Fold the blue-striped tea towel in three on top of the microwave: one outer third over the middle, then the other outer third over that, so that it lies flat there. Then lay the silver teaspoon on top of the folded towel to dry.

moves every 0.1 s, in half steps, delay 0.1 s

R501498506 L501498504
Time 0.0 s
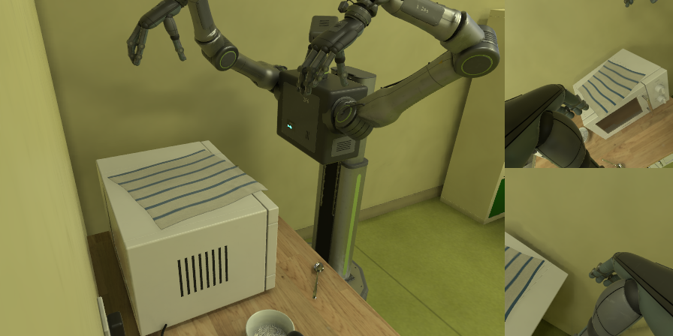C527 R433556538500600500411500455114t518487647i525624648m505625649r485625645l467623622e472563607 L545563494500600500589500545114t518513647i525376648m505376649r485375645l467377622e646544512

R501496506 L501494504
R503488505e504486499 L501486504e497490497
R503476503e503476497 L501476504e497480495
R503462505e503462497 L503464503e498468492
R503452503e506450499 L503452505e497456497
R501440506e510436500 L503440503e497442505
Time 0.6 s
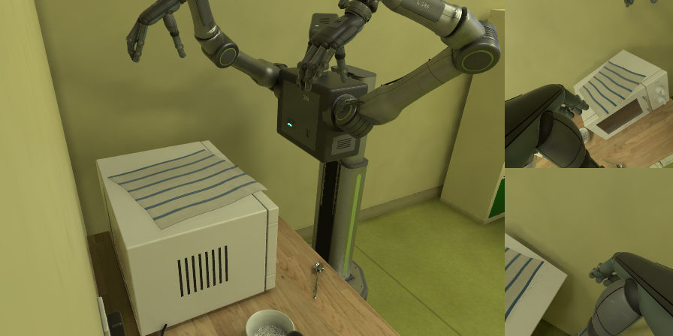C527 R433552538500600500411500455114t518487647i525624648m505625649r485625645l467623622e472558607 L545559494500600500589500545114t518513647i525376648m505376649r485375645l467377622e646539512

R501436506e511430502 L501434504e496436509
R501436506e511430502 L501434504e495438507
R501442506e508438500 L501440506e496442501
R501444504e506442499 L501442504e498446498
R503446503e502448498 L501448504e496450493
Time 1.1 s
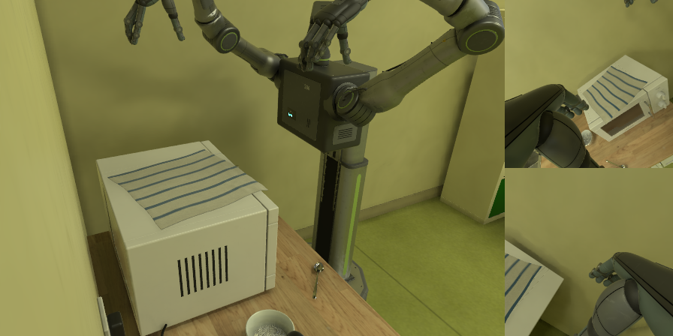C527 R433539538500600500411500455114t518487647i525624648m505625649r485625645l467623622e474544608 L546546494500600500589500545114t518513647i525376648m505376649r485375645l467377622e646526514

R503446503e502446498 L501446504e496448493
R503444505e502444498 L501444504e497446495
R501442506e504440499 L501440504e497444497
R501442506e504440499 L501440504e497444497
R501442506e504440499 L501440506e497444497
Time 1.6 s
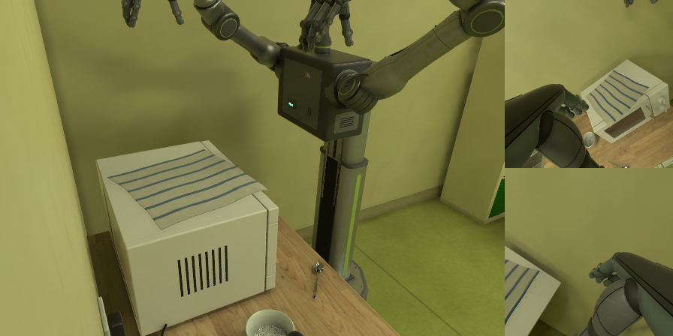C527 R433528538500600500411500455114t518487647i525624648m505625649r485625645l467623622e473533608 L545534494500600500589500545114t518513647i525376648m505376649r485375645l467377622e646514513

R503442505e504442499 L503442503e497446495
R503444505e504442499 L503444503e497446495
R503446503e504444499 L503446503e497448495
R501446504e506442499 L501444504e497446497
R501446506e504442499 L501444506e497446497
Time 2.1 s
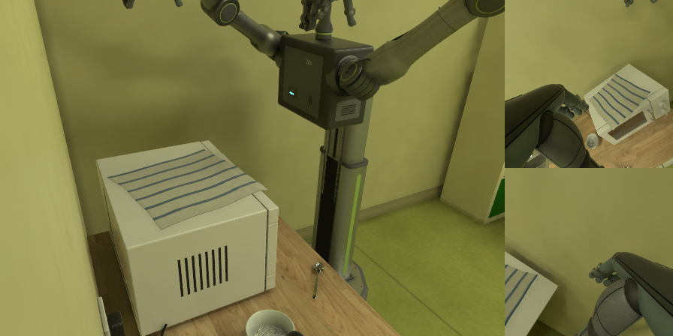C527 R433516538500600500411500455114t518487647i525624648m505625649r485625645l467623622e473521608 L546523494500600500589500545114t518513647i525376648m505376649r485375645l467377622e646503513

R501444506e504442499 L501442506e497446497
R502444508e504444499 L501444506e497446495
R503446505e502446498 L501446504e496448493
R503452505e497456497 L501452504e497454486
R503464503e495466495 L501462504e498464482
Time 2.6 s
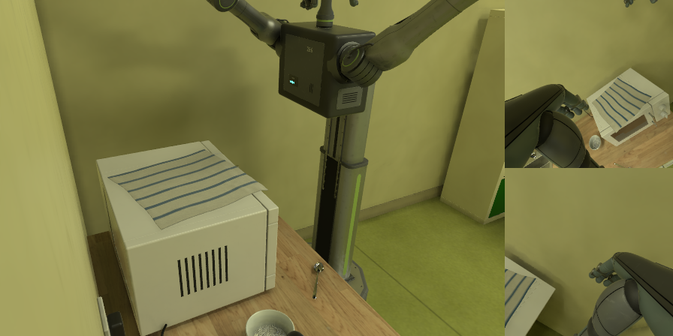C527 R433505538500600500411500455114t518487647i525624648m505625649r485625645l467623622e473511608 L545511494500600500589500545114t518513647i525376648m505376649r485375645l467377622e646492513

R501476504e497478497 L503474503e497478486
hold
R501494506
hold
L501496506
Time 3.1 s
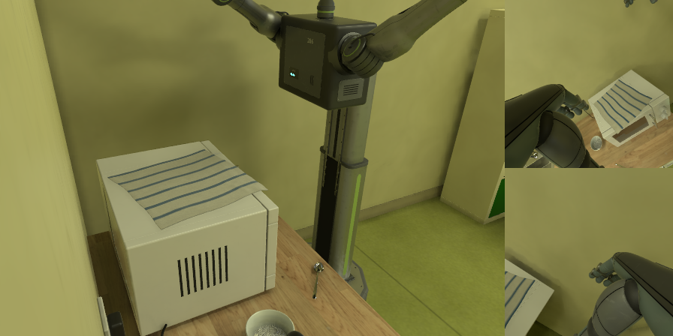C527 R432501538500600500411500455114t518487647i525624648m505625649r485625645l467623622e472508607 L545508494500600500589500545114t518513647i525376648m505376649r485375645l467377622e647489511

hold
hold
hold
hold
L502498502
R503498505 L502500498
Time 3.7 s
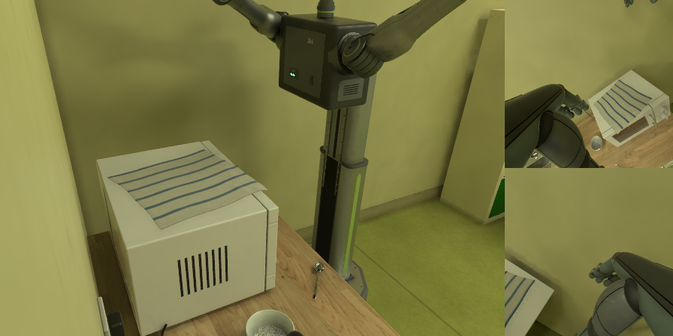C527 R432501538500600500411500455114t518487647i525624648m505625649r485625645l467623622e472508607 L545508494500600500589500545114t518513647i525376648m505376649r485375645l467377622e646489511

L501502494498502500500
L498504490
L497506486498502500500
L496510482498502502500
L495512479498504502500
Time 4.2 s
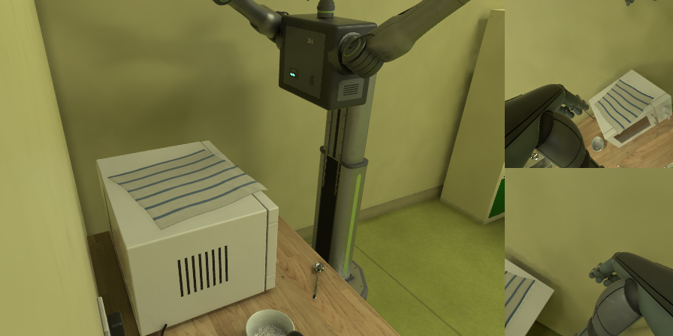C527 R433501538500600500411500455114t518487647i525624648m505625649r485625645l467623622e472508607 L545509491500600499590501544114t518513647i525376648m505376649r485375645l467377622e646492508

L494514473
L491516469498504500500
L491518467498504500500
L488522466498506500500
L486524462498506502500
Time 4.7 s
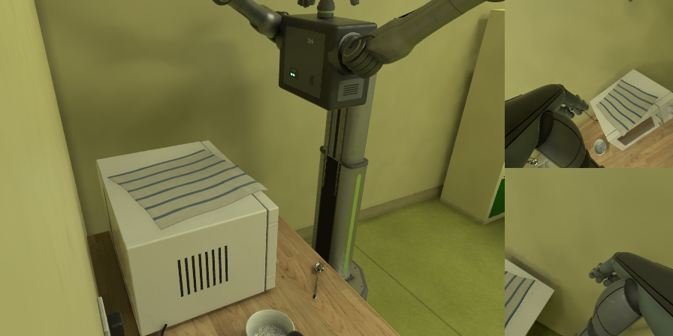C527 R433501538500600500411500455114t518487647i525624648m505625649r485625645l467623622e472508607 L543513484499600499591502541114t518513647i525376648m505376649r485375645l467377622e643498499

L483528459497506503500
L482532457497506503500
L480534455497506503500
L476538454497506503500
L473540453497506503500
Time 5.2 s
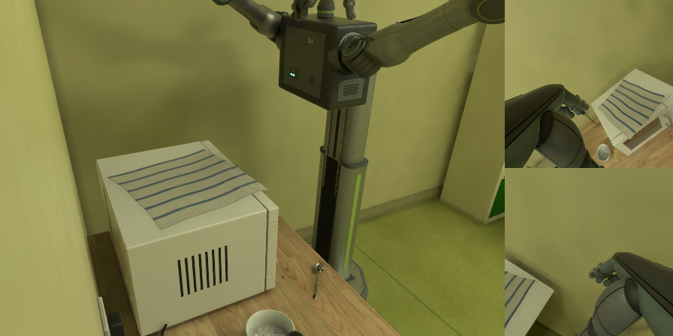C527 R433501538500600500411500455114t518487647i525624648m505625649r485625645l467623622e472508607 L538520473496600497593504537114t518513647i525376648m505376649r485375645l467377622e638510487

L472546455
L468548456498506502500
L465552454498506502500e462564455
L462554455497506503500e454574451
L460558458497506503500e446584448
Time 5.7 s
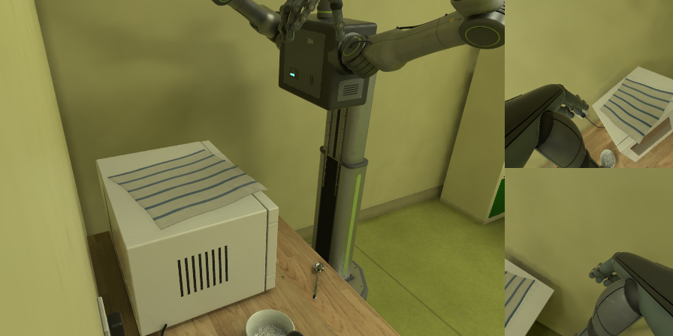C527 R432501538500600500411500455114t518487647i525624648m505625649r485625645l467623622e472508607 L531530463495600497594506533114t518513647i525376648m505376649r485375645l467377622e630523477

L457560460e442588449
L453564463498506502500
L450566466
L446568469498506502500
L443568473
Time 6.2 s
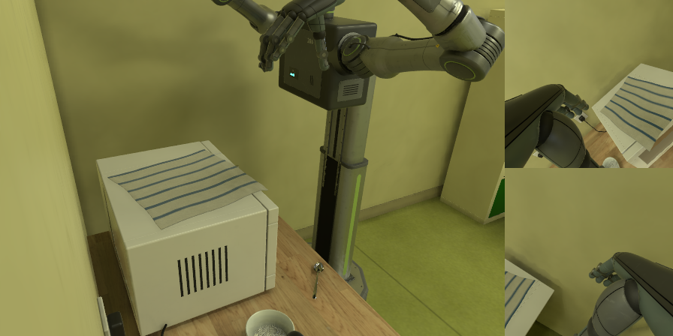C527 R433501538500600500411500455114t518487647i525624648m505625649r485625645l467623622e472508607 L520544454493600497595507530114t518513647i525376648m505376649r485375645l467377622e619540468

L442570478498504500500
L439572483498504500500
L438572487498506500500
L437572491
L438572495500504500500
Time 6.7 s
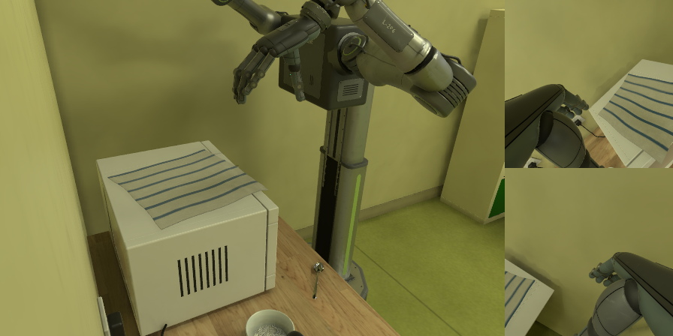C527 R432501538500600500411500455114t518487647i525624648m505625649r485625645l467623622e472508607 L507560449493600496596508526114t518513647i525376648m505376649r485375645l467377622e603558463

L436572499500504500500
L436572506500504500500
L437570510500504500500
L437568514500504500500
L438566518500504500500
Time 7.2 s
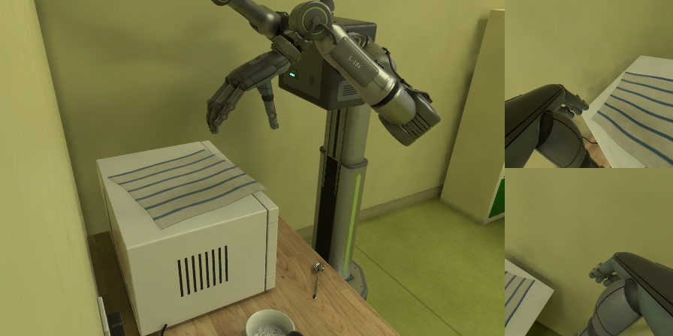C527 R432501538500600500411500455114t518487647i525624648m505625649r485625645l467623622e472508607 L493575449493600497597507523114t518513647i525376648m505376649r485375645l467377622e588575464

L439564521500504498500
L442560525
L444556526500504498500
L447554528
L449552529502504498500
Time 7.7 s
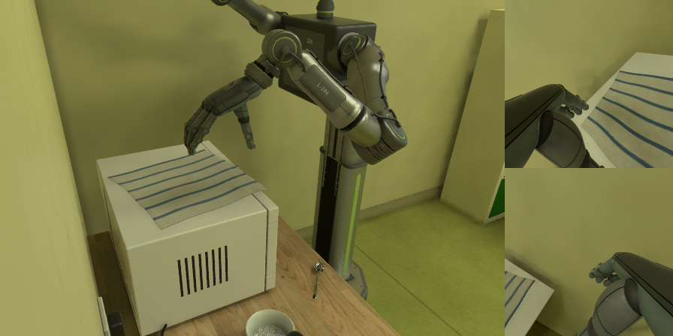C527 R432501538500600500411500455114t518487647i525624648m505625649r485625645l467623622e472508607 L481589453495600498598506521114t518513647i525376648m505376649r485375645l467377622e574589468

L451548531
L456544532500504498500
L458540534
L462536533500502498500
L466532530502502498500
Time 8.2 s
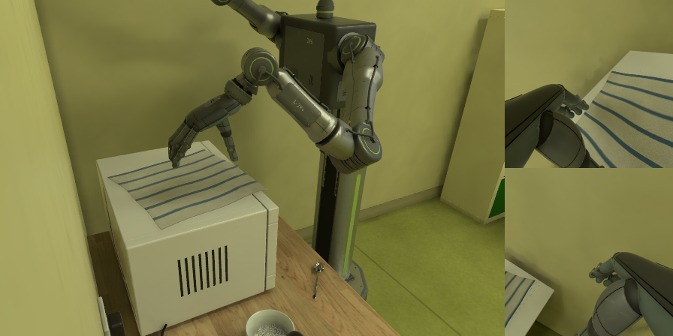C527 R432501538500600500411500455114t518487647i525624648m505625649r485625645l467623622e472508607 L471599459496600499598504519114t518513647i525376648m505376649r485375645l467377622e564598474

L469528529
L473526526500502498500
L477522525500502498500
L480518523
L486514519500502500500
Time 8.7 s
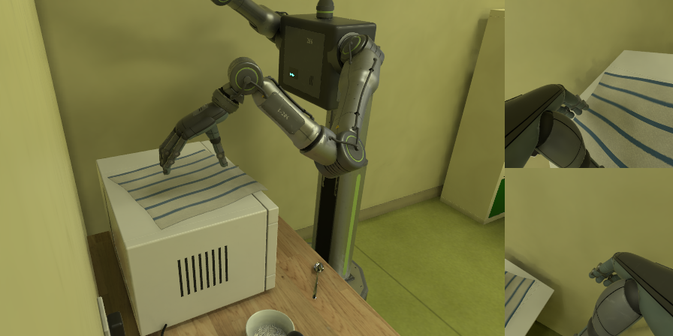C527 R432501538500600500411500455114t518487647i525624648m505625649r485625645l467623622e472508607 L465605463498600500598502518114t518513647i525376648m505376649r485375645l467377622e557604478

L489510515
L492506512
hold
L499500506
hold
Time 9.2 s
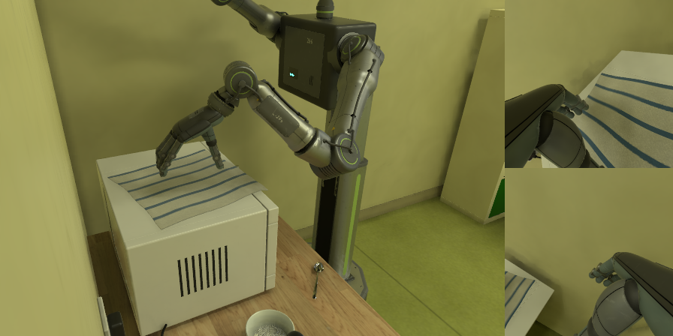C527 R433501538500600500411500455114t518487647i525624648m505625649r485625645l467623622e472508607 L463607465498600500599502517114t518513647i525376648m505376649r485375645l467377622e555606480

hold
hold
hold
L503496505
L504494507
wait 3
L501512504
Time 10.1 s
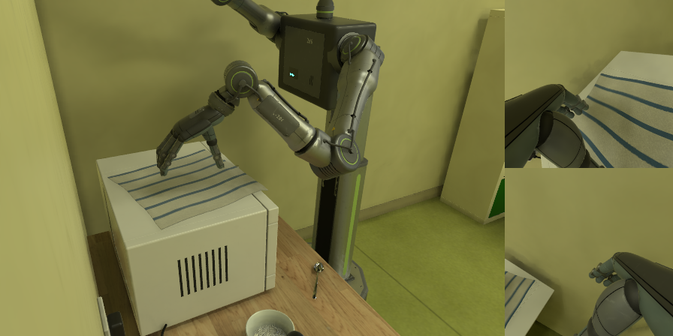C527 R433501538500600500411500455114t518487647i525624648m505625649r485625645l467623622e472508607 L464606466498600500599502517114t518513647i525376648m505376649r485375645l467377622e555606480

L501528504500500498500
L501542504
L501544504
L501540504
L503532503
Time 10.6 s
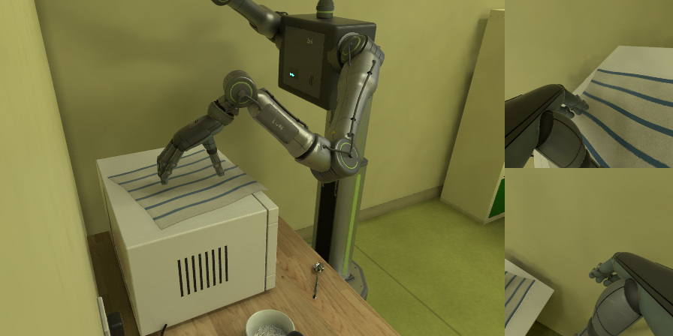C527 R432501538500600500411500455114t518487647i525624648m505625649r485625645l467623622e472508607 L463614466499600500599501517114t518513647i525376648m505376649r485375645l467377622e556610482

L503522503
L501512504
L501506504
hold
hold
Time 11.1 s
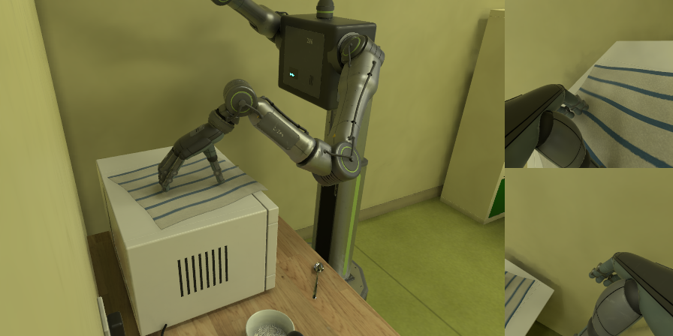C527 R433501538500600500411500455114t518487647i525624648m505625649r485625645l467623622e472508607 L464618466499600500599501517114t518513647i525376648m505376649r485375645l467377622e557613483

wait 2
L501500504
L501502504
L501504504
L503504503
L503506503
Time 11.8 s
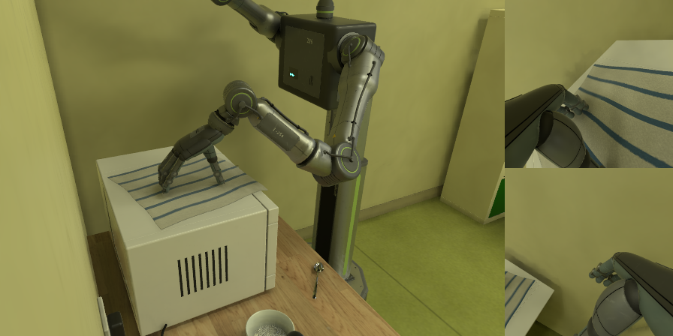C527 R433501538500600500411500455114t518487647i525624648m505625649r485625645l467623622e472508607 L463619466499600500599501517114t518513647i525376648m505376649r485375645l467377622e557613483

L502506502500502500500
L503506493500504500500
L504506483500506500500
L507504468500510500500
L508504453500514500500
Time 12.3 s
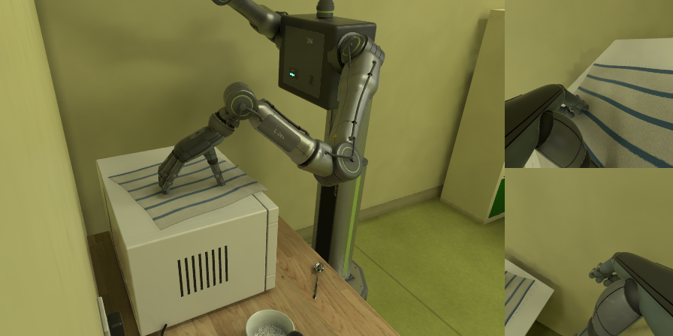C527 R433501539500600500411500455114t518487647i525624648m505625649r485625645l467623622e472508607 L464619464498600499599502515114t519514647i525376648m505375649r485375645l467377622e558612482

L512504442500518500500
L513504438500518500500
L514506440500518500500
L512506444500516500500t499498501m499501501
L509504455500514500500m499502501
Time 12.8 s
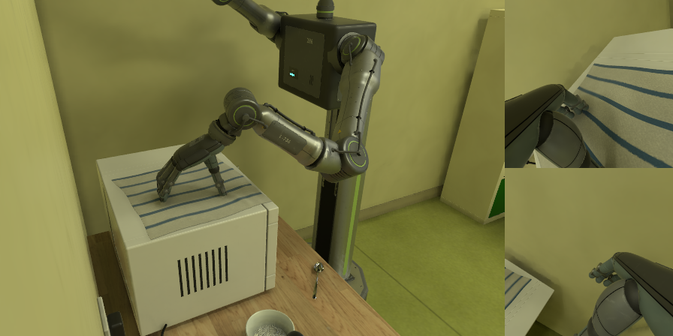C527 R433501538500600500411500455114t518487647i525624648m505625649r485625645l467623622e472508607 L466619452498600500600502502114t519514647i525376648m505374649r485375645l467377622e560606478

L507504466500510500500t498498501
L506504480500506500500
hold
Lt499498501
Lm499503501
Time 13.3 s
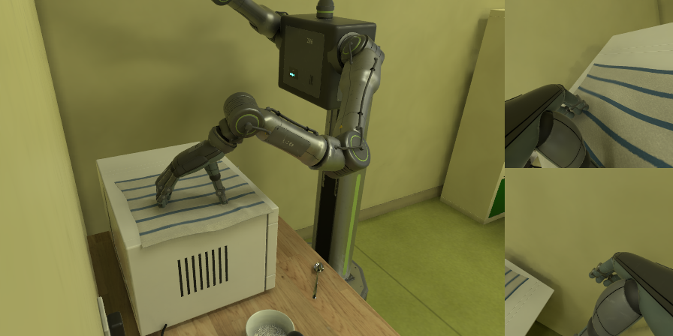C527 R433501538500600500411500455114t518487647i525624648m505625649r485625645l467623622e472508607 L466619447498600500600502496114t518513647i525376648m505374649r485375645l467377622e560603477

hold
hold
L506490499499502504500
L509476494498502509500t500496501i500502500m500503500r500502500l500501501
L519456484497504515500t500493502i500505501m501505500r500505500l500504502
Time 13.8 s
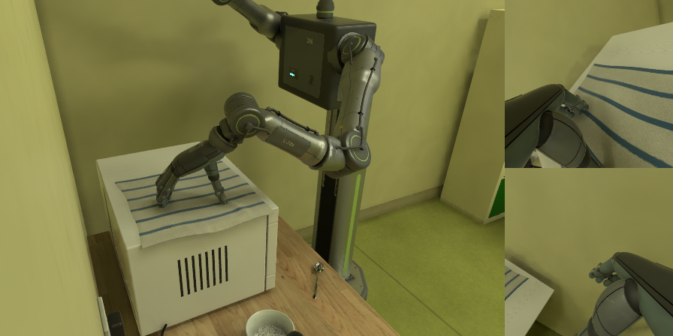C527 R432501538500600500411500455114t518487647i525624648m505625649r485625645l467623622e472508607 L467619446497600500600503495114t517512647i525376648m504377650r485375645l467377622e562603476

L529444473494506522500t501491501i500508501m501507500r500508500l500506503
L535452474494508530500t500490500i500509500m500509499r500510500l500507504
L536468476492510537500i500510500m500510500r500511500
L534480476490512541500i500510500m500511500r500511500l501505502
L537488472491512543500t501507499i500510500m500511500r500511500l501506502
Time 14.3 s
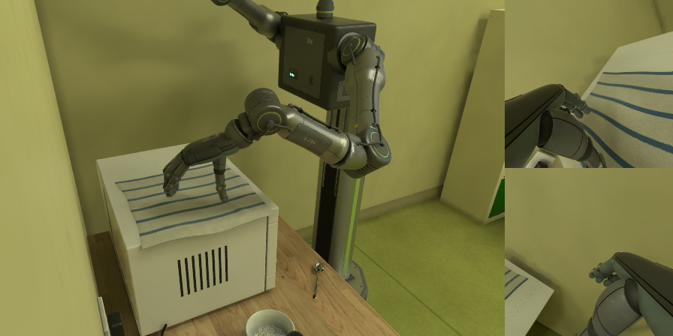C527 R433501538500600500411500455114t518487647i525624648m505625649r485625645l467623622e472508607 L471610441478598496597521489092t517498650i525389649m505388649r485388645l467387627e578600471

L541490464491512545500t500513498i500511500m500511500r500511500l500506502
L544494460491512545500i500511500m500511500r500511500l499507501
L548494457491512545500i500511500m500511500r500511500l499506500
L548494457491512545500i500511500m500511500r500511500l499507499
L546496457491510545500i500511500m500511500r500511500
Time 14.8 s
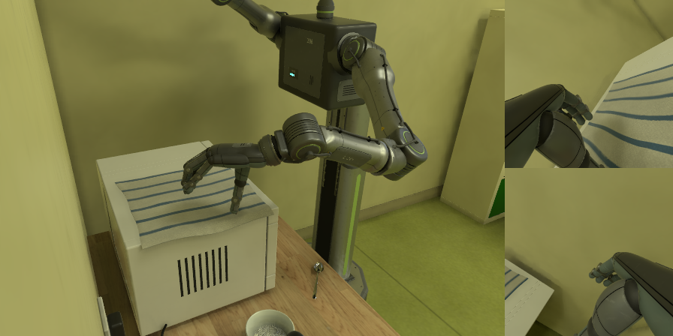C527 R433501538500600500411500455114t518487647i525624648m505625649r485625645l467623622e472508607 L479608433449586493584549478086t518510648i525407649m505406649r485406645l468401632e597599470

L544500460491510545500t500483503i500506499m500502499r500504500l500505499
L537506465491510543500t500498501i500501500m500501500l500499500
L532512470489510543500t500497500i500501500m500502500r500501500l500501500
L529522475489512543500t500500498l500504500
L528534480489512545500t500493499l500504500
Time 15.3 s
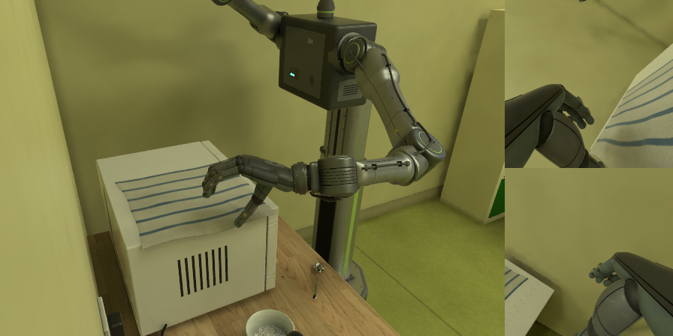C527 R433501538500600500411500455114t518487647i525624648m505625649r485625645l467623622e472508607 L486608425424565493563570468073t518505649i525414649m505413649r485413645l467405630e604602472

L524546487489512545500t500491499r500501500l500504500
L518554496491512545500t500490500l500504500
L509556504490510541500t500490500
L504554509492510537500t500489500
L502544510492508530500t500488500
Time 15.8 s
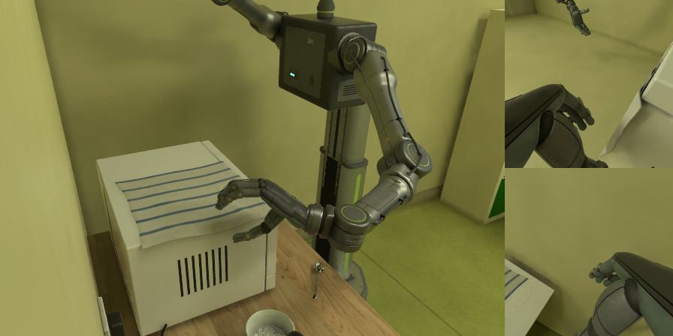C527 R433501538500600500411500455114t518487647i525624648m505625649r485625645l467623622e472508607 L489617422408538496536583458057t518490648i525415649m505415649r485414645l467412630e596612476

L500534510495506524500t500488500
L500520510t500493500
L500508510499502506500t500494500
Lt500495500i500502500m500501500
L501498506t501482497i500509498m500505499
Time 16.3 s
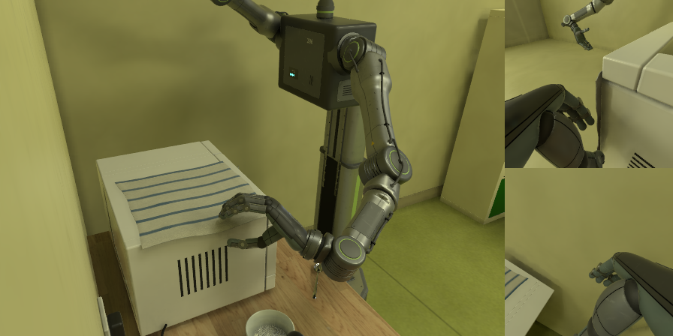C527 R432501538500600500411500455114t518487647i525624648m505625649r485625645l467623622e472508607 L489623423403526499523586455044t518477648i525415649m505415649r485414645l467412630e589615478

Lt500499500i500499500m499500500
Lt500501500i500497500m500499500
hold
L493496508500500502500t500504500i500497500m500497500r500498500l500498500
L482496512505500503500t500504500i500497500m500496500r500497500l500497500
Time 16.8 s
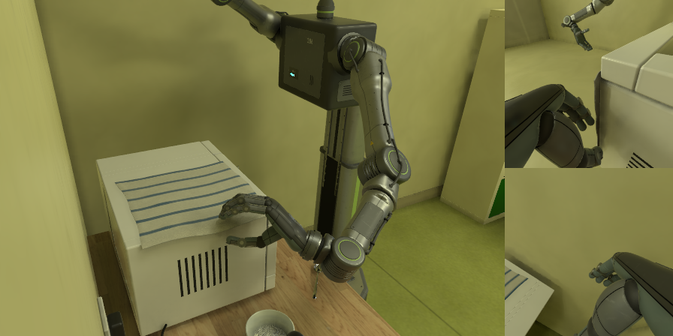C527 R432501538500600500411500455114t518487647i525624648m505625649r485625645l467623622e472508607 L489623423403526499523586455039t518472648i525415649m505416649r485414645l467412630e588615478

L468494515m500497500
L459496517
L459496517
L463496516500500502500
L476494513t500498500i500502500m500503500r500503500l500502500
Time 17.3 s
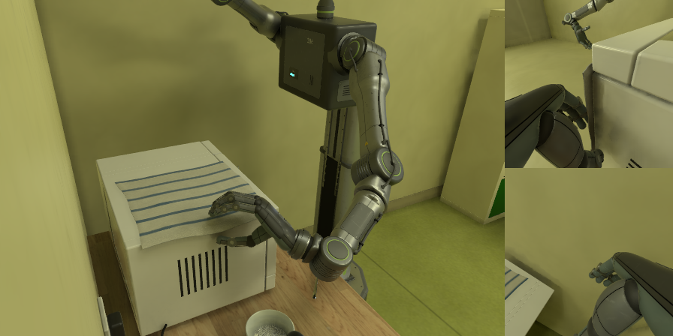C527 R432501538500600500411500455114t518487647i525624648m505625649r485625645l467623622e472508607 L481623425403524500522587457046t518476648i525413649m505412649r485412645l467410630e582616479

L490494508t500496500i500501500m500501500
L499494504t500499500r500501500l500501500
Lt500497500i500503500m500503500r500503500l500503500
L503492503t500496500i500504500m500505500r500505500l500505500
L503492503i500504500
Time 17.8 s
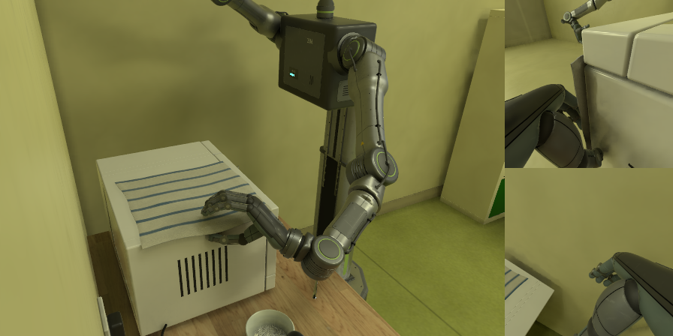C527 R433501538500600500411500455114t518487647i525624648m505625649r485625645l467623622e472508607 L479623426403524500521588457040t518473648i525415649m505415649r485415645l467413630e581616479

L502492502t500496500i500504500m500505500r500505500l500505500
Lt500496500i500504500m500505500r500505500l500505500
L502494502i500504500m500505500r500505500l500505500
L503494503t500496500i500504500m500505500r500505500l500505500
L505492503t500494500i500504500m500505500r500505500l500506500
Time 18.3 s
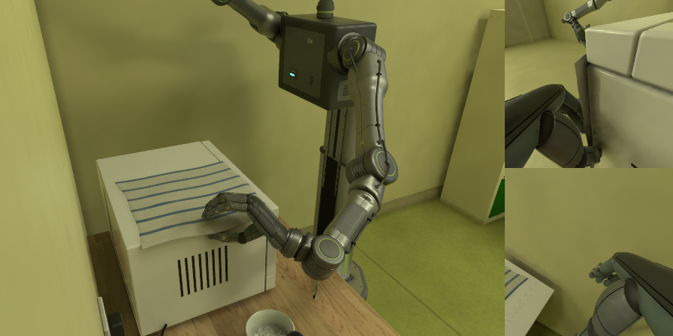C527 R432501538500600500411500455114t518487647i525624648m505625649r485625645l467623622e472508607 L479622425403524500521588457028t518468648i525422649m505423649r485423645l467421630e580615479

L505492503t500496500i500504500m500505500r500504500
Lt500494500i500504500m500505500r500505500l500506500
L503492503i500504500m500505500r500504500
L503492503t500495500i500504500m500505500r500505500l501506500
L503492503t501495500i500504500m500505500r500505500l501506500
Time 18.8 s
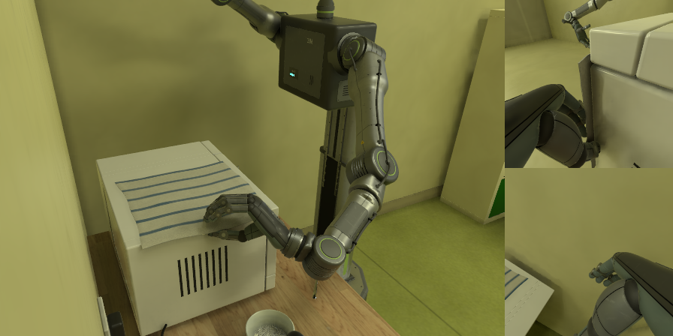C527 R433501538500600500411500455114t518487647i525624648m505625649r485625645l467623622e472508607 L480622424403524500521588457015t517462648i525428649m505431649r485430645l467429630e580615479

L503494503t501495500i500504500m500505500r500505500l500506500
L503494503t501494500i500504500m500505500r500505500l500506500
Lt500494500i500505500m500505500r500505500l500506500
Lt500493500i500505500m500505500r500505500
Lt500493499i500505500m500505500r500505500
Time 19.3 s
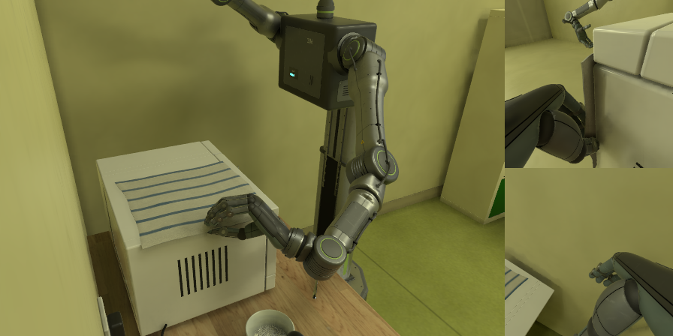C527 R433501538500600500411500455114t518487647i525624648m505625649r485625645l467623622e472508607 L480621424403524500522588457002t517456649i525434649m505439649r485438645l467438630e580614478

Lt501492499i500505500
Lt501491499i500505500
Li500506499
Lt502489496m500504498
Lt502482494i499509497m501506497
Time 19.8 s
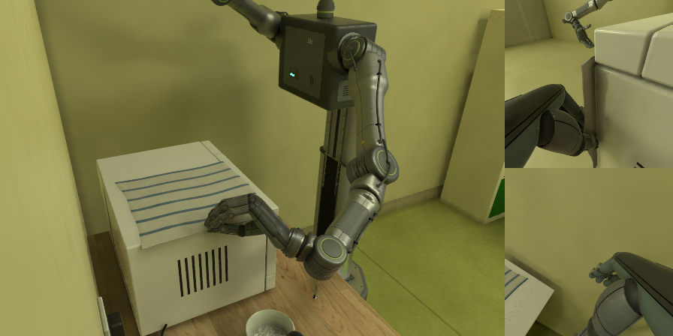C527 R433501538500600500411500455114t518487647i525624648m505625649r485625645l467623622e472508607 L480621424403524500521588457000t517454650i525438650m505441650r485442645l467440630e580614478

Lt503477492i499511496m501507497
hold
Lm500507497
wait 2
L498494511490500494500
L497490513479500486500
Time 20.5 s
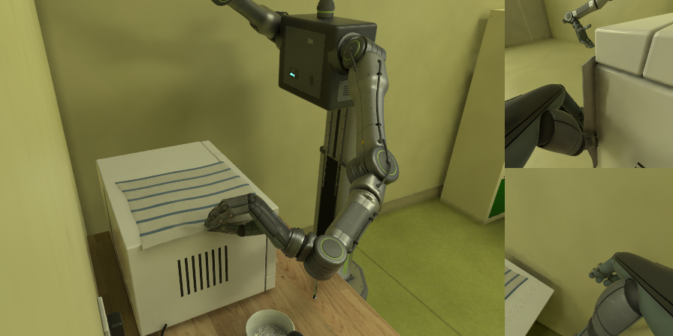C527 R433501538500600500411500455114t518487647i525624648m505625649r485625645l467623622e472509607 L480621424403524499522587456000t517452649i526438650m504441650r485442645l467440630e581614478

L496484517466500483500
L496482519461500480500
L494482520458500478500
L494482520456500479500
L494484520456500479500
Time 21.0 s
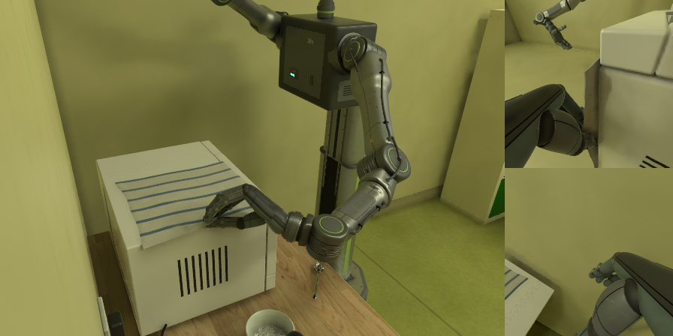C527 R433501538500600500411500455114t518487647i525624648m505625649r485625645l467623622e472509607 L479619426408537491534568435000t516452649i526439650m504441650r485442645l467440630e588611476

L494482520457502481500
L494482520459502480500
L498484517458500478500
L498486517458500478500
L498486517458500478500
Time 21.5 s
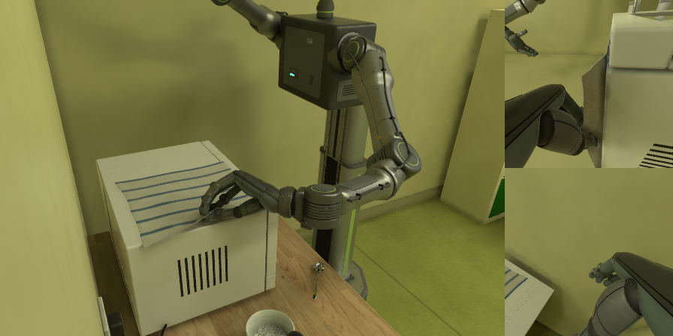C527 R432501538500600500411500455114t518487647i525624648m505625649r485625645l467623622e472508607 L478617428414546478542540418000t517451649i526439650m504441651r485442645l467440630e593607474

L495486515456500479500
L496486517456502479500
L494486518458502478500
L496486517459500480500
L496488517459500480500t503481493m501506496
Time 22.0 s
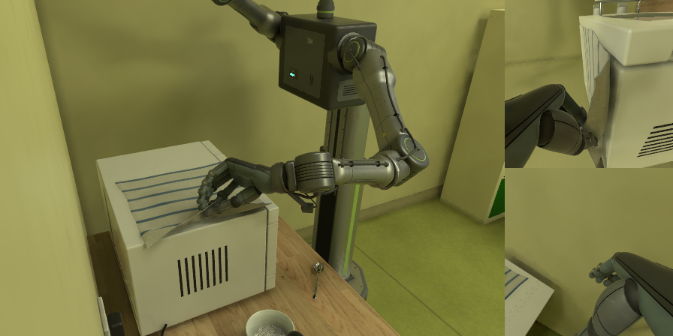C527 R433501538500600500411500455114t518487647i525624648m505625649r485625645l467623622e472508607 L477615430422550464545506411000t517451649i526439650m504441651r485442645l467440630e595604472

L496488517459500480500t503482494i498509497
L494488518458500478500t502487496i499507498m501505498
L494488520458500478500t502489497m501505498
L493490522458500478500t502488496
L491490524458500478500t502489497i499506498
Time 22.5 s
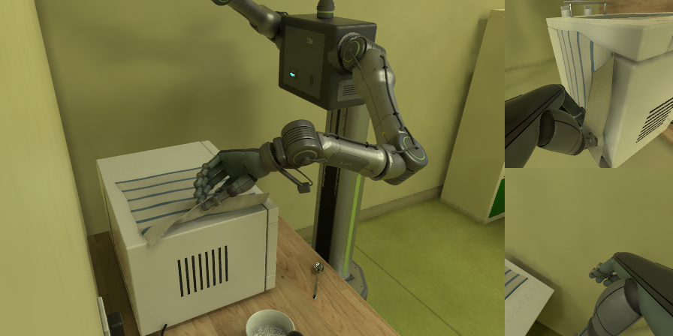C527 R433501538500600500411500455114t518487647i525624648m505625649r485625645l467623622e472508607 L476614433429548448544472414000t517451649i526439650m504441651r485442645l467440630e593604472

L489490527458500478500
L488490531458500478500t502488496i499507497
L482492541458502478500
L477494552458500478500
L471492564461500482500
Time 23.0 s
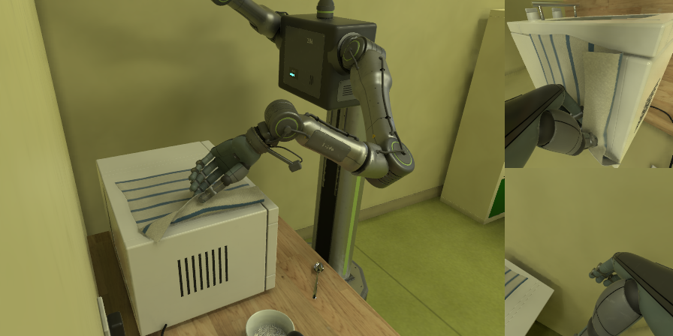C527 R433501538500600500411500455114t518487647i525624648m505625649r485625645l467623622e472508607 L473613439436541435536441427000t517451649i526438650m504441651r485442645l467440630e585609475

L467492575466500485500t502486496
L464494579477500489500t502485495i498509497m501506497
L463498582t502483494i498510497
L462502580500498498500t503482493i498511496m501507496
L464508577507498505500t502484495i499509497m501506497
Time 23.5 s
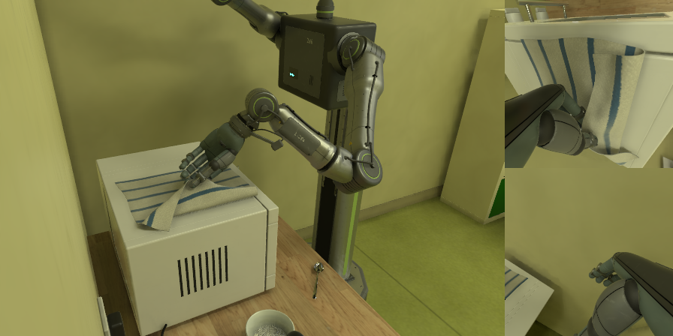C527 R432501538500600500411500455114t518487647i525624648m505625649r485625645l467623622e472508607 L465612454439535429531428438000t517451649i525438650m504441651r485442645l467440630e569620484

L468510568512500508500t502489497i499506498m501505498
L477512554516500507500
L486508538513500505500m501505497
hold
hold
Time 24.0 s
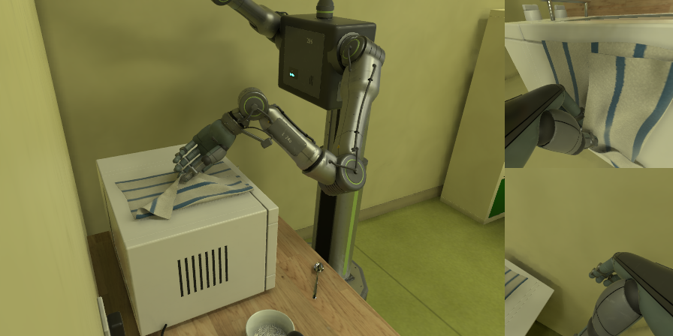C527 R433501538500600500411500455114t518487647i525624648m505625649r485625645l467623622e472508607 L460614464438538432535435432000t517451649i525438650m504441651r485442645l467440630e563625489

hold
hold
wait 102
L502494500502500502500
L509480486512502508500
L518466469526502515500
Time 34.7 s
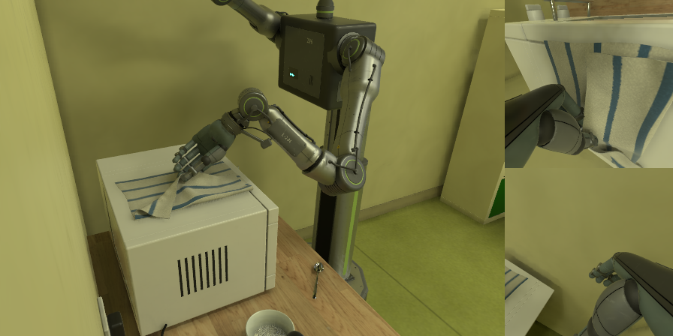C527 R432501538500600500411500455114t518487647i525624648m505625649r485625645l467623622e472508607 L460614463437539433535437430000t517451649i525438650m504440651r485442645l467440630e565624488

L526456458535502519500t502488496i499507497
L529456453539502520500t502486495i499508497
L527462455542502522500t502485495i499508497m501506497
L525470456542500522500t503482494i499509497
L524480458542500522500t503480493m500506497
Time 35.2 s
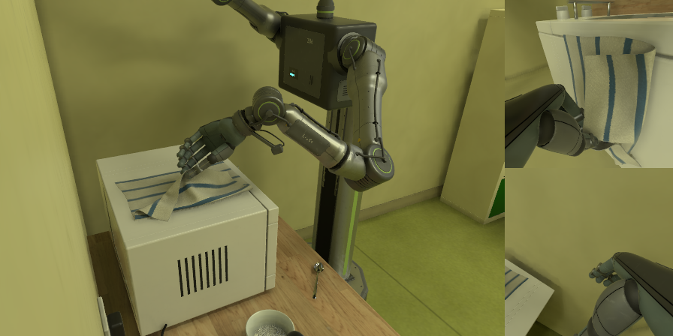C527 R433501538500600500411500455114t518487647i525624648m505625649r485625645l467623622e472508607 L465607454430547446541464416000t517452649i525440650m505441650r485442645l467440630e580611476

L522486460542500522500t503479492i499510496m500507496
L523490462542500522500
L523492462542500522500
L521492463540500522500
L521494463540500522500
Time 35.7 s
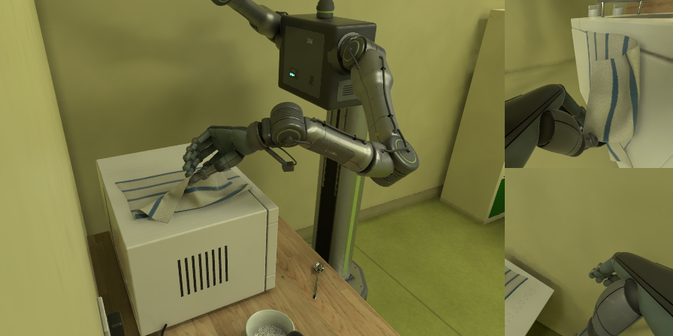C527 R433501538500600500411500455114t518487647i525624648m505625649r485625645l467623622e472508607 L469605447423550461544498410000t517451649i525439650m504441650r485442645l467440630e591605473

L521496463539498520500
L521498463539498520500
L521500463539500520500
L521504463542500522500
L521512463542500522500
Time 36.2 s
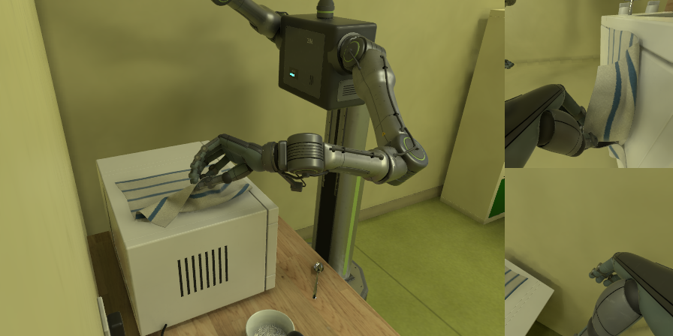C527 R433501538500600500411500455114t518487647i525624648m505625649r485625645l467623622e472508607 L472605439416548475542530414000t517451649i525438650m504441650r485442645l467440630e595604472

L522520460542498522500
L522526460539498520500
L522530460539498520500
L519534465539500520500
L518536468539500520500
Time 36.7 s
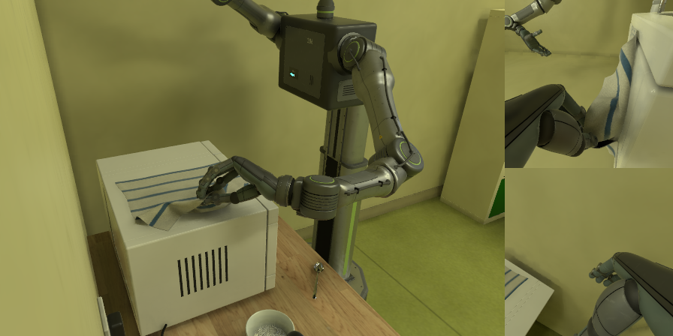C527 R433501538500600500411500455114t518487647i525624648m505625649r485625645l467623622e472508607 L477611430409540488535560428000t517451649i525438650m504441650r485442645l467440630e592608474

L516540470539500520500
L515544474539500520500
L514542481534500517500
L510536488530500514500
L507522494
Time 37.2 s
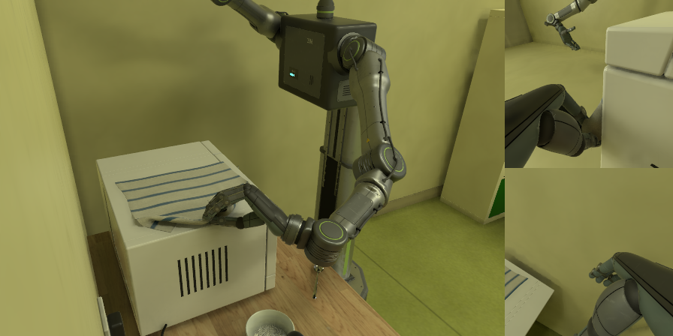C527 R432501538500600500411500455114t518487647i525624648m505625649r485625645l467623622e472509607 L480619424404528498525581448000t517451649i525438650m504441650r485442645l467440630e582612477

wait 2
Lt502483494i499510496m501506497
Lt503481493i499511496
Lt503480493
L499498506500500500500
hold
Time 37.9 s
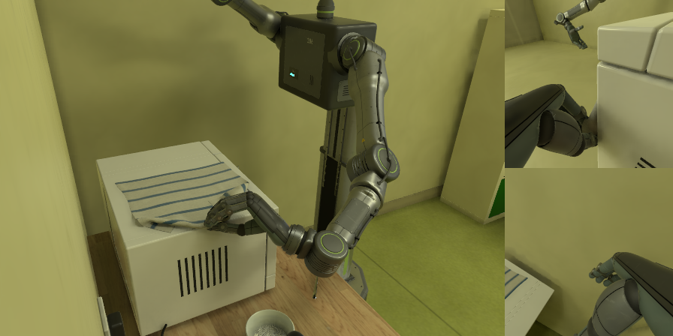C527 R433501538500600500411500455114t518487647i525624648m505625649r485625645l467623622e472508607 L480621424404527499524584451000t517450649i526438650m504441650r485442645l467440630e580613477

R505502505498496500500
R509506502498492500500
R512514497497484503500
R517520494497478503500
R522526489497470503500
R528530488495464503500
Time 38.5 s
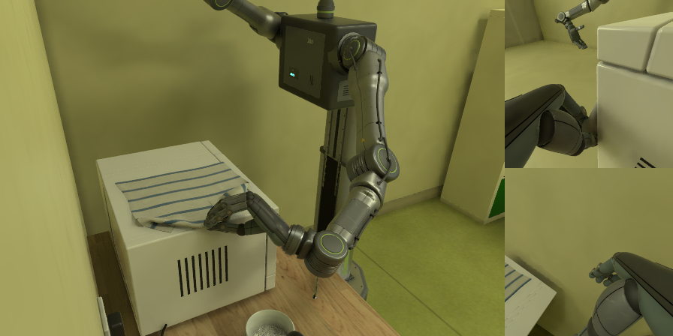C527 R435503537498600498416498447114t518487647i525624648m505625649r485625645l467623622e468515606 L480621424404527499524584451000t517450649i526438650m504441650r485442645l467440630e580613477

R532534489495460503500
R535536490493458506500
R534536488493458506500
R534536486493458504500
R532534485495458503500
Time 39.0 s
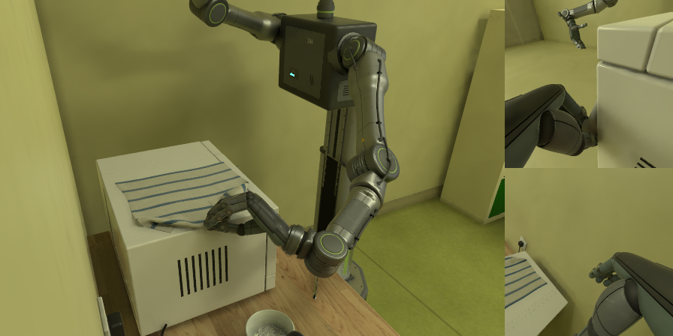C527 R441511533495600493435492425114t518487647i525624648m505625649r485625645l467623622e463529605 L480621424404527499524584451000t517450649i526438650m504441650r485442645l467440630e580613477

R530534487495460503500
R528532488495462503500
R527528490495466503500
R523524491495470503500
R519520494497474503500
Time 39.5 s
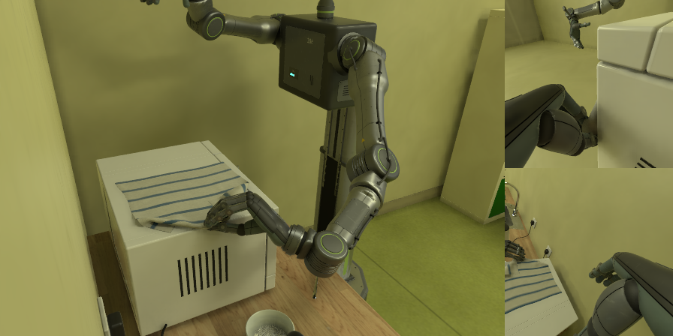C527 R447518529495599488458487410114t518487647i525624648m505625649r485625645l467623622e461539605 L480621424404527499524584451000t517450649i526438650m504441650r485442645l467440630e580613477

R516516497496480501500
R514512497498484500500
R508508500498490500500
hold
hold
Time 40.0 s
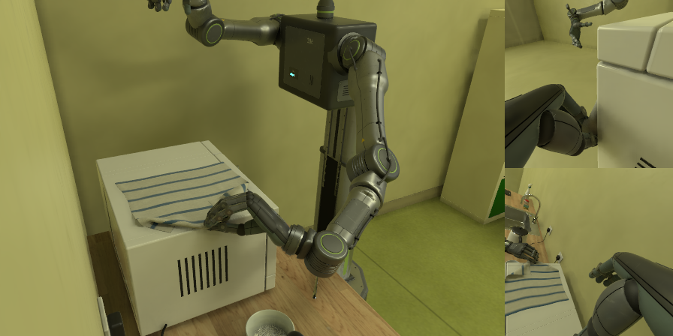C527 R449521527495599486470485406114t518487647i525624648m505625649r485625645l467623622e460542605 L480621424404527499524584451000t517450649i526438650m504441650r485442645l467440630e580613477

hold
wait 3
R502496508
R502496510
hold
hold
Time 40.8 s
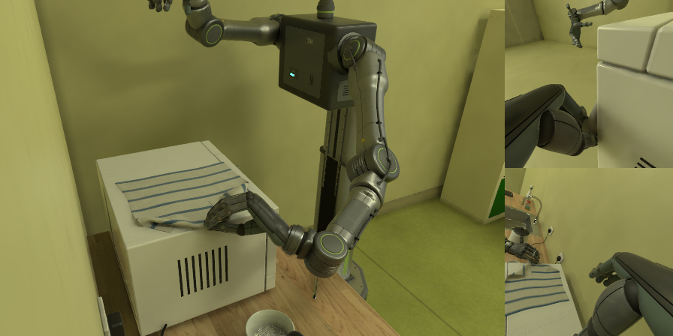C527 R450521528495599485471485406114t518487647i525624648m505625649r485625645l467623622e460542605 L480621424404527499524584451000t517450649i526438650m504441650r485442645l467440630e580613477

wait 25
Lt502485495i498508497m501504498r500498500l500498500
Lt501496498i499500499m501497499r500493500l500494500
Lt501506499i499490501m501490499r500488501l500489500
Lt501508499i500492499m501490499r500491500l500491500
Lt502510500i499493499m500492499r500494500l500493500
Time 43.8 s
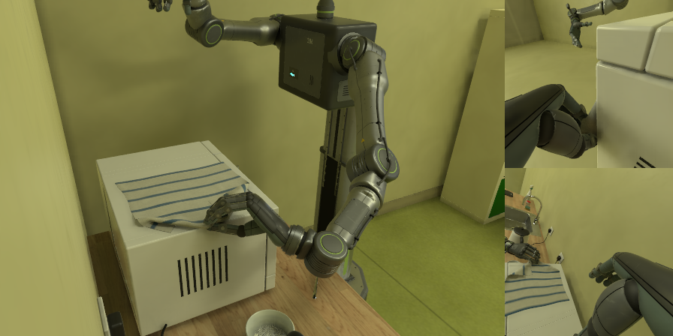C527 R449521528495599486471485406114t518487647i525624648m505625649r485625645l467623622e460542605 L480621424404527499524584451004t517454647i525431650m505433649r485432645l467430630e580613477

Lt501508500i500499499m500497500
Lt500502500
Lt500501500i500499500m500499500r500497500l500498500
Lt500503500i500495500m500495500r500494500l500494500
L504496501t500507500i500492500m500492500r500491500l500491500
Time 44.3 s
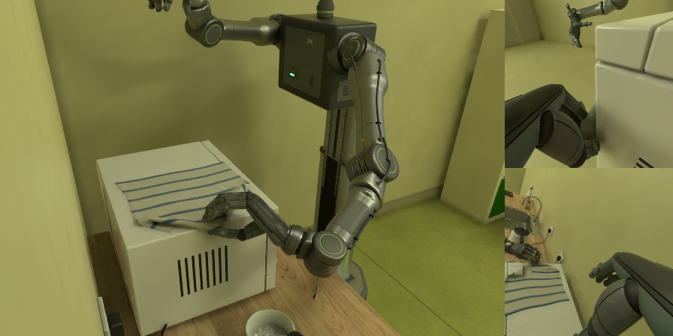C527 R449521528495599486471485406114t518487647i525624648m505625649r485625645l467623622e460542605 L480621424404527499524584451015t518461648i525428649m505428649r485428645l467425630e580613477

L510494492t500509500i500491500m500491500r500491500l500491500
L518492480502498498500
L525480472503498493500
L528468467505496487500
L525454476507494478500
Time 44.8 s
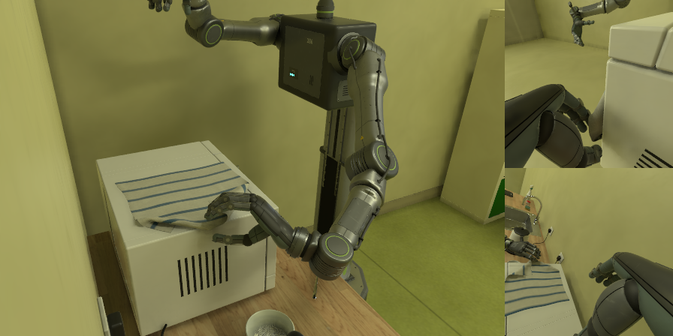C527 R449521528495599486471485406114t518487647i525624648m505625649r485625645l467623622e460542605 L483619419405530498527584452032t518469648i525419649m505419649r485419645l467417630e579609475

L518444488510492469500
L510436506512490463500
L499428516514490460500
R501498506 L492428530513488458500
L485434542515488458500
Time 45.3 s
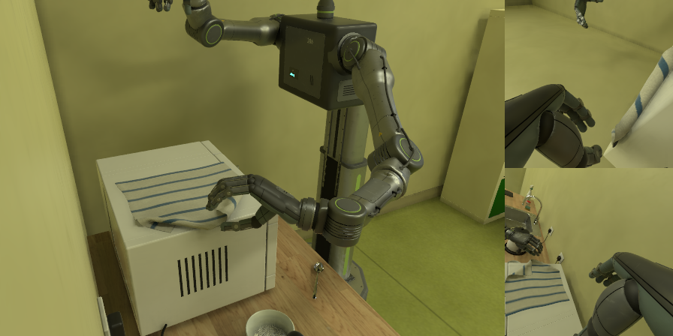C527 R450521528495599486471485406114t518487647i525624648m505625649r485625645l467623622e460542605 L485608418416554497551577462032t518469648i525419649m505419649r485419645l467417630e594602472

L474448559515488458500
L465464573515490458500
L459476585515490458500
L454482592515490458500
L456486587515488458500
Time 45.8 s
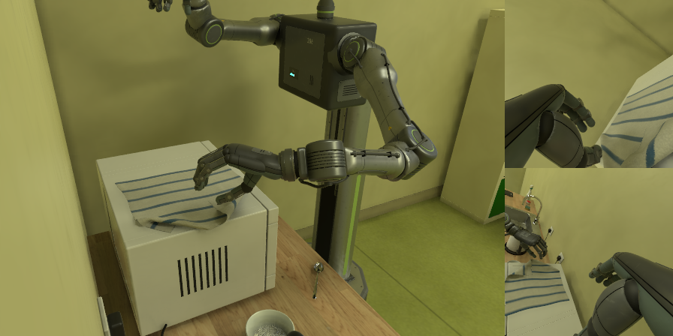C527 R450521528495599486471485406114t518487647i525624648m505625649r485625645l467623622e460542605 L478603432438578499576560475032t518469648i525419649m505419649r485419645l467416630e597598470

L460490578513488458500
L463500567512490463500
L467516564511492467500
L471526555511492473500
L479528544507494478500
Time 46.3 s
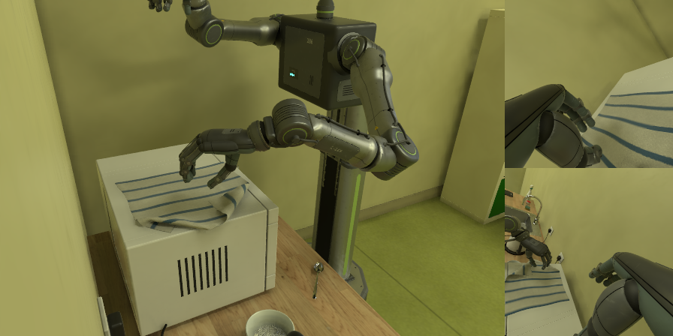C527 R449521528495599486471485406114t518487647i525624648m505625649r485625645l467623622e460542605 L471605447460592503591540486032t518469648i525419649m505419649r485419645l467416630e585600471

L488520527
L495510515
L500502508500500498500
hold
hold
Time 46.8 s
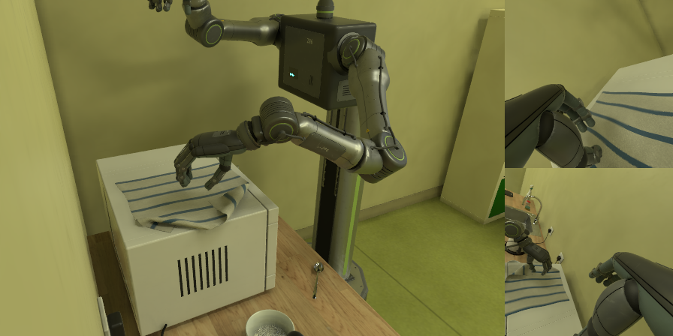C527 R450521528495599486471485406114t518487647i525624648m505625649r485625645l467623622e460542605 L469608450466594504593534488032t518469648i525419649m505419649r485419645l467416630e581602472

hold
L505514503
L511530502
L524540497
L539536492500500500500
L552522487
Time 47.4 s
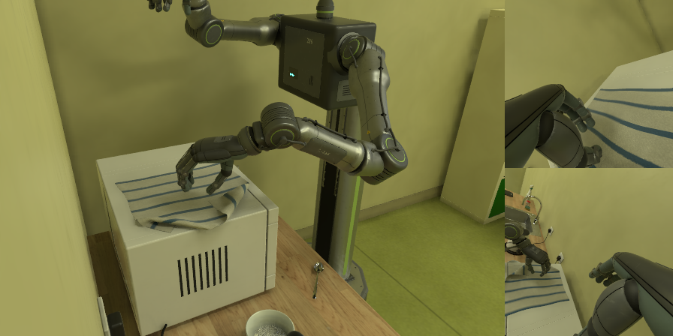C527 R449521528495599486471485406114t518487647i525624648m505625649r485625645l467623622e460542605 L471613449466594504593534488032t518469648i525419649m505419649r485419645l467416630e585605473

L562510484
L568500481
L570498483
L570496481
L568498481
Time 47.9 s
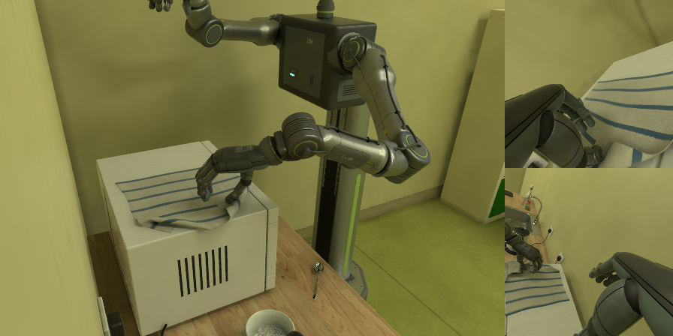C527 R450521528495599486471485406114t518487647i525624648m505625649r485625645l467623622e460542605 L484616445466594504593534488032t518469648i525419649m505419649r485419645l467416630e600600471

L567496479
L567494479
L569488479
L567482479
L565476480
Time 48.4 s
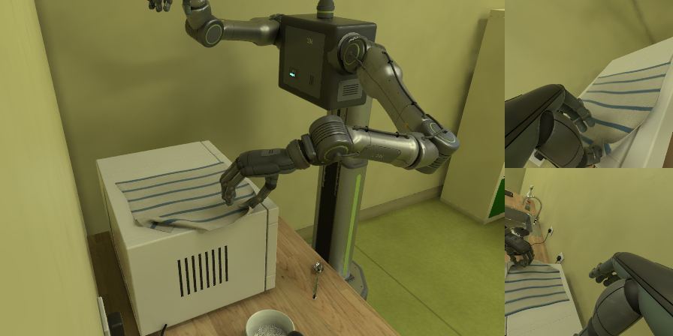C527 R450521528495599486471485406114t518487647i525624648m505625649r485625645l467623622e460542605 L498615440466594504593534488032t518469648i525419649m505419649r485419645l467416630e615591470

L559470479
L545456480
L531444481
L519440484
L512442487
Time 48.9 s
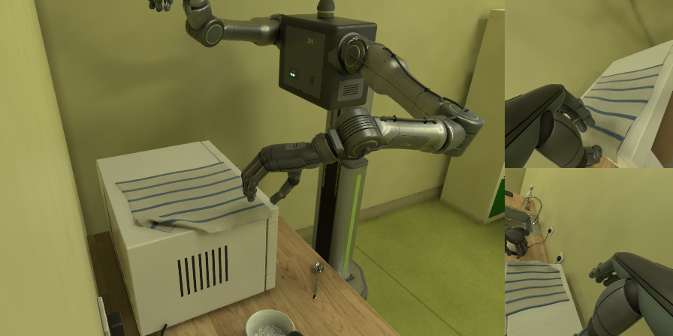C527 R450521528495599486471485406114t518487647i525624648m505625649r485625645l467623622e460542605 L508607435466594504593534488032t518469648i525419649m505419649r485419645l467416630e622579469

L508460492
hold
hold
hold
hold
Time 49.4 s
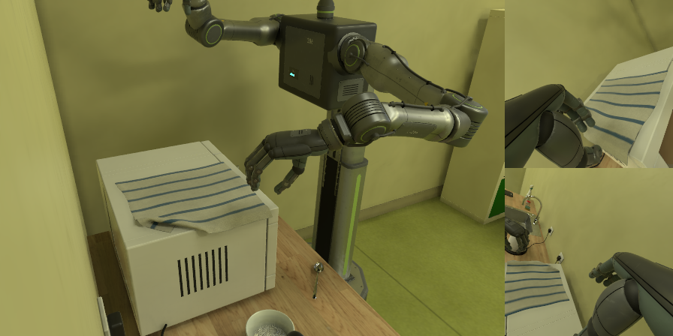C527 R450521528495599486471485406114t518487647i525624648m505625649r485625645l467623622e460542605 L509601433466594505593534488032t518469648i525419649m505419649r485419645l467416630e622576468

hold
L482498500498496500500
L458498497496492499500
L430500491494486499500
L407502485490480500500
L387502480486476501500
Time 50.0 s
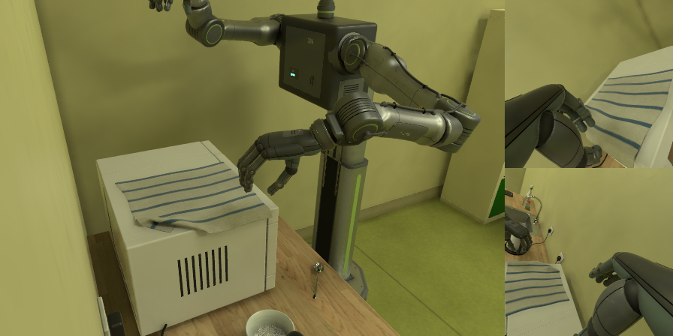C527 R450521528495599486471485406114t518487647i525624648m505625649r485625645l467623622e460542605 L502602432467594501594533492032t518469648i525419649m505419649r485419645l467416630e612583467

L373502479484474499500
L366502478484472499500
L364502478484470499500
L366504478482468502500
L373508479482470502500
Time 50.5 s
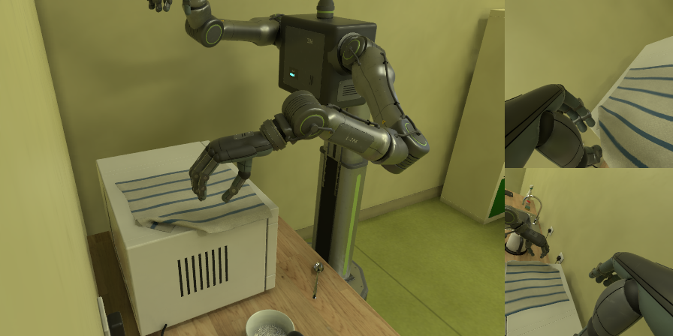C527 R449521528495599486471485406114t518487647i525624648m505625649r485625645l467623622e460542605 L475603425469594486594533507032t518469648i525419649m505419649r485419645l467416630e582596469

L383518480486478501500
L398526483
L419530487
L443528490
L468518495
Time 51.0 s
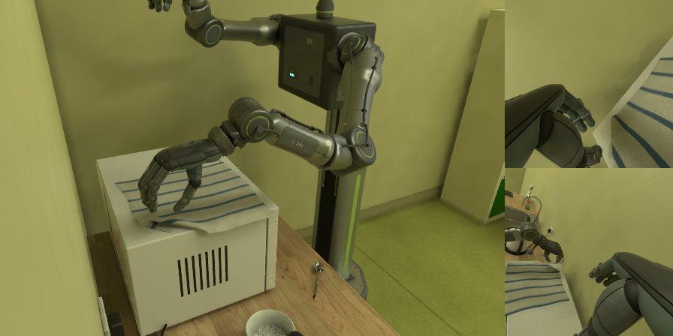C527 R449521528495599486471485406114t518487647i525624648m505625649r485625645l467623622e460542605 L453608420471593477593533516032t518469648i525419649m505419649r485419645l467416630e558600476

hold
L498500502
hold
hold
hold
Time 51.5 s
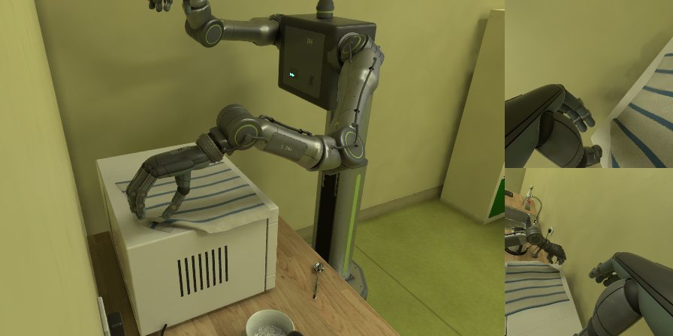C527 R450521528495599486471485406114t518487647i525624648m505625649r485625645l467623622e460542605 L450610419470592476593534516032t518469648i525419649m505419649r485419645l467416630e557600476

L501510504
L503522503
L503530503
L503528503
L503520503
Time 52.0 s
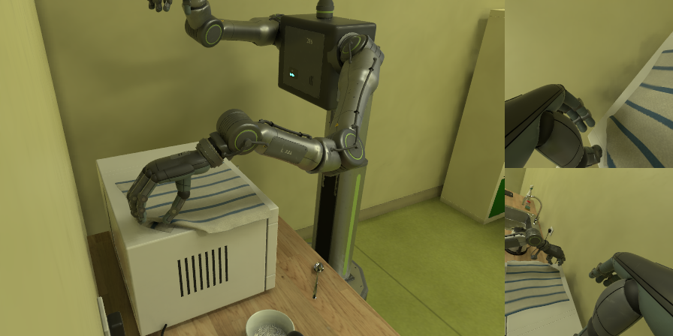C527 R449521528495599486471485406114t518487647i525624648m505625649r485625645l467623622e460542605 L450614419471592476593534516032t518469648i525419649m505419649r485419645l467416630e557602477

L503512503
L503506503
hold
hold
Lt500500501
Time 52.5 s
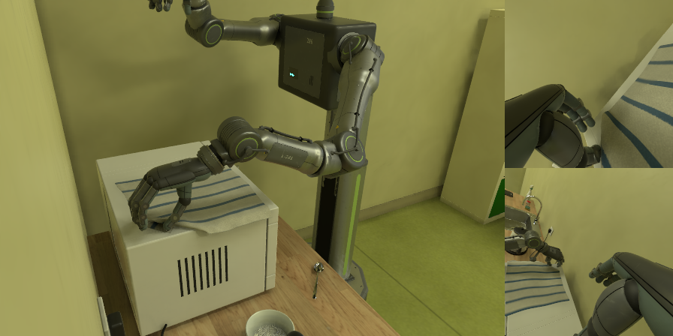C527 R450521528495599486471485406114t518487647i525624648m505625649r485625645l467623622e460542605 L450617419471592475593534516032t518469648i525419649m505419649r485419645l467416630e557603478

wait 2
L500502502
Lt500501500
Lt500502500
L498500500
L493500497
L488500490
L480502482t501502500
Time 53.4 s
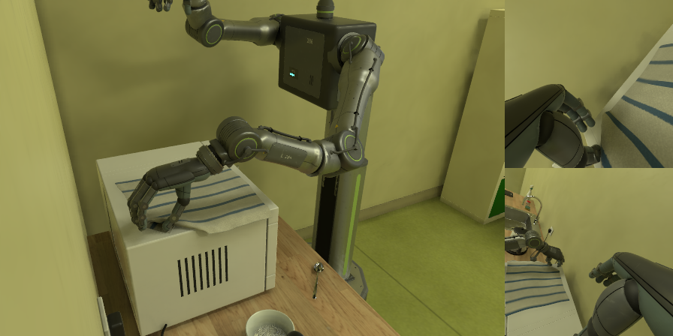C527 R450521528495599486471485406114t518487647i525624648m505625649r485625645l467623622e460542605 L449617418471592476593534516032t518469648i525419649m505419649r485419645l467416630e556602478

L473500477
L467500472t501502501
L467500472
L467500472t500502501
L475502479
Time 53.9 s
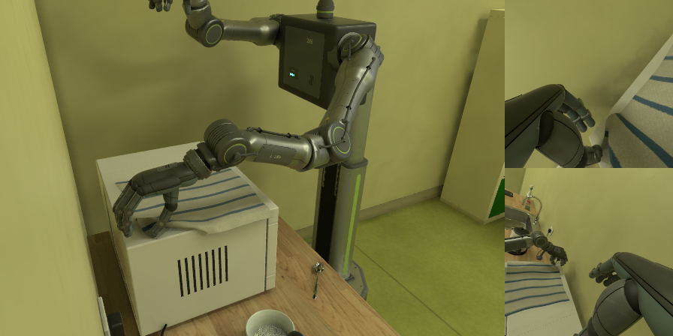C527 R450521528495599485471485406114t518487647i525624648m505625649r485625645l467623622e460542605 L443616412471593476593533516032t518469648i525419649m505419649r485419645l467416630e547596479

L485502489
hold
hold
L500502502t499502500
hold
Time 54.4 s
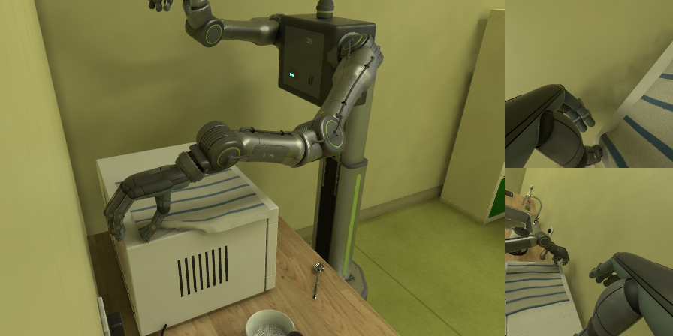C527 R450521528495599486471485406114t518487647i525624648m505625649r485625645l467623622e460542605 L441616410471592476593534516032t518469648i525419649m505419649r485419645l467416630e544593479

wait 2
L503502495
L507500486
L514496479
L522492477498500502500t499504500i500498500m500498500r500498500l500498500
L533488483495502507500t499509500i500494500m500494500r500494500l500494500
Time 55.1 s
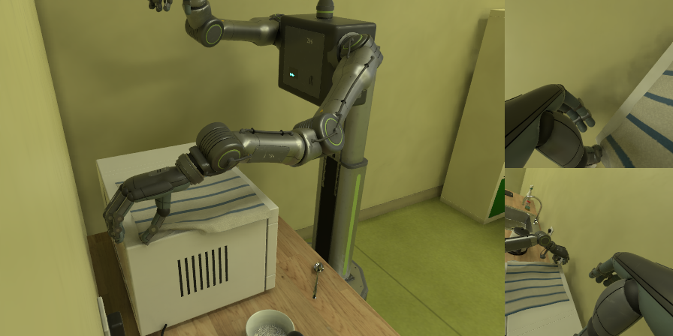C527 R449521528495599486471485406114t518487647i525624648m505625649r485625645l467623622e460542605 L442616407471592476593534516033t518470648i525419649m505419649r485419645l467416630e543591478

L543482489492506512500t500509500i500491500m500491500r500491500l500491500
L555480498490514521500i500492500m500492500r500492500l500492500
L562480505488518527500
L570486511484522532500t500501500
L571490517485522534500
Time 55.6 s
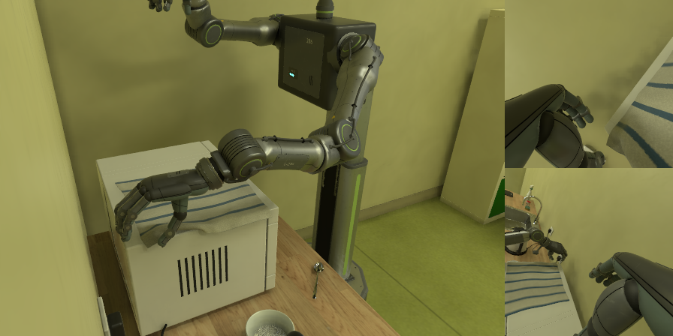C527 R450521528495599485471485406114t518487647i525624648m505625649r485625645l467623622e460542605 L451614405458586472589545506052t518479648i525409649m505409649r485409645l467407630e560598474

L568496520485524536500
L564502521485524536500
L560506520483524536500
L560510520483522534500
L559510518485522534500
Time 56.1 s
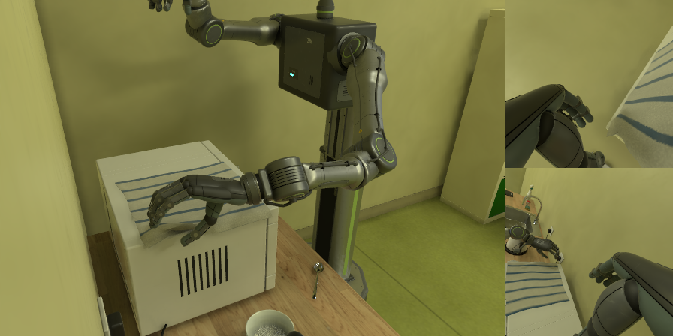C527 R450521528495599486471485406114t518487647i525624648m505625649r485625645l467623622e460542605 L463613408434569472574565485053t518480648i525409649m505409649r485408645l467406630e580606474

L559512518485522534500
L555514519485524536500
L552516521483524536500
L549522528483524536500
L548530534483522536500
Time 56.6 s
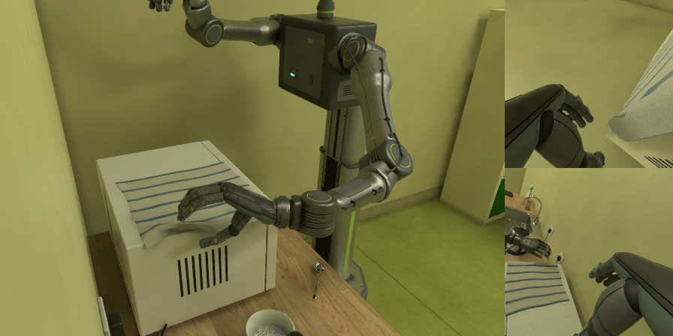C527 R450521528495599486471485406114t518487647i525624648m505625649r485625645l467623622e460542605 L474616412415548478553578466053t518480648i525409649m505409649r485408645l467406630e588610475

L543534536485520534500
L536534535486518532500
L527528529489516525500
L518522525492514518500
L510512518494508511500
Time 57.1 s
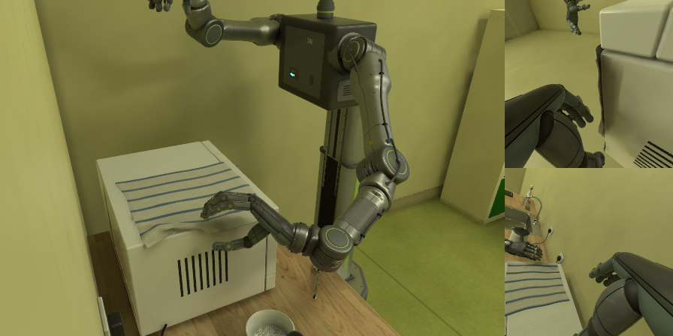C527 R450521528495599486471485406114t518487647i525624648m505625649r485625645l467623622e460542605 L481622419404526487529583452053t518480648i525409649m505409649r485408645l467406630e585615478

hold
hold
hold
hold
hold
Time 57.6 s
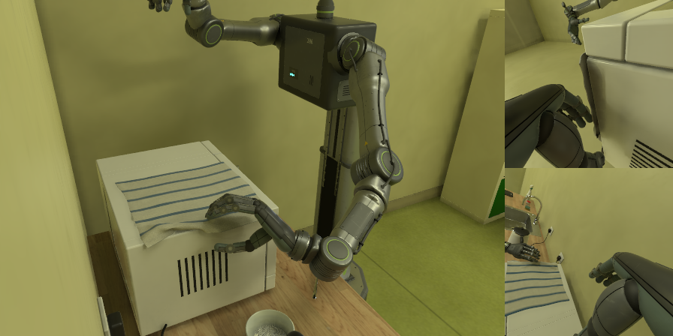C527 R450521528495599486471485406114t518487647i525624648m505625649r485625645l467623622e460542605 L482623420403522489525583450053t518480648i525409649m505409649r485408645l467406630e584615479

hold
hold
hold
L501494506
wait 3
L503474503
L505450503
L506424501
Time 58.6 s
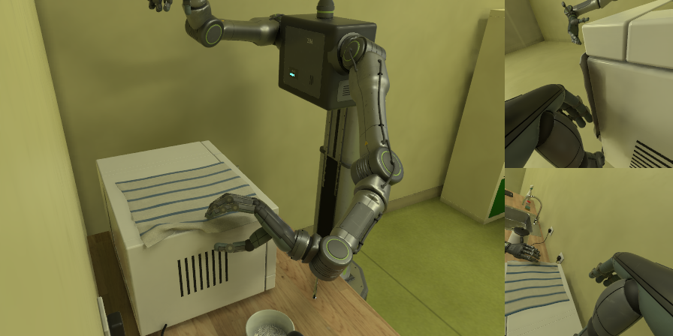C527 R449521528495599486471485406114t518487647i525624648m505625649r485625645l467623622e460542605 L482621420403522489525583450053t518480648i525409649m505409649r485408645l467406630e585615478

L506410501
L506412499
L504428501
L502454502
hold
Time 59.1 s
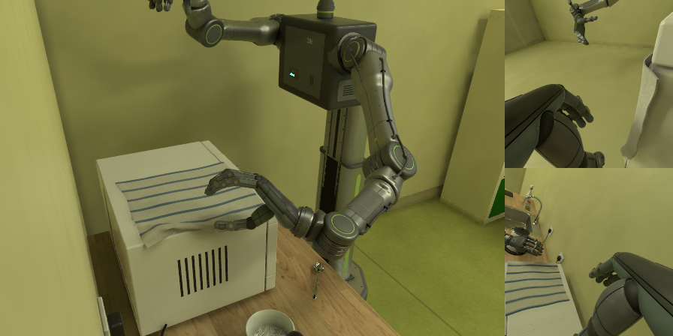C527 R450521528495599486471485406114t518487647i525624648m505625649r485625645l467623622e460542605 L483606419403523489525583450053t518480648i525409649m505409649r485408645l467406630e591609475

hold
hold
hold
L503496505
hold
hold
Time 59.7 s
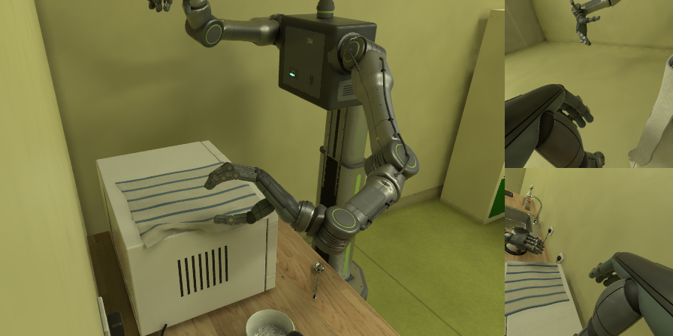C527 R450521528495599486471485406114t518487647i525624648m505625649r485625645l467623622e460542605 L483604419403522489525583450053t518480648i525409649m505409649r485408645l467406630e591609475

L503496503
hold
hold
L503496505
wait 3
L503514505t500499500i500501500m500501500r500501500l500501500
L506534509502502502500
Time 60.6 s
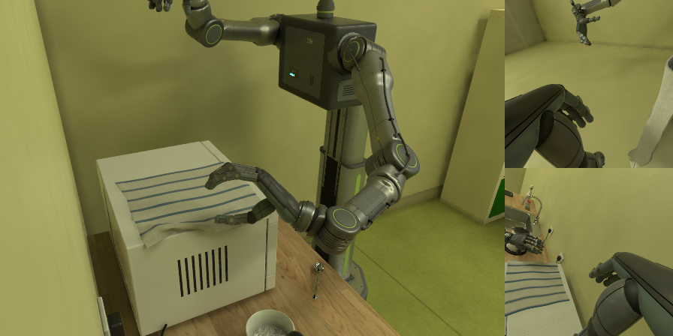C527 R450521528495599486471485406114t518487647i525624648m505625649r485625645l467623622e460542605 L483604419403522489525583450053t518480648i525409649m505409649r485408645l467406630e591609475

L508558510
L511570512504500501500
L508576517504500501500
L501572522504500501500
L488550531
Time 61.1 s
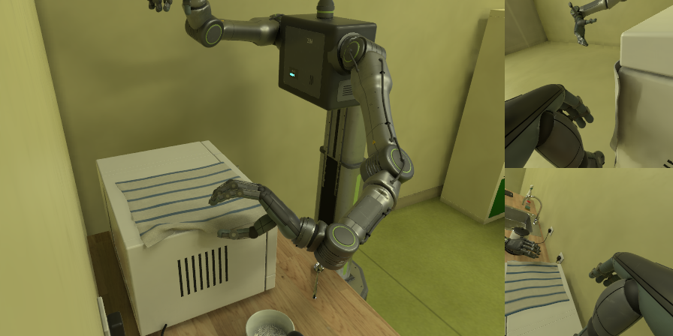C527 R449521528495599486471485406114t518487647i525624648m505625649r485625645l467623622e460542605 L484618420403521490524585452051t518479648i525410649m505410649r485409645l467407630e588615478

L476524538
L471506537
L476498532t500498500i500502500m500501500r500502500
L488496519i500501500m500500501r500503500l500503500
L496494509t500494499i500503500m500501500r500506500l500506500
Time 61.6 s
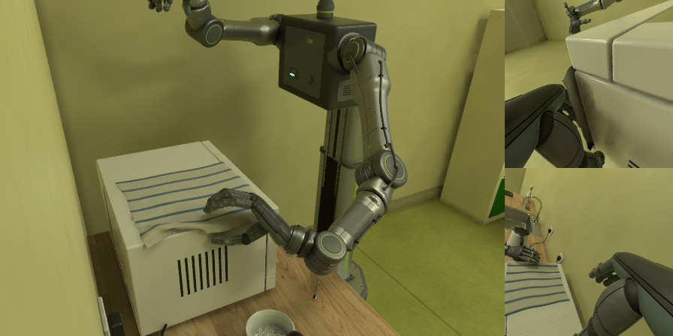C527 R449521528495599486471485406114t518487647i525624648m505625649r485625645l467623622e460542605 L479623427403521490524585453050t518478648i525411649m505410649r485410645l467407630e588620481

L500494502t500498500m500503500r500503500l500501500
L502492502t501500500i500505500m500506500r500505500l500502500
L502492502t500502500i500505500m500505500r500504500l500504500
L504494501i500505500m500505500r500505500l500504500
L504494499i500505500m500505500r500504500l500504500
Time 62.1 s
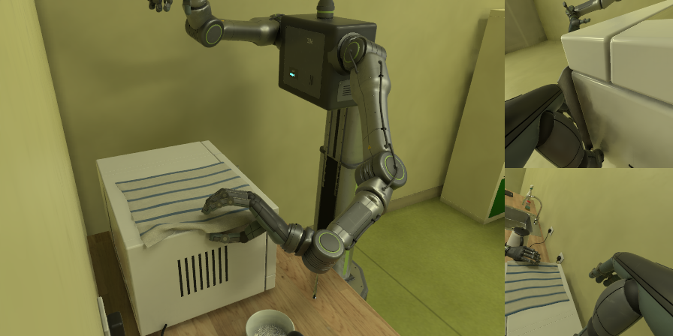C527 R450521528495599486471485406114t518487647i525624648m505625649r485625645l467623622e460542605 L479622426403521490524585453043t518477648i525417649m505416649r485417645l467413630e588619481

L504494499i500505500m500505500r500504500l500505500
L504494499i500505500m500505500r500504500l500505500
L504494501t500497500i500501500m500501500r500505500l501506500
L504494501t501492499i500502499m500501499r500504500l501505500
L504494501t500497500i500503500m500503500
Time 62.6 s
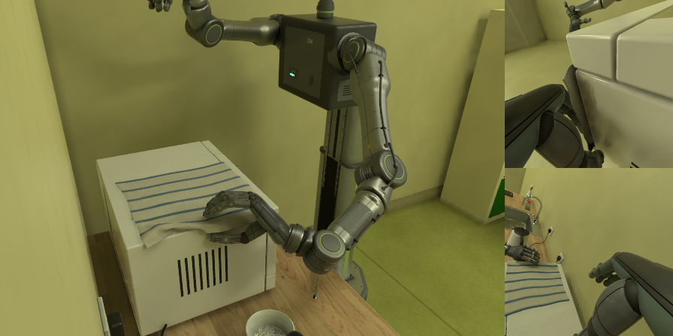C527 R449521528495599486471485406114t518487647i525624648m505625649r485625645l467623622e460542605 L480622425403521490524585453036t518476648i525422649m505422649r485424645l467421630e587619480

L504494499t500496500i500504500m500505500r500504500l500505500
L504494499t500495501i500504501m500506501r500505500l500506500
L504494499t500491501i500505500m500505500r500506500l500506500
Lt500495500i500505500m500505500r500506500l500505500
L504494501t500495500i500506500m500506500r500506500l500506500
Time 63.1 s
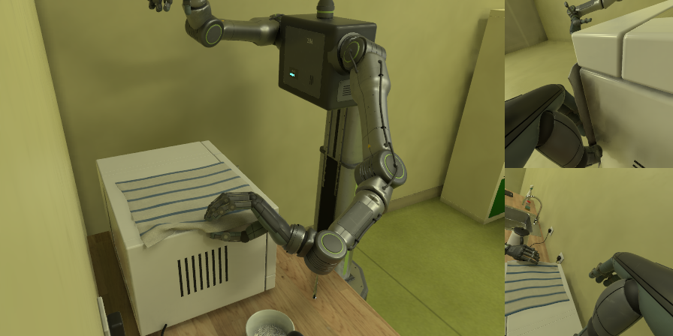C527 R450521528495599486471485406114t518487647i525624648m505625649r485625645l467623622e460542605 L480622424403521490524585453020t518466648i525429649m505429649r485431645l467429630e587618480

L502490502t500494500i500505500m500505500r500506500l500506500
L503480503493500497500i500506500m500506500r500506500l500506500
L500468508486500493500t500494500i500506500m500506500r500506500l500506499
L501458512479500490500t500494500i500506500m500506500r500505499l500505499
L501454516479500488500t500494500i500506499m500506500
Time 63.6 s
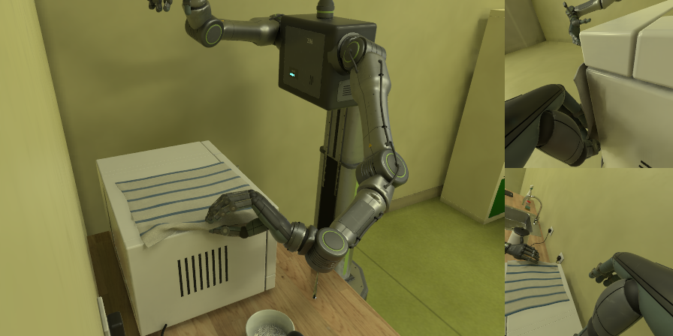C527 R449521528495599486471485406114t518487647i525624648m505625649r485625645l467623622e460542605 L480619424403523489525582449004t518459648i525437650m505437650r485440645l467438630e589616479

L503464514484500493500t500494500i500506499m500505500l500501500
L502482510t500494500
L502506502505500503500t500492499m500502499
L501526494514500507500t500494498
L501536494521500510500t500488496i499507498m500503498
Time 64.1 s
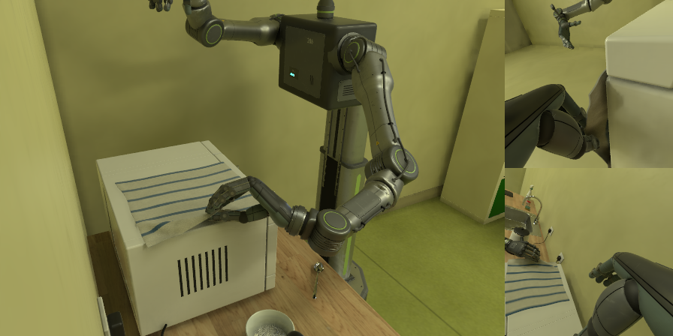C527 R450521528495599486471485406114t518487647i525624648m505625649r485625645l467623622e460542605 L480615425404526487528578444000t518455650i525440650m505442650r485442644l467440630e591615478

L501534496521500512500t501483494i499509496m501504497
L502522500t501481494i499510497m501505498
L503508503507500505500
Lt501485495i498510497m500505498
L503498505t501486496i498509497
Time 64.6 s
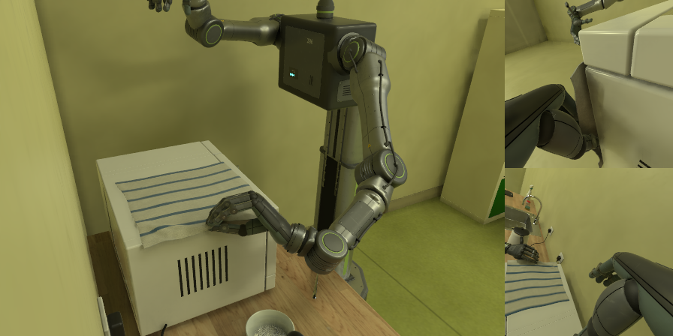C527 R450521528495599486471485406114t518487647i525624648m505625649r485625645l467623622e460542605 L480620424403521490523585453000t518454649i526439650m505441650r485442644l467440630e587617480

Lt501485495i498510496
R501498504 Lt501486496i499509497
Lt501490497i500507498m501503498
hold
hold
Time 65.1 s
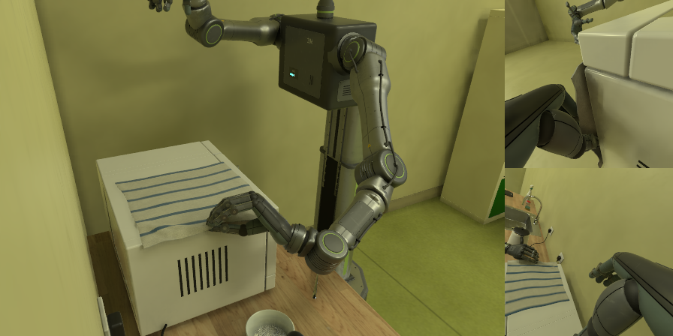C527 R450521528495599486471485406114t518487647i525624648m505625649r485625645l467623622e460542605 L481620424403521490523585453000t518454649i526440650m505442650r485442644l467440630e587617480

hold
Lt500487496i499508497m500504498
Lt501486496
Lt501485495i498509497
L501498504t501483495i498509497m500505498
Lt501482493i498510496
Lt501484495i499510497
Lt501483494i499510496
Lt501482494i499510496
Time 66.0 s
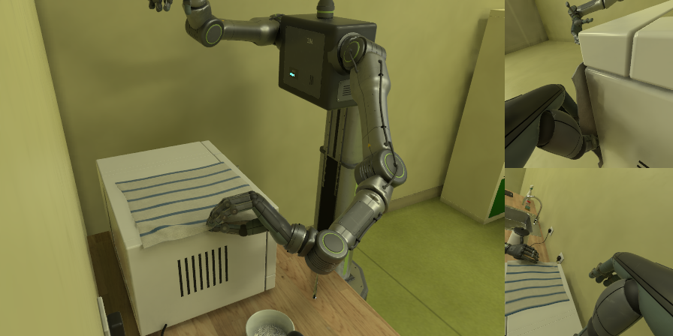C527 R450521528495599486471485406114t518487647i525624648m505625649r485625645l467623622e460542605 L481621424403521490523585453000t518454649i525439650m504442650r485442644l467440630e587617480

Lt501485495i499510497
Lt501489497i499508497m501503498
Lt500491497
Lt500489497
Lt501487496
Lt501486495i499508497m500504498
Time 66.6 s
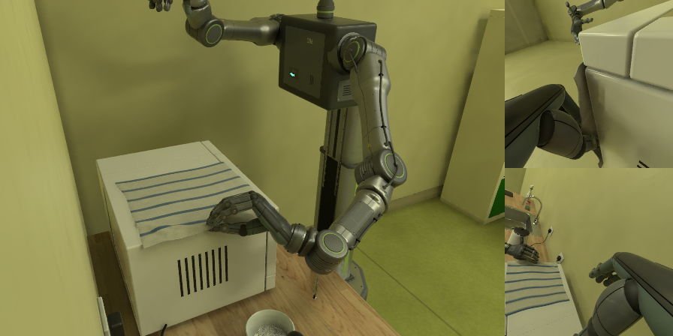C527 R450521528495599486471485406114t518487647i525624648m505625649r485625645l467623622e460542605 L480620424403521490523585453000t518455649i525440649m505442650r485442644l467440630e587617480

Lt501484495i499509497
Lt501483495
Lt501482494i499510497m501504498
hold
Lt501483494
Lt501485495
Lt501484494
Lt501486495i498510496
Lt501484495i498511496
hold
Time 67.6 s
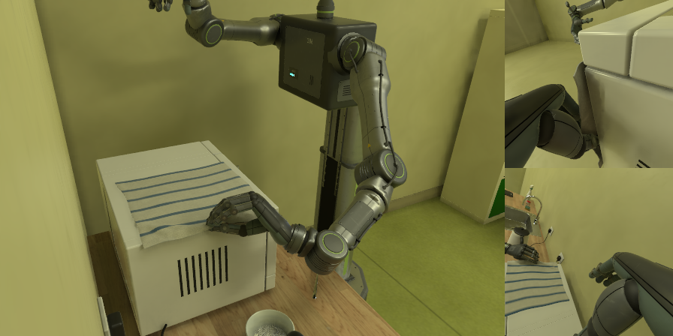C527 R450521528495599486471485406114t518487647i525624648m505625649r485625645l467623622e460542605 L480621424403521490523585453000t518453649i526439650m505442650r485442644l467440630e587617480

Lt500488496i498509497m500504498
Lt500491497i499508497m500503498
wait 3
Lt501488497
L499498504502500498500t500490497i499505498m500501499r500499500l500499500
L495500503t500495498i499499500m500496500r500495500l500495500
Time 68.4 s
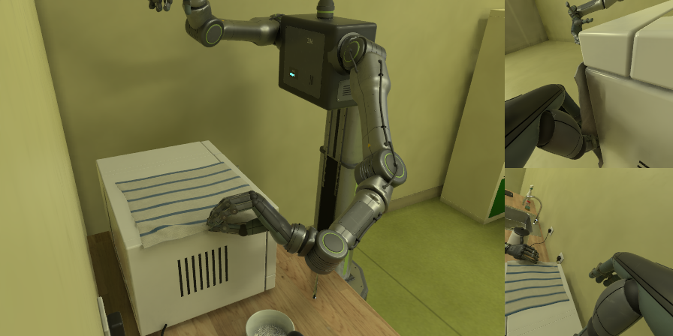C527 R450521528495599486471485406114t518487647i525624648m505625649r485625645l467623622e460542605 L480620424403521490523585453000t518455649i526440649m505443649r485442644l467440630e587617480

L490500500t500502499i499495499m500490500r500491500l500490500
L481500496t500506499i499493499m500486500r500488500l500488500
L474500493t501497499i500495499m500498500r500499501l500499500
L471498490t500499500i500496500m500500501r500499501l501500500
L474498491t500501500i500496501m500499500r500498500l500498500
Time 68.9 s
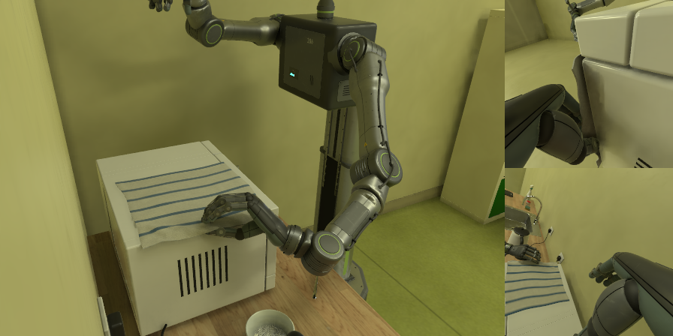C527 R449521528495599486471485406114t518487647i525624648m505625649r485625645l467623622e460542605 L477621422403522491524585454005t518456648i525434649m505433649r485433645l467431630e580616479

L483496498t500504500i500496500m500496500r500495500l500495500
L492496502t500504500i500497500r500496500
hold
Lt500497500i500501500m500502500r500502500l500502500
Li500501500m500501500r500505500l500504500
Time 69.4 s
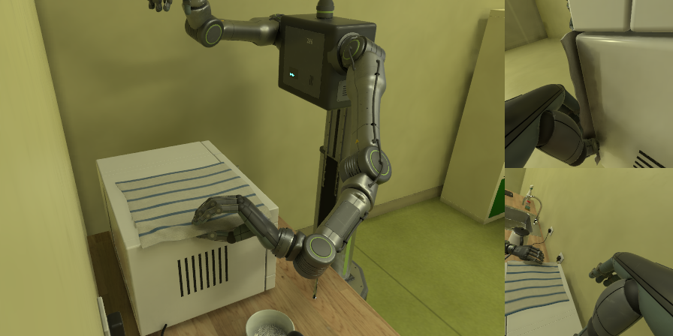C527 R450521528495599486471485406114t518487647i525624648m505625649r485625645l467623622e460542605 L474621421403522491524585454011t518459648i525430649m505430649r485429645l467427630e576614479

L503496503t501492498i500503499m500502499r500506500l500506500
Lt500499500i500502500m500501500r500501500l501501500
Lt500497499i500501500m500501500r500501500l501502500
Lt501494498i500502499m500502499r500502500l500502500
Lt501487496i500505498m500504499l500503500
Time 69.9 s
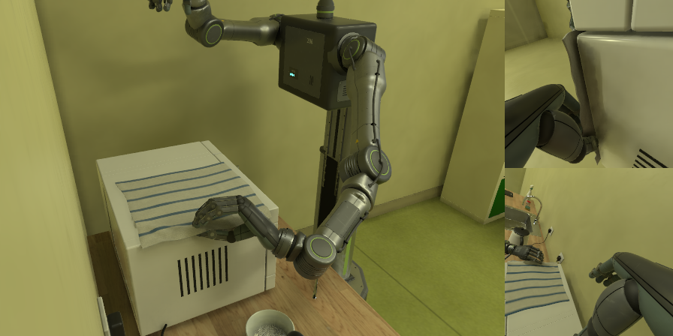C527 R450521528495599486471485406114t518487647i525624648m505625649r485625645l467623622e460542605 L474621421403522490524585454004t518454647i525433649m505433649r485434645l467432630e576614479

Lt502487495i500506498m500504498
Lt501494498i500502500m500501500
Lt501499500i500501500r500501500l500501500
L503494505
hold
hold
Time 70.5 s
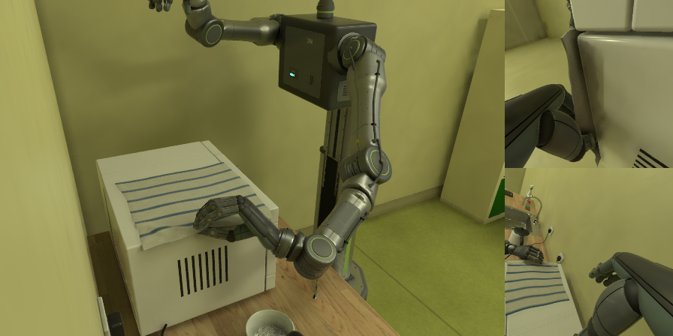C527 R450521528495599486471485406114t518487647i525624648m505625649r485625645l467623622e460542605 L474621421403522490524585454000t517450646i525434648m505435648r485437645l467435630e576614479

L501496506
hold
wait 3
L502492508496498501500
L502490510485498495500
L501488512471498488500
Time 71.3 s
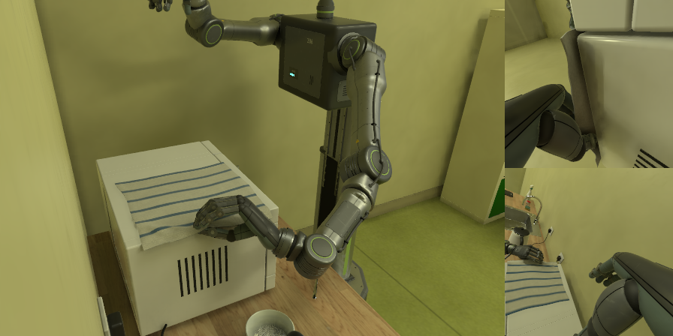C527 R450521528495599486471485406114t518487647i525624648m505625649r485625645l467623622e460542605 L474621421403522489525584452000t517450646i525434648m505435648r485437645l467435630e577614479

L499488513464500483500r500501500
L499486515459500480500
L497488515458500478500
L497488515456500479500
L497490515458500478500t502496499i499502499m500501500
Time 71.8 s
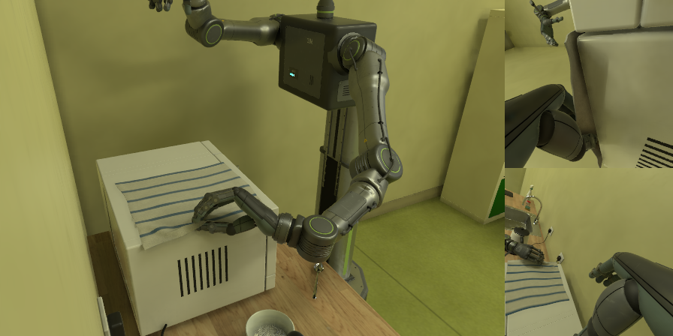C527 R450521528495599486471485406114t518487647i525624648m505625649r485625645l467623622e460542605 L473620422407532481535563431000t517449646i525434648m505435648r485438645l467435630e583612477

L497488515458500478500t502498500i499501500
L498488517458500478500t501497499i500502499
L498488517456500479500t501496499i500503500l500501500
L498490517457500481500t501494498i500505499m500502500
L496490517459502480500t501493497
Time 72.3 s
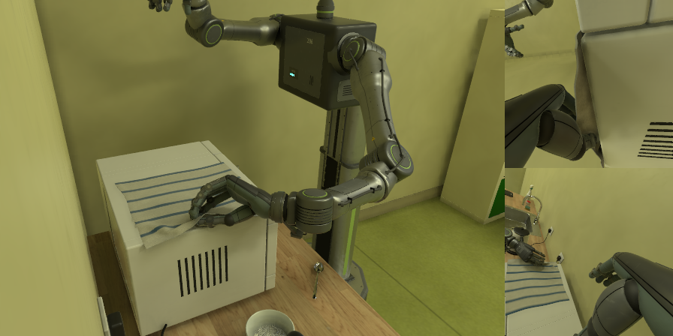C527 R450521528495599486471485406114t518487647i525624648m505625649r485625645l467623622e460542605 L472619424413538470543532416000t518449646i525434649m504436648r485438645l467436630e589609475

L496490517458502478500t502491497i499506498m501502499r500501500l500501500
L495490515458500478500t502490497i499507498m501503499
L495490515458500478500t502489496i499507497
L496492517458500478500t502489496i500508497
L496492517458500478500t502488496m500504498r500501500l500501500
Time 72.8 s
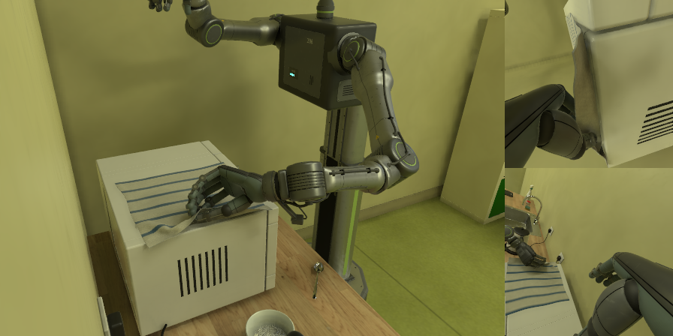C527 R450521528495599486471485406114t518487647i525624648m505625649r485625645l467623622e460542605 L471618426419541458545499411000t518448646i525434649m505436649r485439645l467437630e591607474

L494492520458500478500
L493492522459500480500
L489492527459500480500
L484492538459500480500
L478492550461500480500
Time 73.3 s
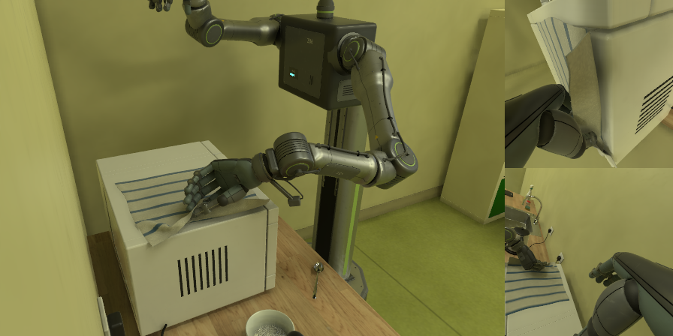C527 R450521528495599486471485406114t518487647i525624648m505625649r485625645l467623622e460542605 L469617430425538446543465416000t518448647i526434649m505436649r485440645l467438630e589609475

L473492563468500484500
L467494573477500489500
L464496579486500493500
L463496582491500496500
L464496581
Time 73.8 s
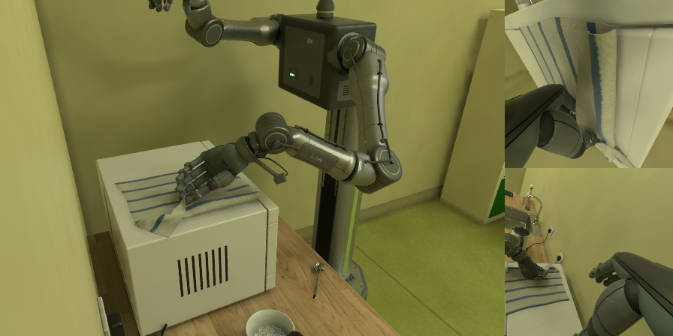C527 R450521528495599486471485406114t518487647i525624648m505625649r485625645l467623622e460542605 L463617444428535440539448424000t518447647i526434649m505436649r485440645l467438630e581616479

L464496579
L468496568
L473496557
L483496536
hold
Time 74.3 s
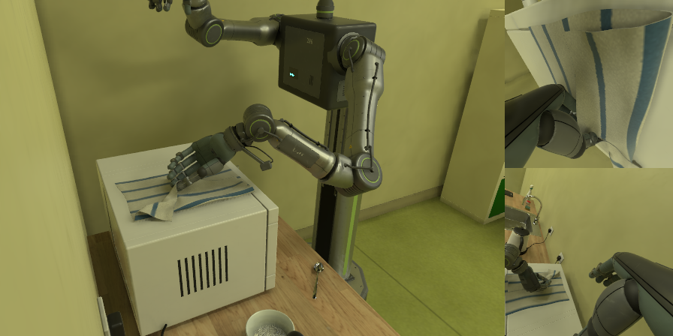C527 R449521528495599486471485406114t518487647i525624648m505625649r485625645l467623622e460542605 L456616457428534439539448424000t518447647i526434649m505436649r485440645l467438630e572623485

L500496508
hold
hold
hold
hold
L501498504
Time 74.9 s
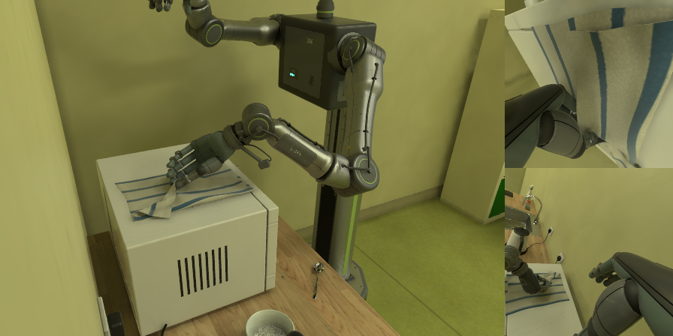C527 R450521528495599486471485406114t518487647i525624648m505625649r485625645l467623622e460542605 L456616457428534439539448424000t518447647i526434649m505436649r485440645l467438630e571623486

L498498502
hold
hold
hold
hold
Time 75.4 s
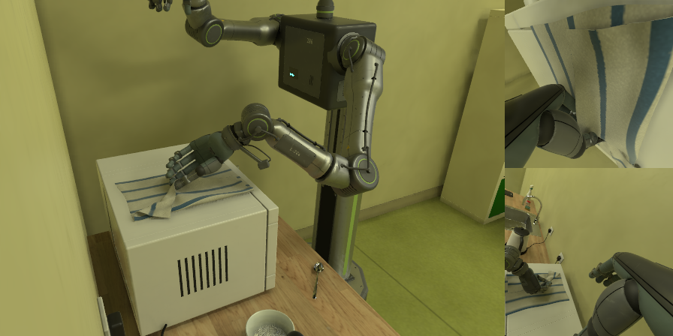C527 R450521528495599486471485406114t518487647i525624648m505625649r485625645l467623622e460542605 L455616457428534439539448424000t518447647i526434649m505436649r485440645l467438630e571623486

hold
L501498504502500500500
L503496503512498499500t501491496i499508497m500503498r500499500l500499500
L503496505522496497500t500498499i499504499m500501500r500497500l500497500
L501494506528494498500t500508501i499498500m500495500r500491500l500493500
L499494504533492499500i500499500m500497500r500494500
L500496502534492499500t500511501i500496500m500494500r500493500l500492500
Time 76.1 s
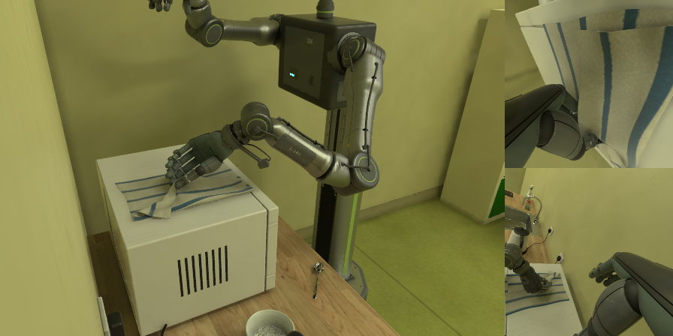C527 R450521528495599486471485406114t518487647i525624648m505625649r485625645l467623622e460542605 L455617458430544443541459419002t518453647i525433649m505433649r485433645l467432630e571620484

L502496500539494500500t500505501i500498500m500498500r500498500l500497500
L504496499541494499500t500505500i500496500m500496500r500495500l500495500
L505494497541496499500t500502500i500498500r500498500l500498500
L505494495541496499500t500505500i500495500m500495500r500495500l500495500
L505494495541498499500t500502500i500498500m500498500r500498500l500498500
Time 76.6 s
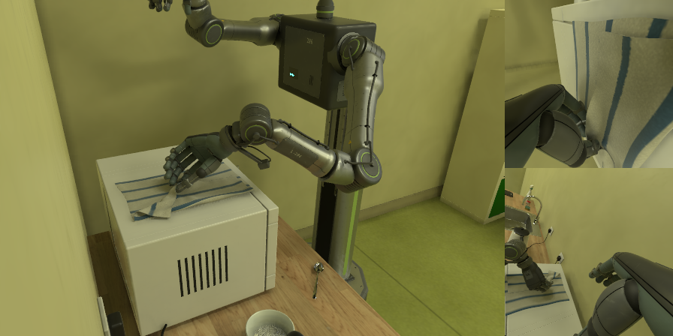C527 R450521528495599486471485406114t518487647i525624648m505625649r485625645l467623622e460542605 L456617457433559455544483412014t518460648i525428649m505428649r485428645l467425630e571616481

L505494495543498499500t500504500i500496500m500496500r500495500l500495500
L505494495543498499500t500502500i500498500m500498500r500498500l500498500
L505494495543500499500t500505500i500495500m500495500r500495500l500495500
L505494495541500499500t500502500i500498500m500498500r500498500l500499500
L507494492541502499500t500505500i500495500m500495500r500495500l501496500
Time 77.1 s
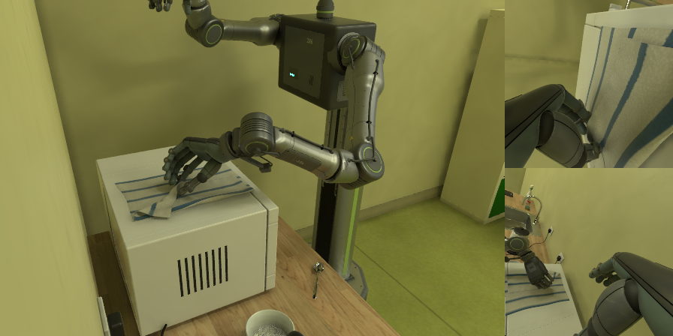C527 R450521528495599486471485406114t518487647i525624648m505625649r485625645l467623622e460542605 L457617457434570475545511411025t517466648i525423649m505423649r485422645l467420630e571611478

L507494492539502500500l501496500
L505494495527502500500
hold
hold
hold
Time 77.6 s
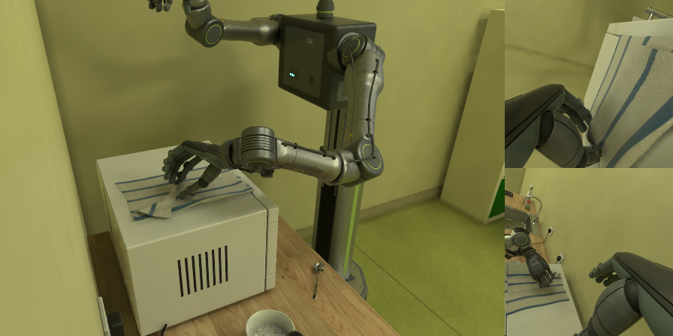C527 R450521528495599486471485406114t518487647i525624648m505625649r485625645l467623622e460542605 L457617456433574489544527414032t517469648i525419649m505419649r485419645l468416630e570609477

L503496503500500500500
hold
hold
L492500492t500503500i500497500m500497500r500497500l500497500
L482500481500502498500i500498500m500498500r500498500l500498500
L469498472t500505500i500495500m500495500r500495500l500495500
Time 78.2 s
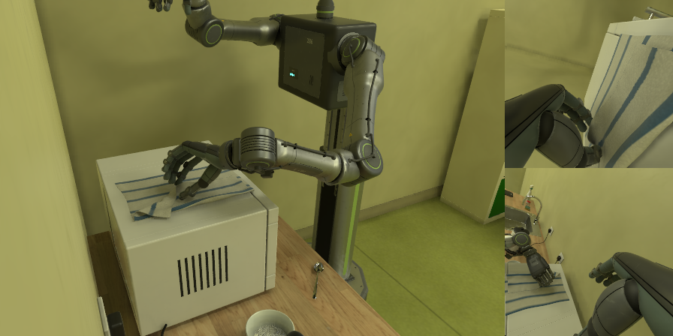C527 R450521528495599486471485406114t518487647i525624648m505625649r485625645l467623622e460542605 L456617454433574489543527414036t517471648i525417649m505417649r485417645l468414630e568608477

L463496469t501502500i500498500m500498500r500498500l500499500
L458496474500500500500t501504500i500496500m500496500r500496500l500496500
L454496485
L453496492
L452496494t500502500i500499500
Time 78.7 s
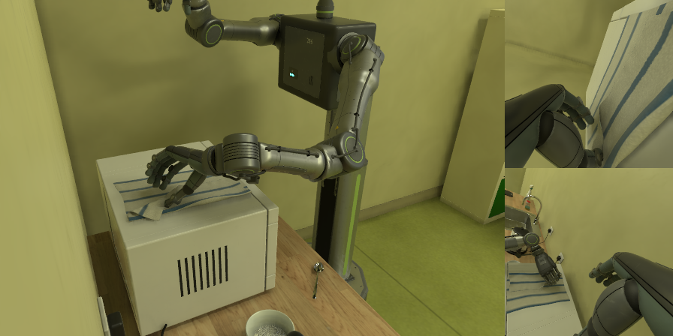C527 R449521528495599486471485406114t518487647i525624648m505625649r485625645l467623622e460542605 L447617449433574490543527414044t518475648i525413649m505413649r485412645l468410630e555603478

L452496496
L451496498
L447496510t500501501
L445496520
L445496528
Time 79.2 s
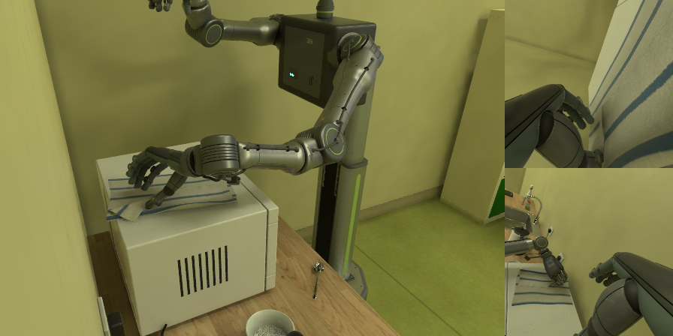C527 R450521528495599486471485406114t518487647i525624648m505625649r485625645l467623622e460542605 L436617448434574490543527414046t518477648i525413649m505413649r485412645l468410630e543598481

L446496532
L448496532t501500500
L451492531
L461482527
L471470525
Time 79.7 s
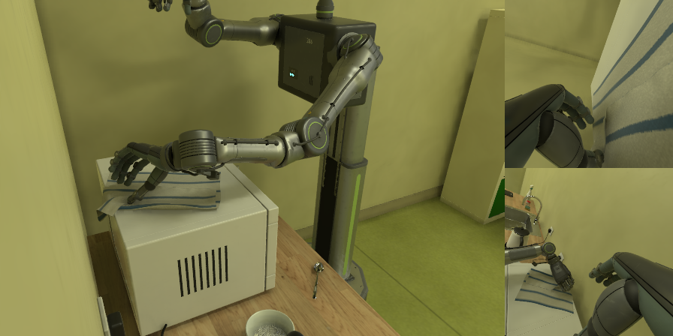C527 R449521528495599486471485406114t518487647i525624648m505625649r485625645l467623622e460542605 L425616454434574490543527414046t518477648i525413649m505413649r485412645l468410630e533595486

L483454518
L493448514
L500458508
L501474506
hold
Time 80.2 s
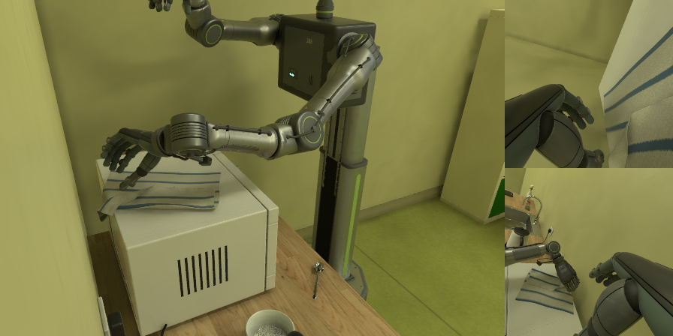C527 R450521528495599486471485406114t518487647i525624648m505625649r485625645l467623622e460542605 L422608456434574490543527414046t518476648i525413649m505413649r485412645l468410630e531591486

hold
hold
hold
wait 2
L506496507
hold
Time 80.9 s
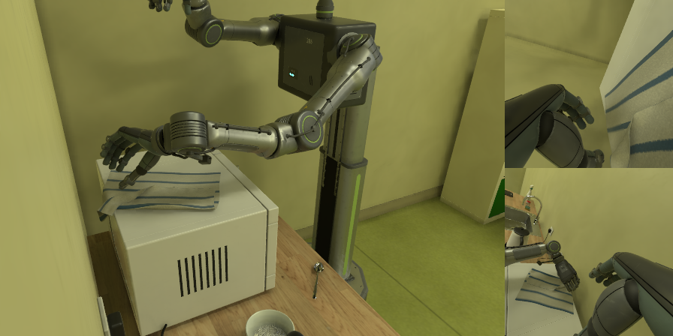C527 R450521528495599486471485406114t518487647i525624648m505625649r485625645l467623622e460542605 L422608456434574490543527414046t518476648i525413649m505413649r485412645l468410630e531591486

hold
hold
L511496506501500494500t500501499i500498500m500498500r500498500l500498500
L520496508501498487500t500505499i500495500m500495500r500495500l500495500
L531496510501498477500t500508500i500492500m500491500r500491500l500493500
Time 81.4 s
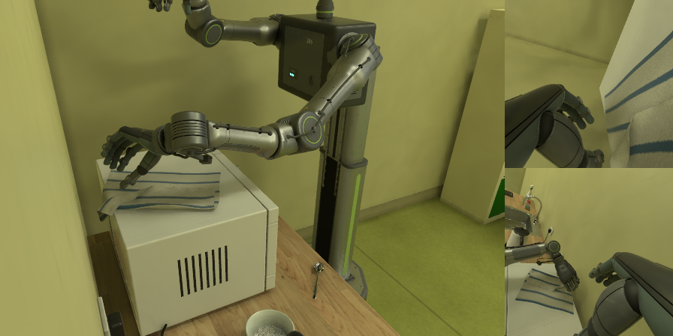C527 R450521528495599486471485406114t518487647i525624648m505625649r485625645l467623622e460542605 L423608456435575490544526414047t518477648i525412649m505412649r485411645l468409630e532592485

L540496514504498471500t500511500i500490500m500490500r500489500l500491500
L549496516505498464500t500509500i500492500m500492500l501495500
L555496517505498458500i500495500m500495500l500496500
L559498516504498454500t500502500l500497500
L559498516506498454500r500499500
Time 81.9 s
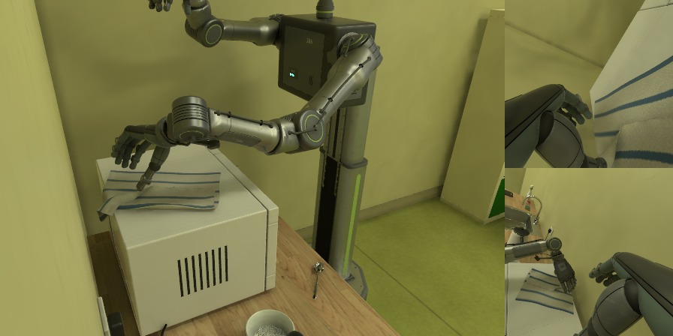C527 R450521528495599486471485406114t518487647i525624648m505625649r485625645l467623622e460542605 L433609458454589491550518415071t518489648i525400649m505400649r485400645l468399630e532589484

L557498516504498454500
L553498517505498456500
L544500515505498458500
L536502515504498462500
L534508515504498471500
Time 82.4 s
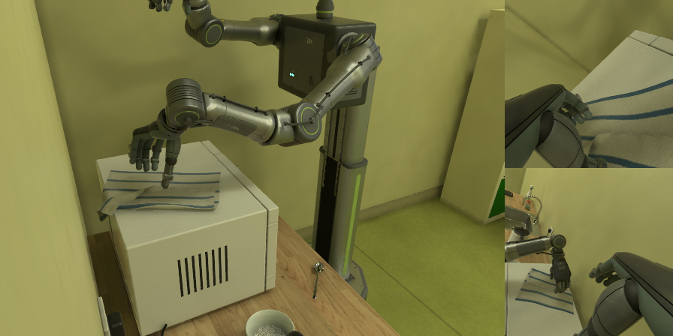C527 R450521528495599486471485406114t518487647i525624648m505625649r485625645l467623622e460542605 L445610460484599495555504417072t518489648i525400649m505399649r485399645l468397630e527583486

L536514517502498479500
L538522516501498487500
L536528515
L530526514
L523522511
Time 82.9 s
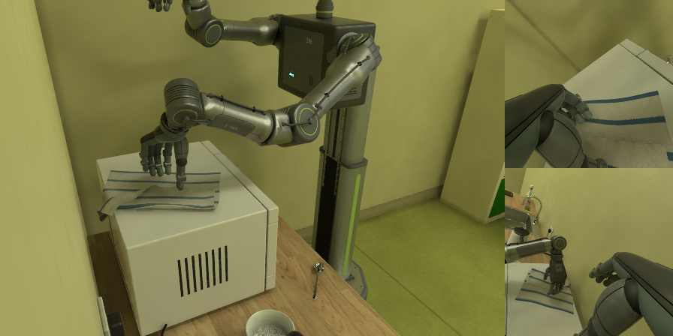C527 R450521528495599486471485406114t518487647i525624648m505625649r485625645l467623622e460542605 L452615463496600496556499417072t518489648i525400649m505399649r485399645l468397630e531589485

L512514510
hold
hold
hold
hold
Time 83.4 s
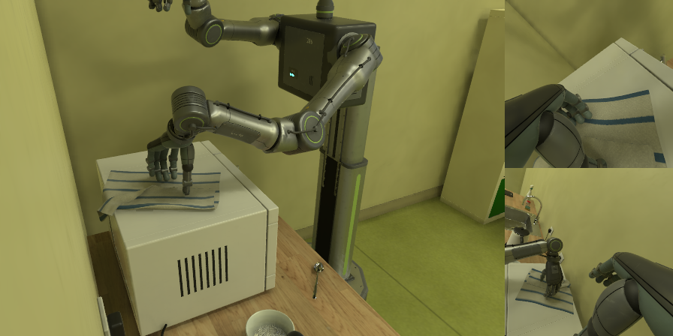C527 R449521528495599486471485406114t518487647i525624648m505625649r485625645l467623622e460542605 L454617464497600496556499417072t518489648i525400649m505399649r485399645l468397630e532591485

hold
L503498503
L503500503
L503504505
L501506506
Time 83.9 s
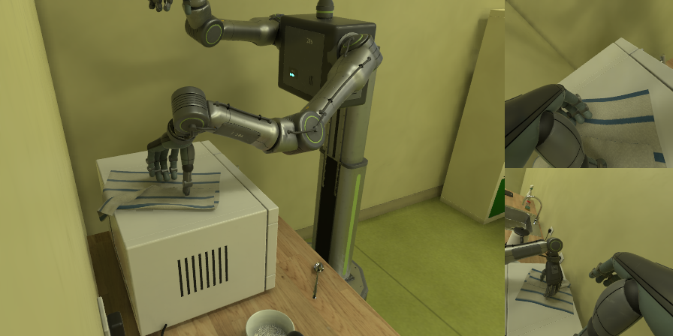C527 R450521528495599486471485406114t518487647i525624648m505625649r485625645l467623622e460542605 L454618464497600496556499417072t518489648i525400649m505399649r485399645l468397630e532591485

L501506506
L501506504
L505506503
L507508505500498500500i500499500
L515508505500496500500
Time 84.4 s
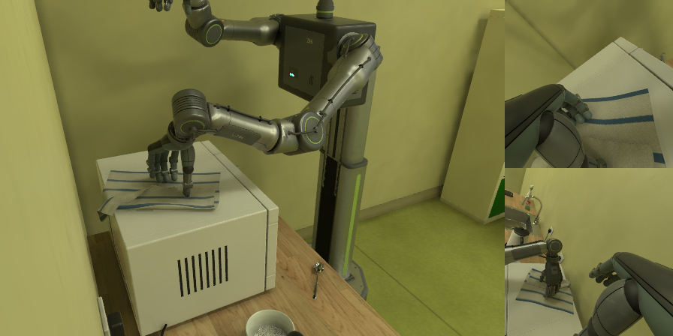C527 R450520528495599485471485406114t518487647i525624648m505625649r485625645l467623622e460542605 L455619464496600497556499417072t518489648i525400649m505399649r485399645l468397630e533592485

L524506507498492500500
L536506506498488498500
L546506506498486498500
L552506503500482498500i501501501
L558506502500480498500
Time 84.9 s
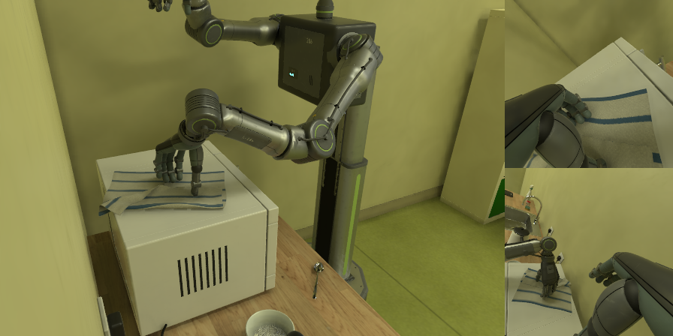C527 R450521528495599486471485406114t518487647i525624648m505625649r485625645l467623622e460542605 L461619465496600496563500422073t517489648i524397649m505399649r485399645l468397630e542598482

L559508499500478498500i501503501
L561508497500476498500
L562508495500474498500i501506500
L562506493499474496500i501507500
L563506490499474496500i501507500
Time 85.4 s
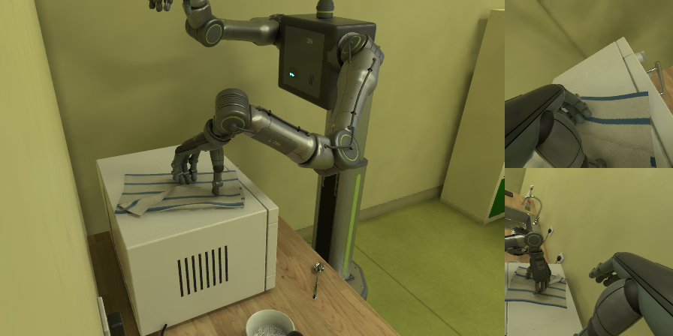C527 R450521528495599486471485406114t518487647i525624648m505625649r485625645l467623622e460542605 L472619464496600496575500434073t517489648i525397649m505399649r485399645l468397630e558604478

L559506489499474496500i501506500
L552506487500476498500
L539506483498480498500i500506500
L527506482497484497500
L515504486497488497500
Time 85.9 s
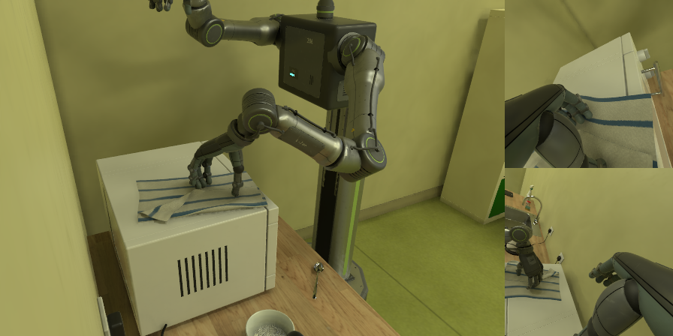C527 R450521528495599486471485406114t518487647i525624648m505625649r485625645l467623622e460542605 L482619461497600496585500447071t517489648i526400649m505399649r485399645l468397630e571604474

L510504490499492496500t501501500
Li499503500
hold
L504504499498498498500
Li499501500
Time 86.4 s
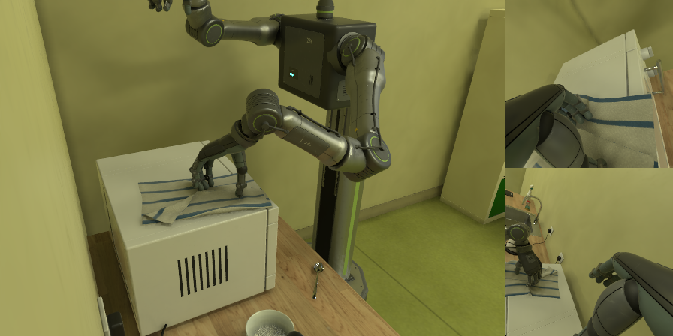C527 R450521528495599486471485406114t518487647i525624648m505625649r485625645l467623622e460542605 L483619460498600496587500450071t518489648i525401649m505399649r485399645l468397630e573603474

hold
L500502500
L496490499i500500501
L489476498
L472462492498502498500i500499501
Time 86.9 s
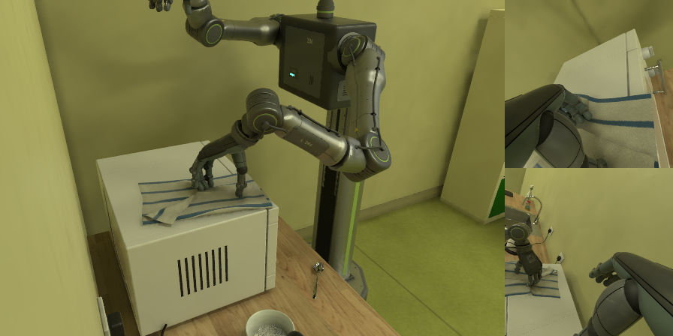C527 R450521528495599486471485406114t518487647i525624648m505625649r485625645l467623622e460542605 L482618459498600496587499450072t518490648i525401650m505399649r485399645l468397630e571603474

L450454486
L430464480498506500500i500499499
L421478474500506500500
L420496472500508502500
L429506475498506502500i500499500
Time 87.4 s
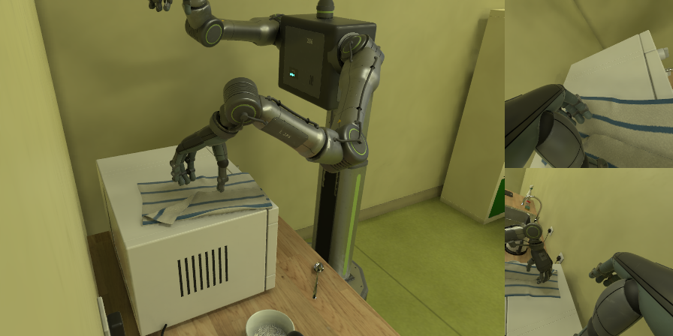C527 R449521528495599485471485406114t518487647i525624648m505625649r485625645l467623622e460542605 L468612454498600496585499447072t518490648i525400649m505399649r485399645l468397630e554596476

L447518481
L463526488496502501500
L478528493
L487524497
hold
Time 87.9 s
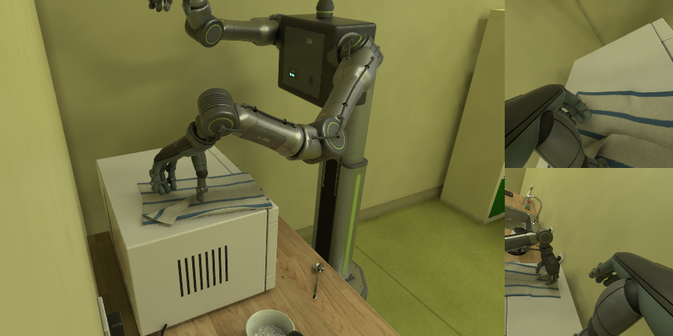C527 R450521528495599486471485406114t518487647i525624648m505625649r485625645l467623622e460542605 L460617450498600495584499445072t518490648i525399649m505399649r485399645l468397630e545594479

L498508502
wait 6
L501498504
L501498504500500500500i501500500
hold
hold
hold
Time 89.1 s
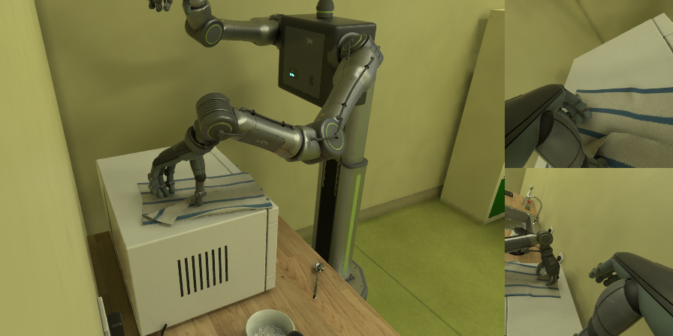C527 R450521528495599486471485406114t518487647i525624648m505625649r485625645l467623622e460542605 L459619450497600495584500445072t518490648i525400649m505399649r485399645l468397630e544595479

hold
L503500503
L503502503
L503504503
L502506502i499500500
L504506499500498500500
L507506496500494498500
L512504491500490498500
L517504486500486498500t500500501i500501501
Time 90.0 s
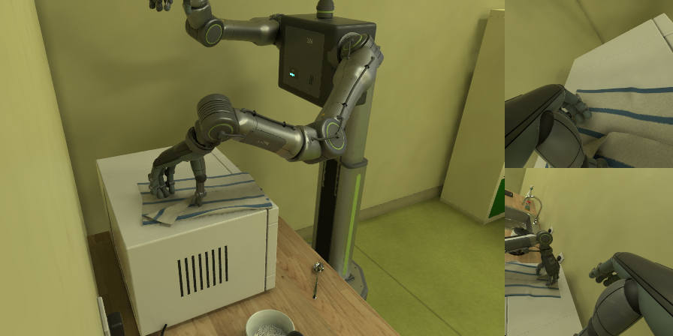C527 R450521528495599485471485406114t518487647i525624648m505625649r485625645l467623622e460542605 L460619450497600495585500447073t518489648i525398649m505399649r485399645l468397630e545595479

L520506481500482500500
L522506481498480500500
L524506480498480498500i500503500
L522506481500482498500t500498500i500501500r500503500l500503500
L517506484500486498500t501494499i500503499m500502500r500504500l500504500
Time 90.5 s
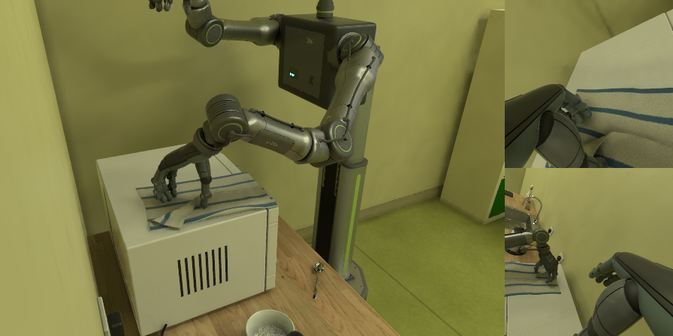C527 R450521528495599486471485406114t518487647i525624648m505625649r485625645l467623622e460542605 L463619446498600495590500457072t518488649i525398650m505399649r485399645l468397630e551596477

L514506489500490498500t501489499i500505500m500503500
Lm500504500r500503500l500503500
L506504499500496500500t500495500i500505500m500504500r500504500l500504500
L504504499t500499500m500504500r500505500l500504500
Lt500501500i500505500r500505500l500504500
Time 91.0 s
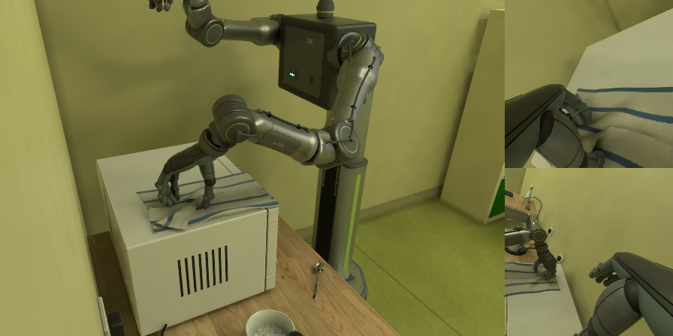C527 R450521528495599486471485406114t518487647i525624648m505625649r485625645l467623622e460542605 L465619444498600495593500463059t518479648i525400649m505404649r485405645l468403630e553597476

Lm500503500r500504500l500503500
Li500503500l500503500
hold
Lr500501500
L504502501500500502500r500501500l500501500
L506502501501500504500
L510500498502500508500r500501500
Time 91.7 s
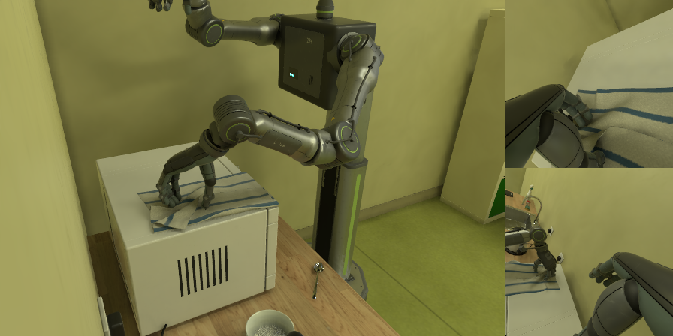C527 R450521528495599486471485406114t518487647i525624648m505625649r485625645l467623622e460542605 L465619444497600495593501463055t519479647i525403649m505407649r485410645l467408630e554597476

L513500495502500508500m500501500r500501500l500501500
L515500493504500507500i500501500
L517500492r500501500
L515502493m500501500l500501500
L511502495i500501500r500501500
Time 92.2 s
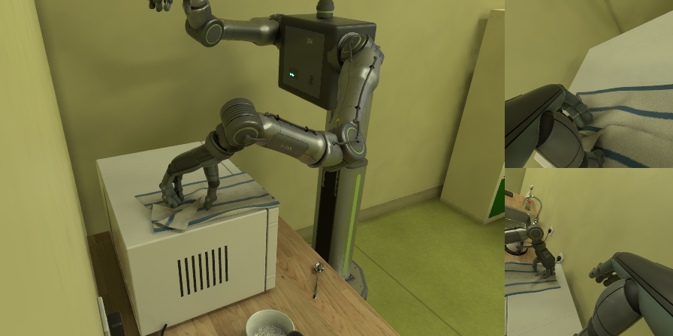C527 R450521528495599486471485406114t518487647i525624648m505625649r485625645l467623622e460542605 L467618442493600497593505463053t518478647i525405649m505408649r485411645l467409630e557597475

L508502498
Lr500501500
Lt499502501l500501500
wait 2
Lt500502500i500501500m500501500r500501500
hold
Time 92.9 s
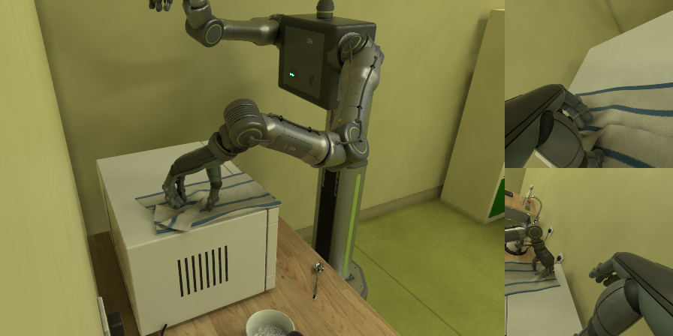C527 R450521528495599486471485406114t518487647i525624648m505625649r485625645l467623622e460542605 L468618441493600497593505463051t518476647i525406649m505410649r485413645l467411630e558597474

hold
L504490501499500506500
L506474499498500511500t499500501i500501500m500501500r500502500l500502500
L512454487496500519500t499497500i500505500m500504500
L516442478494500528500t500496500m500504500
L517450476493502534500i500505500m500504500
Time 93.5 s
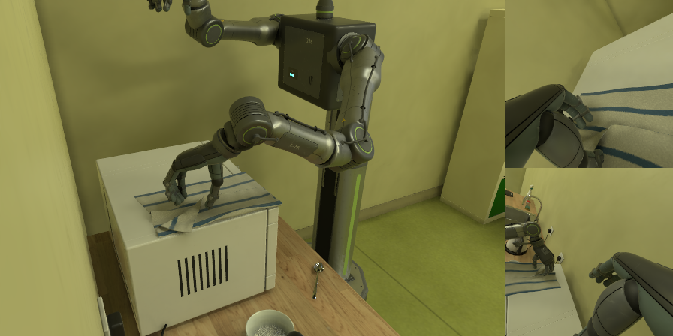C527 R449521527495599486471485406114t518487647i525624648m505625649r485625645l467623622e460542605 L469613439485599495592513463046t518475648i525410649m505413649r485415645l467412630e563595472

L517468476492502541500i500505500
L514486472491502543500t500499500i500501500m500500501
L515494466491502545500t501492499i500503500m500502500
L516498462492502547500t500499500m500501500
L516500460492502547500t500496500i500504500m500502500
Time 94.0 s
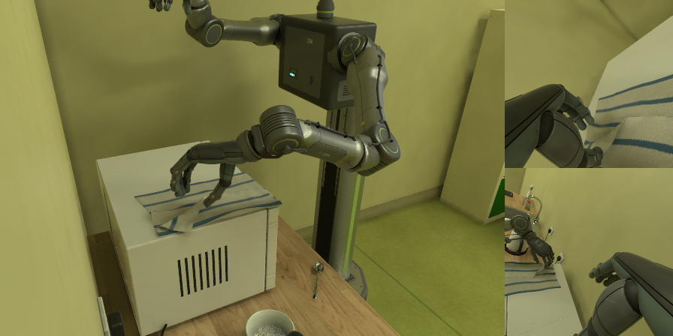C527 R450521528495599486471485406114t518487647i525624648m505625649r485625645l467623622e460542605 L471609432456589490584537459037t519470647i525415649m505416649r485415645l467412630e579597470

L517502457490502547500t499504501i500501500m500499500
L515502458490500547500m500499500
L516504460490500547500i500499500
L514506462491500545500t500501500
L513510464491502545500
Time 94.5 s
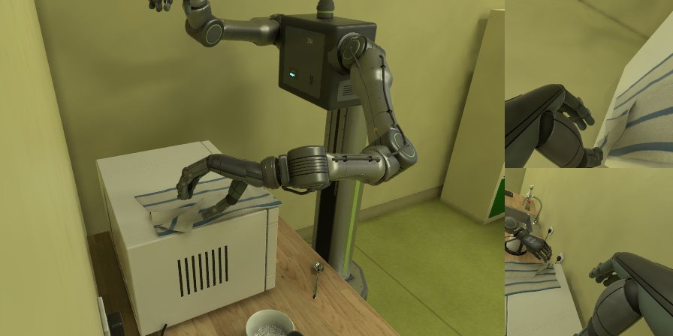C527 R450521528495599486471485406114t518487647i525624648m505625649r485625645l467623622e460542605 L473609423429569485567559455040t518473648i525416649m505415649r485415645l467412630e588601471

L510516469491502545500m500501500
L508524472490500547500
L507534474489500545500
L504538479491500543500
L499540488492500539500
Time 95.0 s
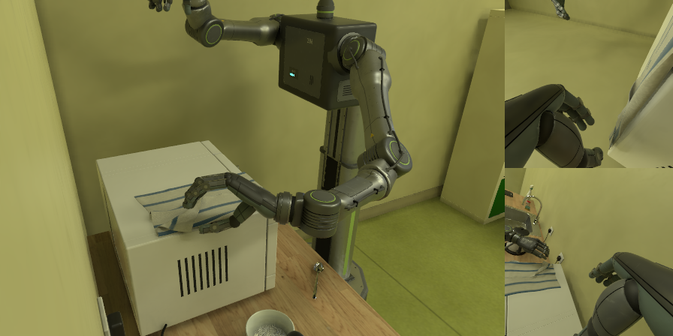C527 R450521528495599486471485406114t518487647i525624648m505625649r485625645l467623622e460542605 L473613416411542483544574450040t518473648i525416649m505416649r485415645l467412630e584608474

L497534497493500534500
L495528503492500530500
L490524508495500524500
L485520516497500515500
L482514520
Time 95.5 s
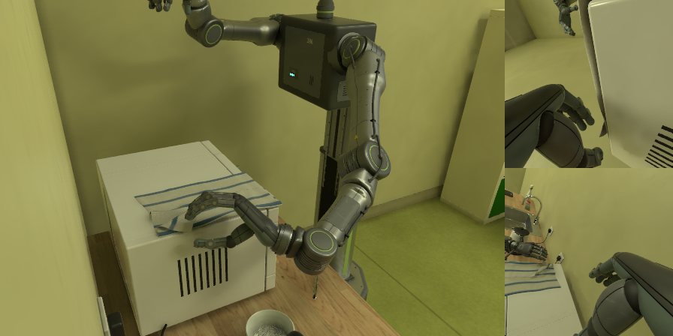C527 R449521528495599486471485406114t518487647i525624648m505625649r485625645l467623622e460542605 L471619415404521482528580446040t518473648i525416649m505416649r485415645l467412630e572610477

L482508522498500502500
L487502517
hold
hold
hold
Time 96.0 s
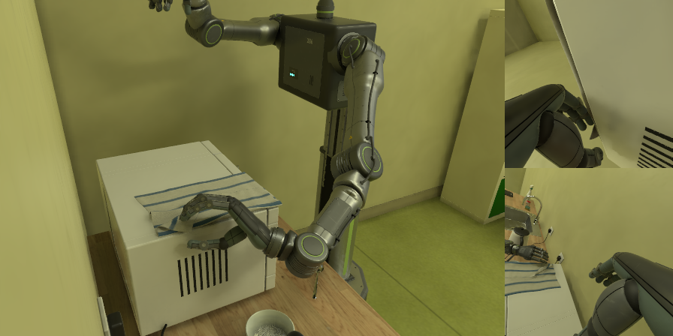C527 R450521528495599486471485406114t518487647i525624648m505625649r485625645l467623622e460542605 L469621417404520482527580446040t518473648i525416649m505416649r485415645l467412630e570611478

hold
hold
L504494507
L504492509
hold
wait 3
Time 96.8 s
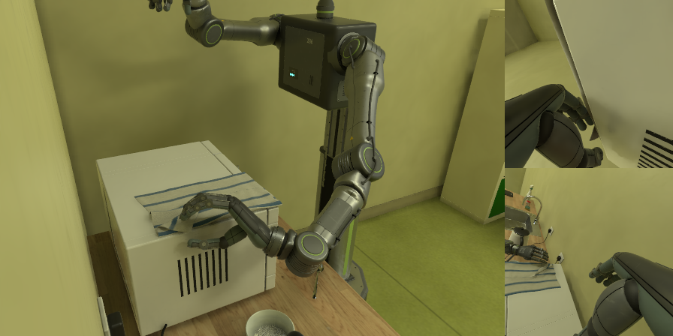C527 R450521528495599486471485406114t518487647i525624648m505625649r485625645l467623622e460542605 L469620417404520482527580446040t518473648i525416649m505416649r485415645l467412630e571612478

L493496516
L487494523t500498500i500501500m500502500r500502500l500502500
L485494526500502498500t500497500m500501500l500503500
L488494521t501493499i500503500m500502500r500505500l500505500
L495494513t500498500m500502500r500503500l500502500
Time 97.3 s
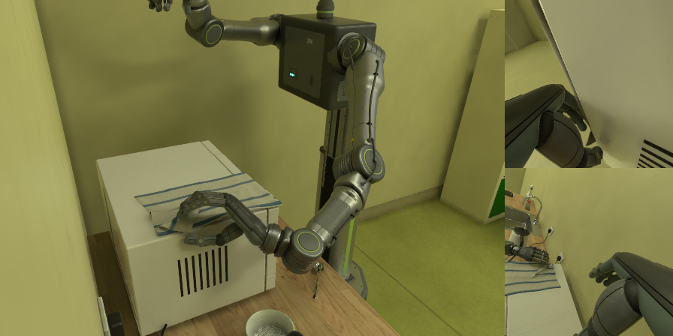C527 R450521528495599486471485406114t518487647i525624648m505625649r485625645l467623622e460542605 L466620420404521482527579446035t518470648i525417649m505417649r485418645l467415630e572614479

L499494506i500505500m500505500r500505500l500504500
L501492504t500501500i500505500m500505500r500504500l500504500
L502490502i500505500m500505500r500505500l500505500
Li500505500m500505500r500504500l500505500
L504490501t501497500i500501500m500500499r500504500l500505500
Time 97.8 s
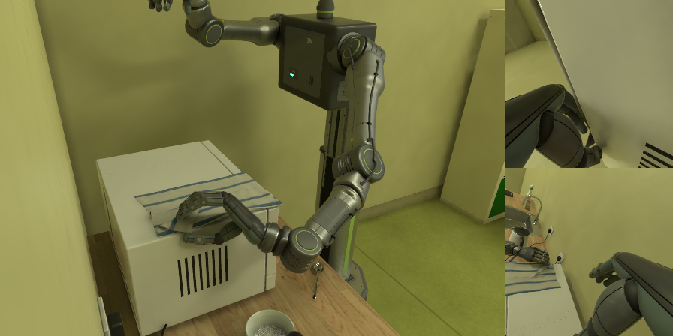C527 R449521528495599486471485406114t518487647i525624648m505625649r485625645l467623622e460542605 L466620420404521483527579446029t517470648i525424649m505424649r485425645l467422630e571613479

L506492501t501491498i500503499m500501499r500503500
L506492501t500499500i500501500m500501500l500501500
L504492501t500498500i500504500m500503501r500504500l500503500
L504492501t500503501m500503501r500506500l500505500
L504492501i500504500m500504500r500506500l500505500
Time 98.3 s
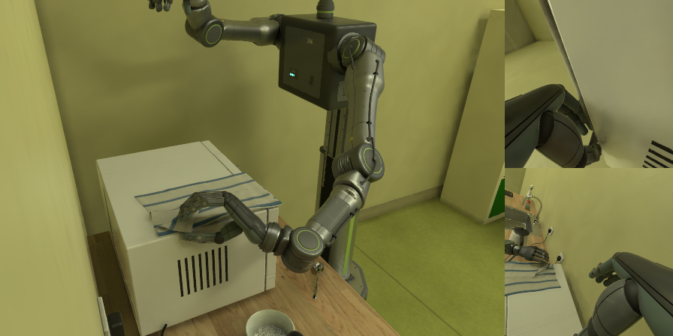C527 R450521528495599486471485406114t518487647i525624648m505625649r485625645l467623622e460542605 L467619419404521483527579446022t518467648i525428649m505427649r485430645l467427630e571612479

L504492501i500504500m500505500r500506500l501506500
Li500504500m500505500r500506500l501505500
Li500505500m500505500l500505500
Li500505500m500505500l500504500
Li500505500m500505500
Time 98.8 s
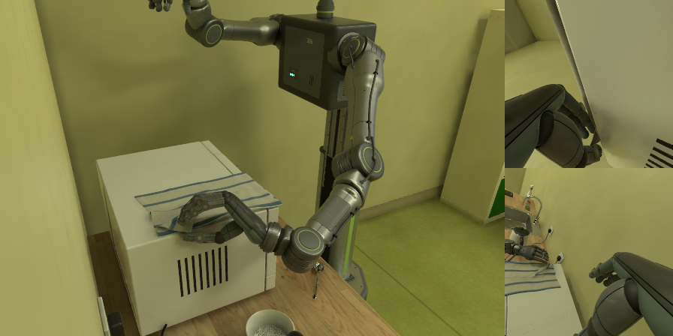C527 R450521528495599486471485406114t518487647i525624648m505625649r485625645l467623622e460542605 L467618418404521483527579446016t518468648i525434649m505434649r485438645l467435630e571612478

Li500505500m500505500
Lt500493499i500502499m500501499
L503494505t500496500i500501500m500501500
Lt500493500i500501500m500501500
Lt500494500
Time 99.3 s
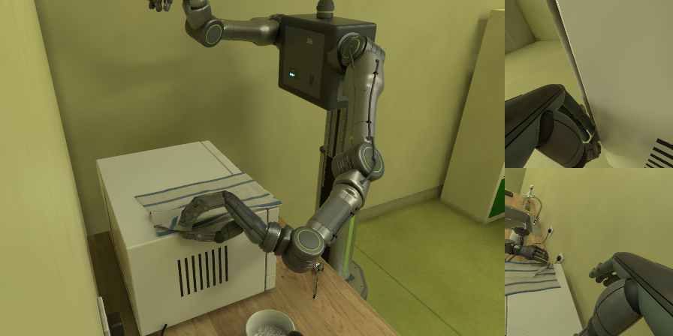C527 R450521528495599486471485406114t518487647i525624648m505625649r485625645l467623622e460542605 L467618418404521483527579446008t518463648i525438649m505438649r485438645l467436630e571612478

Lt500494500m500502500
Lt500494500i500504499m500505500r500504500l500504500
Lt500495500
Lt500495500
Lt500494500
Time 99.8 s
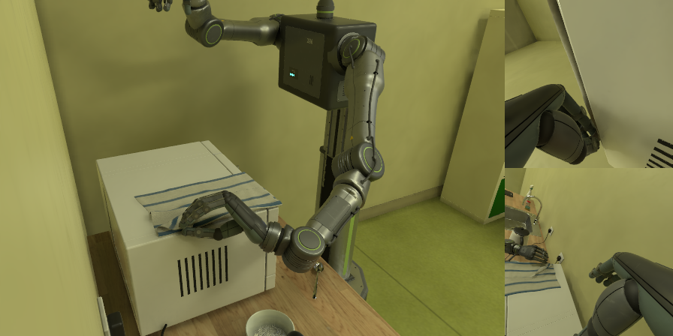C527 R450521528495599486471485406114t518487647i525624648m505625649r485625645l467623622e460542605 L467618418404521483527579446000t518457648i525440649m505443649r485442645l467440630e571612478

Lt500493500
Lt500493499
Li500503499
Lt501488496i499507498m500502499
Lt502482494i499511497m500504498
Lt502481493i498512496
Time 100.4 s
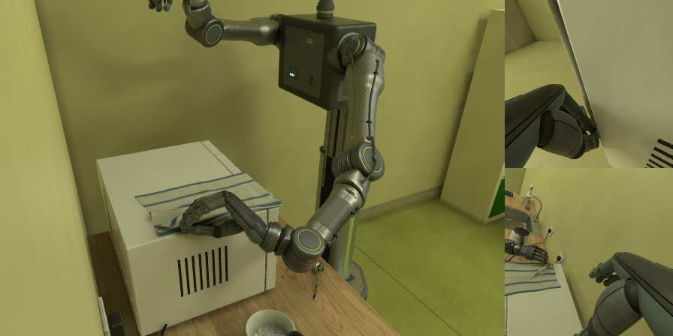C527 R450521528495599486471485406114t518487647i525624648m505625649r485625645l467623622e460542605 L467618418404521483527579446000t517453649i526438650m505444649r485442645l467440630e571612478

hold
hold
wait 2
L500490508490498490500
L496482511481500478500
L495478513473500469500
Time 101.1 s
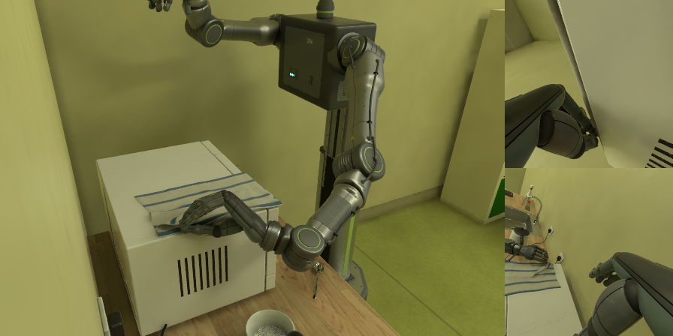C527 R449521528495599486471485406114t518487647i525624648m505625649r485625645l467623622e460542605 L466618418405525481531576443000t517453648i525438650m505446648r485442645l467440630e573611478

L493474514470500466500
L491478516470500464500
L491476514470500464500
L489478517470500466500
L487476515470500466500
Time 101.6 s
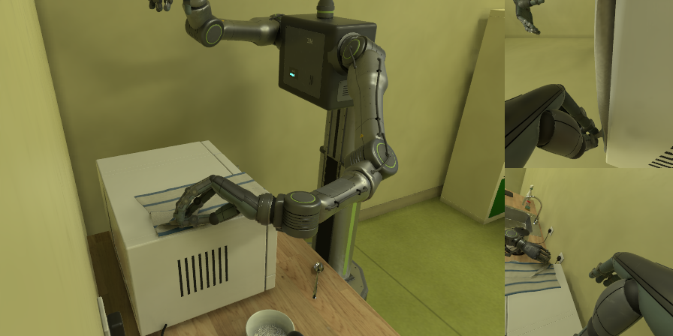C527 R450521528495599486471485406114t518487647i525624648m505625649r485625645l467623622e460542605 L464615420414544474548551429000t517452648i525438650m505446648r485442645l467440630e578607475

L484478520470500466500
L482476520470500464500
L480476521470500464500
L480478521470500466500
L476484524470500466500
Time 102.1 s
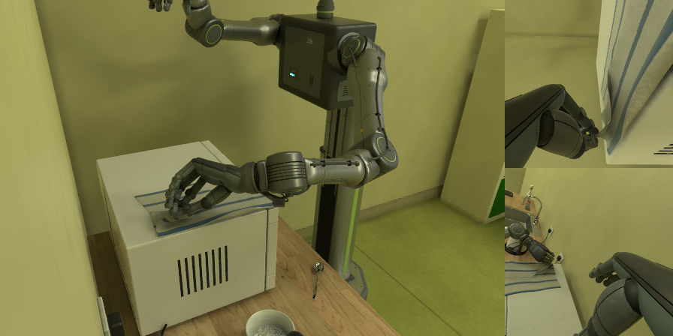C527 R450521528495599486471485406114t518487647i525624648m505625649r485625645l467623622e460542605 L461612423427557463557521421000t517452648i525438650m505446648r485442645l467440630e575602473

L475488526470500466500
L471492529470500464500
L468496530470500464500
L461500535470500464500
L457504538472500465500
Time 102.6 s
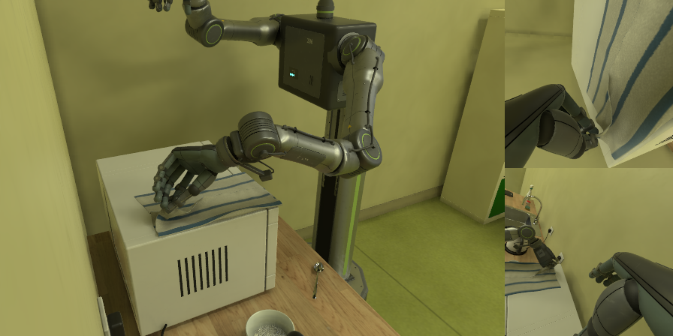C527 R450521528495599486471485406114t518487647i525624648m505625649r485625645l467623622e460542605 L455611427443565449558488420000t517452648i525438650m505446648r485442645l467440630e563601475

L454508541475500471500
L456512540481498478500
L461516535486498485500
L471516529492500492500
L484510520
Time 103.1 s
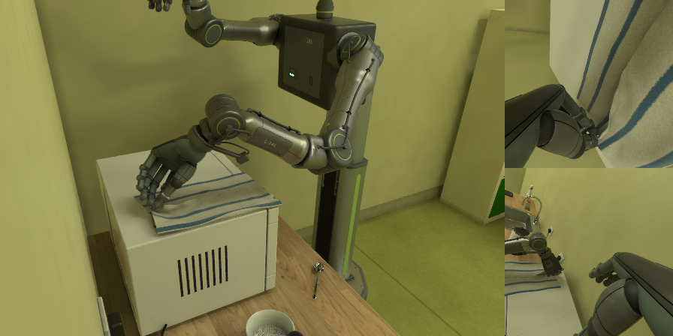C527 R449521528495599486471485406114t518487647i525624648m505625649r485625645l467623622e460542605 L446615434454566440555468423000t517452648i525438650m505446648r485442645l467440630e549603481

hold
L499500506
hold
hold
hold
hold
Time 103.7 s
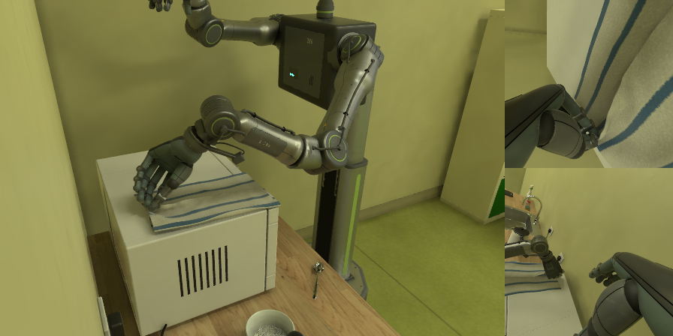C527 R450521528495599486471485406114t518487647i525624648m505625649r485625645l467623622e460542605 L445616435454565440555468423000t517452648i525438650m505446648r485442645l467440630e548604482

hold
L502498502
L502498500
hold
hold
hold
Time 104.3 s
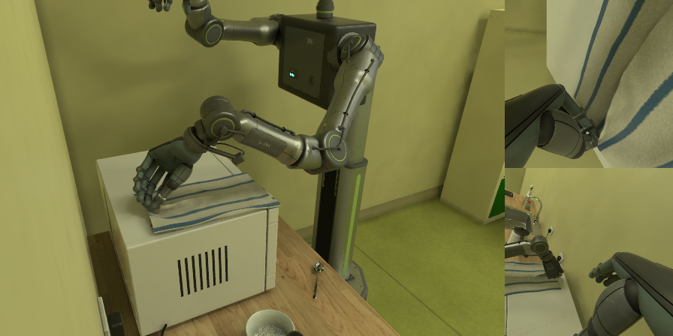C527 R450521528495599486471485406114t518487647i525624648m505625649r485625645l467623622e460542605 L445616434454565440555468423000t517452648i525438650m505446648r485442645l467440630e548603482

L494496511
L489496517
L484496522t502489495i500507497m500497500r500497500l499496500
L486496519t502500498i500495500m500491501r500491500l499490501
L489494517t501507500i500493499m500487502r500489500l500488500
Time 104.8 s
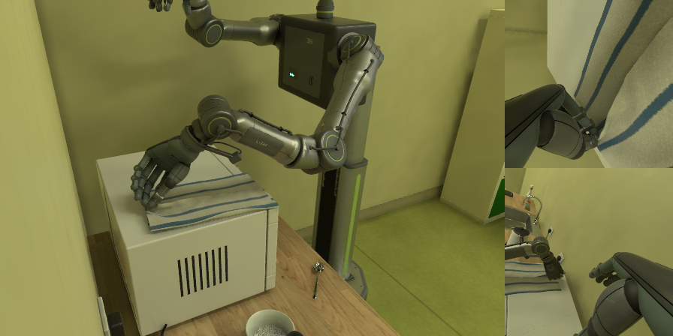C527 R450521528495599486471485406114t518487647i525624648m505625649r485625645l467623622e460542605 L443616437454565440555468423000t517452647i525437650m505443648r485439645l467437630e546604483

L491492516t501500500i500500499m500494501r500497500l501497500
L488488521t500502501i500499499m500495500r500498500l501499499
L483484526500498500500t500501501i500498500m500496500r500498500l500499500
L482470531500492500500t500506500i500493500m500493500r500493500l500493500
L486456532500484500500t500509500i500491500m500491500r500491500l500491500
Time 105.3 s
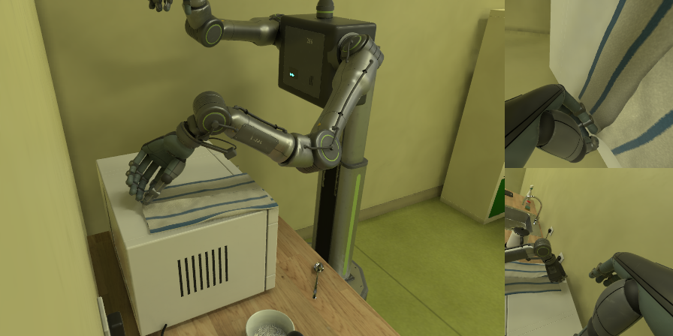C527 R450521528495599486471485406114t518487647i525624648m505625649r485625645l467623622e460542605 L440614440455566440556468423007t518456648i525432649m505432649r485431645l467429630e543604485

L497450531504476499500t500511500i500489500m500490500r500490500l501491500
L507454531510470500500t500512500i500489500m500489500r500489500l500490500
L511464524518466500500t500512500i500489500m500489500r500489500l500489500
L512476516525464501500t500512500i500489500m500489500r500489500l500488500
L515484511531464499500t500511500i500489500m500489500r500489500l500488500
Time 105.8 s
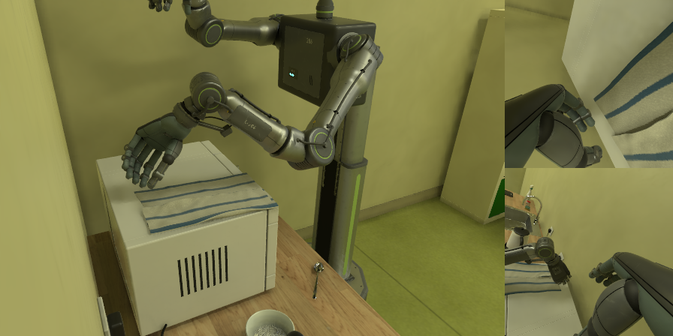C527 R450521528495599486471485406114t518487647i525624648m505625649r485625645l467623622e460542605 L441606445468571437571474434041t518474648i525415649m505415649r485414645l467412630e539602486

L516490509533464501500t500511500i500489500m500489500r500489500l500490500
L521494510533464501500t500511500i500489500m500489500r500489500l500489500
L523494509533462501500t500512500i500489500m500489500r500489500
L525494511533462501500t500512500i500489500m500489500r500489500l501492499
L524494509533462501500t500512500i500489500m500489500r500489500l500492498
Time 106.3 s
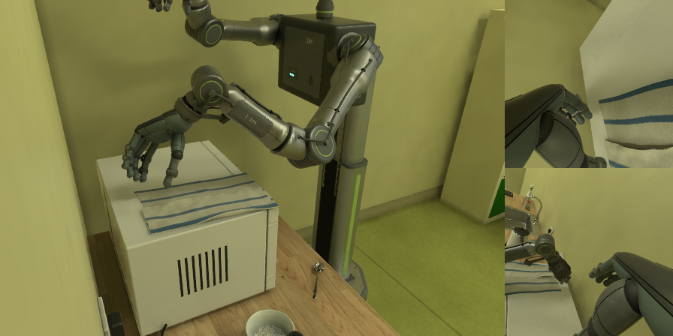C527 R450521528495599486471485406114t518487647i525624648m505625649r485625645l467623622e460542605 L445606447483585450587489451076t517491648i525398649m505398649r485397645l467397630e540600484

L524496509533464501500t500511500i500489500m500489500r500489500l500491497
L524496507533464501500t500511500i500489500m500489500r500489500l500491497
L526498507533464499500t500511500i500489500m500489500r500489499l500491496
L526498507533462499500i500495501m500492500l500493497
L526498507533462501500i500496500l499495498
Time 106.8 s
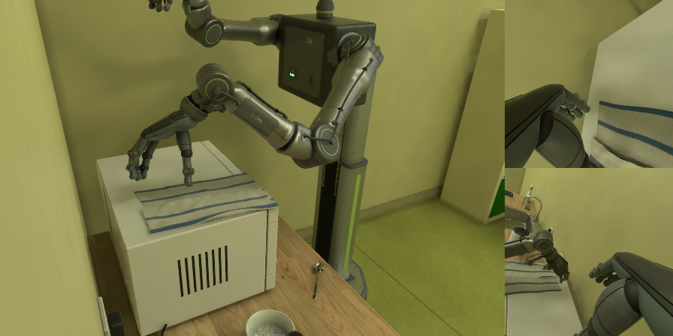C527 R450521528495599486471485406114t518487647i525624648m505625649r485625645l467623622e460542605 L451606449494595469597498475111t517509648i525380649m504381649r485380645l468384626e543599482

L524496505533462501500r500498500
L523498503533464501500
L523498503533464501500
L523500501531462501500l500498499
L523500501529462502500
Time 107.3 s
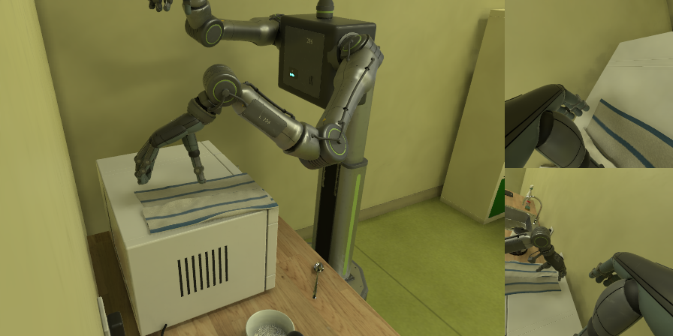C527 R450521528495599486471485406114t518487647i525624648m505625649r485625645l467623622e460542605 L456607450498600491600502502113t517509648i525379649m504379649r485378644l467381625e548598479

L523500503522460506500
L524502505514456509500
L522500506509454512500
L520500506507452513500
L519500504505452513500
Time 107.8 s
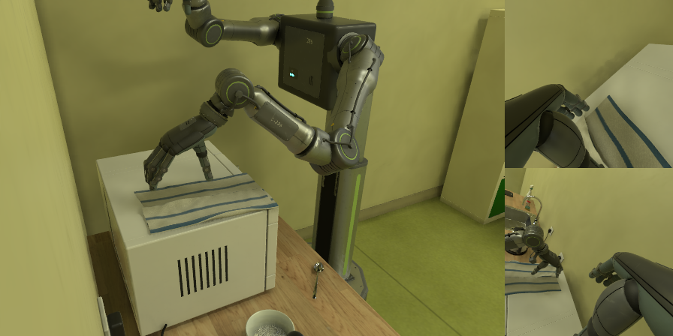C527 R450521528495599486471485406114t518487647i525624648m505625649r485625645l467623622e460542605 L460607451492600502594507534113t517509648i525379649m504379649r485378644l467379624e555603478

L519504504505452513500
L519504504505452513500
L517504504506454511500
L517502504506454511500
L517502504505454511500
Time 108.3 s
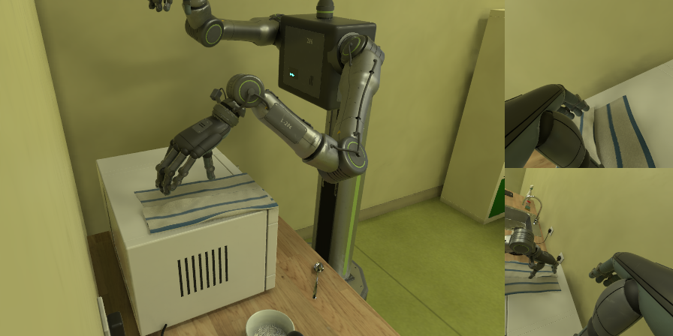C527 R450521528495599486471485406114t518487647i525624648m505625649r485625645l467623622e460542605 L463608451483598501576512564113t517509648i525379649m504379649r485378644l467379624e560609480

L517502502505452513500
L519504502505452511500
L517504502505452511500
L517504502506452511500
L517504502506452511500
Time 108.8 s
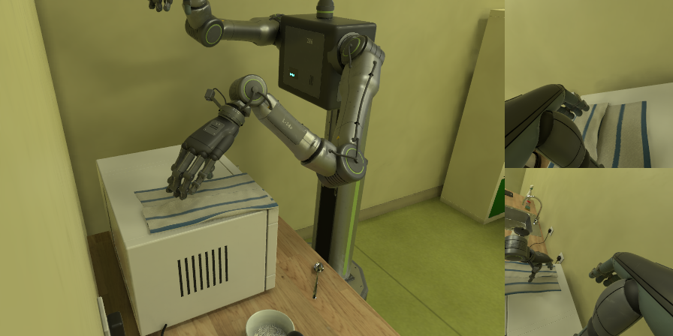C527 R450521528495599486471485406114t518487647i525624648m505625649r485625645l467623622e460542605 L466610450474596498547515587113t517509648i525379649m504379649r485378644l467379624e560615483

L515504503505454511500
L515504503505454511500
L515504503505452511500
L513504503505452511500
L511504504505452511500
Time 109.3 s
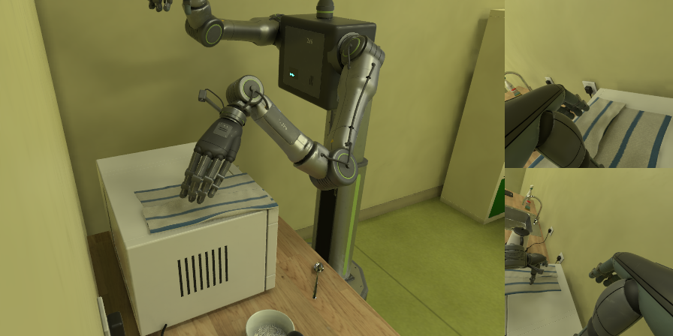C527 R450521528495599486471485406114t518487647i525624648m505625649r485625645l467623622e460542605 L469611450467594491513514598113t517509648i525379649m504379649r485378644l467379624e556620488

L509502504505456511500
L507502505504458509500
L507502505504464509500
L505504505504468507500
L509508504503476505500
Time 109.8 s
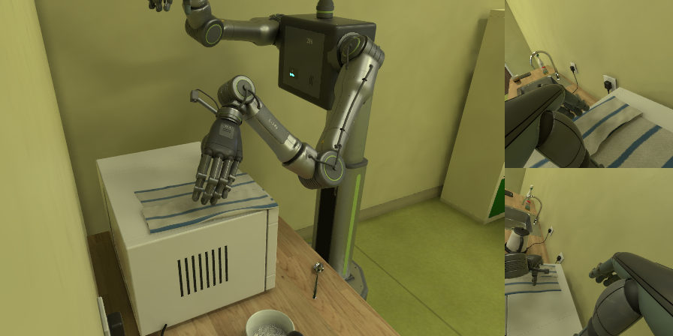C527 R449521528495599486471485406114t518487647i525624648m505625649r485625645l467623622e460542605 L470612449463591484483511598113t517509648i525379649m504379649r485378644l467379624e549623494

L513514503503482503500
L513520501
L511522502
L505518503
L503508503
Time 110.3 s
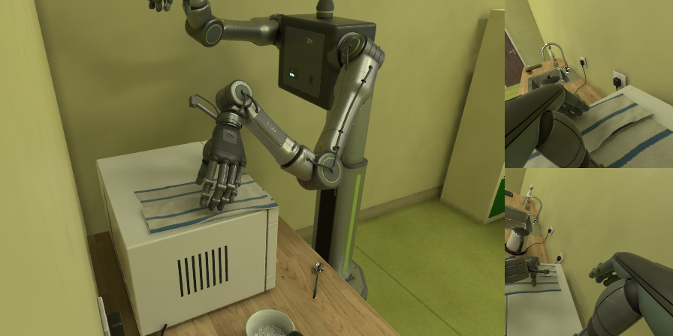C527 R450521528495599486471485406114t518487647i525624648m505625649r485625645l467623622e460542605 L472616449463591482475509596113t517509648i525379649m504379649r485378644l467379624e550626496

hold
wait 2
L500502502
L500504502
L500504502
hold
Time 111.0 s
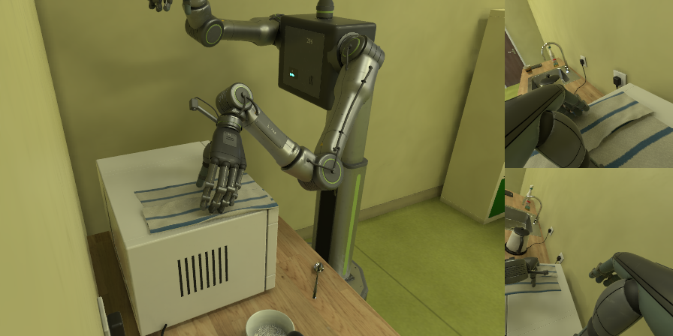C527 R450521528495599486471485406114t518487647i525624648m505625649r485625645l467623622e460542605 L472617449463591482475509597113t517509648i525379649m504379649r485378644l467379624e550626496

L494498510500506498500
L487500515500512498500
L475498524501520496500
L464498532503528493500
L456496540502534491500t500501500
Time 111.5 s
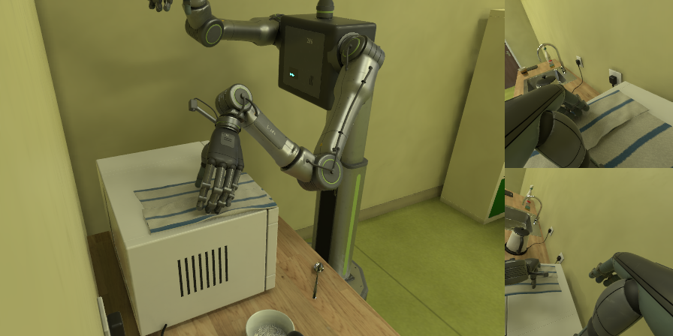C527 R450521528495599486471485406114t518487647i525624648m505625649r485625645l467623622e460542605 L469618451463592485483509598112t518509648i525379649m504379649r485378644l467379624e549626497

L452492543502540491500
L453492545502544491500
L456492542502546489500
L461492539502546489500
L468492532500548490500
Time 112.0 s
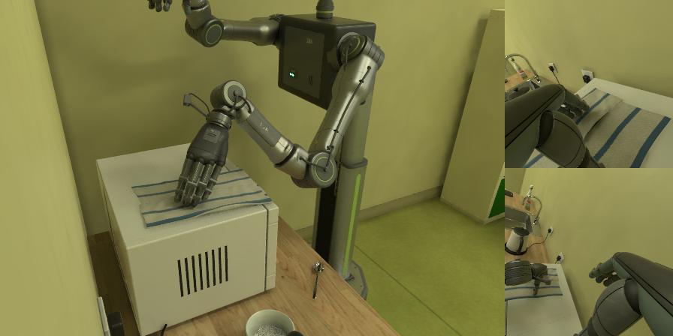C527 R449521528495599486471485406114t518487647i525624648m505625649r485625645l467623622e460542605 L459617460468595497513507599113t518510648i525379649m504379649r485378644l467379624e544624498

L475494526500548490500
L482500520500548490500
L487502515498546490500
L492502510498546490500
L495500507496546491500
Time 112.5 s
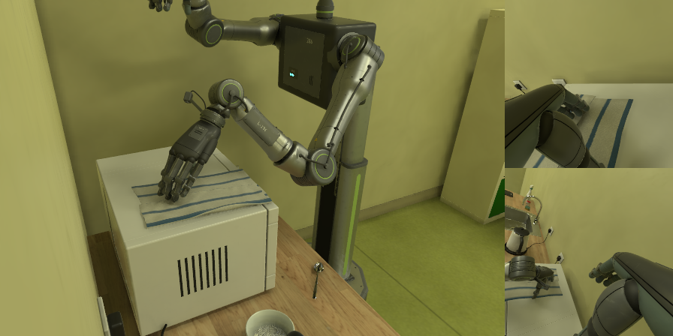C527 R450521528495599486471485406114t518487647i525624648m505625649r485625645l467623622e460542605 L454618465477597507546505588113t518510648i525379649m504379649r485378644l467379624e545621495

L499498506494548491500
L500498508492548492500
L500500508492548490500
L500502508490546490500
L500504508490546490500
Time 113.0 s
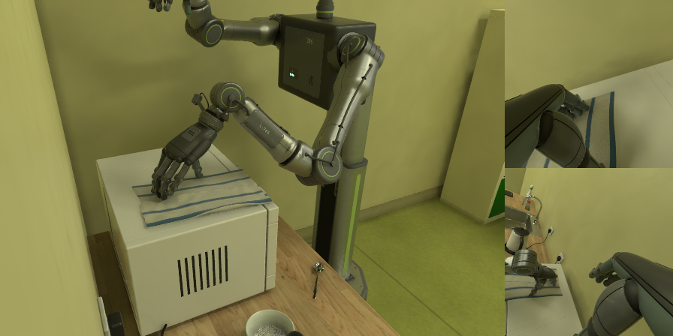C527 R450521528495599486471485406114t518487647i525624648m505625649r485625645l467623622e460542605 L454618466487599508574504567113t518510648i525379649m504379649r485378644l467379624e548618491

L500506510488546492500
L502506510488546492500t499499500
L504506507488544492500
L504506507489542494500
L503504505489534496500t498497501
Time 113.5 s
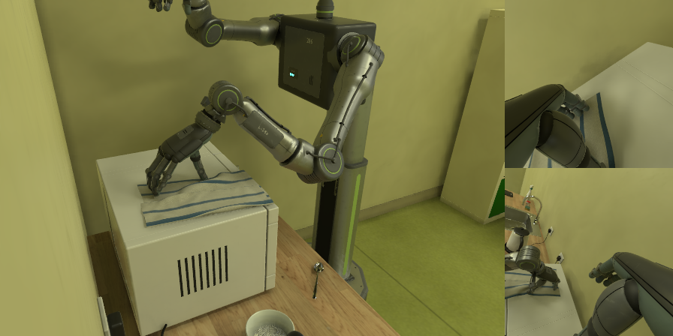C527 R450521528495599485471485406114t518487647i525624648m505625649r485625645l467623622e460542605 L454619467496600503592502538114t519511647i525379649m504379649r485378644l467379624e548615489

L503504505492526500500t497497501
L503504503494516501500
Lt497496500
hold
hold
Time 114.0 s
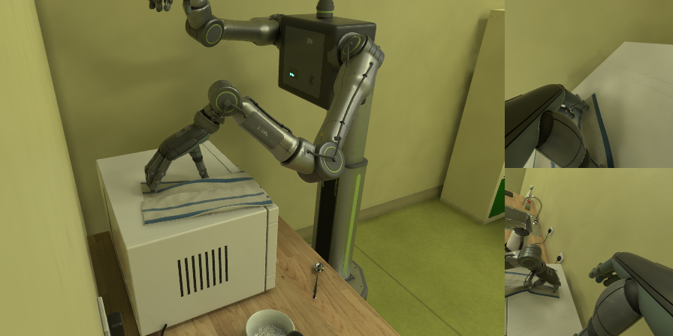C527 R450521528495599486471485406114t518487647i525624648m505625649r485625645l467623622e460542605 L454619467498600499597502524114t517511647i525379649m504379649r485378644l467379624e548614488

Lt499496501
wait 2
Lt500496501
hold
L501506504500496502500
L500506508500492502500
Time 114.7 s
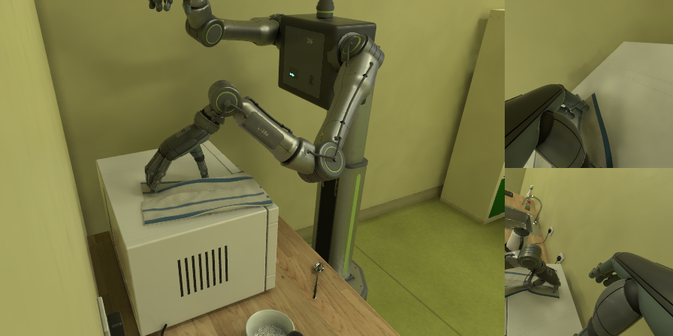C527 R450521528495599486471485406114t518487647i525624648m505625649r485625645l467623622e460542605 L455619467498600499597502524113t517510647i525379649m504379649r485378644l467379624e548614488

L495506515500484502500t501496501
L491506523500476502500
L484506528500470502500t504497502
L477506534498466502500
L471506537498468502500t505497501m501500500
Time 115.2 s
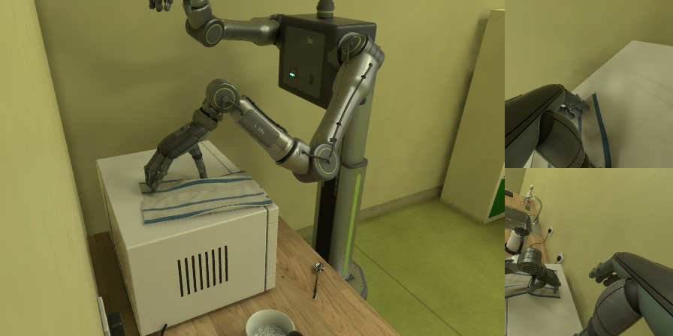C527 R450521528495599486471485406114t518487647i525624648m505625649r485625645l467623622e460542605 L452619471499600499592502539113t514510647i525379649m504379649r485378644l467379624e543617493

L465506538498470502500t506496501
L463506537500476502500t507496501
L462506533500484502500
L467506528
L474506522t504497501
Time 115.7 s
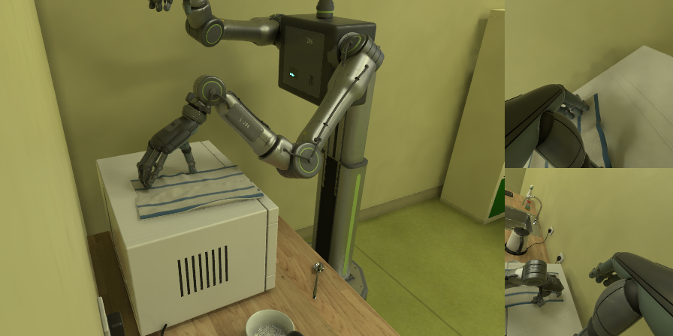C527 R450521528495599486471485406114t518487647i525624648m505625649r485625645l467623622e460542605 L445619477499600499586501552113t518509648i525379649m505379649r485378644l467379624e533619502

L481506516498496502500t504496501
L486506513m499500500
Lt503496501
hold
L499506504
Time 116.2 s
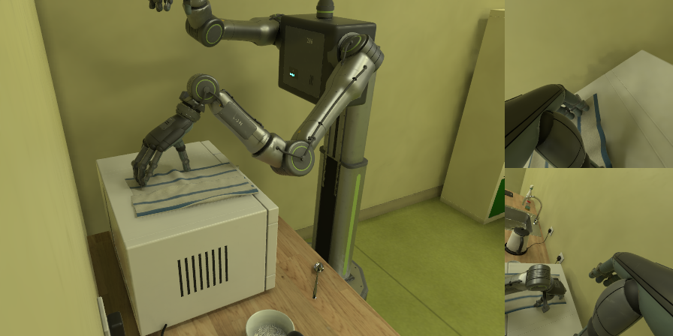C527 R450521528495599486471485406114t518487647i525624648m505625649r485625645l467623622e460542605 L442619479499600499585501553112t519509648i525379649m504379649r485378644l467379624e530619504

hold
Lt502497501
Lm501500501
L501502504
L504490499t502496501
L511476494t501496501
L528466478498498500500
L549462461498496500500t498502500m500500499
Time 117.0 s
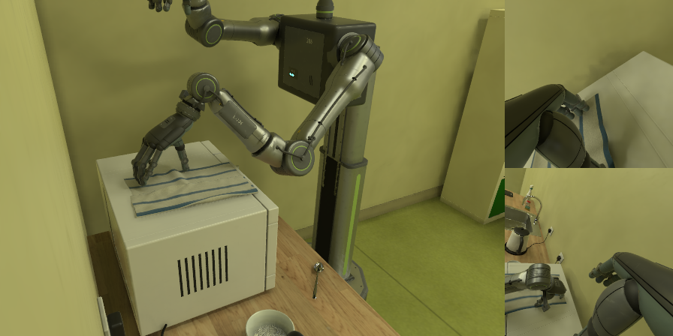C527 R449521528495599486471485406114t518487647i525624648m505625649r485625645l467623622e460542605 L443617477499600498585502553109t520506649i525379649m505379650r485378644l467379624e531617502

L568472444498494498500t498504499
L578484436498492498500
L574494437499492496500
L565500443499492496500
L553510454
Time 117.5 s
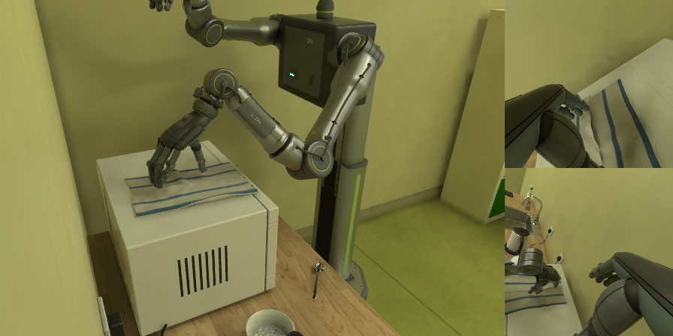C527 R450521527495599486471485406114t518487647i525624648m505625649r485625645l467623622e460542605 L457614465500600497582501557113t518509648i525379649m505379649r485378644l467379624e543614490

L541516464
L530520477
L521518485
hold
hold
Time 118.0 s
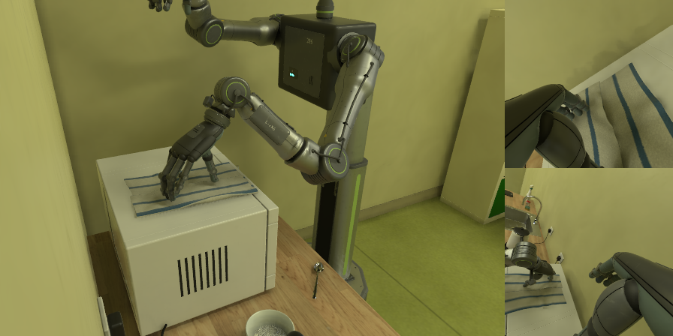C527 R450521528495599486471485406114t518487647i525624648m505625649r485625645l467623622e460542605 L464617459501600497581501558113t518510648i525379649m505379649r485378644l467379624e551615487

L502500502
hold
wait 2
L503502503
L502508502
L504514499
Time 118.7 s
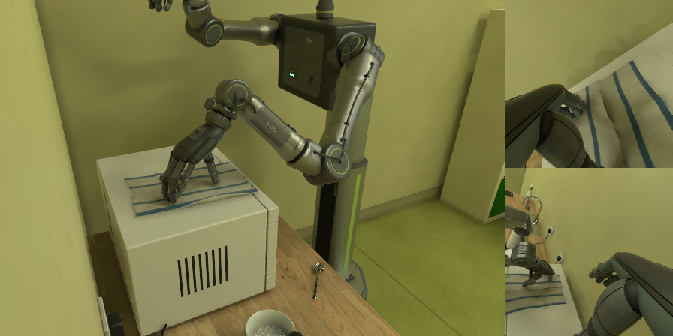C527 R450521528495599486471485406114t518487647i525624648m505625649r485625645l467623622e460542605 L464618458501600497581501558113t518510648i525379649m505379649r485378644l467379624e552615487

L502516500
L504516499
L502514502
L502512502t499500500
L502510500
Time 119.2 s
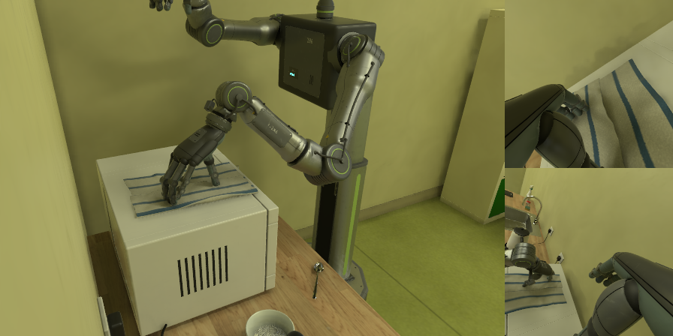C527 R450520528495599485471485406114t518487647i525624648m505625649r485625645l467623622e460542605 L464619458501600497581501558114t518510647i525378649m505379649r485378644l467379624e552616487

Li500501500m499500501
Lt499499500
hold
hold
Lt499498500
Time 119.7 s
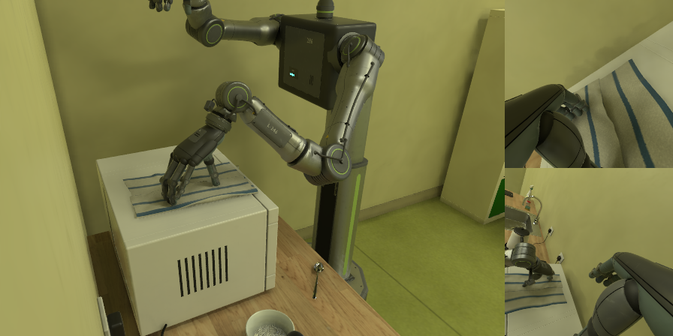C527 R450521528495599485471485406114t518487647i525624648m505625649r485625645l467623622e460542605 L464619458501600497581502558114t518511647i525379649m505379649r485378644l467379624e552616487

L500508500500506500500t499497500
L496508499500516500500
L491510496502528500500t499495501
L485508495502536500500t499495502m501499501
L480508494502542500500
L476508495500546500500t499495501
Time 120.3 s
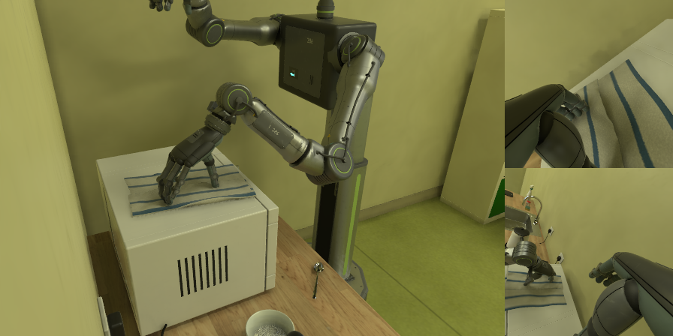C527 R450520528495599485471485406114t518487647i525624648m505625649r485625645l467623622e460542605 L462619457500600496589502545113t518510647i525379649m504379649r485378644l467379624e553613485

L476508495500548500500
L477508497502548500500m501500500
L480508500502544502500
L484508501502538502500
L488508503500528500500
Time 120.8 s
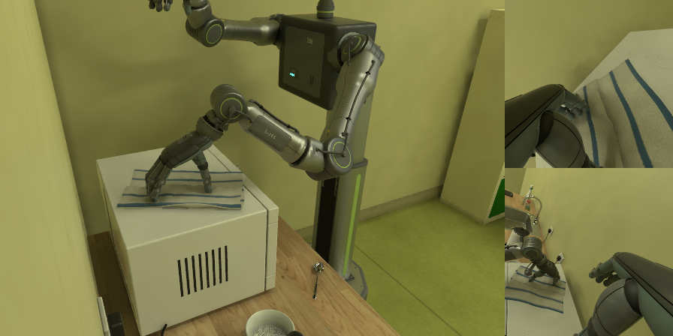C527 R450521528495599485471485406114t518487647i525624648m505625649r485625645l467623622e460542605 L457619456499600497599501513111t518508647i525379649m504378649r485378644l467379624e551608483

L492508502500520500500t500497501m501500500
hold
hold
hold
hold
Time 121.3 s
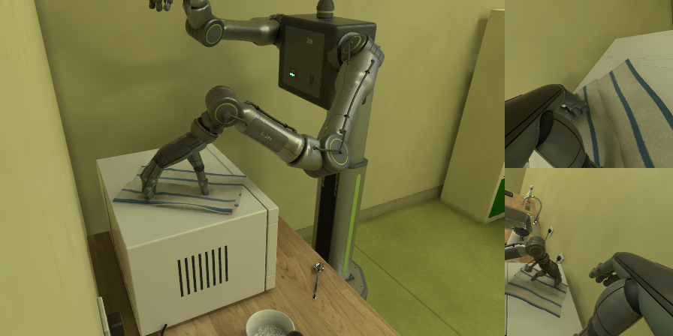C527 R450521528495599485471485406114t518487647i525624648m505625649r485625645l467623622e460542605 L455619456499600497600501502112t518509648i525379649m505378649r485378644l467379624e549607483

Lm501501501
L500510502500508500500
L497510503500518500500
L495510505502530500500
L492510508502538500500m500501500
L490510508502544500500
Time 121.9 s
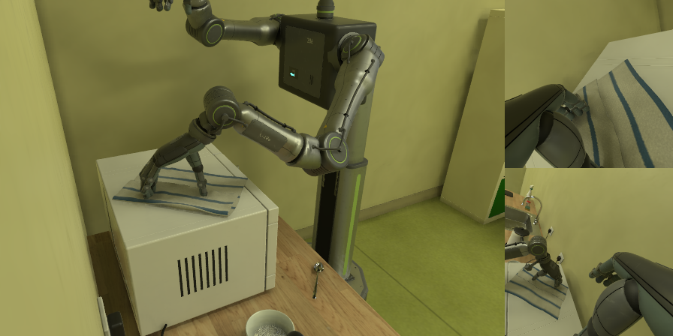C527 R450520528495599485471485406114t518487647i525624648m505625649r485625645l467623622e460542605 L454619456498600497599501489111t518508648i525379649m505379649r485378644l467379624e548605482

L490510510500548500500
L490510510500548502500
L490510512500548502500m501500500
L491508514495548503500
L492508518492550508500
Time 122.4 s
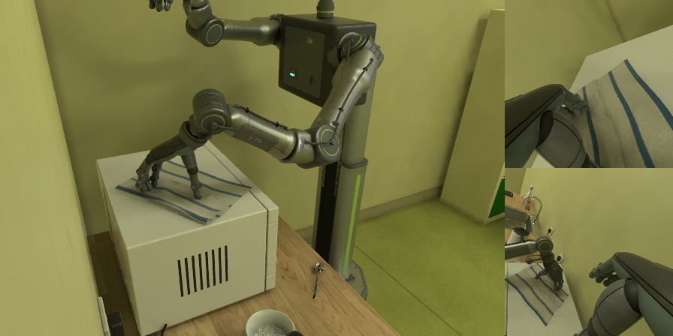C527 R450521528495599485471485406114t518487647i525624648m505625649r485625645l467623622e460542605 L452619458497600496590501457111t519509648i525379649m505379649r485378644l467379624e541599483

L494510520488550511500
L496510519486550513500i500499500m500499501
L496510519487550515500
L498510519489550517500t499496501m499500500
L498510519491550516500t499496501
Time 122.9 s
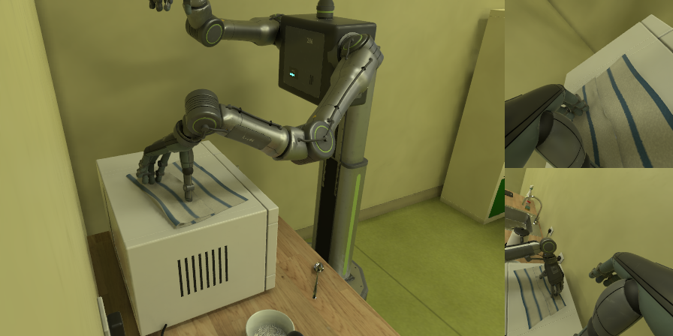C527 R450520528495599485471485406114t518487647i525624648m505625649r485625645l467623622e460542605 L450619461486598489569501428113t517509647i525378649m505378650r485378644l467379624e538598484

L500510520492550518500
L500512520492550518500i501501501
L502512520494550518500t501496501
L504512520496548517500t502496501
L504512520496548519500t503496501
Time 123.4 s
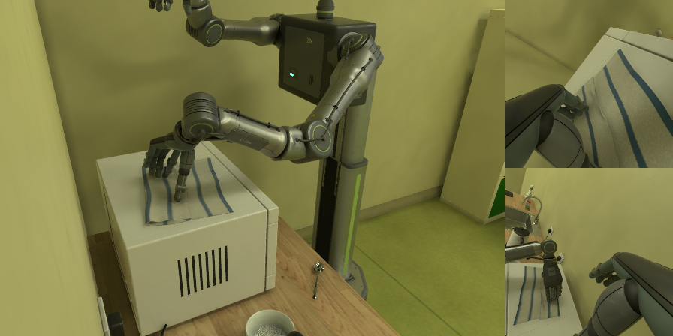C527 R450520528495599485471485406114t518487647i525624648m505625649r485625645l467623622e460542605 L449619464470595490540503408112t515509647i524379649m504379649r485378644l467379624e537598484

L506512517498550519500i502500500
L506512517498548519500t504496501
L506512517499544516500
L505514515499538515500t505497501i503499499
L505514511500530510500i503498499
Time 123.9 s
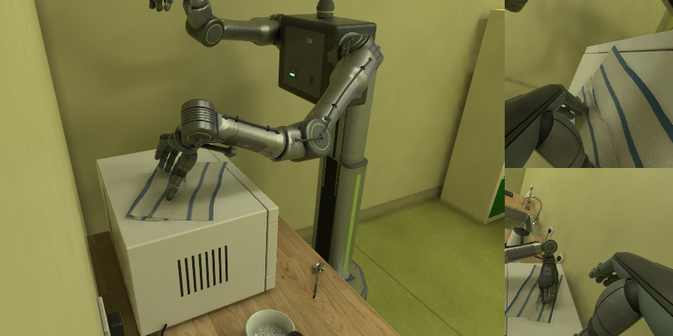C527 R450521528495599486471485406114t518487647i525624648m505625649r485625645l467623622e460542605 L450619467456590499509503400111t516509647i523381650m504379649r485378644l467379624e536596485

L504514509501524506500i504497498
L504514507i504496498
Lt505496501i504495497
Li505493496
L501512506500502500500t505496501i505493496
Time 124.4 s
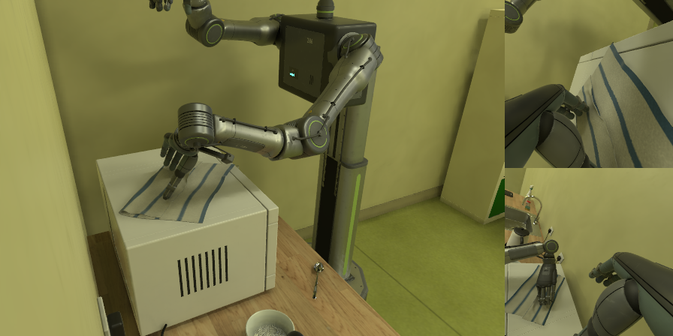C527 R450521528495599486471485406114t518487647i525624648m505625649r485625645l467623622e460542605 L450619468453588504498503400113t517509647i525378648m504379649r485378644l467379624e535595485

L501512506
Lt506496501i502498500
Li501500501
hold
Lt506497501i500501501
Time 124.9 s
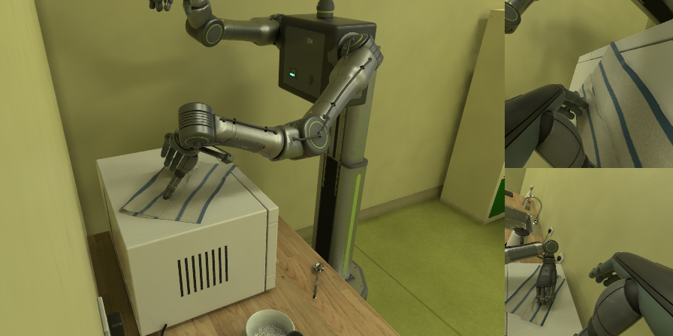C527 R450520528495599486471485406114t518487647i525624648m505625649r485625645l467623622e460542605 L450619468453588503498503400114t517509647i527375647m504379649r485378644l467379624e535595485

Li500502502
L501508504503498497500
L501496504503492497500t507497501i500503501
L501484504505486495500i501503501
L504474501505478495500t507497501i500503501
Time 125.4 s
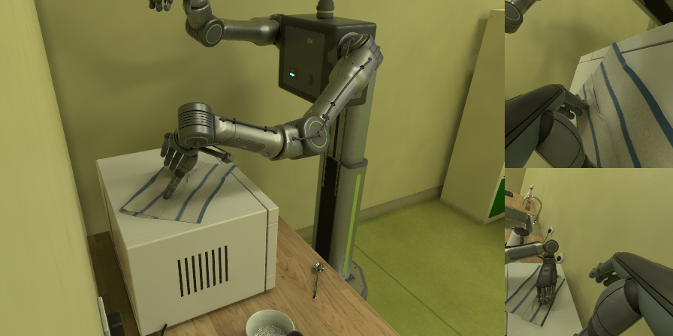C527 R449521528495599486471485406114t518487647i525624648m505625649r485625645l467623622e460542605 L450619468454589503501504400112t519508648i526378649m504379649r485378644l467379624e535595485

L508468500507472492500
L511474502508466490500t500500501i499501500
L509482502508462490500t495503500
L505490503508458488500
L503492503508456488500t496502499
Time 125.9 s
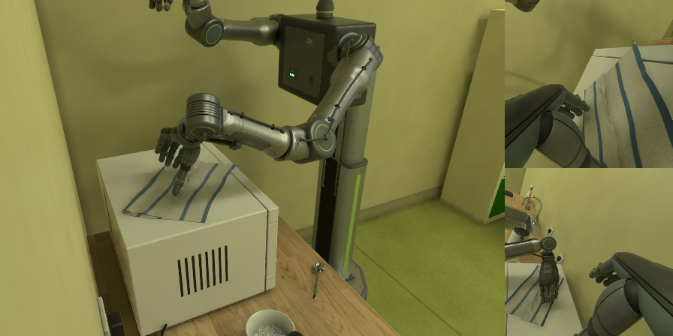C527 R450520528495599485471485406114t518487647i525624648m505625649r485625645l467623622e460542605 L451615467461592497526508404112t520509648i525380649m504379649r485378644l467379624e540597483

L503494503508456488500
L505494503508456490500
L504494501508456490500
L506494501510456488500
L506494501510458488500
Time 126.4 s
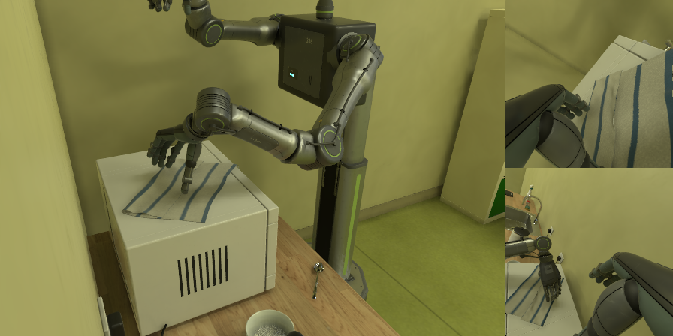C527 R450521528495599486471485406114t518487647i525624648m505625649r485625645l467623622e460542605 L452614467471595492556510418113t518510648i525379649m504379649r485378644l467379624e545601482

L504494501508458488500
L504498501508456488500
L504496499508456488500
L504498501508456488500
L504498501508458488500
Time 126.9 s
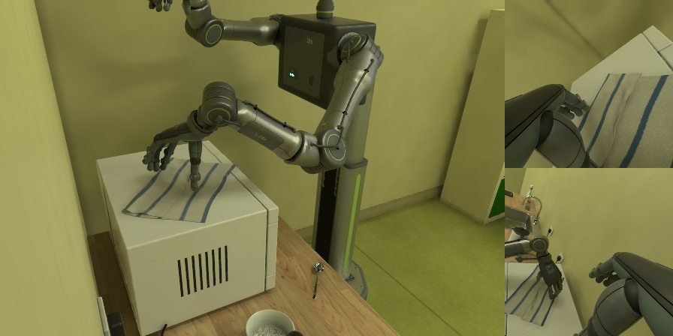C527 R450521528495599486471485406114t518487647i525624648m505625649r485625645l467623622e460542605 L454614466483598490580508440113t518510648i525379649m504379649r485378644l467379624e547603482

L502498502508458488500
L502498502506460489500
L502498502506464490500
L502502502504468491500
L504508499505472493500
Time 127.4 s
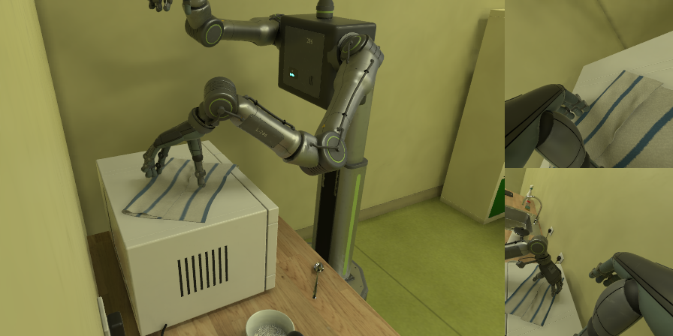C527 R450521528495599486471485406114t518487647i525624648m505625649r485625645l467623622e460542605 L454614465494599492594503465113t518510648i525379649m504379649r485378644l467379624e547605483

L506514499503478493500
L506518501503484495500
L504518501502488498500
hold
hold
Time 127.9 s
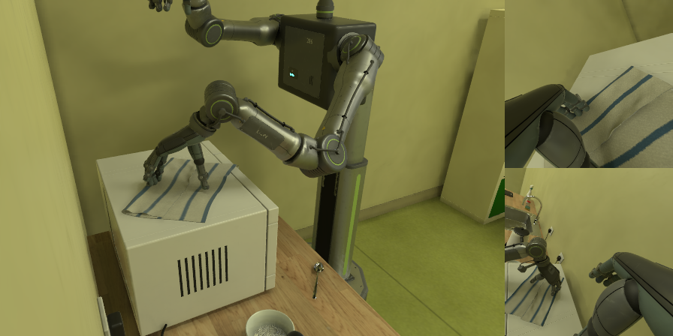C527 R450521528495599486471485406114t518487647i525624648m505625649r485625645l467623622e460542605 L455618465498600494597501477113t518510648i525379649m504379649r485378644l467379624e548608484

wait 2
L501502504
L501510504
L503516503
L503518503
L502520502
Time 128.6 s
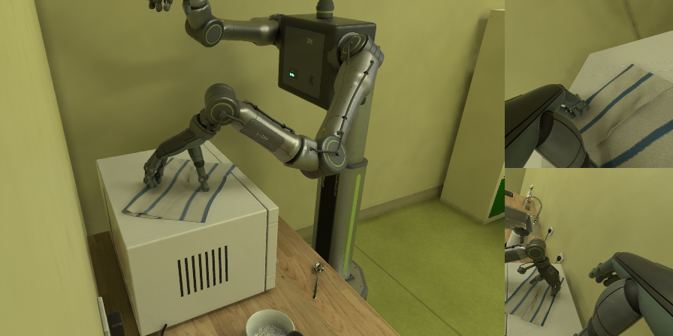C527 R450520528495599486471485406114t518487647i525624648m505625649r485625645l467623622e460542605 L455619465497600494597501477113t518510647i525379649m504379649r485378644l467379624e548609484

L502516502502500498500m501500500
L502514500
hold
Lt502499501m501500501
hold
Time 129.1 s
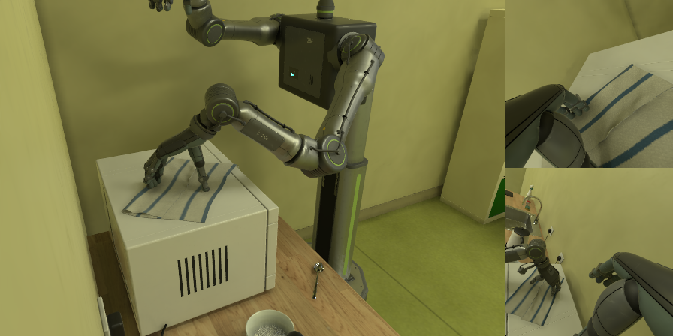C527 R450521528495599486471485406114t518487647i525624648m505625649r485625645l467623622e460542605 L455619465497600494597501478114t517511647i525379649m505379649r485378644l467379624e548608484

Lt501498501
L502514502
hold
L503512503500506500500
L503510503500512500500
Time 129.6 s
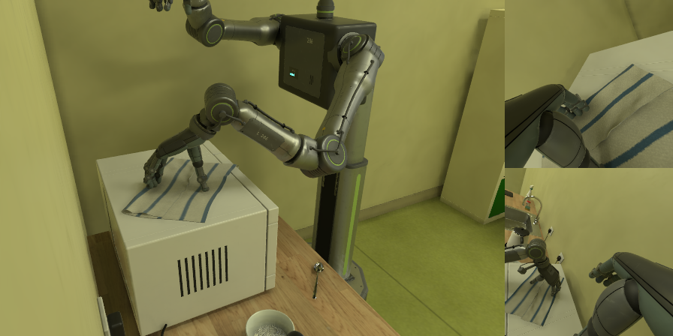C527 R450521528495599485471485406114t518487647i525624648m505625649r485625645l467623622e460542605 L455619465497600494597501477113t518510648i525379649m505379649r485378644l467379624e548608484

L505510505498524500500
L506510507498534500500
L506508509498542500500
L508508508498546500500m501500500
L508508507498550500500t499497500
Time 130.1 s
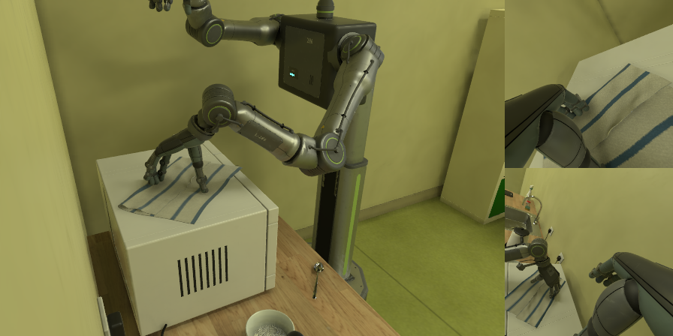C527 R450521528495599485471485406114t518487647i525624648m505625649r485625645l467623622e460542605 L455619466495600493590501455114t519511648i525379649m505378649r485378644l467379624e546606484

L509510504498550502500
L511510502498550502500t498497500
L512508499497550503500t498498501
L513508495497548503500m501501501
L516510488498548502500
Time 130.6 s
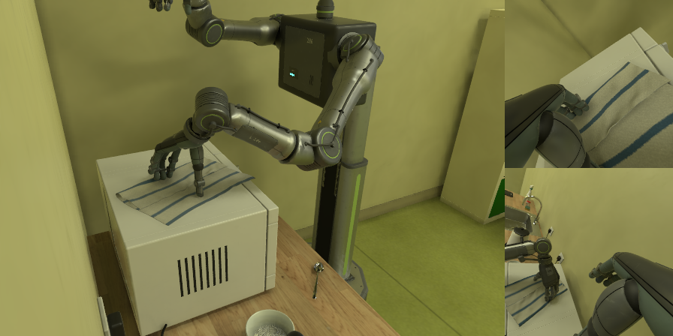C527 R450520528495599485471485406114t518487647i525624648m505625649r485625645l467623622e460542605 L457619466491599492569501427114t518510648i525378649m505378649r485378644l467379624e543601483

L520510479500544502500t498498500
L522510471500540502500m500502500
L525510464500534502500i501502501
L528510457500528502500t500499500
L531510452500520502500t501500500
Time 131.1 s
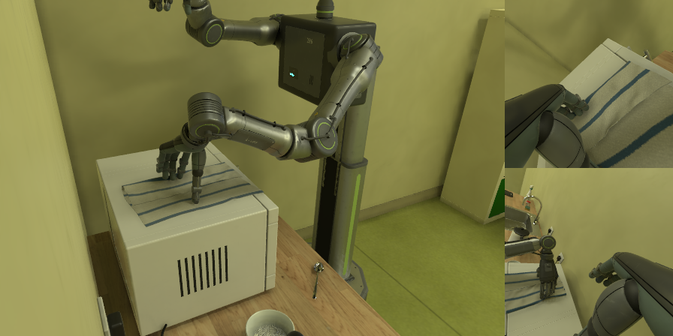C527 R450521528495599485471485406114t518487647i525624648m505625649r485625645l467623622e460542605 L461619460487599495546501411112t515507648i525377649m505379649r485378644l467379624e539594482

L530510450500512500500t503500500i500504501
L527510455500506500500
L523510462t504499500i500504501
L520510471t505499501m499501500
L516510478i500504501
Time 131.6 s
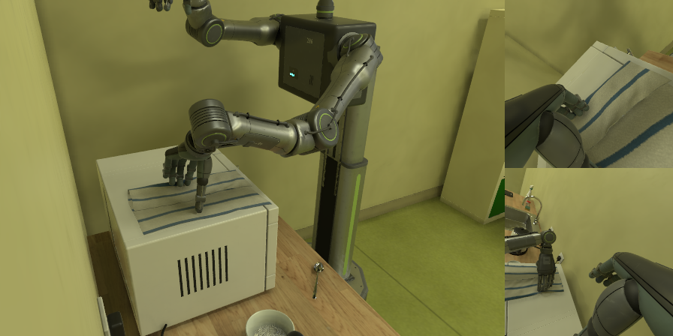C527 R450521528495599485471485406114t518487647i525624648m505625649r485625645l467623622e460542605 L465619451486599495541501409109t516505648i525378649m505379649r485378644l467379624e540588479

Lt505500500
Lm500499500
Lt505501500
Lt505501500
hold
Lt505500500i501504501
L506510501502500500500
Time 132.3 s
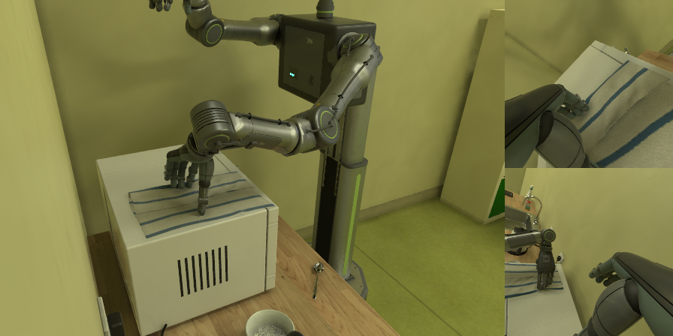C527 R450521528495599485471485406114t518487647i525624648m505625649r485625645l467623622e460542605 L466619449486599495541501409109t518506648i525378649m504379649r485378644l467379624e540587479

L509508496
L512508489
L519508482
L521508475
L525508472i500503501
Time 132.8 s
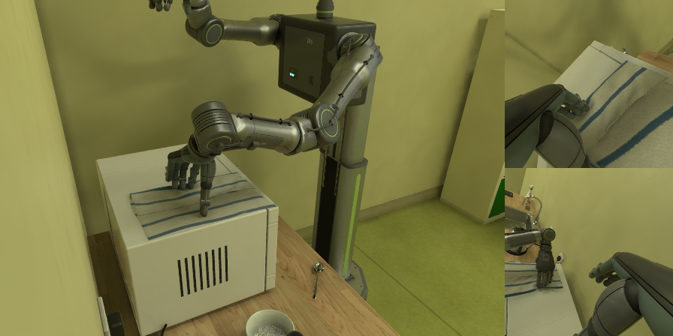C527 R450521528495599485471485406114t518487647i525624648m505625649r485625645l467623622e460542605 L468619447486599495541501409108t520505648i525379649m504379649r485378644l467379624e540585478

L523508473
L520510479t503501500
L515510486
L511510494t502501500
hold
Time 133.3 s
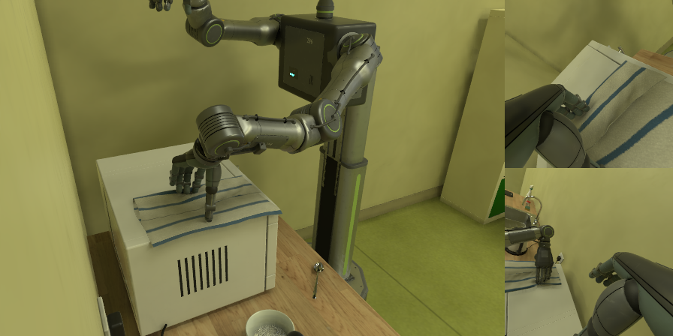C527 R450520528495599485471485406114t518487647i525624648m505625649r485625645l467623622e460542605 L471619442486599495541501409107t520504648i525380649m504379649r485378644l467379624e540582477

Li500502501
hold
Lt501502500
hold
L504508501502500502500
L506496501503498505500
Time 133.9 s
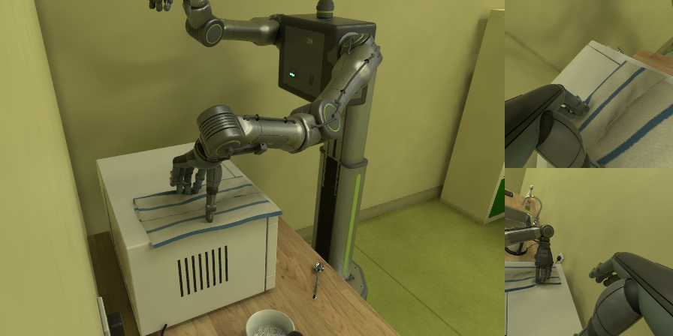C527 R450521528495599485471485406114t518487647i525624648m505625649r485625645l467623622e460542605 L471619442487599495541501409107t519504648i525379650m504379649r485378644l467379624e540582477

L508482498506496509500t500498501i501501500m500501500r500502500l500501501
L514464491508492517500t499495501i500503500m500504500r500506500l500504502
L519450482509490523500t498492500i500504499m500508500r500509500l500506503
L524456480511486530500t499492499i500505498m500510500r500510500l500507503
L524470480512484534500t499494499m500511500r500510500l500507503
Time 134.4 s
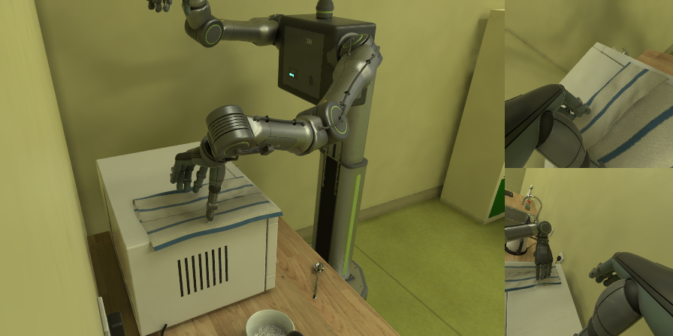C527 R449521527495599486471485406114t518487647i525624648m505625649r485625645l467623622e460542605 L472614439477597498544509411095t518498649i525386651m505384649r485385644l467384626e548582473

L524484480512482538500t500493499i500505499m500511500r500511500l500508503
L524492476513482540500t500492500i500507500m500511500r500511500l500508502
L527496472515482540500t500490500i500510500m500511500r500511500l501509501
L528498469515482540500t500489500i500511500m500511500r500511500l500510500
L528498469515482540500t500491500i500511500m500511500r500511500l500510500
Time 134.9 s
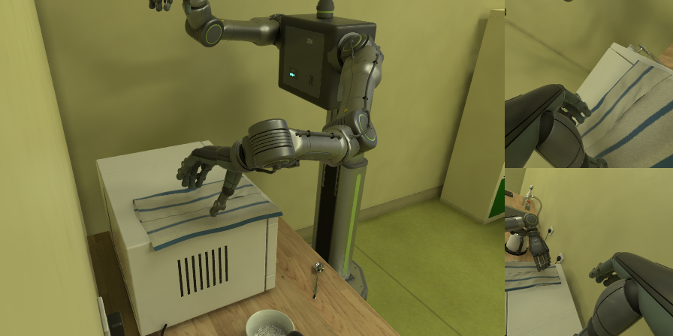C527 R450521528495599486471485406114t518487647i525624648m505625649r485625645l467623622e460542605 L476611434452588503550530419068t518486648i525398649m505402649r485402644l467398630e565589470

L528498469513482540500t500491500i500511500m500505500r500505500l500506500
L527500472513482540500t500498500i500510500m500505500r500505500l500506500
L527502472513482540500t500498500i500505500m500504500l500505500
L523504475513482540500i500501500m500501500
L522506477513482540500t500492498i500503499m500503499
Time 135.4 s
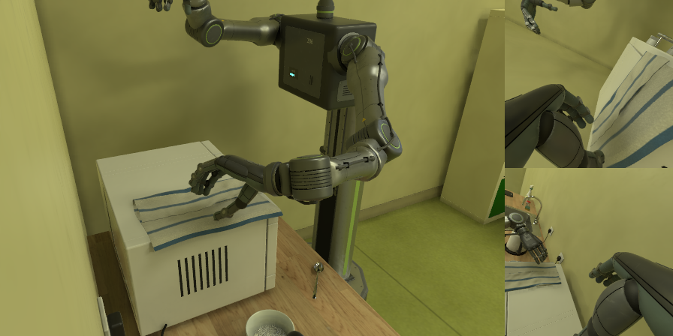C527 R450521528495599486471485406114t518487647i525624648m505625649r485625645l467623622e460542605 L480610427429571503548551429048t518478648i525412649m505412649r485412644l467409630e579595469

L522510479512482538500t500498500i500502500m500501500
L522516479512480538500t500497500i500502500m500502500
L520522481512480538500t500502501i500499501m500500501
L519528484513482540500
L516532488512482538500
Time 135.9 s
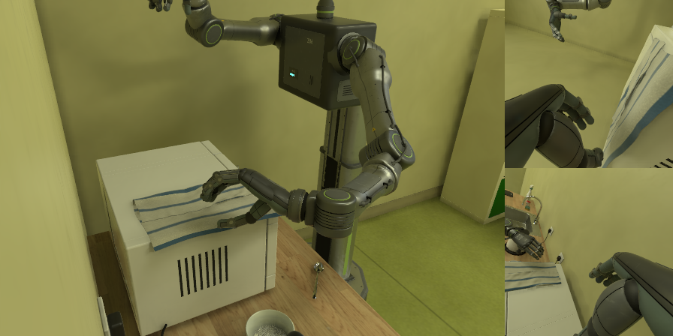C527 R450521528495599486471485406114t518487647i525624648m505625649r485625645l467623622e460542605 L483612421413548498540570441043t518474648i525413649m505413649r485412644l467410630e587604472

L512534491512484534500t500501500i500501500
L507530496511484530500
L504524501508486527500
L502522508507490521500
L497520515503492516500
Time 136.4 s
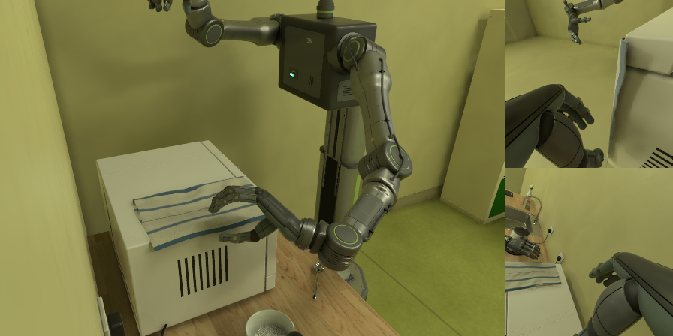C527 R449521528495599486471485406114t518487647i525624648m505625649r485625645l467623622e460542605 L485618419404527491528582450044t518475648i525414650m505413650r485412644l467410630e587613477

L492516520502496510500
L489512523
L492506518
hold
hold
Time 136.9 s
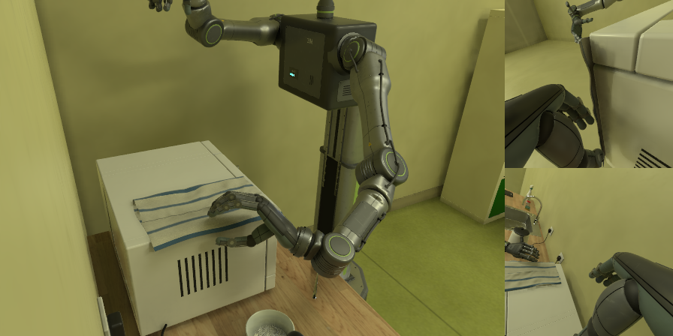C527 R450521528495599486471485406114t518487647i525624648m505625649r485625645l467623622e460542605 L483621421403522489524584452044t518475648i525414650m505413650r485412644l467410630e587616479

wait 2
L501496506
hold
L494502511
L487508515498500498500
L481508525
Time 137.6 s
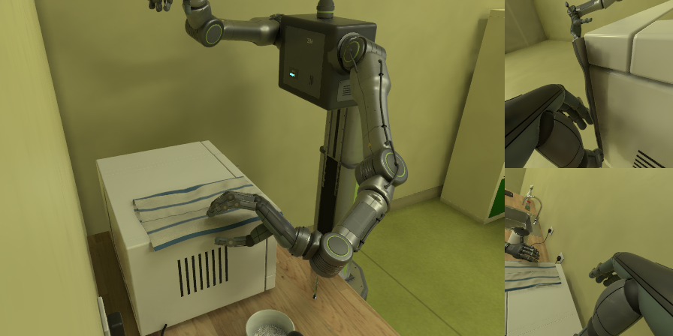C527 R450521528495599486471485406114t518487647i525624648m505625649r485625645l467623622e460542605 L482622423403522490524584452044t518475648i525414650m505413650r485412644l467410630e587617479

L478504529t500498500i500503500m500503500r500501500l500502500
L483500526i500502500m500502500r500504500l500504500
L490496521t500494499i500504499m500503499r500507500l500506500
L496494511t500498500i500503500m500503500r500501500l500502500
L501492504i500505500m500506500r500503500l500504500
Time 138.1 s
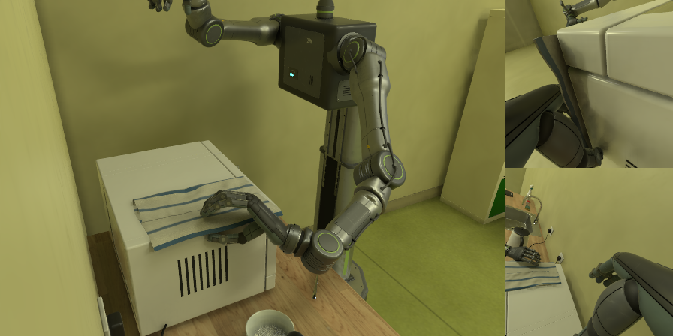C527 R450521528495599486471485406114t518487647i525624648m505625649r485625645l467623622e460542605 L478623426403523489525584451038t517473648i525418649m505417649r485418644l467415630e587619481

L502492502t501501500i500504500m500505500r500504500l500505500
L504492499t501498500i500501500m500501500r500507500l500506500
L504492499t501491499i500503499m500501499r500506500l500505500
L504492499t501487498i500505499m500502499r500504500
L504492499t499500500i500501500m500502500r500501500l500501500
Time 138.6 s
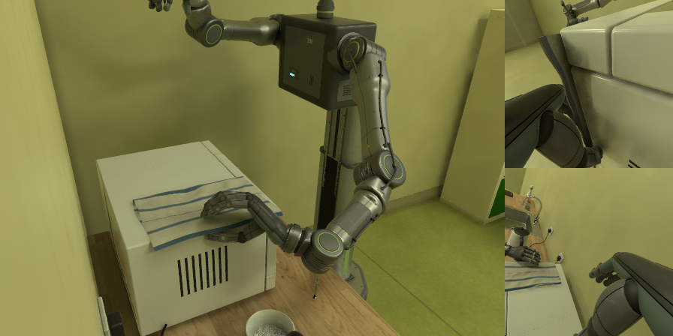C527 R449521528495599486471485406114t518487647i525624648m505625649r485625645l467623622e460542605 L479623425403523489525584451027t518467647i525423649m505421649r485424645l467422630e586618480

L504492501i500502500m500504500r500503500l500503500
L504490501t500505501i500503501m500504501r500505500l500505500
L504490499m500505500
L504492499i500504500m500505500r500505500l501505500
L504492499i500506500m500506500r500505500l501505500
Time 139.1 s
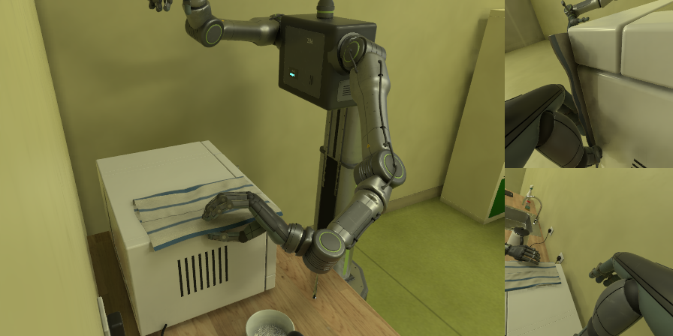C527 R450521528495599486471485406114t518487647i525624648m505625649r485625645l467623622e460542605 L479621424403522489525584451025t518470648i525427649m505428649r485430645l467427630e586618480

L504494499i500506500m500505500r500505500l500505500
Li500505500m500505500r500505500l500505500
L502494502i500506500m500506500r500505500l500505500
Li500506500m500506500r500505500l500505500
Li500506500m500506500r500505500l500505500
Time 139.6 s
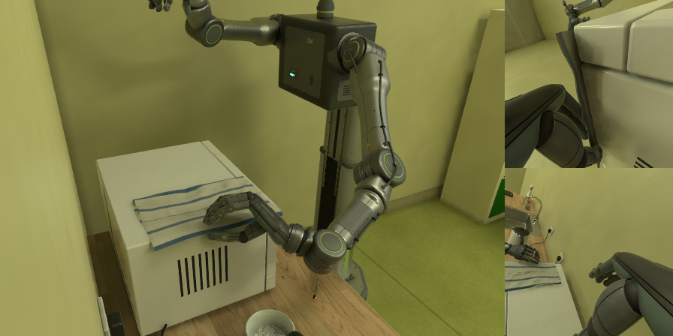C527 R450521528495599486471485406114t518487647i525624648m505625649r485625645l467623622e460542605 L479621424403522489525584451016t518470648i525436650m505436650r485438645l467436630e586617480

Li500507499m500506500r500505500l500505500
Lt500494499i500503499m500501499
Lt501487498i500506498m500502499
Lt501481496i499509497m500503498
Lt501482496i499510496m500505498
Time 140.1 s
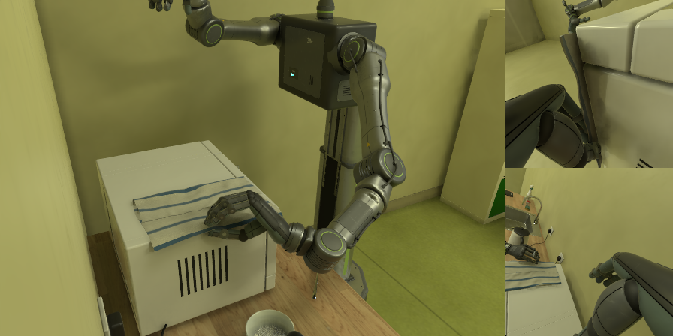C527 R450521528495599485471485406114t518487647i525624648m505625649r485625645l467623622e460542605 L479620424403522489524584451000t519459646i525442649m505442648r485443645l467440630e586617479

L503502503i499510496m501505498
Lt501489497
hold
Lt501490497
hold
Lt501490497m500503499
hold
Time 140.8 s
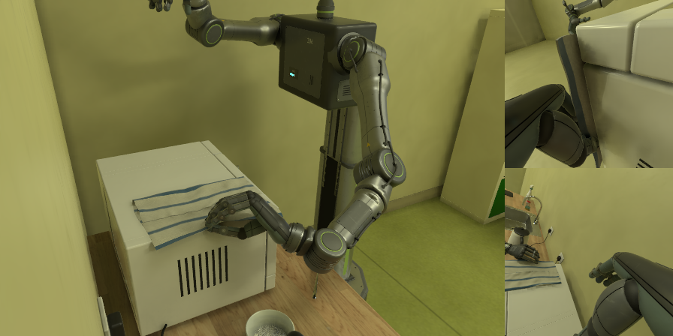C527 R450521528495599486471485406114t518487647i525624648m505625649r485625645l467623622e460542605 L479621424403522489525584451000t518455647i525439650m505445648r485443645l467440630e586617480

hold
Lt501489497
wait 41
L501496506495500497500
L501492506489500494500
L500490508477500489500
L498488511468500484500t501492497i499511496m500502499
L499488513461500480500t500497499i499509497m500501500
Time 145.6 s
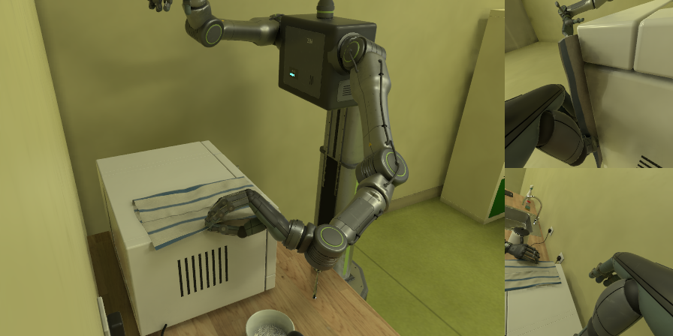C527 R450521528495599486471485406114t518487647i525624648m505625649r485625645l467623622e460542605 L479620424404526487529577443000t518455647i526439650m505445648r485443645l467440630e588616478

L499488515458500478500t500498499i499508497
L497490515456500479500
L497492515456500479500t500496499
L497492515456500479500t500494499
L496492517456500479500t501493499i499506498
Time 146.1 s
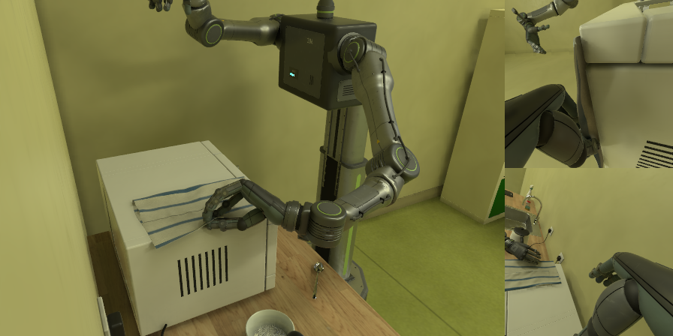C527 R450521528495599486471485406114t518487647i525624648m505625649r485625645l467623622e460542605 L478619426409535477539551423000t518458647i525443649m505445648r485443645l467440630e594611476

L496492517458500478500t501492498
L496492517458502478500
L496492517458502478500t501491498
L495492515456500479500
L495492515456500479500t501491497
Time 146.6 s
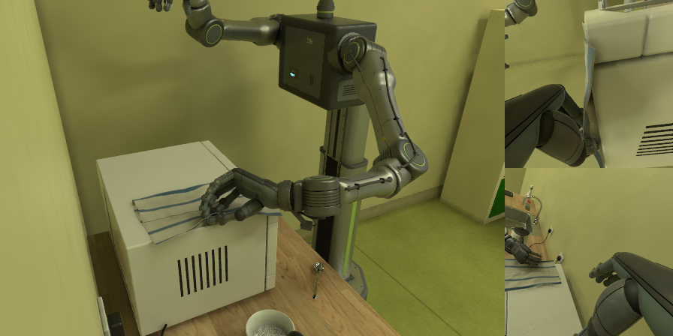C527 R450521528495599486471485406114t518487647i525624648m505625649r485625645l467623622e460542605 L477619428415540465545518412000t518457648i525442649m505445648r485443645l467440630e597608475

L498492517458500478500t501490497i499508497m500502499
L498492517458500478500t502488496
L496492517458500478500t502487496i499509497
L494492520456500479500t502486495i498510496m500503498
L491492523456500479500
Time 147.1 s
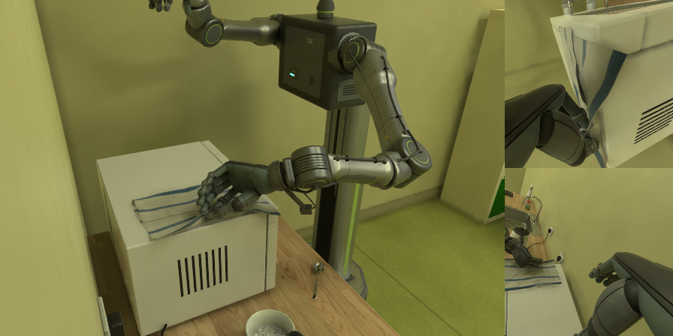C527 R450521528495599486471485406114t518487647i525624648m505625649r485625645l467623622e460542605 L476618430422540452545483412000t518457647i525442649m505445648r485443645l467440630e598607474

L488492531458500478500
L484490538459500480500
L477486554466500483500
L469486566472500486500
L466486577481500490500
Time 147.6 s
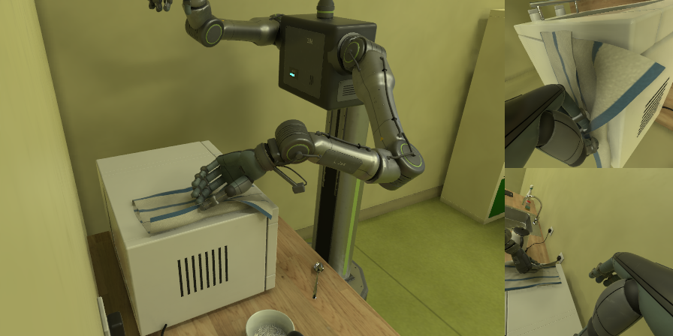C527 R450521528495599486471485406114t518487647i525624648m505625649r485625645l467623622e460542605 L472616438427536442540454421000t517457647i524442649m505446648r485443645l467440630e593610475

L463490582489500494500
L463490582
L462492580
L468494570
L473496557
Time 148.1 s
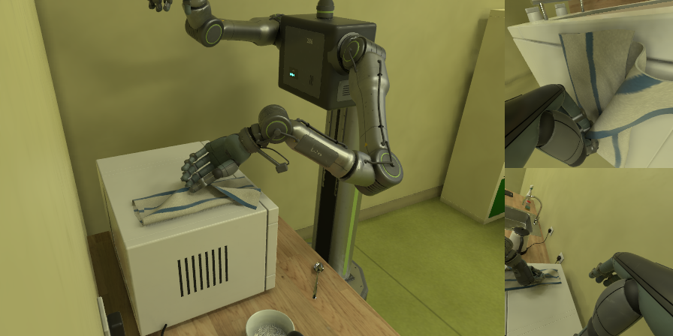C527 R450521528495599486471485406114t518487647i525624648m505625649r485625645l467623622e460542605 L464615454428535440539449424000t517457647i524442649m505445648r485443645l467440630e582619481

L484496538
hold
hold
hold
hold
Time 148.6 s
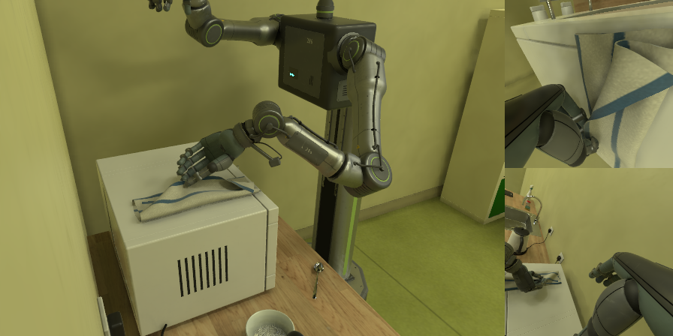C527 R450521528495599486471485406114t518487647i525624648m505625649r485625645l467623622e460542605 L462615458428535440539449423000t517457647i524442649m505445648r485443645l467440630e579621483

hold
hold
Li500510496
hold
hold
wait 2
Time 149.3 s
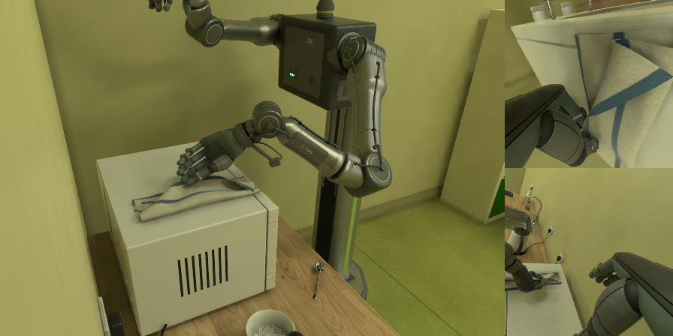C527 R450521528495599486471485406114t518487647i525624648m505625649r485625645l467623622e460542605 L462615458428535440539449423000t518457647i526442649m505445648r485443645l467440630e579621483

hold
hold
hold
hold
hold
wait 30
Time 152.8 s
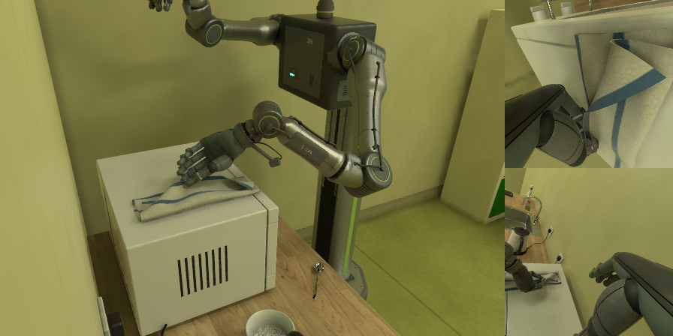C527 R450521528495599486471485406114t518487647i525624648m505625649r485625645l467623622e460542605 L462615458428535440539449423000t518457647i526442649m505445648r485443645l467440630e579621483

hold
hold
hold
hold
hold
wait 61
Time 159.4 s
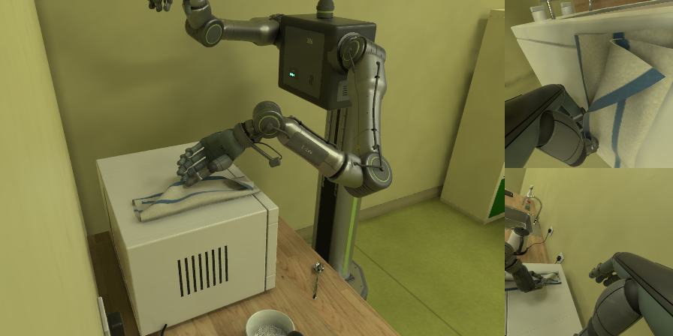C527 R450521528495599486471485406114t518487647i525624648m505625649r485625645l467623622e460542605 L462615458428535440539449423000t517456647i526442649m505445648r485443645l467440630e579621483

hold
hold
hold
hold
hold
hold
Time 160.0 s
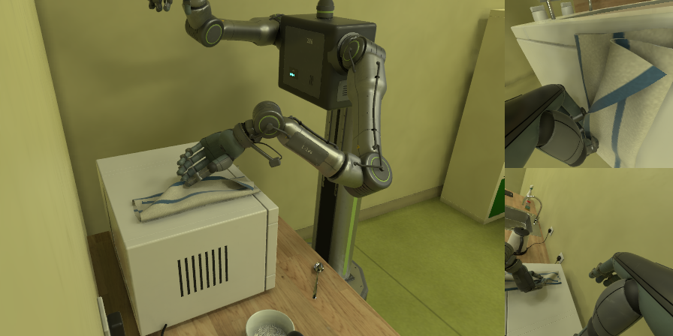C527 R450521528495599486471485406114t518487647i525624648m505625649r485625645l467623622e460542605 L462615458428535440539449423000t517456647i526442649m505445648r485443645l467440630e579621483

hold
hold
hold
hold
hold
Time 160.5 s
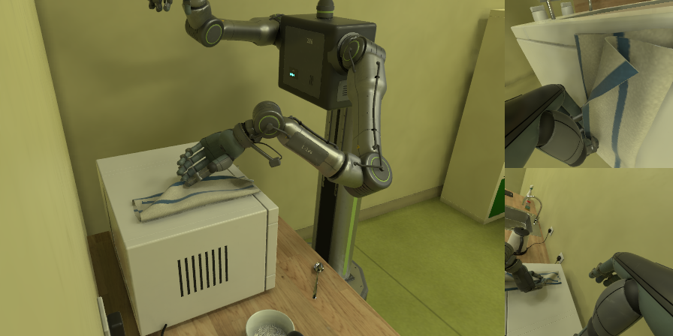C527 R450521528495599486471485406114t518487647i525624648m505625649r485625645l467623622e460542605 L462615458428535440539449423000t517456647i526442649m505445648r485443645l467440630e579621483

hold
hold
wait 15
L496498509495492497500
L491500516493484495500
L483502524488474492500
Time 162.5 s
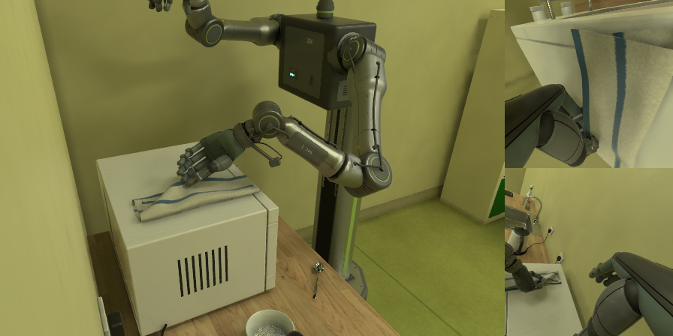C527 R450521528495599486471485406114t518487647i525624648m505625649r485625645l467623622e460542605 L462615458430535438540448425000t517456647i526442649m505445648r485443645l467440630e576622484

L481502527486468491500
L481502527488468490500
L487500523490472492500
L493498516493482495500
L498496509496490499500
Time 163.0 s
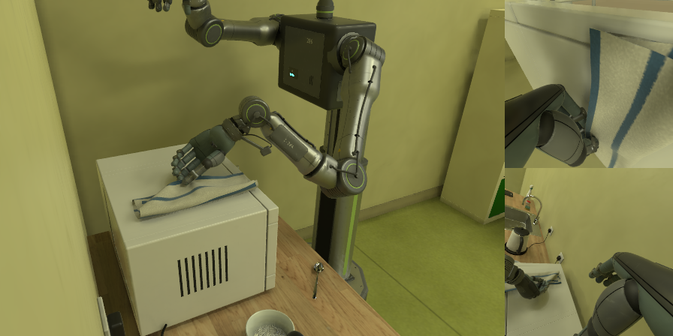C527 R449521528495599486471485406114t518487647i525624648m505625649r485625645l467623622e460542605 L459616462445533423551440438000t517456647i526442649m505445648r485443645l467440630e562630495

hold
hold
hold
hold
hold
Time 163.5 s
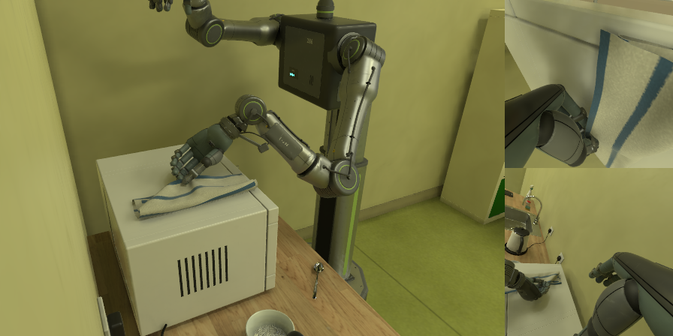C527 R450521528495599486471485406114t518487647i525624648m505625649r485625645l467623622e460542605 L459616462448532421552439440000t517456647i526442649m505445648r485443645l467440630e561631496

hold
L501498504
hold
L501498504
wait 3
L501496504
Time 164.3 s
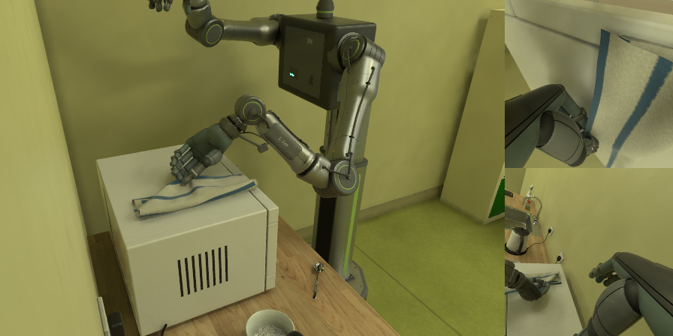C527 R450521528495599486471485406114t518487647i525624648m505625649r485625645l467623622e460542605 L459616462448532421552439440000t517456647i526442649m505445648r485443645l467440630e561631496

hold
hold
hold
hold
hold
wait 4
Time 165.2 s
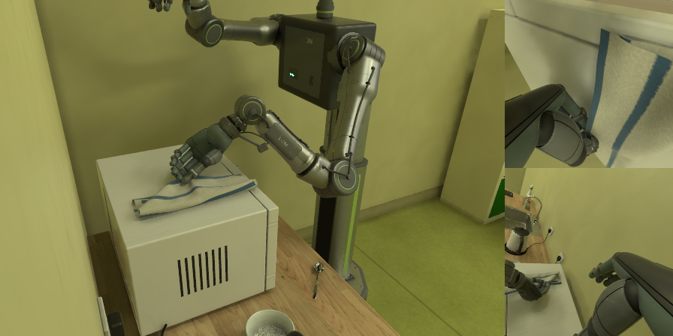C527 R450521528495599486471485406114t518487647i525624648m505625649r485625645l467623622e460542605 L459616462448532421552439440000t517456647i526442649m505445648r485443645l467440630e561631496

hold
hold
hold
hold
hold
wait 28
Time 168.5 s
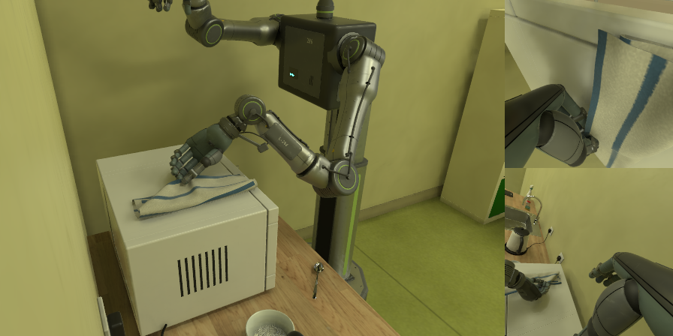C527 R450521528495599486471485406114t518487647i525624648m505625649r485625645l467623622e460542605 L459616462448532421552439440000t517456647i526442649m505445648r485443645l467440630e561631496

hold
hold
L504496501500512500500
L506494501500524500500
L509494496500538500500
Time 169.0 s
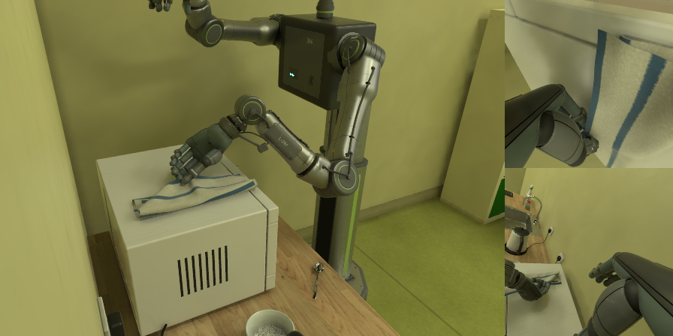C527 R449521528495599486471485406114t518487647i525624648m505625649r485625645l467623622e460542605 L458616462445532423550439439000t517456647i526442649m505445648r485443645l467440630e563630494

L509494496500544500500
L509494494500548500500
L507494494500548500500
L505494495500546500500
L505494495500540502500
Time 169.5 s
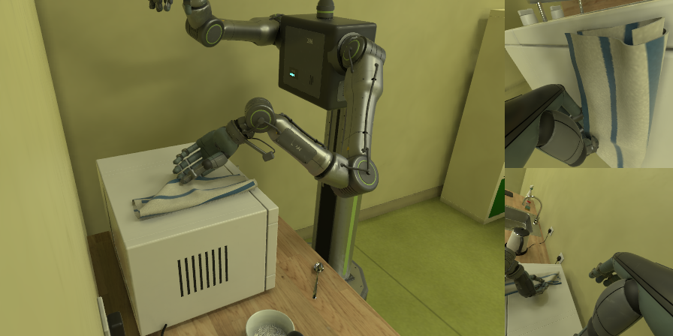C527 R450521528495599486471485406114t518487647i525624648m505625649r485625645l467623622e460542605 L459616462424533444528439426000t517456647i526442649m505445648r485443645l467440630e574622484

L503494497500526502500
hold
L503496503500506500500
hold
hold
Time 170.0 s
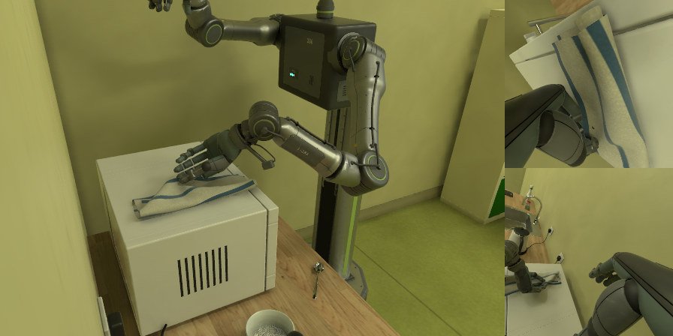C527 R450521528495599486471485406114t518487647i525624648m505625649r485625645l467623622e460542605 L459615461416532456517439423000t517456647i526442649m505445648r485443645l467440630e576619482

hold
hold
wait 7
L504498501500490500500
L508498498500480500500
L512500497500470500500
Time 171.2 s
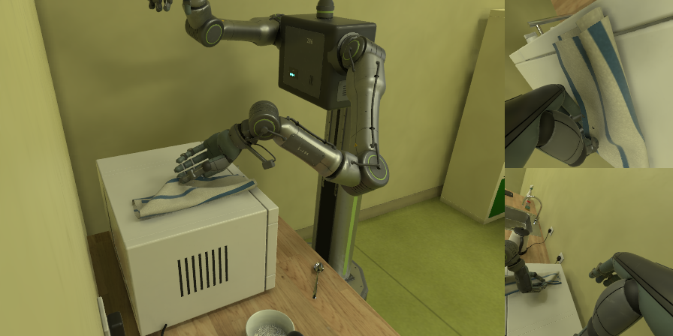C527 R450521528495599486471485406114t518487647i525624648m505625649r485625645l467623622e460542605 L460615461418532452520439423000t517456647i526442649m505445648r485443645l467440630e576620482

L512500497500468500500
L510500498500474500500
L508498498500482500500t502487496m500502499
L504496499500490500500t502491497i499504498m500497500r500496500l500496500
L503494503t501499500i499490502m500489501r500491500l499493500
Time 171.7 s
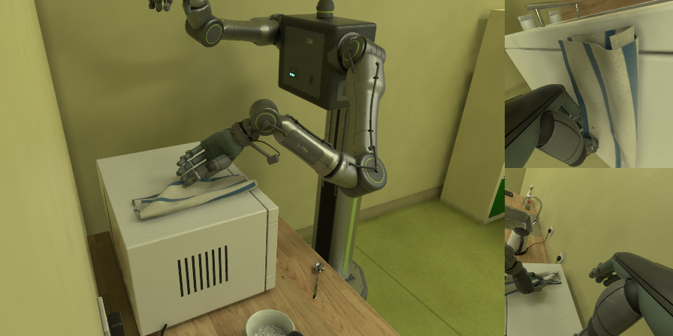C527 R450521528495599486471485406114t518487647i525624648m505625649r485625645l467623622e460542605 L462616459428533439533439428000t517456647i526441649m505445648r485442645l467440630e576622484

L500492508t501505501i499487500m500483501r500486501l500486500
L497490513t501507502i499485501r500488500l500489500
L493490522i500492499l500492500
L486490532t500502500l500496500
L481486543i500501499
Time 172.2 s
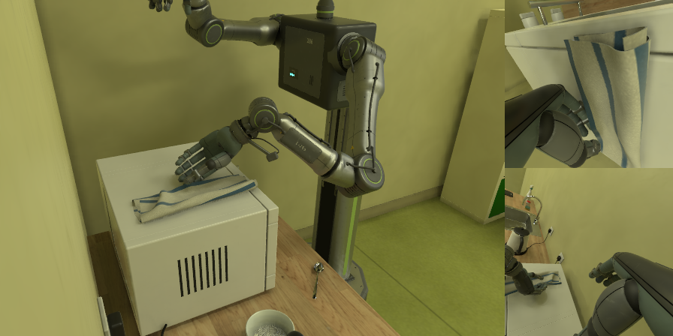C527 R450521528495599486471485406114t518487647i525624648m505625649r485625645l467623622e460542605 L461615462428533439533439428016t518461648i525427649m505428649r485427645l467425630e573623485

L478480548l501499500
L480462547
L482444541
L488438531
L494446520
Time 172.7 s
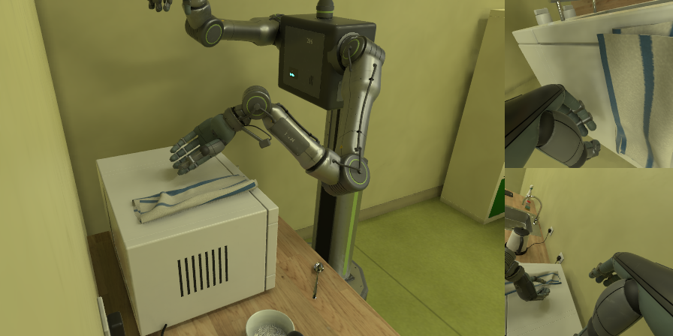C527 R449521528495599486471485406114t518487647i525624648m505625649r485625645l467623622e460542605 L456607470428533439533439428016t518461648i525427649m505428649r485427645l467424630e564623488

L500466510
L501482504
hold
L501496504
hold
hold
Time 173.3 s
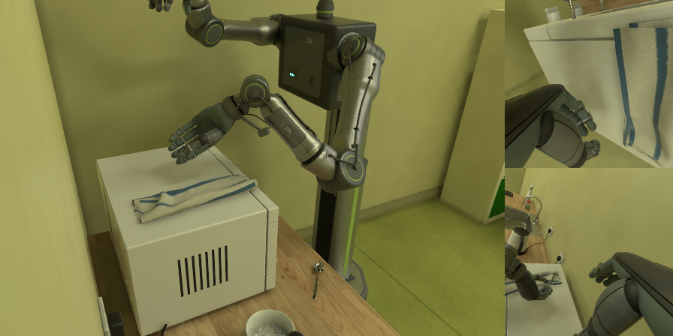C527 R450521528495599486471485406114t518487647i525624648m505625649r485625645l467623622e460542605 L456603471428533439533439428016t518461648i525427649m505428649r485427645l467424630e562620486

L503496503502494502500t500505500i500496500m500495500r500495500l500496500
L507494503505490503500t500508500i500492500m500492500r500492500l500492500
L510494500511482504500t500511500i500489500m500489500r500489500l500489500
L512492499516476507500t500511500i500489500m500489500r500489500l500489500
L514490499518470508500t500511500i500489500m500489500r500489500l500489500
L516490499521466510500t500511500i500489500m500489500r500489500l500490500
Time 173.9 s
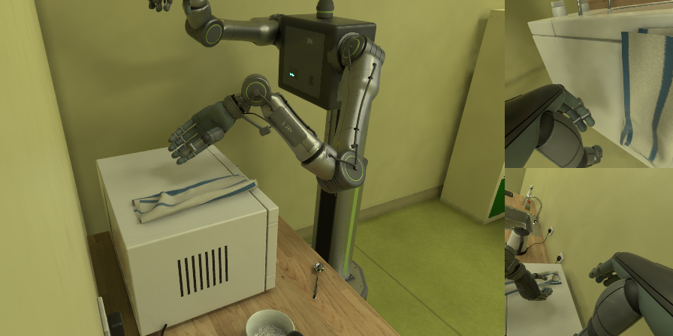C527 R450521528495599486471485406114t518487647i525624648m505625649r485625645l467623622e460542605 L458602470434535434543445428041t518473648i525415649m504415649r485414645l467412630e562621487

L518490498523464509500t500512500i500489500m500489500r500489500l501492500
L518488498524464509500t500512500i500489500m500489500r500489500l500490500
L518488498524464509500t500512500i500489500m500489500r500489500l500488499
L518488496524462509500t500511500i500489500m500489500r500489500l499489498
L518488496524462509500
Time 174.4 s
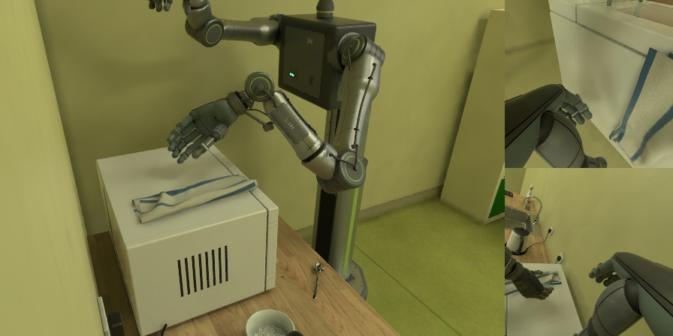C527 R450521528495599486471485406114t518487647i525624648m505625649r485625645l467623622e460542605 L462601468450544425564461434076t518491648i525397649m504397649r485397645l467394630e562621487

L516488497524462509500l500497499
L518490496524462509500r500499500
L517492494523462509500
L517492494523464509500
L517492494523464509500
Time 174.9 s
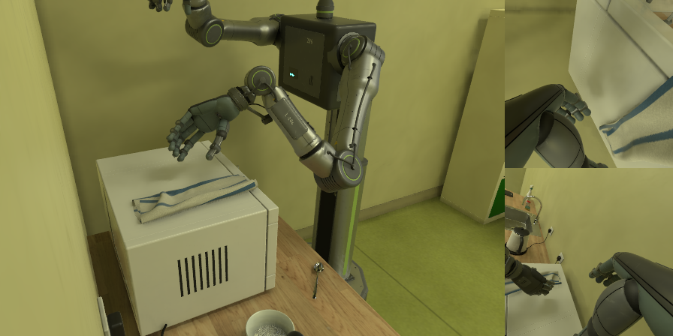C527 R450521528495599486471485406114t518487647i525624648m505625649r485625645l467623622e460542605 L466600466468555423583476449087t518497648i525392649m504392649r485391645l467390628e560620487

L517492494524464509500
L517494494524462509500
L517494494524462509500
L517496494524462509500
L517498492523462509500
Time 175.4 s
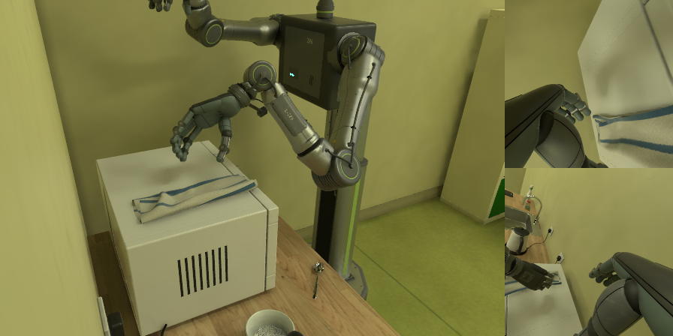C527 R450521528495599486471485406114t518487647i525624648m505625649r485625645l467623622e460542605 L470600465484567427595490470087t518497648i525392649m504392649r485391645l467390628e558619486

L519500492523462509500
L521502491523464509500
L520502489524464509500
L520504489524464509500
L520506489524462509500
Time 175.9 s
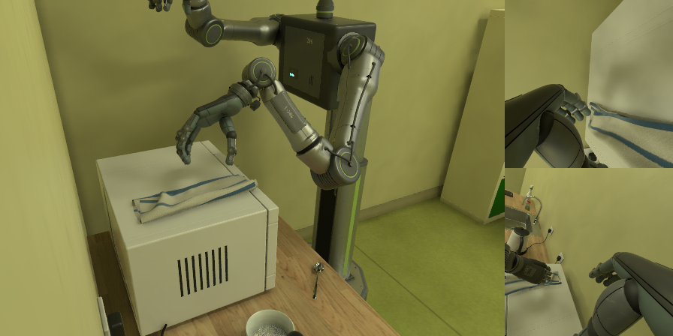C527 R450521528495599486471485406114t518487647i525624648m505625649r485625645l467623622e460542605 L474601462497578438600500496087t518497648i525392649m504392649r485391645l467390628e558617485

L520510489524462509500
L520510489524462509500
L520512489524462509500
L522512489522464507500
L522512487522464507500
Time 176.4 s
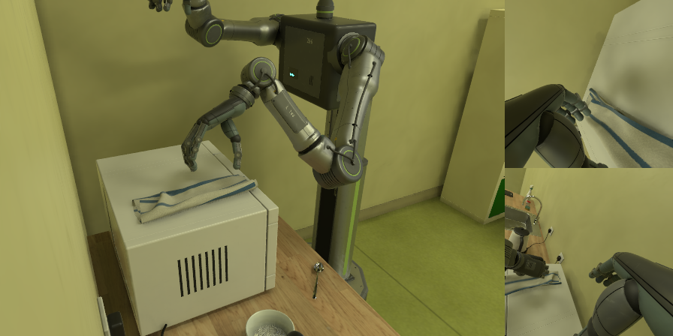C527 R450521528495599486471485406114t518487647i525624648m505625649r485625645l467623622e460542605 L479604460507588454597505524087t518497648i525392649m504392649r485391645l467390628e560615484

L520512488522464507500
L518512490522468507500
L517510492518470508500
L515508493516474507500
L513506495513478505500
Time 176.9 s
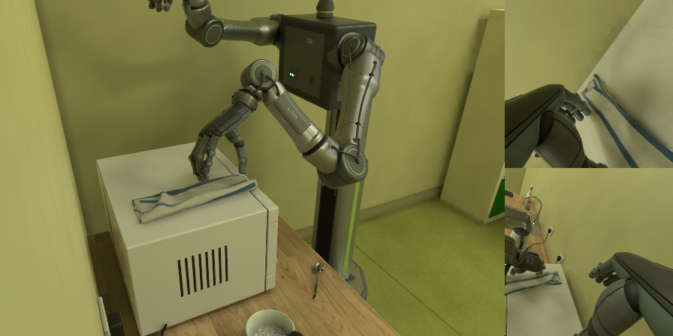C527 R450521528495599486471485406114t518487647i525624648m505625649r485625645l467623622e460542605 L483608458511595470588505547087t518497648i525392649m504392649r485391645l467390628e562614482

L512504497511484504500
L508502500507488503500
L506500501
hold
hold
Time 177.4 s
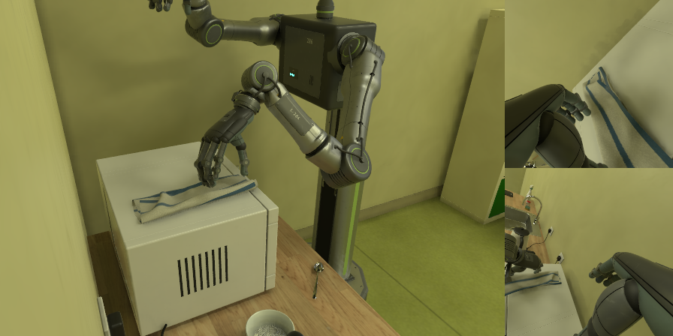C527 R450521528495599486471485406114t518487647i525624648m505625649r485625645l467623622e460542605 L485609457511597478583503556087t518497648i525392649m504392649r485391645l467390628e564613481

L501496504500500500500
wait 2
L499508504
L499516506500502500500
L499524506
L501522506
L502518502
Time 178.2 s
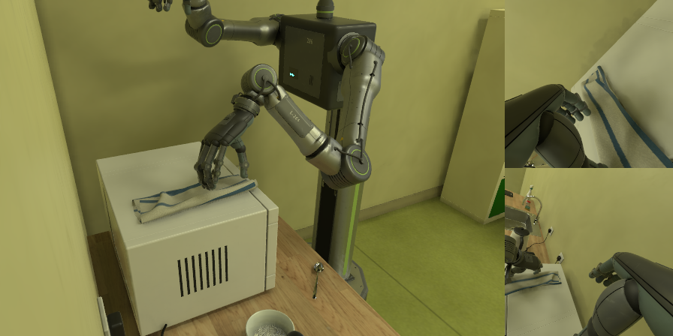C527 R450521528495599486471485406114t518487647i525624648m505625649r485625645l467623622e460542605 L484612458511597478583503556087t518497648i525392649m504392649r485391645l467390628e564616482

L505512497
L507508492
L508506490
L510504488
L511504485
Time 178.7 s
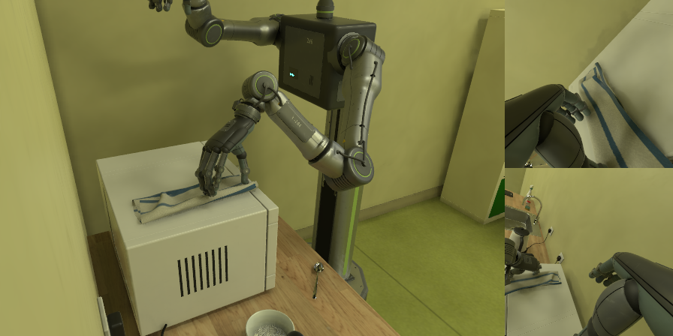C527 R450521528495599486471485406114t518487647i525624648m505625649r485625645l467623622e460542605 L485615456511597478583503556087t518497648i525392649m504392649r485391645l467390628e567616482

L511502485
L511502485
L509504486
L510506488
L508506490
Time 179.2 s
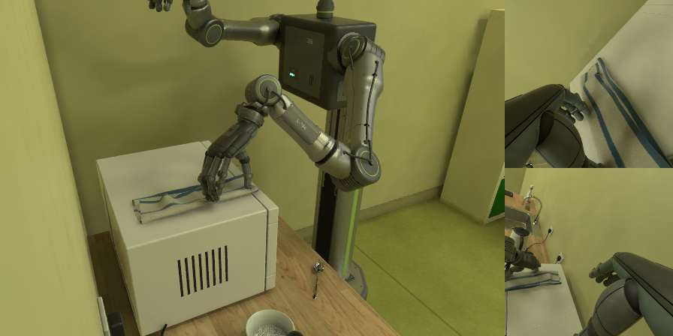C527 R450521528495599486471485406114t518487647i525624648m505625649r485625645l467623622e460542605 L487616452511597478583503556087t518497648i525392649m504392649r485391645l467390628e571615480

L507506494
hold
hold
L500490502
L501480504
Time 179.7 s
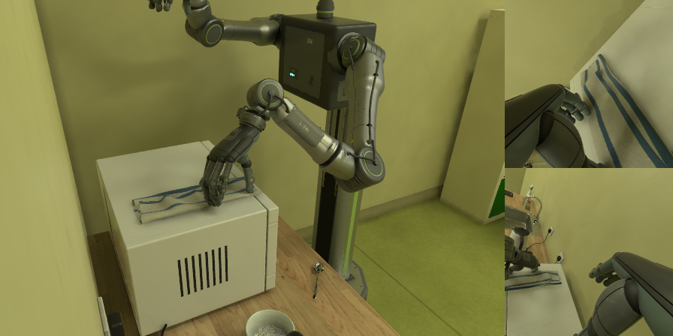C527 R450521528495599486471485406114t518487647i525624648m505625649r485625645l467623622e460542605 L488618451511597478583503556087t518497648i525392649m504392649r485391645l467390628e572615480

L501466504
L501458506
L499452506
L500454508
L499466506
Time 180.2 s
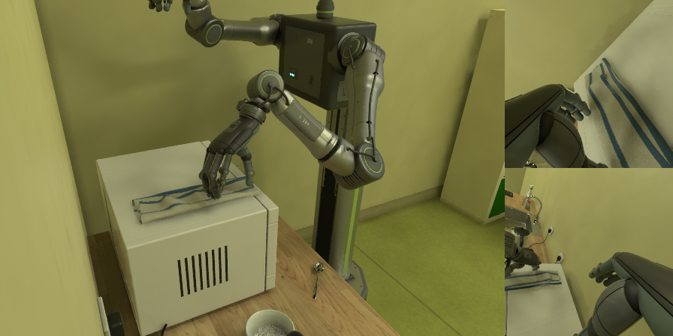C527 R450521528495599486471485406114t518487647i525624648m505625649r485625645l467623622e460542605 L488611451511597478583503556087t518497648i525392649m504392649r485391645l467390628e570610478

hold
hold
hold
hold
L491498504505502503500t500495500i500505500m500504500r500503500l500509502
L479498505508504507500t500491500i500508500m500507500r500507500l500512502
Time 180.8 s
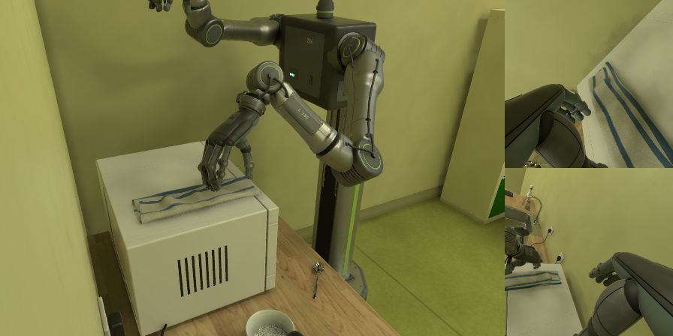C527 R450521528495599486471485406114t518487647i525624648m505625649r485625645l467623622e460542605 L487608451511597478583503556087t518497648i525392649m504392649r485391645l467390628e569609477

L460498505513508514500t500488500i500511500m500510500r500510500l500514501
L447500503516510517500t500488500i500511500m500511500r500511500l500512500
L441502503518512519500t500488500i500511500m500511500r500511500l500504500
L439502503521512520500t500491500i500505500m500511500r500511500l500504500
L445502502519512520500t500498500i500505500m500505500r500505500
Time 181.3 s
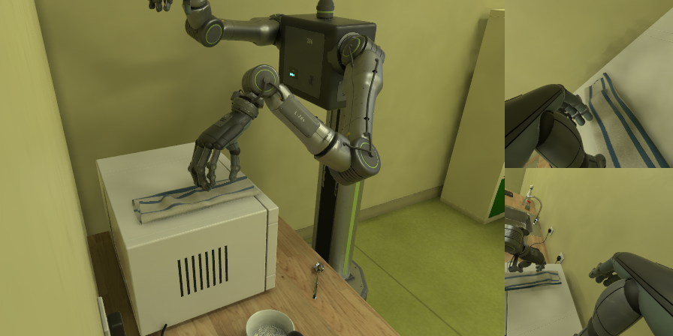C527 R450521528495599486471485406114t518487647i525624648m505625649r485625645l467623622e460542605 L477609451501599488586505551054t518480648i525408649m504407649r485406645l467407630e566608477

L451502502518510519500t500498500i500504500m500504500r500504500
L464504502516510517500t500501500i500501500m500501500
L472508502513508514500t500495500i500502500m500502500
L478518503t500499500
L480526504503502505500t500497500i500502500
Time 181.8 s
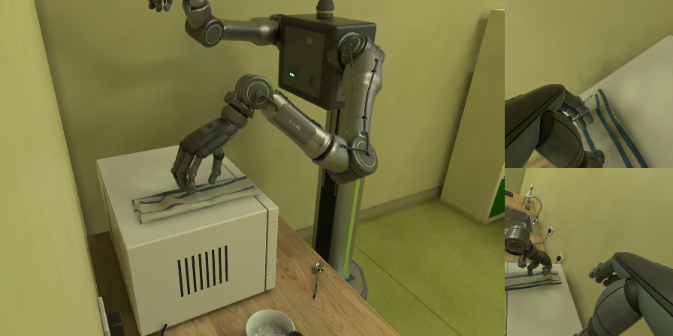C527 R450521528495599486471485406114t518487647i525624648m505625649r485625645l467623622e460542605 L468611452490599500589509545046t518476648i525412649m504413649r485412645l467409630e566608477

L485530505t500492499i500505500m500502500
L493530506t499500500i500500501m500499500
L499524504t500502500i500499500m500499500
L501516504
hold
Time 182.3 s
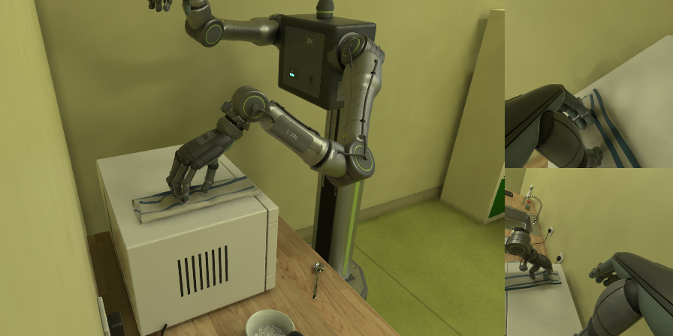C527 R449521528495599486471485406114t518487647i525624648m505625649r485625645l467623622e460542605 L465617452488599501589510545044t518474648i525414649m504413649r485412645l467409630e565612480

L501502504
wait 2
Lt500501501
hold
L503500503497500505500
L505502503494500510500t500501500
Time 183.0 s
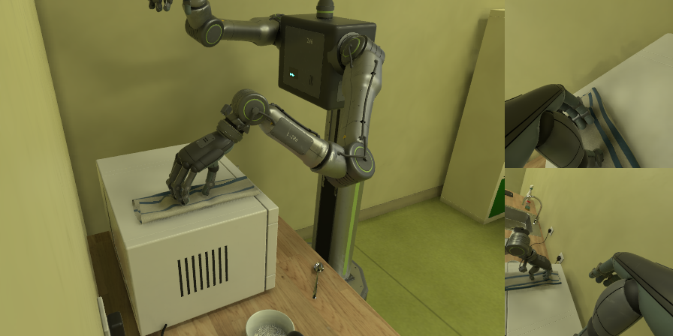C527 R450521528495599486471485406114t518487647i525624648m505625649r485625645l467623622e460542605 L465618452488599501589510545045t518475648i525413649m504413649r485412645l467409630e566612480

hold
hold
L502504502498498502500
L500504502t499502500
hold
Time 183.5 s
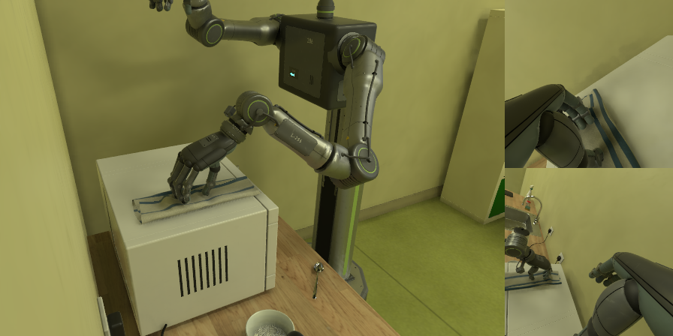C527 R450521528495599486471485406114t518487647i525624648m505625649r485625645l467623622e460542605 L466617452484599499588515545044t518475648i525413649m504413649r485412645l467409630e568613480

Lt499502501
L500504500500500500500t499506501i500497500m500497500r500498500l500498500
L496504499501500496500
L493504497503500493500t500508500i500497500m500497500r500497500l500497500
L493504497t499510500i500497500m500497500r500496500l500496500
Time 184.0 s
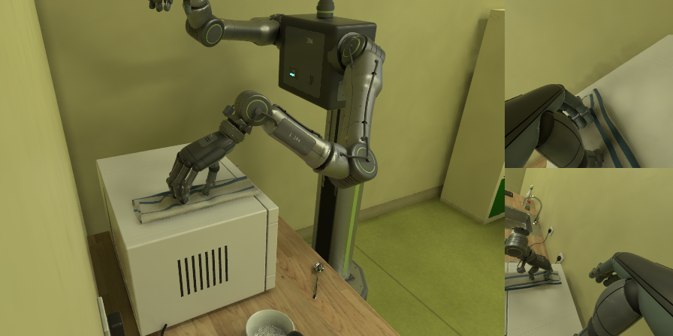C527 R450521528495599486471485406114t518487647i525624648m505625649r485625645l467623622e460542605 L465617452486599500588513545050t518477648i525410649m504410649r485410645l467407630e566612480

L494502499501500496500r500497500l500498500
L496502501t499510500i500495500m500496500r500495500l500496500
L496502499i500497500m500498500r500498500l500498500
L496502499500500500500t500511500i500495500m500495500r500495500l500495500
L496502499t500507500i500498500m500498500r500498500l500497500
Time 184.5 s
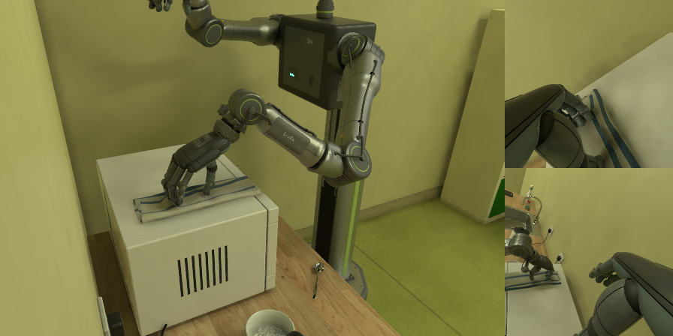C527 R450521528495599486471485406114t518487647i525624648m505625649r485625645l467623622e460542605 L463618451488599501589510545063t518486648i525405649m504405649r485405645l467402630e563611480

L496502499500500500500t500509500i500495500m500495500r500495500l501496500
L496502499500500498500t500506500i500497500r500497500l500497500
L496500499t500508500i500494500m500494500r500494500l500495500
L494500499t500505500i500497500m500497500r500497500
L494500499500500500500t500508499i500495500m500495500r500495500l500495499
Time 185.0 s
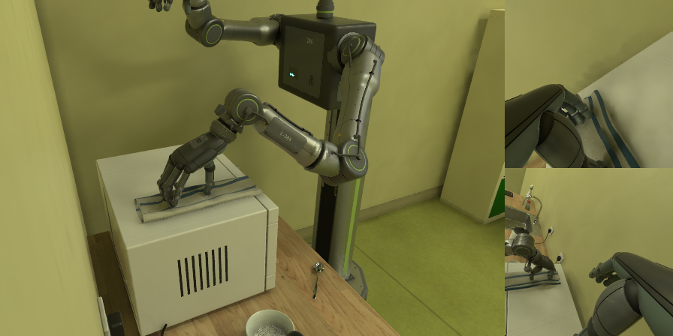C527 R450521528495599486471485406114t518487647i525624648m505625649r485625645l467623622e460542605 L462618450490599501589509545079t518495648i525398649m504398649r485398645l467395630e560611481

L494500499t500505499
L496500499t501507499i500494500m500494500r500494500l500495498
L496500499t500504500i500496500l500497499
L494500499500500500500t500506500i500494500m500494500r500494500l500495498
L494500501t500503501i500497500m501497500r500497500l500497499
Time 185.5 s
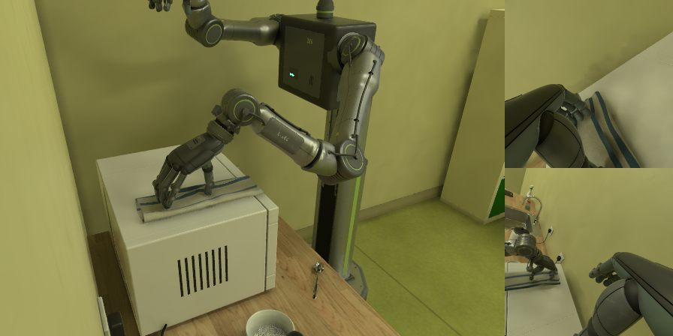C527 R450521528495599486471485406114t518487647i525624648m505625649r485625645l467623622e460542605 L460618449490600502589508545093t518502647i525392649m504392649r485391645l467389628e559610481

L494500501t500505500i500495500m501495500r500495500l500496498
L494500501t500502500i500497500r500497500l500498499
L494500499t500505500i500494500m500494500r500494500l500497499
L494500499i500496500r500496500l501499500
L494500499500500500500t501506500i500495500m500494500r500494500l500497499
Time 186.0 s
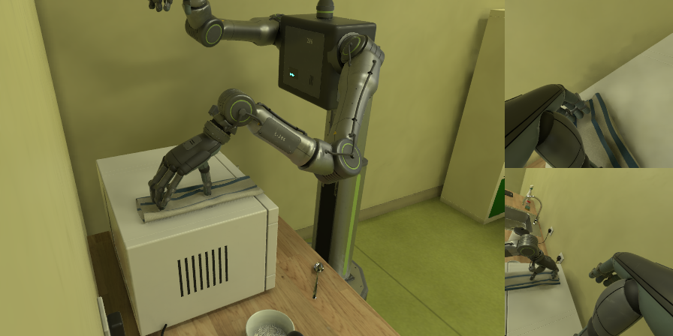C527 R450521528495599486471485406114t518487647i525624648m505625649r485625645l467623622e460542605 L459618449491600502589507545106t518508648i525384649m505384649r485384645l467384626e557610481

L496500499t501503500m500497500r500497500l500497499
L496500499t501505499i500496500m500495500r500495500l499495497
L496500499l500496498
L494500499t500505498i500496499m500495500r500495500l500494497
L496494501
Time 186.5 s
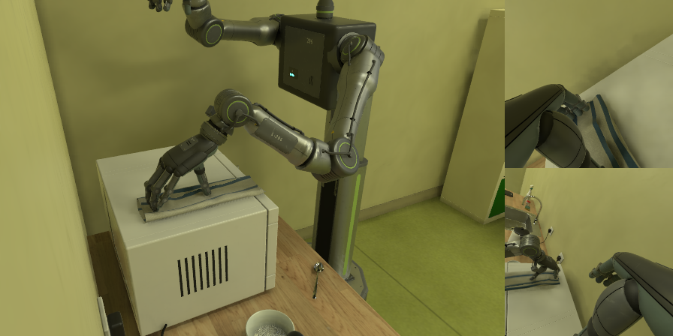C527 R450521528495599486471485406114t518487647i525624648m505625649r485625645l467623622e460542605 L457618448491600503589507545114t519514647i525378649m505378649r485377645l467380624e555609482

L498484502
L503470505t500500499
L512456508t500498501
L523448511t499497501
L537444512
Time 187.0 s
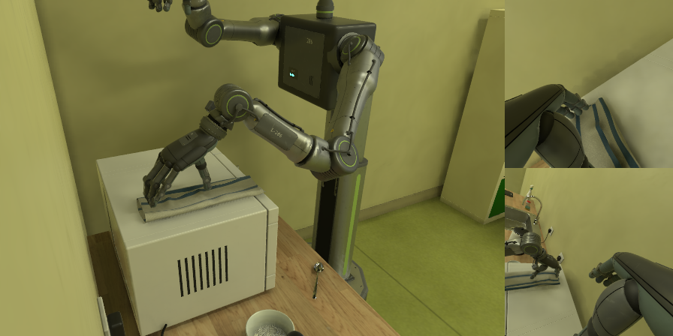C527 R449521528495599486471485406114t518487647i525624648m505625649r485625645l467623622e460542605 L458613448491600502589507545114t518515646i525376648m505376649r485375645l467377622e555606480

L537454512t500498501
L528472508
hold
hold
hold
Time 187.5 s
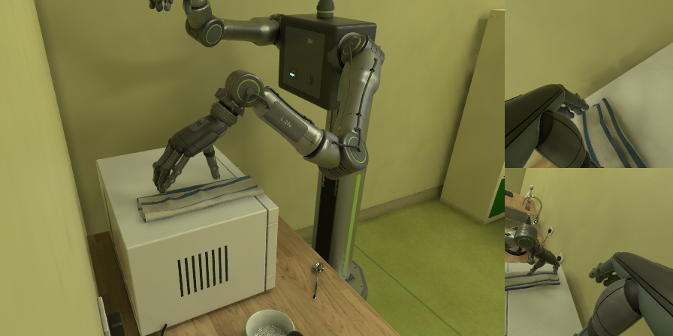C527 R450521528495599486471485406114t518487647i525624648m505625649r485625645l467623622e460542605 L463607449491600502589508545114t518513647i525376648m505376649r485375645l467377622e559604477

hold
hold
hold
hold
L501496504
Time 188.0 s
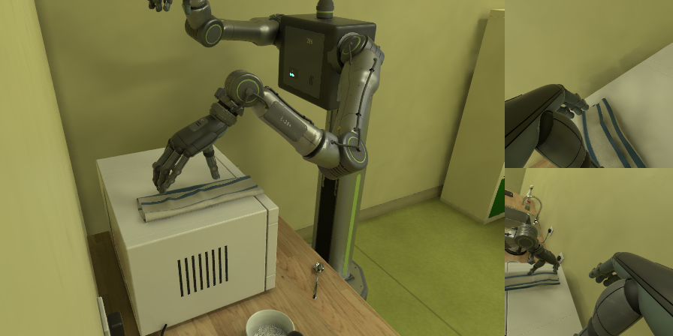C527 R450521528495599486471485406114t518487647i525624648m505625649r485625645l467623622e460542605 L463607449491600502589507545114t518513647i525376648m505376649r485375645l467377622e559604477

hold
hold
hold
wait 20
L497502513497498497500
L489508523492496493500
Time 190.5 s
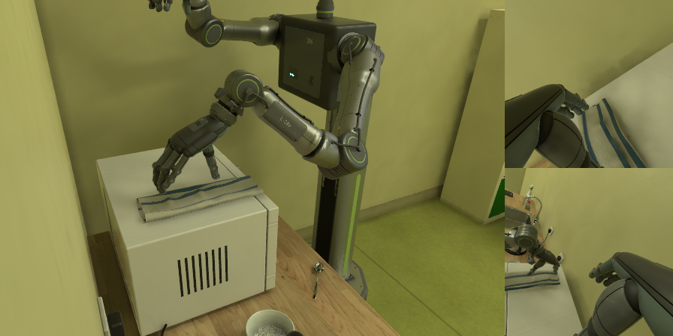C527 R450521528495599486471485406114t518487647i525624648m505625649r485625645l467623622e460542605 L463607450491600502589507545114t518513647i525376648m505376649r485375645l467377622e559604478

L481512535490494490500
L476516542487492486500
L478518540487492486500
L483518534489494486500
L488520527492496492500
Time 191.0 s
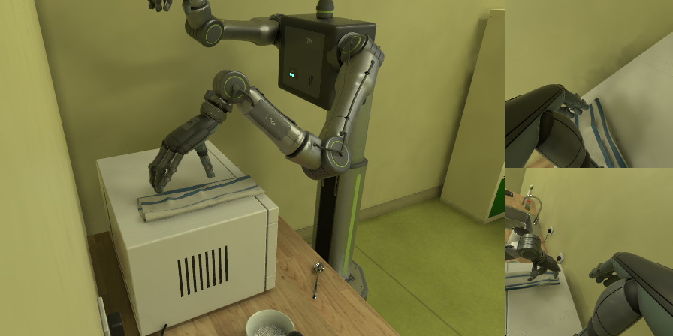C527 R449521528495599486471485406114t518487647i525624648m505625649r485625645l467623622e460542605 L459611456500600494587503549114t518513647i525376648m505376649r485375645l467377622e548610485

L493524522
L496526517
L498524511
L498520509
L498514509
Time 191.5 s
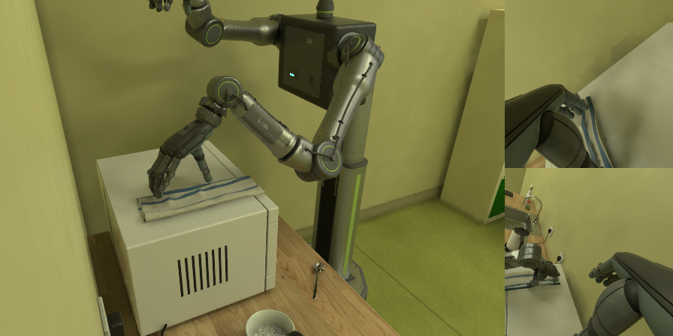C527 R450521528495599486471485406114t518487647i525624648m505625649r485625645l467623622e460542605 L458617459502600492587503550114t518513647i525376648m505376649r485375645l467377622e546614489

L498508511
L497502513
L495498515
L494496518
L494496520
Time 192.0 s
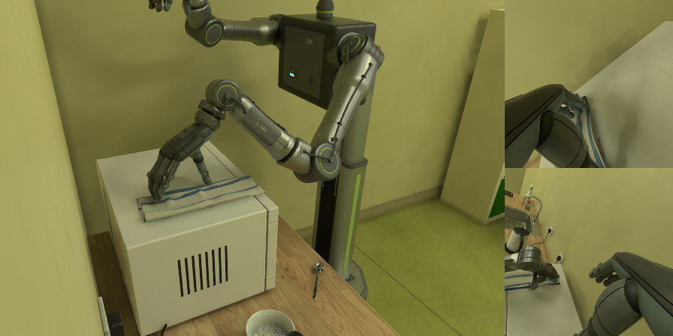C527 R450521528495599486471485406114t518487647i525624648m505625649r485625645l467623622e460542605 L456618460501600492587503550114t518513647i525376648m505376649r485375645l467377622e545616490

L494496520
L494498518
L495496515
L498488511
L499478506
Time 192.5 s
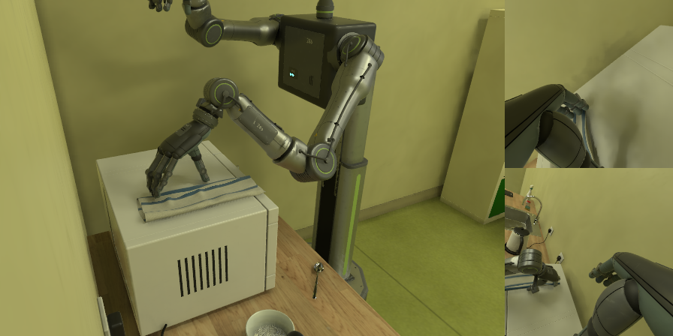C527 R450521528495599486471485406114t518487647i525624648m505625649r485625645l467623622e460542605 L455618463502600492587503550114t518513647i525376648m505376649r485375645l467377622e543616492

L504466499
L507456492
L513450483
L514450479
L513464483
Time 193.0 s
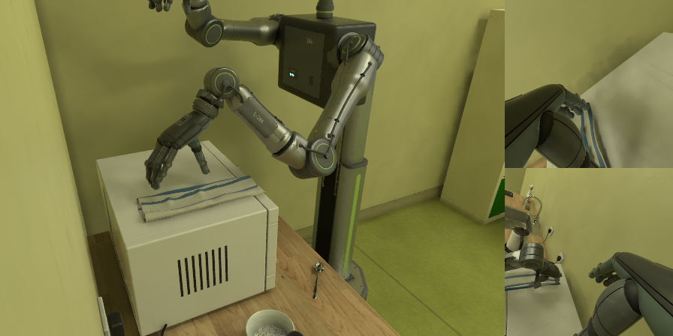C527 R450521528495599486471485406114t518487647i525624648m505625649r485625645l467623622e460542605 L456610461502600492587503550114t518513647i525376648m505376649r485375645l467377622e543610488

hold
hold
hold
hold
hold
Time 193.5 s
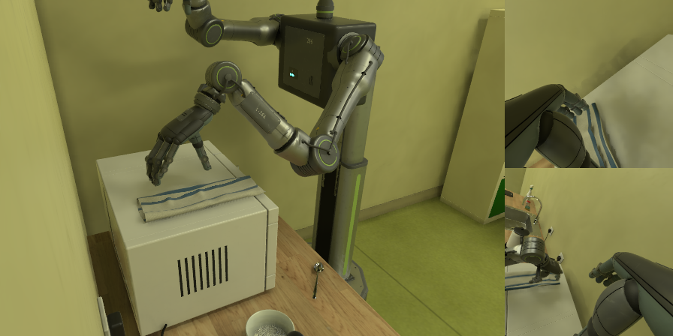C527 R449521528495599486471485406114t518487647i525624648m505625649r485625645l467623622e460542605 L457607459502600492587503550114t518513647i525376648m505376649r485375645l467377622e543608487

hold
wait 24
L508504490502502502500
L515514474507506503500
L523522462509508504500
L526526458511510504500
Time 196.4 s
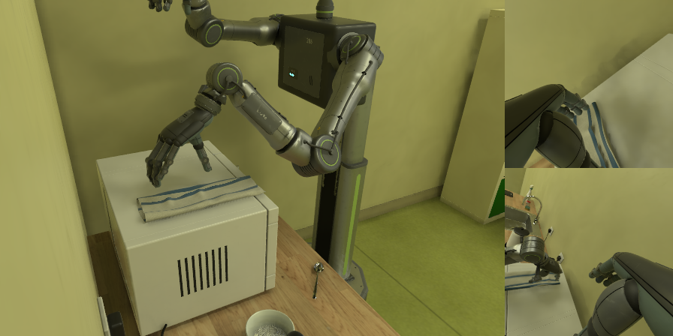C527 R449521528495599485471485406114t518487647i525624648m505625649r485625645l467623622e460542605 L458609457501600494588502548114t518513647i525376648m505376649r485375645l467377622e547608484

L523530464
L517530476507504503500
L510528488
L505526495
L504522499
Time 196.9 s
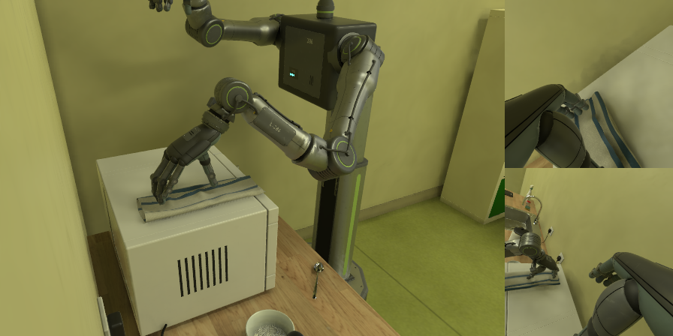C527 R450521528495599486471485406114t518487647i525624648m505625649r485625645l467623622e460542605 L462616450499600499590501544114t518513647i525376648m505376649r485375645l467377622e554609482

L502516500
hold
L498504500
L491500498
L485498497
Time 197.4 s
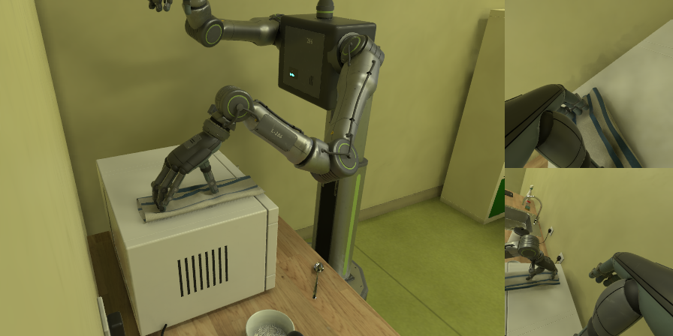C527 R450521528495599486471485406114t518487647i525624648m505625649r485625645l467623622e460542605 L462619450499600499590502545114t518513647i525376648m505376649r485375645l467377622e555610482

L480498494
L476498493m500499500
L476498491
L479498490
L486498493
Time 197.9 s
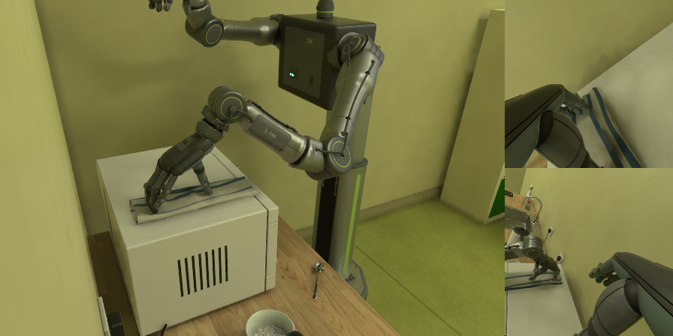C527 R449521528495599486471485406114t518487647i525624648m505625649r485625645l467623622e460542605 L457619448499600499590501544114t518513647i525376648m505376649r485375645l467377622e550608483

L491496498
L496488501m499499499
L499478504
L506462507
L512452510m500500501
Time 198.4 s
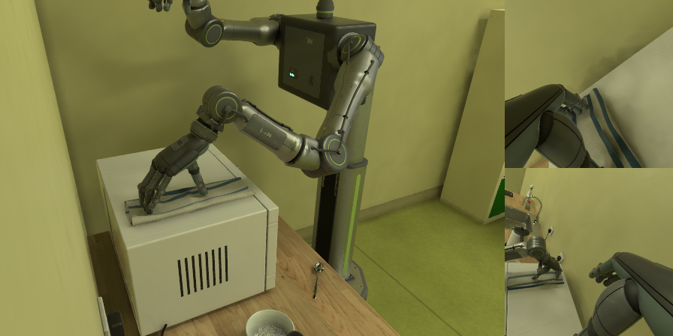C527 R450521528495599486471485406114t518487647i525624648m505625649r485625645l467623622e460542605 L455617446499600499590501545114t518513647i525376648m504375648r485375645l467377622e548606483

L524444515
L532446518
L528462516
L517480511500502500500
hold
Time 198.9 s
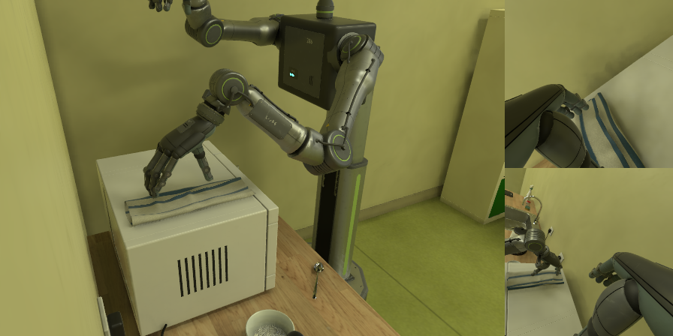C527 R450521528495599486471485406114t518487647i525624648m505625649r485625645l467623622e460542605 L460608449498600499589502545114t518513647i525376648m504375649r485375645l467377622e551603480

hold
hold
hold
hold
hold
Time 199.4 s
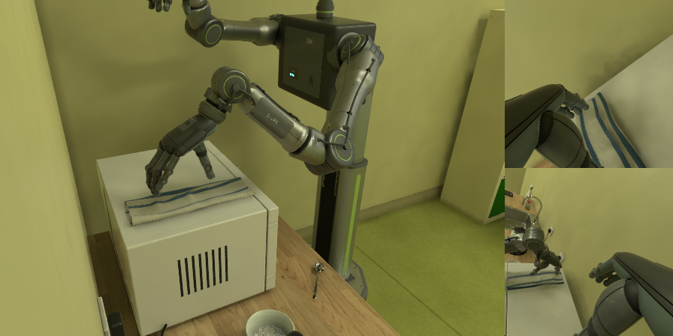C527 R449521528495599486471485406114t518487647i525624648m505625649r485625645l467623622e460542605 L460608449499600499590502544114t518513647i525376648m504375649r485375645l467377622e551603480

hold
hold
hold
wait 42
L519496504500504500500t500493501i500506501m500504500r500503500l500502501
L538494506500508498500t500489501i500510501m500507500r500506500l500505503
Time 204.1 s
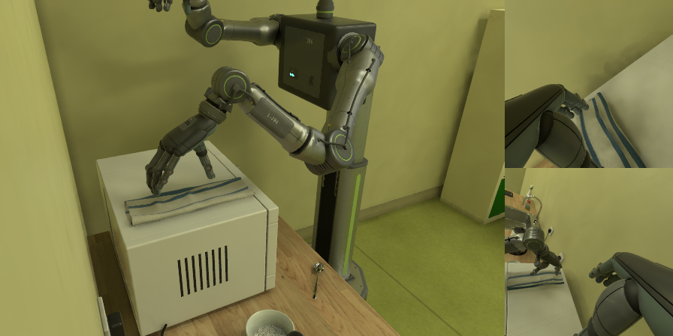C527 R450521528495599486471485406114t518487647i525624648m505625649r485625645l467623622e460542605 L460608449499600499590502544114t518513647i525376648m504375649r485375645l467377622e552603480

L563492507500516498500t500487501i500512501m500510500r500509500l500507504
L581490507500522498500t500489500i500511500m500511500r500510500l500507503
L602486508499528496500t499490500i500510500m500511500r500511500l500508504
L617482509499532496500t499489500i500511500m500511500r500511500l500508503
L626478514501534494500t500489500i500511500m500511500r500511500l500508502
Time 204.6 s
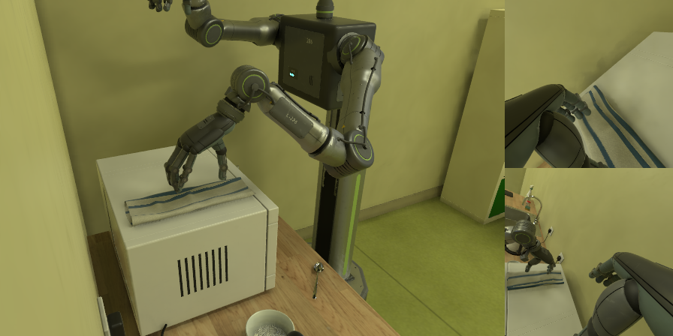C527 R450521528495599486471485406114t518487647i525624648m505625649r485625645l467623622e460542605 L475606450500600498595501531084t518495648i525394649m504390649r485390645l467390629e570600473

L631478517502534491500t500489500i500511500m500511500r500511500l500509501
L631482521502534489500t500490500i500511500m500511500r500511500l500510500
L630488523501532487500t500491500i500511500m500511500r500511500l500510500
L629496527501530485500t500491500i500511500m500511500r500511500l500510500
L627504530502530483500t500491500i500511500m500511500r500511500l500510500
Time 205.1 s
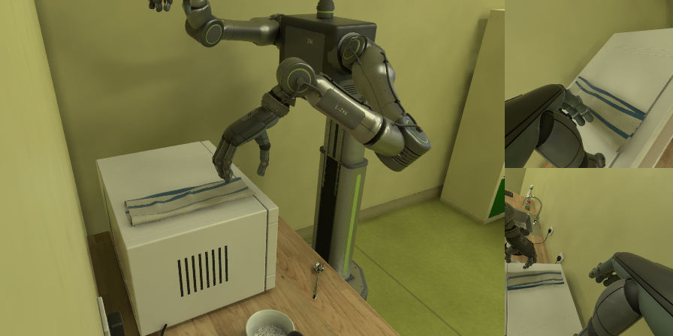C527 R450521528495599486471485406114t518487647i525624648m505625649r485625645l467623622e460542605 L502603453506600497600495507051t518479648i525412649m504408649r485407645l468406630e600586466

L626516534502530481500t500491500i500506500m500511500r500511500l500511500
L623528537504528479500t500497500i500504500m500506500r500506500l500504500
L617542540506528478500t500496500m500505500r500505500l500504500
L609556540506528480500t500499499i500502499m500501499l500502500
L596574534509526486500t501493498i500504499m500503499
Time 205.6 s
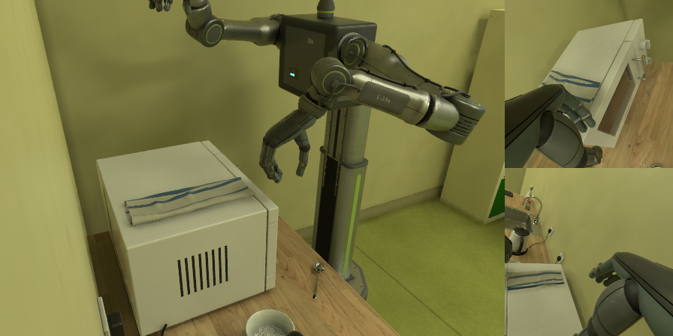C527 R450521528495599486471485406114t518487647i525624648m505625649r485625645l467623622e460542605 L527609460519598495597481486032t518470648i525421649m504420650r485420645l467416630e625569469

L584590529510524492500t500498500i499500500m500501500
L570606520512520497500t500497500i500501500m500501500
L558616512511516504500t500493498i500503499m500502499
L546622502510510510500t500501500i500499500m501500500
L538624496507506515500
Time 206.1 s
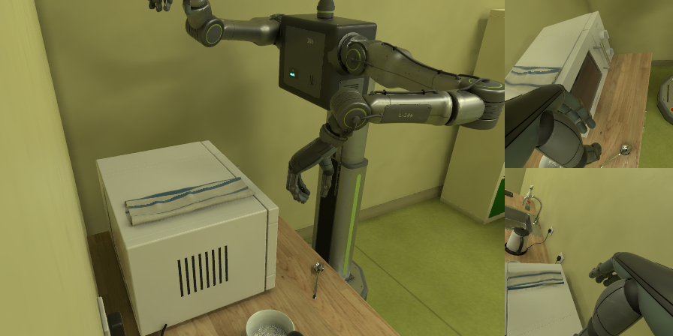C527 R450521528495599486471485406114t518487647i525624648m505625649r485625645l467623622e460542605 L543630464521598499593479469021t518463646i525425648m504423648r485421645l467418630e637570473

L530622489506504517500m500499501
L526620486502500518500t500502501
L519614486500498518500
L515606484498496519500
L507590484498496517500
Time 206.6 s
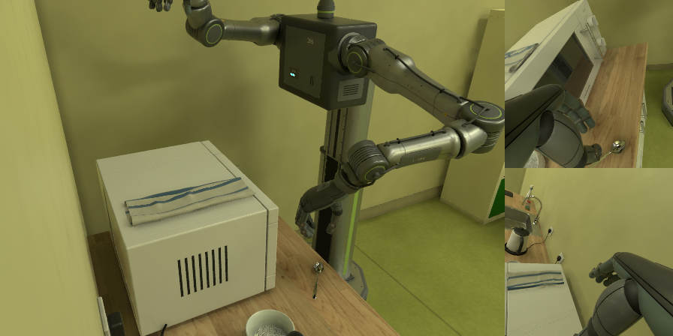C527 R450521528495599486471485406114t518487647i525624648m505625649r485625645l467623622e460542605 L547656461509600502594492467028t518467648i525422649m505422649r485421645l467418630e643590481

L503574485497496515500
L499556488497496513500
L500542492496496511500
L501524496
hold
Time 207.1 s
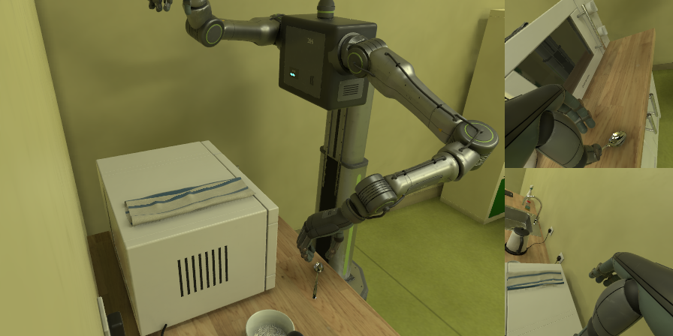C527 R450521528495599486471485406114t518487647i525624648m505625649r485625645l467623622e460542605 L547670458499600501595501470028t518467648i525422649m505422649r485421645l467418630e644601486

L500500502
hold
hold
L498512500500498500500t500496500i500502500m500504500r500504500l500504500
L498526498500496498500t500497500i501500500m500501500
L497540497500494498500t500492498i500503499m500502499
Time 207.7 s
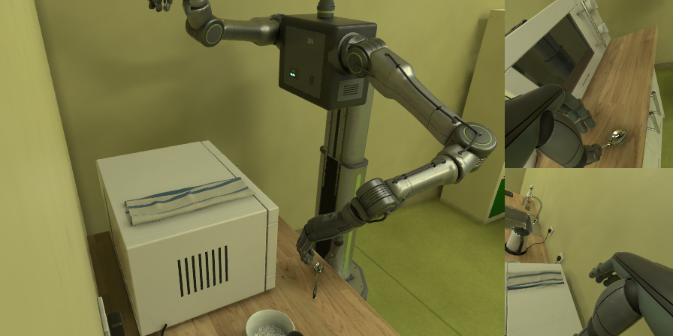C527 R450521528495599486471485406114t518487647i525624648m505625649r485625645l467623622e460542605 L547672458498600501596502471025t518466648i525423649m505424649r485423645l467420630e644603487

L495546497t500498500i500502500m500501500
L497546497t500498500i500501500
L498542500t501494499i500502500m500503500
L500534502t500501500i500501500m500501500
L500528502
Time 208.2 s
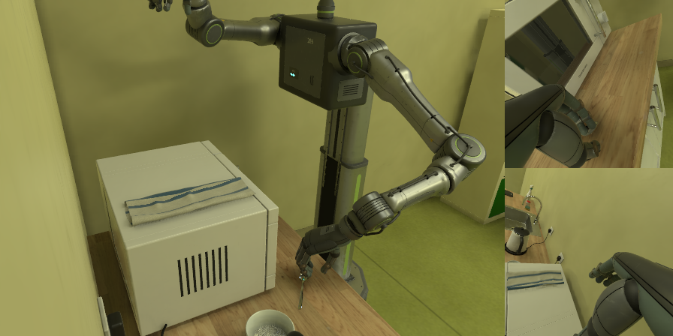C527 R450521528495599486471485406114t518487647i525624648m505625649r485625645l467623622e460542605 L546682456499600501596501473016t518459647i525425649m505426649r485425645l467422630e640612490

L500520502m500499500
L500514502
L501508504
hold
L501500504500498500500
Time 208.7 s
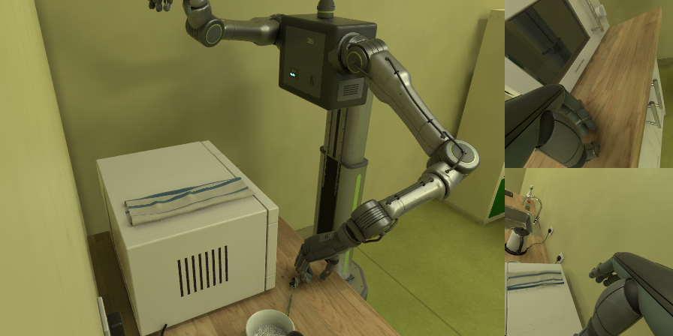C527 R450521528495599486471485406114t518487647i525624648m505625649r485625645l467623622e460542605 L546686456499600501596501473020t518463648i525425649m505425649r485425645l467422630e639615491

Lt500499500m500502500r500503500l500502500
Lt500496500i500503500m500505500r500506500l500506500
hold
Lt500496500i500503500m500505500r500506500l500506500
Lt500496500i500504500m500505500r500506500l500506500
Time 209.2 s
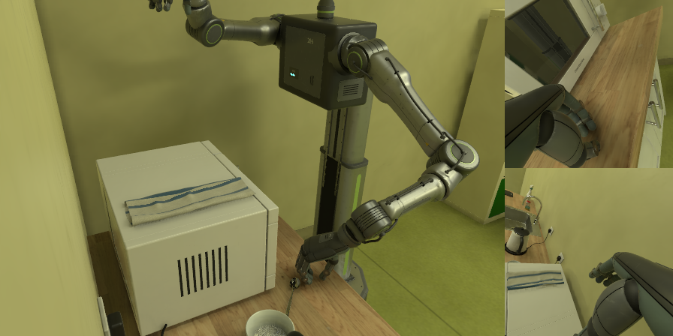C527 R450521528495599486471485406114t518487647i525624648m505625649r485625645l467623622e460542605 L546686457499600501597501474013t518460648i525428649m505430649r485430645l467427630e639615491

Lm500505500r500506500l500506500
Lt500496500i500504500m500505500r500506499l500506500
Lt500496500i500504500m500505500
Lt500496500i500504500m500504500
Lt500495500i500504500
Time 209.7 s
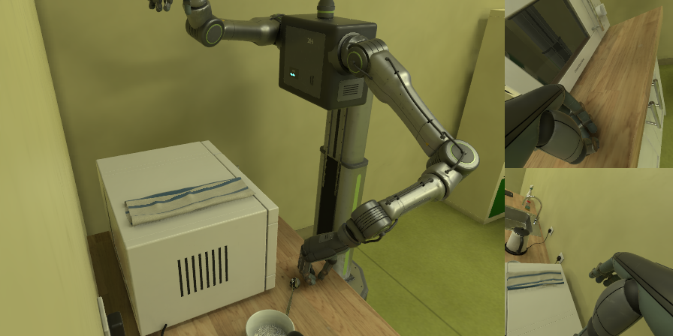C527 R450521528495599486471485406114t518487647i525624648m505625649r485625645l467623622e460542605 L546686457499600501597501474002t518455648i525433649m505437649r485439644l467436630e639615491

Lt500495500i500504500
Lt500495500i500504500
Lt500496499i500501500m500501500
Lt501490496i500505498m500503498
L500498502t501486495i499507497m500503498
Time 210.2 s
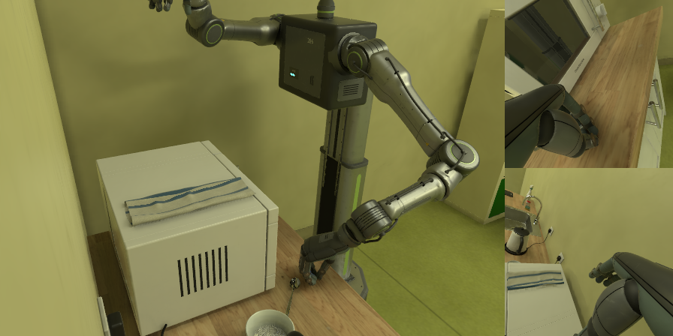C527 R450521528495599486471485406114t518487647i525624648m505625649r485625645l467623622e460542605 L546686457499600501597501474000t518451648i525437649m505439649r485439644l467436630e639615491

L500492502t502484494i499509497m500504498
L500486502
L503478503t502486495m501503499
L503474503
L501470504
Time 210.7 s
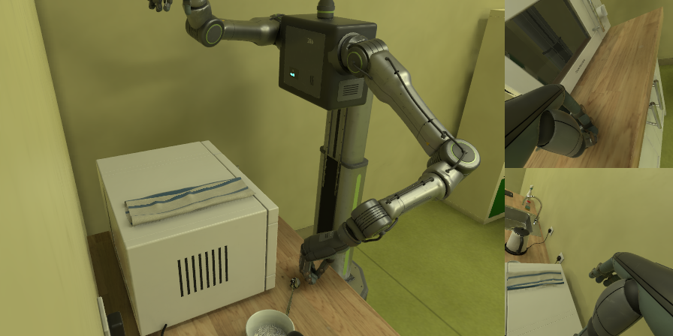C527 R450521528495599486471485406114t518487647i525624648m505625649r485625645l467623622e460542605 L546684457499600501597501474000t518448647i525437650m505441648r485439644l467436630e640613490

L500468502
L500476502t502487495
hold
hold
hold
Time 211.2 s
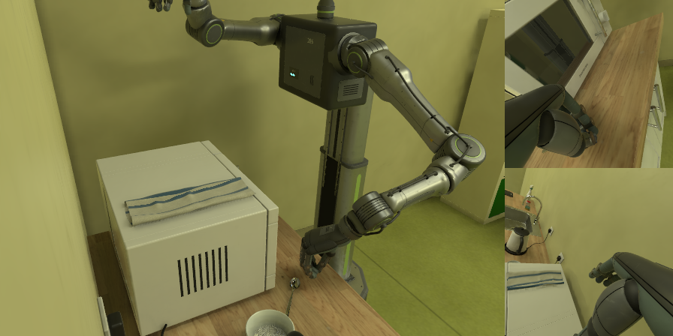C527 R450521528495599486471485406114t518487647i525624648m505625649r485625645l467623622e460542605 L546680457499600501597501474000t518448647i525437650m505440649r485439644l467436630e641610489

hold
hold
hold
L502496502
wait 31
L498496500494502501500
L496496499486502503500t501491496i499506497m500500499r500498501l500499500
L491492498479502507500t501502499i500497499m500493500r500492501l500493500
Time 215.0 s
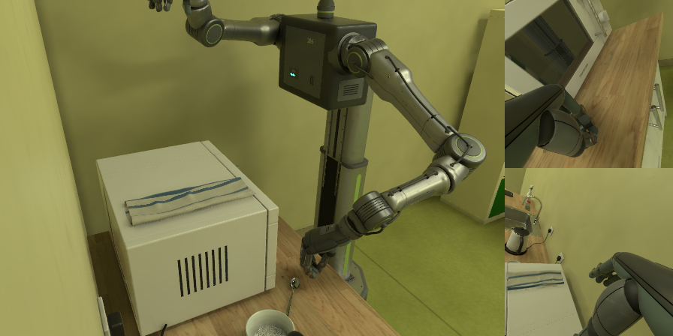C527 R450521528495599486471485406114t518487647i525624648m505625649r485625645l467623622e460542605 L546680456498600498596501473000t518448647i525437649m505440649r485439644l467436630e642610489

L487492497473502508500t500513500i500487501m500488500r501491500l500492500
L485492495466504512500t500515501i500488500m500491500r501491499l500488500
L482492494462504512500i500492501m500491501r500492500
L482492494460504513500i500498500
L483492496461504510500
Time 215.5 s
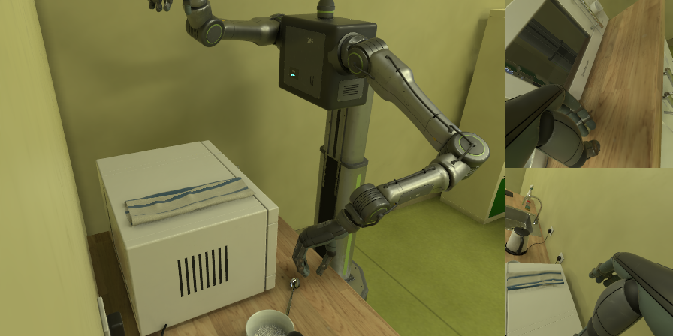C527 R450521528495599486471485406114t518487647i525624648m505625649r485625645l467623622e460542605 L542679453491596475596501471019t518462648i525425650m505427649r485425645l467423630e645610491

L485494495463504510500
L485496497468504511500
L482498494470502511500
L477500491473502508500
L477502491477502507500
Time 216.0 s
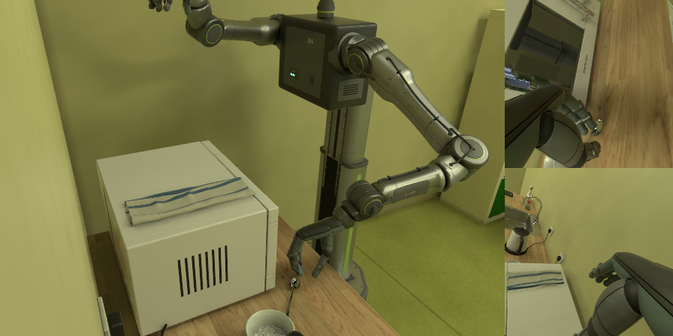C527 R450521528495599486471485406114t518487647i525624648m505625649r485625645l467623622e460542605 L538678450484587453595500468020t518463648i525425650m505426649r485425645l467422630e647615496

L478504493479502507500
L483510496485502505500
L487514497488502503500
L491516498
L496514501496500501500
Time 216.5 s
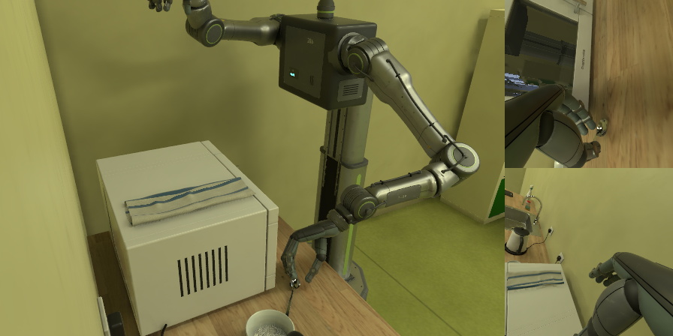C527 R450521528495599486471485406114t518487647i525624648m505625649r485625645l467623622e460542605 L534680448481581445594500467020t518463648i525425650m505426649r485425645l467422630e645622499

L498510502
hold
hold
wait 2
L502502502
L502510502
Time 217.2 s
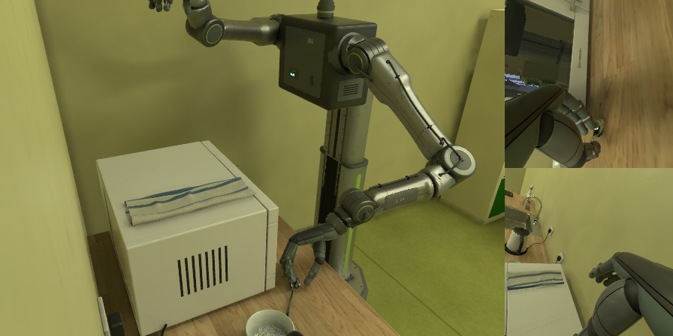C527 R450521528495599486471485406114t518487647i525624648m505625649r485625645l467623622e460542605 L534682448481581444594500467020t518463648i525425650m505426649r485425645l467422630e644623500

L502510502
L503506503
L503502503
L501502504
L500502502
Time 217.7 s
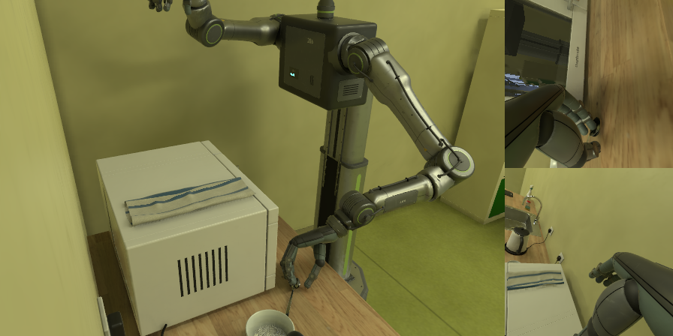C527 R450521528495599486471485406114t518487647i525624648m505625649r485625645l467623622e460542605 L534684448481581444594500467020t518463648i525425650m505426649r485425645l467422630e644625501

L501502504
L507502505
L516502507i500500499
L529502510
L537500512
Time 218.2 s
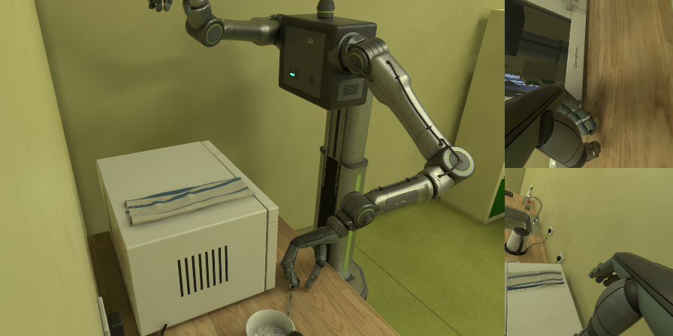C527 R449521528495599486471485406114t518487647i525624648m505625649r485625645l467623622e460542605 L536685448480581444594500467020t518463648i525425649m505426649r485425645l467422630e645624502

L544500515i501501500
L547500516
L549500516
L549502516
L546500515
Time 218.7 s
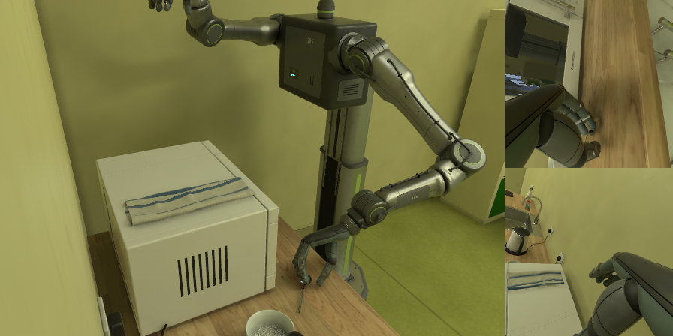C527 R450521528495599486471485406114t518487647i525624648m505625649r485625645l467623622e460542605 L544685451480580444594501467020t518463648i525425649m505426649r485425645l467422630e653618503

L544500515
L536502513
L527502511
L518502506i500500501
hold
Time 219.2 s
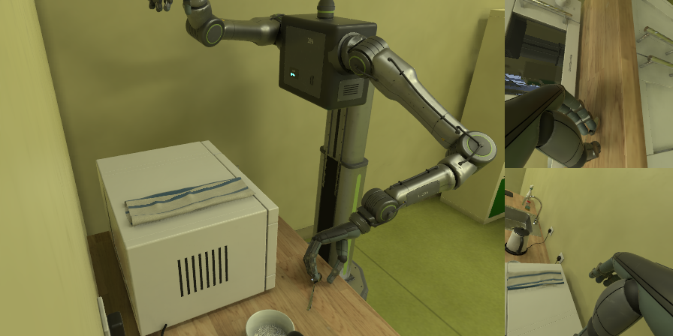C527 R450521528495599486471485406114t518487647i525624648m505625649r485625645l467623622e460542605 L551685453480580444594501467020t518463648i525425649m505426649r485425645l467422630e659614504

hold
Li500501500
hold
Li501502499
L504496501502500498500t500501500i501501499m500499500r500499500l500499500
L502486502507500496500
L500476498513500493500
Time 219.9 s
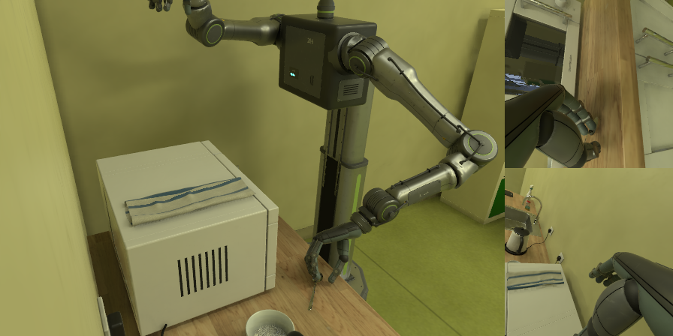C527 R450521528495599486471485406114t518487647i525624648m505625649r485625645l467623622e460542605 L551685453480581445594500467020t518463648i525426649m505425649r485424645l467422630e659613504

L492468493521500491500i500499500
L487470488528498490500
L482478483536498488500
L479486480540498487500
L476490476542498487500
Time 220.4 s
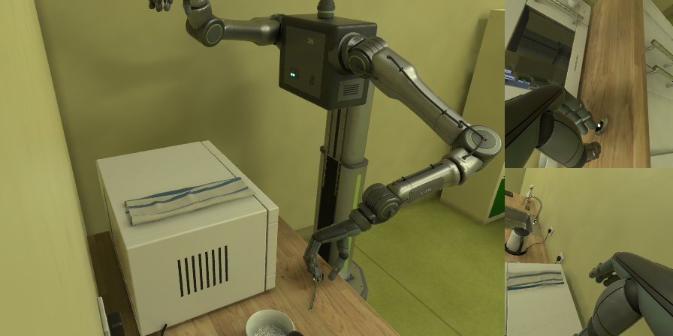C527 R450521528495599485471485406114t518487647i525624648m505625649r485625645l467623622e460542605 L550681451487591460595500468021t518464648i525425649m505425649r485424645l467421630e652607494

L475492479542498487500
L477492480542498487500
L480494484536500488500
L485494489532500489500
L488498492525500491500
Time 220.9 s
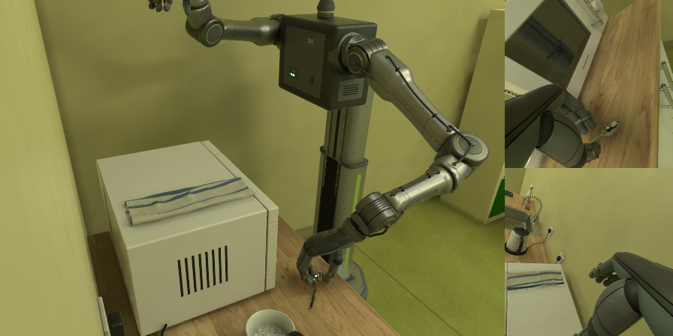C527 R450521528495599486471485406114t518487647i525624648m505625649r485625645l467623622e460542605 L545680447496599489595501469022t518464648i525425649m505425649r485424645l467421630e638610487

L490502492519498494500
L492504493511498495500
hold
hold
hold
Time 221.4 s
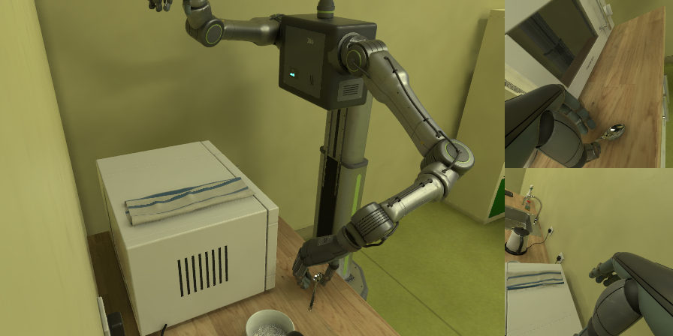C527 R450521528495599486471485406114t518487647i525624648m505625649r485625645l467623622e460542605 L543681446500600500595500470022t518464648i525425649m505425649r485424645l467421630e632613486

L500496502500500500500
hold
hold
L503508503500502502500t500499500i500501500m500502500r500502500l500503500
L505516503i499500500m500501500
L505522503t501493498i500503499m500502499r500502500
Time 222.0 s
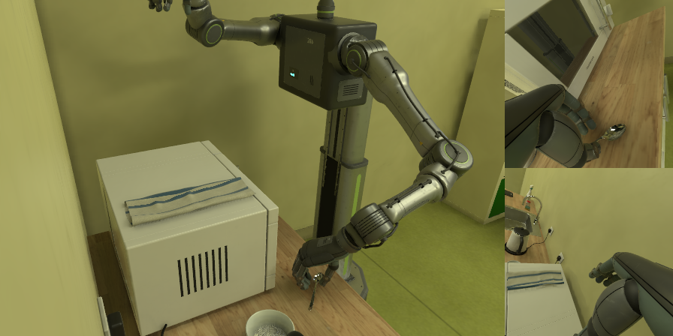C527 R449521528495599486471485406114t518487647i525624648m505625649r485625645l467623622e460542605 L544682446499600501595501469020t518463648i525425649m505426649r485425645l467423630e632614486

L503520503500500502500t500498500i500502500m500501500
L503516503t500496499m500502499
L501512504t500493498i500503499m500503499
Lt500502500i500499500m499500500
L500500502t500498500i500501500m500501500
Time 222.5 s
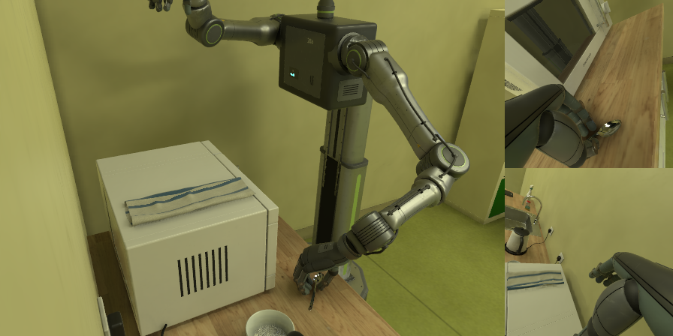C527 R450521528495599486471485406114t518487647i525624648m505625649r485625645l467623622e460542605 L544686446498600501595502469010t518456646i525429648m505428648r485426645l467424630e631616488

Lt500506502i500498501m500498501
Lt500501500m500500501
Lt500503501m500499500
Lt500503501
Lt500499501i500503500m500503500r500504500l501505500
Lt500497500i500504500m500504500r500506500l501506500
Lt500496500i500504500m500504500l500506500
Lt500495500i500504500m500505500r500506500l500506500
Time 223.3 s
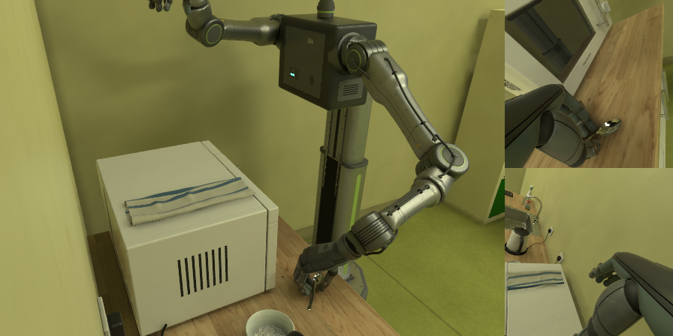C527 R450521528495599486471485406114t518487647i525624648m505625649r485625645l467623622e460542605 L544686446498600501595502469011t518459648i525430649m505430649r485430645l467429630e631616487

Li500504500m500504500r500506500l500506500
Lt500496500i500505500m500505500r500506500
Lt500495500i500505500m500505500
Lt500499500i500505500m500505500
Lt500496498i500501499m500500499r500503500l500502500
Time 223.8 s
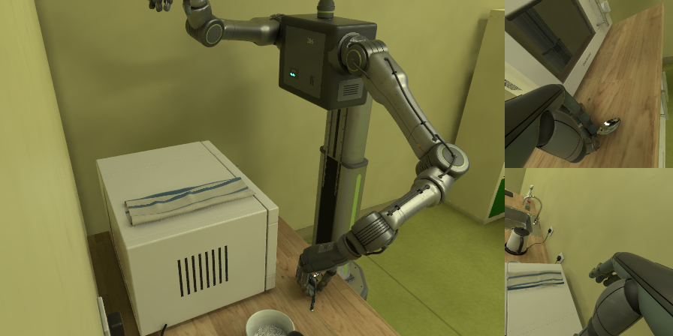C527 R450521528495599486471485406114t518487647i525624648m505625649r485625645l467623622e460542605 L544686446498600501595502469003t518456649i525435650m505436650r485438645l467436630e631616487

Lt500492497i499502498m500500498
Lt501488496i499503498m500501498
Lt501490497
Li500505498
Lt500492498i500506498
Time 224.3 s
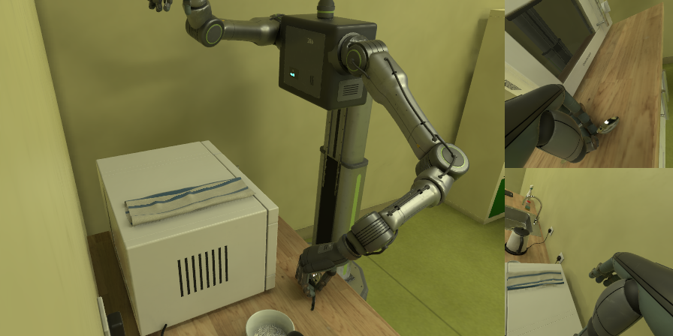C527 R450521528495599486471485406114t518487647i525624648m505625649r485625645l467623622e460542605 L544686446498600501595502469001t518454647i525434649m505435649r485440645l467438630e631616487

hold
hold
L501496504
L501492504
L500488502
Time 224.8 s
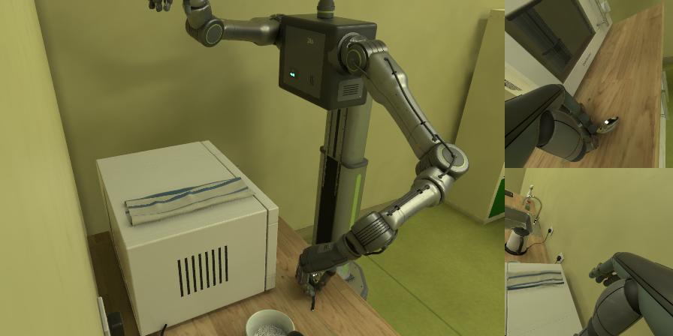C527 R450521528495599486471485406114t518487647i525624648m505625649r485625645l467623622e460542605 L544686446498600501595502469001t518454648i525435649m505435649r485440645l467438630e631616487

L500484502
L503480503
L503480503
hold
hold
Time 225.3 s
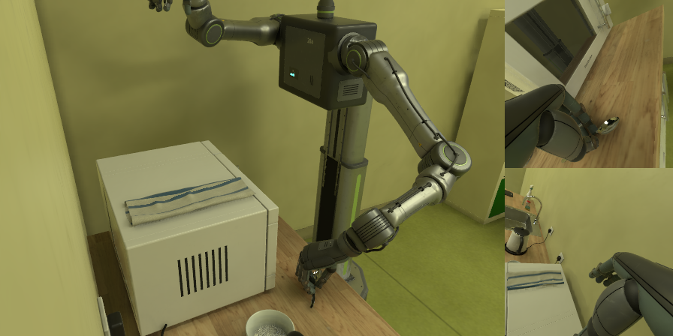C527 R450521528495599486471485406114t518487647i525624648m505625649r485625645l467623622e460542605 L544683446498600501595502469001t518454648i525435649m505435649r485441645l467438630e632614487

hold
L501496504
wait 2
L500484500
L499468496498504500500
L498448492498506500500
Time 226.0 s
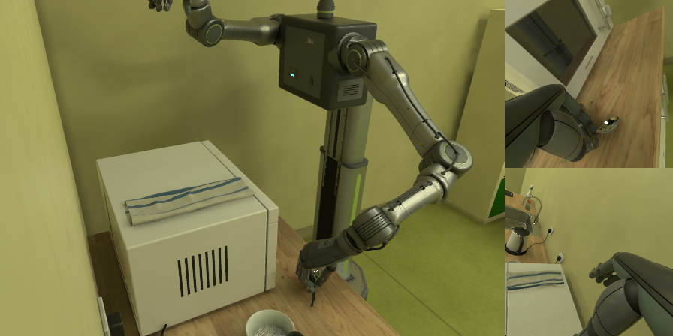C527 R450521528495599486471485406114t518487647i525624648m505625649r485625645l467623622e460542605 L544682446498600501595502469001t518454648i525435649m505435649r485441645l467438630e632613486

L496432491500508500500
L495414487500508502500
L494400483500510502500
L494386481500512502500
L492376481500512502500
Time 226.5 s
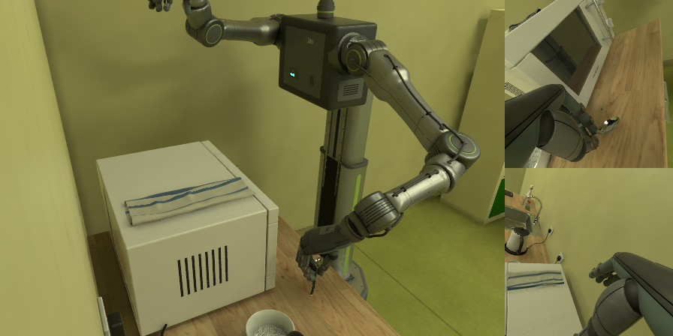C527 R450521528495599486471485406114t518487647i525624648m505625649r485625645l467623622e460542605 L543666443498600501593502463001t518454648i525435649m505435649r485441645l467438630e632601480

L492372481500512500500
L490370484500510500500
L490370484500510498500
L489368486500508498500
L487368486500508500500
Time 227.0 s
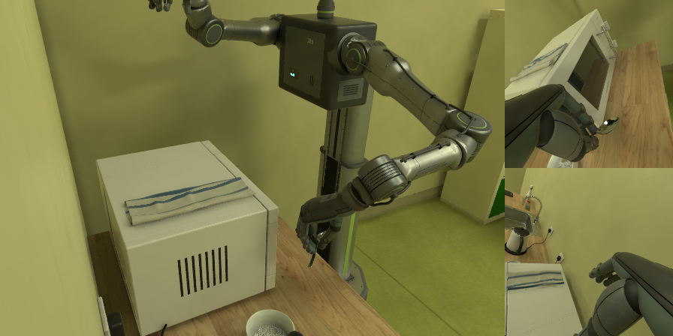C527 R450521528495599486471485406114t518487647i525624648m505625649r485625645l467623622e460542605 L540640438498600501590502456001t518454648i525435649m505435649r485441645l467438630e630584473

L483370487500508500500
L474374491500508500500
L458382497500508498500
L436398506500512498500
L417420514500516500500
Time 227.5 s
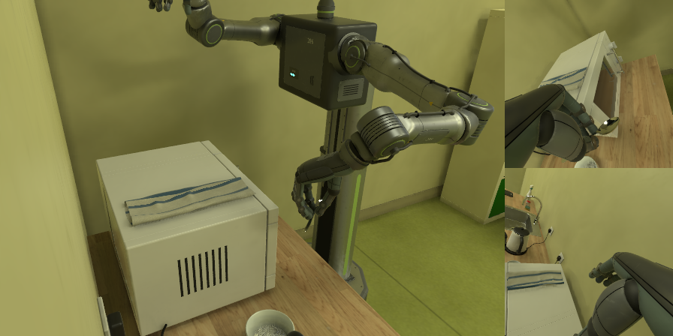C527 R450521528495599486471485406114t518487647i525624648m505625649r485625645l467623622e460542605 L535614436498600501587502450001t518454648i525435649m505435649r485441645l467438630e620575468

L399444524500520500500
L388464531500522500500
L379478537500520500500
L377488539500520500500
L379492538498518500500
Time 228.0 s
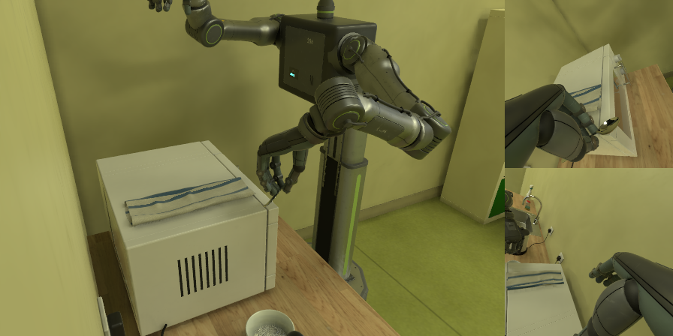C527 R449521527495599486471485406114t518487647i525624648m505625649r485625645l467623622e460542605 L512605440498600502579503439001t518454648i525435649m505435649r485441645l467438630e590584466

L383494538498518500500
L391494536498518500500
L397494535500516500500
L405496533500516500500
L410496530498514500500
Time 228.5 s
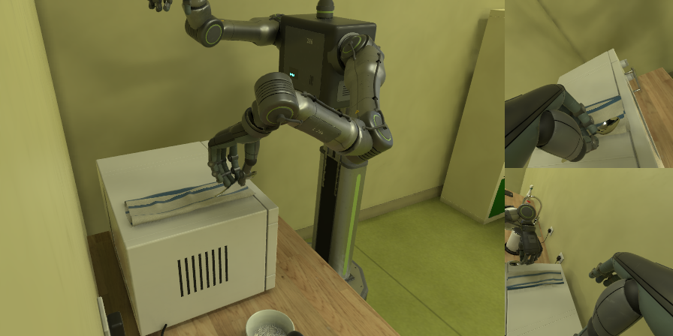C527 R449521528495599486471485406114t518487647i525624648m505625649r485625645l467623622e460542605 L488604446499600502571503429001t518454648i525435649m505435649r485441645l467438630e562587470

L420504528498514502500
L430512525498514502500
L443522521498510500500
L453530518498508500500
L465536516
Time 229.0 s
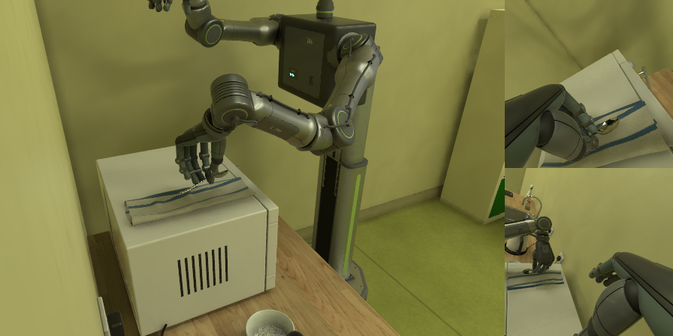C527 R449521528495599486471485406114t518487647i525624648m505625649r485625645l467623622e460542605 L473607451499600502563503423001t518454648i525435649m505435649r485441645l467438630e545585476

L476536513498504500500
L486534509
L490528508
L493524508
L497516507
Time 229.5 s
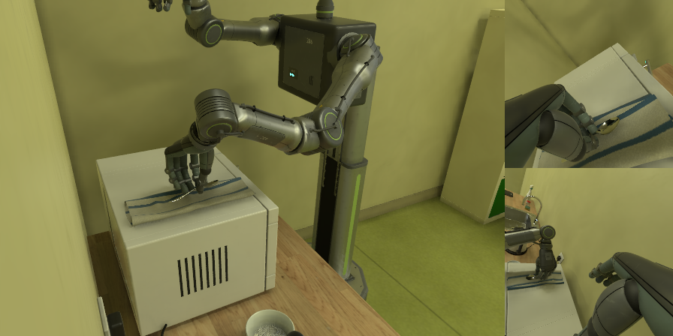C527 R450521528495599486471485406114t518487647i525624648m505625649r485625645l467623622e460542605 L467615452499600502561502421001t518454648i525435649m505435649r485441645l467438630e542588478

L499510504498500500500
hold
hold
hold
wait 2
L503496505
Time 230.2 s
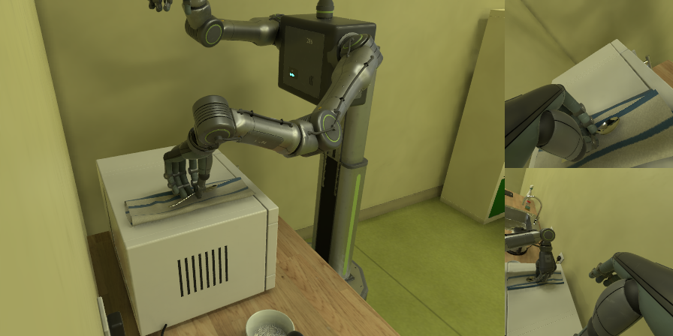C527 R450521528495599486471485406114t518487647i525624648m505625649r485625645l467623622e460542605 L467617452499600501561502421001t518454648i525435649m505435649r485441645l467438630e541589479

L504496507
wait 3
L501498506
L501500506t500495498i500504498
Lt500498500i500501500m500501500
Lt500501500i500499500m500499500
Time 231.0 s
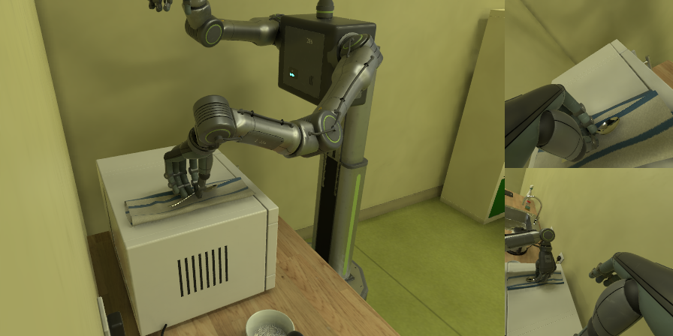C527 R450521528495599486471485406114t518487647i525624648m505625649r485625645l467623622e460542605 L467617453499600501561502421001t518454648i525435649m505435649r485441645l467438630e542589479

Lr500499500l500499500
Li500499500m500499500r500498500l500498500
Lt500501500i500499500m500499500
Lt500503500i500497500m500497500r500496500l500496500
Lt500506500i500494500m500493500r500492500l500493500
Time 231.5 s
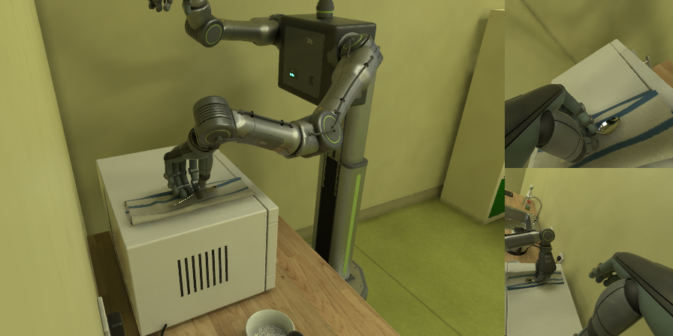C527 R450521528495599486471485406114t518487647i525624648m505625649r485625645l467623622e460542605 L467617453499600501561502421005t518456648i525433649m504433649r485439645l467436630e542590479

Lm500494500r500491499l500494499
Lr500490500l500493500
Ll500493500
hold
hold
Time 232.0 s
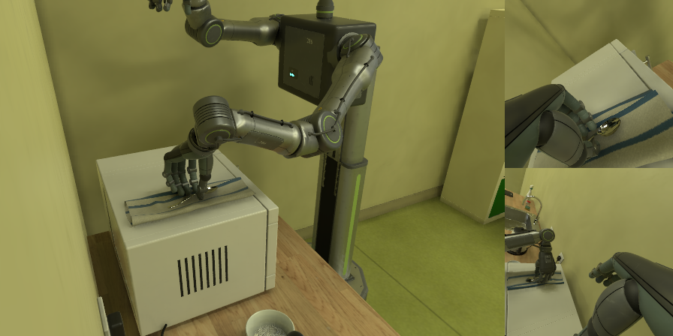C527 R450521528495599486471485406114t518487647i525624648m505625649r485625645l467623622e460542605 L467617453499600501561502421017t518462648i525427649m504427649r485426645l467425630e542590479

hold
L503494503
L505484503
L507468503502500500500
L513444501
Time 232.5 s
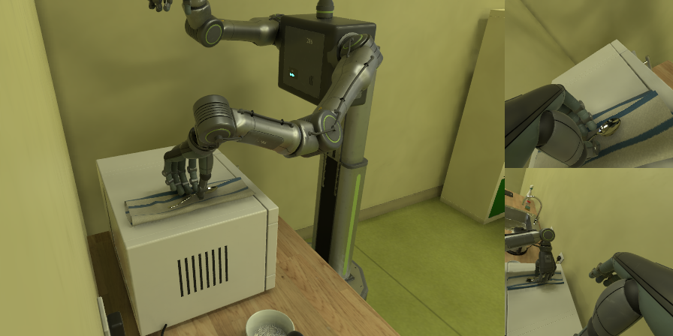C527 R450521528495599486471485406114t518487647i525624648m505625649r485625645l467623622e460542605 L467616453499600501561502421017t518462648i525427649m504427649r485426645l467424630e542589478

L520424500502496502500
L544414495503488503500
L567414489505480505500
L597420483505474505500
L612428480505470505500
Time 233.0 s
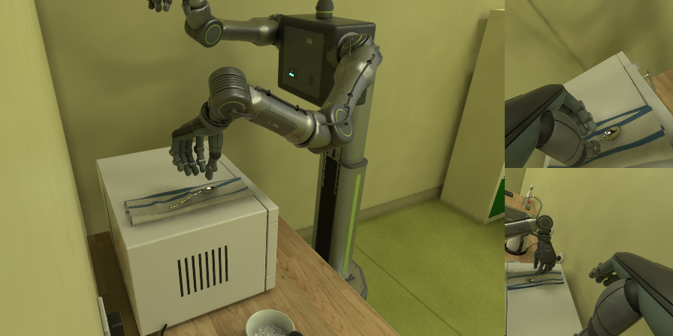C527 R449521528495599486471485406114t518487647i525624648m505625649r485625645l467623622e460542605 L477600451496600503568505427017t518462648i525427649m504427649r485426645l467423630e553584472

L620434478507468505500
L618438478507468505500
L607444483507472505500
L591452486505476505500
L572462491505480503500
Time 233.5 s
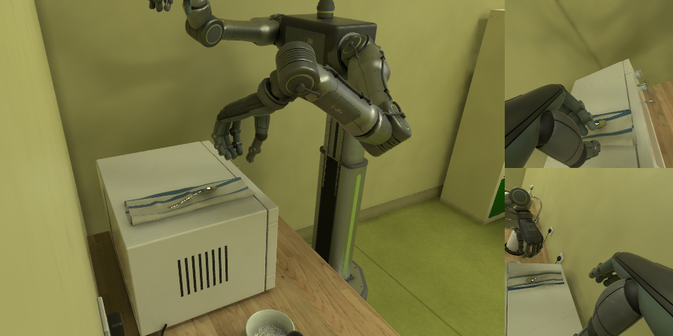C527 R450521528495599486471485406114t518487647i525624648m505625649r485625645l467623622e460542605 L499587446491599505582510443017t518462648i525427649m504427649r485426645l467423630e583579465

L556470494505486503500
L534480497502492502500
hold
L507496503500498500500
hold
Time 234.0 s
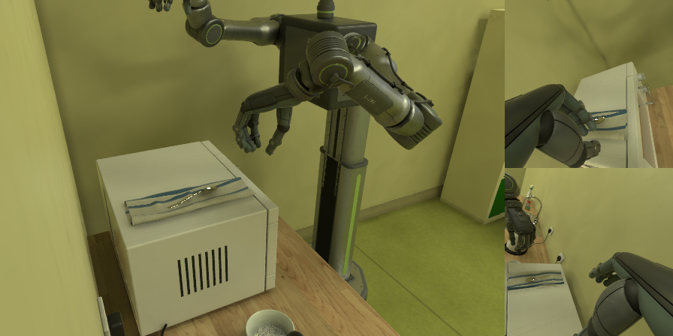C527 R450521528495599486471485406114t518487647i525624648m505625649r485625645l467623622e460542605 L506584444490599506585512449017t518462648i525427649m504427649r485426645l467423630e593574464

R501498506
hold
hold
hold
L501498504
hold
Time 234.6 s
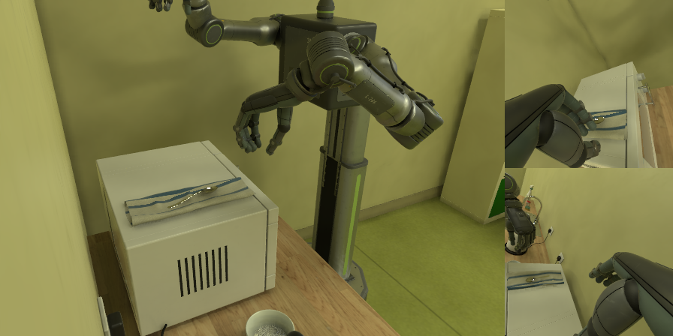C527 R450521528495599486471485406114t518487647i525624648m505625649r485625645l467623622e460542605 L506584444490599506585512449017t518462648i525427649m504427649r485426645l467423630e593574464

hold
hold
hold
hold
hold
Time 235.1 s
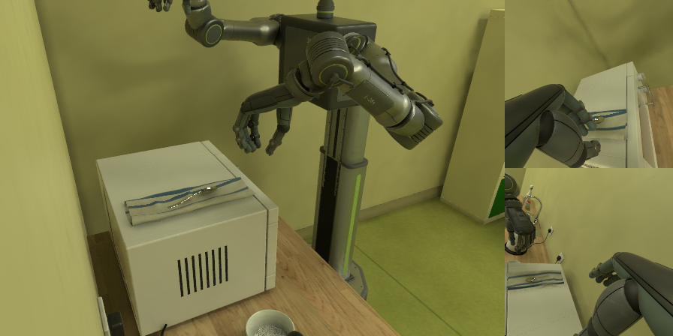C527 R449521528495599486471485406114t518487647i525624648m505625649r485625645l467623622e460542605 L506584444490599506585512449017t518462648i525427649m504427649r485426645l467423630e593574464

hold
hold
hold
hold
hold
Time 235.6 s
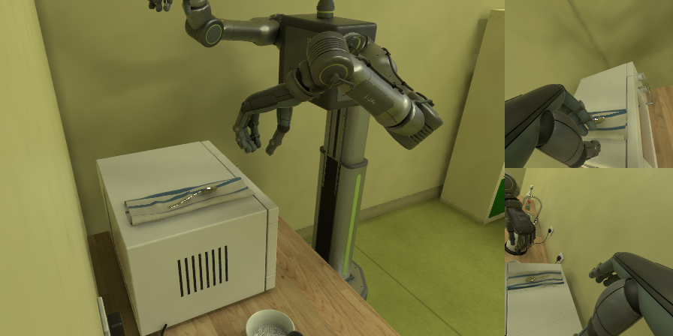C527 R449521528495599486471485406114t518487647i525624648m505625649r485625645l467623622e460542605 L506584444490599506585512449017t518462648i525427649m504427649r485426645l467423630e593574464

done
